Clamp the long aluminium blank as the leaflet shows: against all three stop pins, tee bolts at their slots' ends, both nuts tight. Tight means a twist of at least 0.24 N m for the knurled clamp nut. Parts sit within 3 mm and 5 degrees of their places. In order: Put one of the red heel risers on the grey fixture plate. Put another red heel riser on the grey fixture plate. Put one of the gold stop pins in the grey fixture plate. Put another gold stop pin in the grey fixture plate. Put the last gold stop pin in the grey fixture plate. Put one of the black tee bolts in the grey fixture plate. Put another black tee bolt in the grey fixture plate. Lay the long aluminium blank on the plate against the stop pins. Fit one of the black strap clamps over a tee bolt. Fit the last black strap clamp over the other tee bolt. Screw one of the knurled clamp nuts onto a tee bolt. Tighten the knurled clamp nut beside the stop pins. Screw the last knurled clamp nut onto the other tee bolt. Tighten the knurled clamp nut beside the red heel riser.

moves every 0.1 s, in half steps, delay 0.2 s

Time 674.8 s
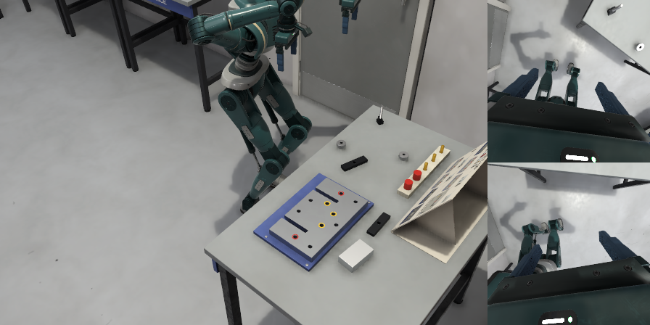C543 R523746649500600500455500410110e449707644 L589746710501600500456500410110e592705784

hold
B501499498
B505498492
B510495483
B515493473
B519490464
B523487456
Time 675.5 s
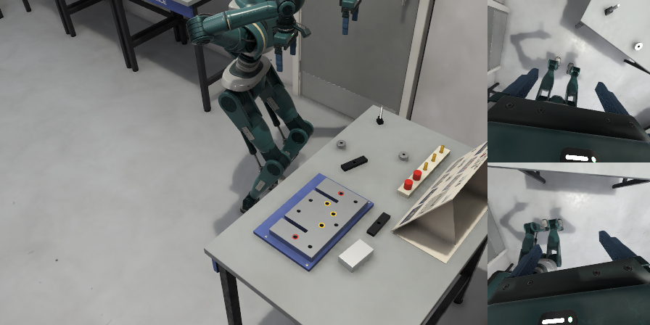C543 R521746647500600500453500412110e448707643 L589746707501600500454500411110e594705780

B527484449
B531482442
B534481436
B537479430
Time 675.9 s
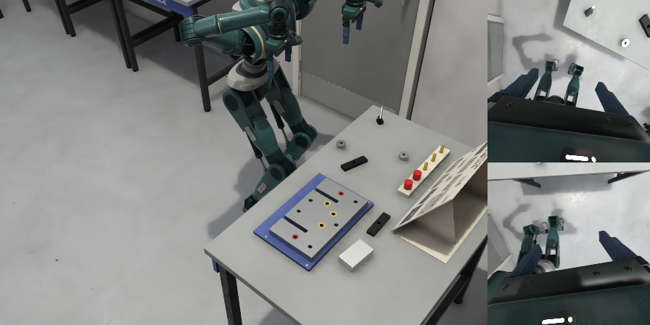C543 R514746636500600500443500418110e440707641 L588746687500600500444500417110e602705759

B540477425
B542476421
B543475418
B544474416
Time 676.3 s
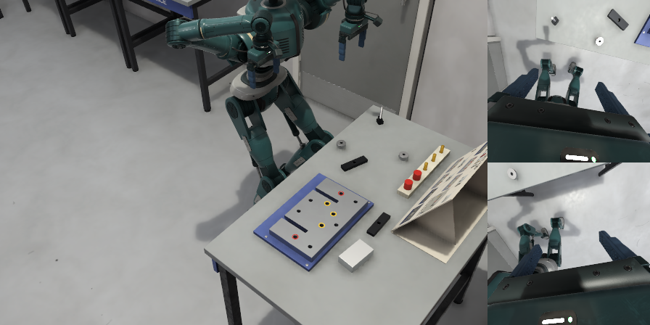C543 R499746620500600500428500431110e428707640 L582746655500600500429500430110e609705723

B545473414
B545473414
B545473415
B544474416
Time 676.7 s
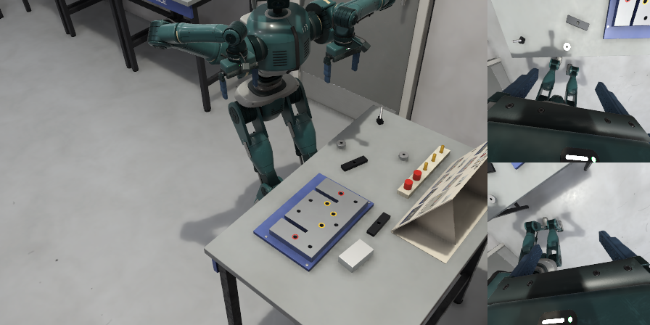C543 R477746604500600500413500450110e413707641 L565746619500600500414500449110e609705678

B543475419
B541476422
B539477427
B536479432
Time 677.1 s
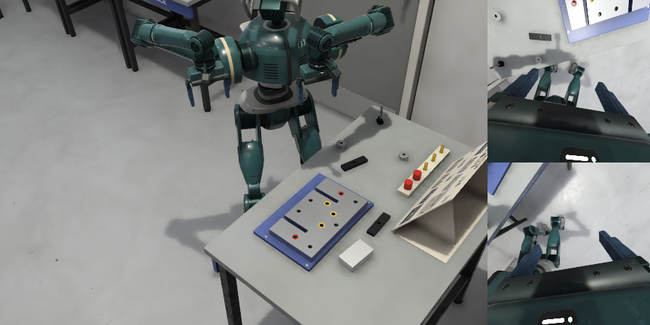C543 R451746595500600500404500473110e398707646 L541746587500600500404500472110e597705634

B533481438
B529484445
B525486452
B521489460
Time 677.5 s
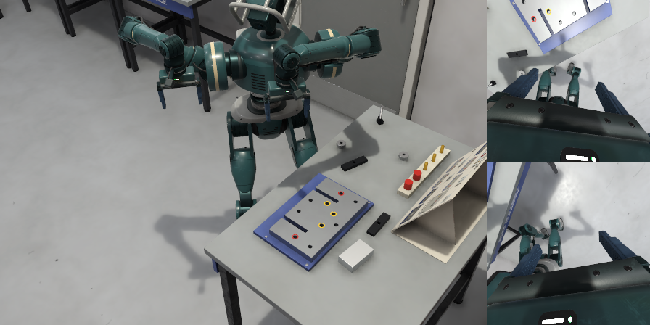C543 R429746592500600500400500492110e387707653 L515746567500600500400500491110e580705601

B517491468
B513494477
B508496486
hold
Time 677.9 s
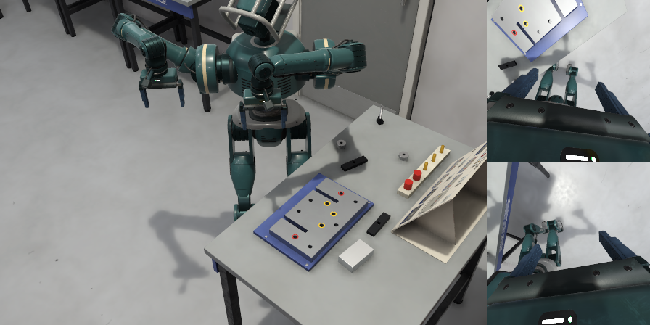C543 R415746592500600500400500505110e381707658 L498746557500600500400500503110e566705584

hold
hold
hold
hold
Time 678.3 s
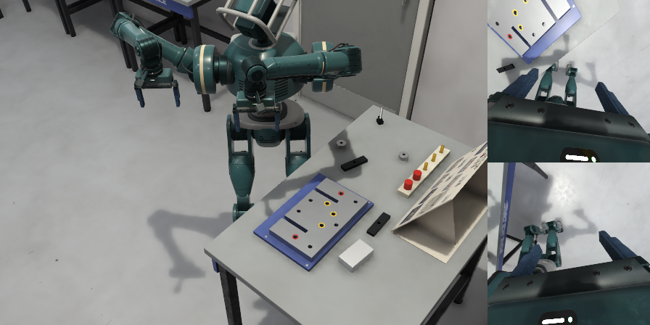C543 R412746593500600500400500507110e380707659 L494746555500600500400500506110e563705580

L516508501500496500460
L537518502500492500460
L565532501500486500460
L586544501500482500460
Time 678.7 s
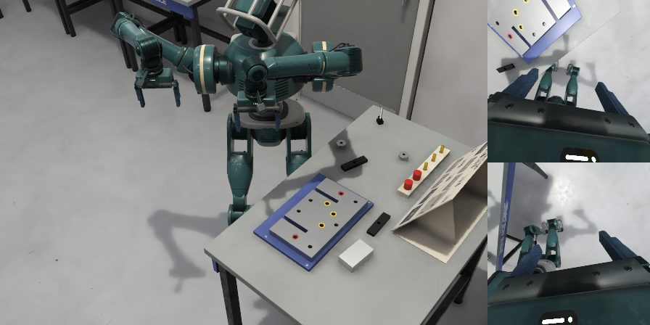C543 R412746593500600500400500507110e380707659 L495747555500600499400500505109e565705580

L604552504500478500465e602524516
L614556504502476500500e608526527
L620558503502476500500e608532534
L620560503500476500500e605540540
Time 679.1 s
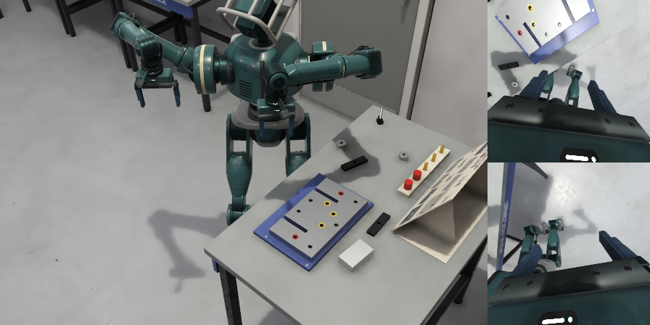C543 R412746593500600500400500507110e380707659 L512755556500600499400500493073e582709582

L621560505500474500500e600546547
L621560505502474498500e593550553
L618560503502474498500e585552558
L618560503500476498500e578554563
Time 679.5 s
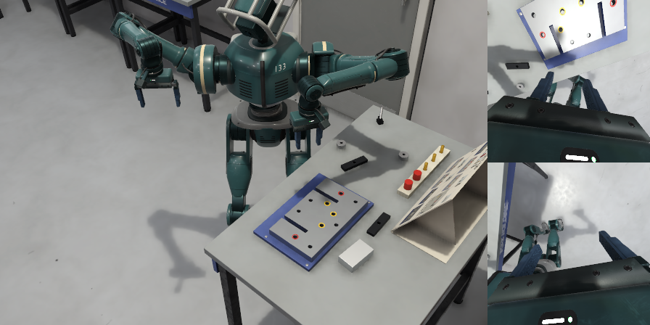C543 R412746593500600500400500507110e380707659 L537768556499600499403499475056e604717590

L618560503500476500500e571554569
L618560503500476500500
L618560503500474498500
L620560503500474498500
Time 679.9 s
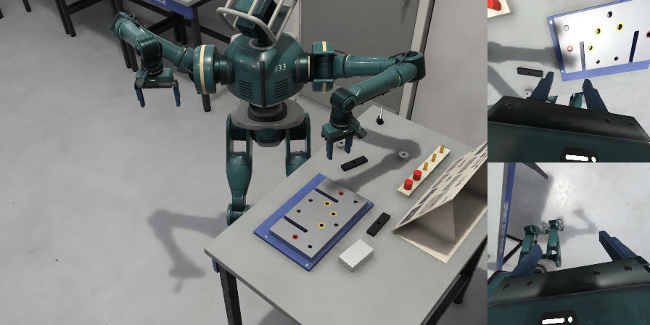C543 R412746593500600500400500507110e380707659 L562780557500600500409500458056e621729603

L620558503500474498500
L620560503502476500500
L620558503500476500500
L618558503500476498500
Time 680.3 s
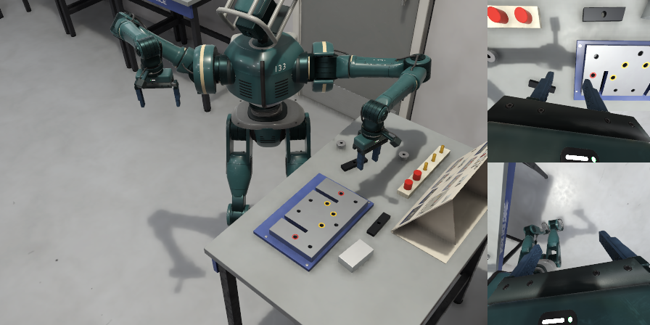C543 R412746593500600500400500507110e380707659 L587793558500600500419500442056e631741618

L610552503500480498500
L596542501500486498500
L571528502
L549518501
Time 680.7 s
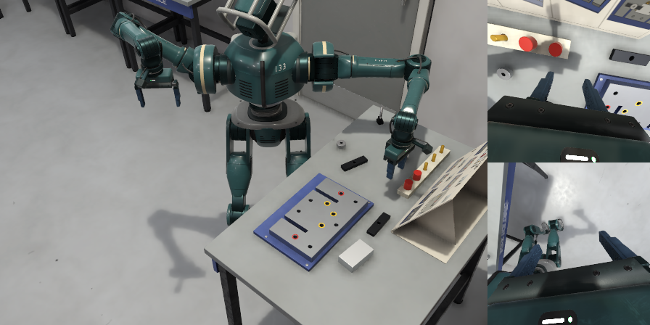C543 R413746593500600500400500507110e380707659 L611805559500600500429500429056e634748630

L524508500
hold
hold
hold
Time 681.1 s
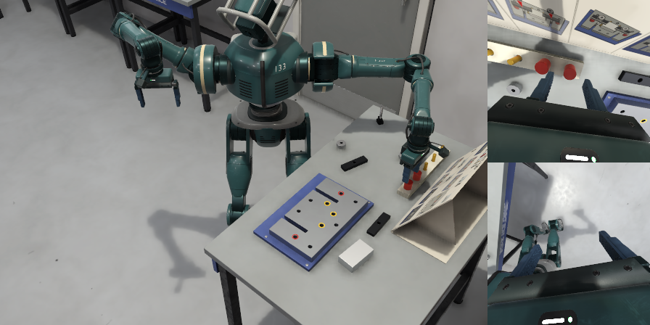C543 R412746593500600500400500507110e380707659 L622810559500600500431500427056e635750633

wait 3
L498514498500498500488
L495528497
L495538497
L497538496
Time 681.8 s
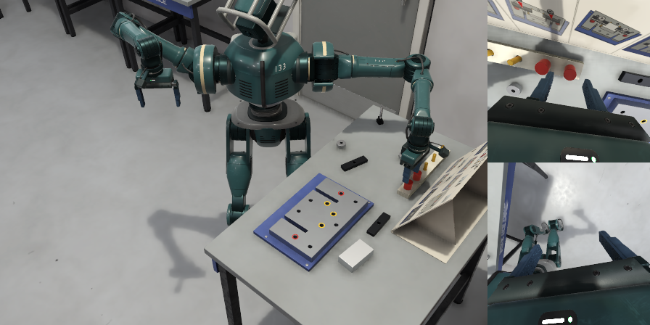C543 R412746593500600500400500507110e380707659 L622810559500600500432500427054e635750632

L500536498
L500530500
L500518500
hold
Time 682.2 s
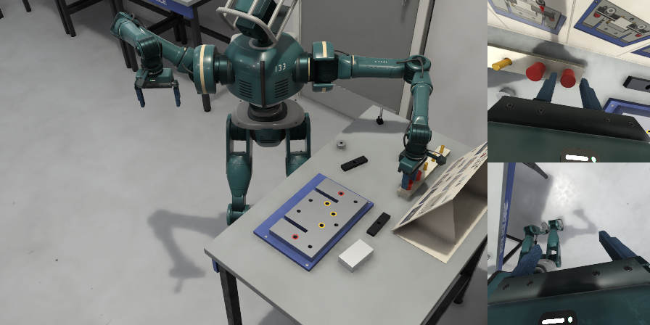C543 R412746593500600500400500507110e380707659 L622818558500600500432500427044e635750630

hold
L500500500500500500472
hold
hold
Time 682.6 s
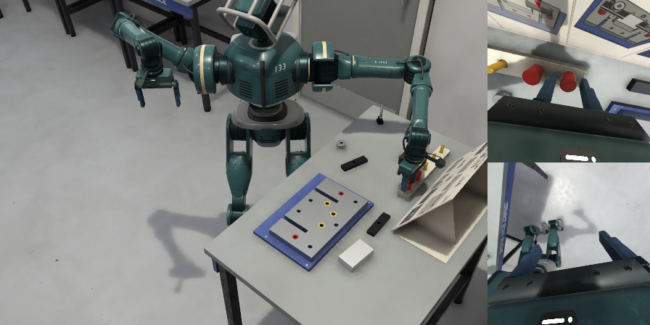C543 R412746593500600500400500507110e380707659 L622820558500600500432500427044e635750630

hold
hold
hold
hold
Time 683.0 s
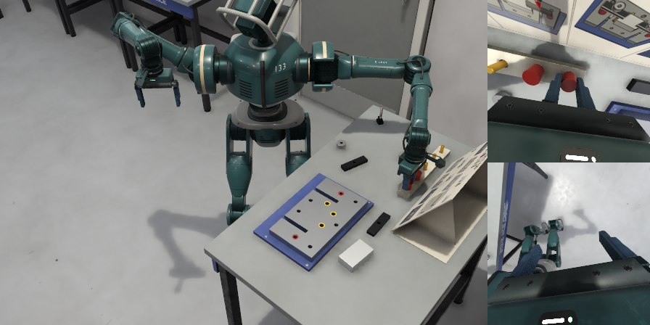C543 R412746593500600500400500507110e380707659 L622821558500600500432500427027e635750630

hold
L498482500
L495464497
L478440488
L455432475
L424448459e486472446
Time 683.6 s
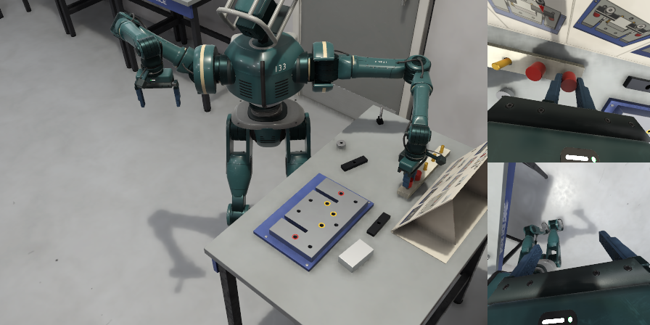C543 R413746593500600500400500507110e380707659 L621816558500600500432500427027e635750631

L399476447e478462423
L388492441e467460408
L386498441
L384498441
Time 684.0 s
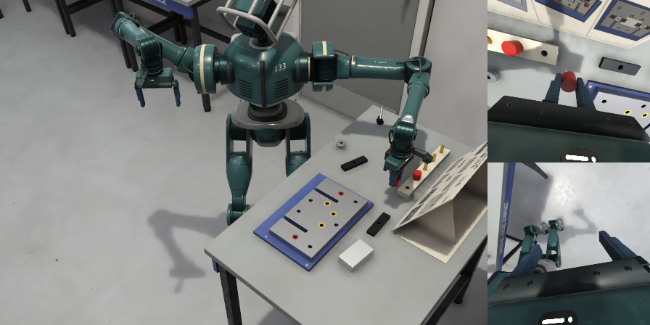C543 R413746593500600500400500507110e380706659 L604807549501600500432501427027e632745620

L384498439
L386496439
L386498439e426482414
L386498441e419484419
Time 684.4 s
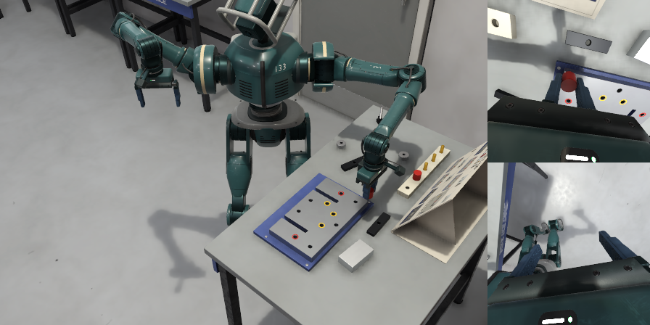C543 R413746593500600500400500507110e380707659 L580807536501600500432501427027e622739600

L386498441e411492422
L386496439e404500428
L386498439e397504435
L386498439e388506443
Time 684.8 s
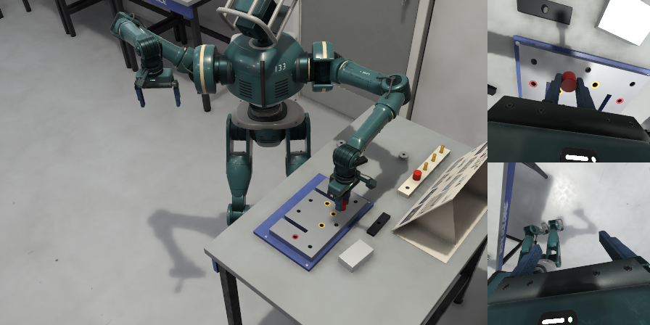C543 R412746593499600500400499507110e380707659 L556806524501600500432501427027e604736583

L388498441
L399504445
L413510455
L439512466
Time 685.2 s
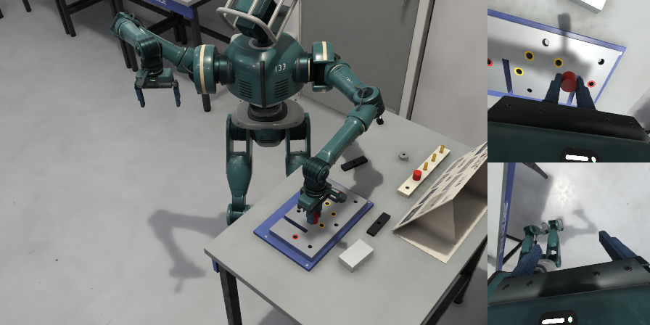C543 R412746593500600500400500507110e380707659 L532806512500600501432501427027e581738570

L461510476
L484506489
hold
hold
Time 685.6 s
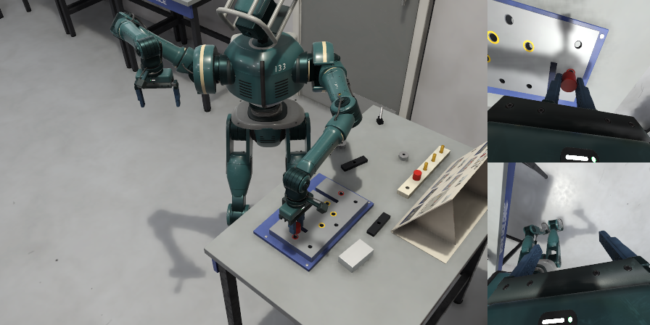C543 R412746593500600500400500507110e380707659 L520809505500600500432501427027e563743566

hold
hold
hold
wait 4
L502498500
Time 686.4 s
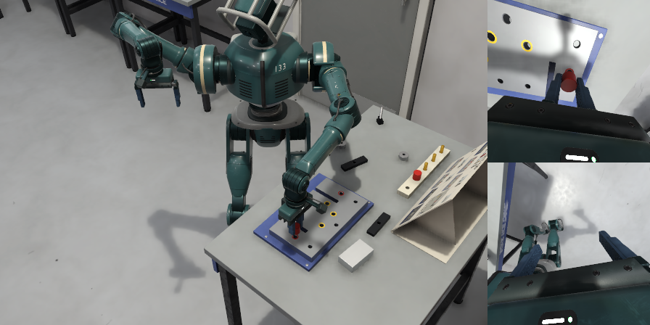C543 R412746593500600500400500507110e380707659 L520809505500600500432500427027e563743566

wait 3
L498502500
L498506498
L498510498
L500512500
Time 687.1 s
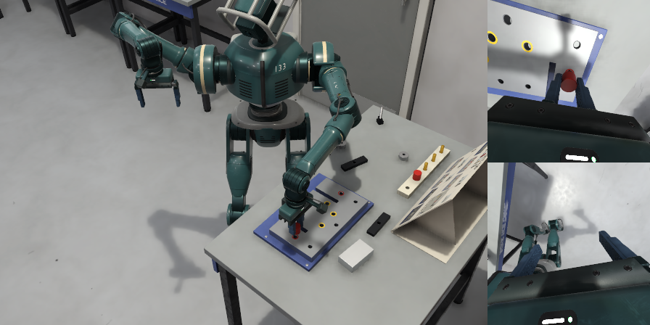C543 R412746593500600500400500507110e380707659 L521809505500600500432500427027e563743566

L500512500
L500512500
L500510500
L500510500
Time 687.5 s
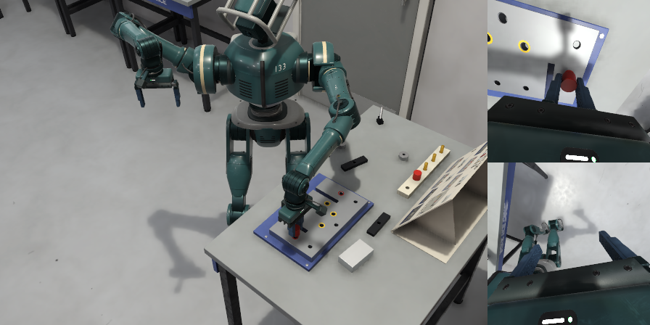C543 R412746593500600500400500507110e380707659 L520811505500600500432500427027e562745566

L500512500
L502514500
L502512500
L502510500
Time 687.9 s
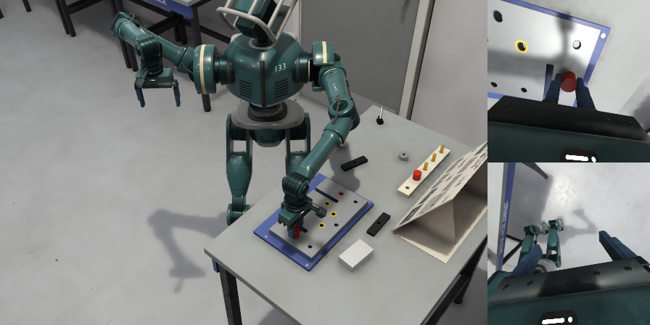C543 R412746593500600500400500507110e380707659 L520814505500600500432500427027e562746566

L502512500
L502512500
L502514500
hold
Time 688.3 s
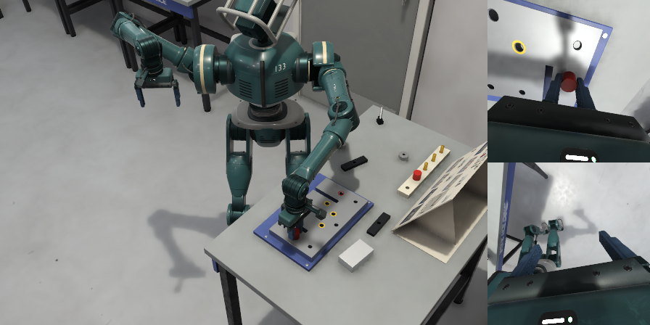C543 R412746593500600500400500507110e380707659 L520815505500600500432500427027e562747566

hold
L502500500
hold
hold
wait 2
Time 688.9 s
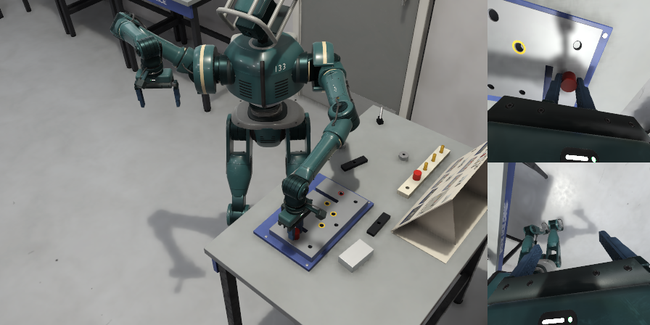C543 R412746593500600500400500507110e380707659 L520815505500600500432500427027e562747566

hold
L502502500500500500513
hold
hold
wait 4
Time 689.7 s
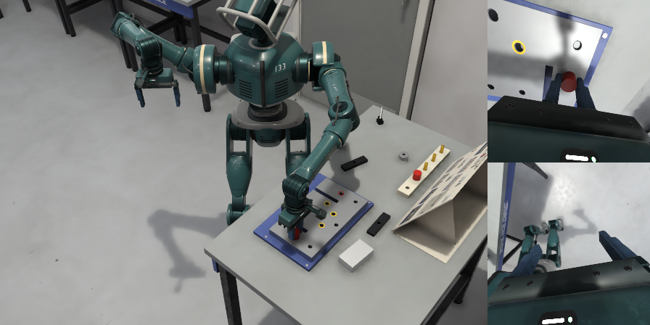C543 R412746593500600500400500507110e380707659 L520815505500600500432500427029e562747566

hold
L498490500
L500474500
L514458508500500500516
L538448522
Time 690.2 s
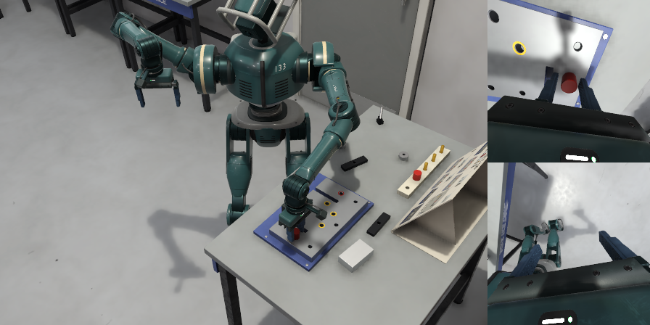C543 R412746593500600500400500507110e380707659 L520815505500600500432500427040e562747566

L568456539
L595476554
L610496562
L615502565
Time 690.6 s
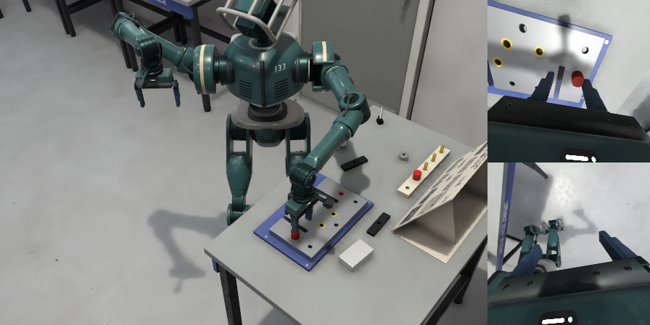C543 R412746593500600500400500507110e380707659 L528806509500600500432500427056e573740568

L614502567
L613500565e604492569
L613502565e597498576
L613502565e592504585
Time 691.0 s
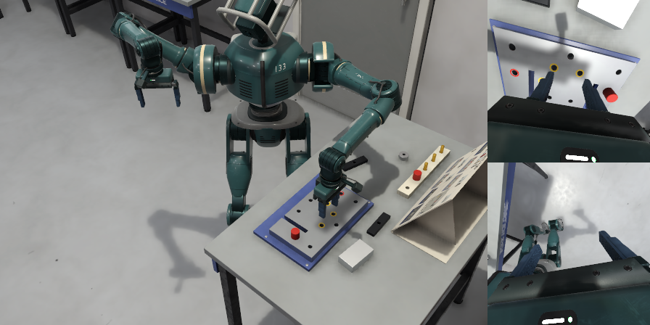C543 R412746593500600500400500507110e380707659 L551805522500600499432499427056e599737578

L615502567e585512591
L615500565e576516594
L613502565e566520596
L613500563
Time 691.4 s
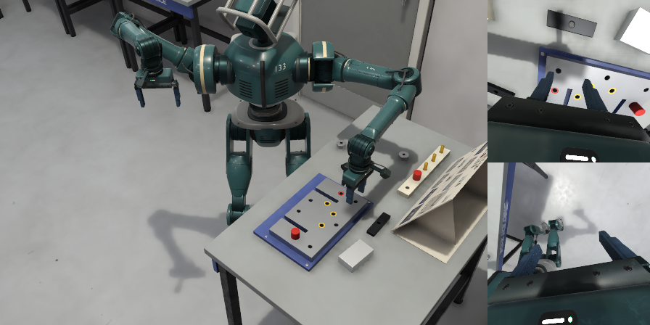C543 R412746593500600500400500507110e380707659 L574805536500600499432499427056e618737595

L613502565
L613502565
L613502563500500500500
L613502563
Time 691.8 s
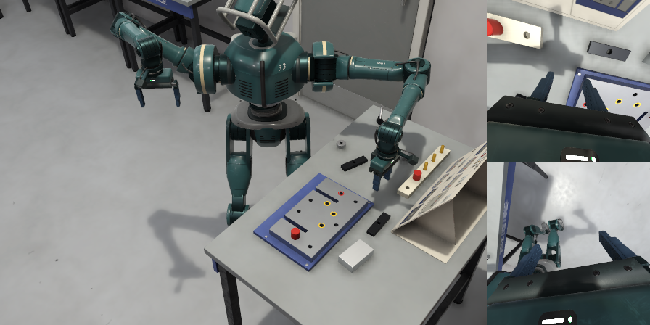C543 R412746593500600500400500507110e380707659 L598805549500600500432500427056e631743616

L606506560
L595514554
L574520542
L550520528
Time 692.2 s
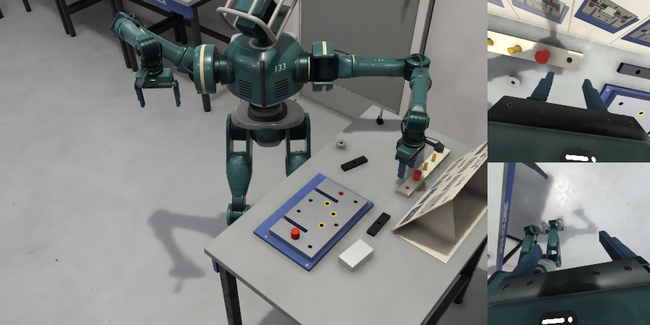C543 R412746593500600500400500507110e380707659 L621806563499600499432499427056e635751636

L529514515
hold
hold
hold
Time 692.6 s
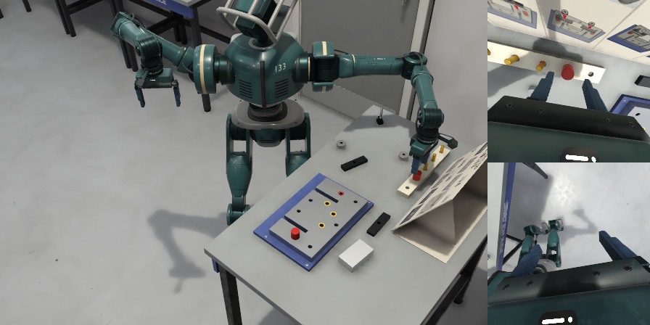C543 R412746593500600500400500507110e380707659 L632810569499600500432499427056e636754644

hold
L500500500
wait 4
L498500500
hold
hold
hold
L498514498500502500488
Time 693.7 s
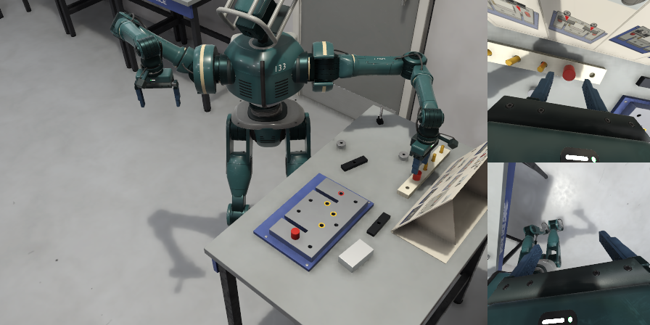C543 R412746593500600500400500507110e380707659 L632810569500600500432500427056e636754644

L498528498e499504494
L498538500502500498500e499506496
L498538500
L498534500500500500500
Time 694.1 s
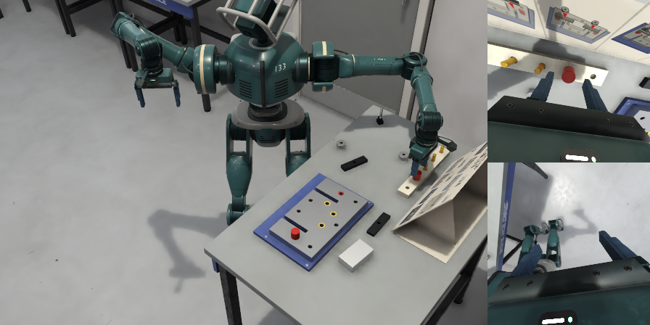C543 R412746593500600500400500507110e380707659 L632814569500600500431500427056e636755644

L500528500
L500518500
hold
L500500500
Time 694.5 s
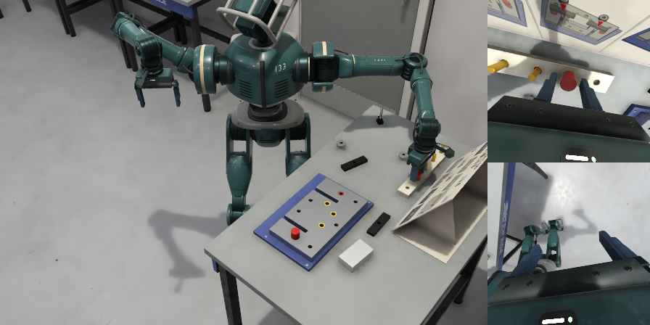C543 R412746593500600500400500507110e380707659 L632821569500600501431500427044e636755643

L500498500500500500472
hold
L500500500
hold
hold
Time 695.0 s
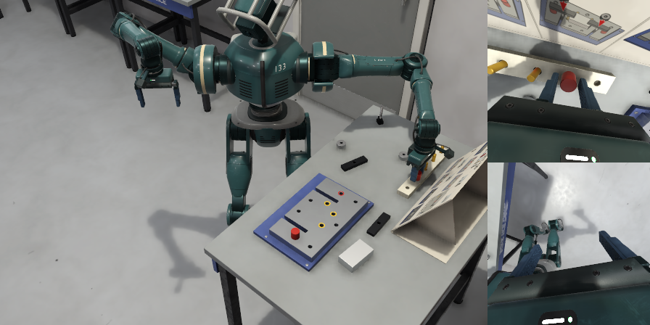C543 R412746593500600500400500507110e380707659 L632821569500600501431500427034e636755643

hold
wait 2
L500484500
L496466499
L476442492
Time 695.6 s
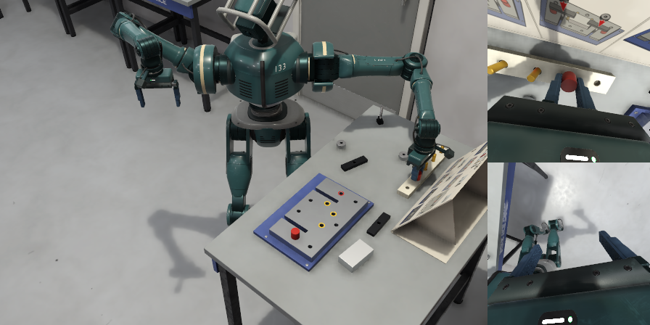C543 R412746593500600500400500507110e380707659 L632821569500600501431500427027e636755643

L455430486
L421446478
L393474472
L379492469
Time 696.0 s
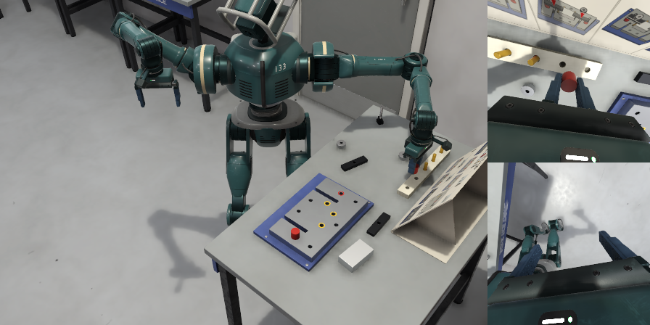C543 R413746593500600500400500507110e380707659 L625809567500600500431500427027e636754642

L376496467
L376496467e481464416
L376496467e473458407
L378496467e465456405
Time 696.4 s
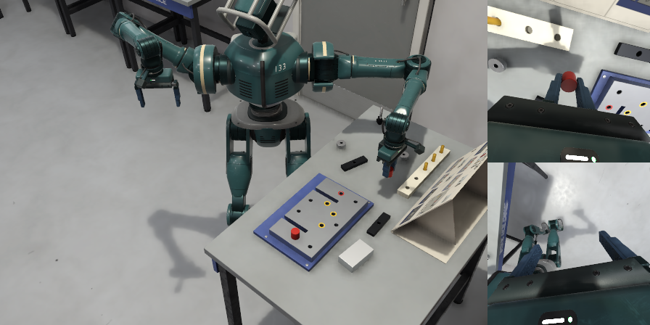C543 R412746593500600500400500507110e380707659 L601807561501600501431501427027e634749629

L381500468500500502500
L393506470
L408510474
L432512482
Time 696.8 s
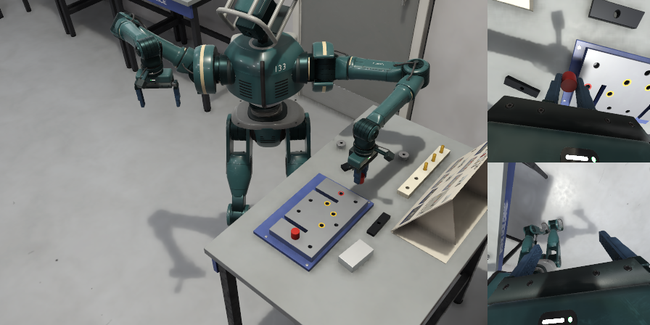C543 R412746593500600500400500507110e380707659 L576807554501600501431501427027e627740610

L455510488
L479506494
hold
hold
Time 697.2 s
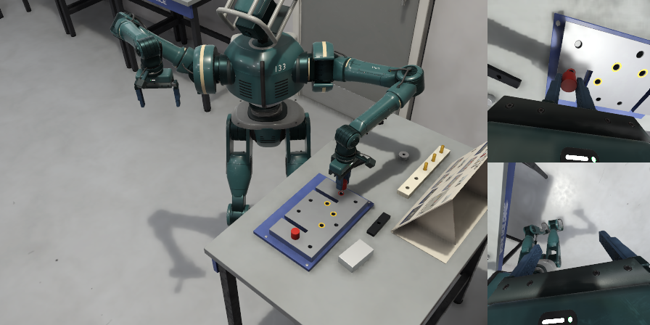C543 R412746593500600500400500507110e380707659 L563809551500600501431501427027e619738597

hold
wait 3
L500502500
L500506498
L500510498
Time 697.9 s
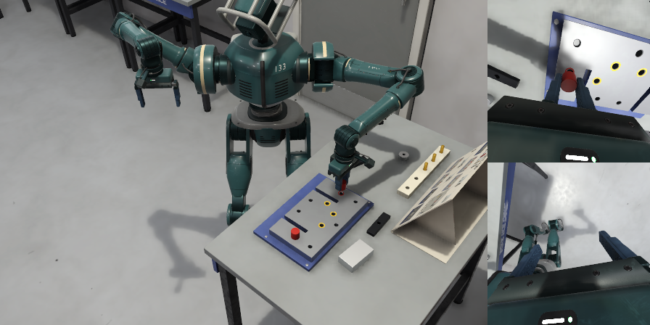C543 R412746593500600500400500507110e380707659 L563809551500600500431500427027e619738597

L500510498
L500510498498500500500
L500512498
L500512500
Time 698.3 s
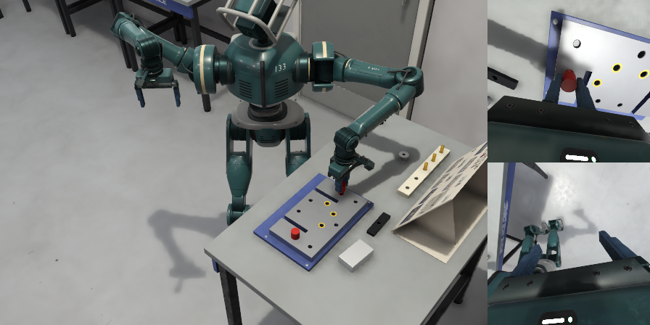C543 R412746593500600500400500507110e380707659 L563811550500600500431500427027e619739596

L500512500
L500510500
L502512500
L500510500
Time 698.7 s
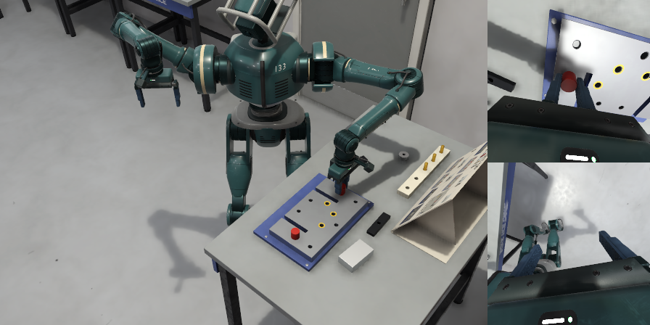C543 R412746593500600500400500507110e380707659 L562814550500600500431500427027e619740596

L500512500e495496495
L500512500
L500512500
L502514500
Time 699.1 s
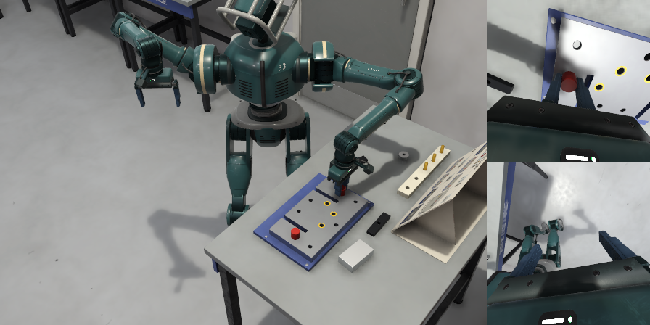C543 R412746593500600500400500507110e380707659 L562816550500600500431500427027e618740595

L500500500
hold
hold
hold
hold
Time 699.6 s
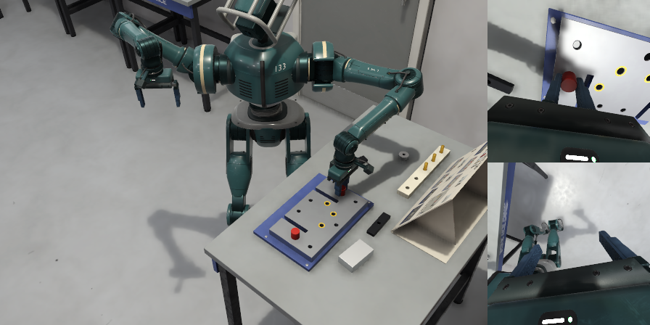C543 R412746593500600500400500507110e380707659 L562816550500600500431500427027e618740595

hold
L500502500500500500513
hold
hold
hold
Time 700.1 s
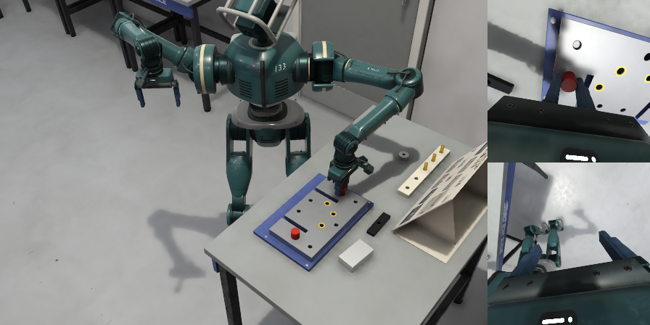C543 R412746593500600500400500507110e380707659 L562816550500600500431500427031e618740595

L500490500
L500474500
L513458504
L537446514
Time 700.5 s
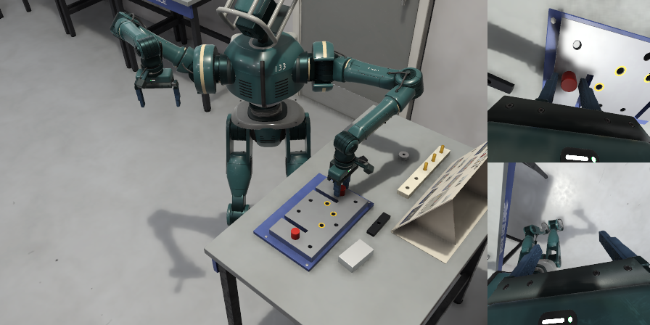C543 R412746593500600500400500507110e380707659 L562815550500600500431500427040e618739595

L569454524
L598476535
L613496543
L619502544
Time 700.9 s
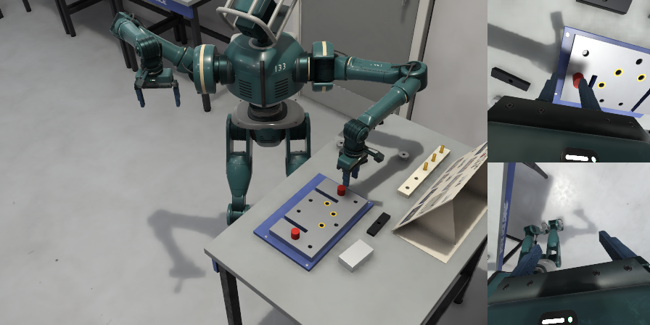C543 R412746593500600500400500507110e380707659 L572805554500600500431499427040e624738603

L619500544
L619500544
L619500544
L619502544
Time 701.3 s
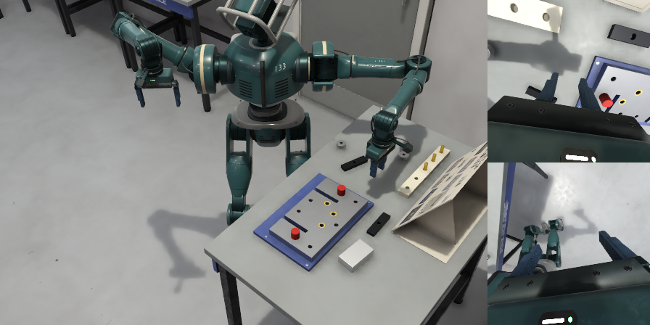C543 R412746593500600500400500507110e380707659 L597805563499600500431499427040e634747625

L619502544e500542577
L621502543
L613508541500500498500
L600516537
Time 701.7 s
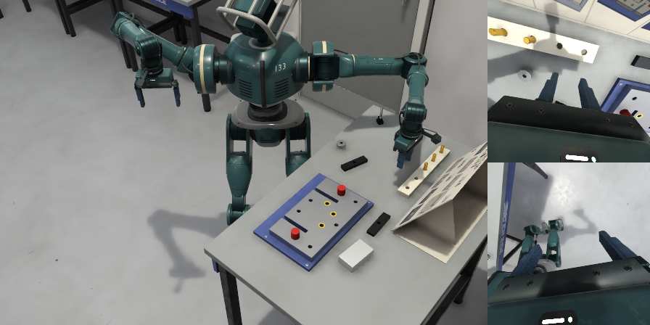C543 R412746593500600500400500507110e380706659 L621805572499600500431499427040e636755644

L578518529
L554516519
L530510511
L513504504
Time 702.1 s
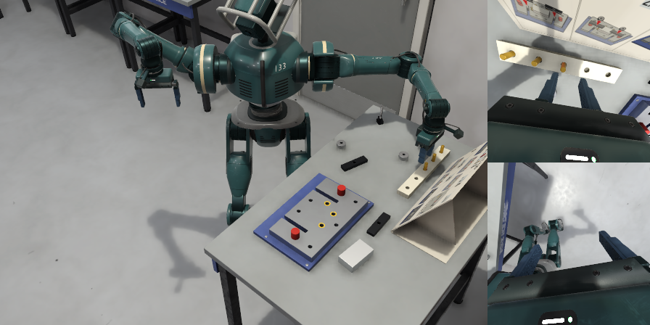C543 R412746593500600500400500507110e380706659 L640808579499600500431499427040e634759653

hold
hold
hold
hold
hold
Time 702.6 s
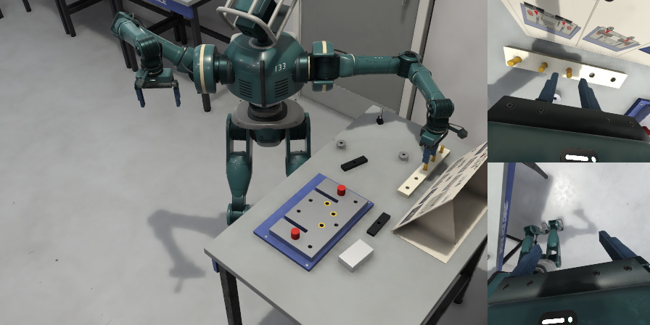C543 R412746593500600500400500507110e380706659 L643809580500600500431500427040e634760654

hold
L498514500500500500488
L496528501e500506498
L496538501e498510502
L498538500
L498536502
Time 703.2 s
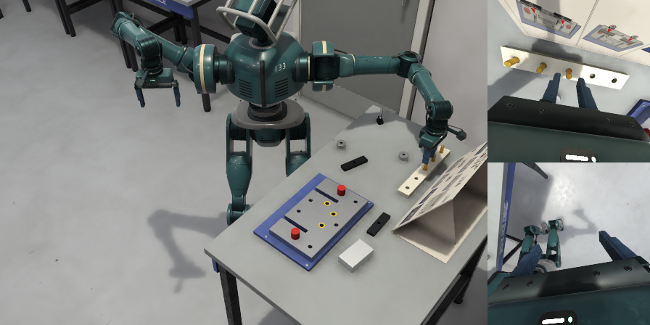C543 R412746593500600500400500507110e380706659 L643812580500600500431500427028e634760654

L500530502
L500516500
hold
hold
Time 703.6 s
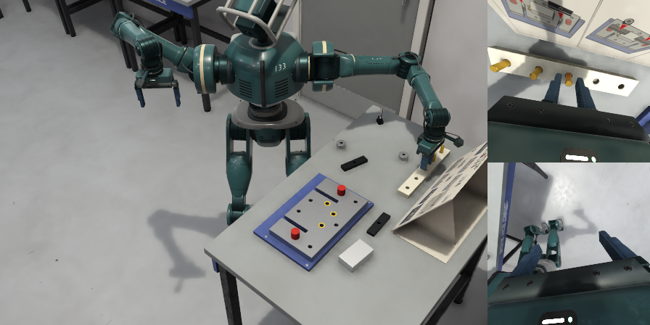C543 R412746593500600500400500507110e380706659 L642819580500600500431500427028e634761655

L500500500500500500472
hold
hold
hold
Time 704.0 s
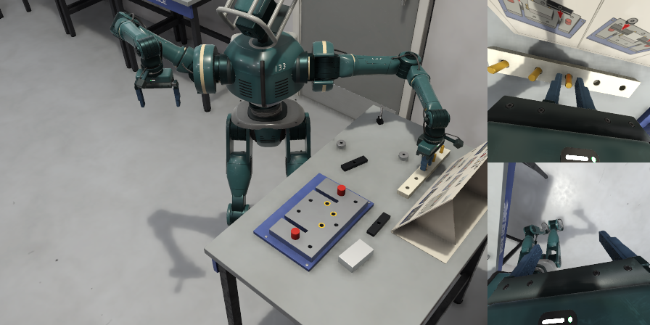C543 R412746593500600500400500507110e380706659 L642820580500600500431500427022e634760655

hold
hold
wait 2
L498482498
L493462495
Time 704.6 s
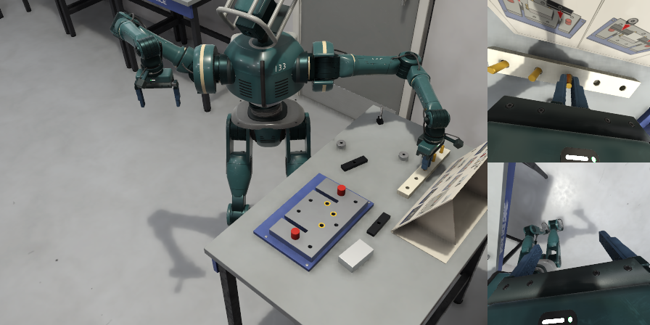C543 R412746593500600500400500507110e380706659 L642820580500600500431500427010e634760655

L477440484
L454432470
L424450451
L401478436
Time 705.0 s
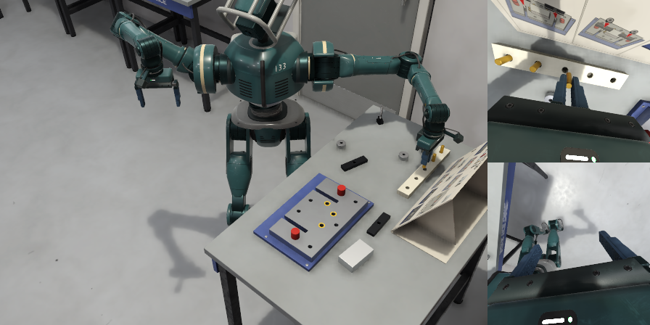C543 R413746593500600500400500507110e380706659 L639811578500600500432500427010e634760654

L388496429
L385500427
L385498427
L388498429e477454394
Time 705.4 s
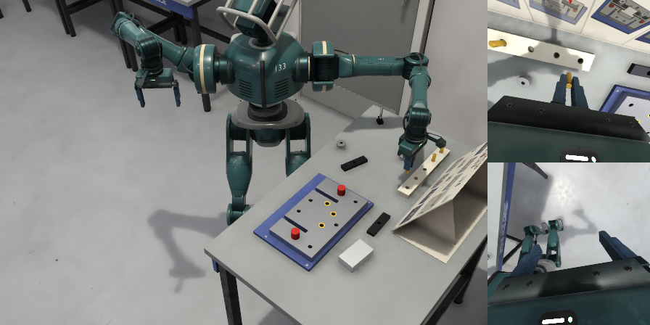C543 R412746593500600500400500507110e380706659 L619806565501600500431501427010e636753640

L388498429e466452388
L389498426e456452390
L387500427
L387500427
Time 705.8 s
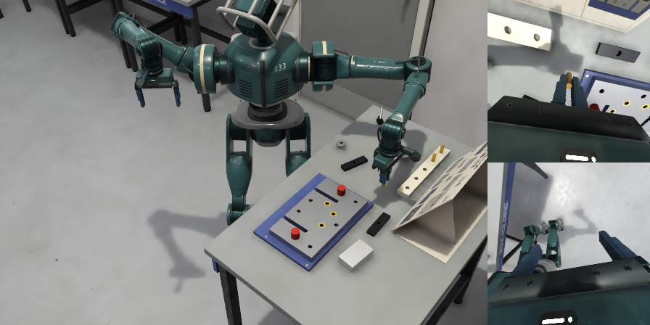C543 R413746593500600500400500507110e380706659 L595806550501600500431501427010e631743618

L387498427
L387498427
L387498425
L389502426e402496416
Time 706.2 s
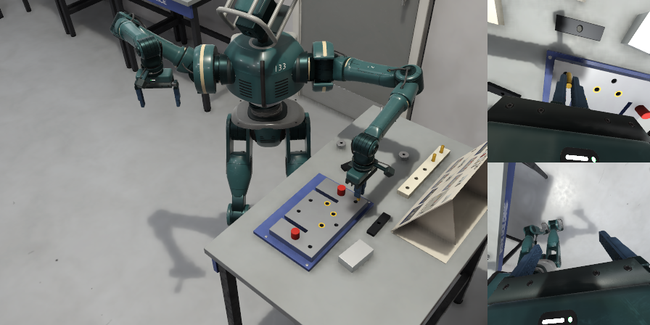C543 R412746593499600500400499507110e380706659 L572806535501600500431501427010e618737596

L399506433e402500428
L413510442e411506443
L437514456
L460512471
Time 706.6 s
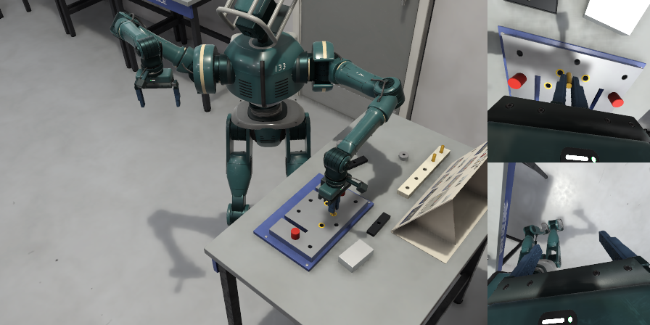C543 R412746593500600500400500507110e380706659 L550807521501600500431501427010e598736578

L483506485
L495500495
hold
hold
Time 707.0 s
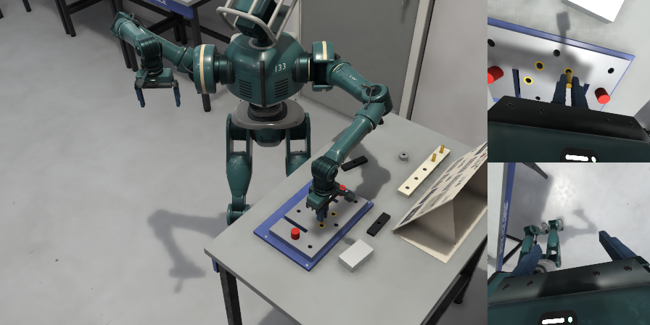C543 R412746593500600500400500507110e380706659 L542808515500600500431500427010e588738573

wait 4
L500502500
L500506502
L500510502
L502512502
L502512502
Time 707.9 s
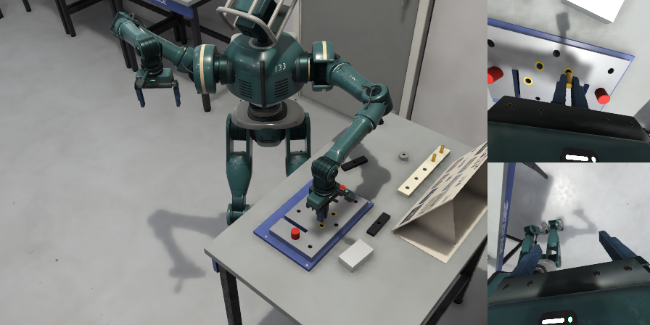C543 R412746593500600500400500507110e380706659 L542809515500600500431500427010e588738573

L500510502
L500510500
L500512500
L500512500502500500500
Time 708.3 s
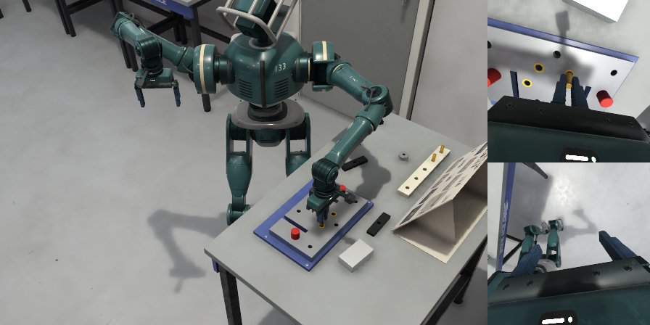C543 R412746593500600500400500507110e380706659 L542811516500600500431500427010e588739572

L500512500
L500512500
L500512502
L500512502
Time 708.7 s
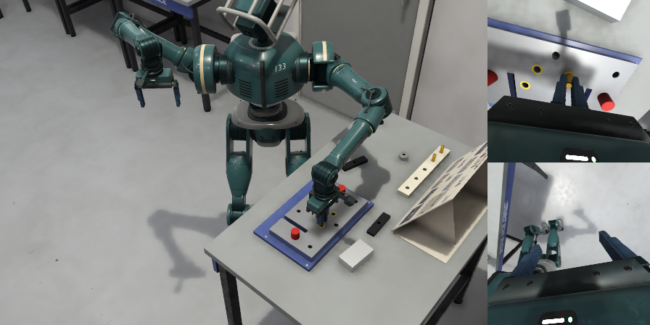C543 R412746593500600500400500507110e380706659 L542814516500600500431500427010e587740572

L500512500
L500512500
L500512502500500500500
L500514502
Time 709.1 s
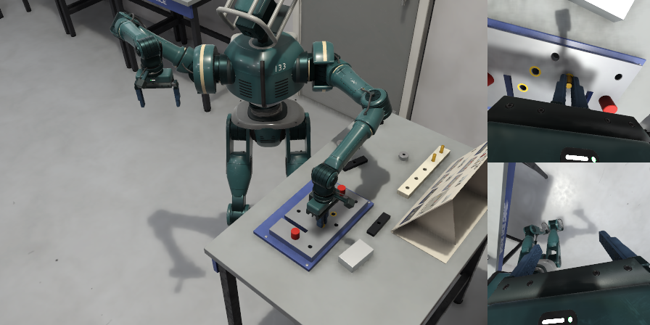C543 R412746593500600500400500507110e380706659 L542816516500600500431500427010e587742572

hold
hold
L500502498500500500500
hold
hold
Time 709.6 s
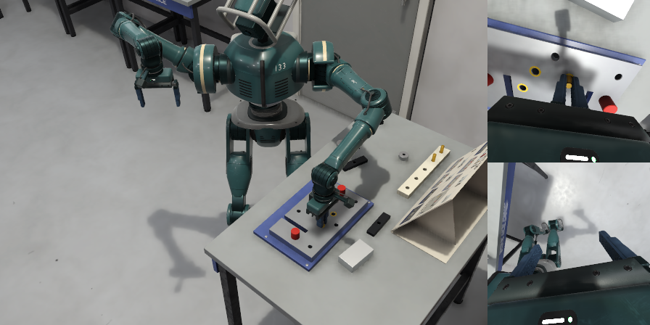C543 R412746593500600500400500507110e380706659 L542816516500600500432500427010e587742572

hold
hold
L500500500
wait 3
L500500500500500500514
hold
hold
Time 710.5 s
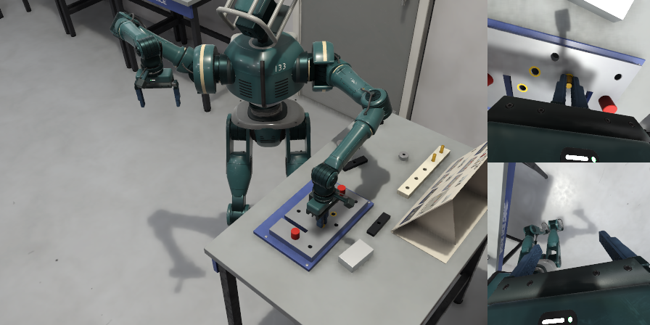C543 R412746593500600500400500507110e380706659 L542816516500600500432500427010e588742572

hold
L500496500
L500486500
L510470508502498500516
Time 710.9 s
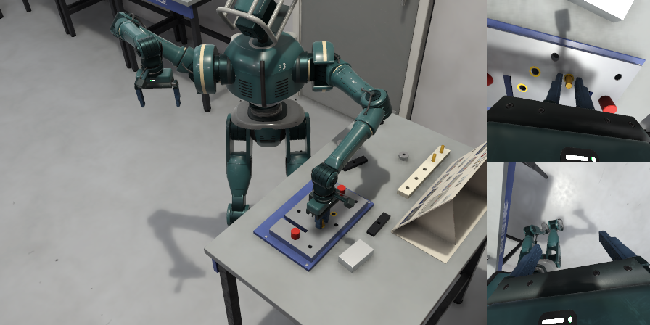C543 R412746593500600500400500507110e380706659 L542816516500600500432500427024e588742572

L535456524502494500500
L565456543500490500500
L592474561500488500500
L606492571500486500500
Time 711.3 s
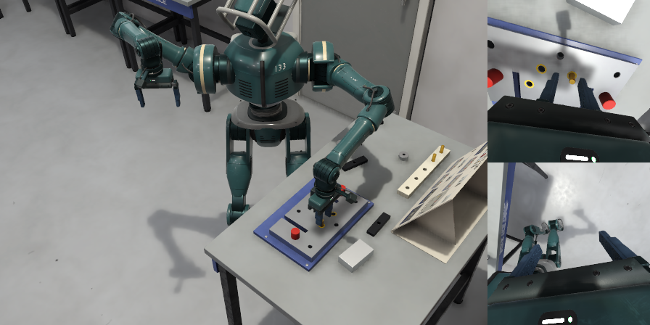C543 R412746593500600500400500507110e380706659 L545810518500600500433501426040e591739574

L609500574502486500500
L609500576502484500500
L611500576502484500500e582508597
L611500576500486500500
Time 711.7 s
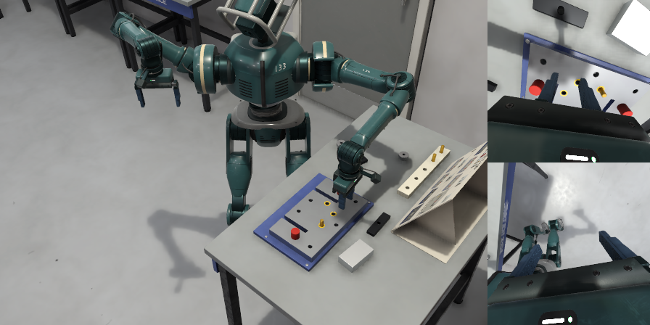C543 R413746593500600500400500507110e380707659 L565807531500600500440500420040e611737588

L611500576500486500500
L611502576502486500500
L611500576502484500500
L611500574502486498500
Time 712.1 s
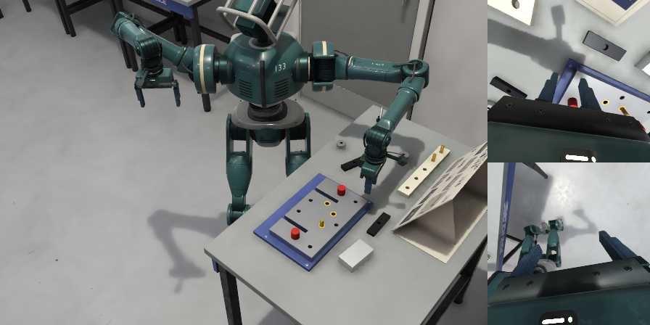C543 R412746593500600500400500507110e380706659 L588807547500600499449499414040e628741610

L611500574502486498500
L611500574502486500500
L613498575500484500500e501552597
L613500575500484498500e493552589
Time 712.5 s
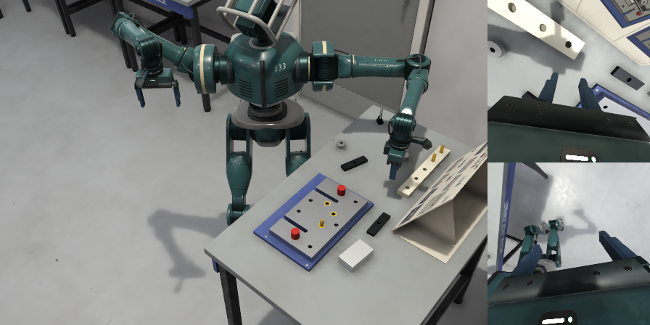C543 R412746593500600500400500507110e380707659 L611807563500600500458500409040e635750634

L613500575502486498500e488548579
L608502572502486498500
L599508564502486498500
L583514554502488498500
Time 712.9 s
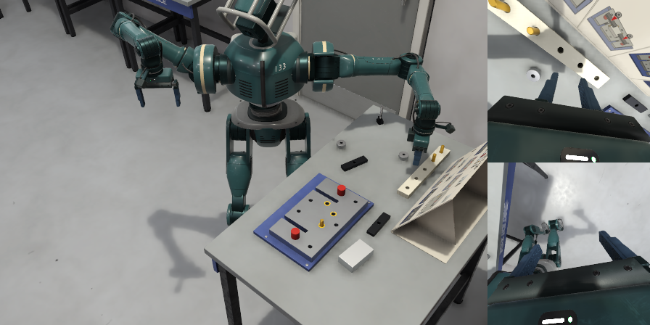C543 R412746593500600500400500507110e380706659 L634807579500600500469500405040e634761653

L560514538500492500500
L536510522
L516504509
hold
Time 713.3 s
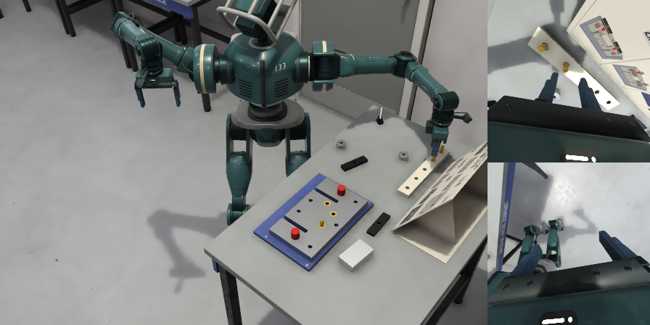C543 R412746593500600500400500507110e380706659 L651810590500600500477500403040e632764662

hold
hold
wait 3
L500512498500498498488
L498526498e498506502
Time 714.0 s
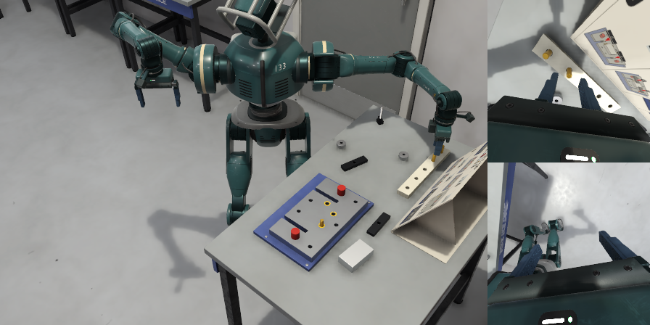C543 R412746593500600500400500507110e380706659 L653810591500600500477500403040e632764663

L498534500e498510500
L500536500e498510500
L500532500
L500526500
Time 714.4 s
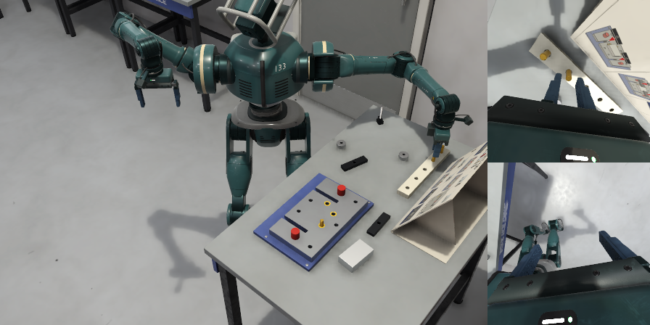C543 R412746593500600500400500507110e380706659 L653815591501600500478500402028e632765663

L500516500
hold
hold
L500498500500500500472
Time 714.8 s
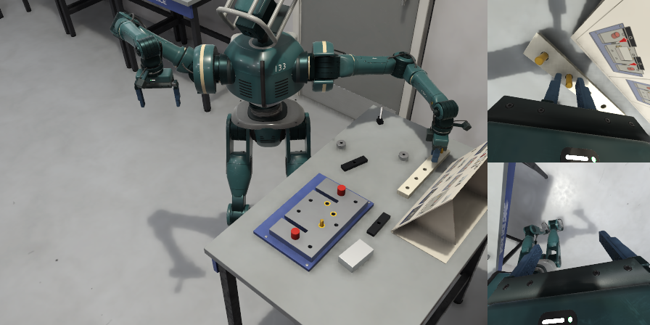C543 R412746593500600500400500507110e380706659 L653820591501600500478500402028e631765663

hold
hold
hold
hold
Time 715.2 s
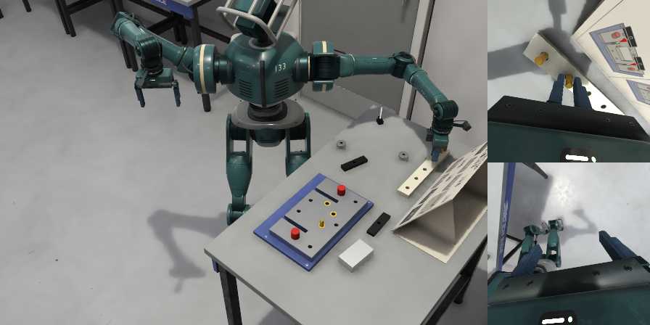C543 R412746593500600500400500507110e380706659 L653820591501600500478500402014e631765663

hold
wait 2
L498482498
L495462495
L477440484
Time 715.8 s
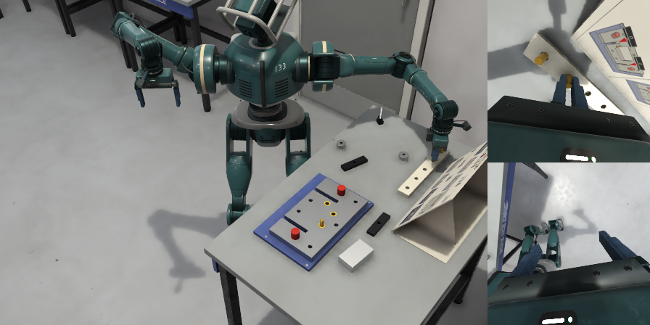C543 R412746593500600500400500507110e380706659 L653820591501600500478500402010e632765663

L454432472e508490476
L425450452e511488459
L403476436e515478445
L390494428e515468434
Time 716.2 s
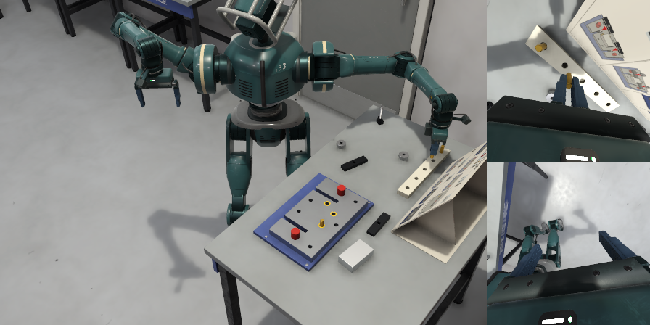C543 R412746593500600500400500507110e380706659 L648809588501600500478500402010e632764661

L388500429e513460423
L388500429e507456415
L386502429
L387498427
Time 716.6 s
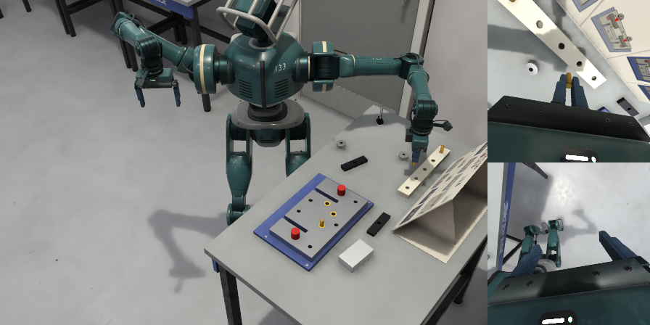C543 R412746593500600500400500507110e380707659 L627806574502600500478501402010e635757648

L387500427
L387500427e472446387
L387500427e459446385
L387500425e447452385
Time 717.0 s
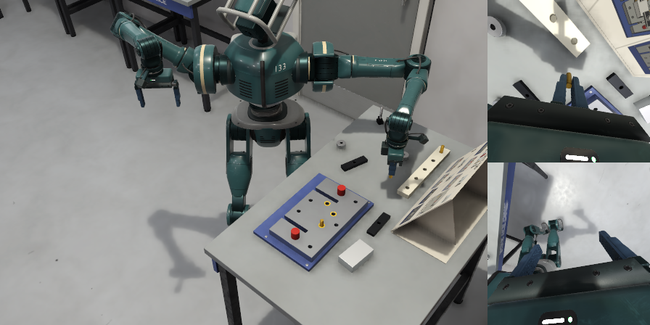C543 R412746593500600500400500507110e380707659 L603806559502600500478501403010e634747627

L387500425e435462388
L387500425
L389500426
L399506433
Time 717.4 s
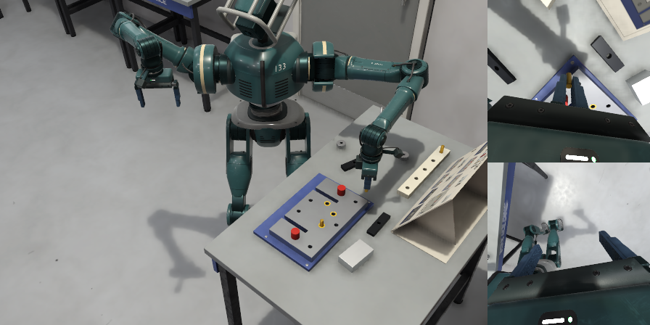C543 R412746593500600500400500507110e380706659 L580806544502600501478501402010e623737603

L413512442
L435514457
L458512471
L481508485
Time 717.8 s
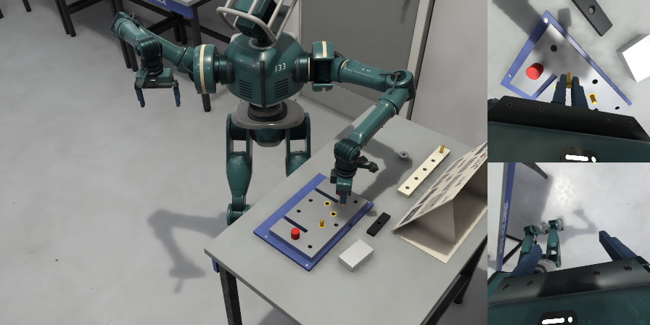C543 R412746593500600500400500507110e380706659 L559807531502600501478501402010e607735585

hold
L500500498
hold
hold
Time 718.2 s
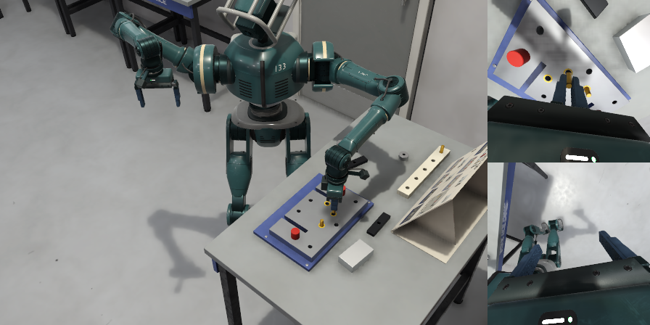C543 R412746593500600500400500507110e380706659 L553809527501600500478500402010e602736581

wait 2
L500502502
L500506502
L500510502500500502500
L500512502
L500512502
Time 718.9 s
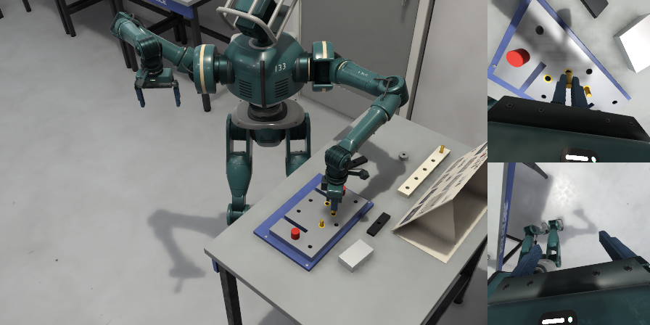C543 R412746593500600500400500507110e380707659 L553809527501600500478500403010e602736581

L500512500
L500512500
L500512500
L500512500
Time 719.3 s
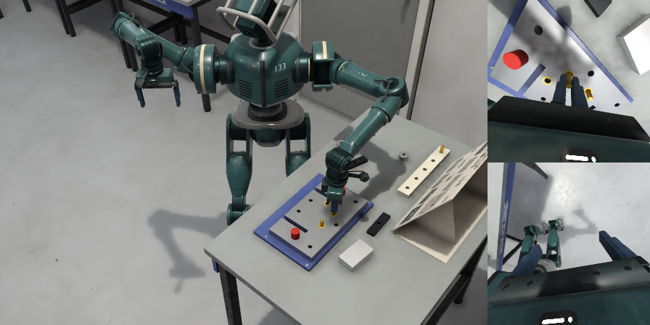C543 R412746593500600500400500507110e380707659 L554812527500600500478500403010e602738581

L500512500e495498497
L500512500
L500510500
L500512502
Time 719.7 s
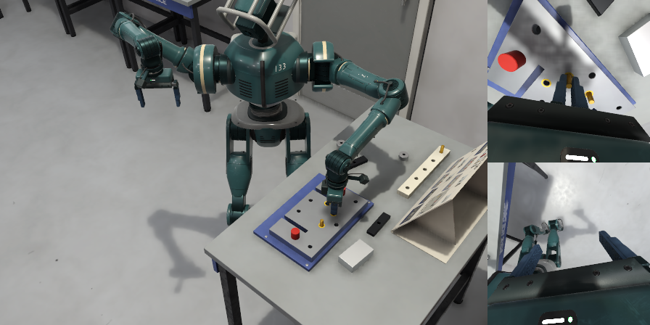C543 R412746593500600500400500507110e380706659 L553814527500600500478500403010e602738580

L500512500
L500512500
hold
hold
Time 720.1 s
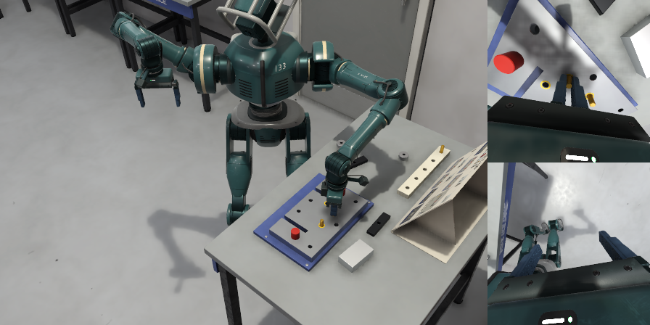C543 R412746593500600500400500507110e380706659 L553816527500600500478500403010e602739580

L500502498
hold
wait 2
L500500500
hold
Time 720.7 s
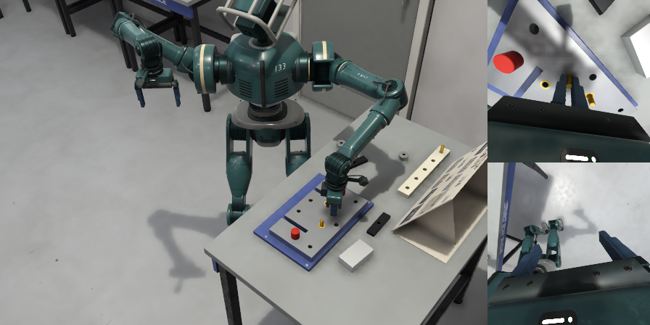C543 R412746593500600500400500507110e380706659 L553816527500600500478500403010e601739580

hold
hold
L500500500500500500514
hold
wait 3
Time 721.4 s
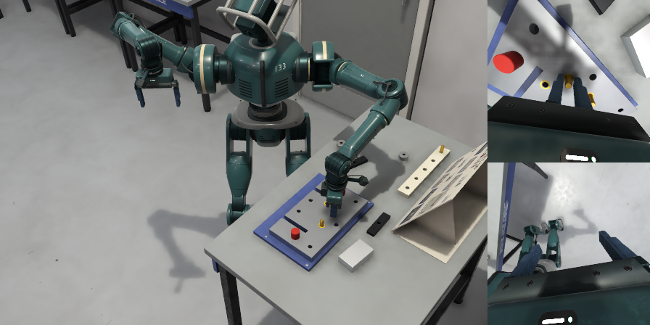C543 R412746593500600500400500507110e380706659 L553816527500600500478500403024e601739580

L500492500
L502482500500500500516
L520466511
L545454525
L574460542
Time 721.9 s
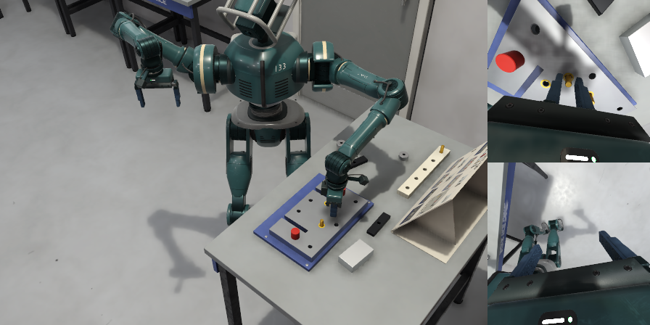C543 R412746593500600500400500507110e380706659 L553814527500600500478500403028e602738580

L597478554
L610494562
L613496563502502500500
L613496563
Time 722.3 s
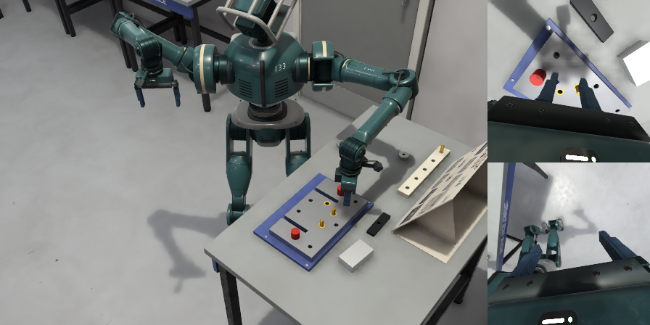C543 R412746593500600500400500507110e380706659 L567807535500600500478500403040e614736591

L613496563
L612498561
L612498561
L604502557
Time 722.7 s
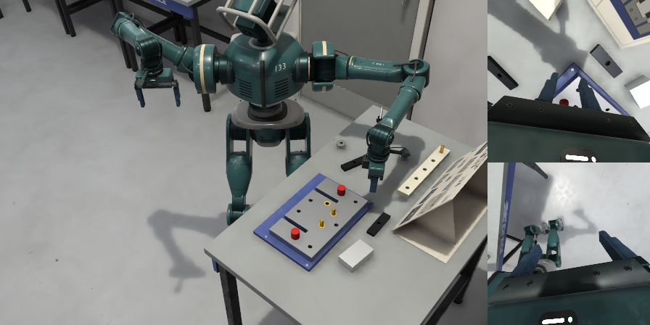C543 R412746593500600500400500507110e380706659 L591806548500600500477500403040e629741612

L592510551
L570514538
L547512526
L527508514
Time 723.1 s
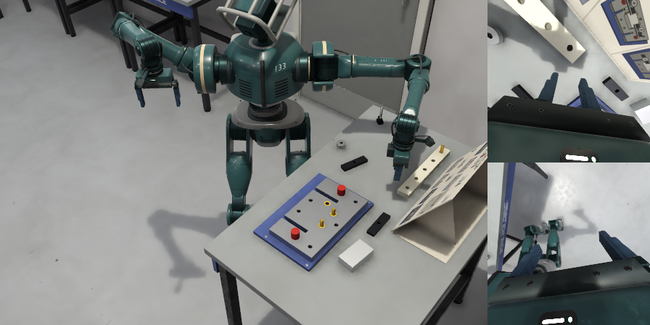C543 R412746593500600500400500507110e380706659 L612807560500600500477500403040e635749631

hold
L502500500500502500500
hold
L498500500500500500500
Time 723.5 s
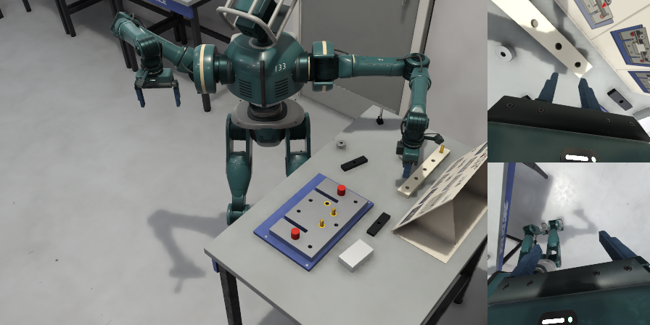C543 R412746593500600500400500507110e380706659 L619809564500600500477500403040e635751636

hold
L500500500
B496503500
B488510501
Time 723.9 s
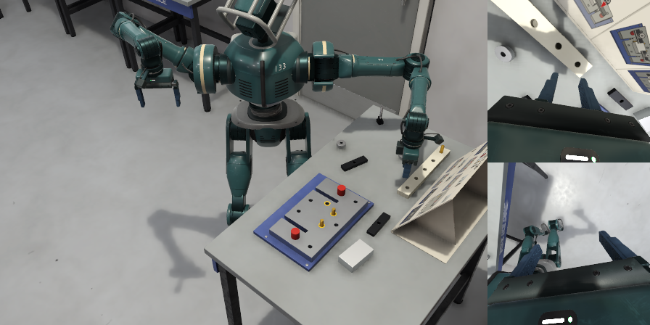C543 R412746593500600500400500507110e380706659 L619809564500600500476500403040e635751636

B477518501
B468525501
B462530501
B460531502
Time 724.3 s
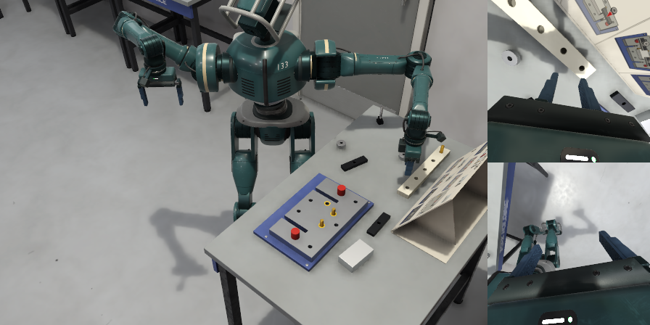C543 R416746596500600500400500507110e384706663 L623809568500600501477501403040e639751641

B462529502
B469524502
B479517501
B490508500
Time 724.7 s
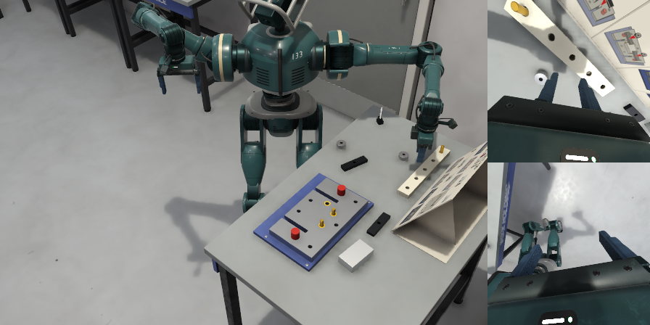C543 R430746612500600500400500506110e397706678 L637809584500600500477500403040e653751657

hold
hold
hold
hold
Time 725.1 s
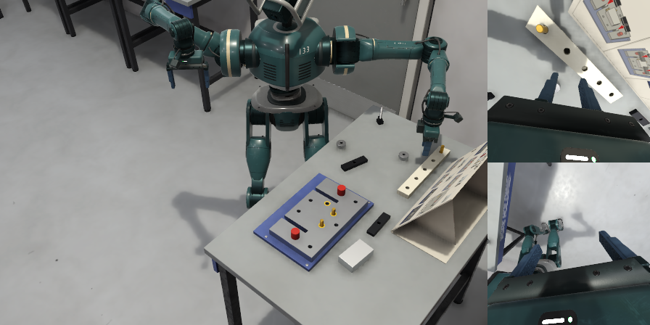C543 R435746617499600500400499506110e402706683 L642809590500600500477500403040e658751663

hold
hold
L512498508
L527496517
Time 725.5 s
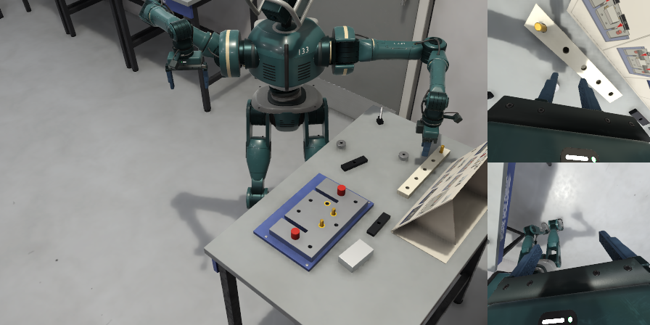C543 R435746617500600500400500506110e402706683 L642809589500600500477500403040e658751662

L548492528
L559490536
L567496543
L564504541
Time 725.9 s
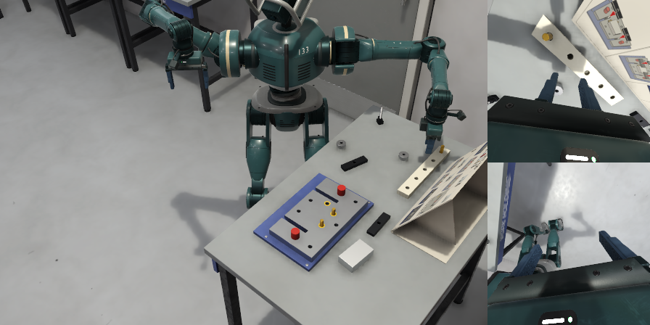C543 R435746617500600500400500506110e402706683 L647808593500600500477500403040e658753667

L550512532
L532512519
L516508509
hold
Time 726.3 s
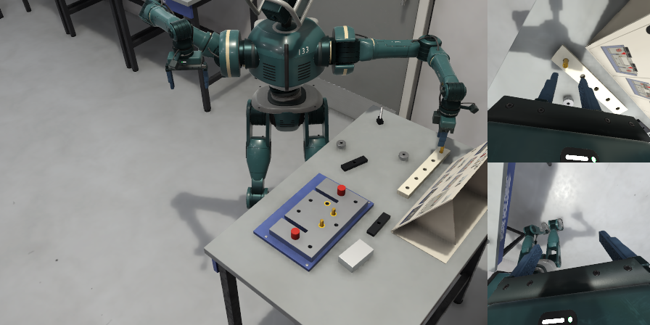C543 R435746617500600500400500506110e402706683 L660808601499600500477500403040e657756675

hold
hold
hold
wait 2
L504514499498502500488
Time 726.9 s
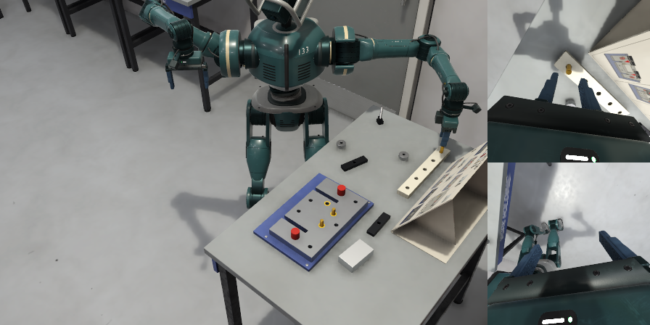C543 R435746617500600500400500506110e402706683 L662809602500600501477500403040e657756676

L508528499
L508538501e499508504
L504538501500500498500
L502534500
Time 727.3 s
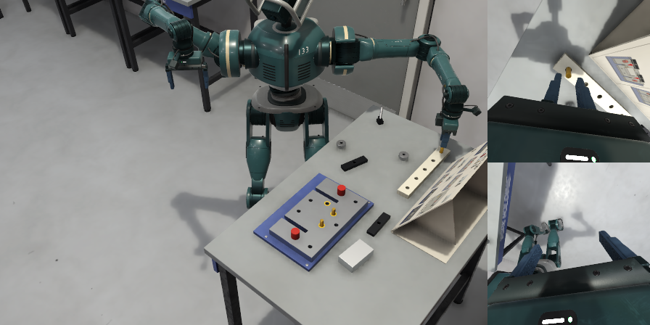C543 R435746617500600500400500506110e402706683 L663813602500600500476500403028e657756677

L500530500
L500518500
hold
hold
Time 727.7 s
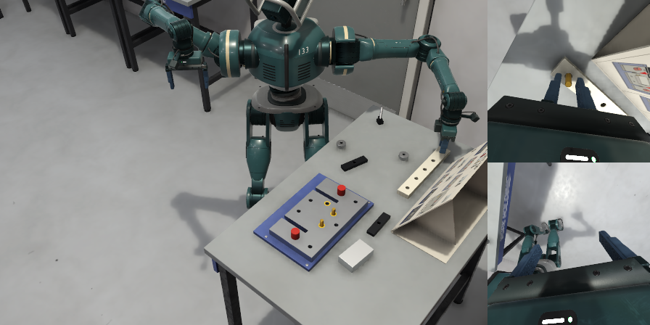C543 R435746617500600500400500506110e402706683 L663820602501600500476500403028e657757676

L500498500500500500472
hold
L500500500
hold
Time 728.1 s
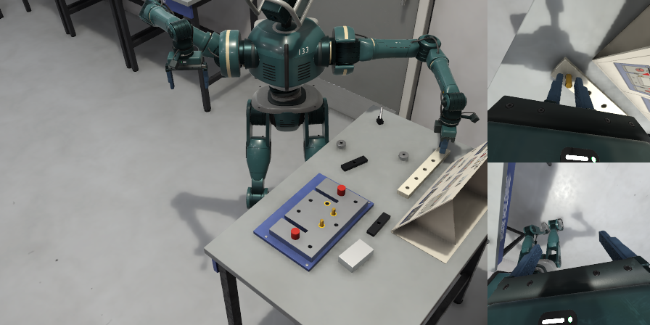C543 R435746617500600500400500506110e402706683 L663820602501600500476500403019e657757676

hold
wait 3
L500482500
L495458497
L486426492
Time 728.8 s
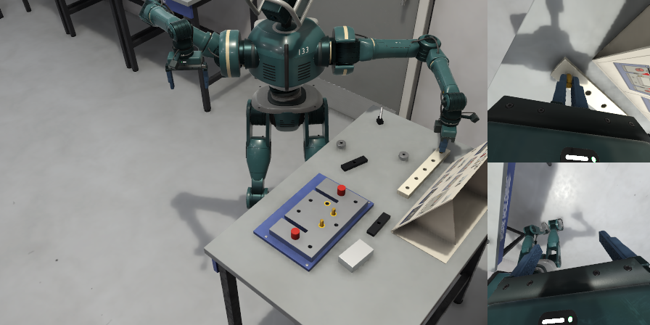C543 R435746617500600500400500506110e402706683 L663820602501600500476500403010e657757676

L471408485
L439418466
L408444449
L388472439
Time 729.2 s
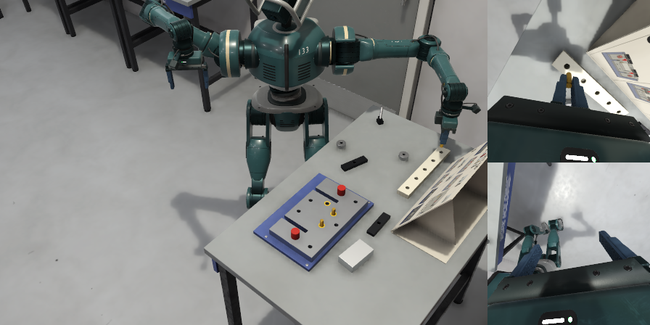C543 R435746617500600500400500506110e402706683 L660807600501600499477499403010e657756675

L379492436
L377500437
L377502435e481460404
L377500435e471458395
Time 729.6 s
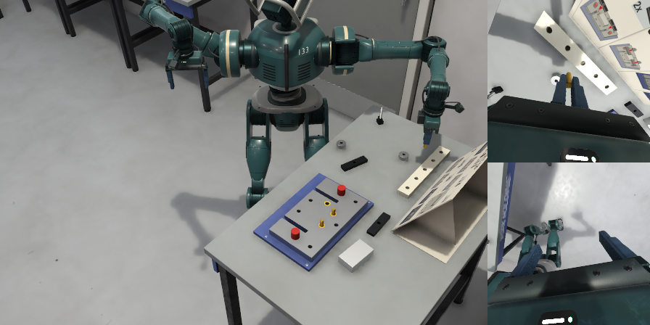C543 R435746617500600500400500506110e402706683 L639799589501600500476500403010e657750661

L379498434e461458393
L379502434e448460391
L378500432
L376500433
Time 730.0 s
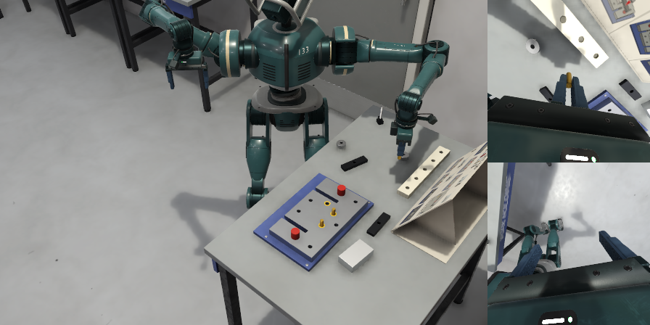C543 R435746617500600500400500506110e402706683 L613799575501600500476500403010e652742639

L376500433
L379502434
L378500432
L378504432
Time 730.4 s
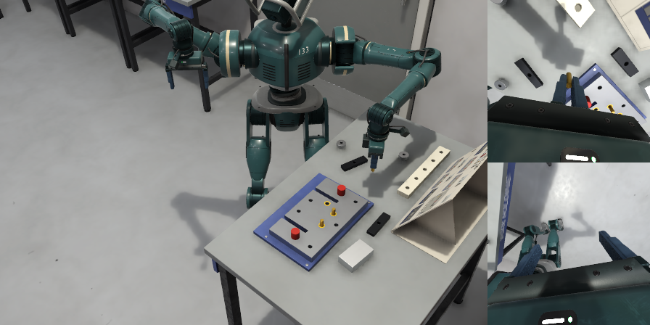C543 R435746617500600500400500506110e402706683 L588799562501600500476500403010e636736617

L381508434e386500431
L394526440
L410538449
L439540464
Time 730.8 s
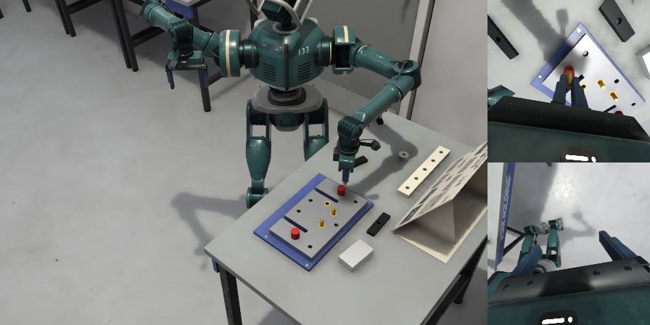C543 R435746617499600500400499506110e402706683 L562800548501600500476501403010e614736600

L463530476
L485518486
hold
hold
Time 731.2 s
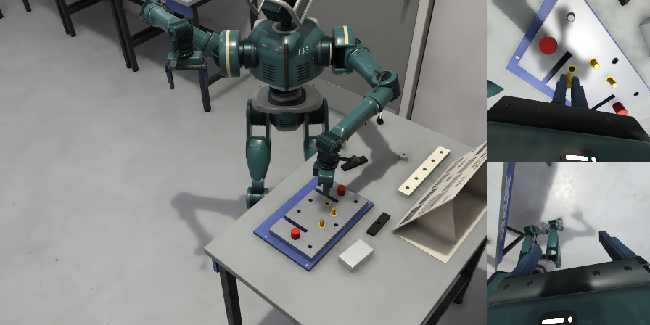C543 R435746617500600500400500506110e402706683 L548807541501600500476500403010e599740594

hold
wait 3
L502502500
L506504499
L508508497
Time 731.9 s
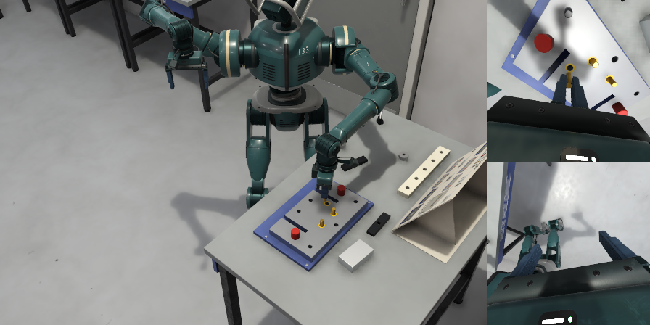C543 R435746617500600500400500506110e402706683 L547808540501600500476500403010e598741593

L509508496
L509508496
L508506497
L506508499
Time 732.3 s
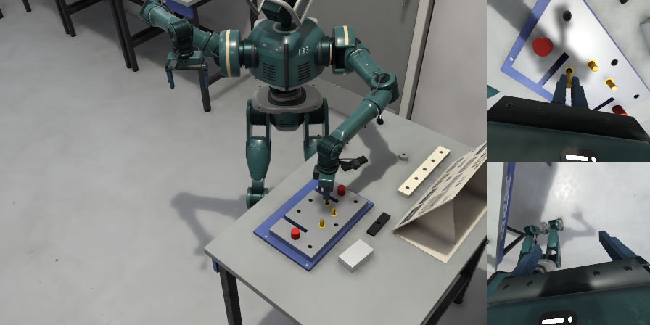C543 R435746617500600500400500506110e402706683 L549809539501600500476500403010e598742594

L502510500
L500512500
L500512500
L500512500
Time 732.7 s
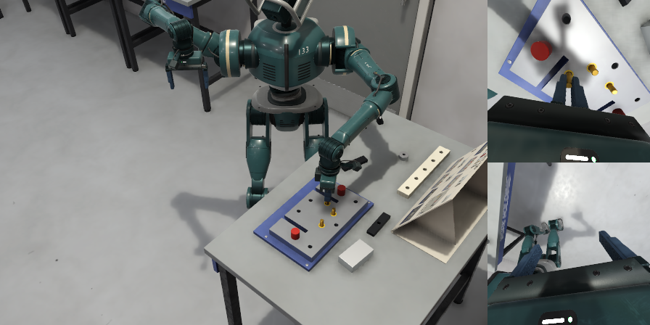C543 R435746617500600500400500506110e402706683 L550811539501600500476500403010e599743594

L500512500
L500512500
L500512500
L500512500
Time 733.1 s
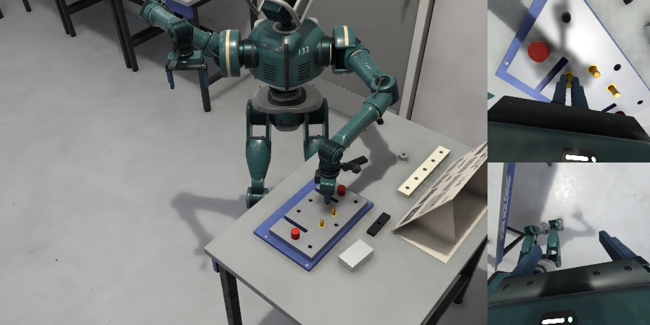C543 R435746617500600500400500506110e402706683 L550814539501600500476500403010e599744593

L500512500
L500512500
L500512500
hold
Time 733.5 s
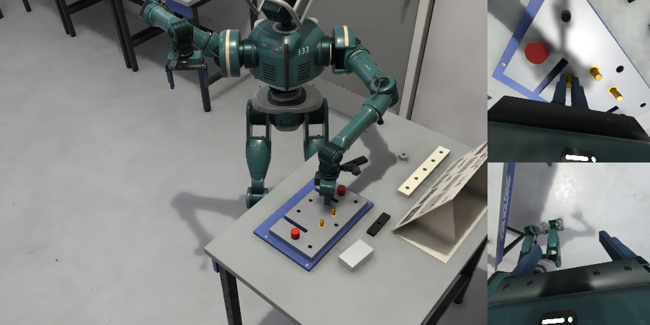C543 R435746617500600500400500506110e402706683 L550816539501600499476500403010e598745593

hold
L500502498
hold
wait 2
L500500500500500500500
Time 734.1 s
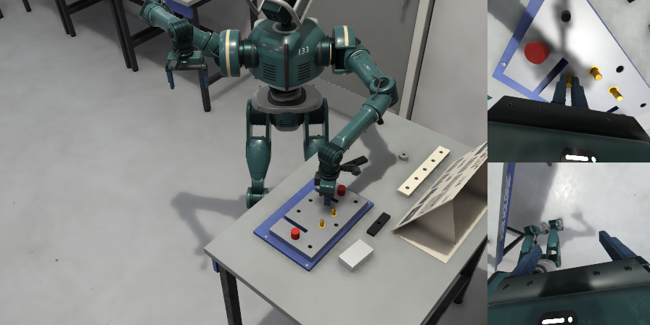C543 R435746617500600500400500506110e402706683 L550816539501600500476500403010e598745593

hold
hold
hold
L500500500500500500514
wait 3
L500498500
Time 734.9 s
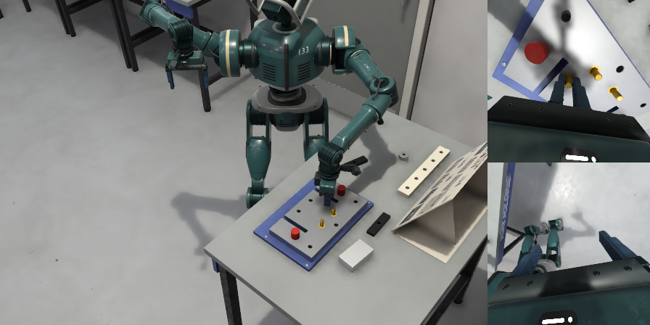C543 R435746617500600500400500506110e402706683 L550816539501600500476500403020e598745593

L500488500
L500472498
L500440498
L502414502500498500514
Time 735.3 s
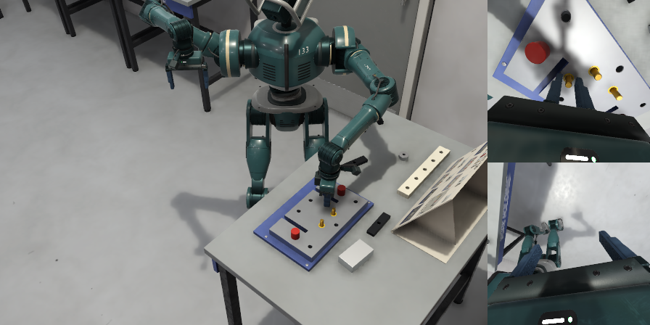C543 R435746617500600500400500506110e402706683 L550815539501600500476500403024e598745593

L519404517498492500500
L542416533496484503500
L573448554495472505500
L593480569495464505500
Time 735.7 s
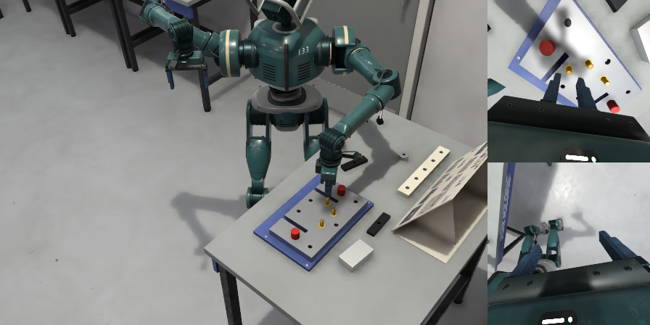C543 R435746617500600500400500506110e402706683 L551800540501600499479499402035e601737595

L603498579495460507500
L604502581493458507500e617498589
L604502581493458507500
L604500581495460505500
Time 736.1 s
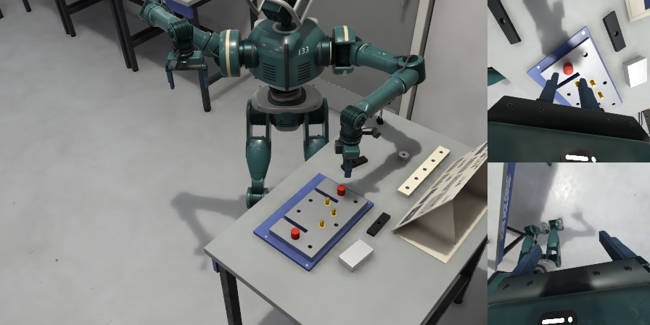C543 R435746617500600500400500506110e402706683 L568793553497600494502494400038e624733607

L606502581495460505500
L605502579495458505500
L605502579493458507500
L605500579493458507500
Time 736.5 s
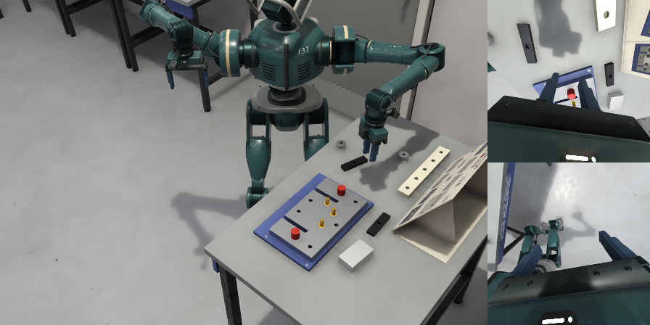C543 R435746617500600500400500506110e402706683 L590793570495599488531490405038e646736629

L606500581495458505500
L605500579495460505500
L609500576493458505500e499574634
L612500571493458505500e486578624
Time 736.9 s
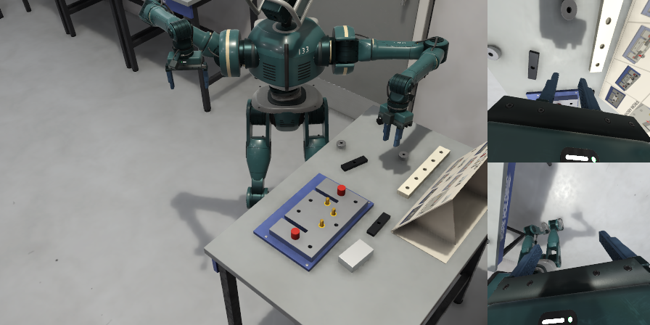C543 R435746617500600500400500506110e402706683 L612793586495598481558487419038e657748658

L617500563493456507500e476566608
L624502549493454507500e474546584
L632500531493452505500e480528556
L634500513493450505500e487520531
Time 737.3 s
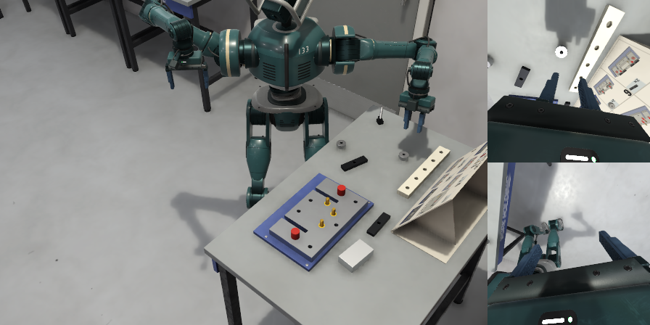C543 R435746617500600500400500506110e402706683 L634792601496596474580487441038e655763684

L636500490493450505500e498506502
L635500472491452508500e508490478
L630500453491454506500e517476458
L623500439493456505500e522466439
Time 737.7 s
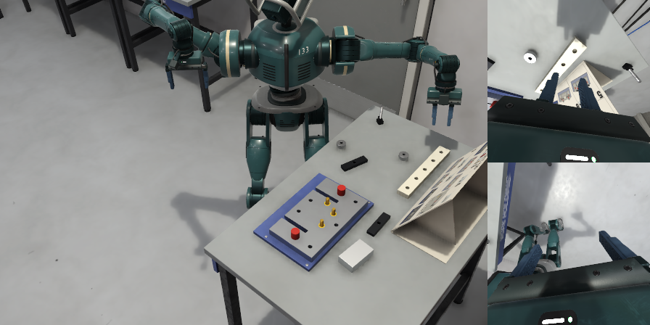C543 R435746617500600500400500506110e402706683 L661792604501595468596490473038e652767691

L620500430492456503500e522460427
L619498428492458503500e518454418
L617498428492458503500
L611502429492460503500
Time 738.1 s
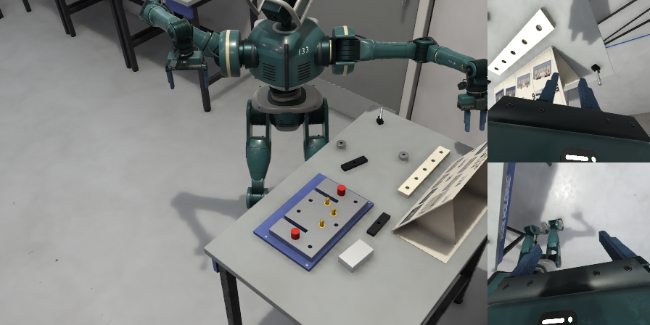C543 R435746617500600500400500506110e402706683 L686792593506593464600495504038e656761680

L593520441494468503500
L571538455494476501500
L542544476496484499500
L519540491
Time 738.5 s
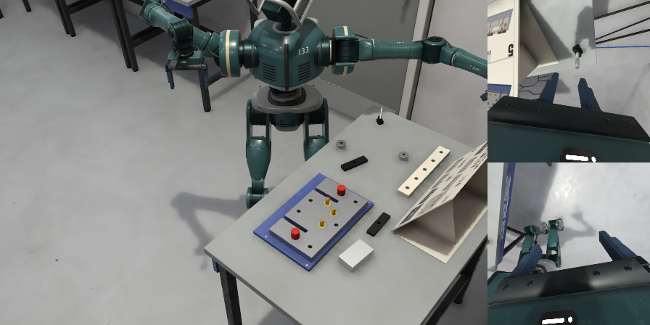C543 R435746617500600500400500506110e402706683 L708794579512592463595500530038e657750660

L506524497
L502510500
hold
hold
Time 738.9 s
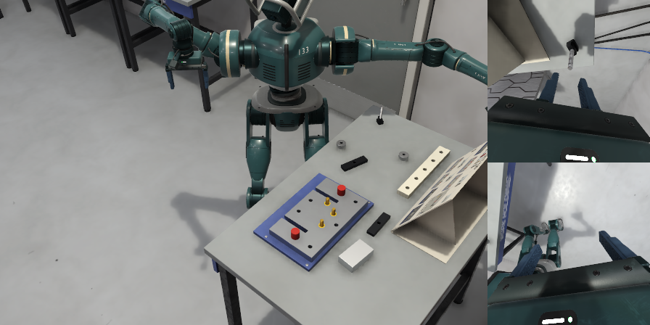C543 R435746617500600500400500506110e402706683 L713802576515591462593501537038e656748654

hold
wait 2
L498514500502500500488
L498528498
L498538498
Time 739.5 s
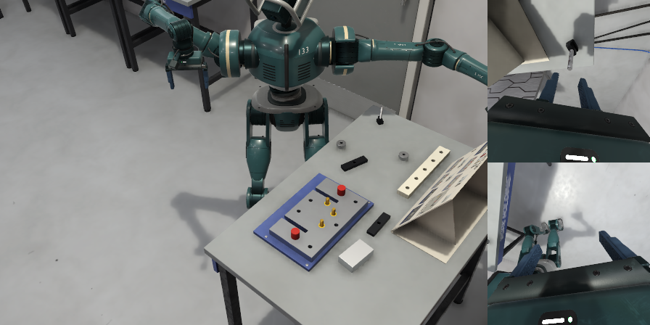C543 R435746617500600500400500506110e402706683 L714802576515591462593500537038e657748654

L500538500
L500536502
L500530500
L500518500
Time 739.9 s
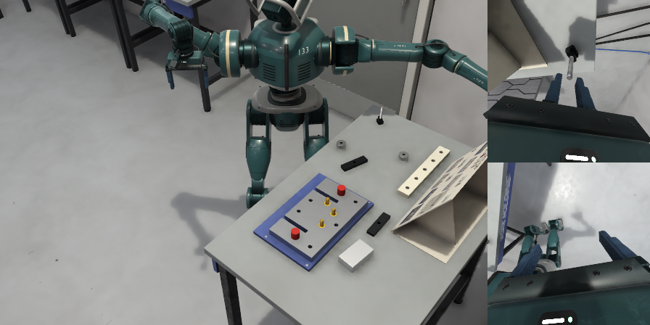C543 R435746617500600500400500506110e402706683 L713808576515591463593500537026e656749653

hold
hold
L500500500500500500474
hold
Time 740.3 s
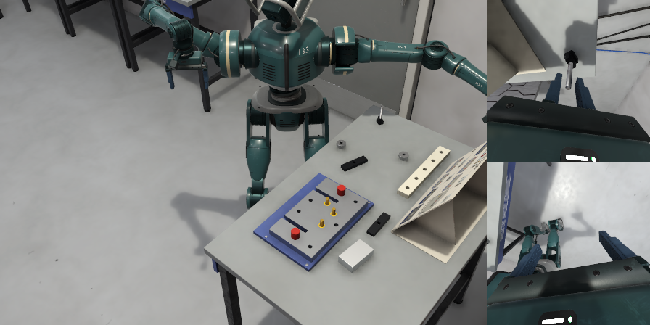C543 R435746617500600500400500506110e402706683 L713813576515591463593500537026e656749652

hold
hold
hold
hold
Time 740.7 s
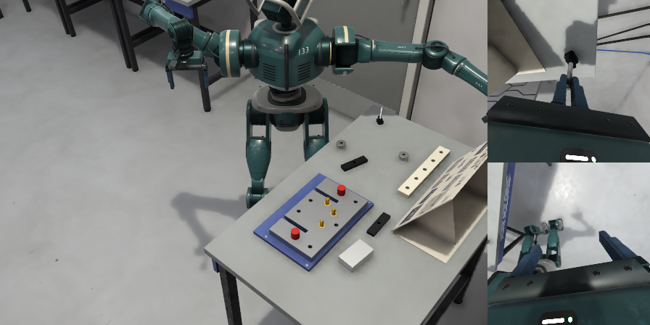C543 R435746617500600500400500506110e402706683 L713813576515591463593500537009e656749652

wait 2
L496484503
L487468506
L469450518
L447444532
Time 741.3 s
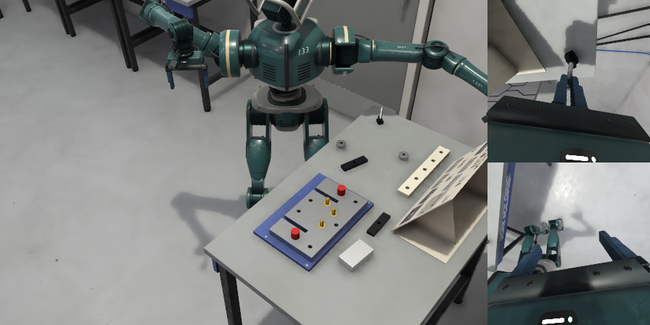C543 R435746617500600500400500506110e402706683 L713812577515592463593499537008e656749653

L423450548
L405460558
L395468561e488546594
L390470558e484542580
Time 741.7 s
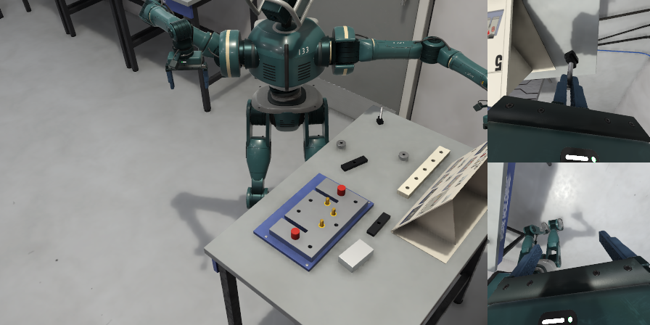C543 R435746617500600500400500506110e402706683 L703802583516591463593499537008e658753669

L385470549e483532564
L381470541e486518547
L377470530e489512530
L378474522e495506515
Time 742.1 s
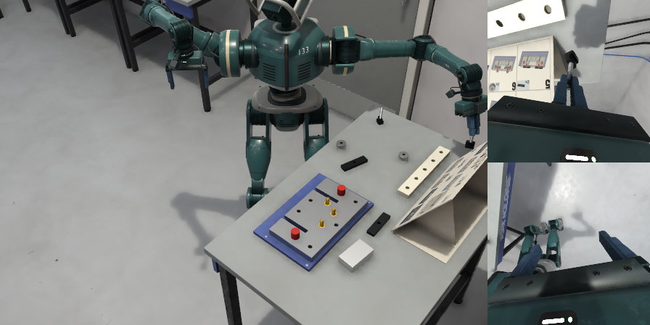C543 R435746617500600500400500506110e402706683 L681795594516591462593499538008e655762686

L387484516e497502509
L403500515503500504500e499504506
L429508511
L452510506
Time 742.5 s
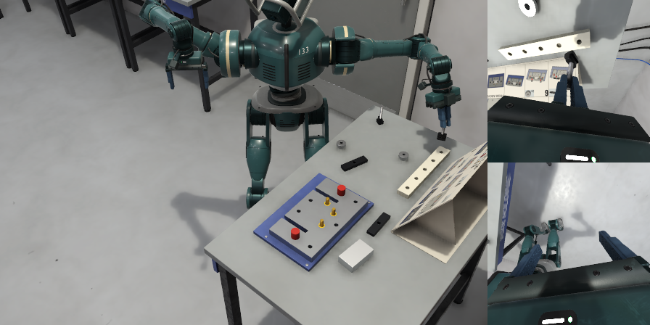C543 R435746617500600500400500506110e402706683 L657790599517591462593499538008e653764691

L474508505
hold
hold
hold
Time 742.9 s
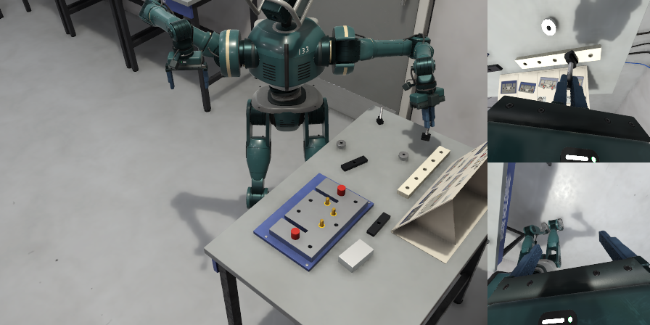C543 R435746617500600500400500506110e402706683 L646791601516592463593499538008e653763691

B501499500
B502497498
B504493496
B507489494
B509485492
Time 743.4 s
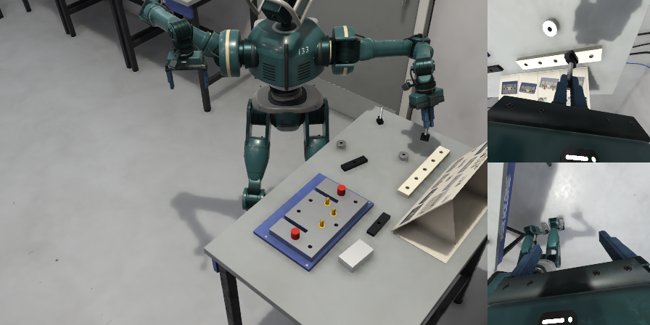C543 R435746617500600500400500506110e401706683 L645791601515592463593500538008e653763691

B511482490
B513479488
B516476487
B518472485
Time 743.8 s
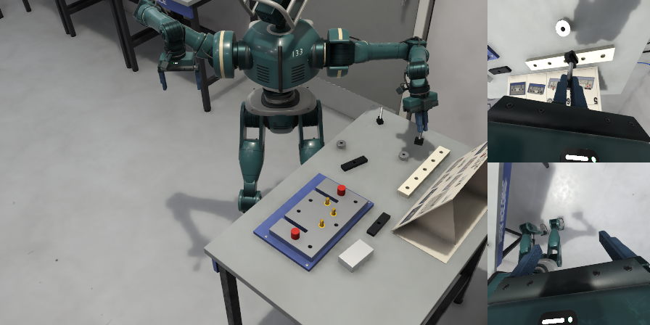C543 R427746616500600500400500509110e395706682 L638791595514592463593500535008e647763685

B519469484
B520467482
B522465481
B523464480
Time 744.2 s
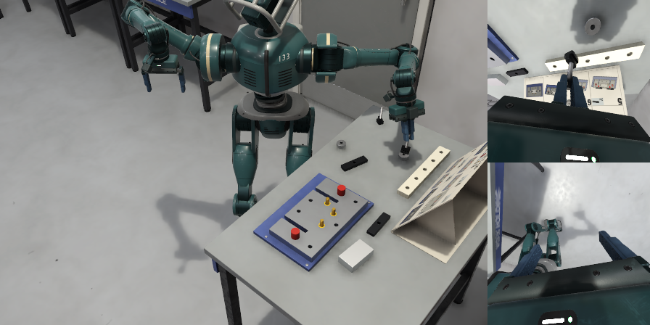C543 R413746613500600500401500513110e384706681 L622791584513592462595500531008e635763673

B524462480
B524460479
B525459478
B525459477
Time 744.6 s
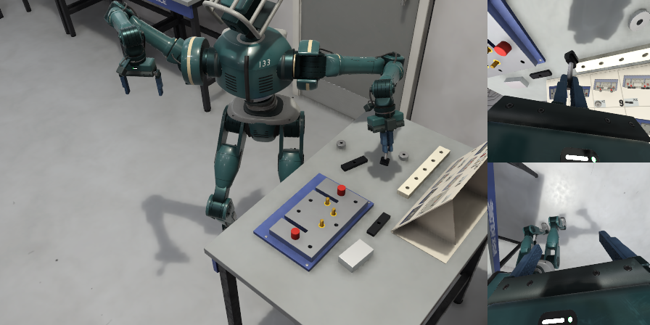C543 R393746611500600500402500518110e368706681 L600791570511592462597500526008e619763658

B525459477
B525459478
B525460479
B525461479
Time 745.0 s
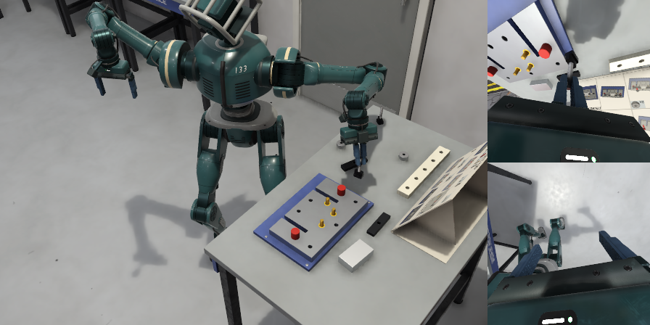C543 R371746611500600500403500525110e351706682 L575791556508592461598500520008e599763643

B524462479
B522463480
B521465481
B520468482
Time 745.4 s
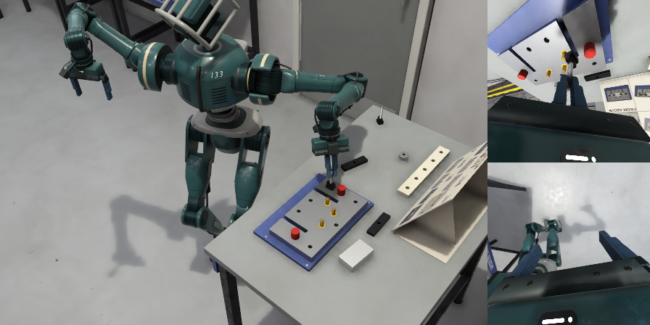C543 R349746611500600500405500531110e334706683 L550791544506592461599500514008e579763629

B519471484
B517473486
B515476487
B513479488
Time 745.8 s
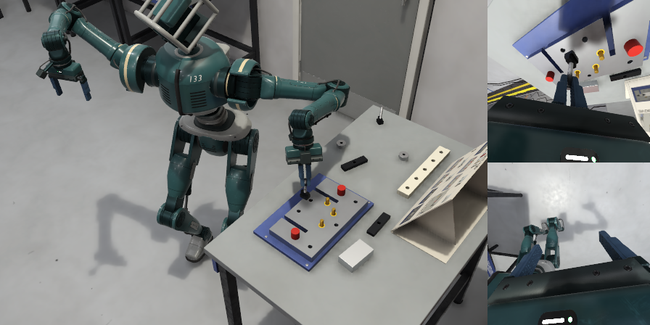C543 R332746613500600500407500536110e320706686 L528791535504592460600500508008e562763619

B511483490
B509486493
B506490495
B504494497
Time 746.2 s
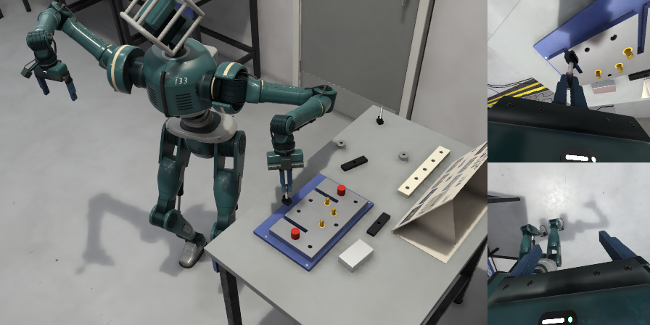C543 R320746614500600500408500539110e310706688 L514791530502592460600500505008e550763612

hold
hold
hold
hold
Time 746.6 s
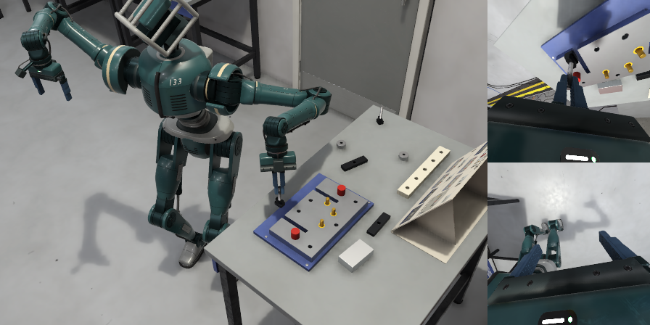C543 R316746615500600500408500540110e307706688 L509791529502592460600500504008e547763610

hold
hold
hold
L498514502
L496532503
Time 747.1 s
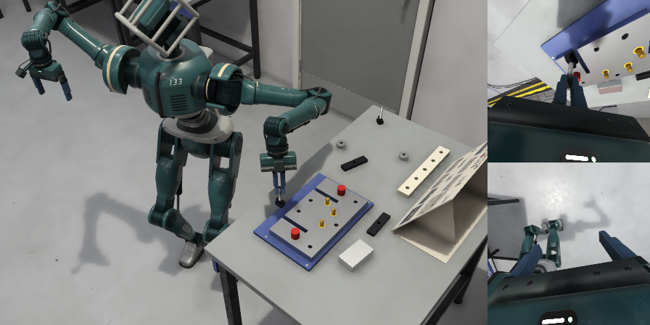C543 R316746615500600500408500540110e308706688 L509791529502592460600500504008e547763611

L494554503
L492564503e501506518
L493556505
L494538503498500500500
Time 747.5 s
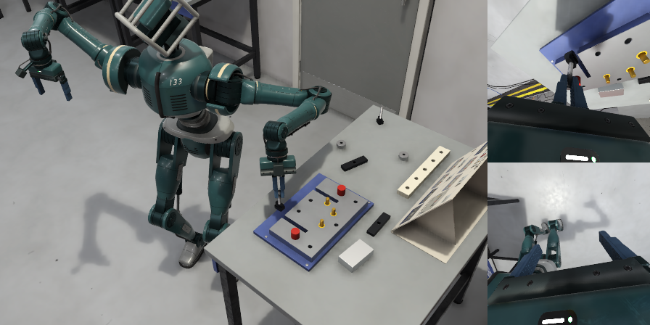C543 R316746615500600500408500540110e307706688 L509797529502592460600500504008e547763612

L496520503
hold
L500500500
hold
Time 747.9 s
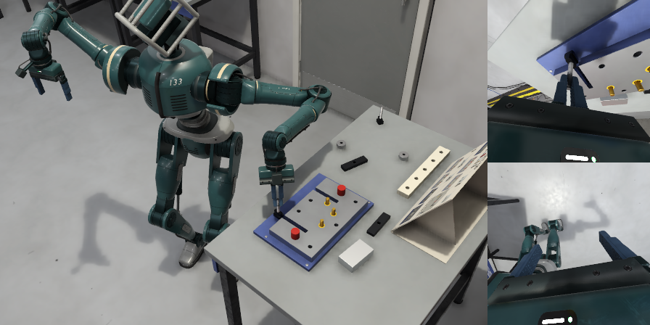C543 R316746615500600500408500540110e308706688 L508806529502591459600500504008e547764614

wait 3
L500502500
L502506500500500502500
L502510500
L502512500
L500512498
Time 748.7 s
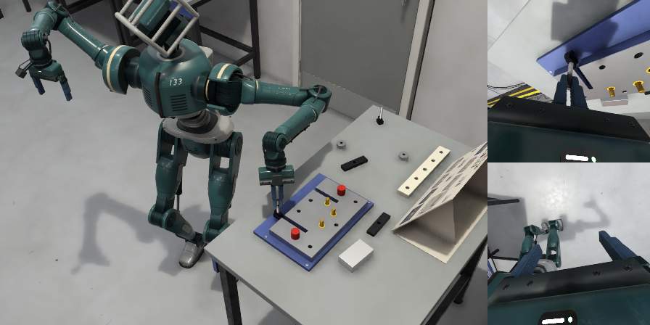C543 R316746615500600500408500540110e308706688 L508807529502591460600500504008e547764615

L500510500
L500510500
L500500500
hold
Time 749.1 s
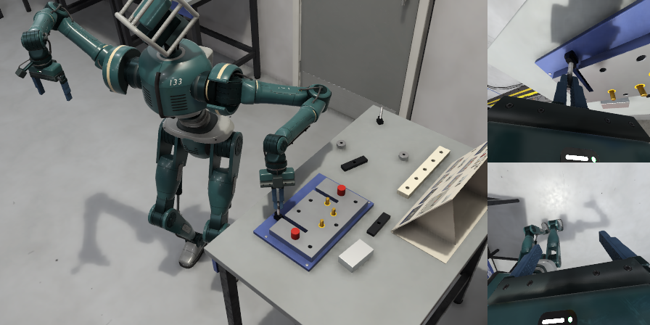C543 R316746615500600500408500540110e308706688 L508809529501591459600500504008e547764615

hold
hold
hold
hold
L504500497
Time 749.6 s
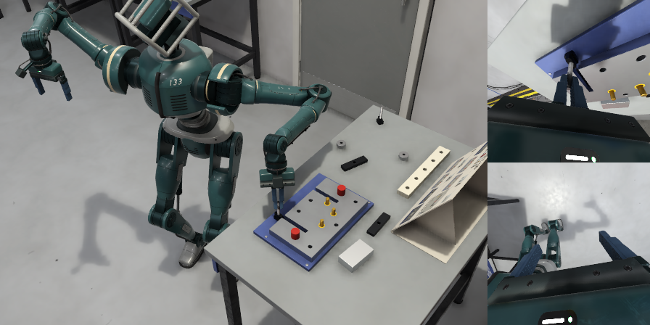C543 R316746615500600500408500540110e308706688 L508809529501591460600500504008e547763615

L505500495
L509500492
L509500492
L509500492
L509500492
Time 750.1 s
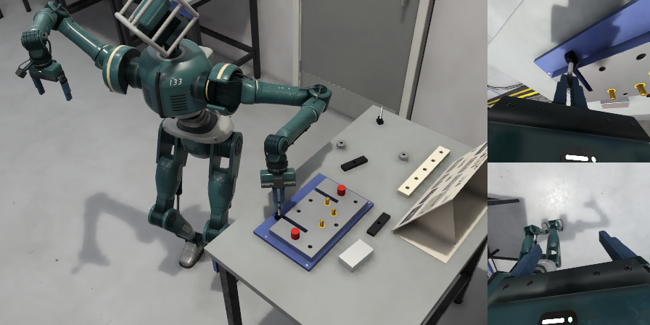C543 R316746615500600500408500540110e308706688 L509809528501592460600501504008e547763614

L510500490
L510500490
hold
hold
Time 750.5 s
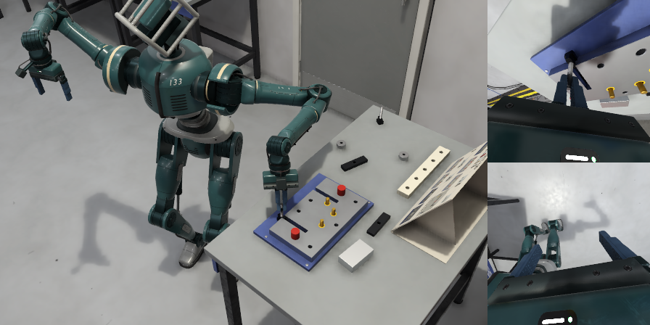C543 R316746615500600500408500540110e308706688 L511809526501592460600501504008e547763614

L500500500
hold
L502500498
L512500488
L524500477
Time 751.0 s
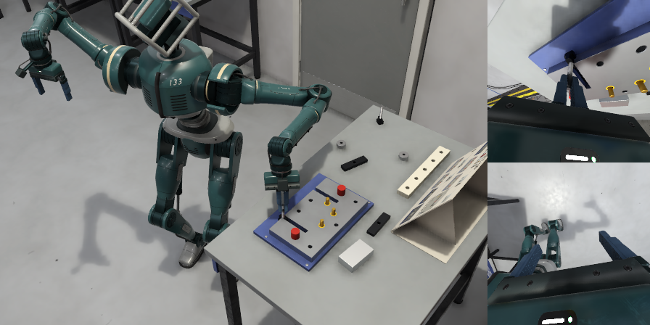C543 R316746615500600500408500540110e308706688 L512809526501592460600501504008e547763613

L533500470
L536500465e499500482
L538500463e498502480
L538500465
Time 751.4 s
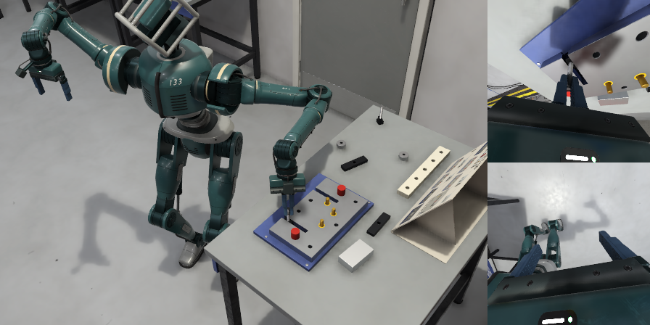C543 R316746615500600500408500540110e308706688 L517809521501592460600501504008e547762612

L535502467
L532502472
L523502480
L516502487
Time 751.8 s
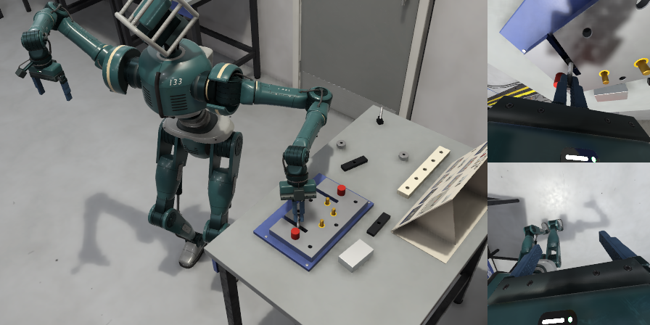C543 R316746615500600500408500540110e307706688 L524809514501592460600501504008e547761607

L512502490
L510502490
hold
hold
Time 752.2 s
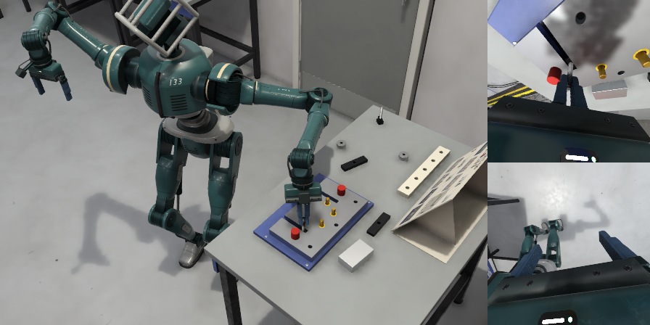C543 R316746615500600500408500540110e307706688 L527809511501592460600501504008e547761605

L505502495
hold
L500502500500500500500
hold
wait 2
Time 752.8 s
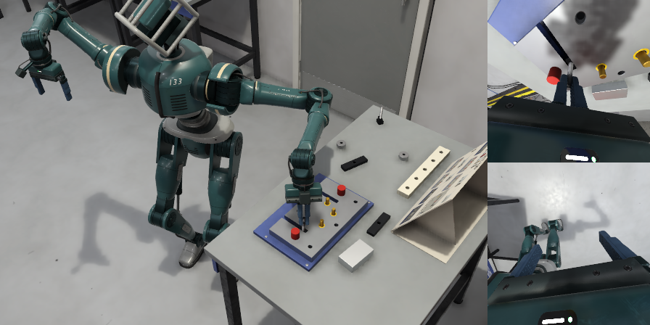C543 R316746615500600500408500540110e307706688 L527809511500592461600502504008e547760605

L502502498500500500514
hold
L500500500
hold
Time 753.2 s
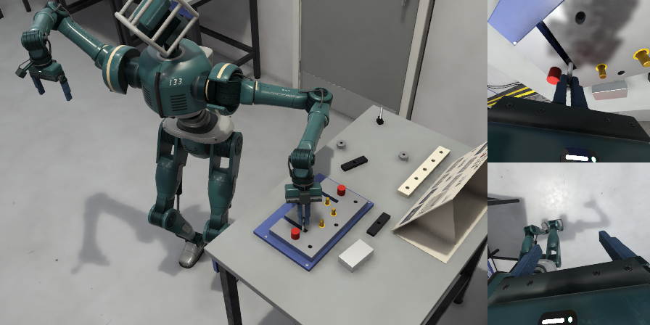C543 R316746615500600500408500540110e307706688 L527809511500592461600501504013e547760605

L500498500
L502488498498500498500
L503472495498502498516
L512454500502508498500
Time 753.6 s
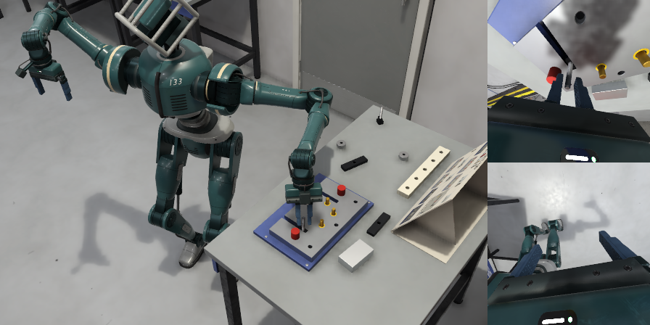C543 R316746615500600500408500540110e307706688 L527809511500592461600502504022e547760605

L523440506508516497500
L550450518515532493500
L578472527521550490500e499500496
L599490533524560488500e499500492
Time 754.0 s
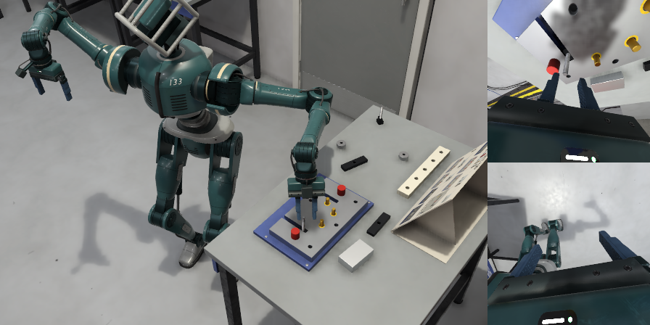C543 R316746615500600500408500540110e307706688 L530801511500592462600500498038e547759604

L604496536524562488500
L604500538524560488500
L604504536524560486500
L595508532522556488500
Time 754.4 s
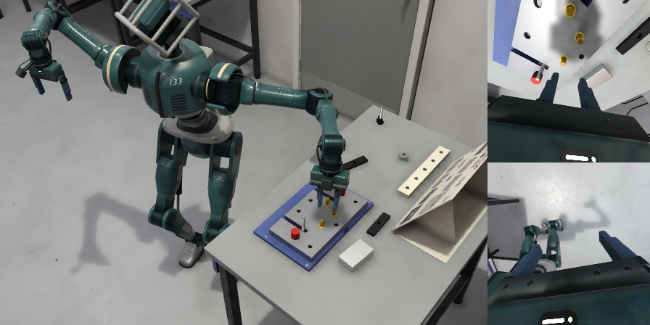C543 R316746615500600500408500540110e307706688 L548797518495597478591496460038e547759603

L582512528520548488500
L563512521515536491500
L543512515511524492500
L521508506505512495500
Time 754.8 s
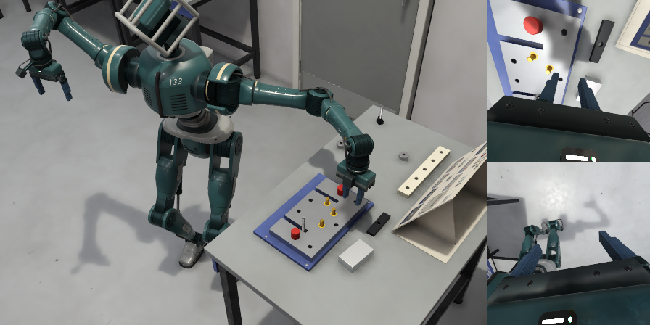C543 R316746615500600500408500540110e307706688 L568798525497600495569499427038e546755597

L509504503
L502500500
hold
hold
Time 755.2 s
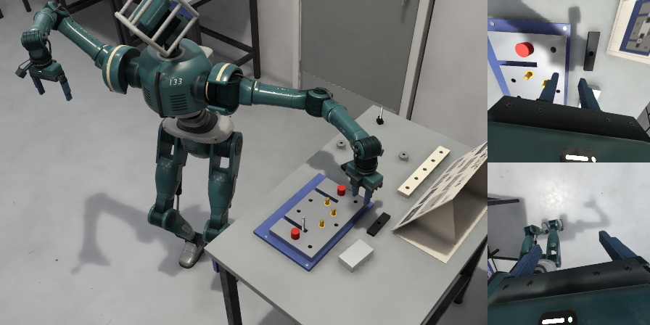C543 R316746615500600500408500540110e307706688 L574800527500600500560500420038e546753595

B502500504
B505500511
B509501521
B514502531
B518503541
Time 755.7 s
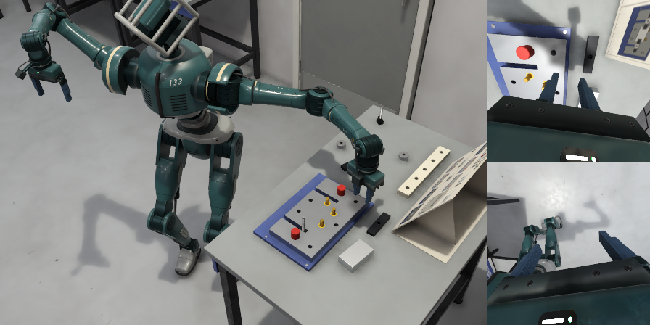C543 R316746612500600500407500538110e307706686 L575800529500600500562500421038e546753596

B522503549
B525504557
B528504564
B531505571
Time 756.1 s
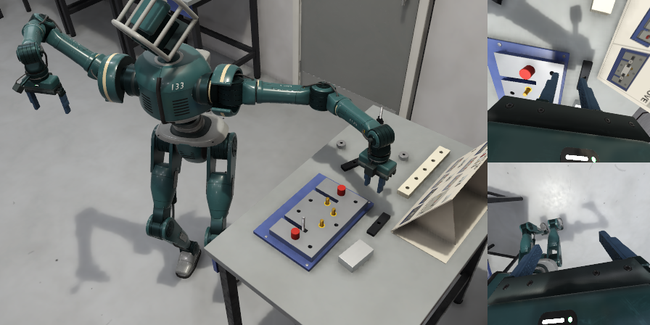C543 R320746591500600500404500526110e301706666 L587800541500600500571500430038e549753603

B533505576
B535506580
B536507582
B537507584
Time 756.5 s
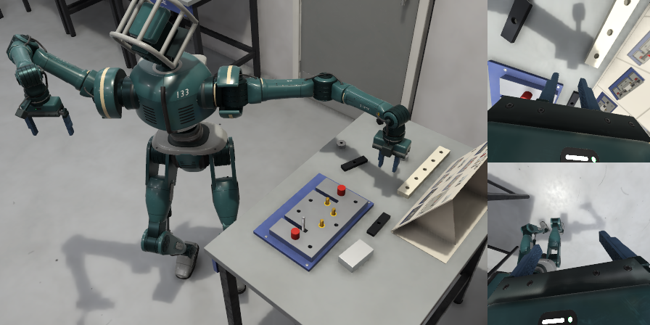C543 R331746558500600500400500506110e298706629 L603800564500600500584500446038e553753617

B537507585
B537506585
B536506583
B534506579
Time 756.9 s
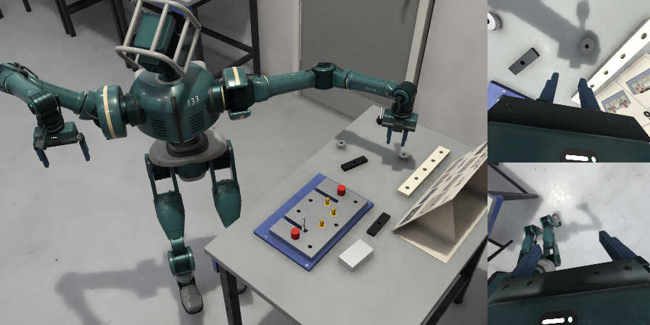C543 R353746523500600500402500481110e303706584 L616800595500600500595500468038e554753634

B533506575
B531505570
B528504564
B525504557
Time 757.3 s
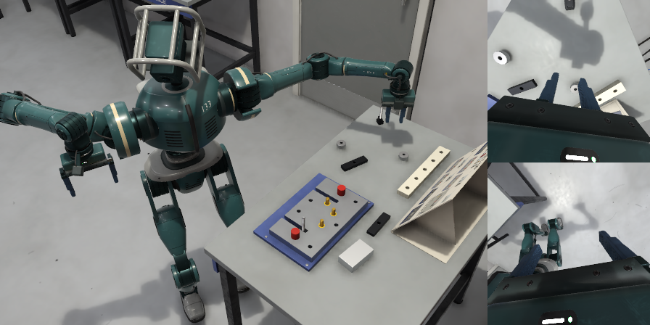C543 R381746497499600500409500460110e318706544 L620800626500600500600500490038e551753650

B521503549
B518503541
B514502532
B510501522
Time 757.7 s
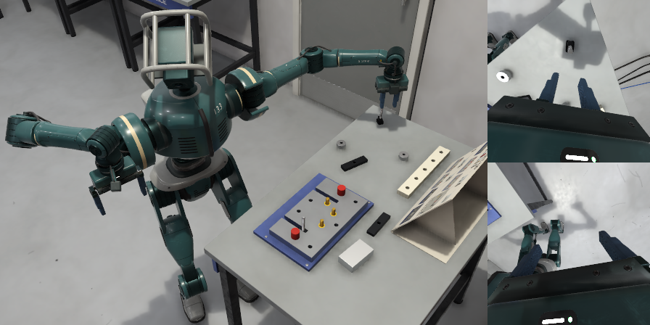C543 R403746482499600500416499446110e335706517 L619800648500600500600500506038e546753662

B505500511
hold
hold
hold
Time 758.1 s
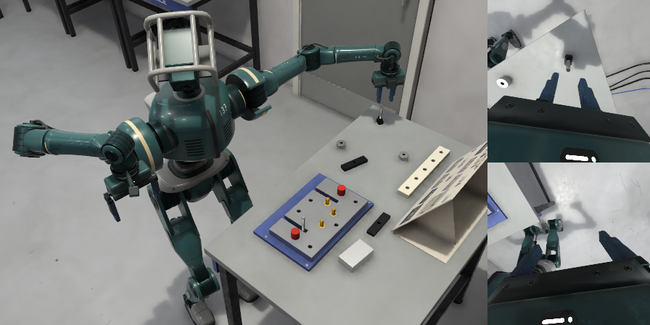C543 R411746478499600500419500441110e344706507 L617800655500600500599500512038e544753666

hold
hold
L497508507
L494514513
L494512511
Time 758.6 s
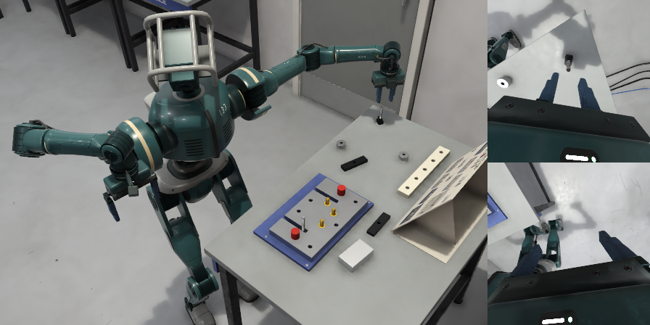C543 R411746478500600500419500441110e343706507 L617800655500600500599500512038e544753666

L499504504
hold
hold
hold
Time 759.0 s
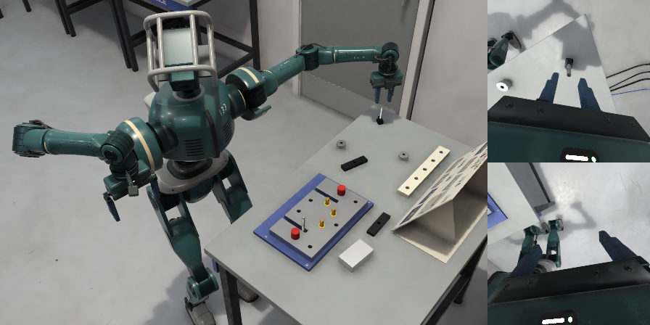C543 R411746478500600500419500441110e343706507 L616802657500600500599500512038e543754667

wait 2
L500506500500496500488
L500516498500490500500
L500526500500488500500
L500530500500490500500
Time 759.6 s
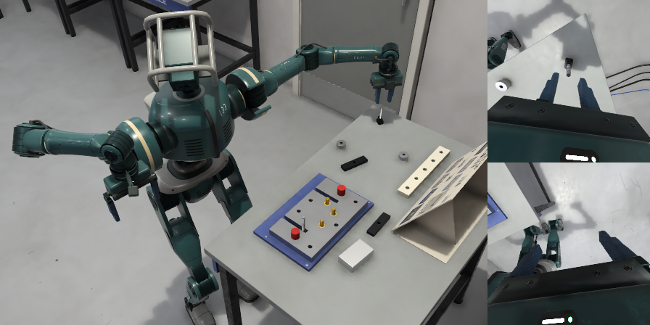C543 R411746478500600500419500441110e343706507 L617803657500600500599500513033e543754667

L500534500
L500534500
L500532500
L500526500
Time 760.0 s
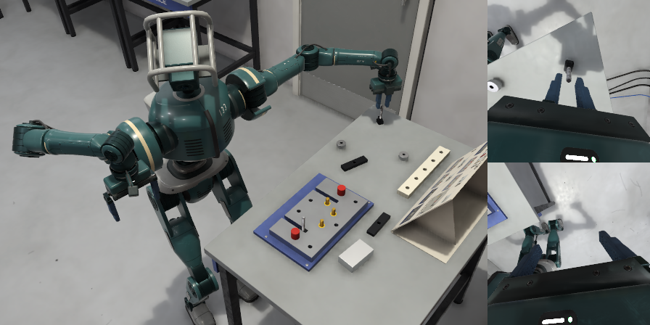C543 R411746478500600500419500441110e343706507 L617809657500600500598500519026e543754667

L500516500
hold
hold
L500500500500500500474
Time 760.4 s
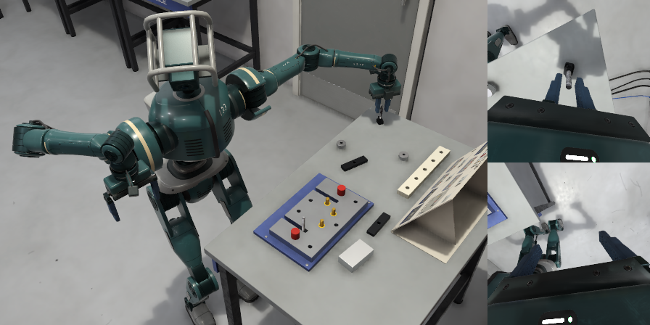C543 R411746478500600500419500441110e343706507 L617814657500600500598500519026e543754667

hold
hold
hold
hold
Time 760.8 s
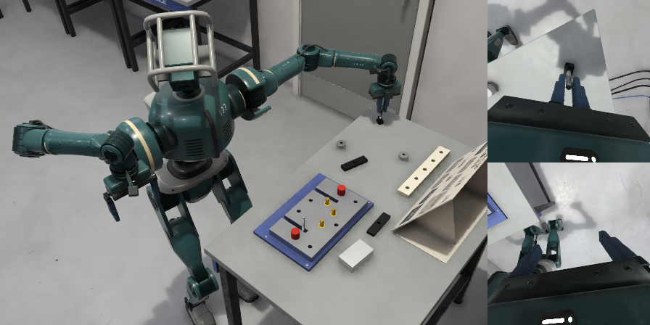C543 R411746478500600500419500441110e343706507 L617814657500600500598500519010e543754667

hold
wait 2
L498482498500498500500
L495464493500496500500
L484440480500492498500e490508510
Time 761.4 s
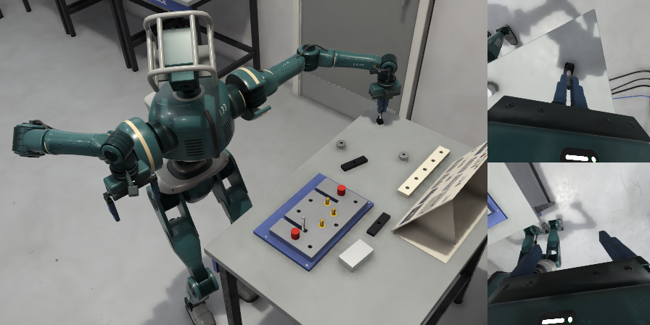C543 R411746478500600500419500441110e343706507 L617814657500600500598500519008e543754667

L469430463500488500500
L448444438500486500500
L428472417500484502500
L418492405500482500500e471510521
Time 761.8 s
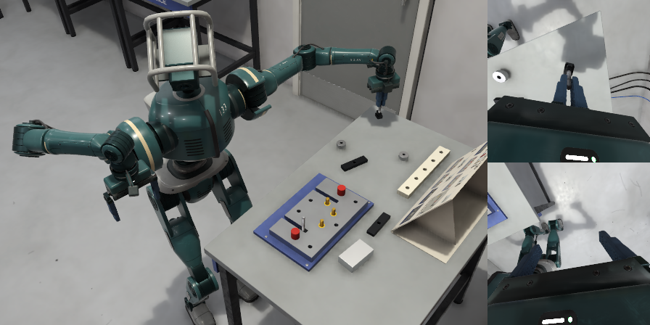C543 R411746478500600500419500441110e343706507 L612801651500600500597500526008e540755669

L415500399498482500500e480512514
L415502399498482502500e487510508
L415500399498484502500e498508500
L413500400498484502500
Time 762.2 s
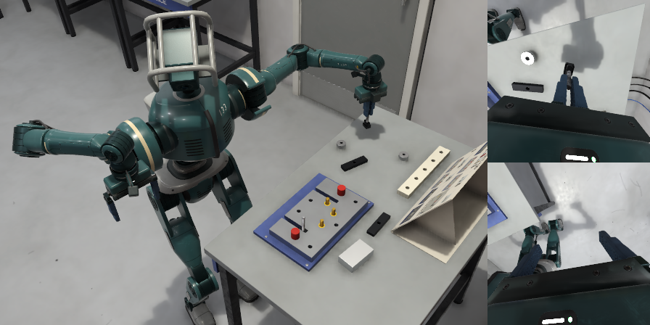C543 R411746478500600500419500441110e343706507 L596799632501600501593499537008e535757673

L413502400498482502500
L415502399498482502500
L415502399498484502500e536490473
L413502400498484502500e544488464
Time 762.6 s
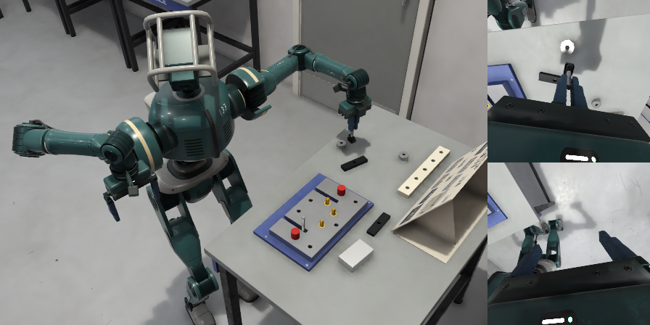C543 R411746478500600500419500441110e343706507 L578799611501600501587499549008e536757672

L413500400500482502500e556482449
L415500399500482502500e564474436
L415502399498484502500
L415506399498484502500
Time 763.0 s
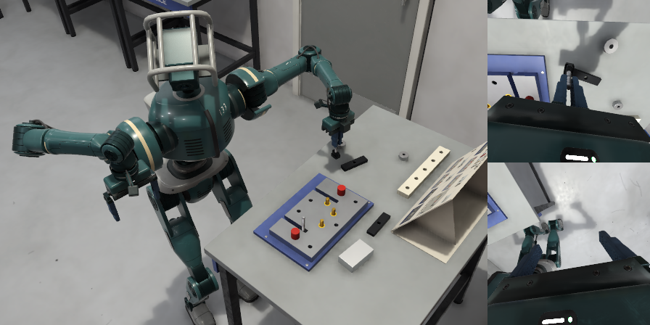C543 R411746478500600500419500441110e343706507 L561799591501600501581499559008e545754665

L416512403500482502500
L426524414500484500500
L439534430498486500500
L457534451498490502500
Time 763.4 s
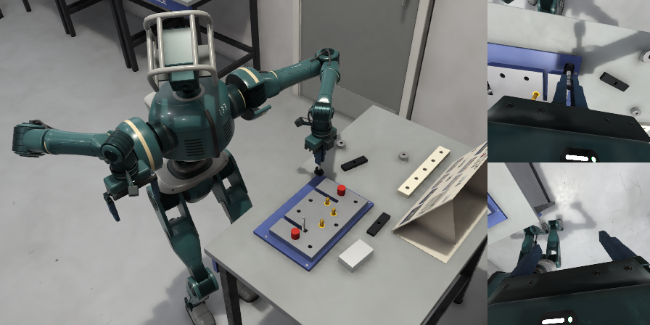C543 R411746478500600500419500441110e343706507 L544801571501600501573499568008e558747646

L472528468498492502500
L487516484
L495506495
hold
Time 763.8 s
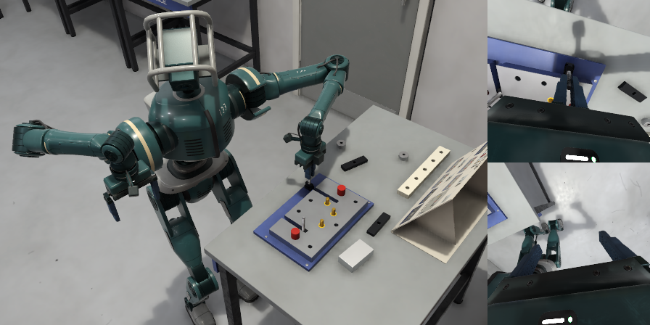C543 R411746478500600500419500441110e343706507 L536808562500600500568500573008e564745631

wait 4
L502502500
L504506499
L504508501500502498500
L504510501
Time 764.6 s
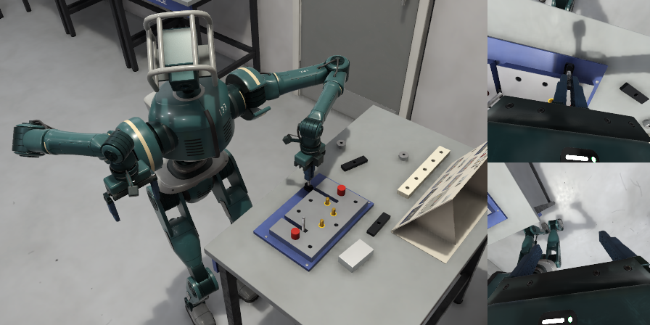C543 R411746478500600500419500441110e343706507 L536808561500600500568500573008e565745630

L502512500
L500512500
L500500500
hold
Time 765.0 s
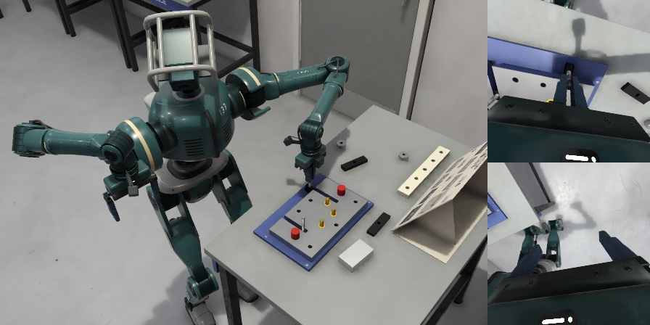C543 R411746478500600500419500441110e343706507 L537810561501600500569499573008e565746630

hold
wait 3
L502500498
L503500493
L506500491
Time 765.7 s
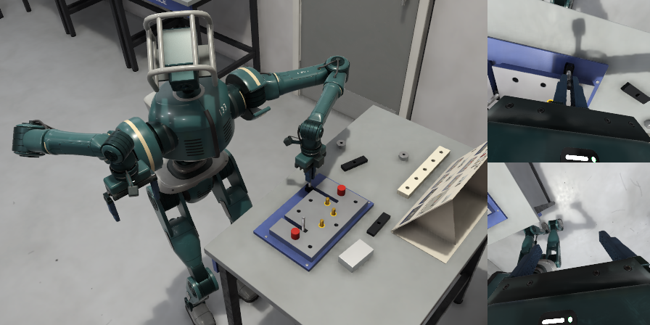C543 R411746478500600500419500441110e343706507 L537810561501600500569499573008e565746630

L509500492
L511500492
L511500492
L510500490
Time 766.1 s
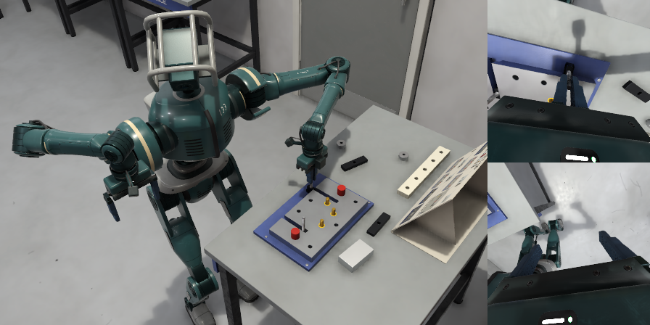C543 R411746478500600500419500441110e343706507 L538810560501600500569499572008e565746629

L508500490
L505500493
hold
hold
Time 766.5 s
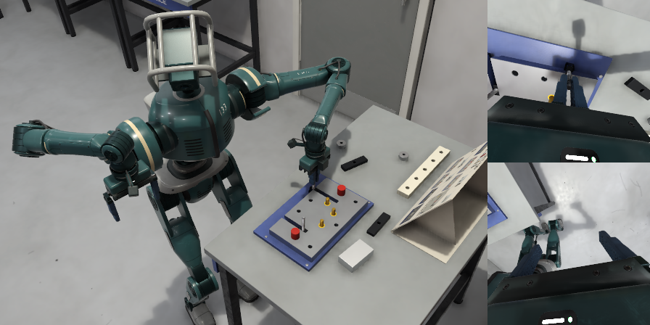C543 R411746478500600500419500441110e343706507 L540810558501600500569499573008e565746628

hold
L512500490
L526500477
L535500467
L536500465
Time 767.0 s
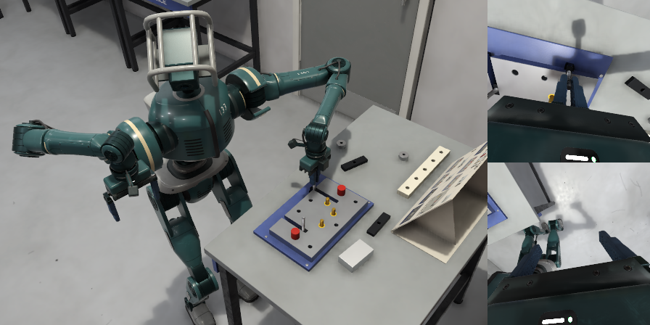C543 R411746478500600500419500441110e343706507 L541810557501600500569499573008e565746627

L538500465
L538500465
L537500467
L532500472
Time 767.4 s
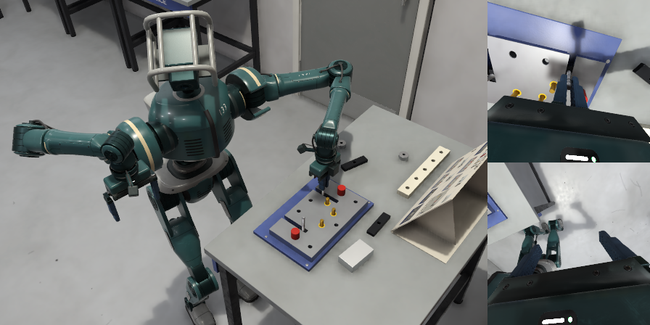C543 R411746478500600500419500441110e343706507 L549810550501600500569499573008e566746622

L523500480
L514500487
L510500490
L511500492e500494490
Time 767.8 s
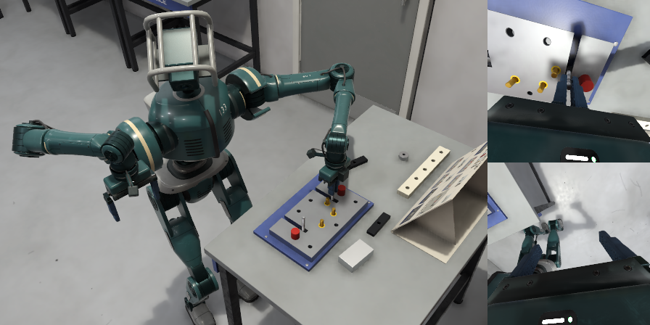C543 R411746478500600500419500441110e343706507 L555810544500600500569500573008e567746618

L507500495e499492496
hold
hold
hold
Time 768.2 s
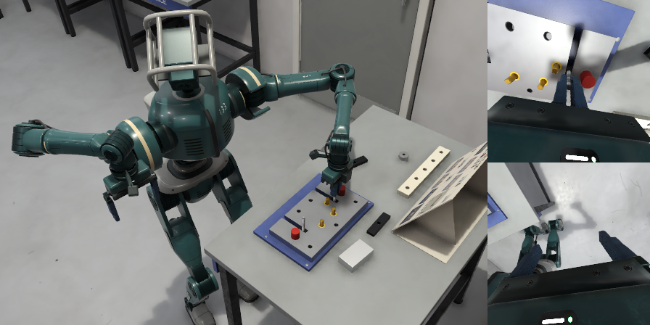C543 R411746478500600500419500441110e343706507 L556810543500600501569500572008e567745616

L500500500500500500500
hold
hold
hold
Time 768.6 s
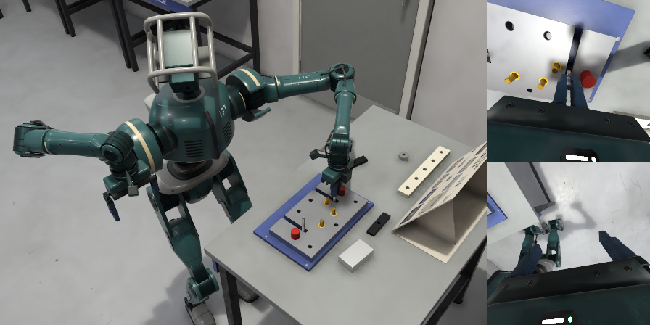C543 R411746478500600500419500441110e344707508 L556810543500600501569500572008e567745616

L502500500500500500513
hold
hold
hold
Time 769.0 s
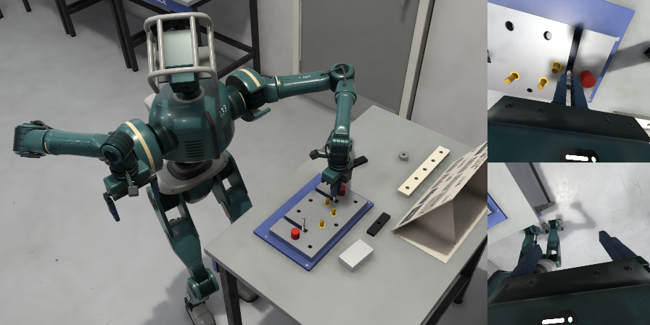C543 R411746478500600500419500441110e344707507 L557810543500600501569500573014e567745616

hold
L500486498500500498500
L501470496500500498540
L505452485498512498540
L507444470500526500540
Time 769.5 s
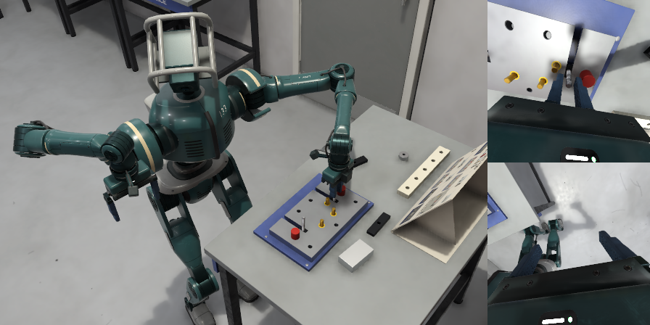C543 R411746478500600500419500441110e344707507 L557809543500600501569500573021e567744616

L511456447500546500540
L515476424500560500540
L517494412500568500532
L518500405500572500500
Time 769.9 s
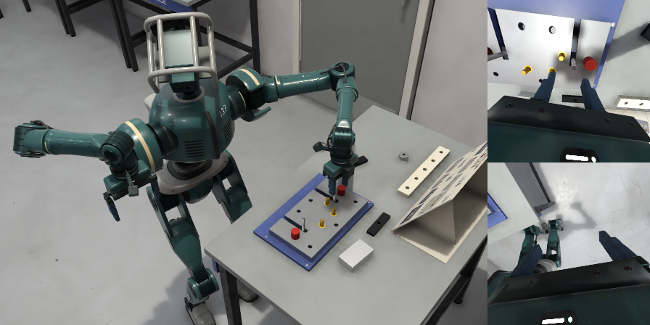C543 R411746478500600500419500441110e344707507 L558799537501600500581500559054e567741611

L518504405500572500500
L518504405498572500500e478500408
L518510409498572500500
L519516415498570498500
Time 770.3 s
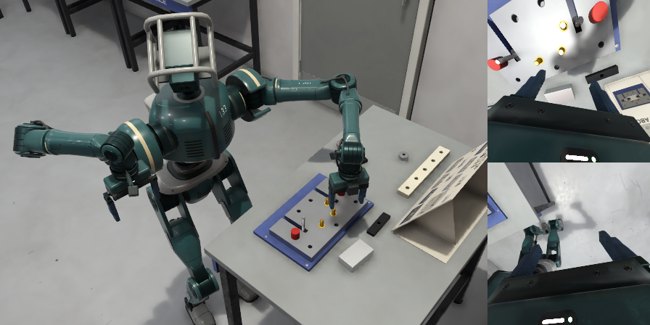C543 R411746478500600500419500441110e344707507 L562798518500600501599500513086e565741592

L517532424500570498500
L514546432498570498500
L511558445498566500500
L509560460500558500500
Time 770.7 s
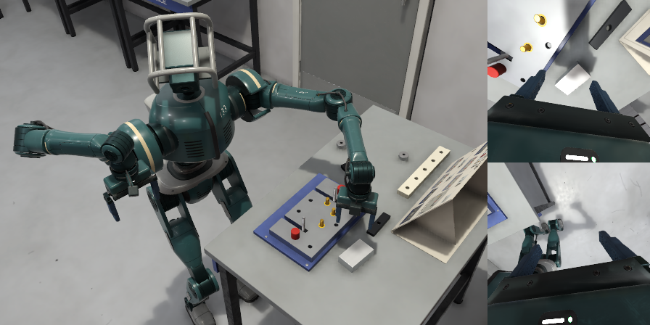C543 R411746478500600500419500441110e344707508 L565801500500600500593500463086e558744575

L507550472500544498500
L505536481498530498500
L505518491498516498500
hold
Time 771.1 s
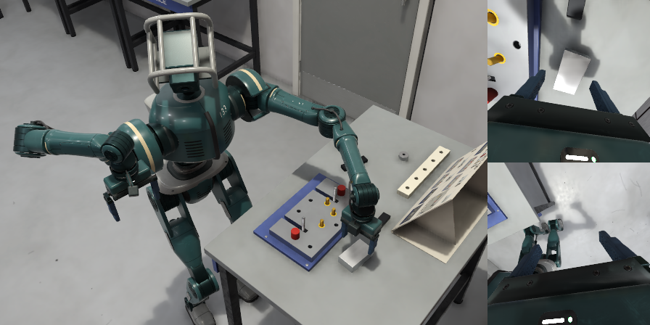C543 R411746478500600500419500441110e344707508 L567812491500600501570501428086e552751564

hold
L500500500
hold
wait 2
L498514498500498500488
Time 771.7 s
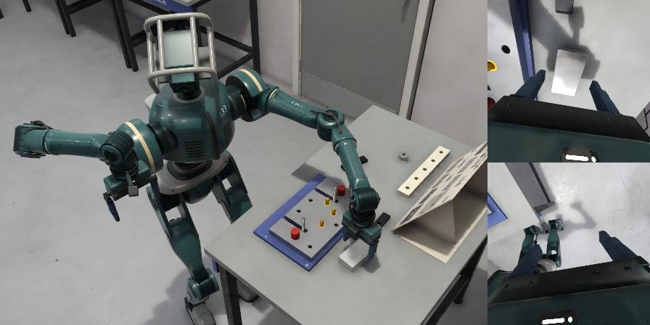C543 R411746478500600500419500441110e344707508 L567815490500600500564500424086e551752563

L496528499502498502500
L494538499
L496538499
L498536498
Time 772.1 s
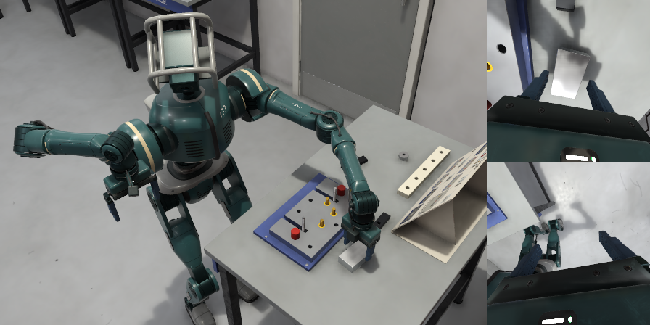C543 R411746478500600500419500441110e344707508 L567818490500600501565501424074e551753562

L500530500
L500518500
hold
L500500500
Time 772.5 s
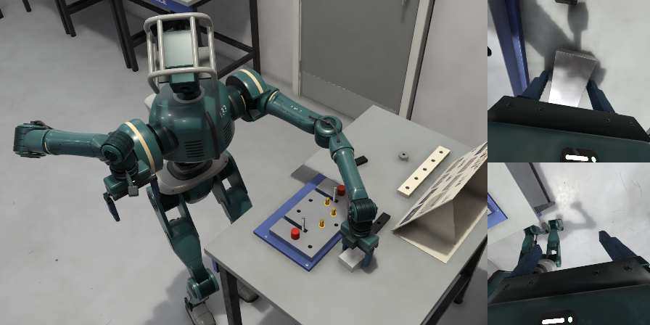C543 R411746478500600500419500441110e344707508 L566825490500600501565501424074e549757561

L500500502500500500472
hold
hold
hold
hold
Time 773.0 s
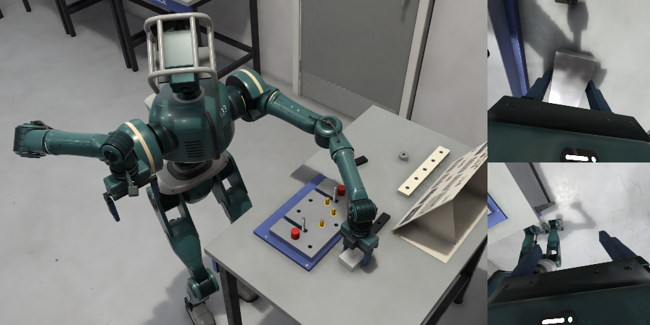C543 R411746478500600500419500441110e344707508 L566826490500600501565501424061e549758561

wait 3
L498482500
L498462502500498500500
L497428505
L490402512500496500500
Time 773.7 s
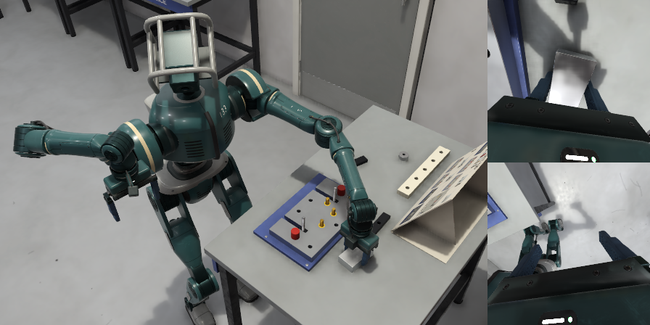C543 R411746478500600500419500441110e344707508 L566825490500600501565501424057e550757561

L482386526500494500500
L471390542500494500500
L453420567500494500500
L439454590500494500500e542466588
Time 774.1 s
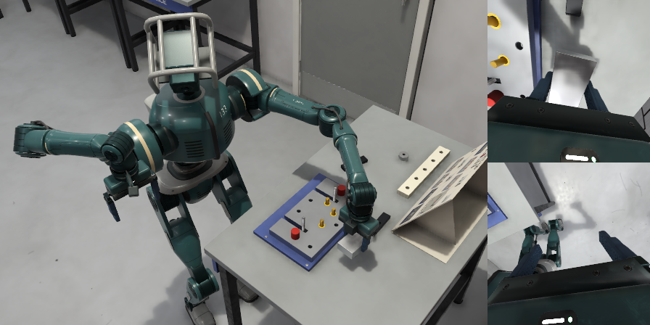C543 R411746478500600500419500441110e344707508 L564808493500600501567501426057e554748566

L431486604500494502500e539482595
L427504604500494502500e530490586
L434526595502494502500
L445538579502494502500
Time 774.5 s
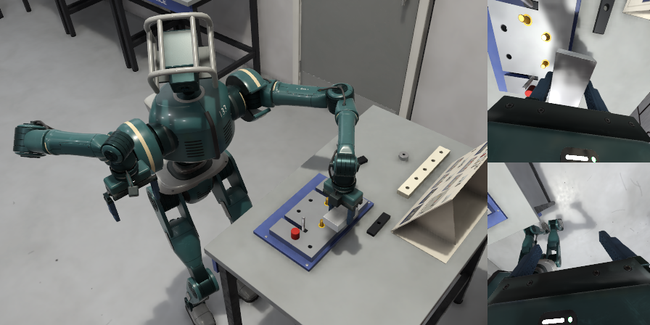C543 R411746478500600500419500441110e344707507 L553796509501600500570499429057e562741584

L461538556
L476530535
L487516517
L495506505500498500500
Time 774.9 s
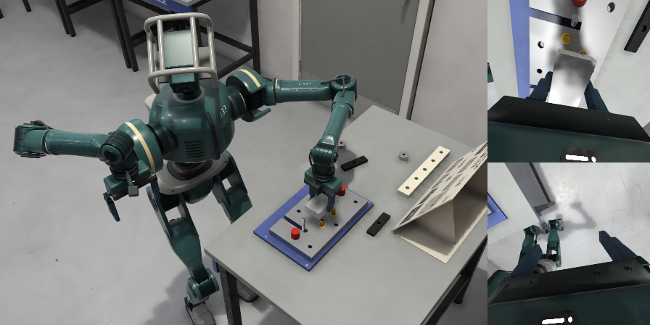C543 R411746478500600500419500441110e344707508 L542803526500600500573500432057e566743596

hold
hold
L500496500
hold
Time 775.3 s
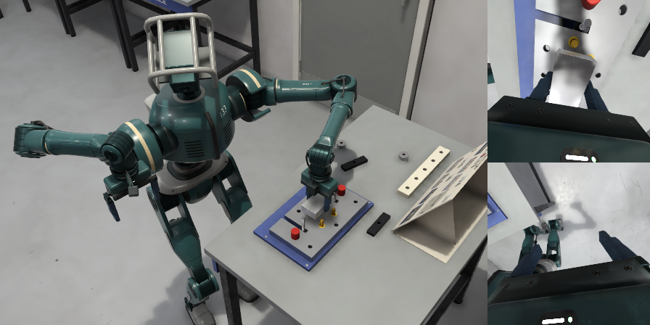C543 R411746478500600500419500441110e344707508 L540806528500600501574500432057e566744597

hold
L500508502
L500522502498502498500
L498530502
L500528502
L500524500
L500520500
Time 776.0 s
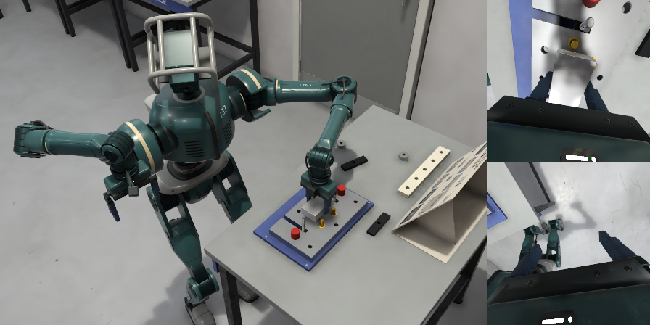C543 R411746478500600500419500441110e344707508 L540810528501600500573499432057e566746598

L502514500
L508506501
L510500500
L508498501
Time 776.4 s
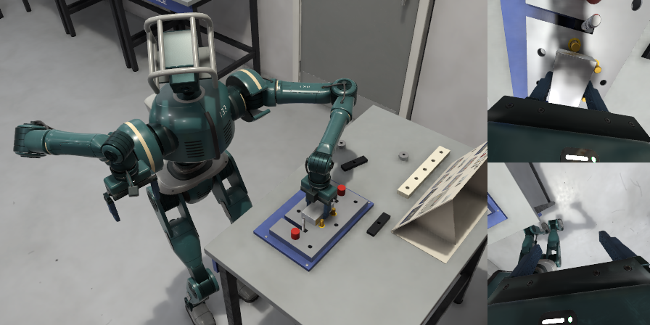C543 R411746478500600500419500441110e344707508 L540815528501600500573499432057e566748597

L506500501
hold
L506502499
L506504499
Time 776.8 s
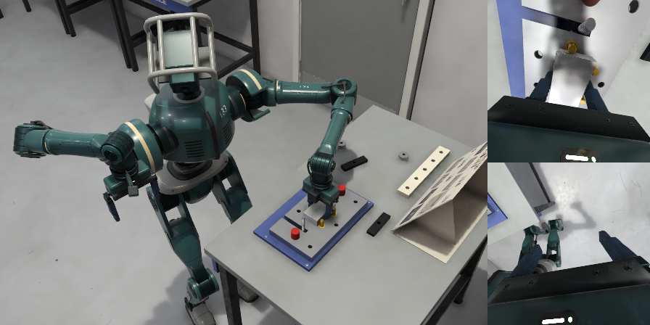C543 R411746478500600500419500441110e344707508 L542815528500600500573500432057e566748598

L506504501
L506502501500500498500
hold
hold
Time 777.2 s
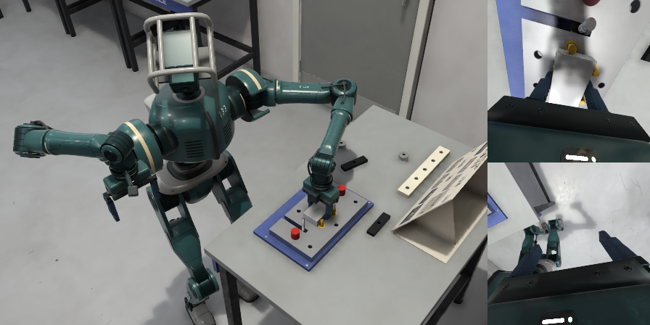C543 R411746478500600500419500441110e344707508 L542816528500600500573500432057e566748598

L500498500500500500500
hold
hold
hold
L500496500
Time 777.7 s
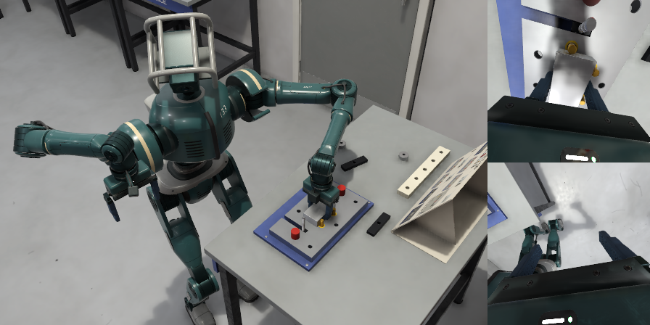C543 R411746478500600500419500441110e344707508 L542816528500600500573500432057e566748597

hold
hold
hold
L500500500500500500512
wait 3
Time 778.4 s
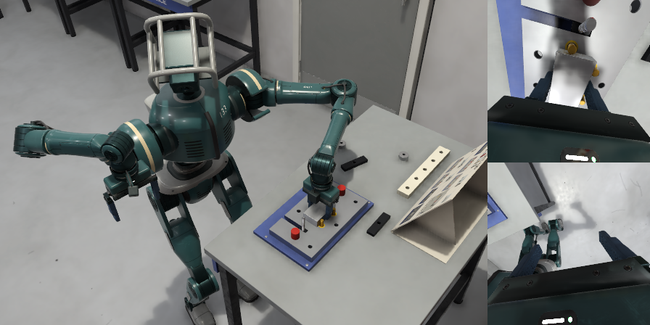C543 R411746478500600500419500441110e344707508 L542816528500600500573500432063e566748598

L500498500
L502484502500500498500
L507462503500502498486
L515434516500504500500
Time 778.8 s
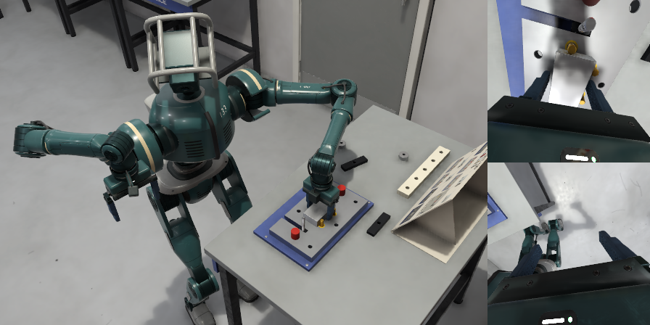C543 R411746478500600500419500441110e344707508 L542815528500600500573500432069e566748598

L522418535500508500500
L541436570500512500500
L558466597500514500500
L569488614500514500500
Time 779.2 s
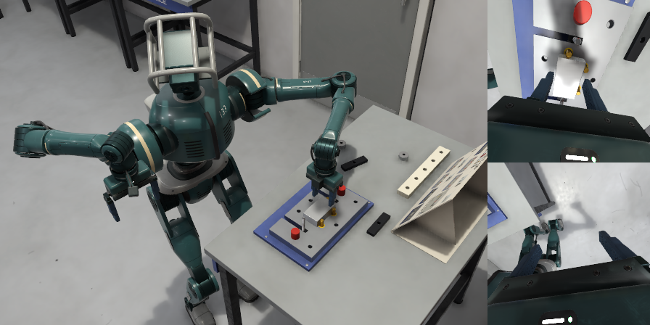C543 R411746478500600500419500441110e344707508 L545802533501600499570499429055e567744603

L569496616500514500500
L569500616502512500500
L569502616502512500500
L569502616502514500500
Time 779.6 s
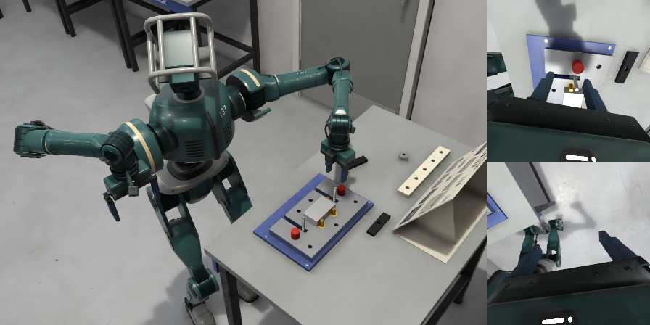C543 R411746478500600500419500441110e344707508 L559799556501600499563499422055e565746628

L569506616502514500500
L564528608502514500500
L558554597502514500500
L544576574500514500500e463514545
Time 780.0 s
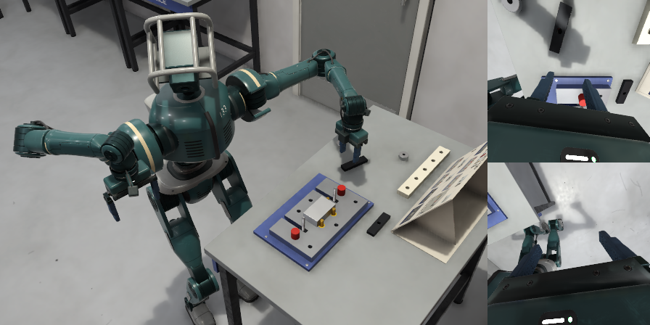C543 R411746478500600500419500441110e344707508 L574800580501600499555499417055e556750651

L529582550500512500500e476510527
L517568529500508498500e488508510
L511544516502506498500
L505520507
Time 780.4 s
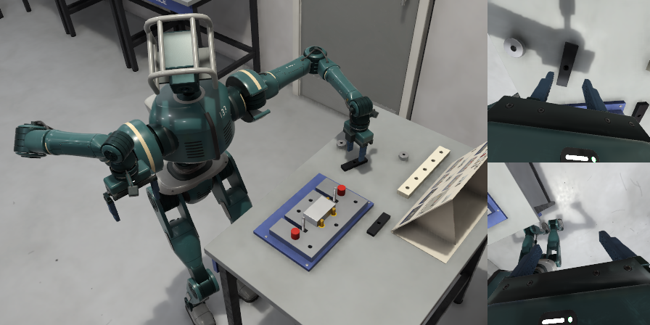C543 R411746478500600500419500441110e344707508 L582815594500600500547500412055e549753661

L502506502500500500500
L500500500
hold
hold
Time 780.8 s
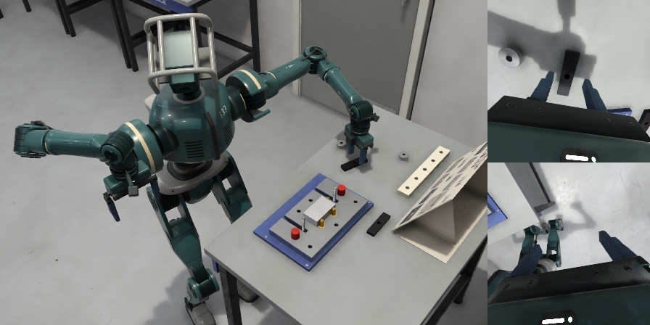C543 R411746478500600500419500441110e344707508 L583819596501600500546499411055e548753661

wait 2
L496516501500500500488
L492532501500500502500
L494538501
L498534500
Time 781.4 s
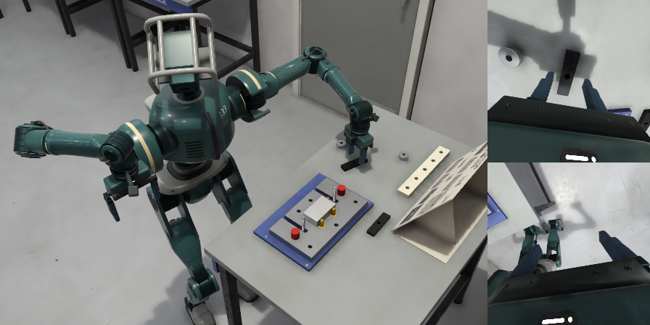C543 R411746478500600500419500441110e344707508 L583820596501600500546499411054e548753662

L498522498
hold
hold
L500500500500500500472
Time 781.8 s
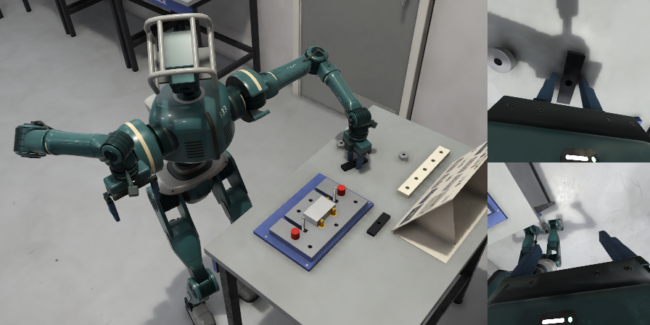C543 R411746478500600500419500441110e344707508 L582827596500600500546500411043e549753660

hold
hold
hold
hold
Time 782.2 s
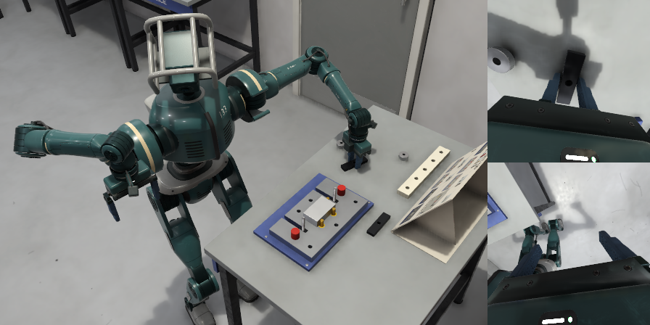C543 R411746478500600500419500441110e344707508 L582827596500600500546500411028e549753660

hold
L500482500
L499462496500498500500
L496434491500494500500
L493412485500490500500
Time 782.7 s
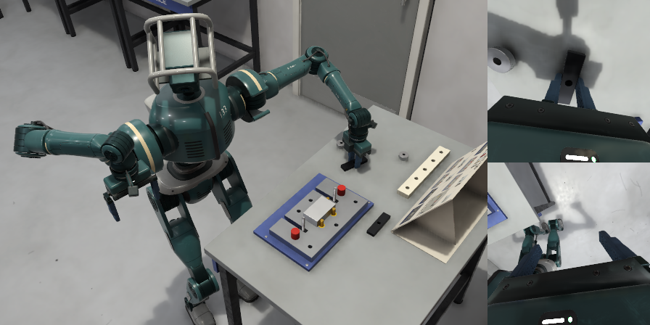C543 R411746478500600500419500441110e344707508 L582826596500600500546500411027e549753661

L490394475500486500500
L481392461500484500500
L468416433502484500500
L455448406502482500500
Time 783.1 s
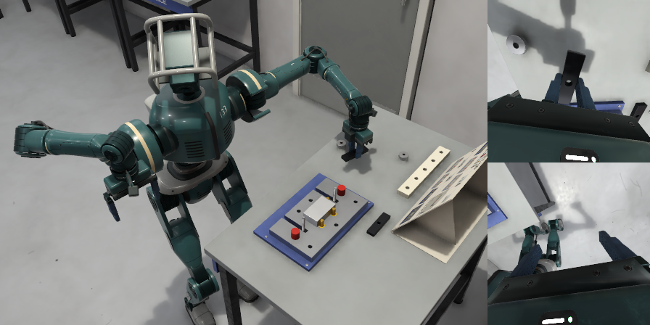C543 R411746478500600500419500441110e344707508 L580810593500600500552500414027e549753661

L448476389500482500500e550480418
L443490386498484500500e547474408
L444496388500486500500e544472403
L446498390500486500500e538476394
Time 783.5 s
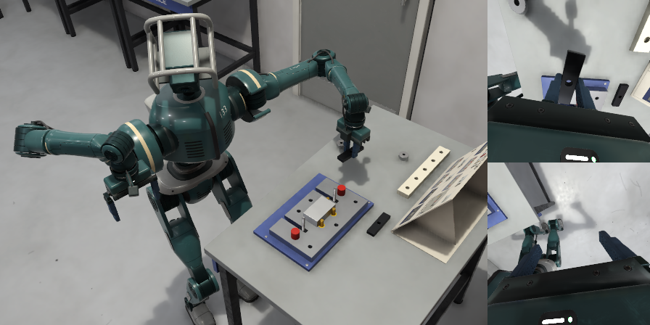C543 R411746478500600500419500441110e344707508 L572797576500600501562500422027e557750648

L452502399498486500500e527480402
L456510414498488500500
L469512440498492500500
L481510461500494500500
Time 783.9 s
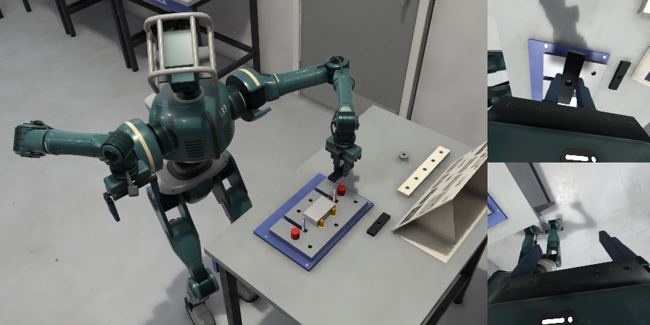C543 R411746478500600500419500441110e344707507 L561797553500600501570500428027e565744627

L491504481
hold
L500498500
hold
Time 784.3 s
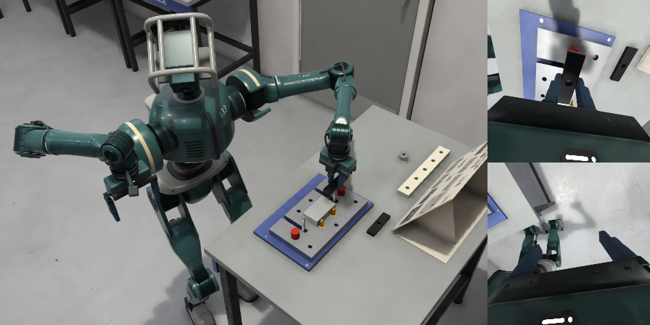C543 R411746478500600500419500441110e344707508 L556799543500600501573500432027e567744617

hold
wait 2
L500500500498500500500
L500506500
L500510500
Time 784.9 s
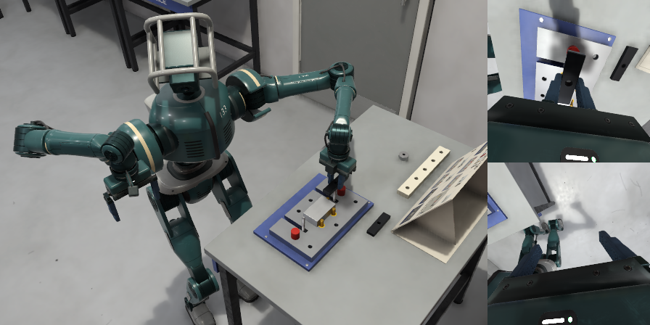C543 R411746478500600500419500441110e344707508 L556800543500600500573500432027e567744617

L500510502
L500510500
L500510500498500500500
L500510500
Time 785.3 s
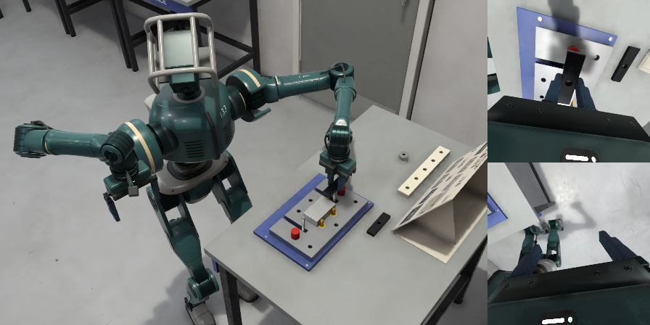C543 R411746478500600500419500441110e344707508 L556802543500600500573500432027e567745618

L500510500
L500510500
L500510500
L500508500
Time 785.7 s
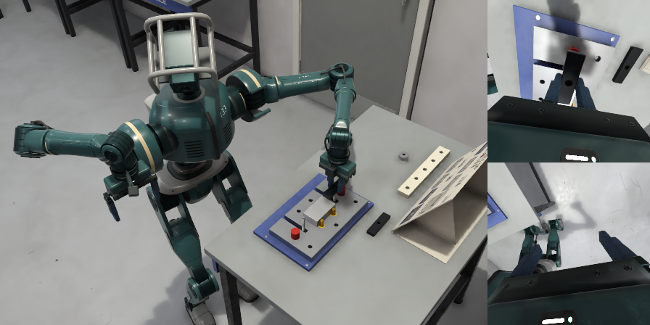C543 R411746478500600500419500441110e344707508 L556804543500600499573499432027e567746618

L498508500
L498510500
L500512500
L500510500
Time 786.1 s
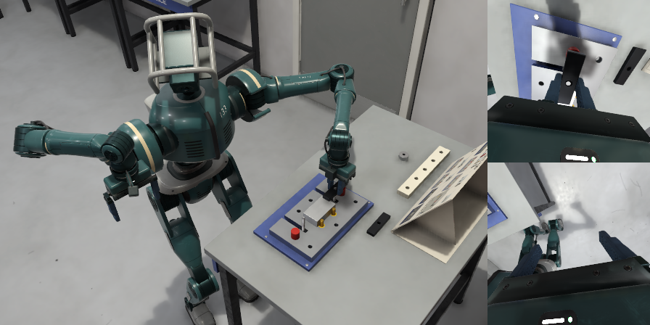C543 R411746478500600500419500441110e344707508 L556807543500600499573499432027e567746618

L500508500
L500510500
L500510500
L500510500
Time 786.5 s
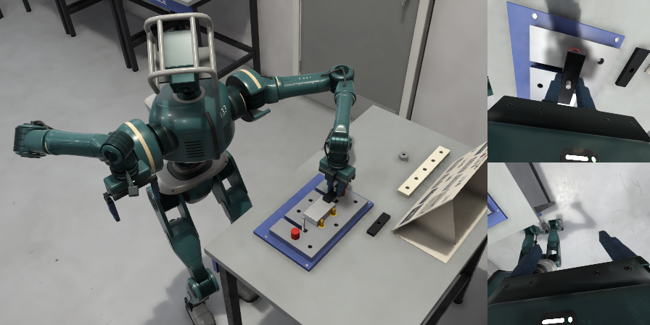C543 R411746478500600500419500441110e344707508 L556809543500600499573499432027e567747618

L500498500
hold
hold
hold
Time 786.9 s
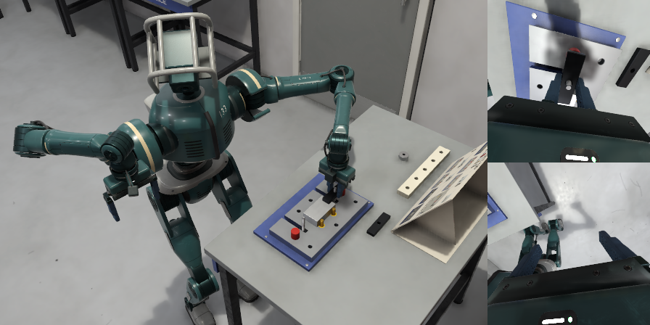C543 R411746478500600500419500441110e344707508 L556810543500600499573499432027e567748617

hold
hold
L500500500500500500513
hold
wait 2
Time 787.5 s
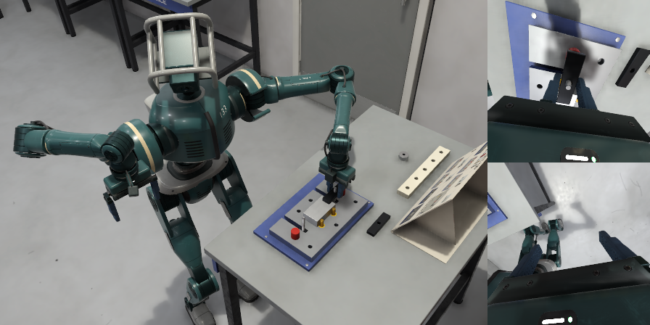C543 R411746478500600500419500441110e344707508 L556810543500600499573499432035e567748618

L500492500500500500516
L502476500
L515458491
L541444477
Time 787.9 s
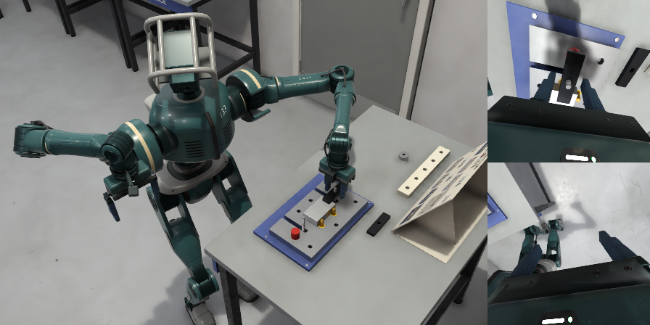C543 R411746478500600500419500441110e344707508 L556809543500600499573499432054e567747618

L570450457
L595474440502498500500
L606508434
L604540435
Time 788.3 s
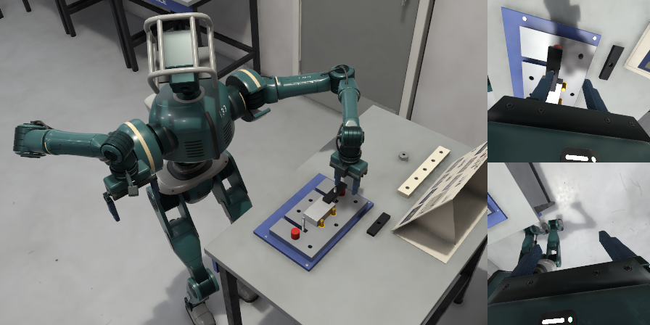C543 R411746478500600500419500441110e344707508 L566798537500600499573499432056e567745614

L588564446e493518428
L564582460
L542582474
L526566485500498498500
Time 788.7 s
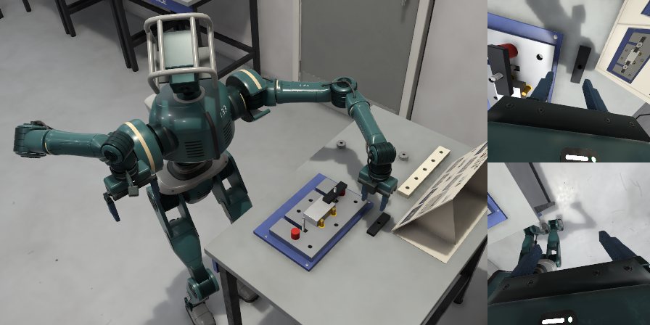C543 R411746478500600500419500441110e344707508 L586807525499600500574501433056e566747598

L515540491
L506518497
hold
hold
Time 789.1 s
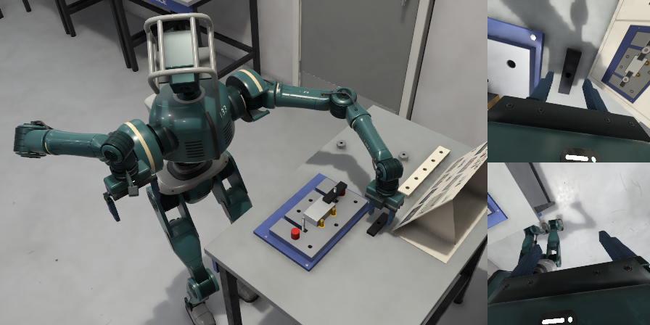C543 R411746478500600500419500441110e344707508 L591819522500600500574500433056e565752591

hold
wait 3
L498516498500500500488
L495530497
L495538497
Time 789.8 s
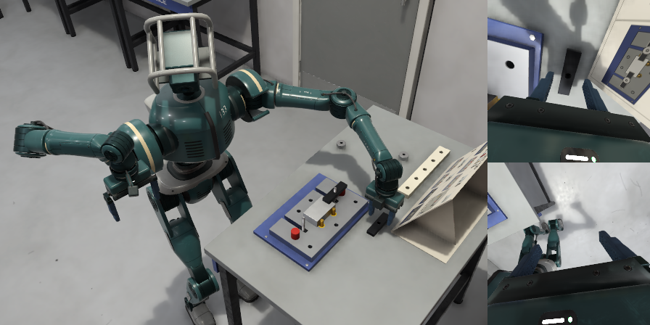C543 R411746478500600500419500441110e344707508 L591819522500600500574500433056e565753591

L498534498
L500520500
L500508500
hold
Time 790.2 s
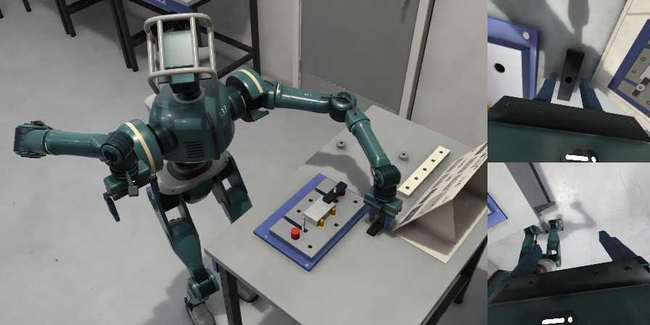C543 R411746478500600500419500441110e344707508 L590825521500600500574500433044e565756590

L500500500500500500471
hold
hold
hold
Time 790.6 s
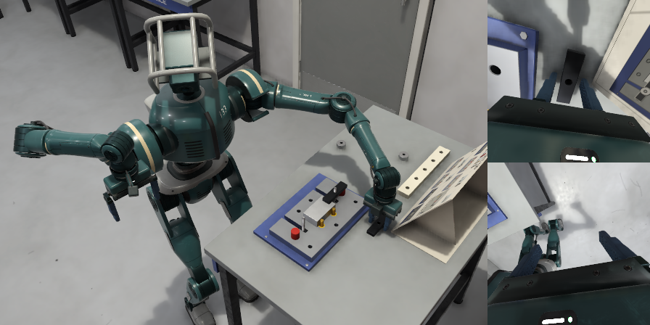C543 R411746478500600500419500441110e344707508 L590826522500600500574500433042e564756590

hold
hold
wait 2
L498482500
L496460499
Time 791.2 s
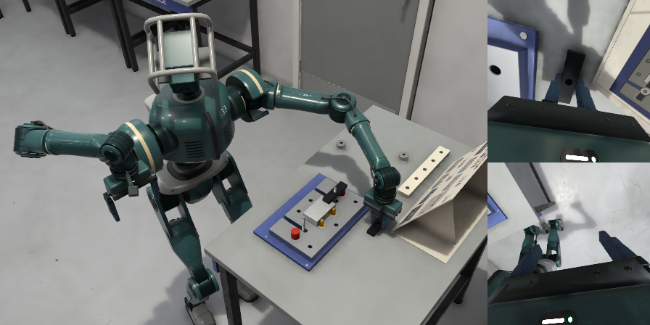C543 R411746478500600500419500441110e344707508 L590826522500600500574500433027e564756590

L491428497
L483404497
L466390494498502500500
L446394491
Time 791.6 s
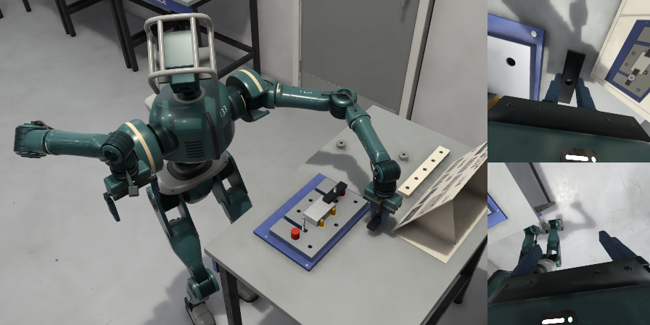C543 R411746478500600500419500441110e344707508 L589817521500600500574500433027e565753591

L415422489
L388454485
L371482482502502502500e496484487
L369490481e493486475
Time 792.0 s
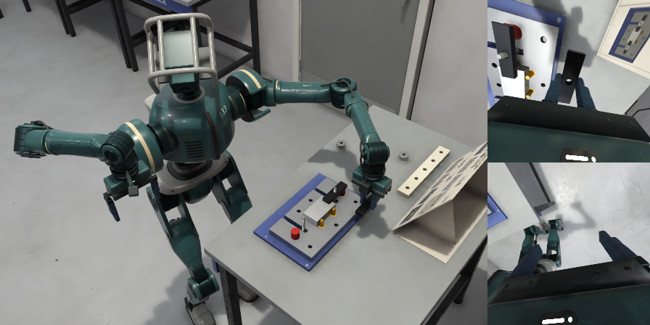C543 R411746478500600500419500441110e344707508 L575798520500600499574499433027e565744594

L369496481e490486469
L371496482
L381502484
L398508488
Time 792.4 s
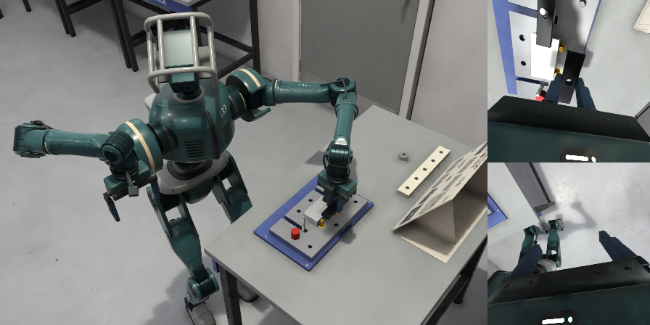C543 R411746478500600500419500441110e344707507 L548797516500600500573500432027e564741590

L425512491
L452510494
L477506496
L491502497500502500500
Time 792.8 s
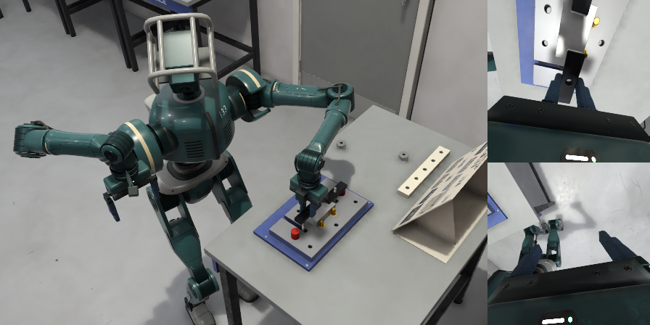C543 R411746478500600500419500441110e344707508 L529798513500600500573500432027e561741582

hold
hold
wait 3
L500500502
L500504502
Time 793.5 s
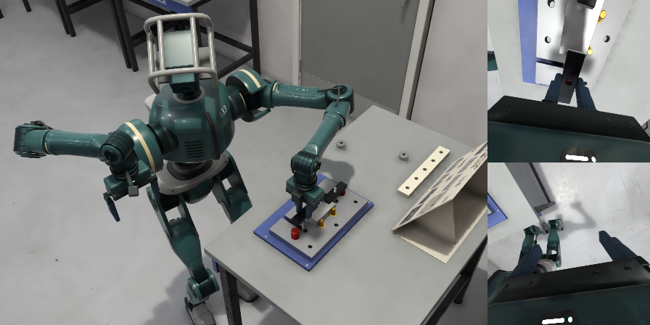C543 R411746478500600500419500441110e344707508 L527799513500600500573500431027e560741580

L498508502498498500500
L498510500
L500510502
L500510500
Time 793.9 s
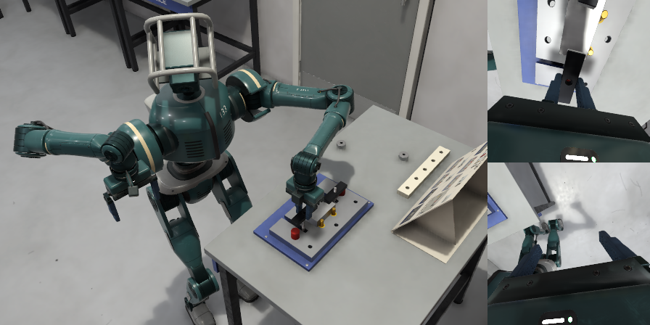C543 R411746478500600500419500441110e344707508 L527800513500600499573499432027e561742580

L500512500
L498512500
L500512502
L500510500
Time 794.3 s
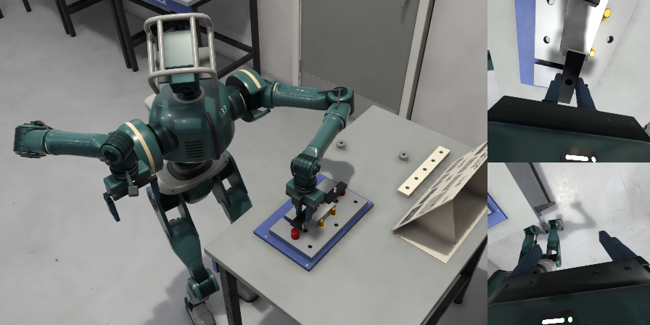C543 R411746478500600500419500441110e344707508 L527803513500600499573499432027e561743580

L500510500
L500510500
L500508500
L500510500
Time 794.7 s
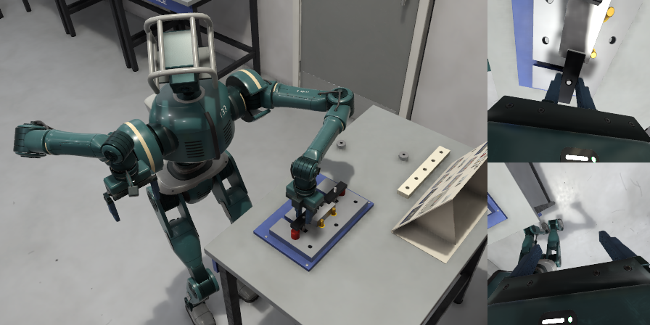C543 R411746478500600500419500441110e344707508 L527806513500600499573499432027e561744580

L500510500
L500510500
L500508500
L500510500
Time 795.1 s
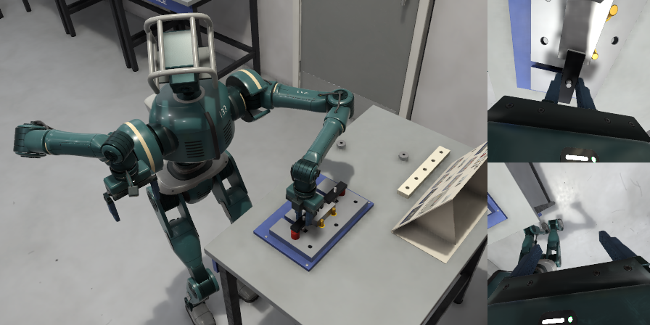C543 R411746478500600500419500441110e344707508 L527808513500600499573499432027e561746580

L500510500
L500498500
hold
hold
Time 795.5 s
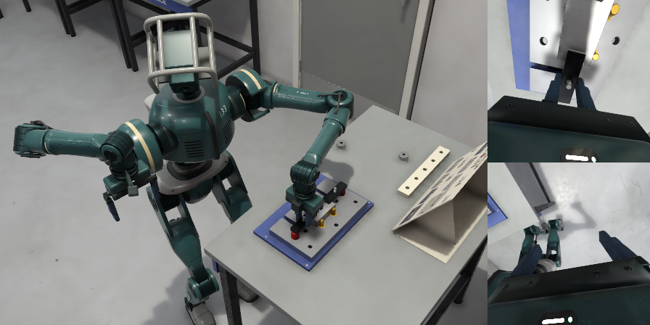C543 R411746478500600500419500441110e344707508 L527809513500600499573499432027e561746580

hold
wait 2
L500500500500500500513
hold
hold
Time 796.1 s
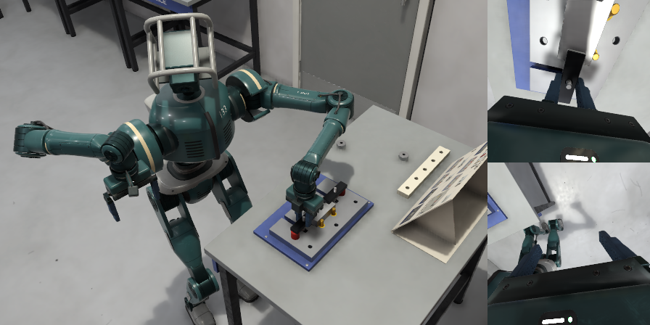C543 R411746478500600500419500441110e344707508 L527809513500600499573499432027e561746580

hold
L500500502500500500524
L501486504
L503466508
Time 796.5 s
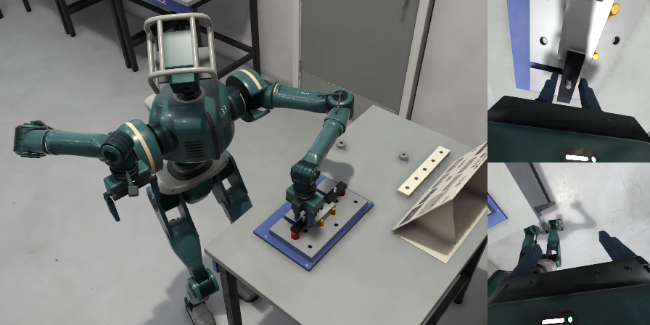C543 R411746478500600500419500441110e344707508 L527809513500600499573499432040e561746580

L513452530
L525450563
L541464594
L549484617
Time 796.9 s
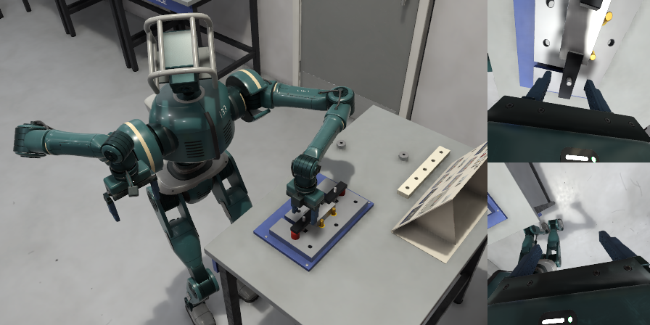C543 R411746478500600500419500441110e344707508 L528803516500600499573499432064e562744583

L553498627
L553502629
L553500629
L553500629
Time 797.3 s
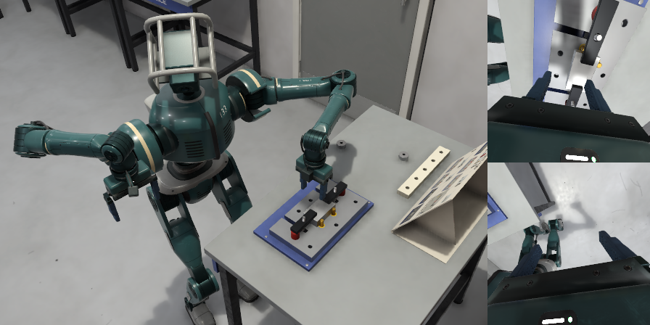C543 R411746478500600500419500441110e344707508 L538799538500600498573499432064e567744608

L553502629
L553502629
L553502629
L555500628
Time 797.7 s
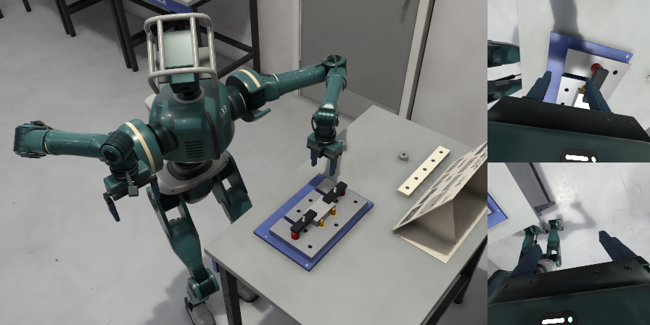C543 R411746478500600500419500441110e344707508 L549799564500600498573499432064e562748639

L555500628e411532603
L555502628e411534585
L553518625e411530573
L552536621e419518557
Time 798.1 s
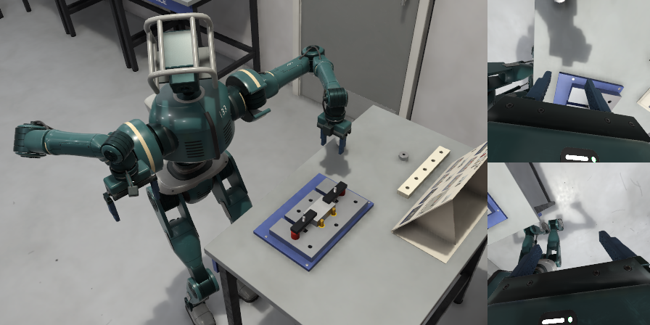C543 R411746478500600500419500441110e344707508 L560799591500600499573499432064e545753665

L542560600e432514542
L531578574
L520572545502502498500
L511554527
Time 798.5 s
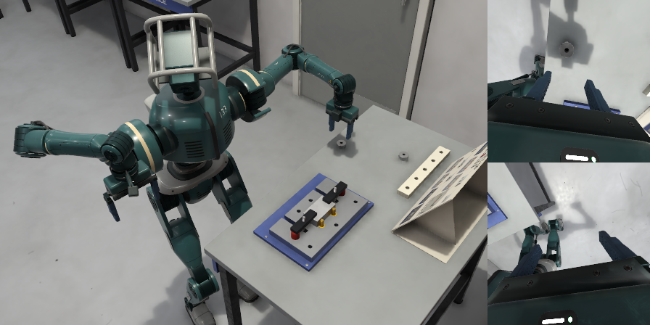C543 R411746478500600500419500441110e344707508 L570806615499600499573500432064e528758677

L506528513
L503510506
hold
hold
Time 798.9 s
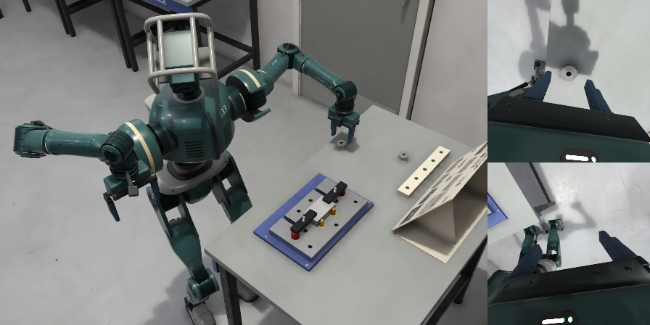C543 R411746478500600500419500441110e344707508 L573817622500600499573500431064e525758679

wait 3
L500512500500498500488
L500522500
L500532502502500500500e504506497
L500534502
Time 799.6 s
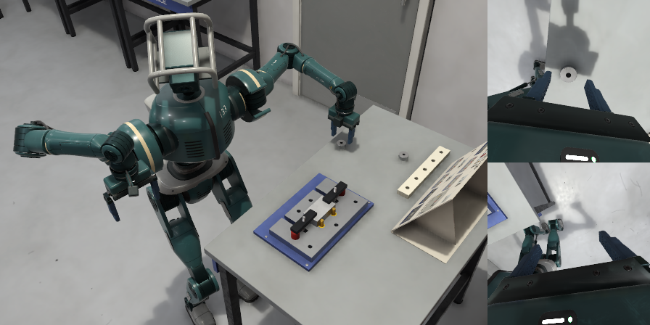C543 R411746478500600500419500441110e344707508 L573818622500600499573500432064e525758679

L500530500
L500524500
L500514500
hold
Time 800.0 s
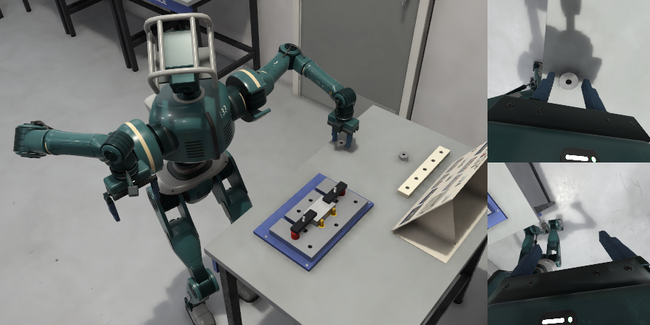C543 R411746478500600500419500441110e344707508 L573825622500600500573500432052e525758679

hold
L500500500500500500472
hold
hold
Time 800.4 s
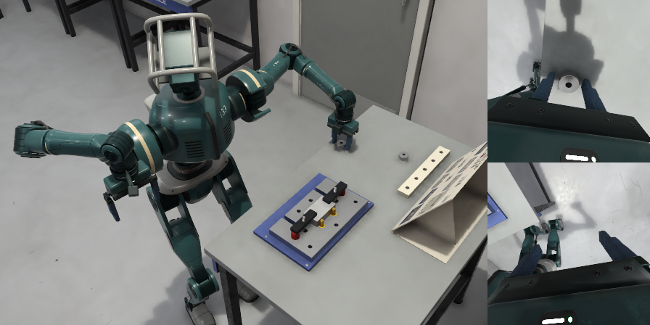C543 R411746478500600500419500441110e344707508 L573827622500600500573500432052e526758679

hold
hold
hold
hold
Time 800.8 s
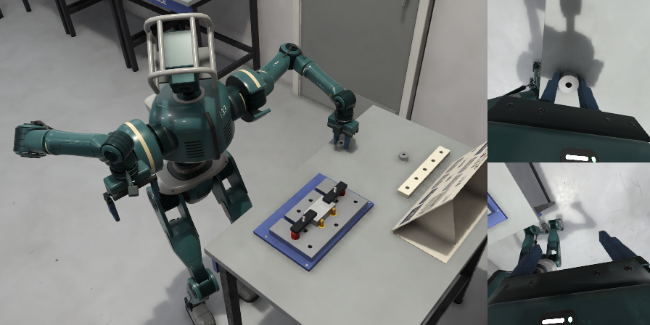C543 R411746478500600500419500441110e344707508 L573827622500600500573500432035e526758679

hold
L500480498500496500500
L499458494500488500500
L498428490500474500500e498506500
L497404482500458500500e506506497
L494390465500444500500e526500485
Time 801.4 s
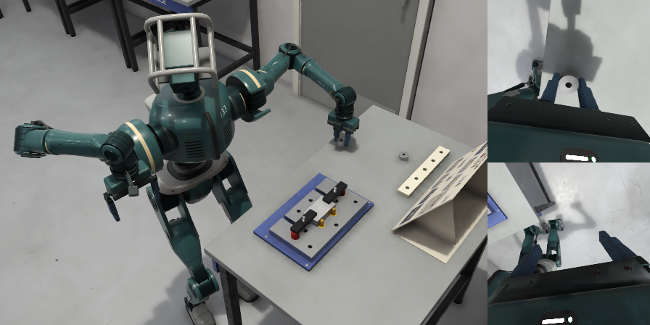C543 R411746478500600500419500441110e344707508 L573821621500600500577500436035e526758679

L488394441500436502500e553494468
L482424410500434502500
L475460383502436502500
L473484369502438500500
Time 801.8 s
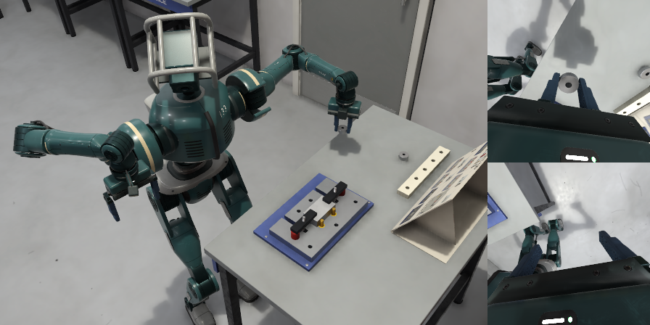C543 R411746478500600500419500441110e344707508 L571799612500600500596500472035e530758676

L472496365500440500500
L470498367498440500500
L470498367498440500500
L472498365500440500500e566470379
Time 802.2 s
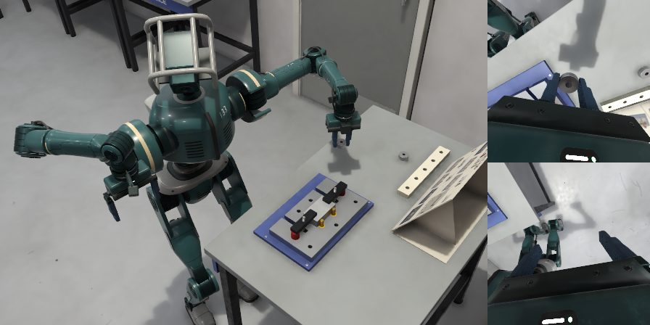C543 R411746478500600500419500441110e344707508 L565796586500600501599500516035e549753660

L472500367500440500500e555470372
L476504378500444498500e538472384
L479512394500452498500
L486514421498464498500
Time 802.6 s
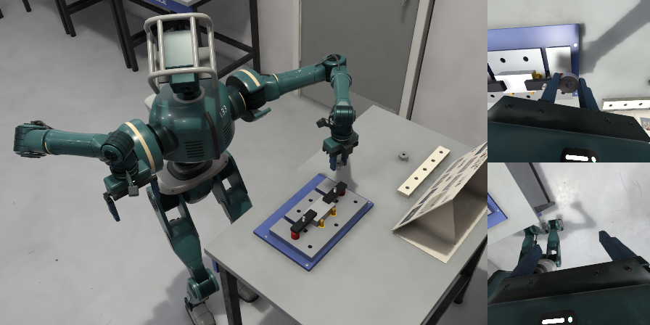C543 R411746478500600500419500441110e344707508 L559796558499600501584500555035e563747635

L489512449498476500500
L496506476498488500500
hold
hold
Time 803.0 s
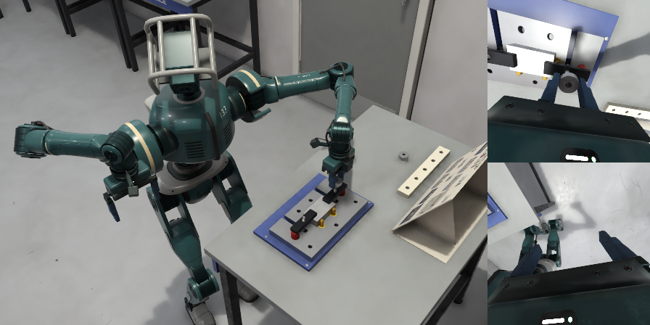C543 R411746478500600500419500441110e344707508 L556798543499600501569500573035e567744618

hold
hold
L500500500
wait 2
L500502500
L498506502
L496510503500500498500
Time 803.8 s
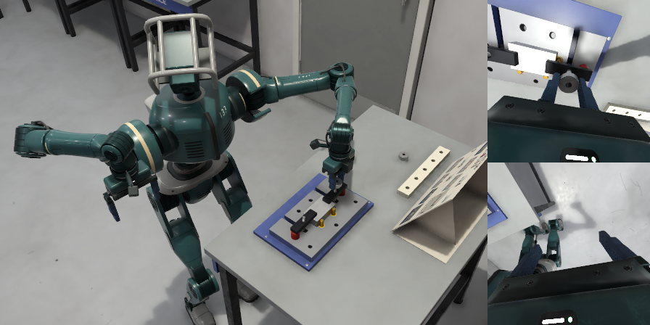C543 R411746478500600500419500441110e344707508 L556799543499600500568500573035e567744617

L494510503
L496510503
L500510502
L500510500
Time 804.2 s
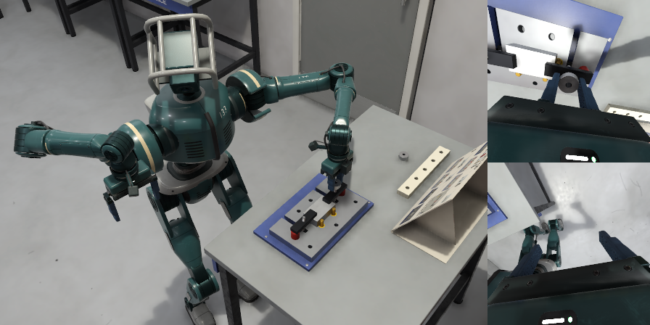C543 R411746478500600500419500441110e344707508 L556801544500600500568500573035e567745617

L500510500
L500512500
L500512500
L500512500
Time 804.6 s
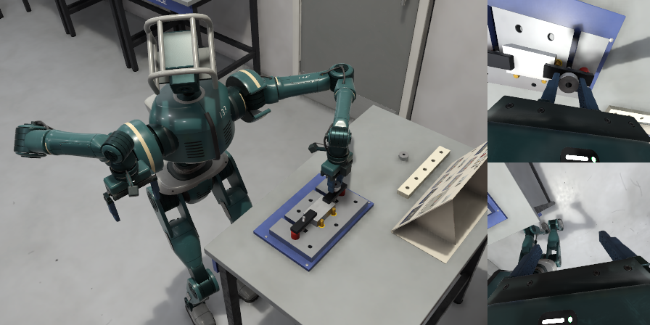C543 R411746478500600500419500441110e344707508 L556803544500600500568500573035e567746617

L500500500
hold
hold
hold
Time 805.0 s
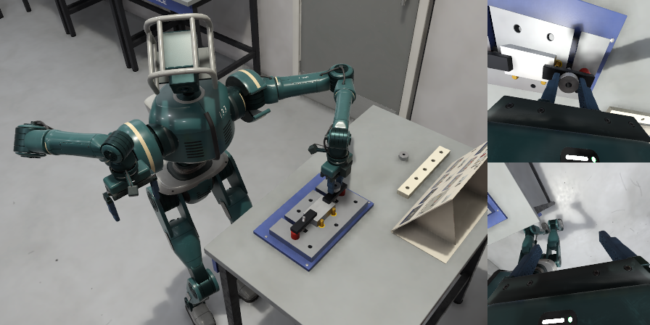C543 R411746478500600500419500441110e344707508 L556804544500600500568500573035e567746617

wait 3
L500500500500528498500
L500500500500566498500
L500500500500590500500
L500502500500598500500
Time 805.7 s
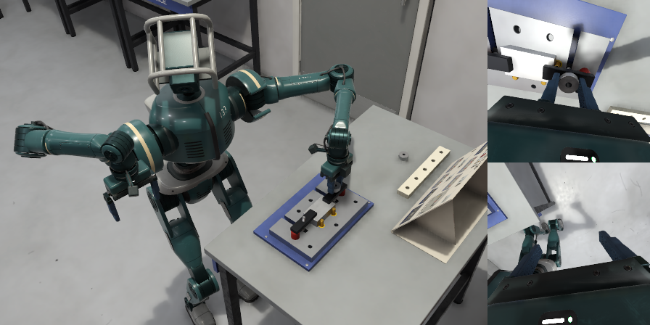C543 R411746478500600500419500441110e344707508 L556804544501600500573500568035e567746617

L500502500500600500500
L500502500500600500500
L500502500500600500500
L500500500500600500500
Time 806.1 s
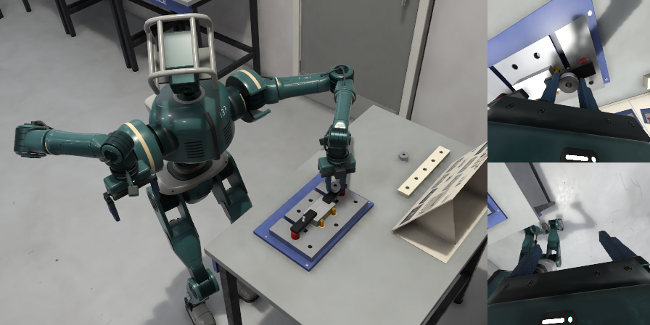C543 R411746478500600500419500441110e344707508 L556804544501600500600499507035e567747617

L500500500500598500500
L498502500500598500500
L498502500500600500500
L498500500500600500500
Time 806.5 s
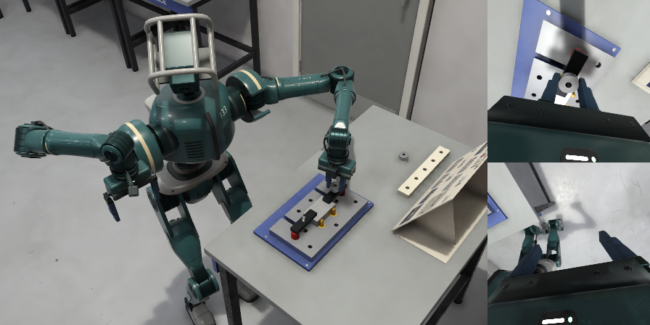C543 R411746478500600500419500441110e344707508 L556804544501600500580499441035e567748618

L498500500500600502500
L498502500502600502500
L498502500502598502500
L498502500502598500500
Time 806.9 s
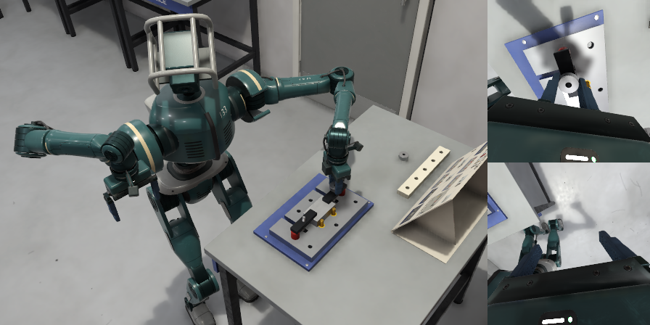C543 R411746478500600500419500441110e344707508 L556804544501600499522499402035e567749618

L498500500500600500500
L498500502500600502500
L498502502502600502500
L500502500502598500500
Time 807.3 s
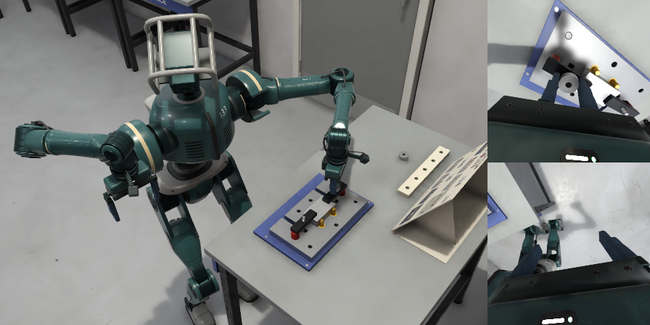C543 R411746478500600500419500441110e344707508 L556804544502600499453500412035e567750618

L500502500502598500500
L500500502500598500500
L500500502500572500500
L500500502500534500500
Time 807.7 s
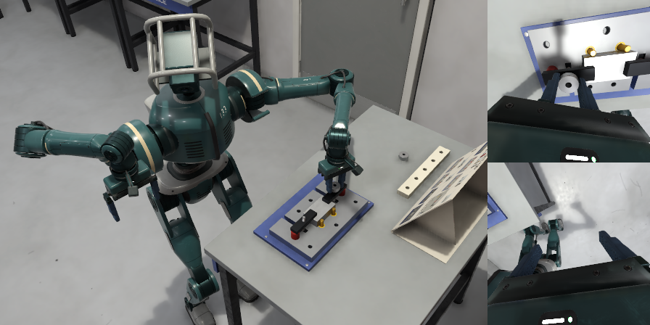C543 R411746478500600500419500441110e344707508 L556804544501600500407501464035e567751618

hold
hold
L500500500502454500510
L500502500502408500509
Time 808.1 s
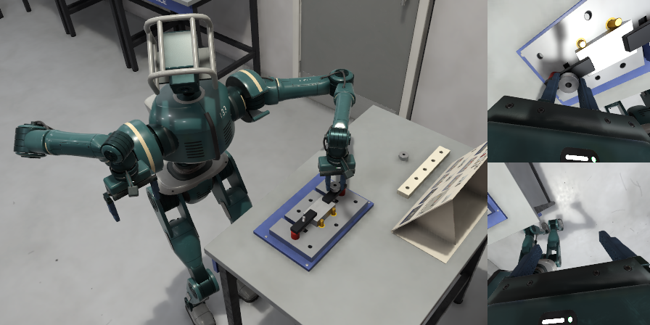C543 R411746478500600500419500441110e344707508 L556804544501600499400501496035e567751618

L500500500500386500500e502496498
L500500500500386500500
L500500500498386500500
L500500500498386500500
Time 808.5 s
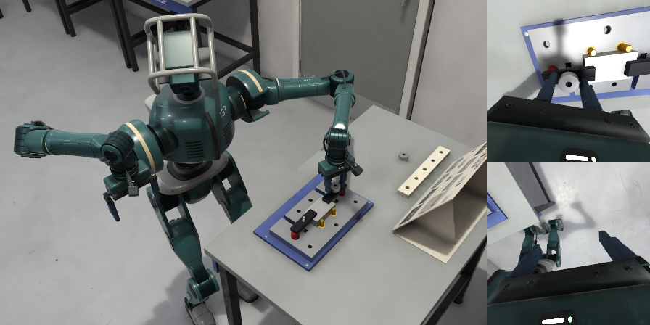C543 R411746478500600500419500441110e344707508 L556804544501600500415501447044e567751617

Re500500502 L500500500500384500500e500496500
L500500500500384500500
L500500498500386500500
L500500500500386500500
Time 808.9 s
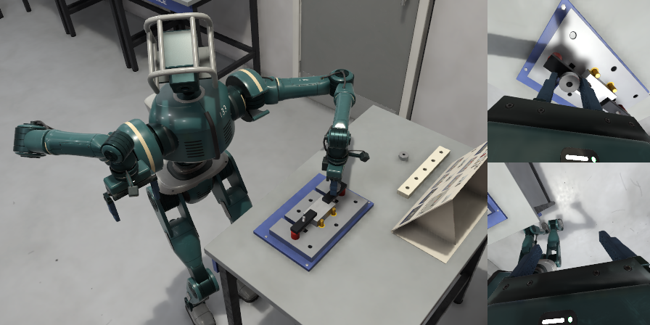C543 R411746478500600500419500441110e344707508 L556804544501600500482500402044e567751618

L500500500500386500500
Re500502500 L500500500498386500500e500494502
L500500500500386500500
L500498500500386500500
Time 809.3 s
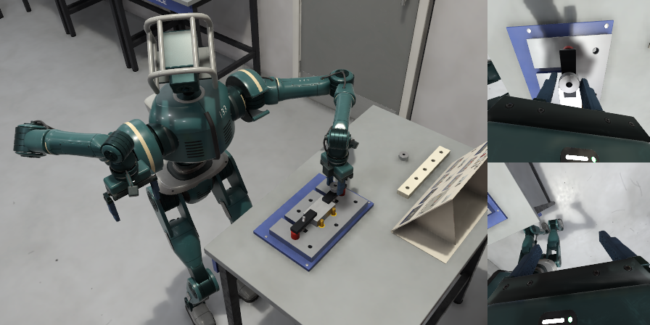C543 R411746478500600500419500441110e344707508 L556804544501600500559500420044e567751617

L500500500500384500500
L500500500500384498500
L500500500500386500500
L500500500500386500500e500496500
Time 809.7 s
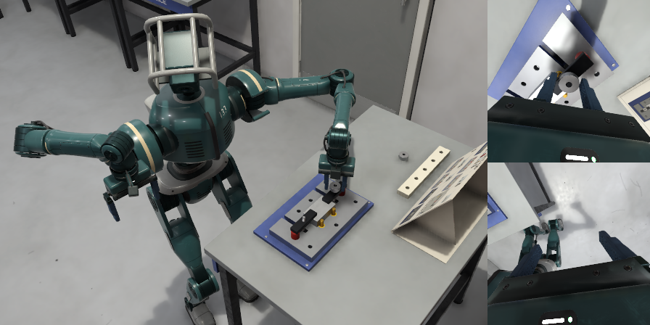C543 R411746478500600500419500441110e344707508 L556804544501600500599499489044e567751617

L500500500500386500500
L500500500500386498500
L500502500500386500500
L500500500500386500500
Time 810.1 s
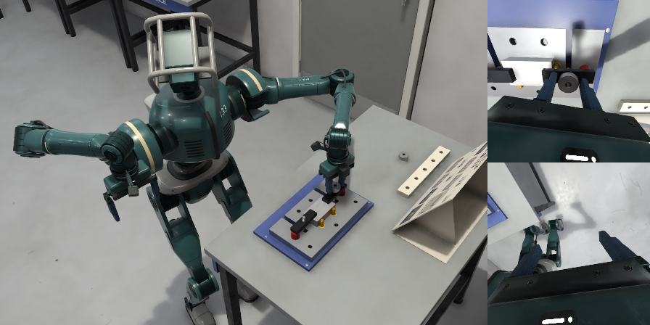C543 R411746478500600500419500441110e344707508 L556804544501600500576499565044e567751617

Re500500502 L500500500500384500500e500494502
L500500500500384500500
L500500500500386500500
L500500500500386500500
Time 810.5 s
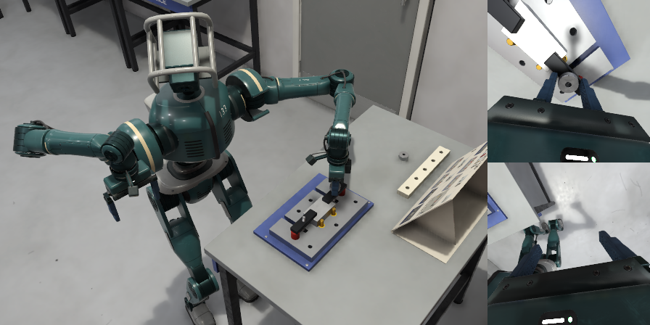C543 R411746478500600500419500441110e344707508 L556804544501600500504500600044e567751617

L500500500500386500500
L500500500500392500500
Re500502500 L502500500500430500500e500494500
L502500500500480500480
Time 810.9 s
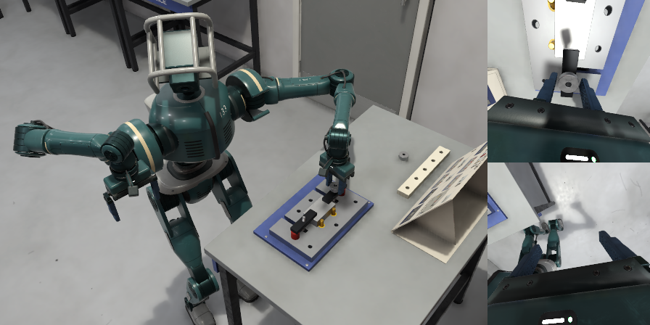C543 R411746478500600500419500441110e344707508 L556804544501600500429500571044e567751617

L502498498500542500500
L502500500500588500500
L502500500500610500500
L500500500500614500500
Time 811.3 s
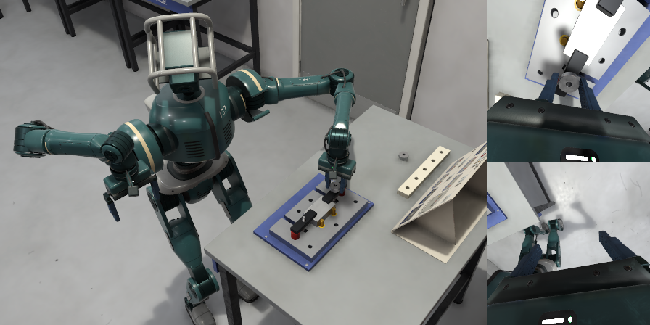C543 R411746478500600500419500441110e344707508 L556804544501600500417500556035e567750617

L500500500500616500500
Re500502500 L500500500500616500500e500494500
L500500500500614500500
L500500500500614498500
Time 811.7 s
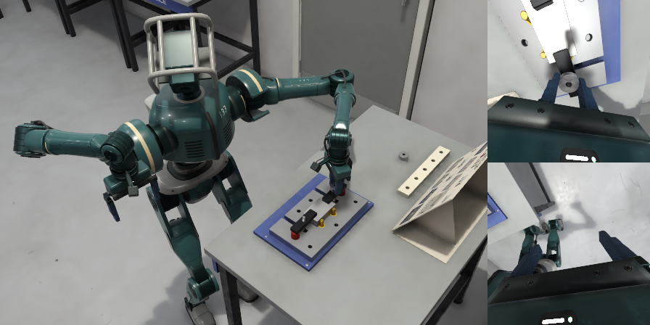C543 R411746478500600500419500441110e344707508 L556804543500600500483500599034e567751617

L500500500500616498500
L502500502500616500500
L502500502500614500500
Re502500500 L502500500500614498500e500494500
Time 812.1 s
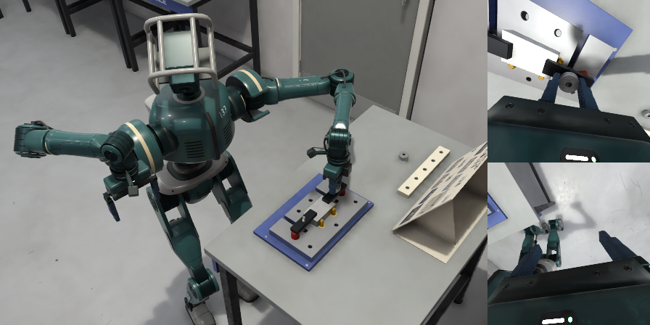C543 R411746478500600500419500441110e344707508 L556804543501600500561500579034e567751617

L502500500502616498500
L502500500502616498500
L502500502500614498500
L502500502500614498500
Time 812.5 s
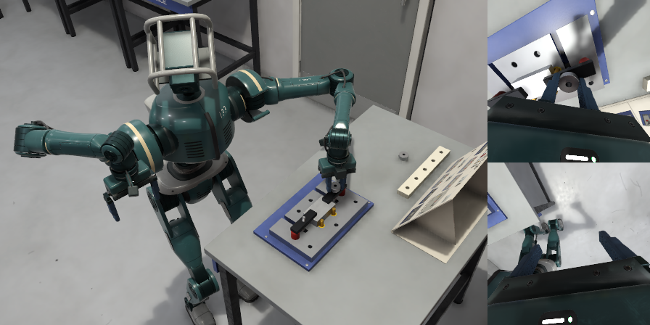C543 R411746478500600500419500441110e344707508 L556804543500600500600500509034e567751617

L502500500500614498500
L502500500502616498500e498496498
L502500500500616498500
L502500500500614498500
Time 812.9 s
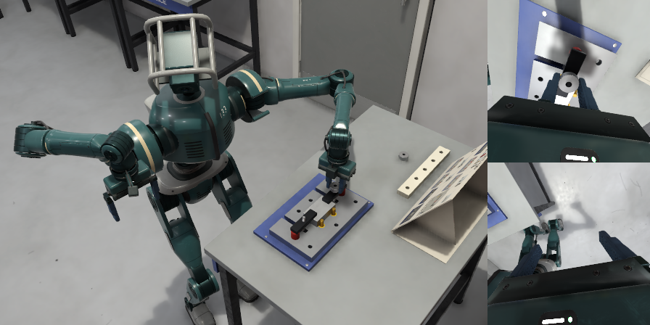C543 R411746478500600500419500441110e344707508 L556804543500600500575500433034e567751618

L502498500500614498500
L502498500500614498500
Re500502500 L502498500500616500500e500494500
L502498500500616500500
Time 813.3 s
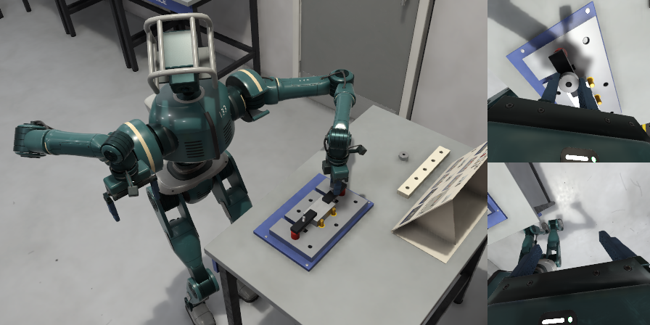C543 R411746478500600500419500441110e344707508 L556804544500600500502500400034e567751617

L502498500500614498500
L500498500500614498500
L500498500500614498500
L500498500500608498500
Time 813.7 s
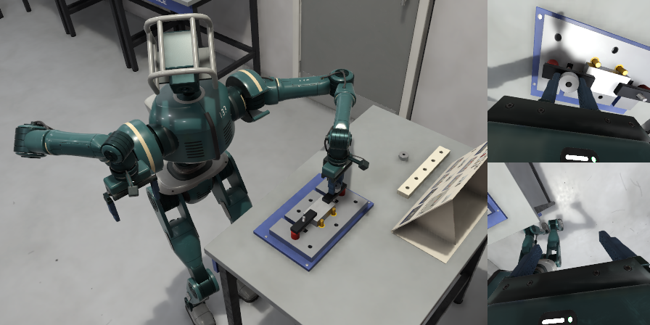C543 R411746478500600500419500441110e344707508 L556804543500600500428500431034e567751617

Re502500500 L502498500500570500500e500494500
L502498500500528500500
hold
hold
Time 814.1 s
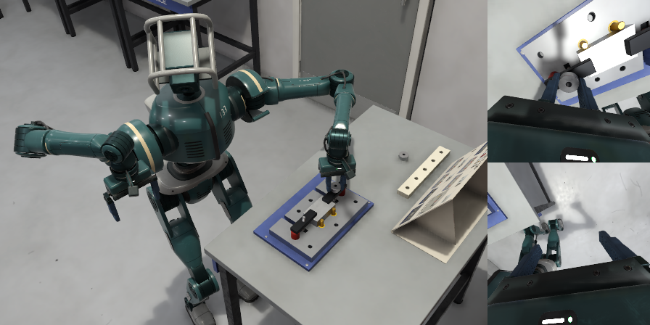C543 R411746478500600500419500441110e344707508 L556804543500600500400500494034e567751617

L500498500500454498510
L500498500500408498509
L500500500500386500500
L500502500500386500500
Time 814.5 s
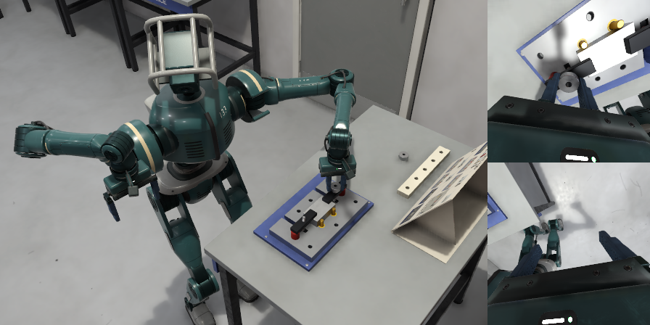C543 R411746478500600500419500441110e344707508 L556804543501600500401501485037e567751617

L500502500500386500500e500498500
L498500500500386500500
L498500500500386500500
L500500500500386500500
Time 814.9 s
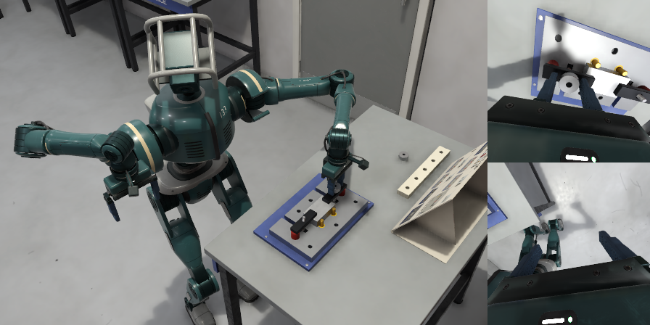C543 R411746478500600500419500441110e344707508 L556804543501600500444501417043e567751617

Re500502500 L500500500500384500500e500496502
L500500500500384500500
L500500500498386500500
L500500500498386500500
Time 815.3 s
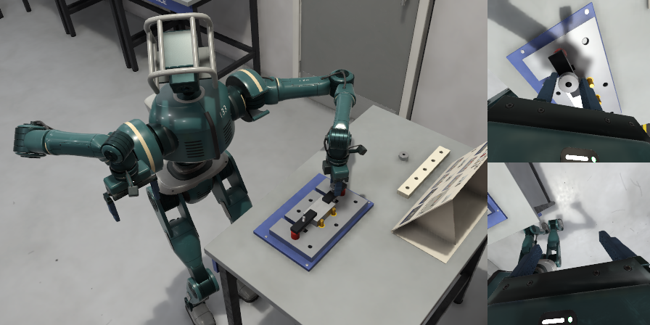C543 R411746478500600500419500441110e344707508 L556804543501600500522500402043e567751617

L500500500500386500500
Re500502500 L500500500500384500500e500494498
L500500500500384500500
L500498500500386500500
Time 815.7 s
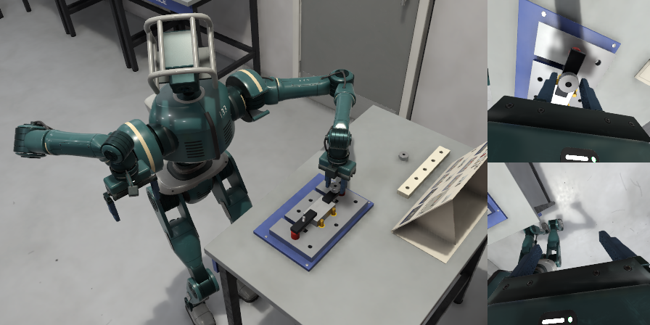C543 R411746478500600500419500441110e344707507 L556804543501600500586499450043e567751617

L500500500500386500500
L500500500500386500500
L500500500500386500500
L500500500500384500500e498496500
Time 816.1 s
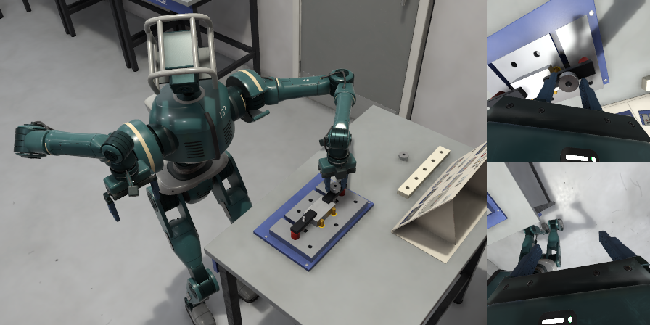C543 R411746478500600500419500441110e344708507 L556804543501600500596499529043e567751617

L500500500500384500500
L500500500500386500500
L500502500500386500500
Re500500502 L500500500500386500500e500496500
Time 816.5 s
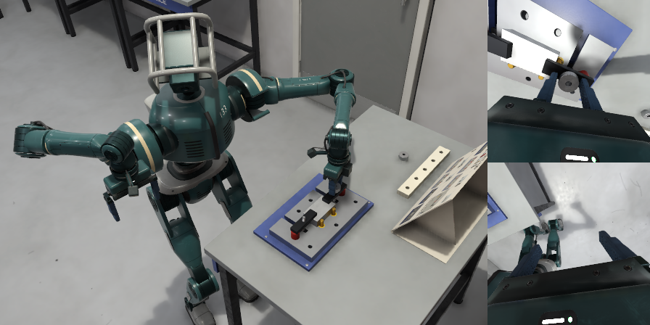C543 R411746478500600500419500441110e344707507 L556804543501600500543500590043e567751617

L500500500500384500500
L500498500500384500500
L500500500500386500500
L500500500500394500500
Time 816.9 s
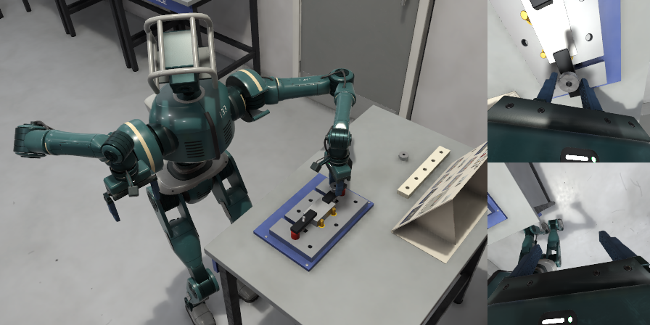C543 R411746478500600500419500441110e344707508 L556804543501600500463501593043e567751617

L500502500500432500500
L500502500500480500481
Re500502500 L500502500500540500500e500494500
L500500500500588500500
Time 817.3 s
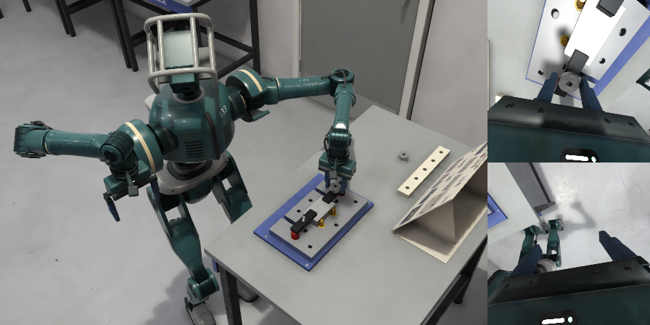C543 R411746478500600500419500441110e344707508 L556804543501600500412501548043e567751617

L500500500500610500500
L500500500500614500500
L500500500500614500500
L500500500500616500500e500498500
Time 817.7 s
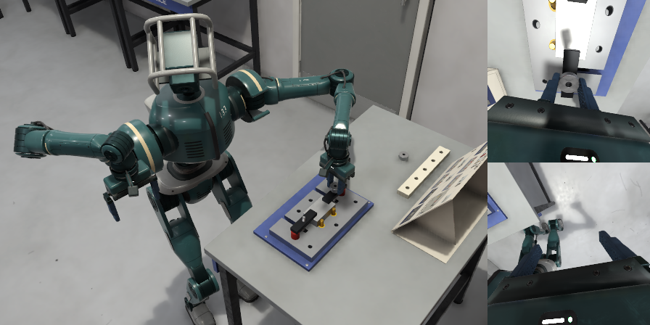C543 R411746478500600500419500441110e344707508 L556805543501600500445501583035e567751617

L500500500500616498500
L500500500500614498500
L502500500502614500500
Re500500502 L502500500502616500500e500496498
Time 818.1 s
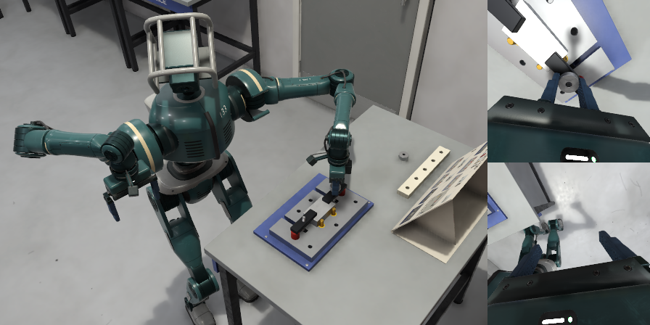C543 R411746478500600500419500441110e344707507 L556805543500600500524500597035e567751618

L502500502500616498500
L500500502500614498500
L502498500500614498500
L502498500500614498500
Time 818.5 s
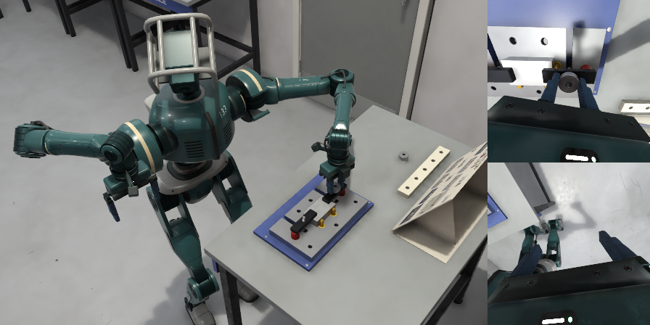C543 R411746478500600500419500441110e344707508 L556805543500600500588500548035e567751617

Re500502500 L502498500500616498500e500496500
L502498500500616498500
L502498500500614498500
L502498500500614498500
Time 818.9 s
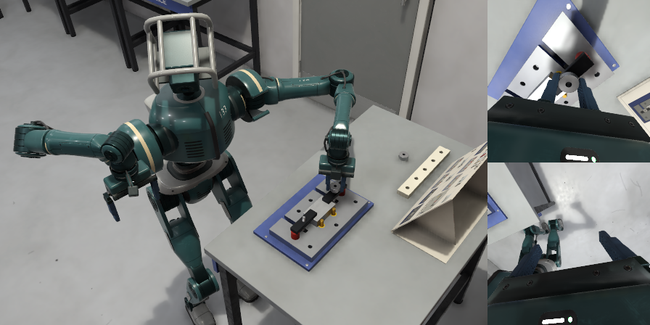C543 R411746478500600500419500441110e344707508 L556805543500600500595500469035e567751618

L502498500500614498500
L502498500500616498500e502496500
L502498500500616498500
L502498500500614498500
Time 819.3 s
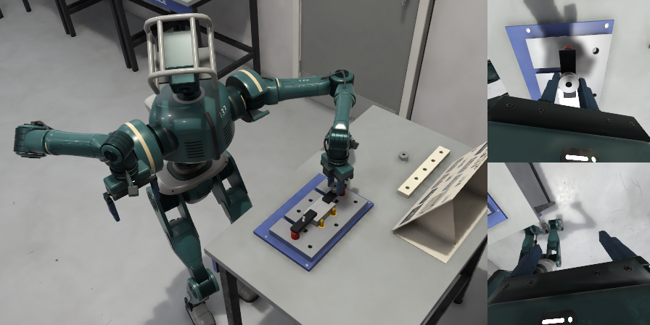C543 R411746478500600500419500441110e344707508 L556805544500600500542500409035e567752617

L502498500500614500500
L502498500500614500500
Re500500502 L500498500500616498500e500494498
L500498500500616498500
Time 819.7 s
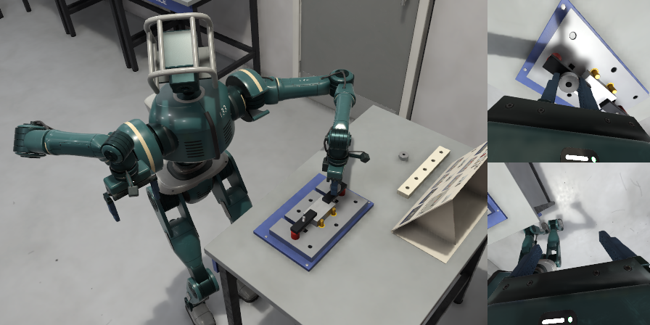C543 R411746478500600500419500441110e344707507 L556805544500600500462500407035e567751618

L500498500500614498500
L502498500500606500500
L500498500500570500500
hold
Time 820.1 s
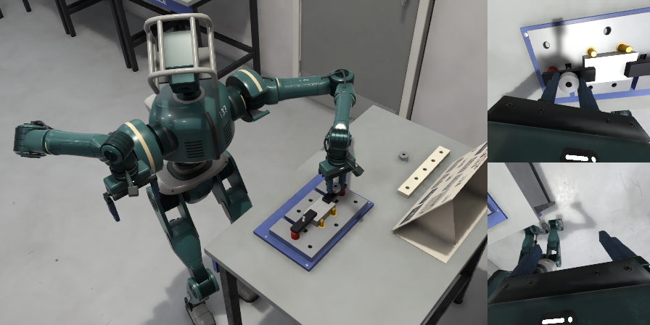C543 R411746478500600500419500441110e344707508 L556805543501600500406500465035e567751618

L500498500500506498500
hold
hold
hold
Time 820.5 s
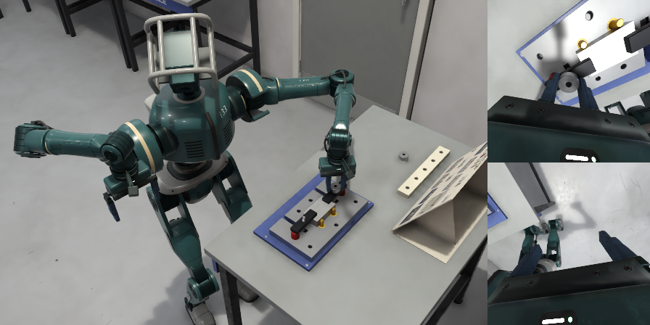C543 R411746478500600500419500441110e344707508 L556805543500600500400500495035e567751618

hold
hold
L502496500
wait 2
L502496500500454498510
Re500502500 L502496500500408500508e500494500
L498498500500386500500
L498500500500386500500
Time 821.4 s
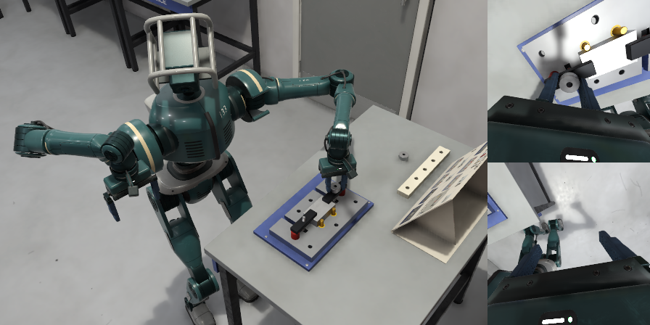C543 R411746478500600500419500441110e344707508 L556804543501600500403501474044e567751618

L500502500500386500500
L500502500500386500500
L500500500500386500500e502498500
L500500500500386500500
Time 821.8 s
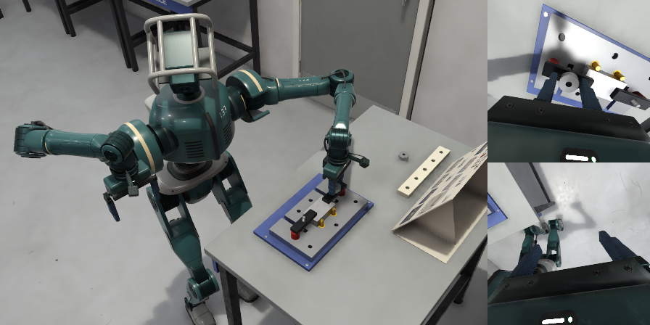C543 R411746478500600500419500441110e344707508 L556804543501600500453500412043e567751617

L500500500500384500500
Re500502500 L500500500500384500500e500496502
L500500500498386500500
L500500500498386500500
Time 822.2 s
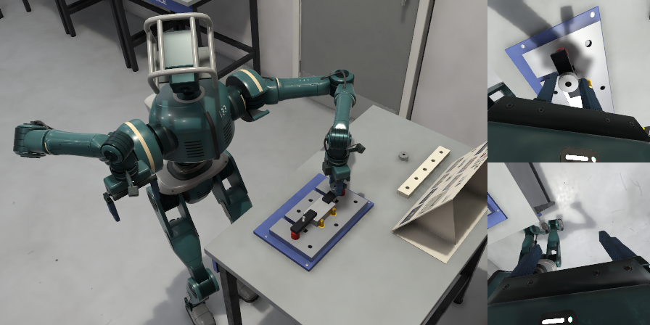C543 R411746478500600500419500441110e344707508 L556804543501600500533500405043e567751617

L500500502500386500500
L500500500500386500500
Re500502500 L500500500500386500500e500496500
L500500500500384500500
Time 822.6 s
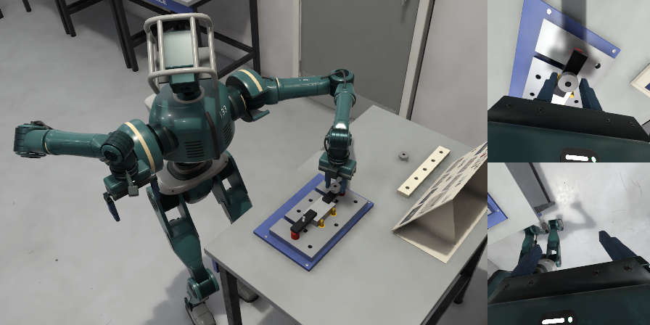C543 R411746478500600500419500441110e344707508 L556804544501600500591499459043e567751618

L500500500500384500500
L500500500500386500500
L500500500500386500500
L500500500500386500500e498496500
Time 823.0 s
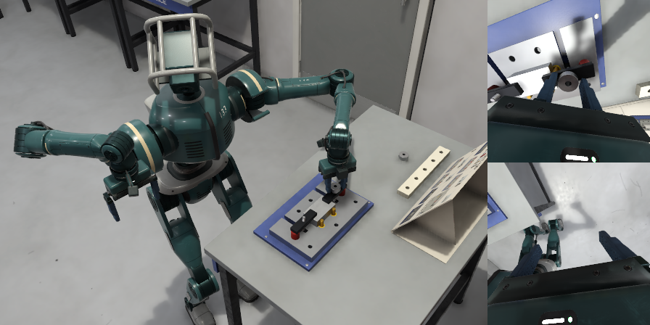C543 R411746478500600500419500441110e344707508 L556804543501600500592499539043e567751617

L500500500500386500500
L500500500500386500500
L500500500500384500500
L500500500500384500500
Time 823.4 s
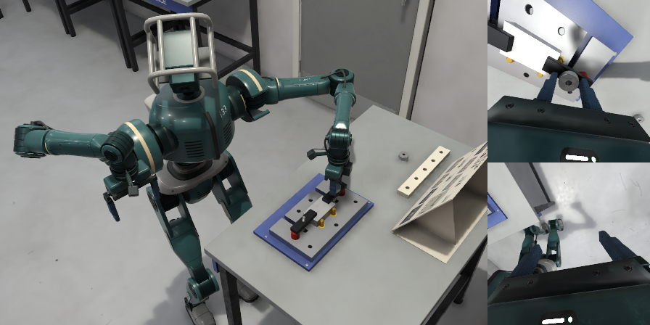C543 R411746478500600500419500441110e344707507 L556804543501600500534500594043e567751617

Re500500502 L500500500500386500500e500494500
L500500500500386500500
L500498500500386500500
L500500500500392500500
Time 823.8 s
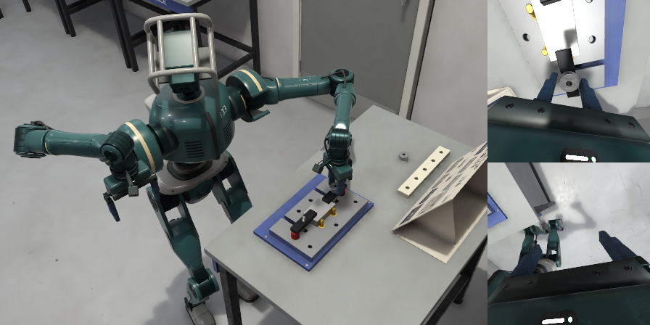C543 R411746478500600500419500441110e344707508 L556804543501600500454500589043e567751617

L500502500500430500500
L500504500500480500481
L500502500500542500500
L500500500500588500500
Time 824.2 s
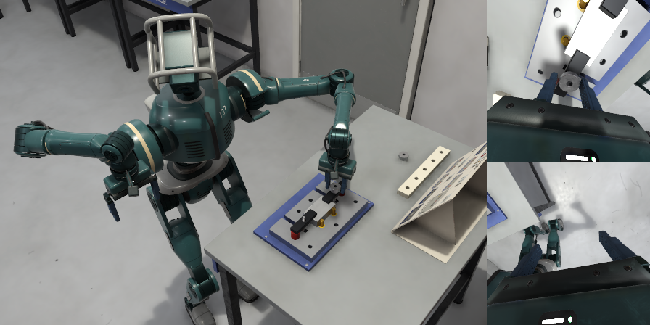C543 R411746478500600500419500441110e344707508 L556804543501600500411501546043e567751618

Re502500500 L500500500500610500500e500494500
L500500500500614500500
L500500500500616498500
L500500502502616498500
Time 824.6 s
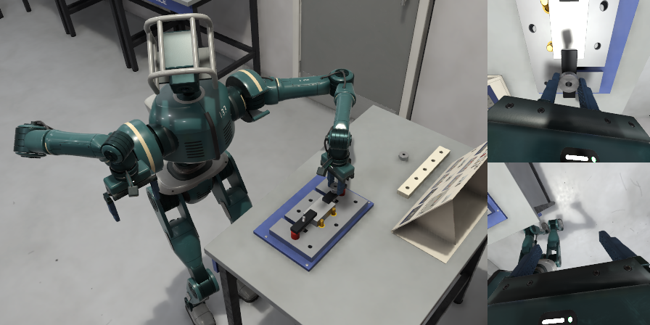C543 R411746478500600500419500441110e344707508 L556805543500600500454501589035e567751618

L500500502502616498500
L502500502502614500500
L502500502502614500500e498496498
L502500502502614498500
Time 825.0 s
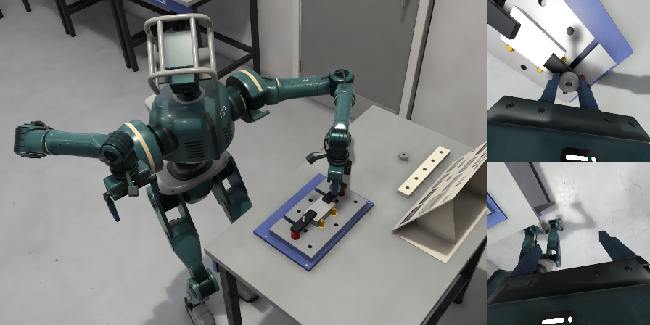C543 R411746478500600500419500441110e344707508 L556805543501600499534500594035e567751618

L500498502502616498500
L502498502502616498500
L502498502502614498500
Re500502500 L502498502502614498500e500494498
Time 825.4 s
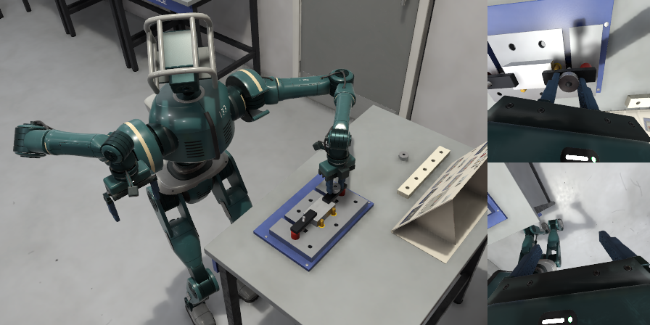C543 R411746478500600500419500441110e344707508 L556805543500600500592500539035e567751618

L502498502500614498500
L502498500500616498500
L502498500500616498500
L502498500502614498500
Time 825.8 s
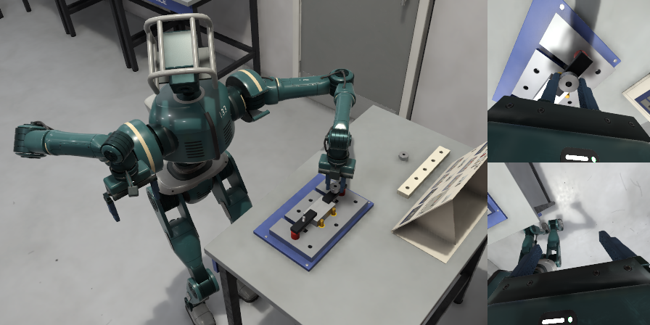C543 R411746478500600500419500441110e344707508 L556805544500600499591500459035e567751618

L502498500500614498500e502496500
L502498500500614498500
L502498500500616498500
L502498500500616498500
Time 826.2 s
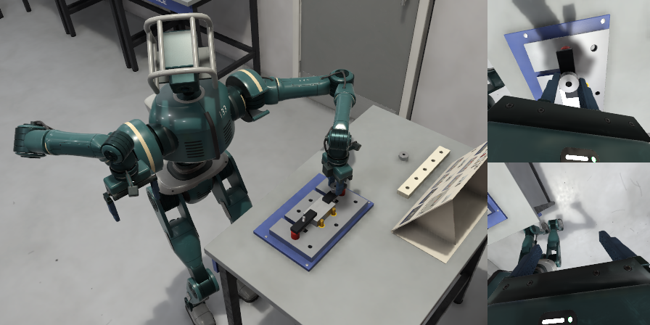C543 R411746478500600500419500441110e344707508 L556805544500600500532500405035e567751617

L502498500500614500500
L502498500500614500500e502496500
L502498500500614498500
L500498500500616498500
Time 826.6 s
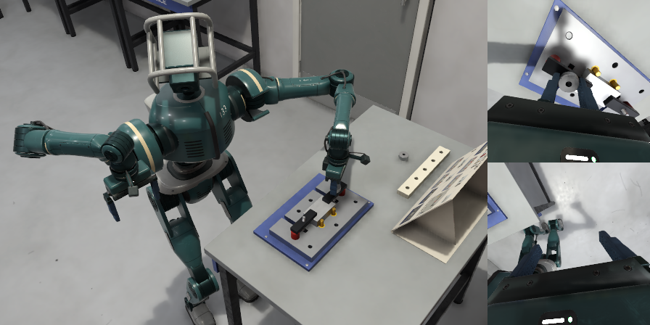C543 R411746478500600500419500441110e344707507 L556805544500600500453500412035e567752618

L500498500500616498500
L500498500500608498500
L500498500500568498500
L502498500502528500500
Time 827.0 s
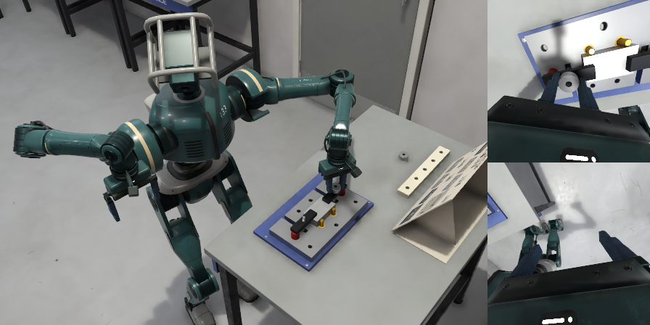C543 R411746478500600500419500441110e344707507 L556805543500600500403500475035e567751618

hold
hold
Re500500502 L500498500500454498510e500492502
L500498500500408498508
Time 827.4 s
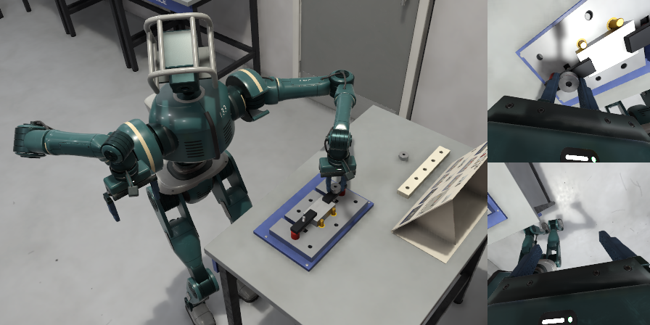C543 R411746478500600500419500441110e344707507 L556805543500600500400500496035e567752617

L500500500500386500500
L500500502500386500500
L500500502500384500500
Re500502500 L498500500500384500500e500494500
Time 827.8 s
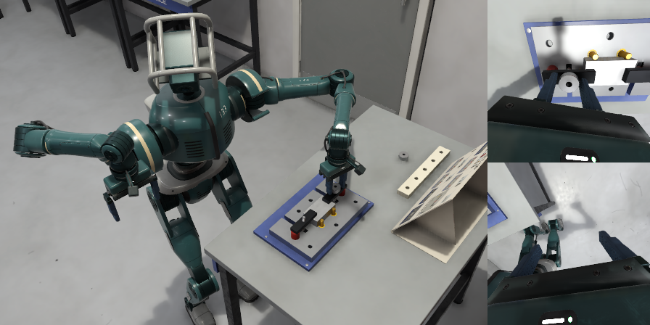C543 R411746478500600500419500441110e344707508 L556805543501600500421500438043e567751617

L498502500500386500500
L500500498500386500500
L500500500500386500500
L500500500500384500500
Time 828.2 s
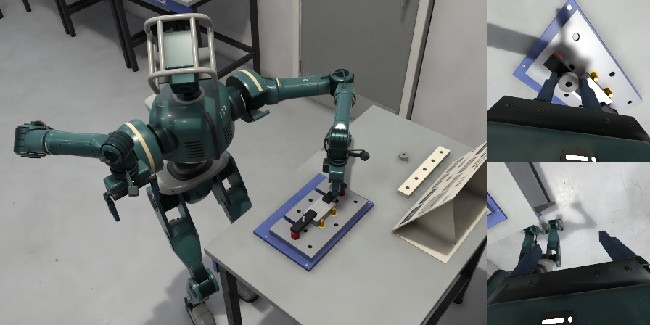C543 R411746478500600500419500441110e344707508 L556805543501600500492500400043e567751617

L500500500500384500500
Re502500500 L500500500500386500500e500494502
L500500500500386500500
L500500500500386498500
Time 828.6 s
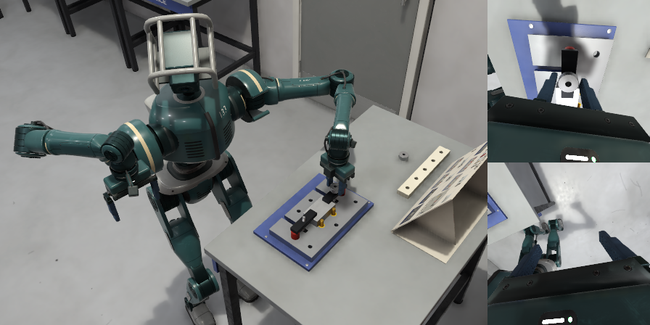C543 R411746478500600500419500441110e344707508 L556805543501600500568500426043e567751617

L500500500500384498500
L500500500498386500500
L500500500498386500500
L500500500500386500500e498496500
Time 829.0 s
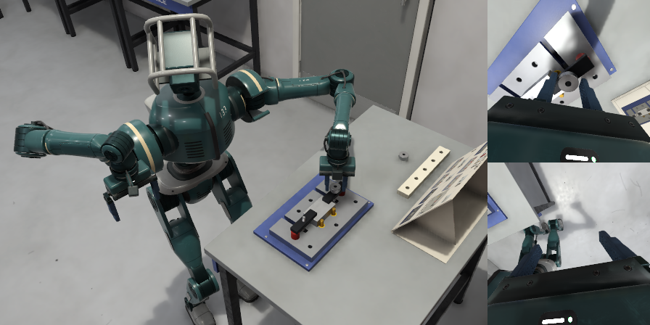C543 R411746478500600500419500441110e344707508 L556805543501600500600499500043e567751617

L500500500500384500500
L500500500500384500500
L500500500500386500500
Re500500502 L500498500500386500500e500496498
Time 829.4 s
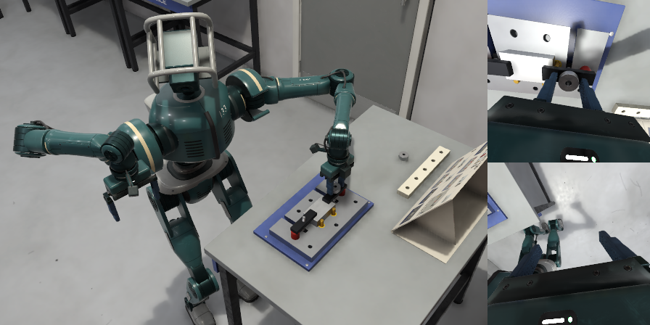C543 R411746478500600500419500441110e344707508 L556805543501600500568500573043e567751617

L500500500500384500500
L500500500500384500500
L500500500500386500500
L500500500500386500500
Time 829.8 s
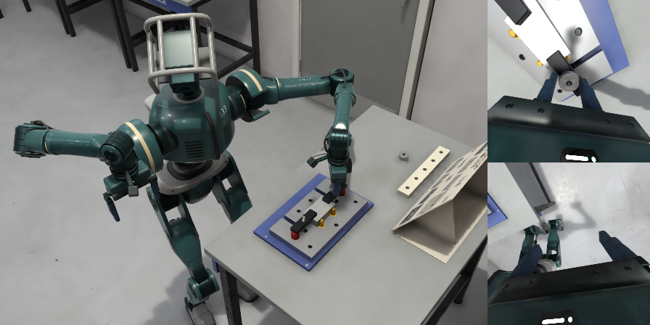C543 R411746478500600500419500441110e344707508 L556805543501600500492500600043e567751617

Re500502500 L500500500500386500500e500494500
L500500500500392500500
L500500500500430500500
L500502500500480500481
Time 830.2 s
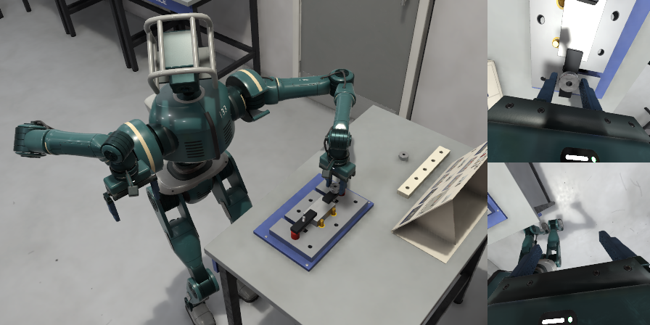C543 R411746478500600500419500441110e344707508 L556805543501600500422501563043e567751617

L500502500500542500500
L500502500500590500500
L500500500500612500500
L500500500500616500500
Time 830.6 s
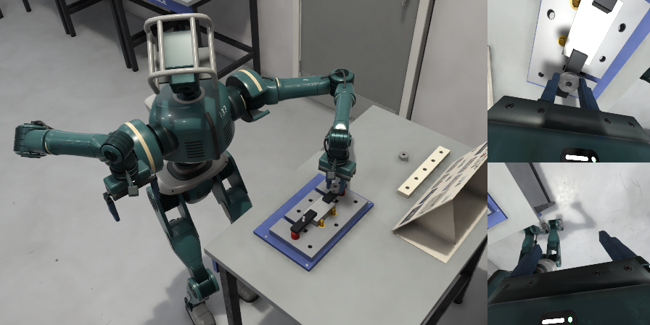C543 R411746478500600500419500441110e344707508 L556805543501600500422501563035e567751617

Re500500502 L500500500500616500500e500494500
L500500502500616500500
L500500502502616500500
L500500502502616498500
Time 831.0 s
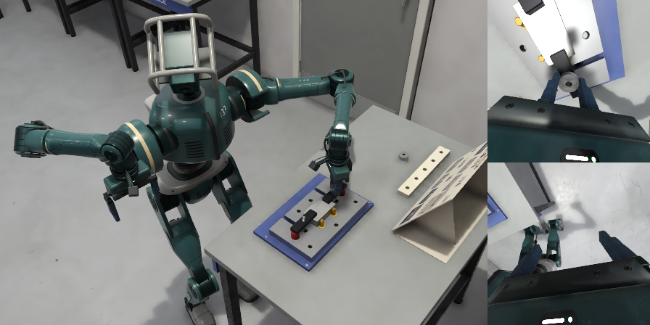C543 R411746478500600500419500441110e344707508 L556805543501600499494501600035e567751617

L502500502502616498500
L502500502502616500500
L502500502502618500500e498496498
L502500502502618498500
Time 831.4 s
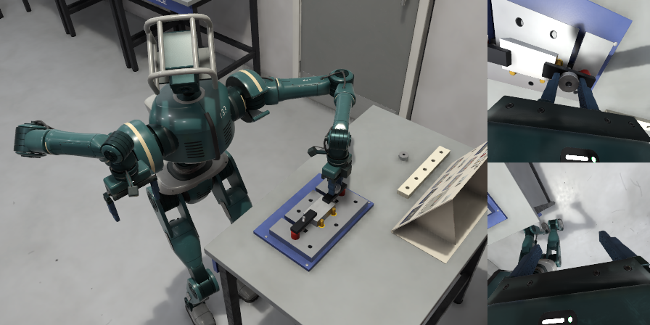C543 R411746478500600500419500441110e344707508 L556805543500600499570500572035e567751618

L502500502502616498500
L502500502502616498500
L502500502502616498500
L502500500500616498500e502496500
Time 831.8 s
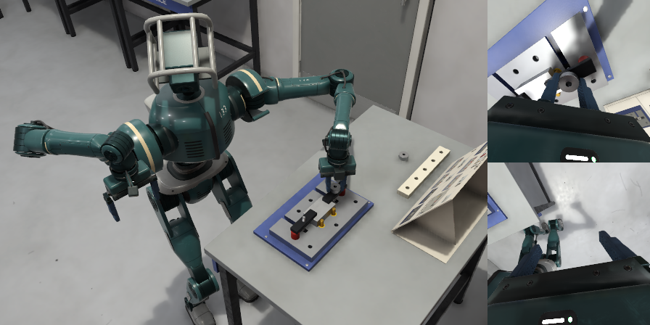C543 R411746478500600500419500441110e344707508 L556805543500600500600500496035e567751618

L502500500500616498500
L502500500500616498500
L502500500500616498500
L502500500500616498500
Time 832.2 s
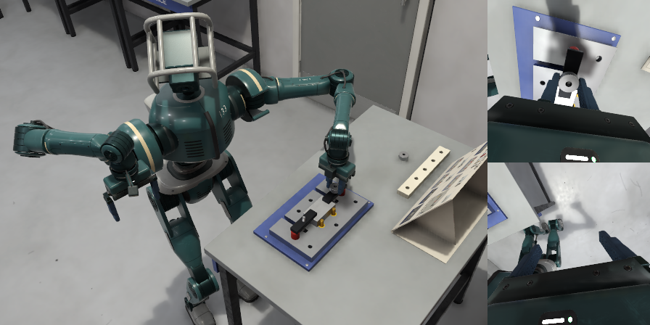C543 R411746478500600500419500441110e344707508 L556805544500600500565500424035e567751617

Re500502500 L502500500500616500500e500494500
L502500500500612500500
L502500500500590500500
L502500500498566500500
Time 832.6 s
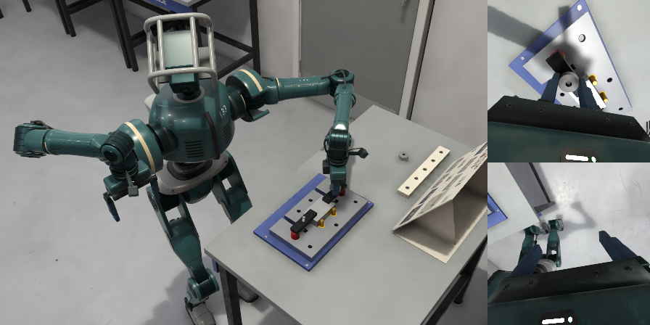C543 R411746478500600500419500441110e344707508 L556805543500600500487500401035e567751617

L502500500498552500500
L502500500500550500500
L502500500500550500500
L500500500500548500500
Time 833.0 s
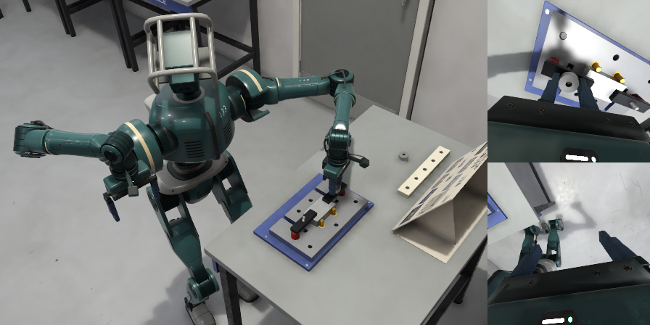C543 R411746478500600500419500441110e344707508 L556805543501600500444500417035e567751617

L500500502500536500500
L500500502500526500500
L500500502500520500500
L500500502500518500500
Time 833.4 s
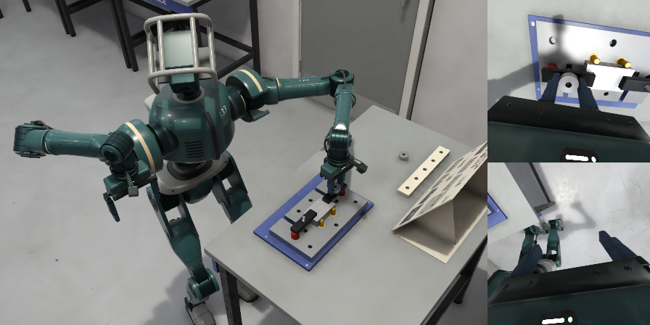C543 R411746478500600500419500441110e344707508 L556805543501600500423500437034e567751617

L500500502500518500500
L500500502500518500500
hold
hold
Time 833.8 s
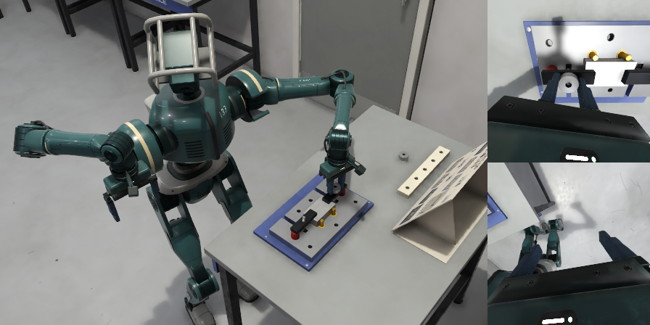C543 R411746478500600500419500441110e344707508 L556805543501600500416500446034e567752617

hold
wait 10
L500500502500502500514
hold
hold
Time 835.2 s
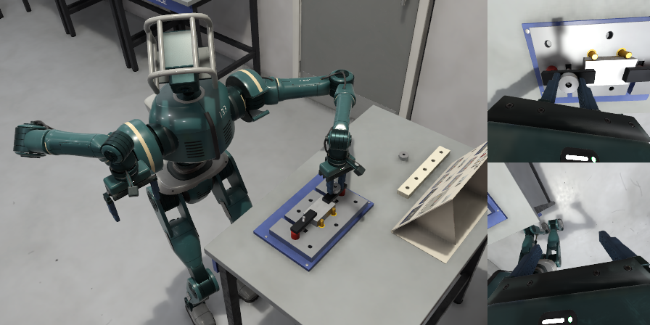C543 R411746478500600500419500441110e344707508 L556805543501600500414500448034e567752617

hold
L500490500
L500474500
L514460512500494500516
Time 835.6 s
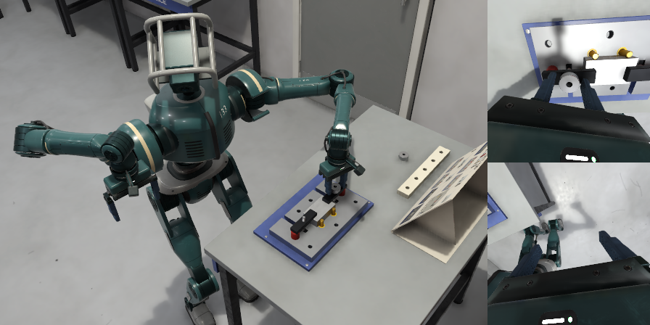C543 R411746478500600500419500441110e344707508 L556805543501600500414500449048e567752618

L540456531500480500500
L568464553500466500500
L588482570500458500500
L597496578502454500500
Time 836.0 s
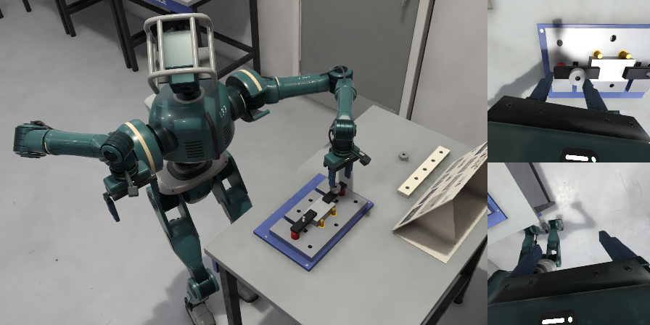C543 R411746478500600500419500441110e344707508 L561797548501600500419500441061e567750621

L602502581502454500500
L601502579500454500500
L602502581500454498500
L602500581500454498500
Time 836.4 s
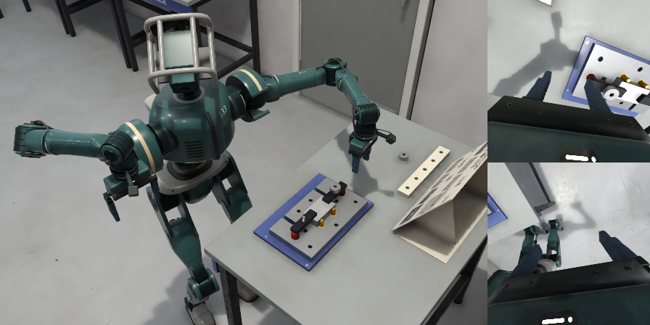C543 R411746478500600500419500441110e344707508 L582796564500600500442500419064e564750634

L602500581502454500500
L599502580502454500500
L599504580500454498500
L597518576500452498500
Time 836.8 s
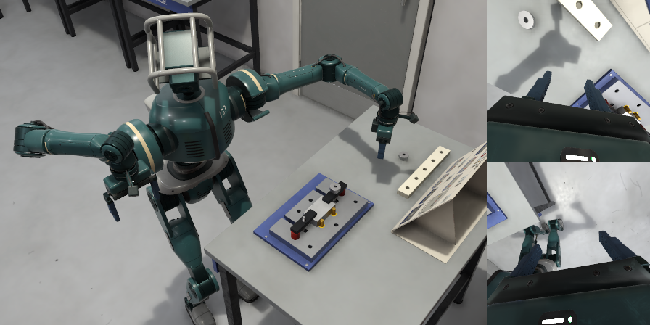C543 R411746478500600500419500441110e344707508 L603796581500600500472500404064e561751642

Re500502500 L590544571502448500500e507498484
L573570556502452500500
L554580539500458498500
L531576525500468498500
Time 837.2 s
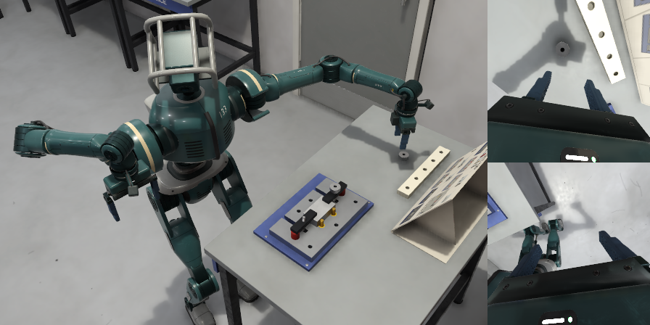C543 R411746478500600500419500441110e344707508 L622802597499600500508500400064e561751641

L519556515500478498500
L511534506500488498500
hold
hold
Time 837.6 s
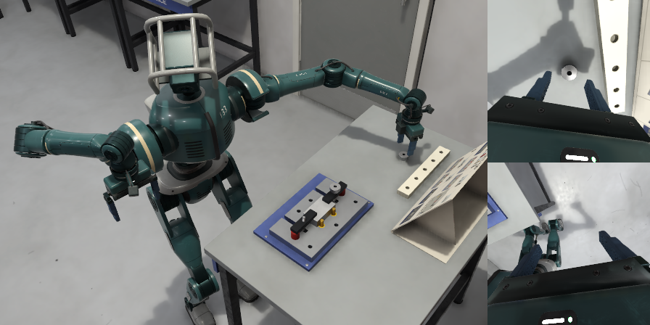C543 R411746478500600500419500441110e344707508 L628816602500600500528500404064e562753637

L498500500502500500500
L500500500
L500500500500500500500
hold
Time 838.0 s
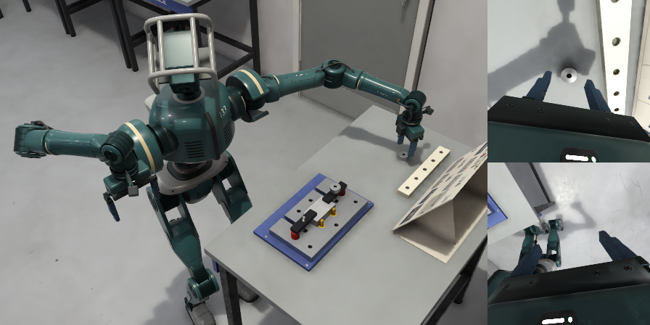C543 R411746478500600500419500441110e344707508 L628817602500600500529500404064e563754637

hold
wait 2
L500502498
hold
hold
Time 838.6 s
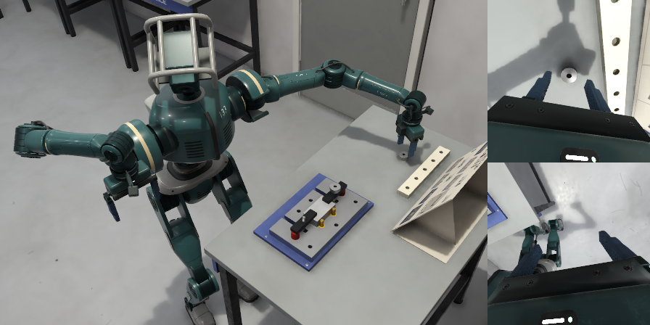C543 R411746478500600500419500441110e344707508 L628817602500600500529500404064e563754637

hold
L498512500500500500488
L498524498
L498532498
L499534496
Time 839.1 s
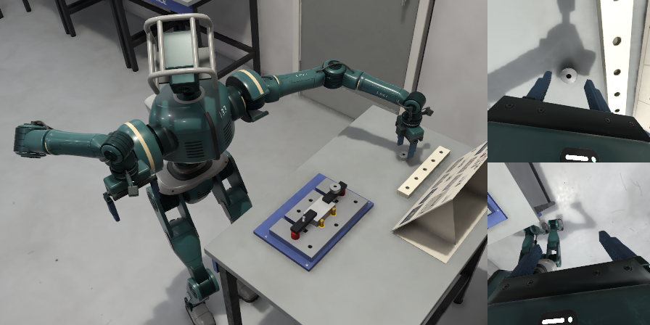C543 R411746478500600500419500441110e344707508 L628818602500600500529500404059e563754637

L498532498
L500526500
L500514502
hold
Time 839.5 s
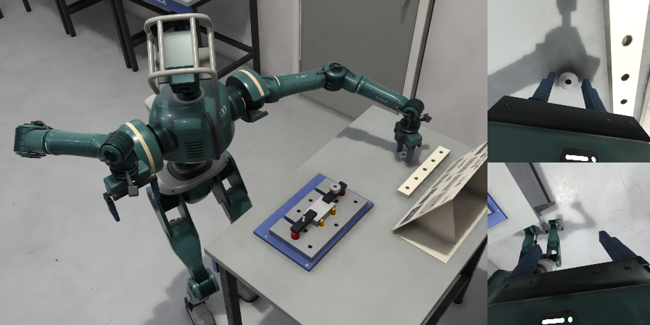C543 R411746478500600500419500441110e344707508 L628825601500600500529500404052e563755636

hold
L500500500500500502472
hold
hold
hold
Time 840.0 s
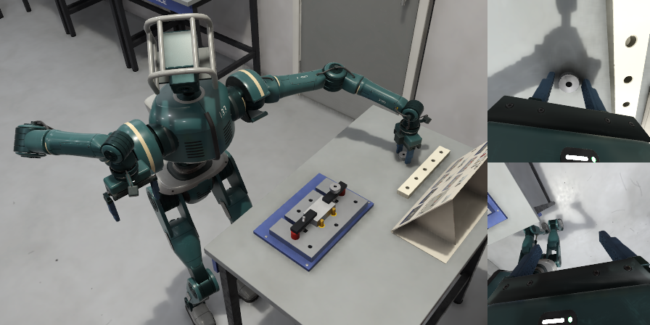C543 R411746478500600500419500441110e344707508 L628826601500600500529500404049e563756635

hold
hold
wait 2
L498482498500498500500
L497460496500492500500
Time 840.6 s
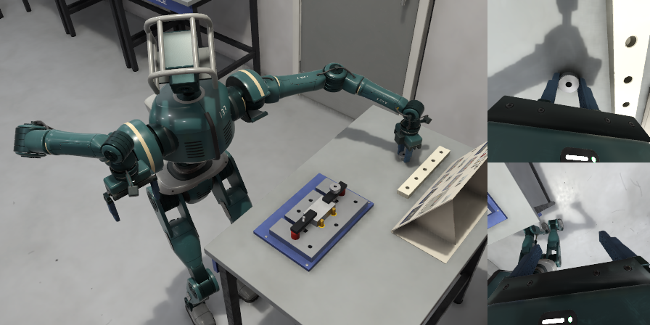C543 R411746478500600500419500441110e344707508 L628826601499600500529500404035e563756635

L495426493500484498500
L490402490500474500500
L478386480500464500500
L464386468500460500500
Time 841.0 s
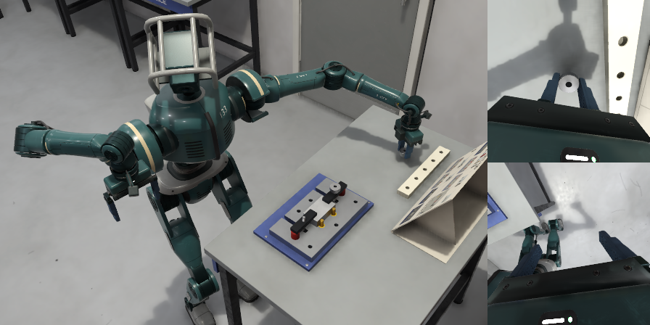C543 R411746478500600500419500441110e344707508 L627819601500600500535500406035e563754637

L440414446500458500500
L416452426500456502500
L401482414500458502500
L397494411498460502500
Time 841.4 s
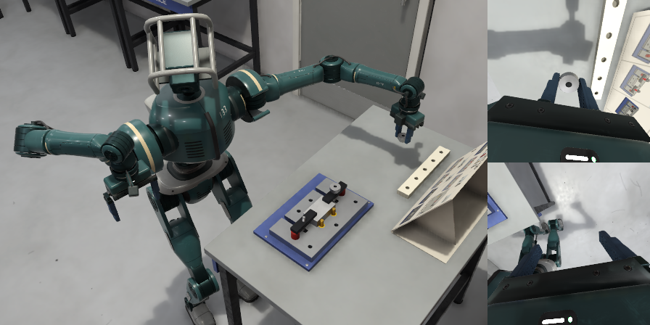C543 R411746478500600500419500441110e344707508 L620797594500600500559500419035e561750640

Re502500500 L395500411498462502500e506494487
L396502409498462502500e510490474
L396500409498462502500
L394500409500462502500
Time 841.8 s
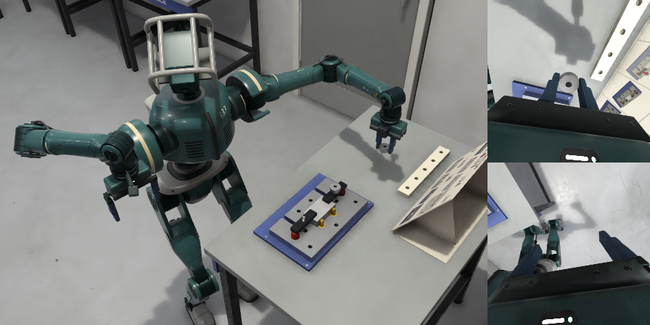C543 R411746478500600500419500441110e344707508 L599794576500600500580500440035e561750640

L394500409500462502500
L396500409500462500500
L397502411498462500500
L397500411498462502500
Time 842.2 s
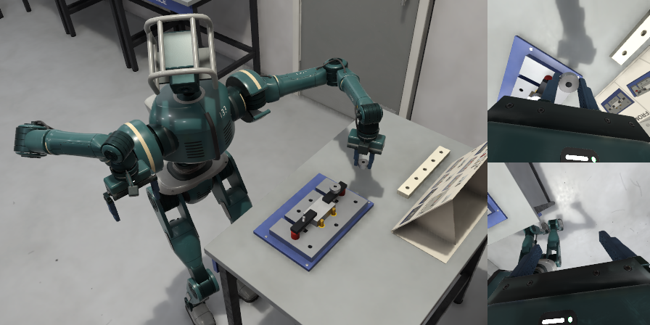C543 R411746478500600500419500441110e344707508 L578794557500600500593500463035e565748630

L397500411500460502500e508486407
L399498410500460500500
L399498410500462500500
L399502412498462502500
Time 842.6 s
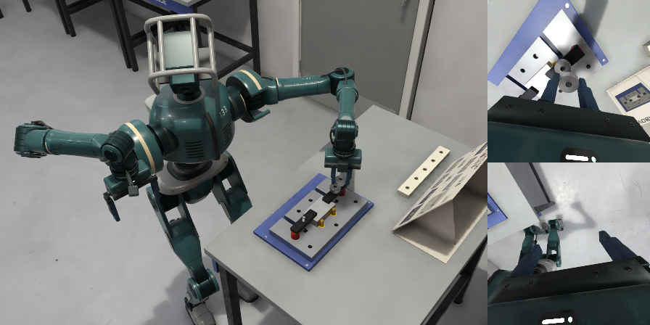C543 R411746478500600500419499441110e344707508 L556794539500600500600500490035e567747612

L409508421500464500500
L421514431500468500500
L442516449500478500500
L462514468498486500500
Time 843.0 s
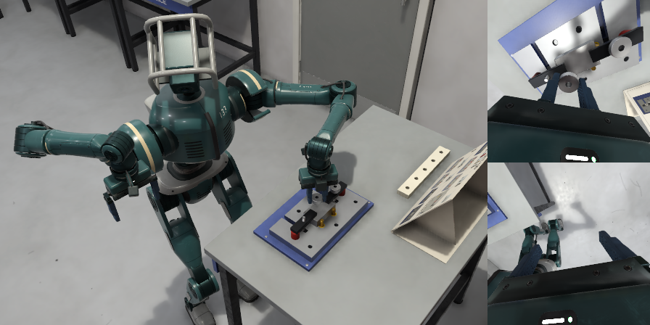C543 R411746478500600500419500441110e344707508 L536795521500600500599500517035e564746590

L483506485498492500500
hold
L500500500
hold
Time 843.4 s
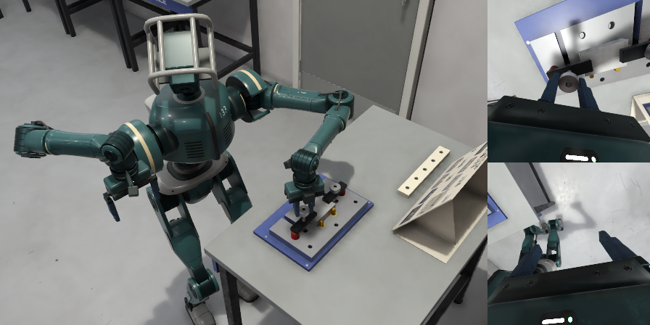C543 R411746478500600500419500441110e344707508 L527798513500600499596500529035e561747580

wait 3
L500502500
L500506500
L500510500
L500510500500500498500
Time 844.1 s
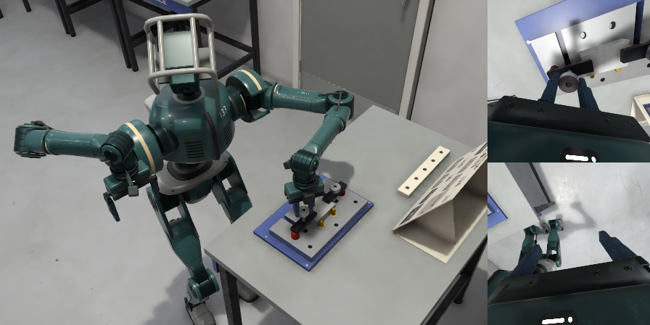C543 R411746478500600500419500441110e344707508 L527798513500600499596500529035e561747580

L500510500
L500512500
L500512500
L502512500
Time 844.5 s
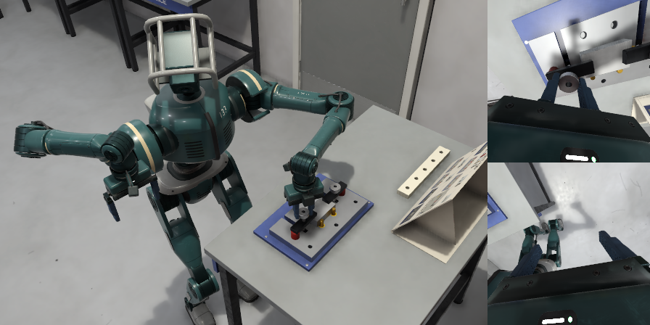C543 R411746478500600500419500441110e344707508 L527801513501600499596499529035e561748580

L500510500
L500512500
L500510500
L500510500
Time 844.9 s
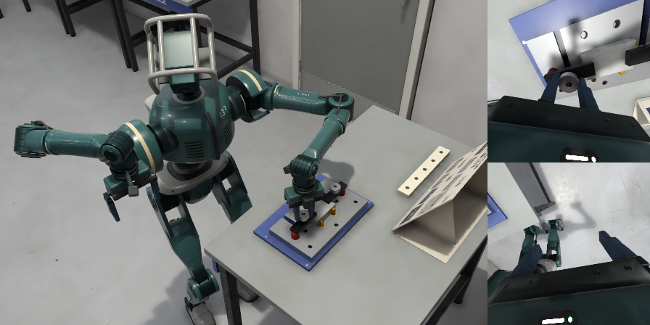C543 R411746478500600500419500441110e344707508 L527803513501600499596499529035e561749580

L500500500
hold
hold
hold
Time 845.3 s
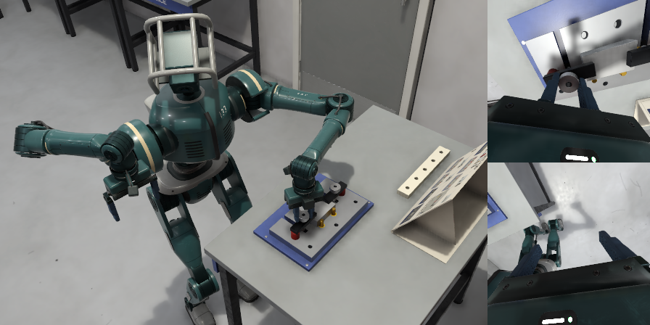C543 R411746478500600500419500441110e344707508 L527804513501600499596499529035e561749580

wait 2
L500500500500506500500
L500500500500540500500
L500500500500576500500
L502500500500596498500
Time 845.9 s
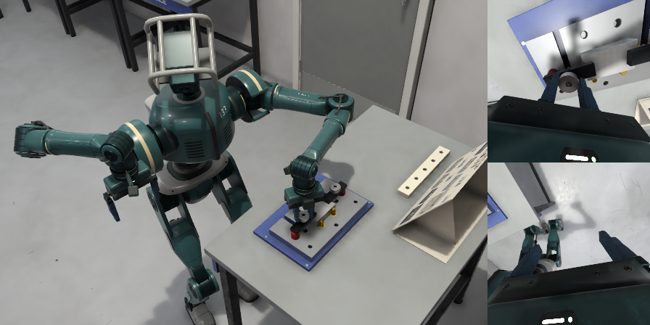C543 R411746478500600500419500441110e344707508 L527804513501600499597500525035e561749580

L502502500500600498500
L502500500500600498500
L502502500500600498500
L502502500500600498500
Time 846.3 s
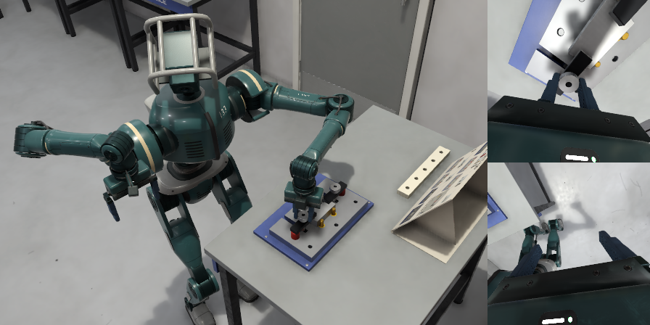C543 R411746478500600500419500441110e344707508 L527804513500600499591499459035e561750580

L502500500500600498500
L502502500500600498500
L502502500500600498500
L502502500500600498500
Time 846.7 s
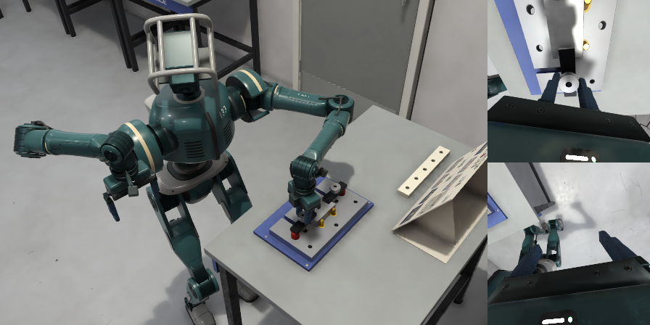C543 R411746478500600500419500441110e344707508 L527804513500600499541499409035e561751580

L502500500500600498500
L500502500500600498500
L500502500498600498500
L500502500500600500500
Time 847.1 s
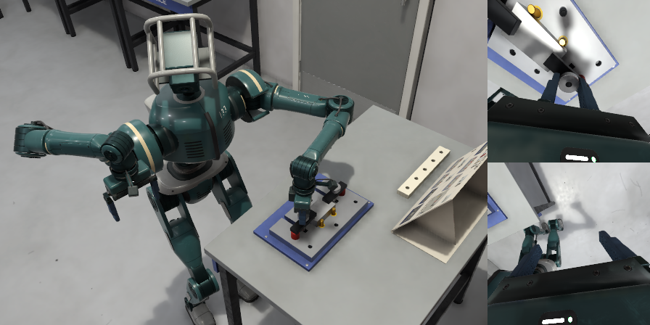C543 R411746478500600500419500441110e344707508 L527804513501600500471500404035e561751580

L502502500500600500500
L500500500500600498500
L500500500500600498500
L500502500500600498500
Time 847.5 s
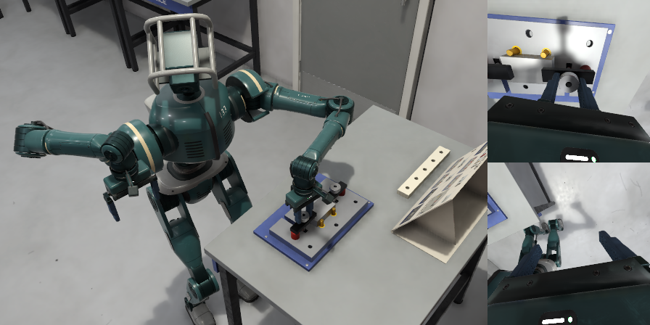C543 R411746478500600500419500441110e344707508 L527804513500600499416500446035e561752580

L502502500500600500500
L502502500500586500500
L502502500500550500500
hold
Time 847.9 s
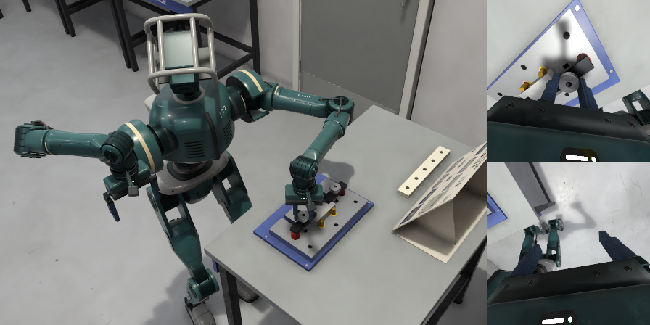C543 R411746478500600500419500441110e344707508 L527804513500600499401500514035e561752580

hold
L500502500500454500510
L500502500500408500508
L500500500500386500500
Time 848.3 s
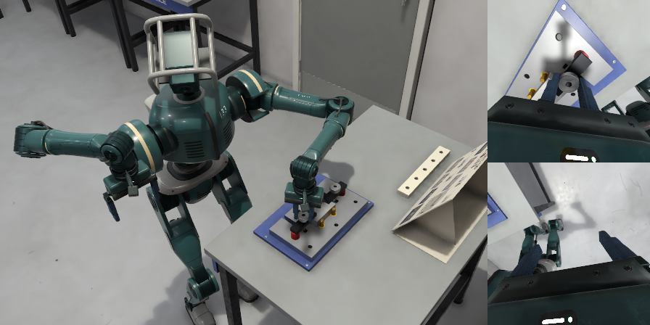C543 R411746478500600500419500441110e344707508 L527804513500600499403501526035e561752580

L500500500500386500500
L500500500500386500500
L500500500500384500500e500492498
L500500500500384500500
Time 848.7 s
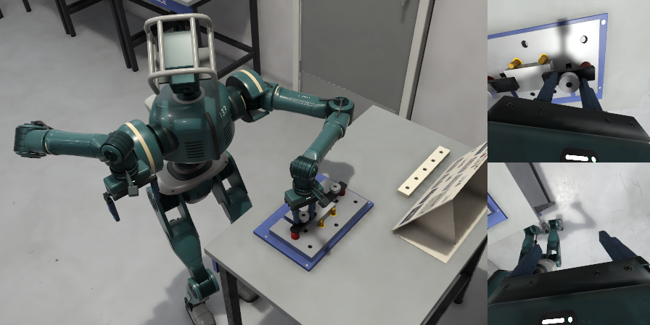C543 R411746478500600500419500441110e344707508 L527804513501600499414500449043e561753580

L500500500498386500500
L500500500498386500500
L500500500500384502500
L500500500500384502500
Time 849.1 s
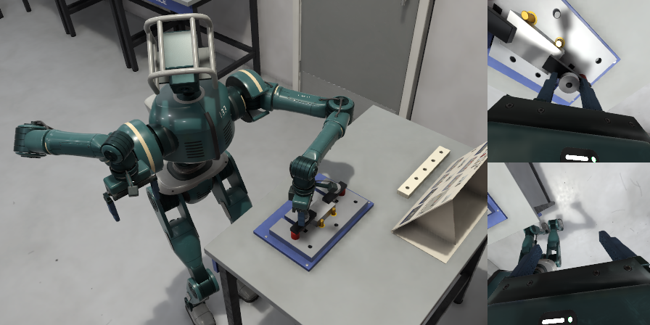C543 R411746478500600500419500441110e344707508 L527804513501600499479499402043e561752580

L500500500500386500500
L500500500500386500500
L498500500498386500500
L500500500498384500500
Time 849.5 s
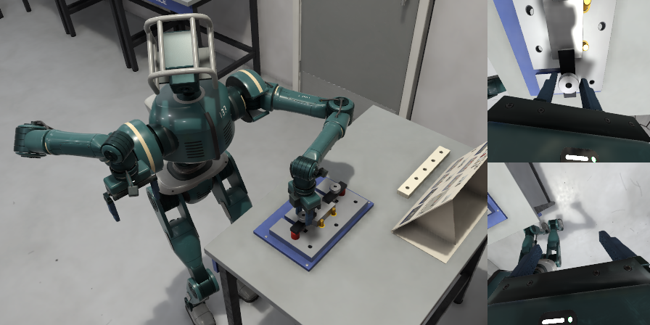C543 R411746478500600500419500441110e344707508 L527804513501600500558499419043e561753580

L500500500500384502500e500492498
L500500500500386502500
L500500498500386500500
L500500500500386500500
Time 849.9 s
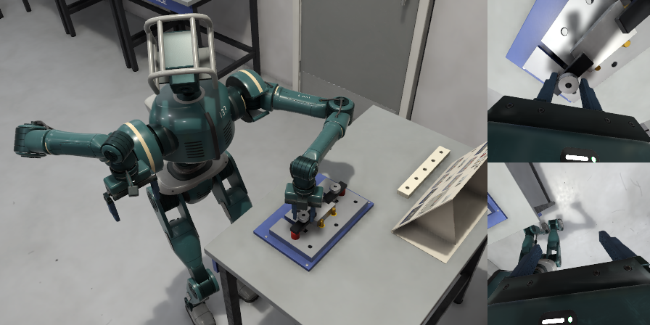C543 R411746478500600500419500441110e344707508 L527804513500600499599499488043e561753580

L500500500500384500500
L500500500500384500500
L500500500500386500500
L500500500500386502500
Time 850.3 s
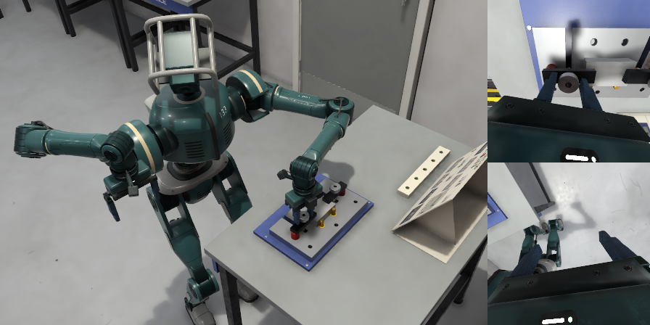C543 R411746478500600500419500441110e344707508 L527804513501600499576500565043e561753580

L500500500498386502500
L500500500500384500500
L500500500500384500500
L500500500500386500500e500498500
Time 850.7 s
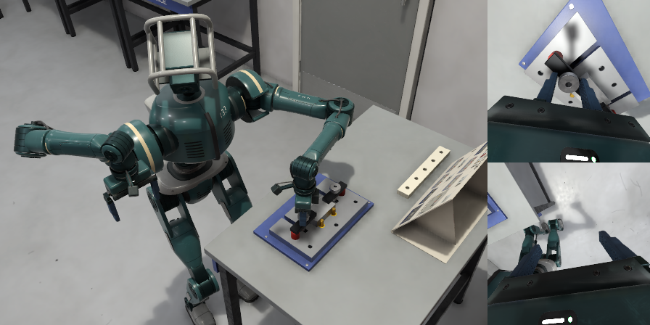C543 R411746478500600500419500441110e344707508 L527804513501600499505501600043e561754580

L500500500500394502500
L500500500500430500500
L502500500500480500481
L502500500500542500500
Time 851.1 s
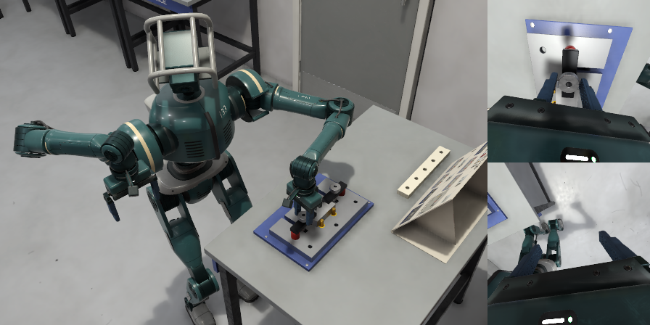C543 R411746478500600500419500441110e344707508 L527804513501600499434501575043e561754580

L502500500500588500500
L500500500500610500500
L500500500500614498500
L500500500500614498500
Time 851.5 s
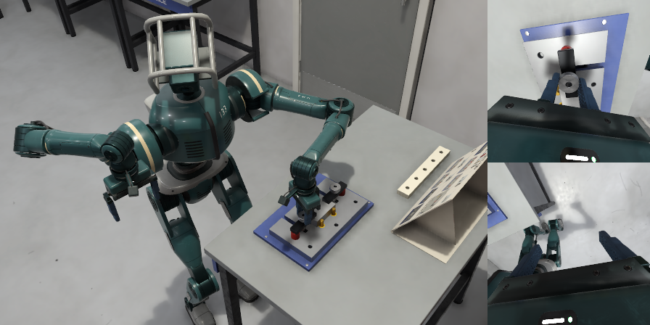C543 R411746478500600500419500441110e344707508 L527804513501600499464501593035e561754580

L500500500500616498500e500490498
L502500500502616498500
L502500500502614498500
L502498500500614498500
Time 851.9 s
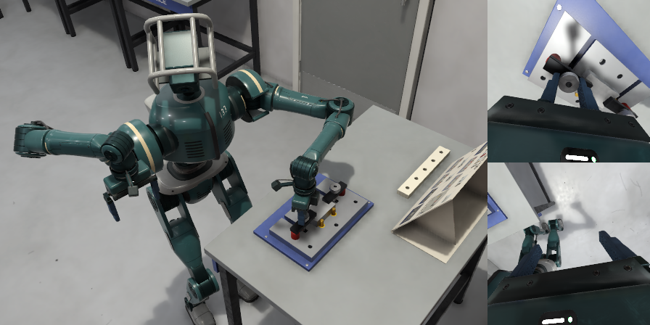C543 R411746478500600500419500441110e344707508 L527804513500600499545501590035e561753580

L502498502500614498500
L502498502500616498500
L502498500499616496500
L502498500499614496500
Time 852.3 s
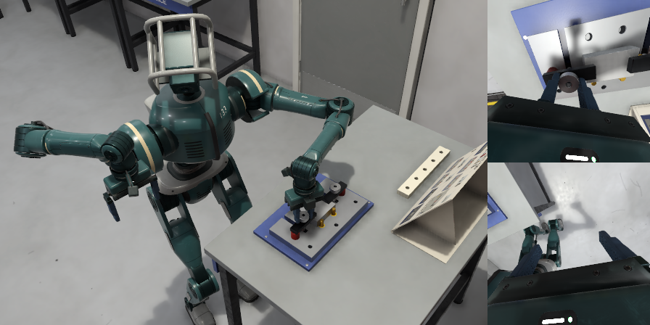C543 R411746478500600500419500441110e344707508 L527804513500600499596501529035e561753580

L502498500499614496500
L504498499500614498500
L504498499500616498500
L504498499499616496500e500488498
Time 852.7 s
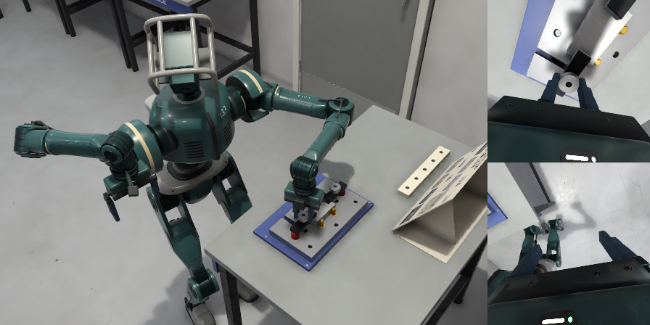C543 R411746478500600500419500441110e344707508 L527805513500600499586500449035e561753580

L502498500497614496500
L502498500498614498500
L502498498500614498500
L502498498500616498500
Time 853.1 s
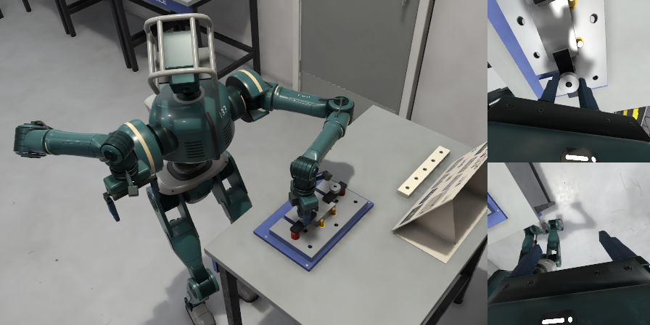C543 R411746478500600500419500441110e344707508 L527805513500600499522499402035e561752580

L502498498500616498500
L502498500498614498500
L500498500498614498500
L500498500500616498500
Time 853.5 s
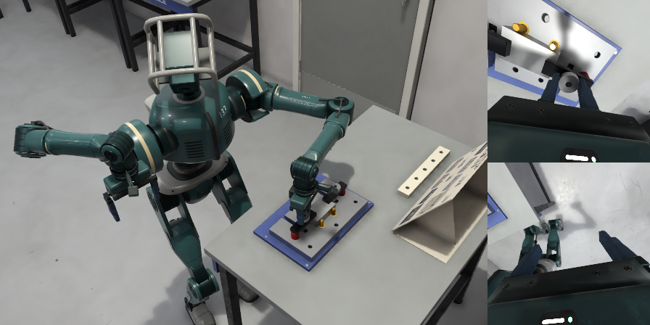C543 R411746478500600500419500441110e344707508 L527805513500600500443500418035e561753580

L500498500500616498500
L502498500500614498500
L502498500500606498500e500490498
L502498500500570498500
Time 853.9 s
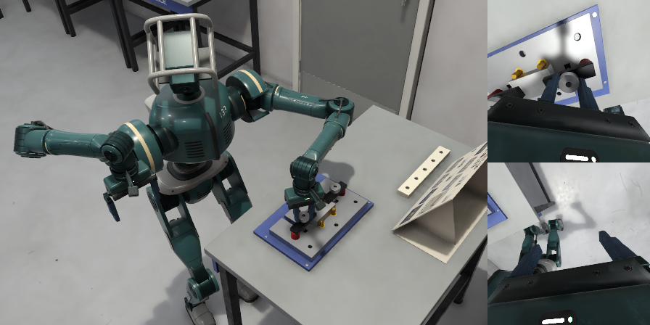C543 R411746478500600500419500441110e344707508 L527805513500600499401500486035e561753580

hold
hold
hold
L502498500500454498510
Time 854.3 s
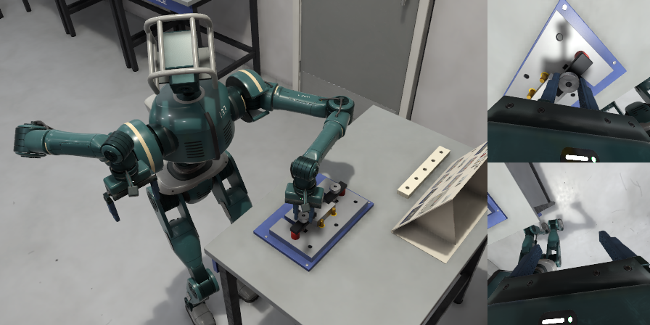C543 R411746478500600500419500441110e344707508 L527805513500600499404500527035e561752580

L502498500500408500508
L500500500500386500500
L498502500500386500500
L498500500500386500500
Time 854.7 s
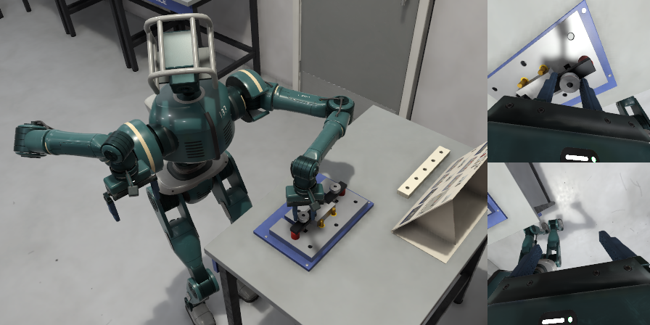C543 R411746478500600500419500441110e344707508 L528804513500600499401500486043e561752580

L500500500500386502500
L500500500500386502500
L500500500500386502500
L500500500500384500500e500492498
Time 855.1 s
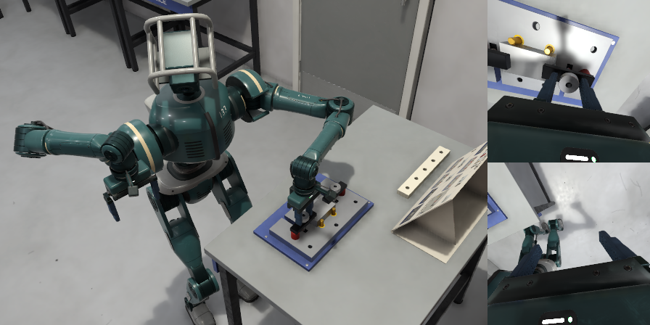C543 R411746478500600500419500441110e344707508 L528804513501600499443500418043e561753580

L500500500500384500500
L500500500500386500500
L500500500500386502500
L500500500500386500500
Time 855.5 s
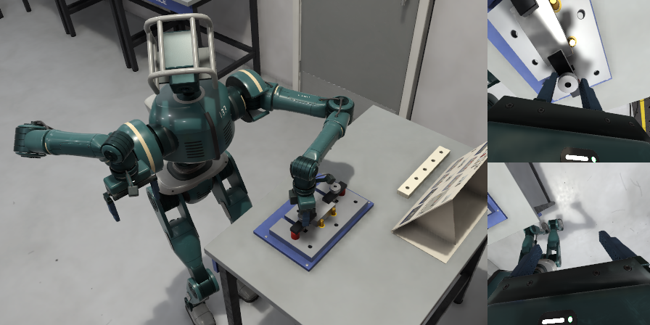C543 R411746478500600500419500441110e344707508 L527804513501600499521499402043e561752580

L500500502500386500500
L498500500498386500500
L500500500498384500500
L500500500500384502500
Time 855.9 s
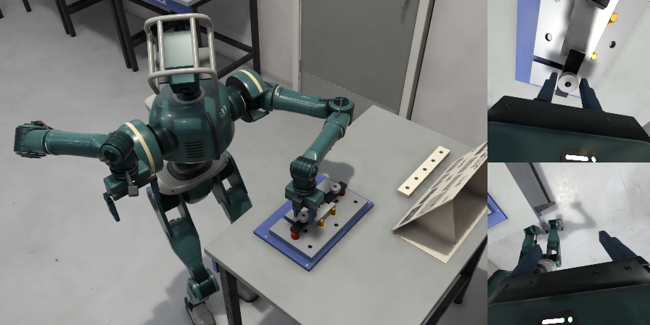C543 R411746478500600500419500441110e344707508 L527804513501600499586499449043e561753579

L500500500500386502500
L500500500500386500500e500492498
L500500500500386500500
L500500500500386500500
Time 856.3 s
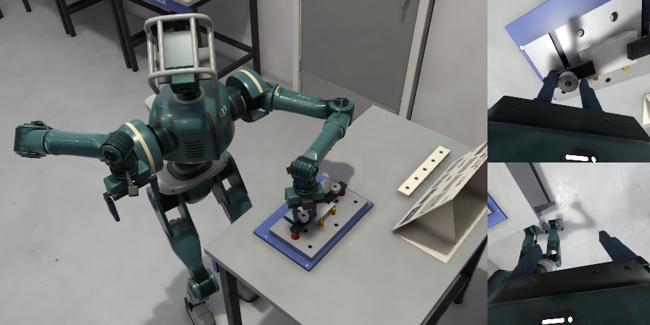C543 R411746478500600500419500441110e344707508 L527804513501600499596500528043e561754580

L500500500500386500500
L500500500500386500500
L500500500500384502500
L500500500498384502500
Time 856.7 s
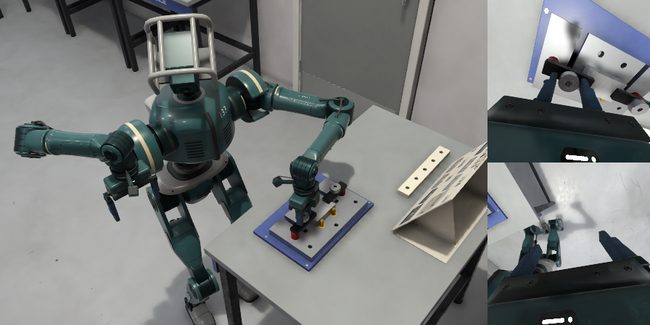C543 R411746478500600500419500441110e344707508 L527804513501600499545500589043e561753580

L500500500500386500500
L500500500500386500500
L500500500500392500500
L500502500500430500500
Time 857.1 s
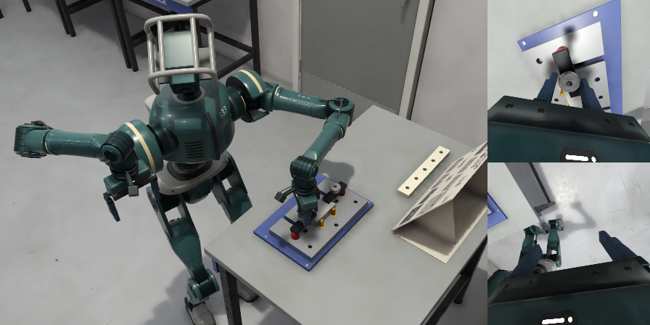C543 R411746478500600500419500441110e344707508 L527804513501600499465501594043e561754580

L500502500500480500481
L500502500500542500500
L500500500500588500500e500494500
L500500500500610500500
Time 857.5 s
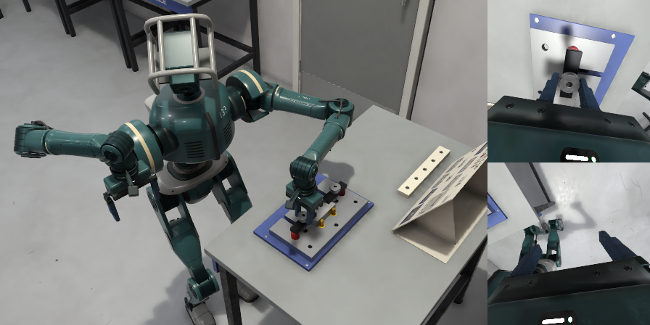C543 R411746478500600500419500441110e344707508 L527805513501600499433501575036e561754580

L500500500500614500500
L500500500500616498500
L502500500502616498500
L502500502502616498500
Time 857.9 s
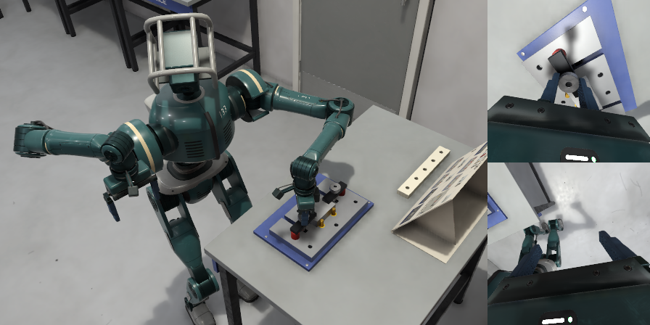C543 R411746478500600500419500441110e344707508 L527805513500600499505501600035e561754580

L502500502500614498500
L502500502500614498500
L502500502502614498500e500492498
L502500500501616496500
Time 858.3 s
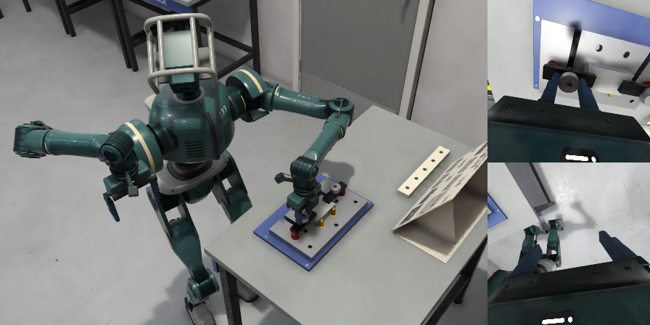C543 R411746478500600500419500441110e344707508 L527805513500600498576501564035e561754580

L502500502499616496500
L502500502499614496500
L504500499500614498500
L504500499501614496500
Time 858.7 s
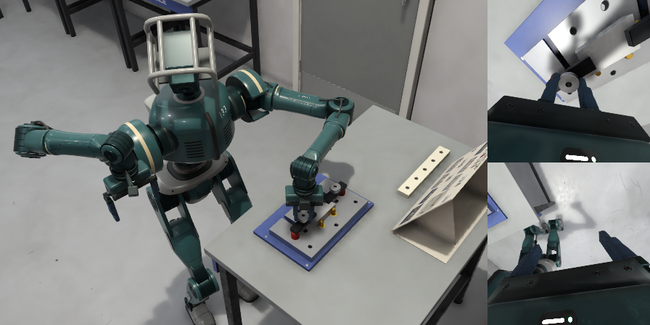C543 R411746478500600500419500441110e344707508 L527805513500600499599500487035e561753580

L504500499499614496500
L504500499499616496500
L504500499499616496500
L504500499497614496500e500494500
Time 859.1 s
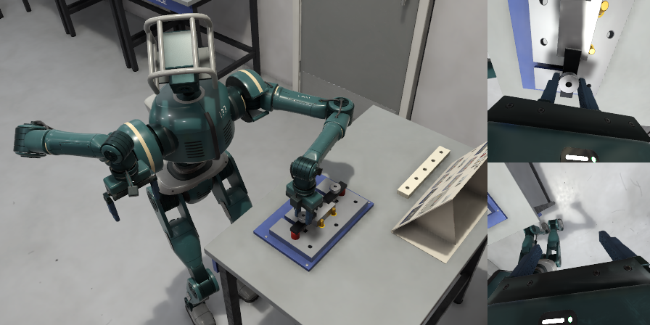C543 R411746478500600500419500441110e344707508 L527805513500600500559500419035e561753580

L502500500498614498500
L502500498498616498500
L502500498500616498500
L502498498500614498500
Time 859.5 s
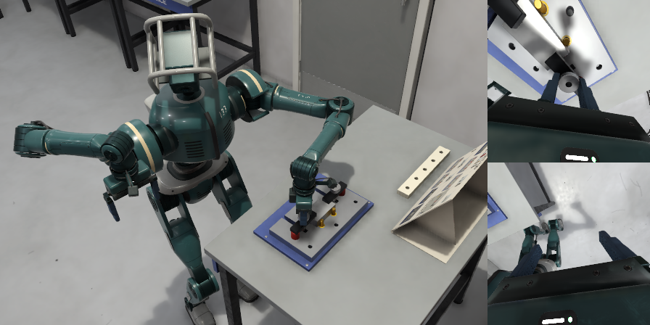C543 R411746478500600500419500441110e344707508 L527805513500600499480499402035e561753580

L502498498500614498500
L502498500498614498500
L502498500498616498500
L502498500500616498500e500492498
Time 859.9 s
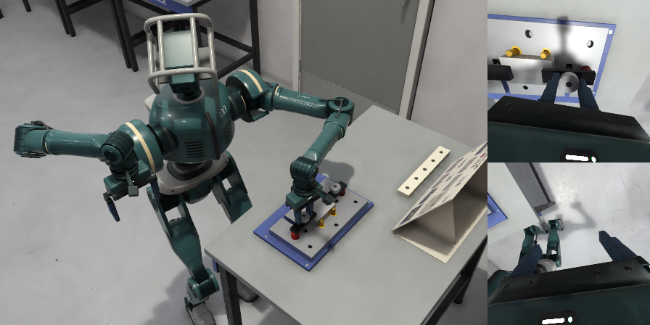C543 R411746478500600500419500441110e344707508 L527805513501600500415500448035e561753580

L500498500500608498500
L500498500500568498500
L502498500500526498500
hold
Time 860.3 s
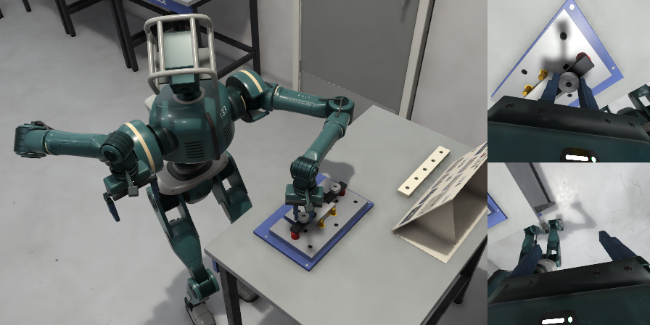C543 R411746478500600500419500441110e344707508 L527805513500600499403500522035e561752580

hold
L502498500500454498510
L502498500500410500508
L500500500500388500500
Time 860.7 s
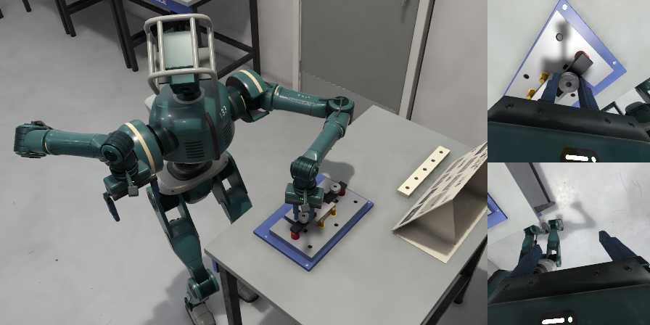C543 R411746478500600500419500441110e344707508 L527805513500600499403500525035e561752580

L498502500500386500500
L498500500500384500500
L500500500500384502500e500492498
L500500500500386502500
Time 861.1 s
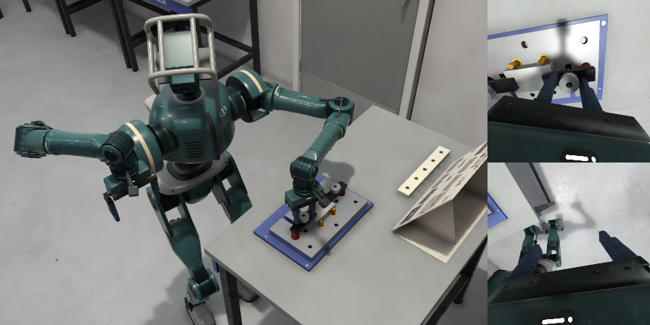C543 R411746478500600500419500441110e344707508 L527805513501600499415500448043e561753580

L500500500500386500500
L500500500500386500500
L500500500500386500500
L500500500500386500500
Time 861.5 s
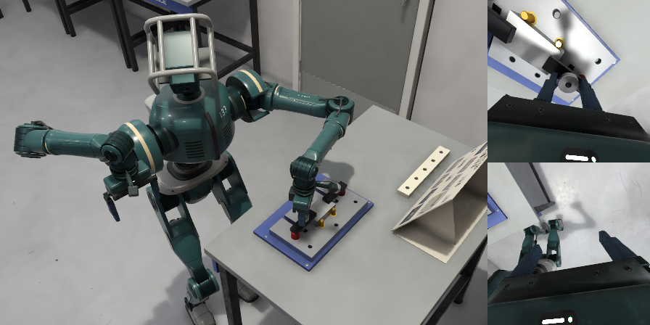C543 R411746478500600500419500441110e344707508 L527805513501600499480499402043e561752580

L500500500498384502500
L500500500498384502500
L500500502500386500500
L500500500500386500500
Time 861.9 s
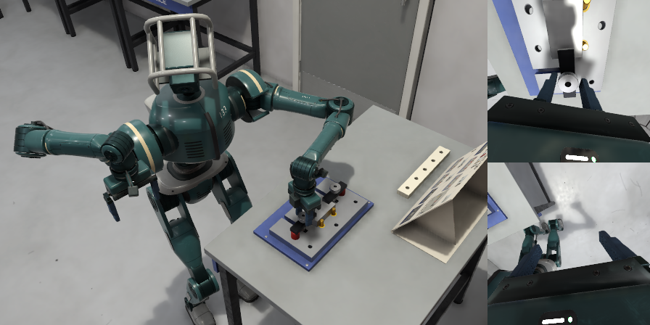C543 R411746478500600500419500441110e344707508 L527805513501600499559499419043e561753580

L500500500500386500500
L500500500500386502500e500494498
L500500500500386502500
L500500500500384500500
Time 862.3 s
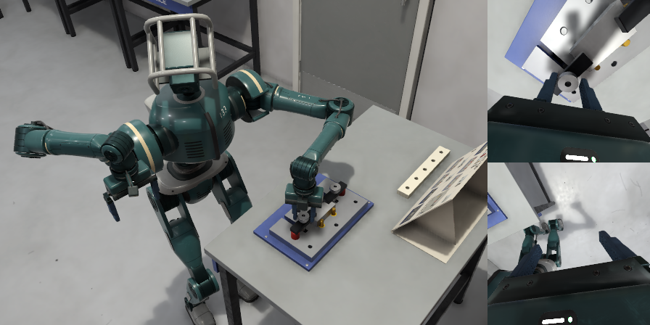C543 R411746478500600500419500441110e344707508 L527805513501600499599499487043e561753580

L500500500500384500500
L500500500500386500500
L500500500500386500500
L500500500500386500500
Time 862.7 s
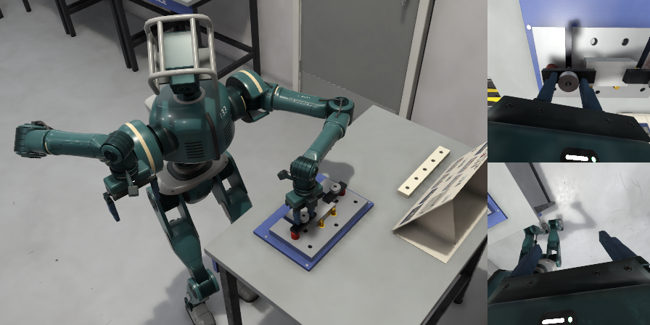C543 R411746478500600500419500441110e344707508 L527805513501600499577500564043e561753580

L500500500500386500500
L500500500500386500500
L500500500498384502500
L500500500498384502500
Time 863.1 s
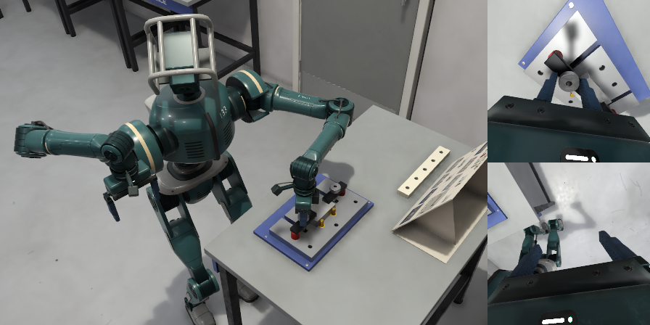C543 R411746478500600500419500441110e344707508 L528805513501600499505500600043e561753580

L500500500500392500500e500498500
L500502500500432500500
L500502500500482500481
L500504500500542500500
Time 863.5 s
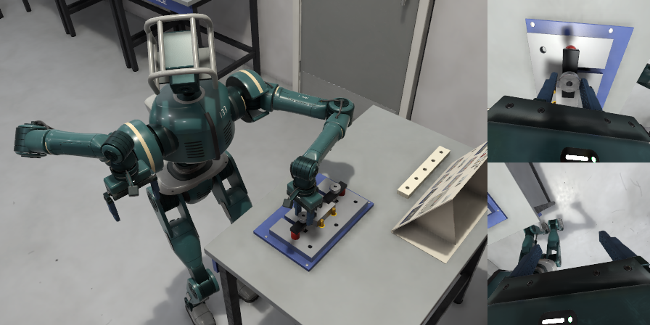C543 R411746478500600500419500441110e344707508 L527805513501600499434501575043e561754580

L500500500500588500500
L500500500500610500500
L500500500500614498500
L500500500500614498500
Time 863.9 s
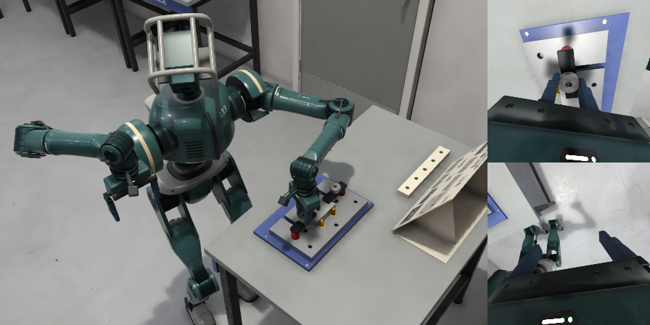C543 R411746478500600500419500441110e344707508 L527805513500600499465501594034e561754580

L502500500502614498500e500492498
L502500500502616498500
L502500500500616498500
L502500502500614498500
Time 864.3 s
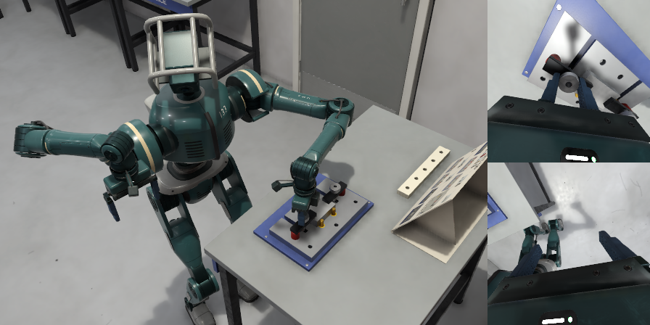C543 R411746478500600500419500441110e344707508 L527805513500600499544501590034e561754580

L502500500500614498500
L502500500499614496500
L502500500499616496500
L502500500500616498500
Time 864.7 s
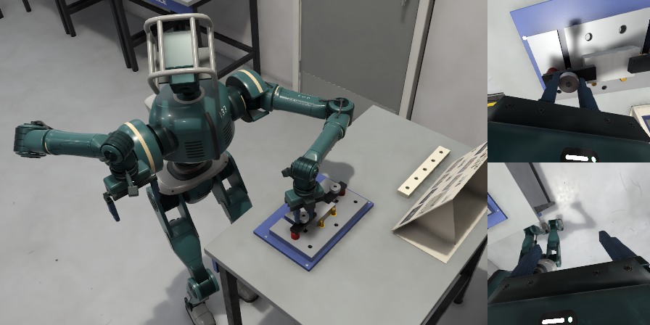C543 R411746478500600500419500441110e344707508 L527805513500600500596500528034e561754580

L502500500500614498500
L502498500500614498500e503490504
L502498500498616498500
L504498499498616498500
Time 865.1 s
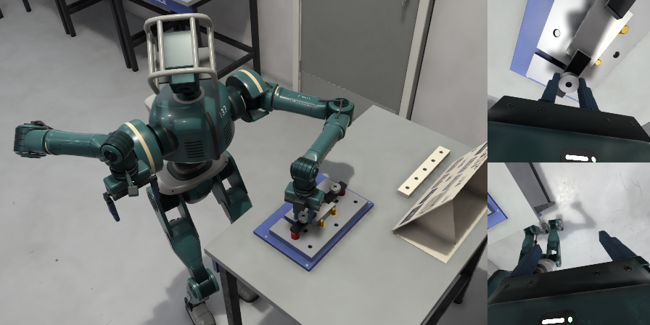C543 R411746478500600500419500441110e344707508 L527805513500600500586500449034e561754580

L504498499497614496500
L502498500497614496500
L502498498500614498500
L502498498500614498500
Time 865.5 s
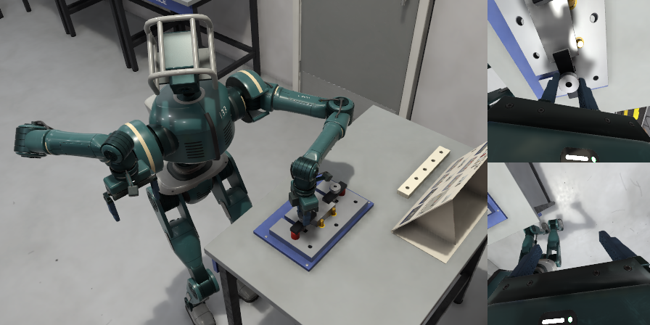C543 R411746478500600500419500441110e344708508 L527805513500600499521499402034e561753580

L502498498498616498500
L502498500498616498500e500492500
L502498498498614498500
L502498498500614498500
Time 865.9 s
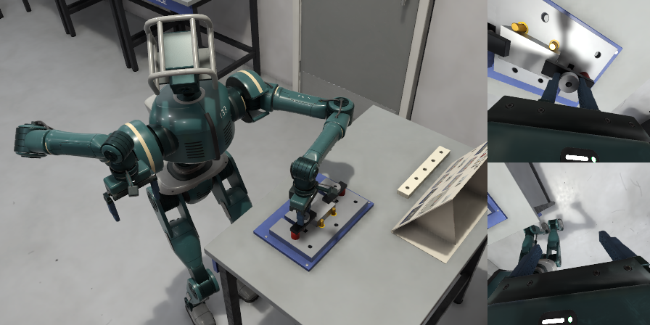C543 R411746478500600500419500441110e344708508 L527805513500600500442500418034e561753580

L502498498500616498500
L500498498498616498500
L500498500498608498500
L500498500498568498500
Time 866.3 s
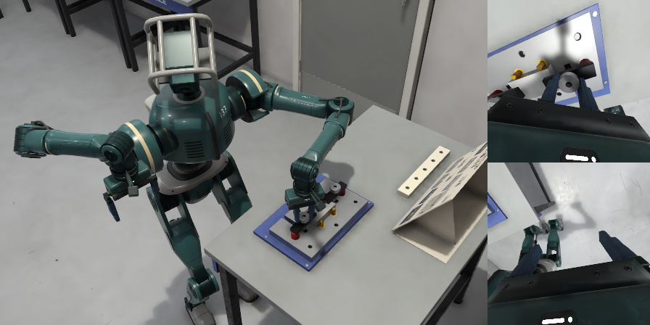C543 R411746478500600500419500441110e344707508 L527805513500600500401500487034e561753580

L502498500500526498500
hold
hold
L502498500500454500510
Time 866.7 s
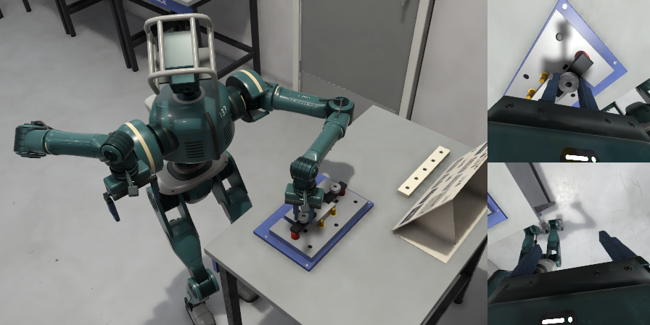C543 R411746478500600500419500441110e344707508 L527805513500600499404501527034e561753580

L502498500500410500509
L500498500500388500500e500492498
L498502500500386500500
L498500500500384500500
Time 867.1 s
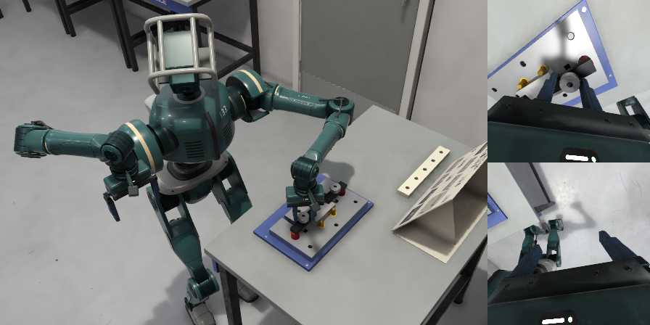C543 R411746478500600500419500441110e344707508 L528805513500600499401500487043e561753580

L500500500500384500500
L500500500500386500500
L500502500500386500500
L500500500500386500500
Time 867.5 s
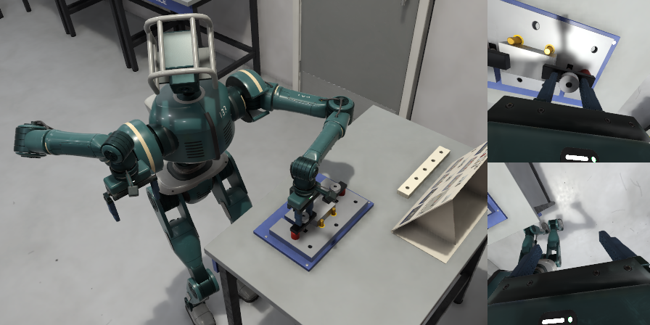C543 R411746478500600500419500441110e344707508 L528805513501600499443500418043e561752580

L500500500498386500500
L500500500498386500500
L500500500500384502500
L500500500500384502500e500494498
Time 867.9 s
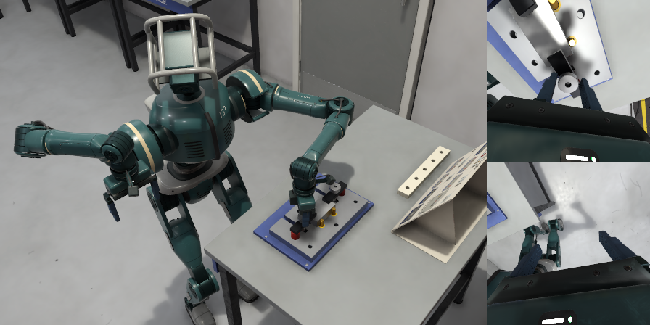C543 R411746478500600500419500441110e344707508 L527805513501600499520499402043e561753580

L500500500500386500500
L500500500500386500500
L500500500498386500500
L500500500498386500500
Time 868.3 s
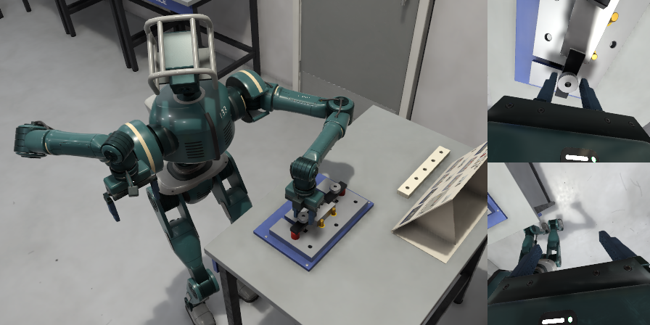C543 R411746478500600500419500441110e344708508 L527805513501600499586499449043e561752580

L500500500500386502500
L500500500500384502500
L500500500500384500500
L500500500500386500500
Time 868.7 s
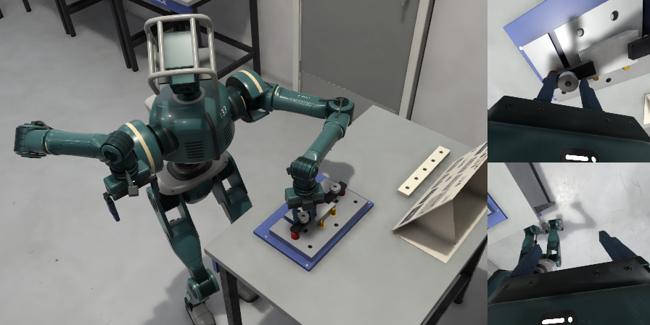C543 R411746478500600500419500441110e344707508 L527805513500600499596500528043e561753580

L500500500500386502500
L500500500500386502500e500496500
L500500500500384500500
L500500500500384500500
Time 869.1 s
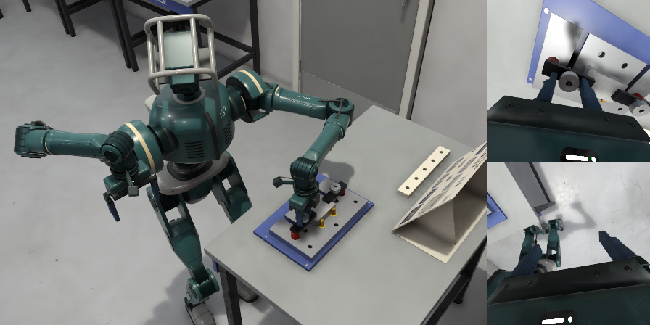C543 R411746478500600500419500441110e344707508 L528805513500600499545501589043e561754580

L498500500500386500500
L500500500500386500500
L500500500500394500500
L500502500500430502500
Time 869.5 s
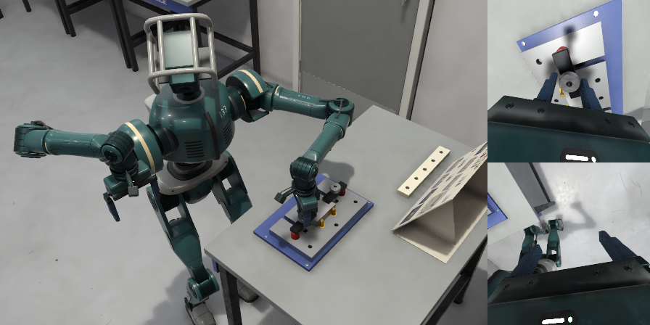C543 R411746478500600500419500441110e344707508 L527805513501600499465501594043e561754580

L500502500500480502481
L500502500500540500500
L500500500500586498500e500494500
L500500500500606498500
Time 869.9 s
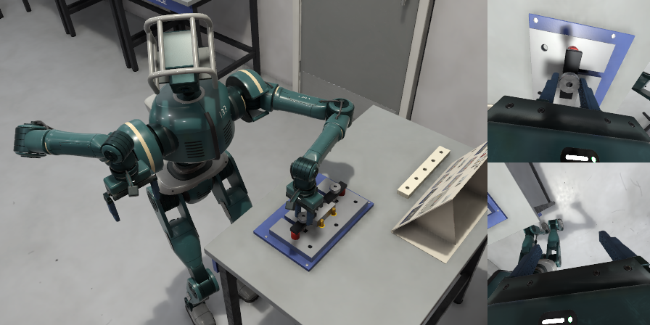C543 R411746478500600500419500441110e344707508 L527805513500600499434501575035e561754580

L502500500500610500500
L502500500500612500500
L502500500500612498500
L500500500500612498500
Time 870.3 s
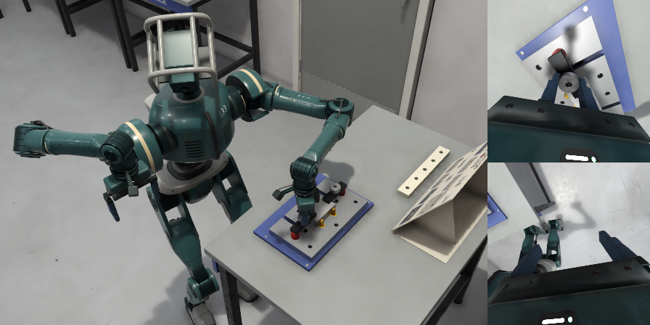C543 R411746478500600500419500441110e344707508 L527805513500600499502501600035e561754580

L500500500500612498500
L500500500500610498500
L502500500500610498500
Re500502500 L502500500500612498500e500492500
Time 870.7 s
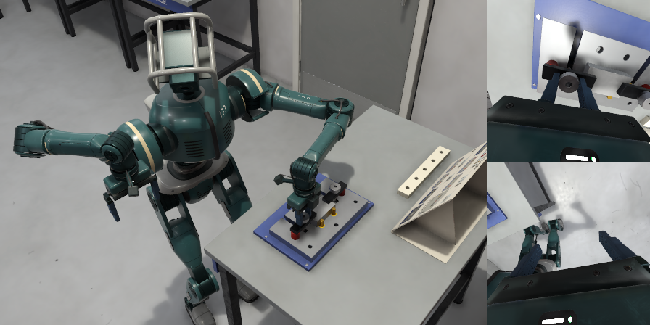C543 R411746478500600500419500441110e344707508 L527805513500600499574500568035e561754580

L502500500500612498500
L502500500500612498500
L502500500500610498500
L502500500499610496500
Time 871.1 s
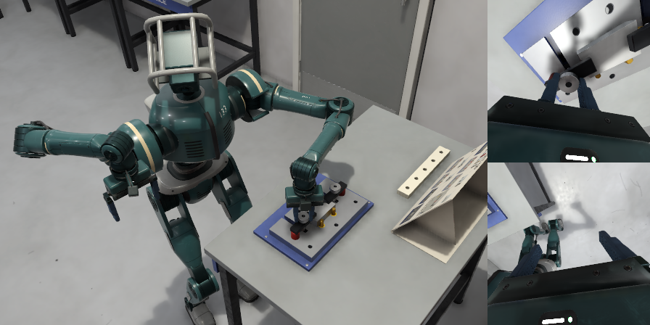C543 R411746478500600500419500441110e344707508 L527805513500600499600500495035e561753580

L502500500499612496500
L504500499500612498500
L504500499500612498500
L502500500498612498500
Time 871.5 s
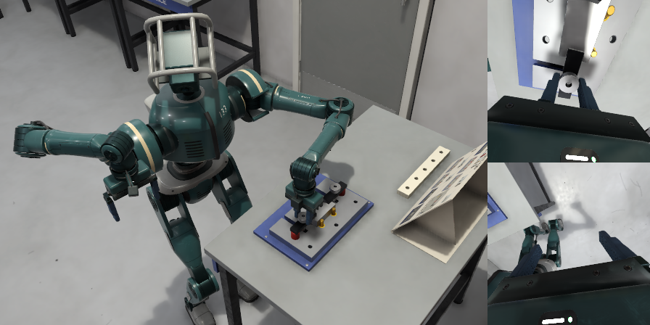C543 R411746478500600500419500441110e344707508 L527805513500600500566500425035e561753580

L502500500498610498500
L502500498500610498500e500492498
L502500498500612498500
L502500500498612500500
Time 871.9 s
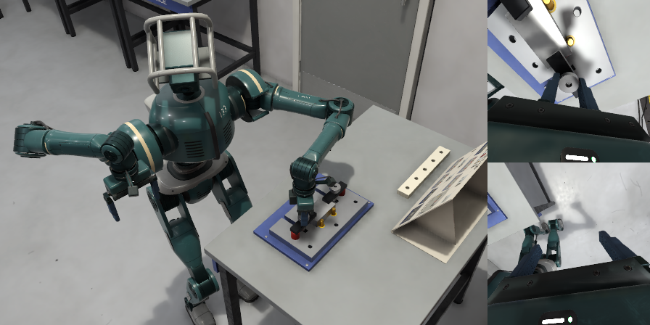C543 R411746478500600500419500441110e344707508 L527805513501600500493500400035e561753580

L502500500498608500500
L502500500498586500500
L502500500498564500500
L502500500500552500500
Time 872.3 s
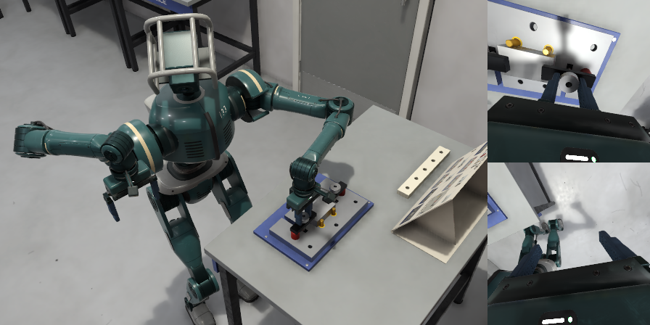C543 R411746478500600500419500441110e344707508 L527805513501600500425501434035e561753579

L502500500500550500500
L502500500500550500500
L502500500500548500500
L502500500500538500500
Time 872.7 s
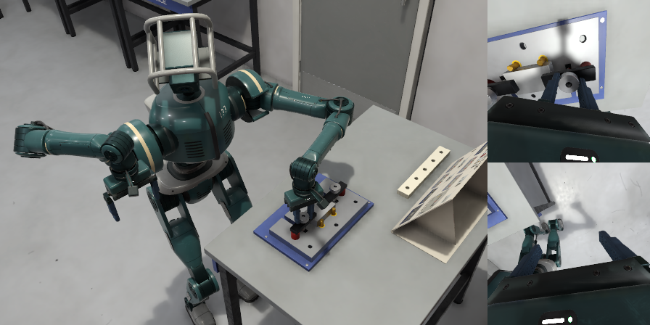C543 R411746478500600500419500441110e344707508 L527805513501600500406501465035e561753580

L502500500500526500500
L502500500500520500500
L502500500500520500500
L500500500500496500500
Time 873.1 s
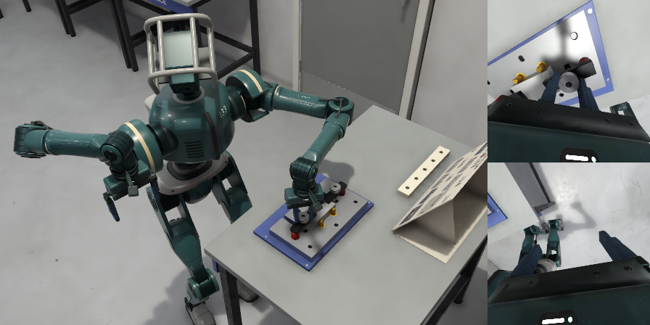C543 R411746478500600500419500441110e344707508 L527805513501600499401501487035e561753580

hold
hold
hold
hold
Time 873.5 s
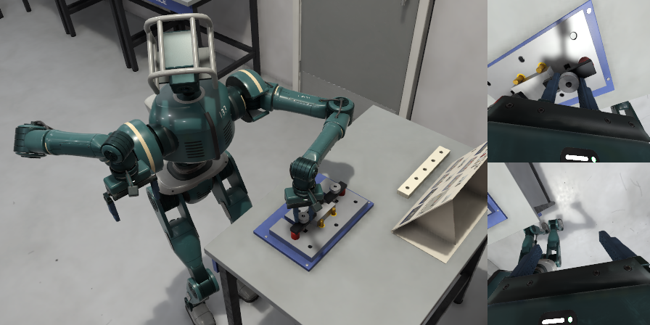C543 R411746478500600500419500441110e344707508 L527805513501600499401501487034e561753580

L500500500500508500500
L500500500500518500500
hold
L500500500500510500500
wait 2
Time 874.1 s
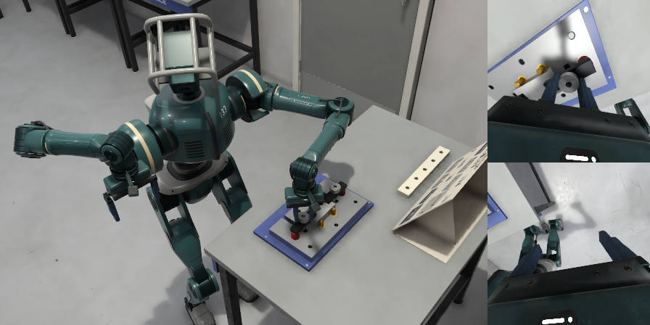C543 R411746478500600500419500441110e344707508 L527805513501600499400501493034e561753580

hold
L500500500500504500514
hold
hold
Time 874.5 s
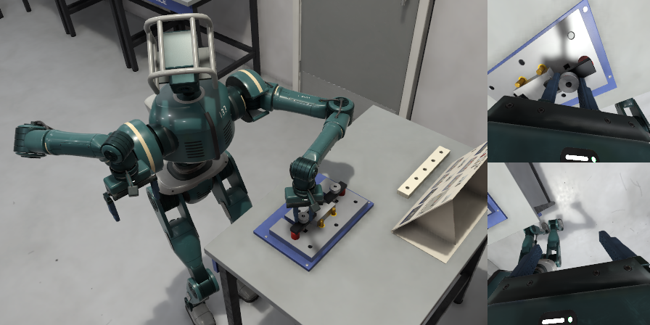C543 R411746478500600500419500441110e344707508 L527805513501600499400501494035e561753580

hold
L500492500
L500476500
L488456502500500500532
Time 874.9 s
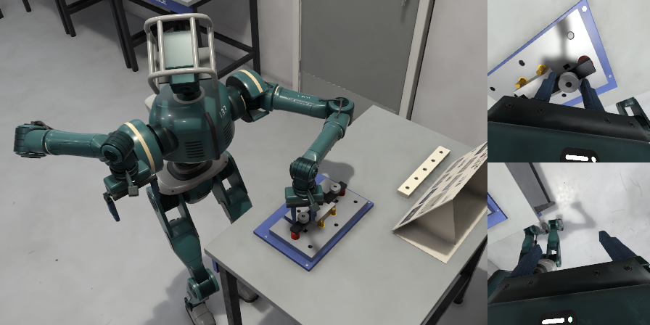C543 R411746478500600500419500441110e344707508 L527805513501600500400501495048e561753580

L468438506
L453418510
L449400511
L449400511502500502500
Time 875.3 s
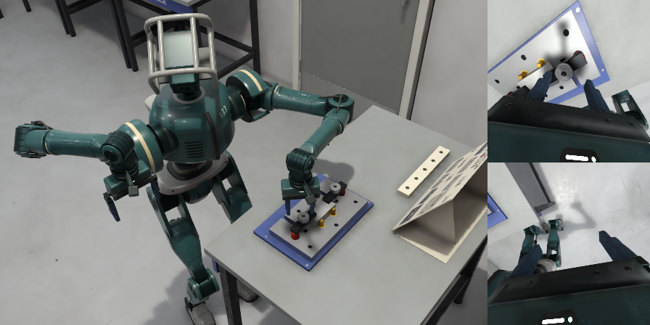C543 R411746478500600500419500441110e344707508 L523795514501600499400501495067e560749579

L449414511e482446481
L453446510e483448487
L461480509e486458492
L473502507e493482495
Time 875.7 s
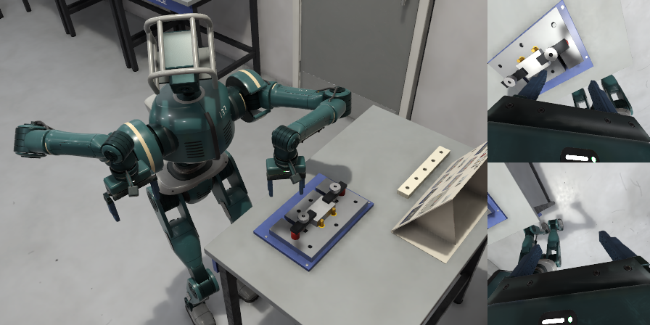C543 R411746478500600500419500441110e344707508 L512776516500600500400500495080e557739574

hold
hold
hold
hold
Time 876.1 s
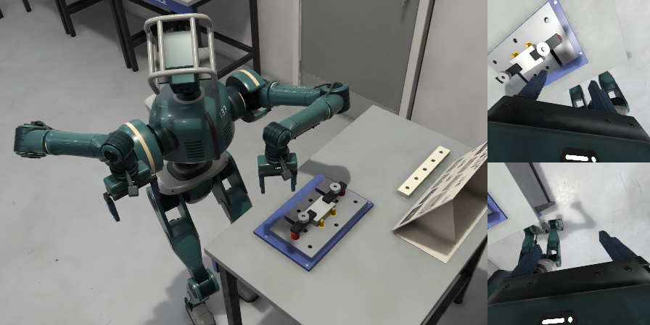C543 R411746478500600500419500441110e344707508 L508775517500600500400500495080e555734573

hold
hold
hold
hold
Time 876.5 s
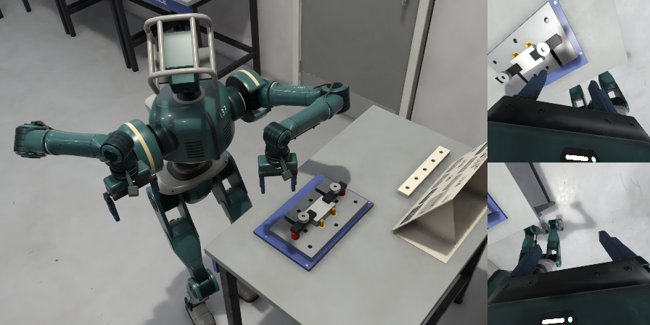C543 R411746478500600500419500441110e344707508 L508775517500600500400500495080e555734573

hold
hold
hold
hold
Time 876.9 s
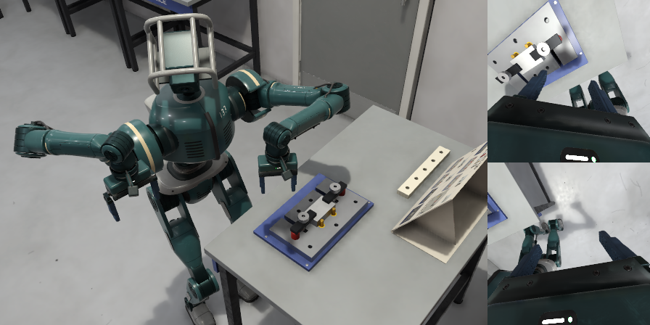C543 R411746478500600500419500441110e344707508 L508775517500600500400500495080e556734573

done
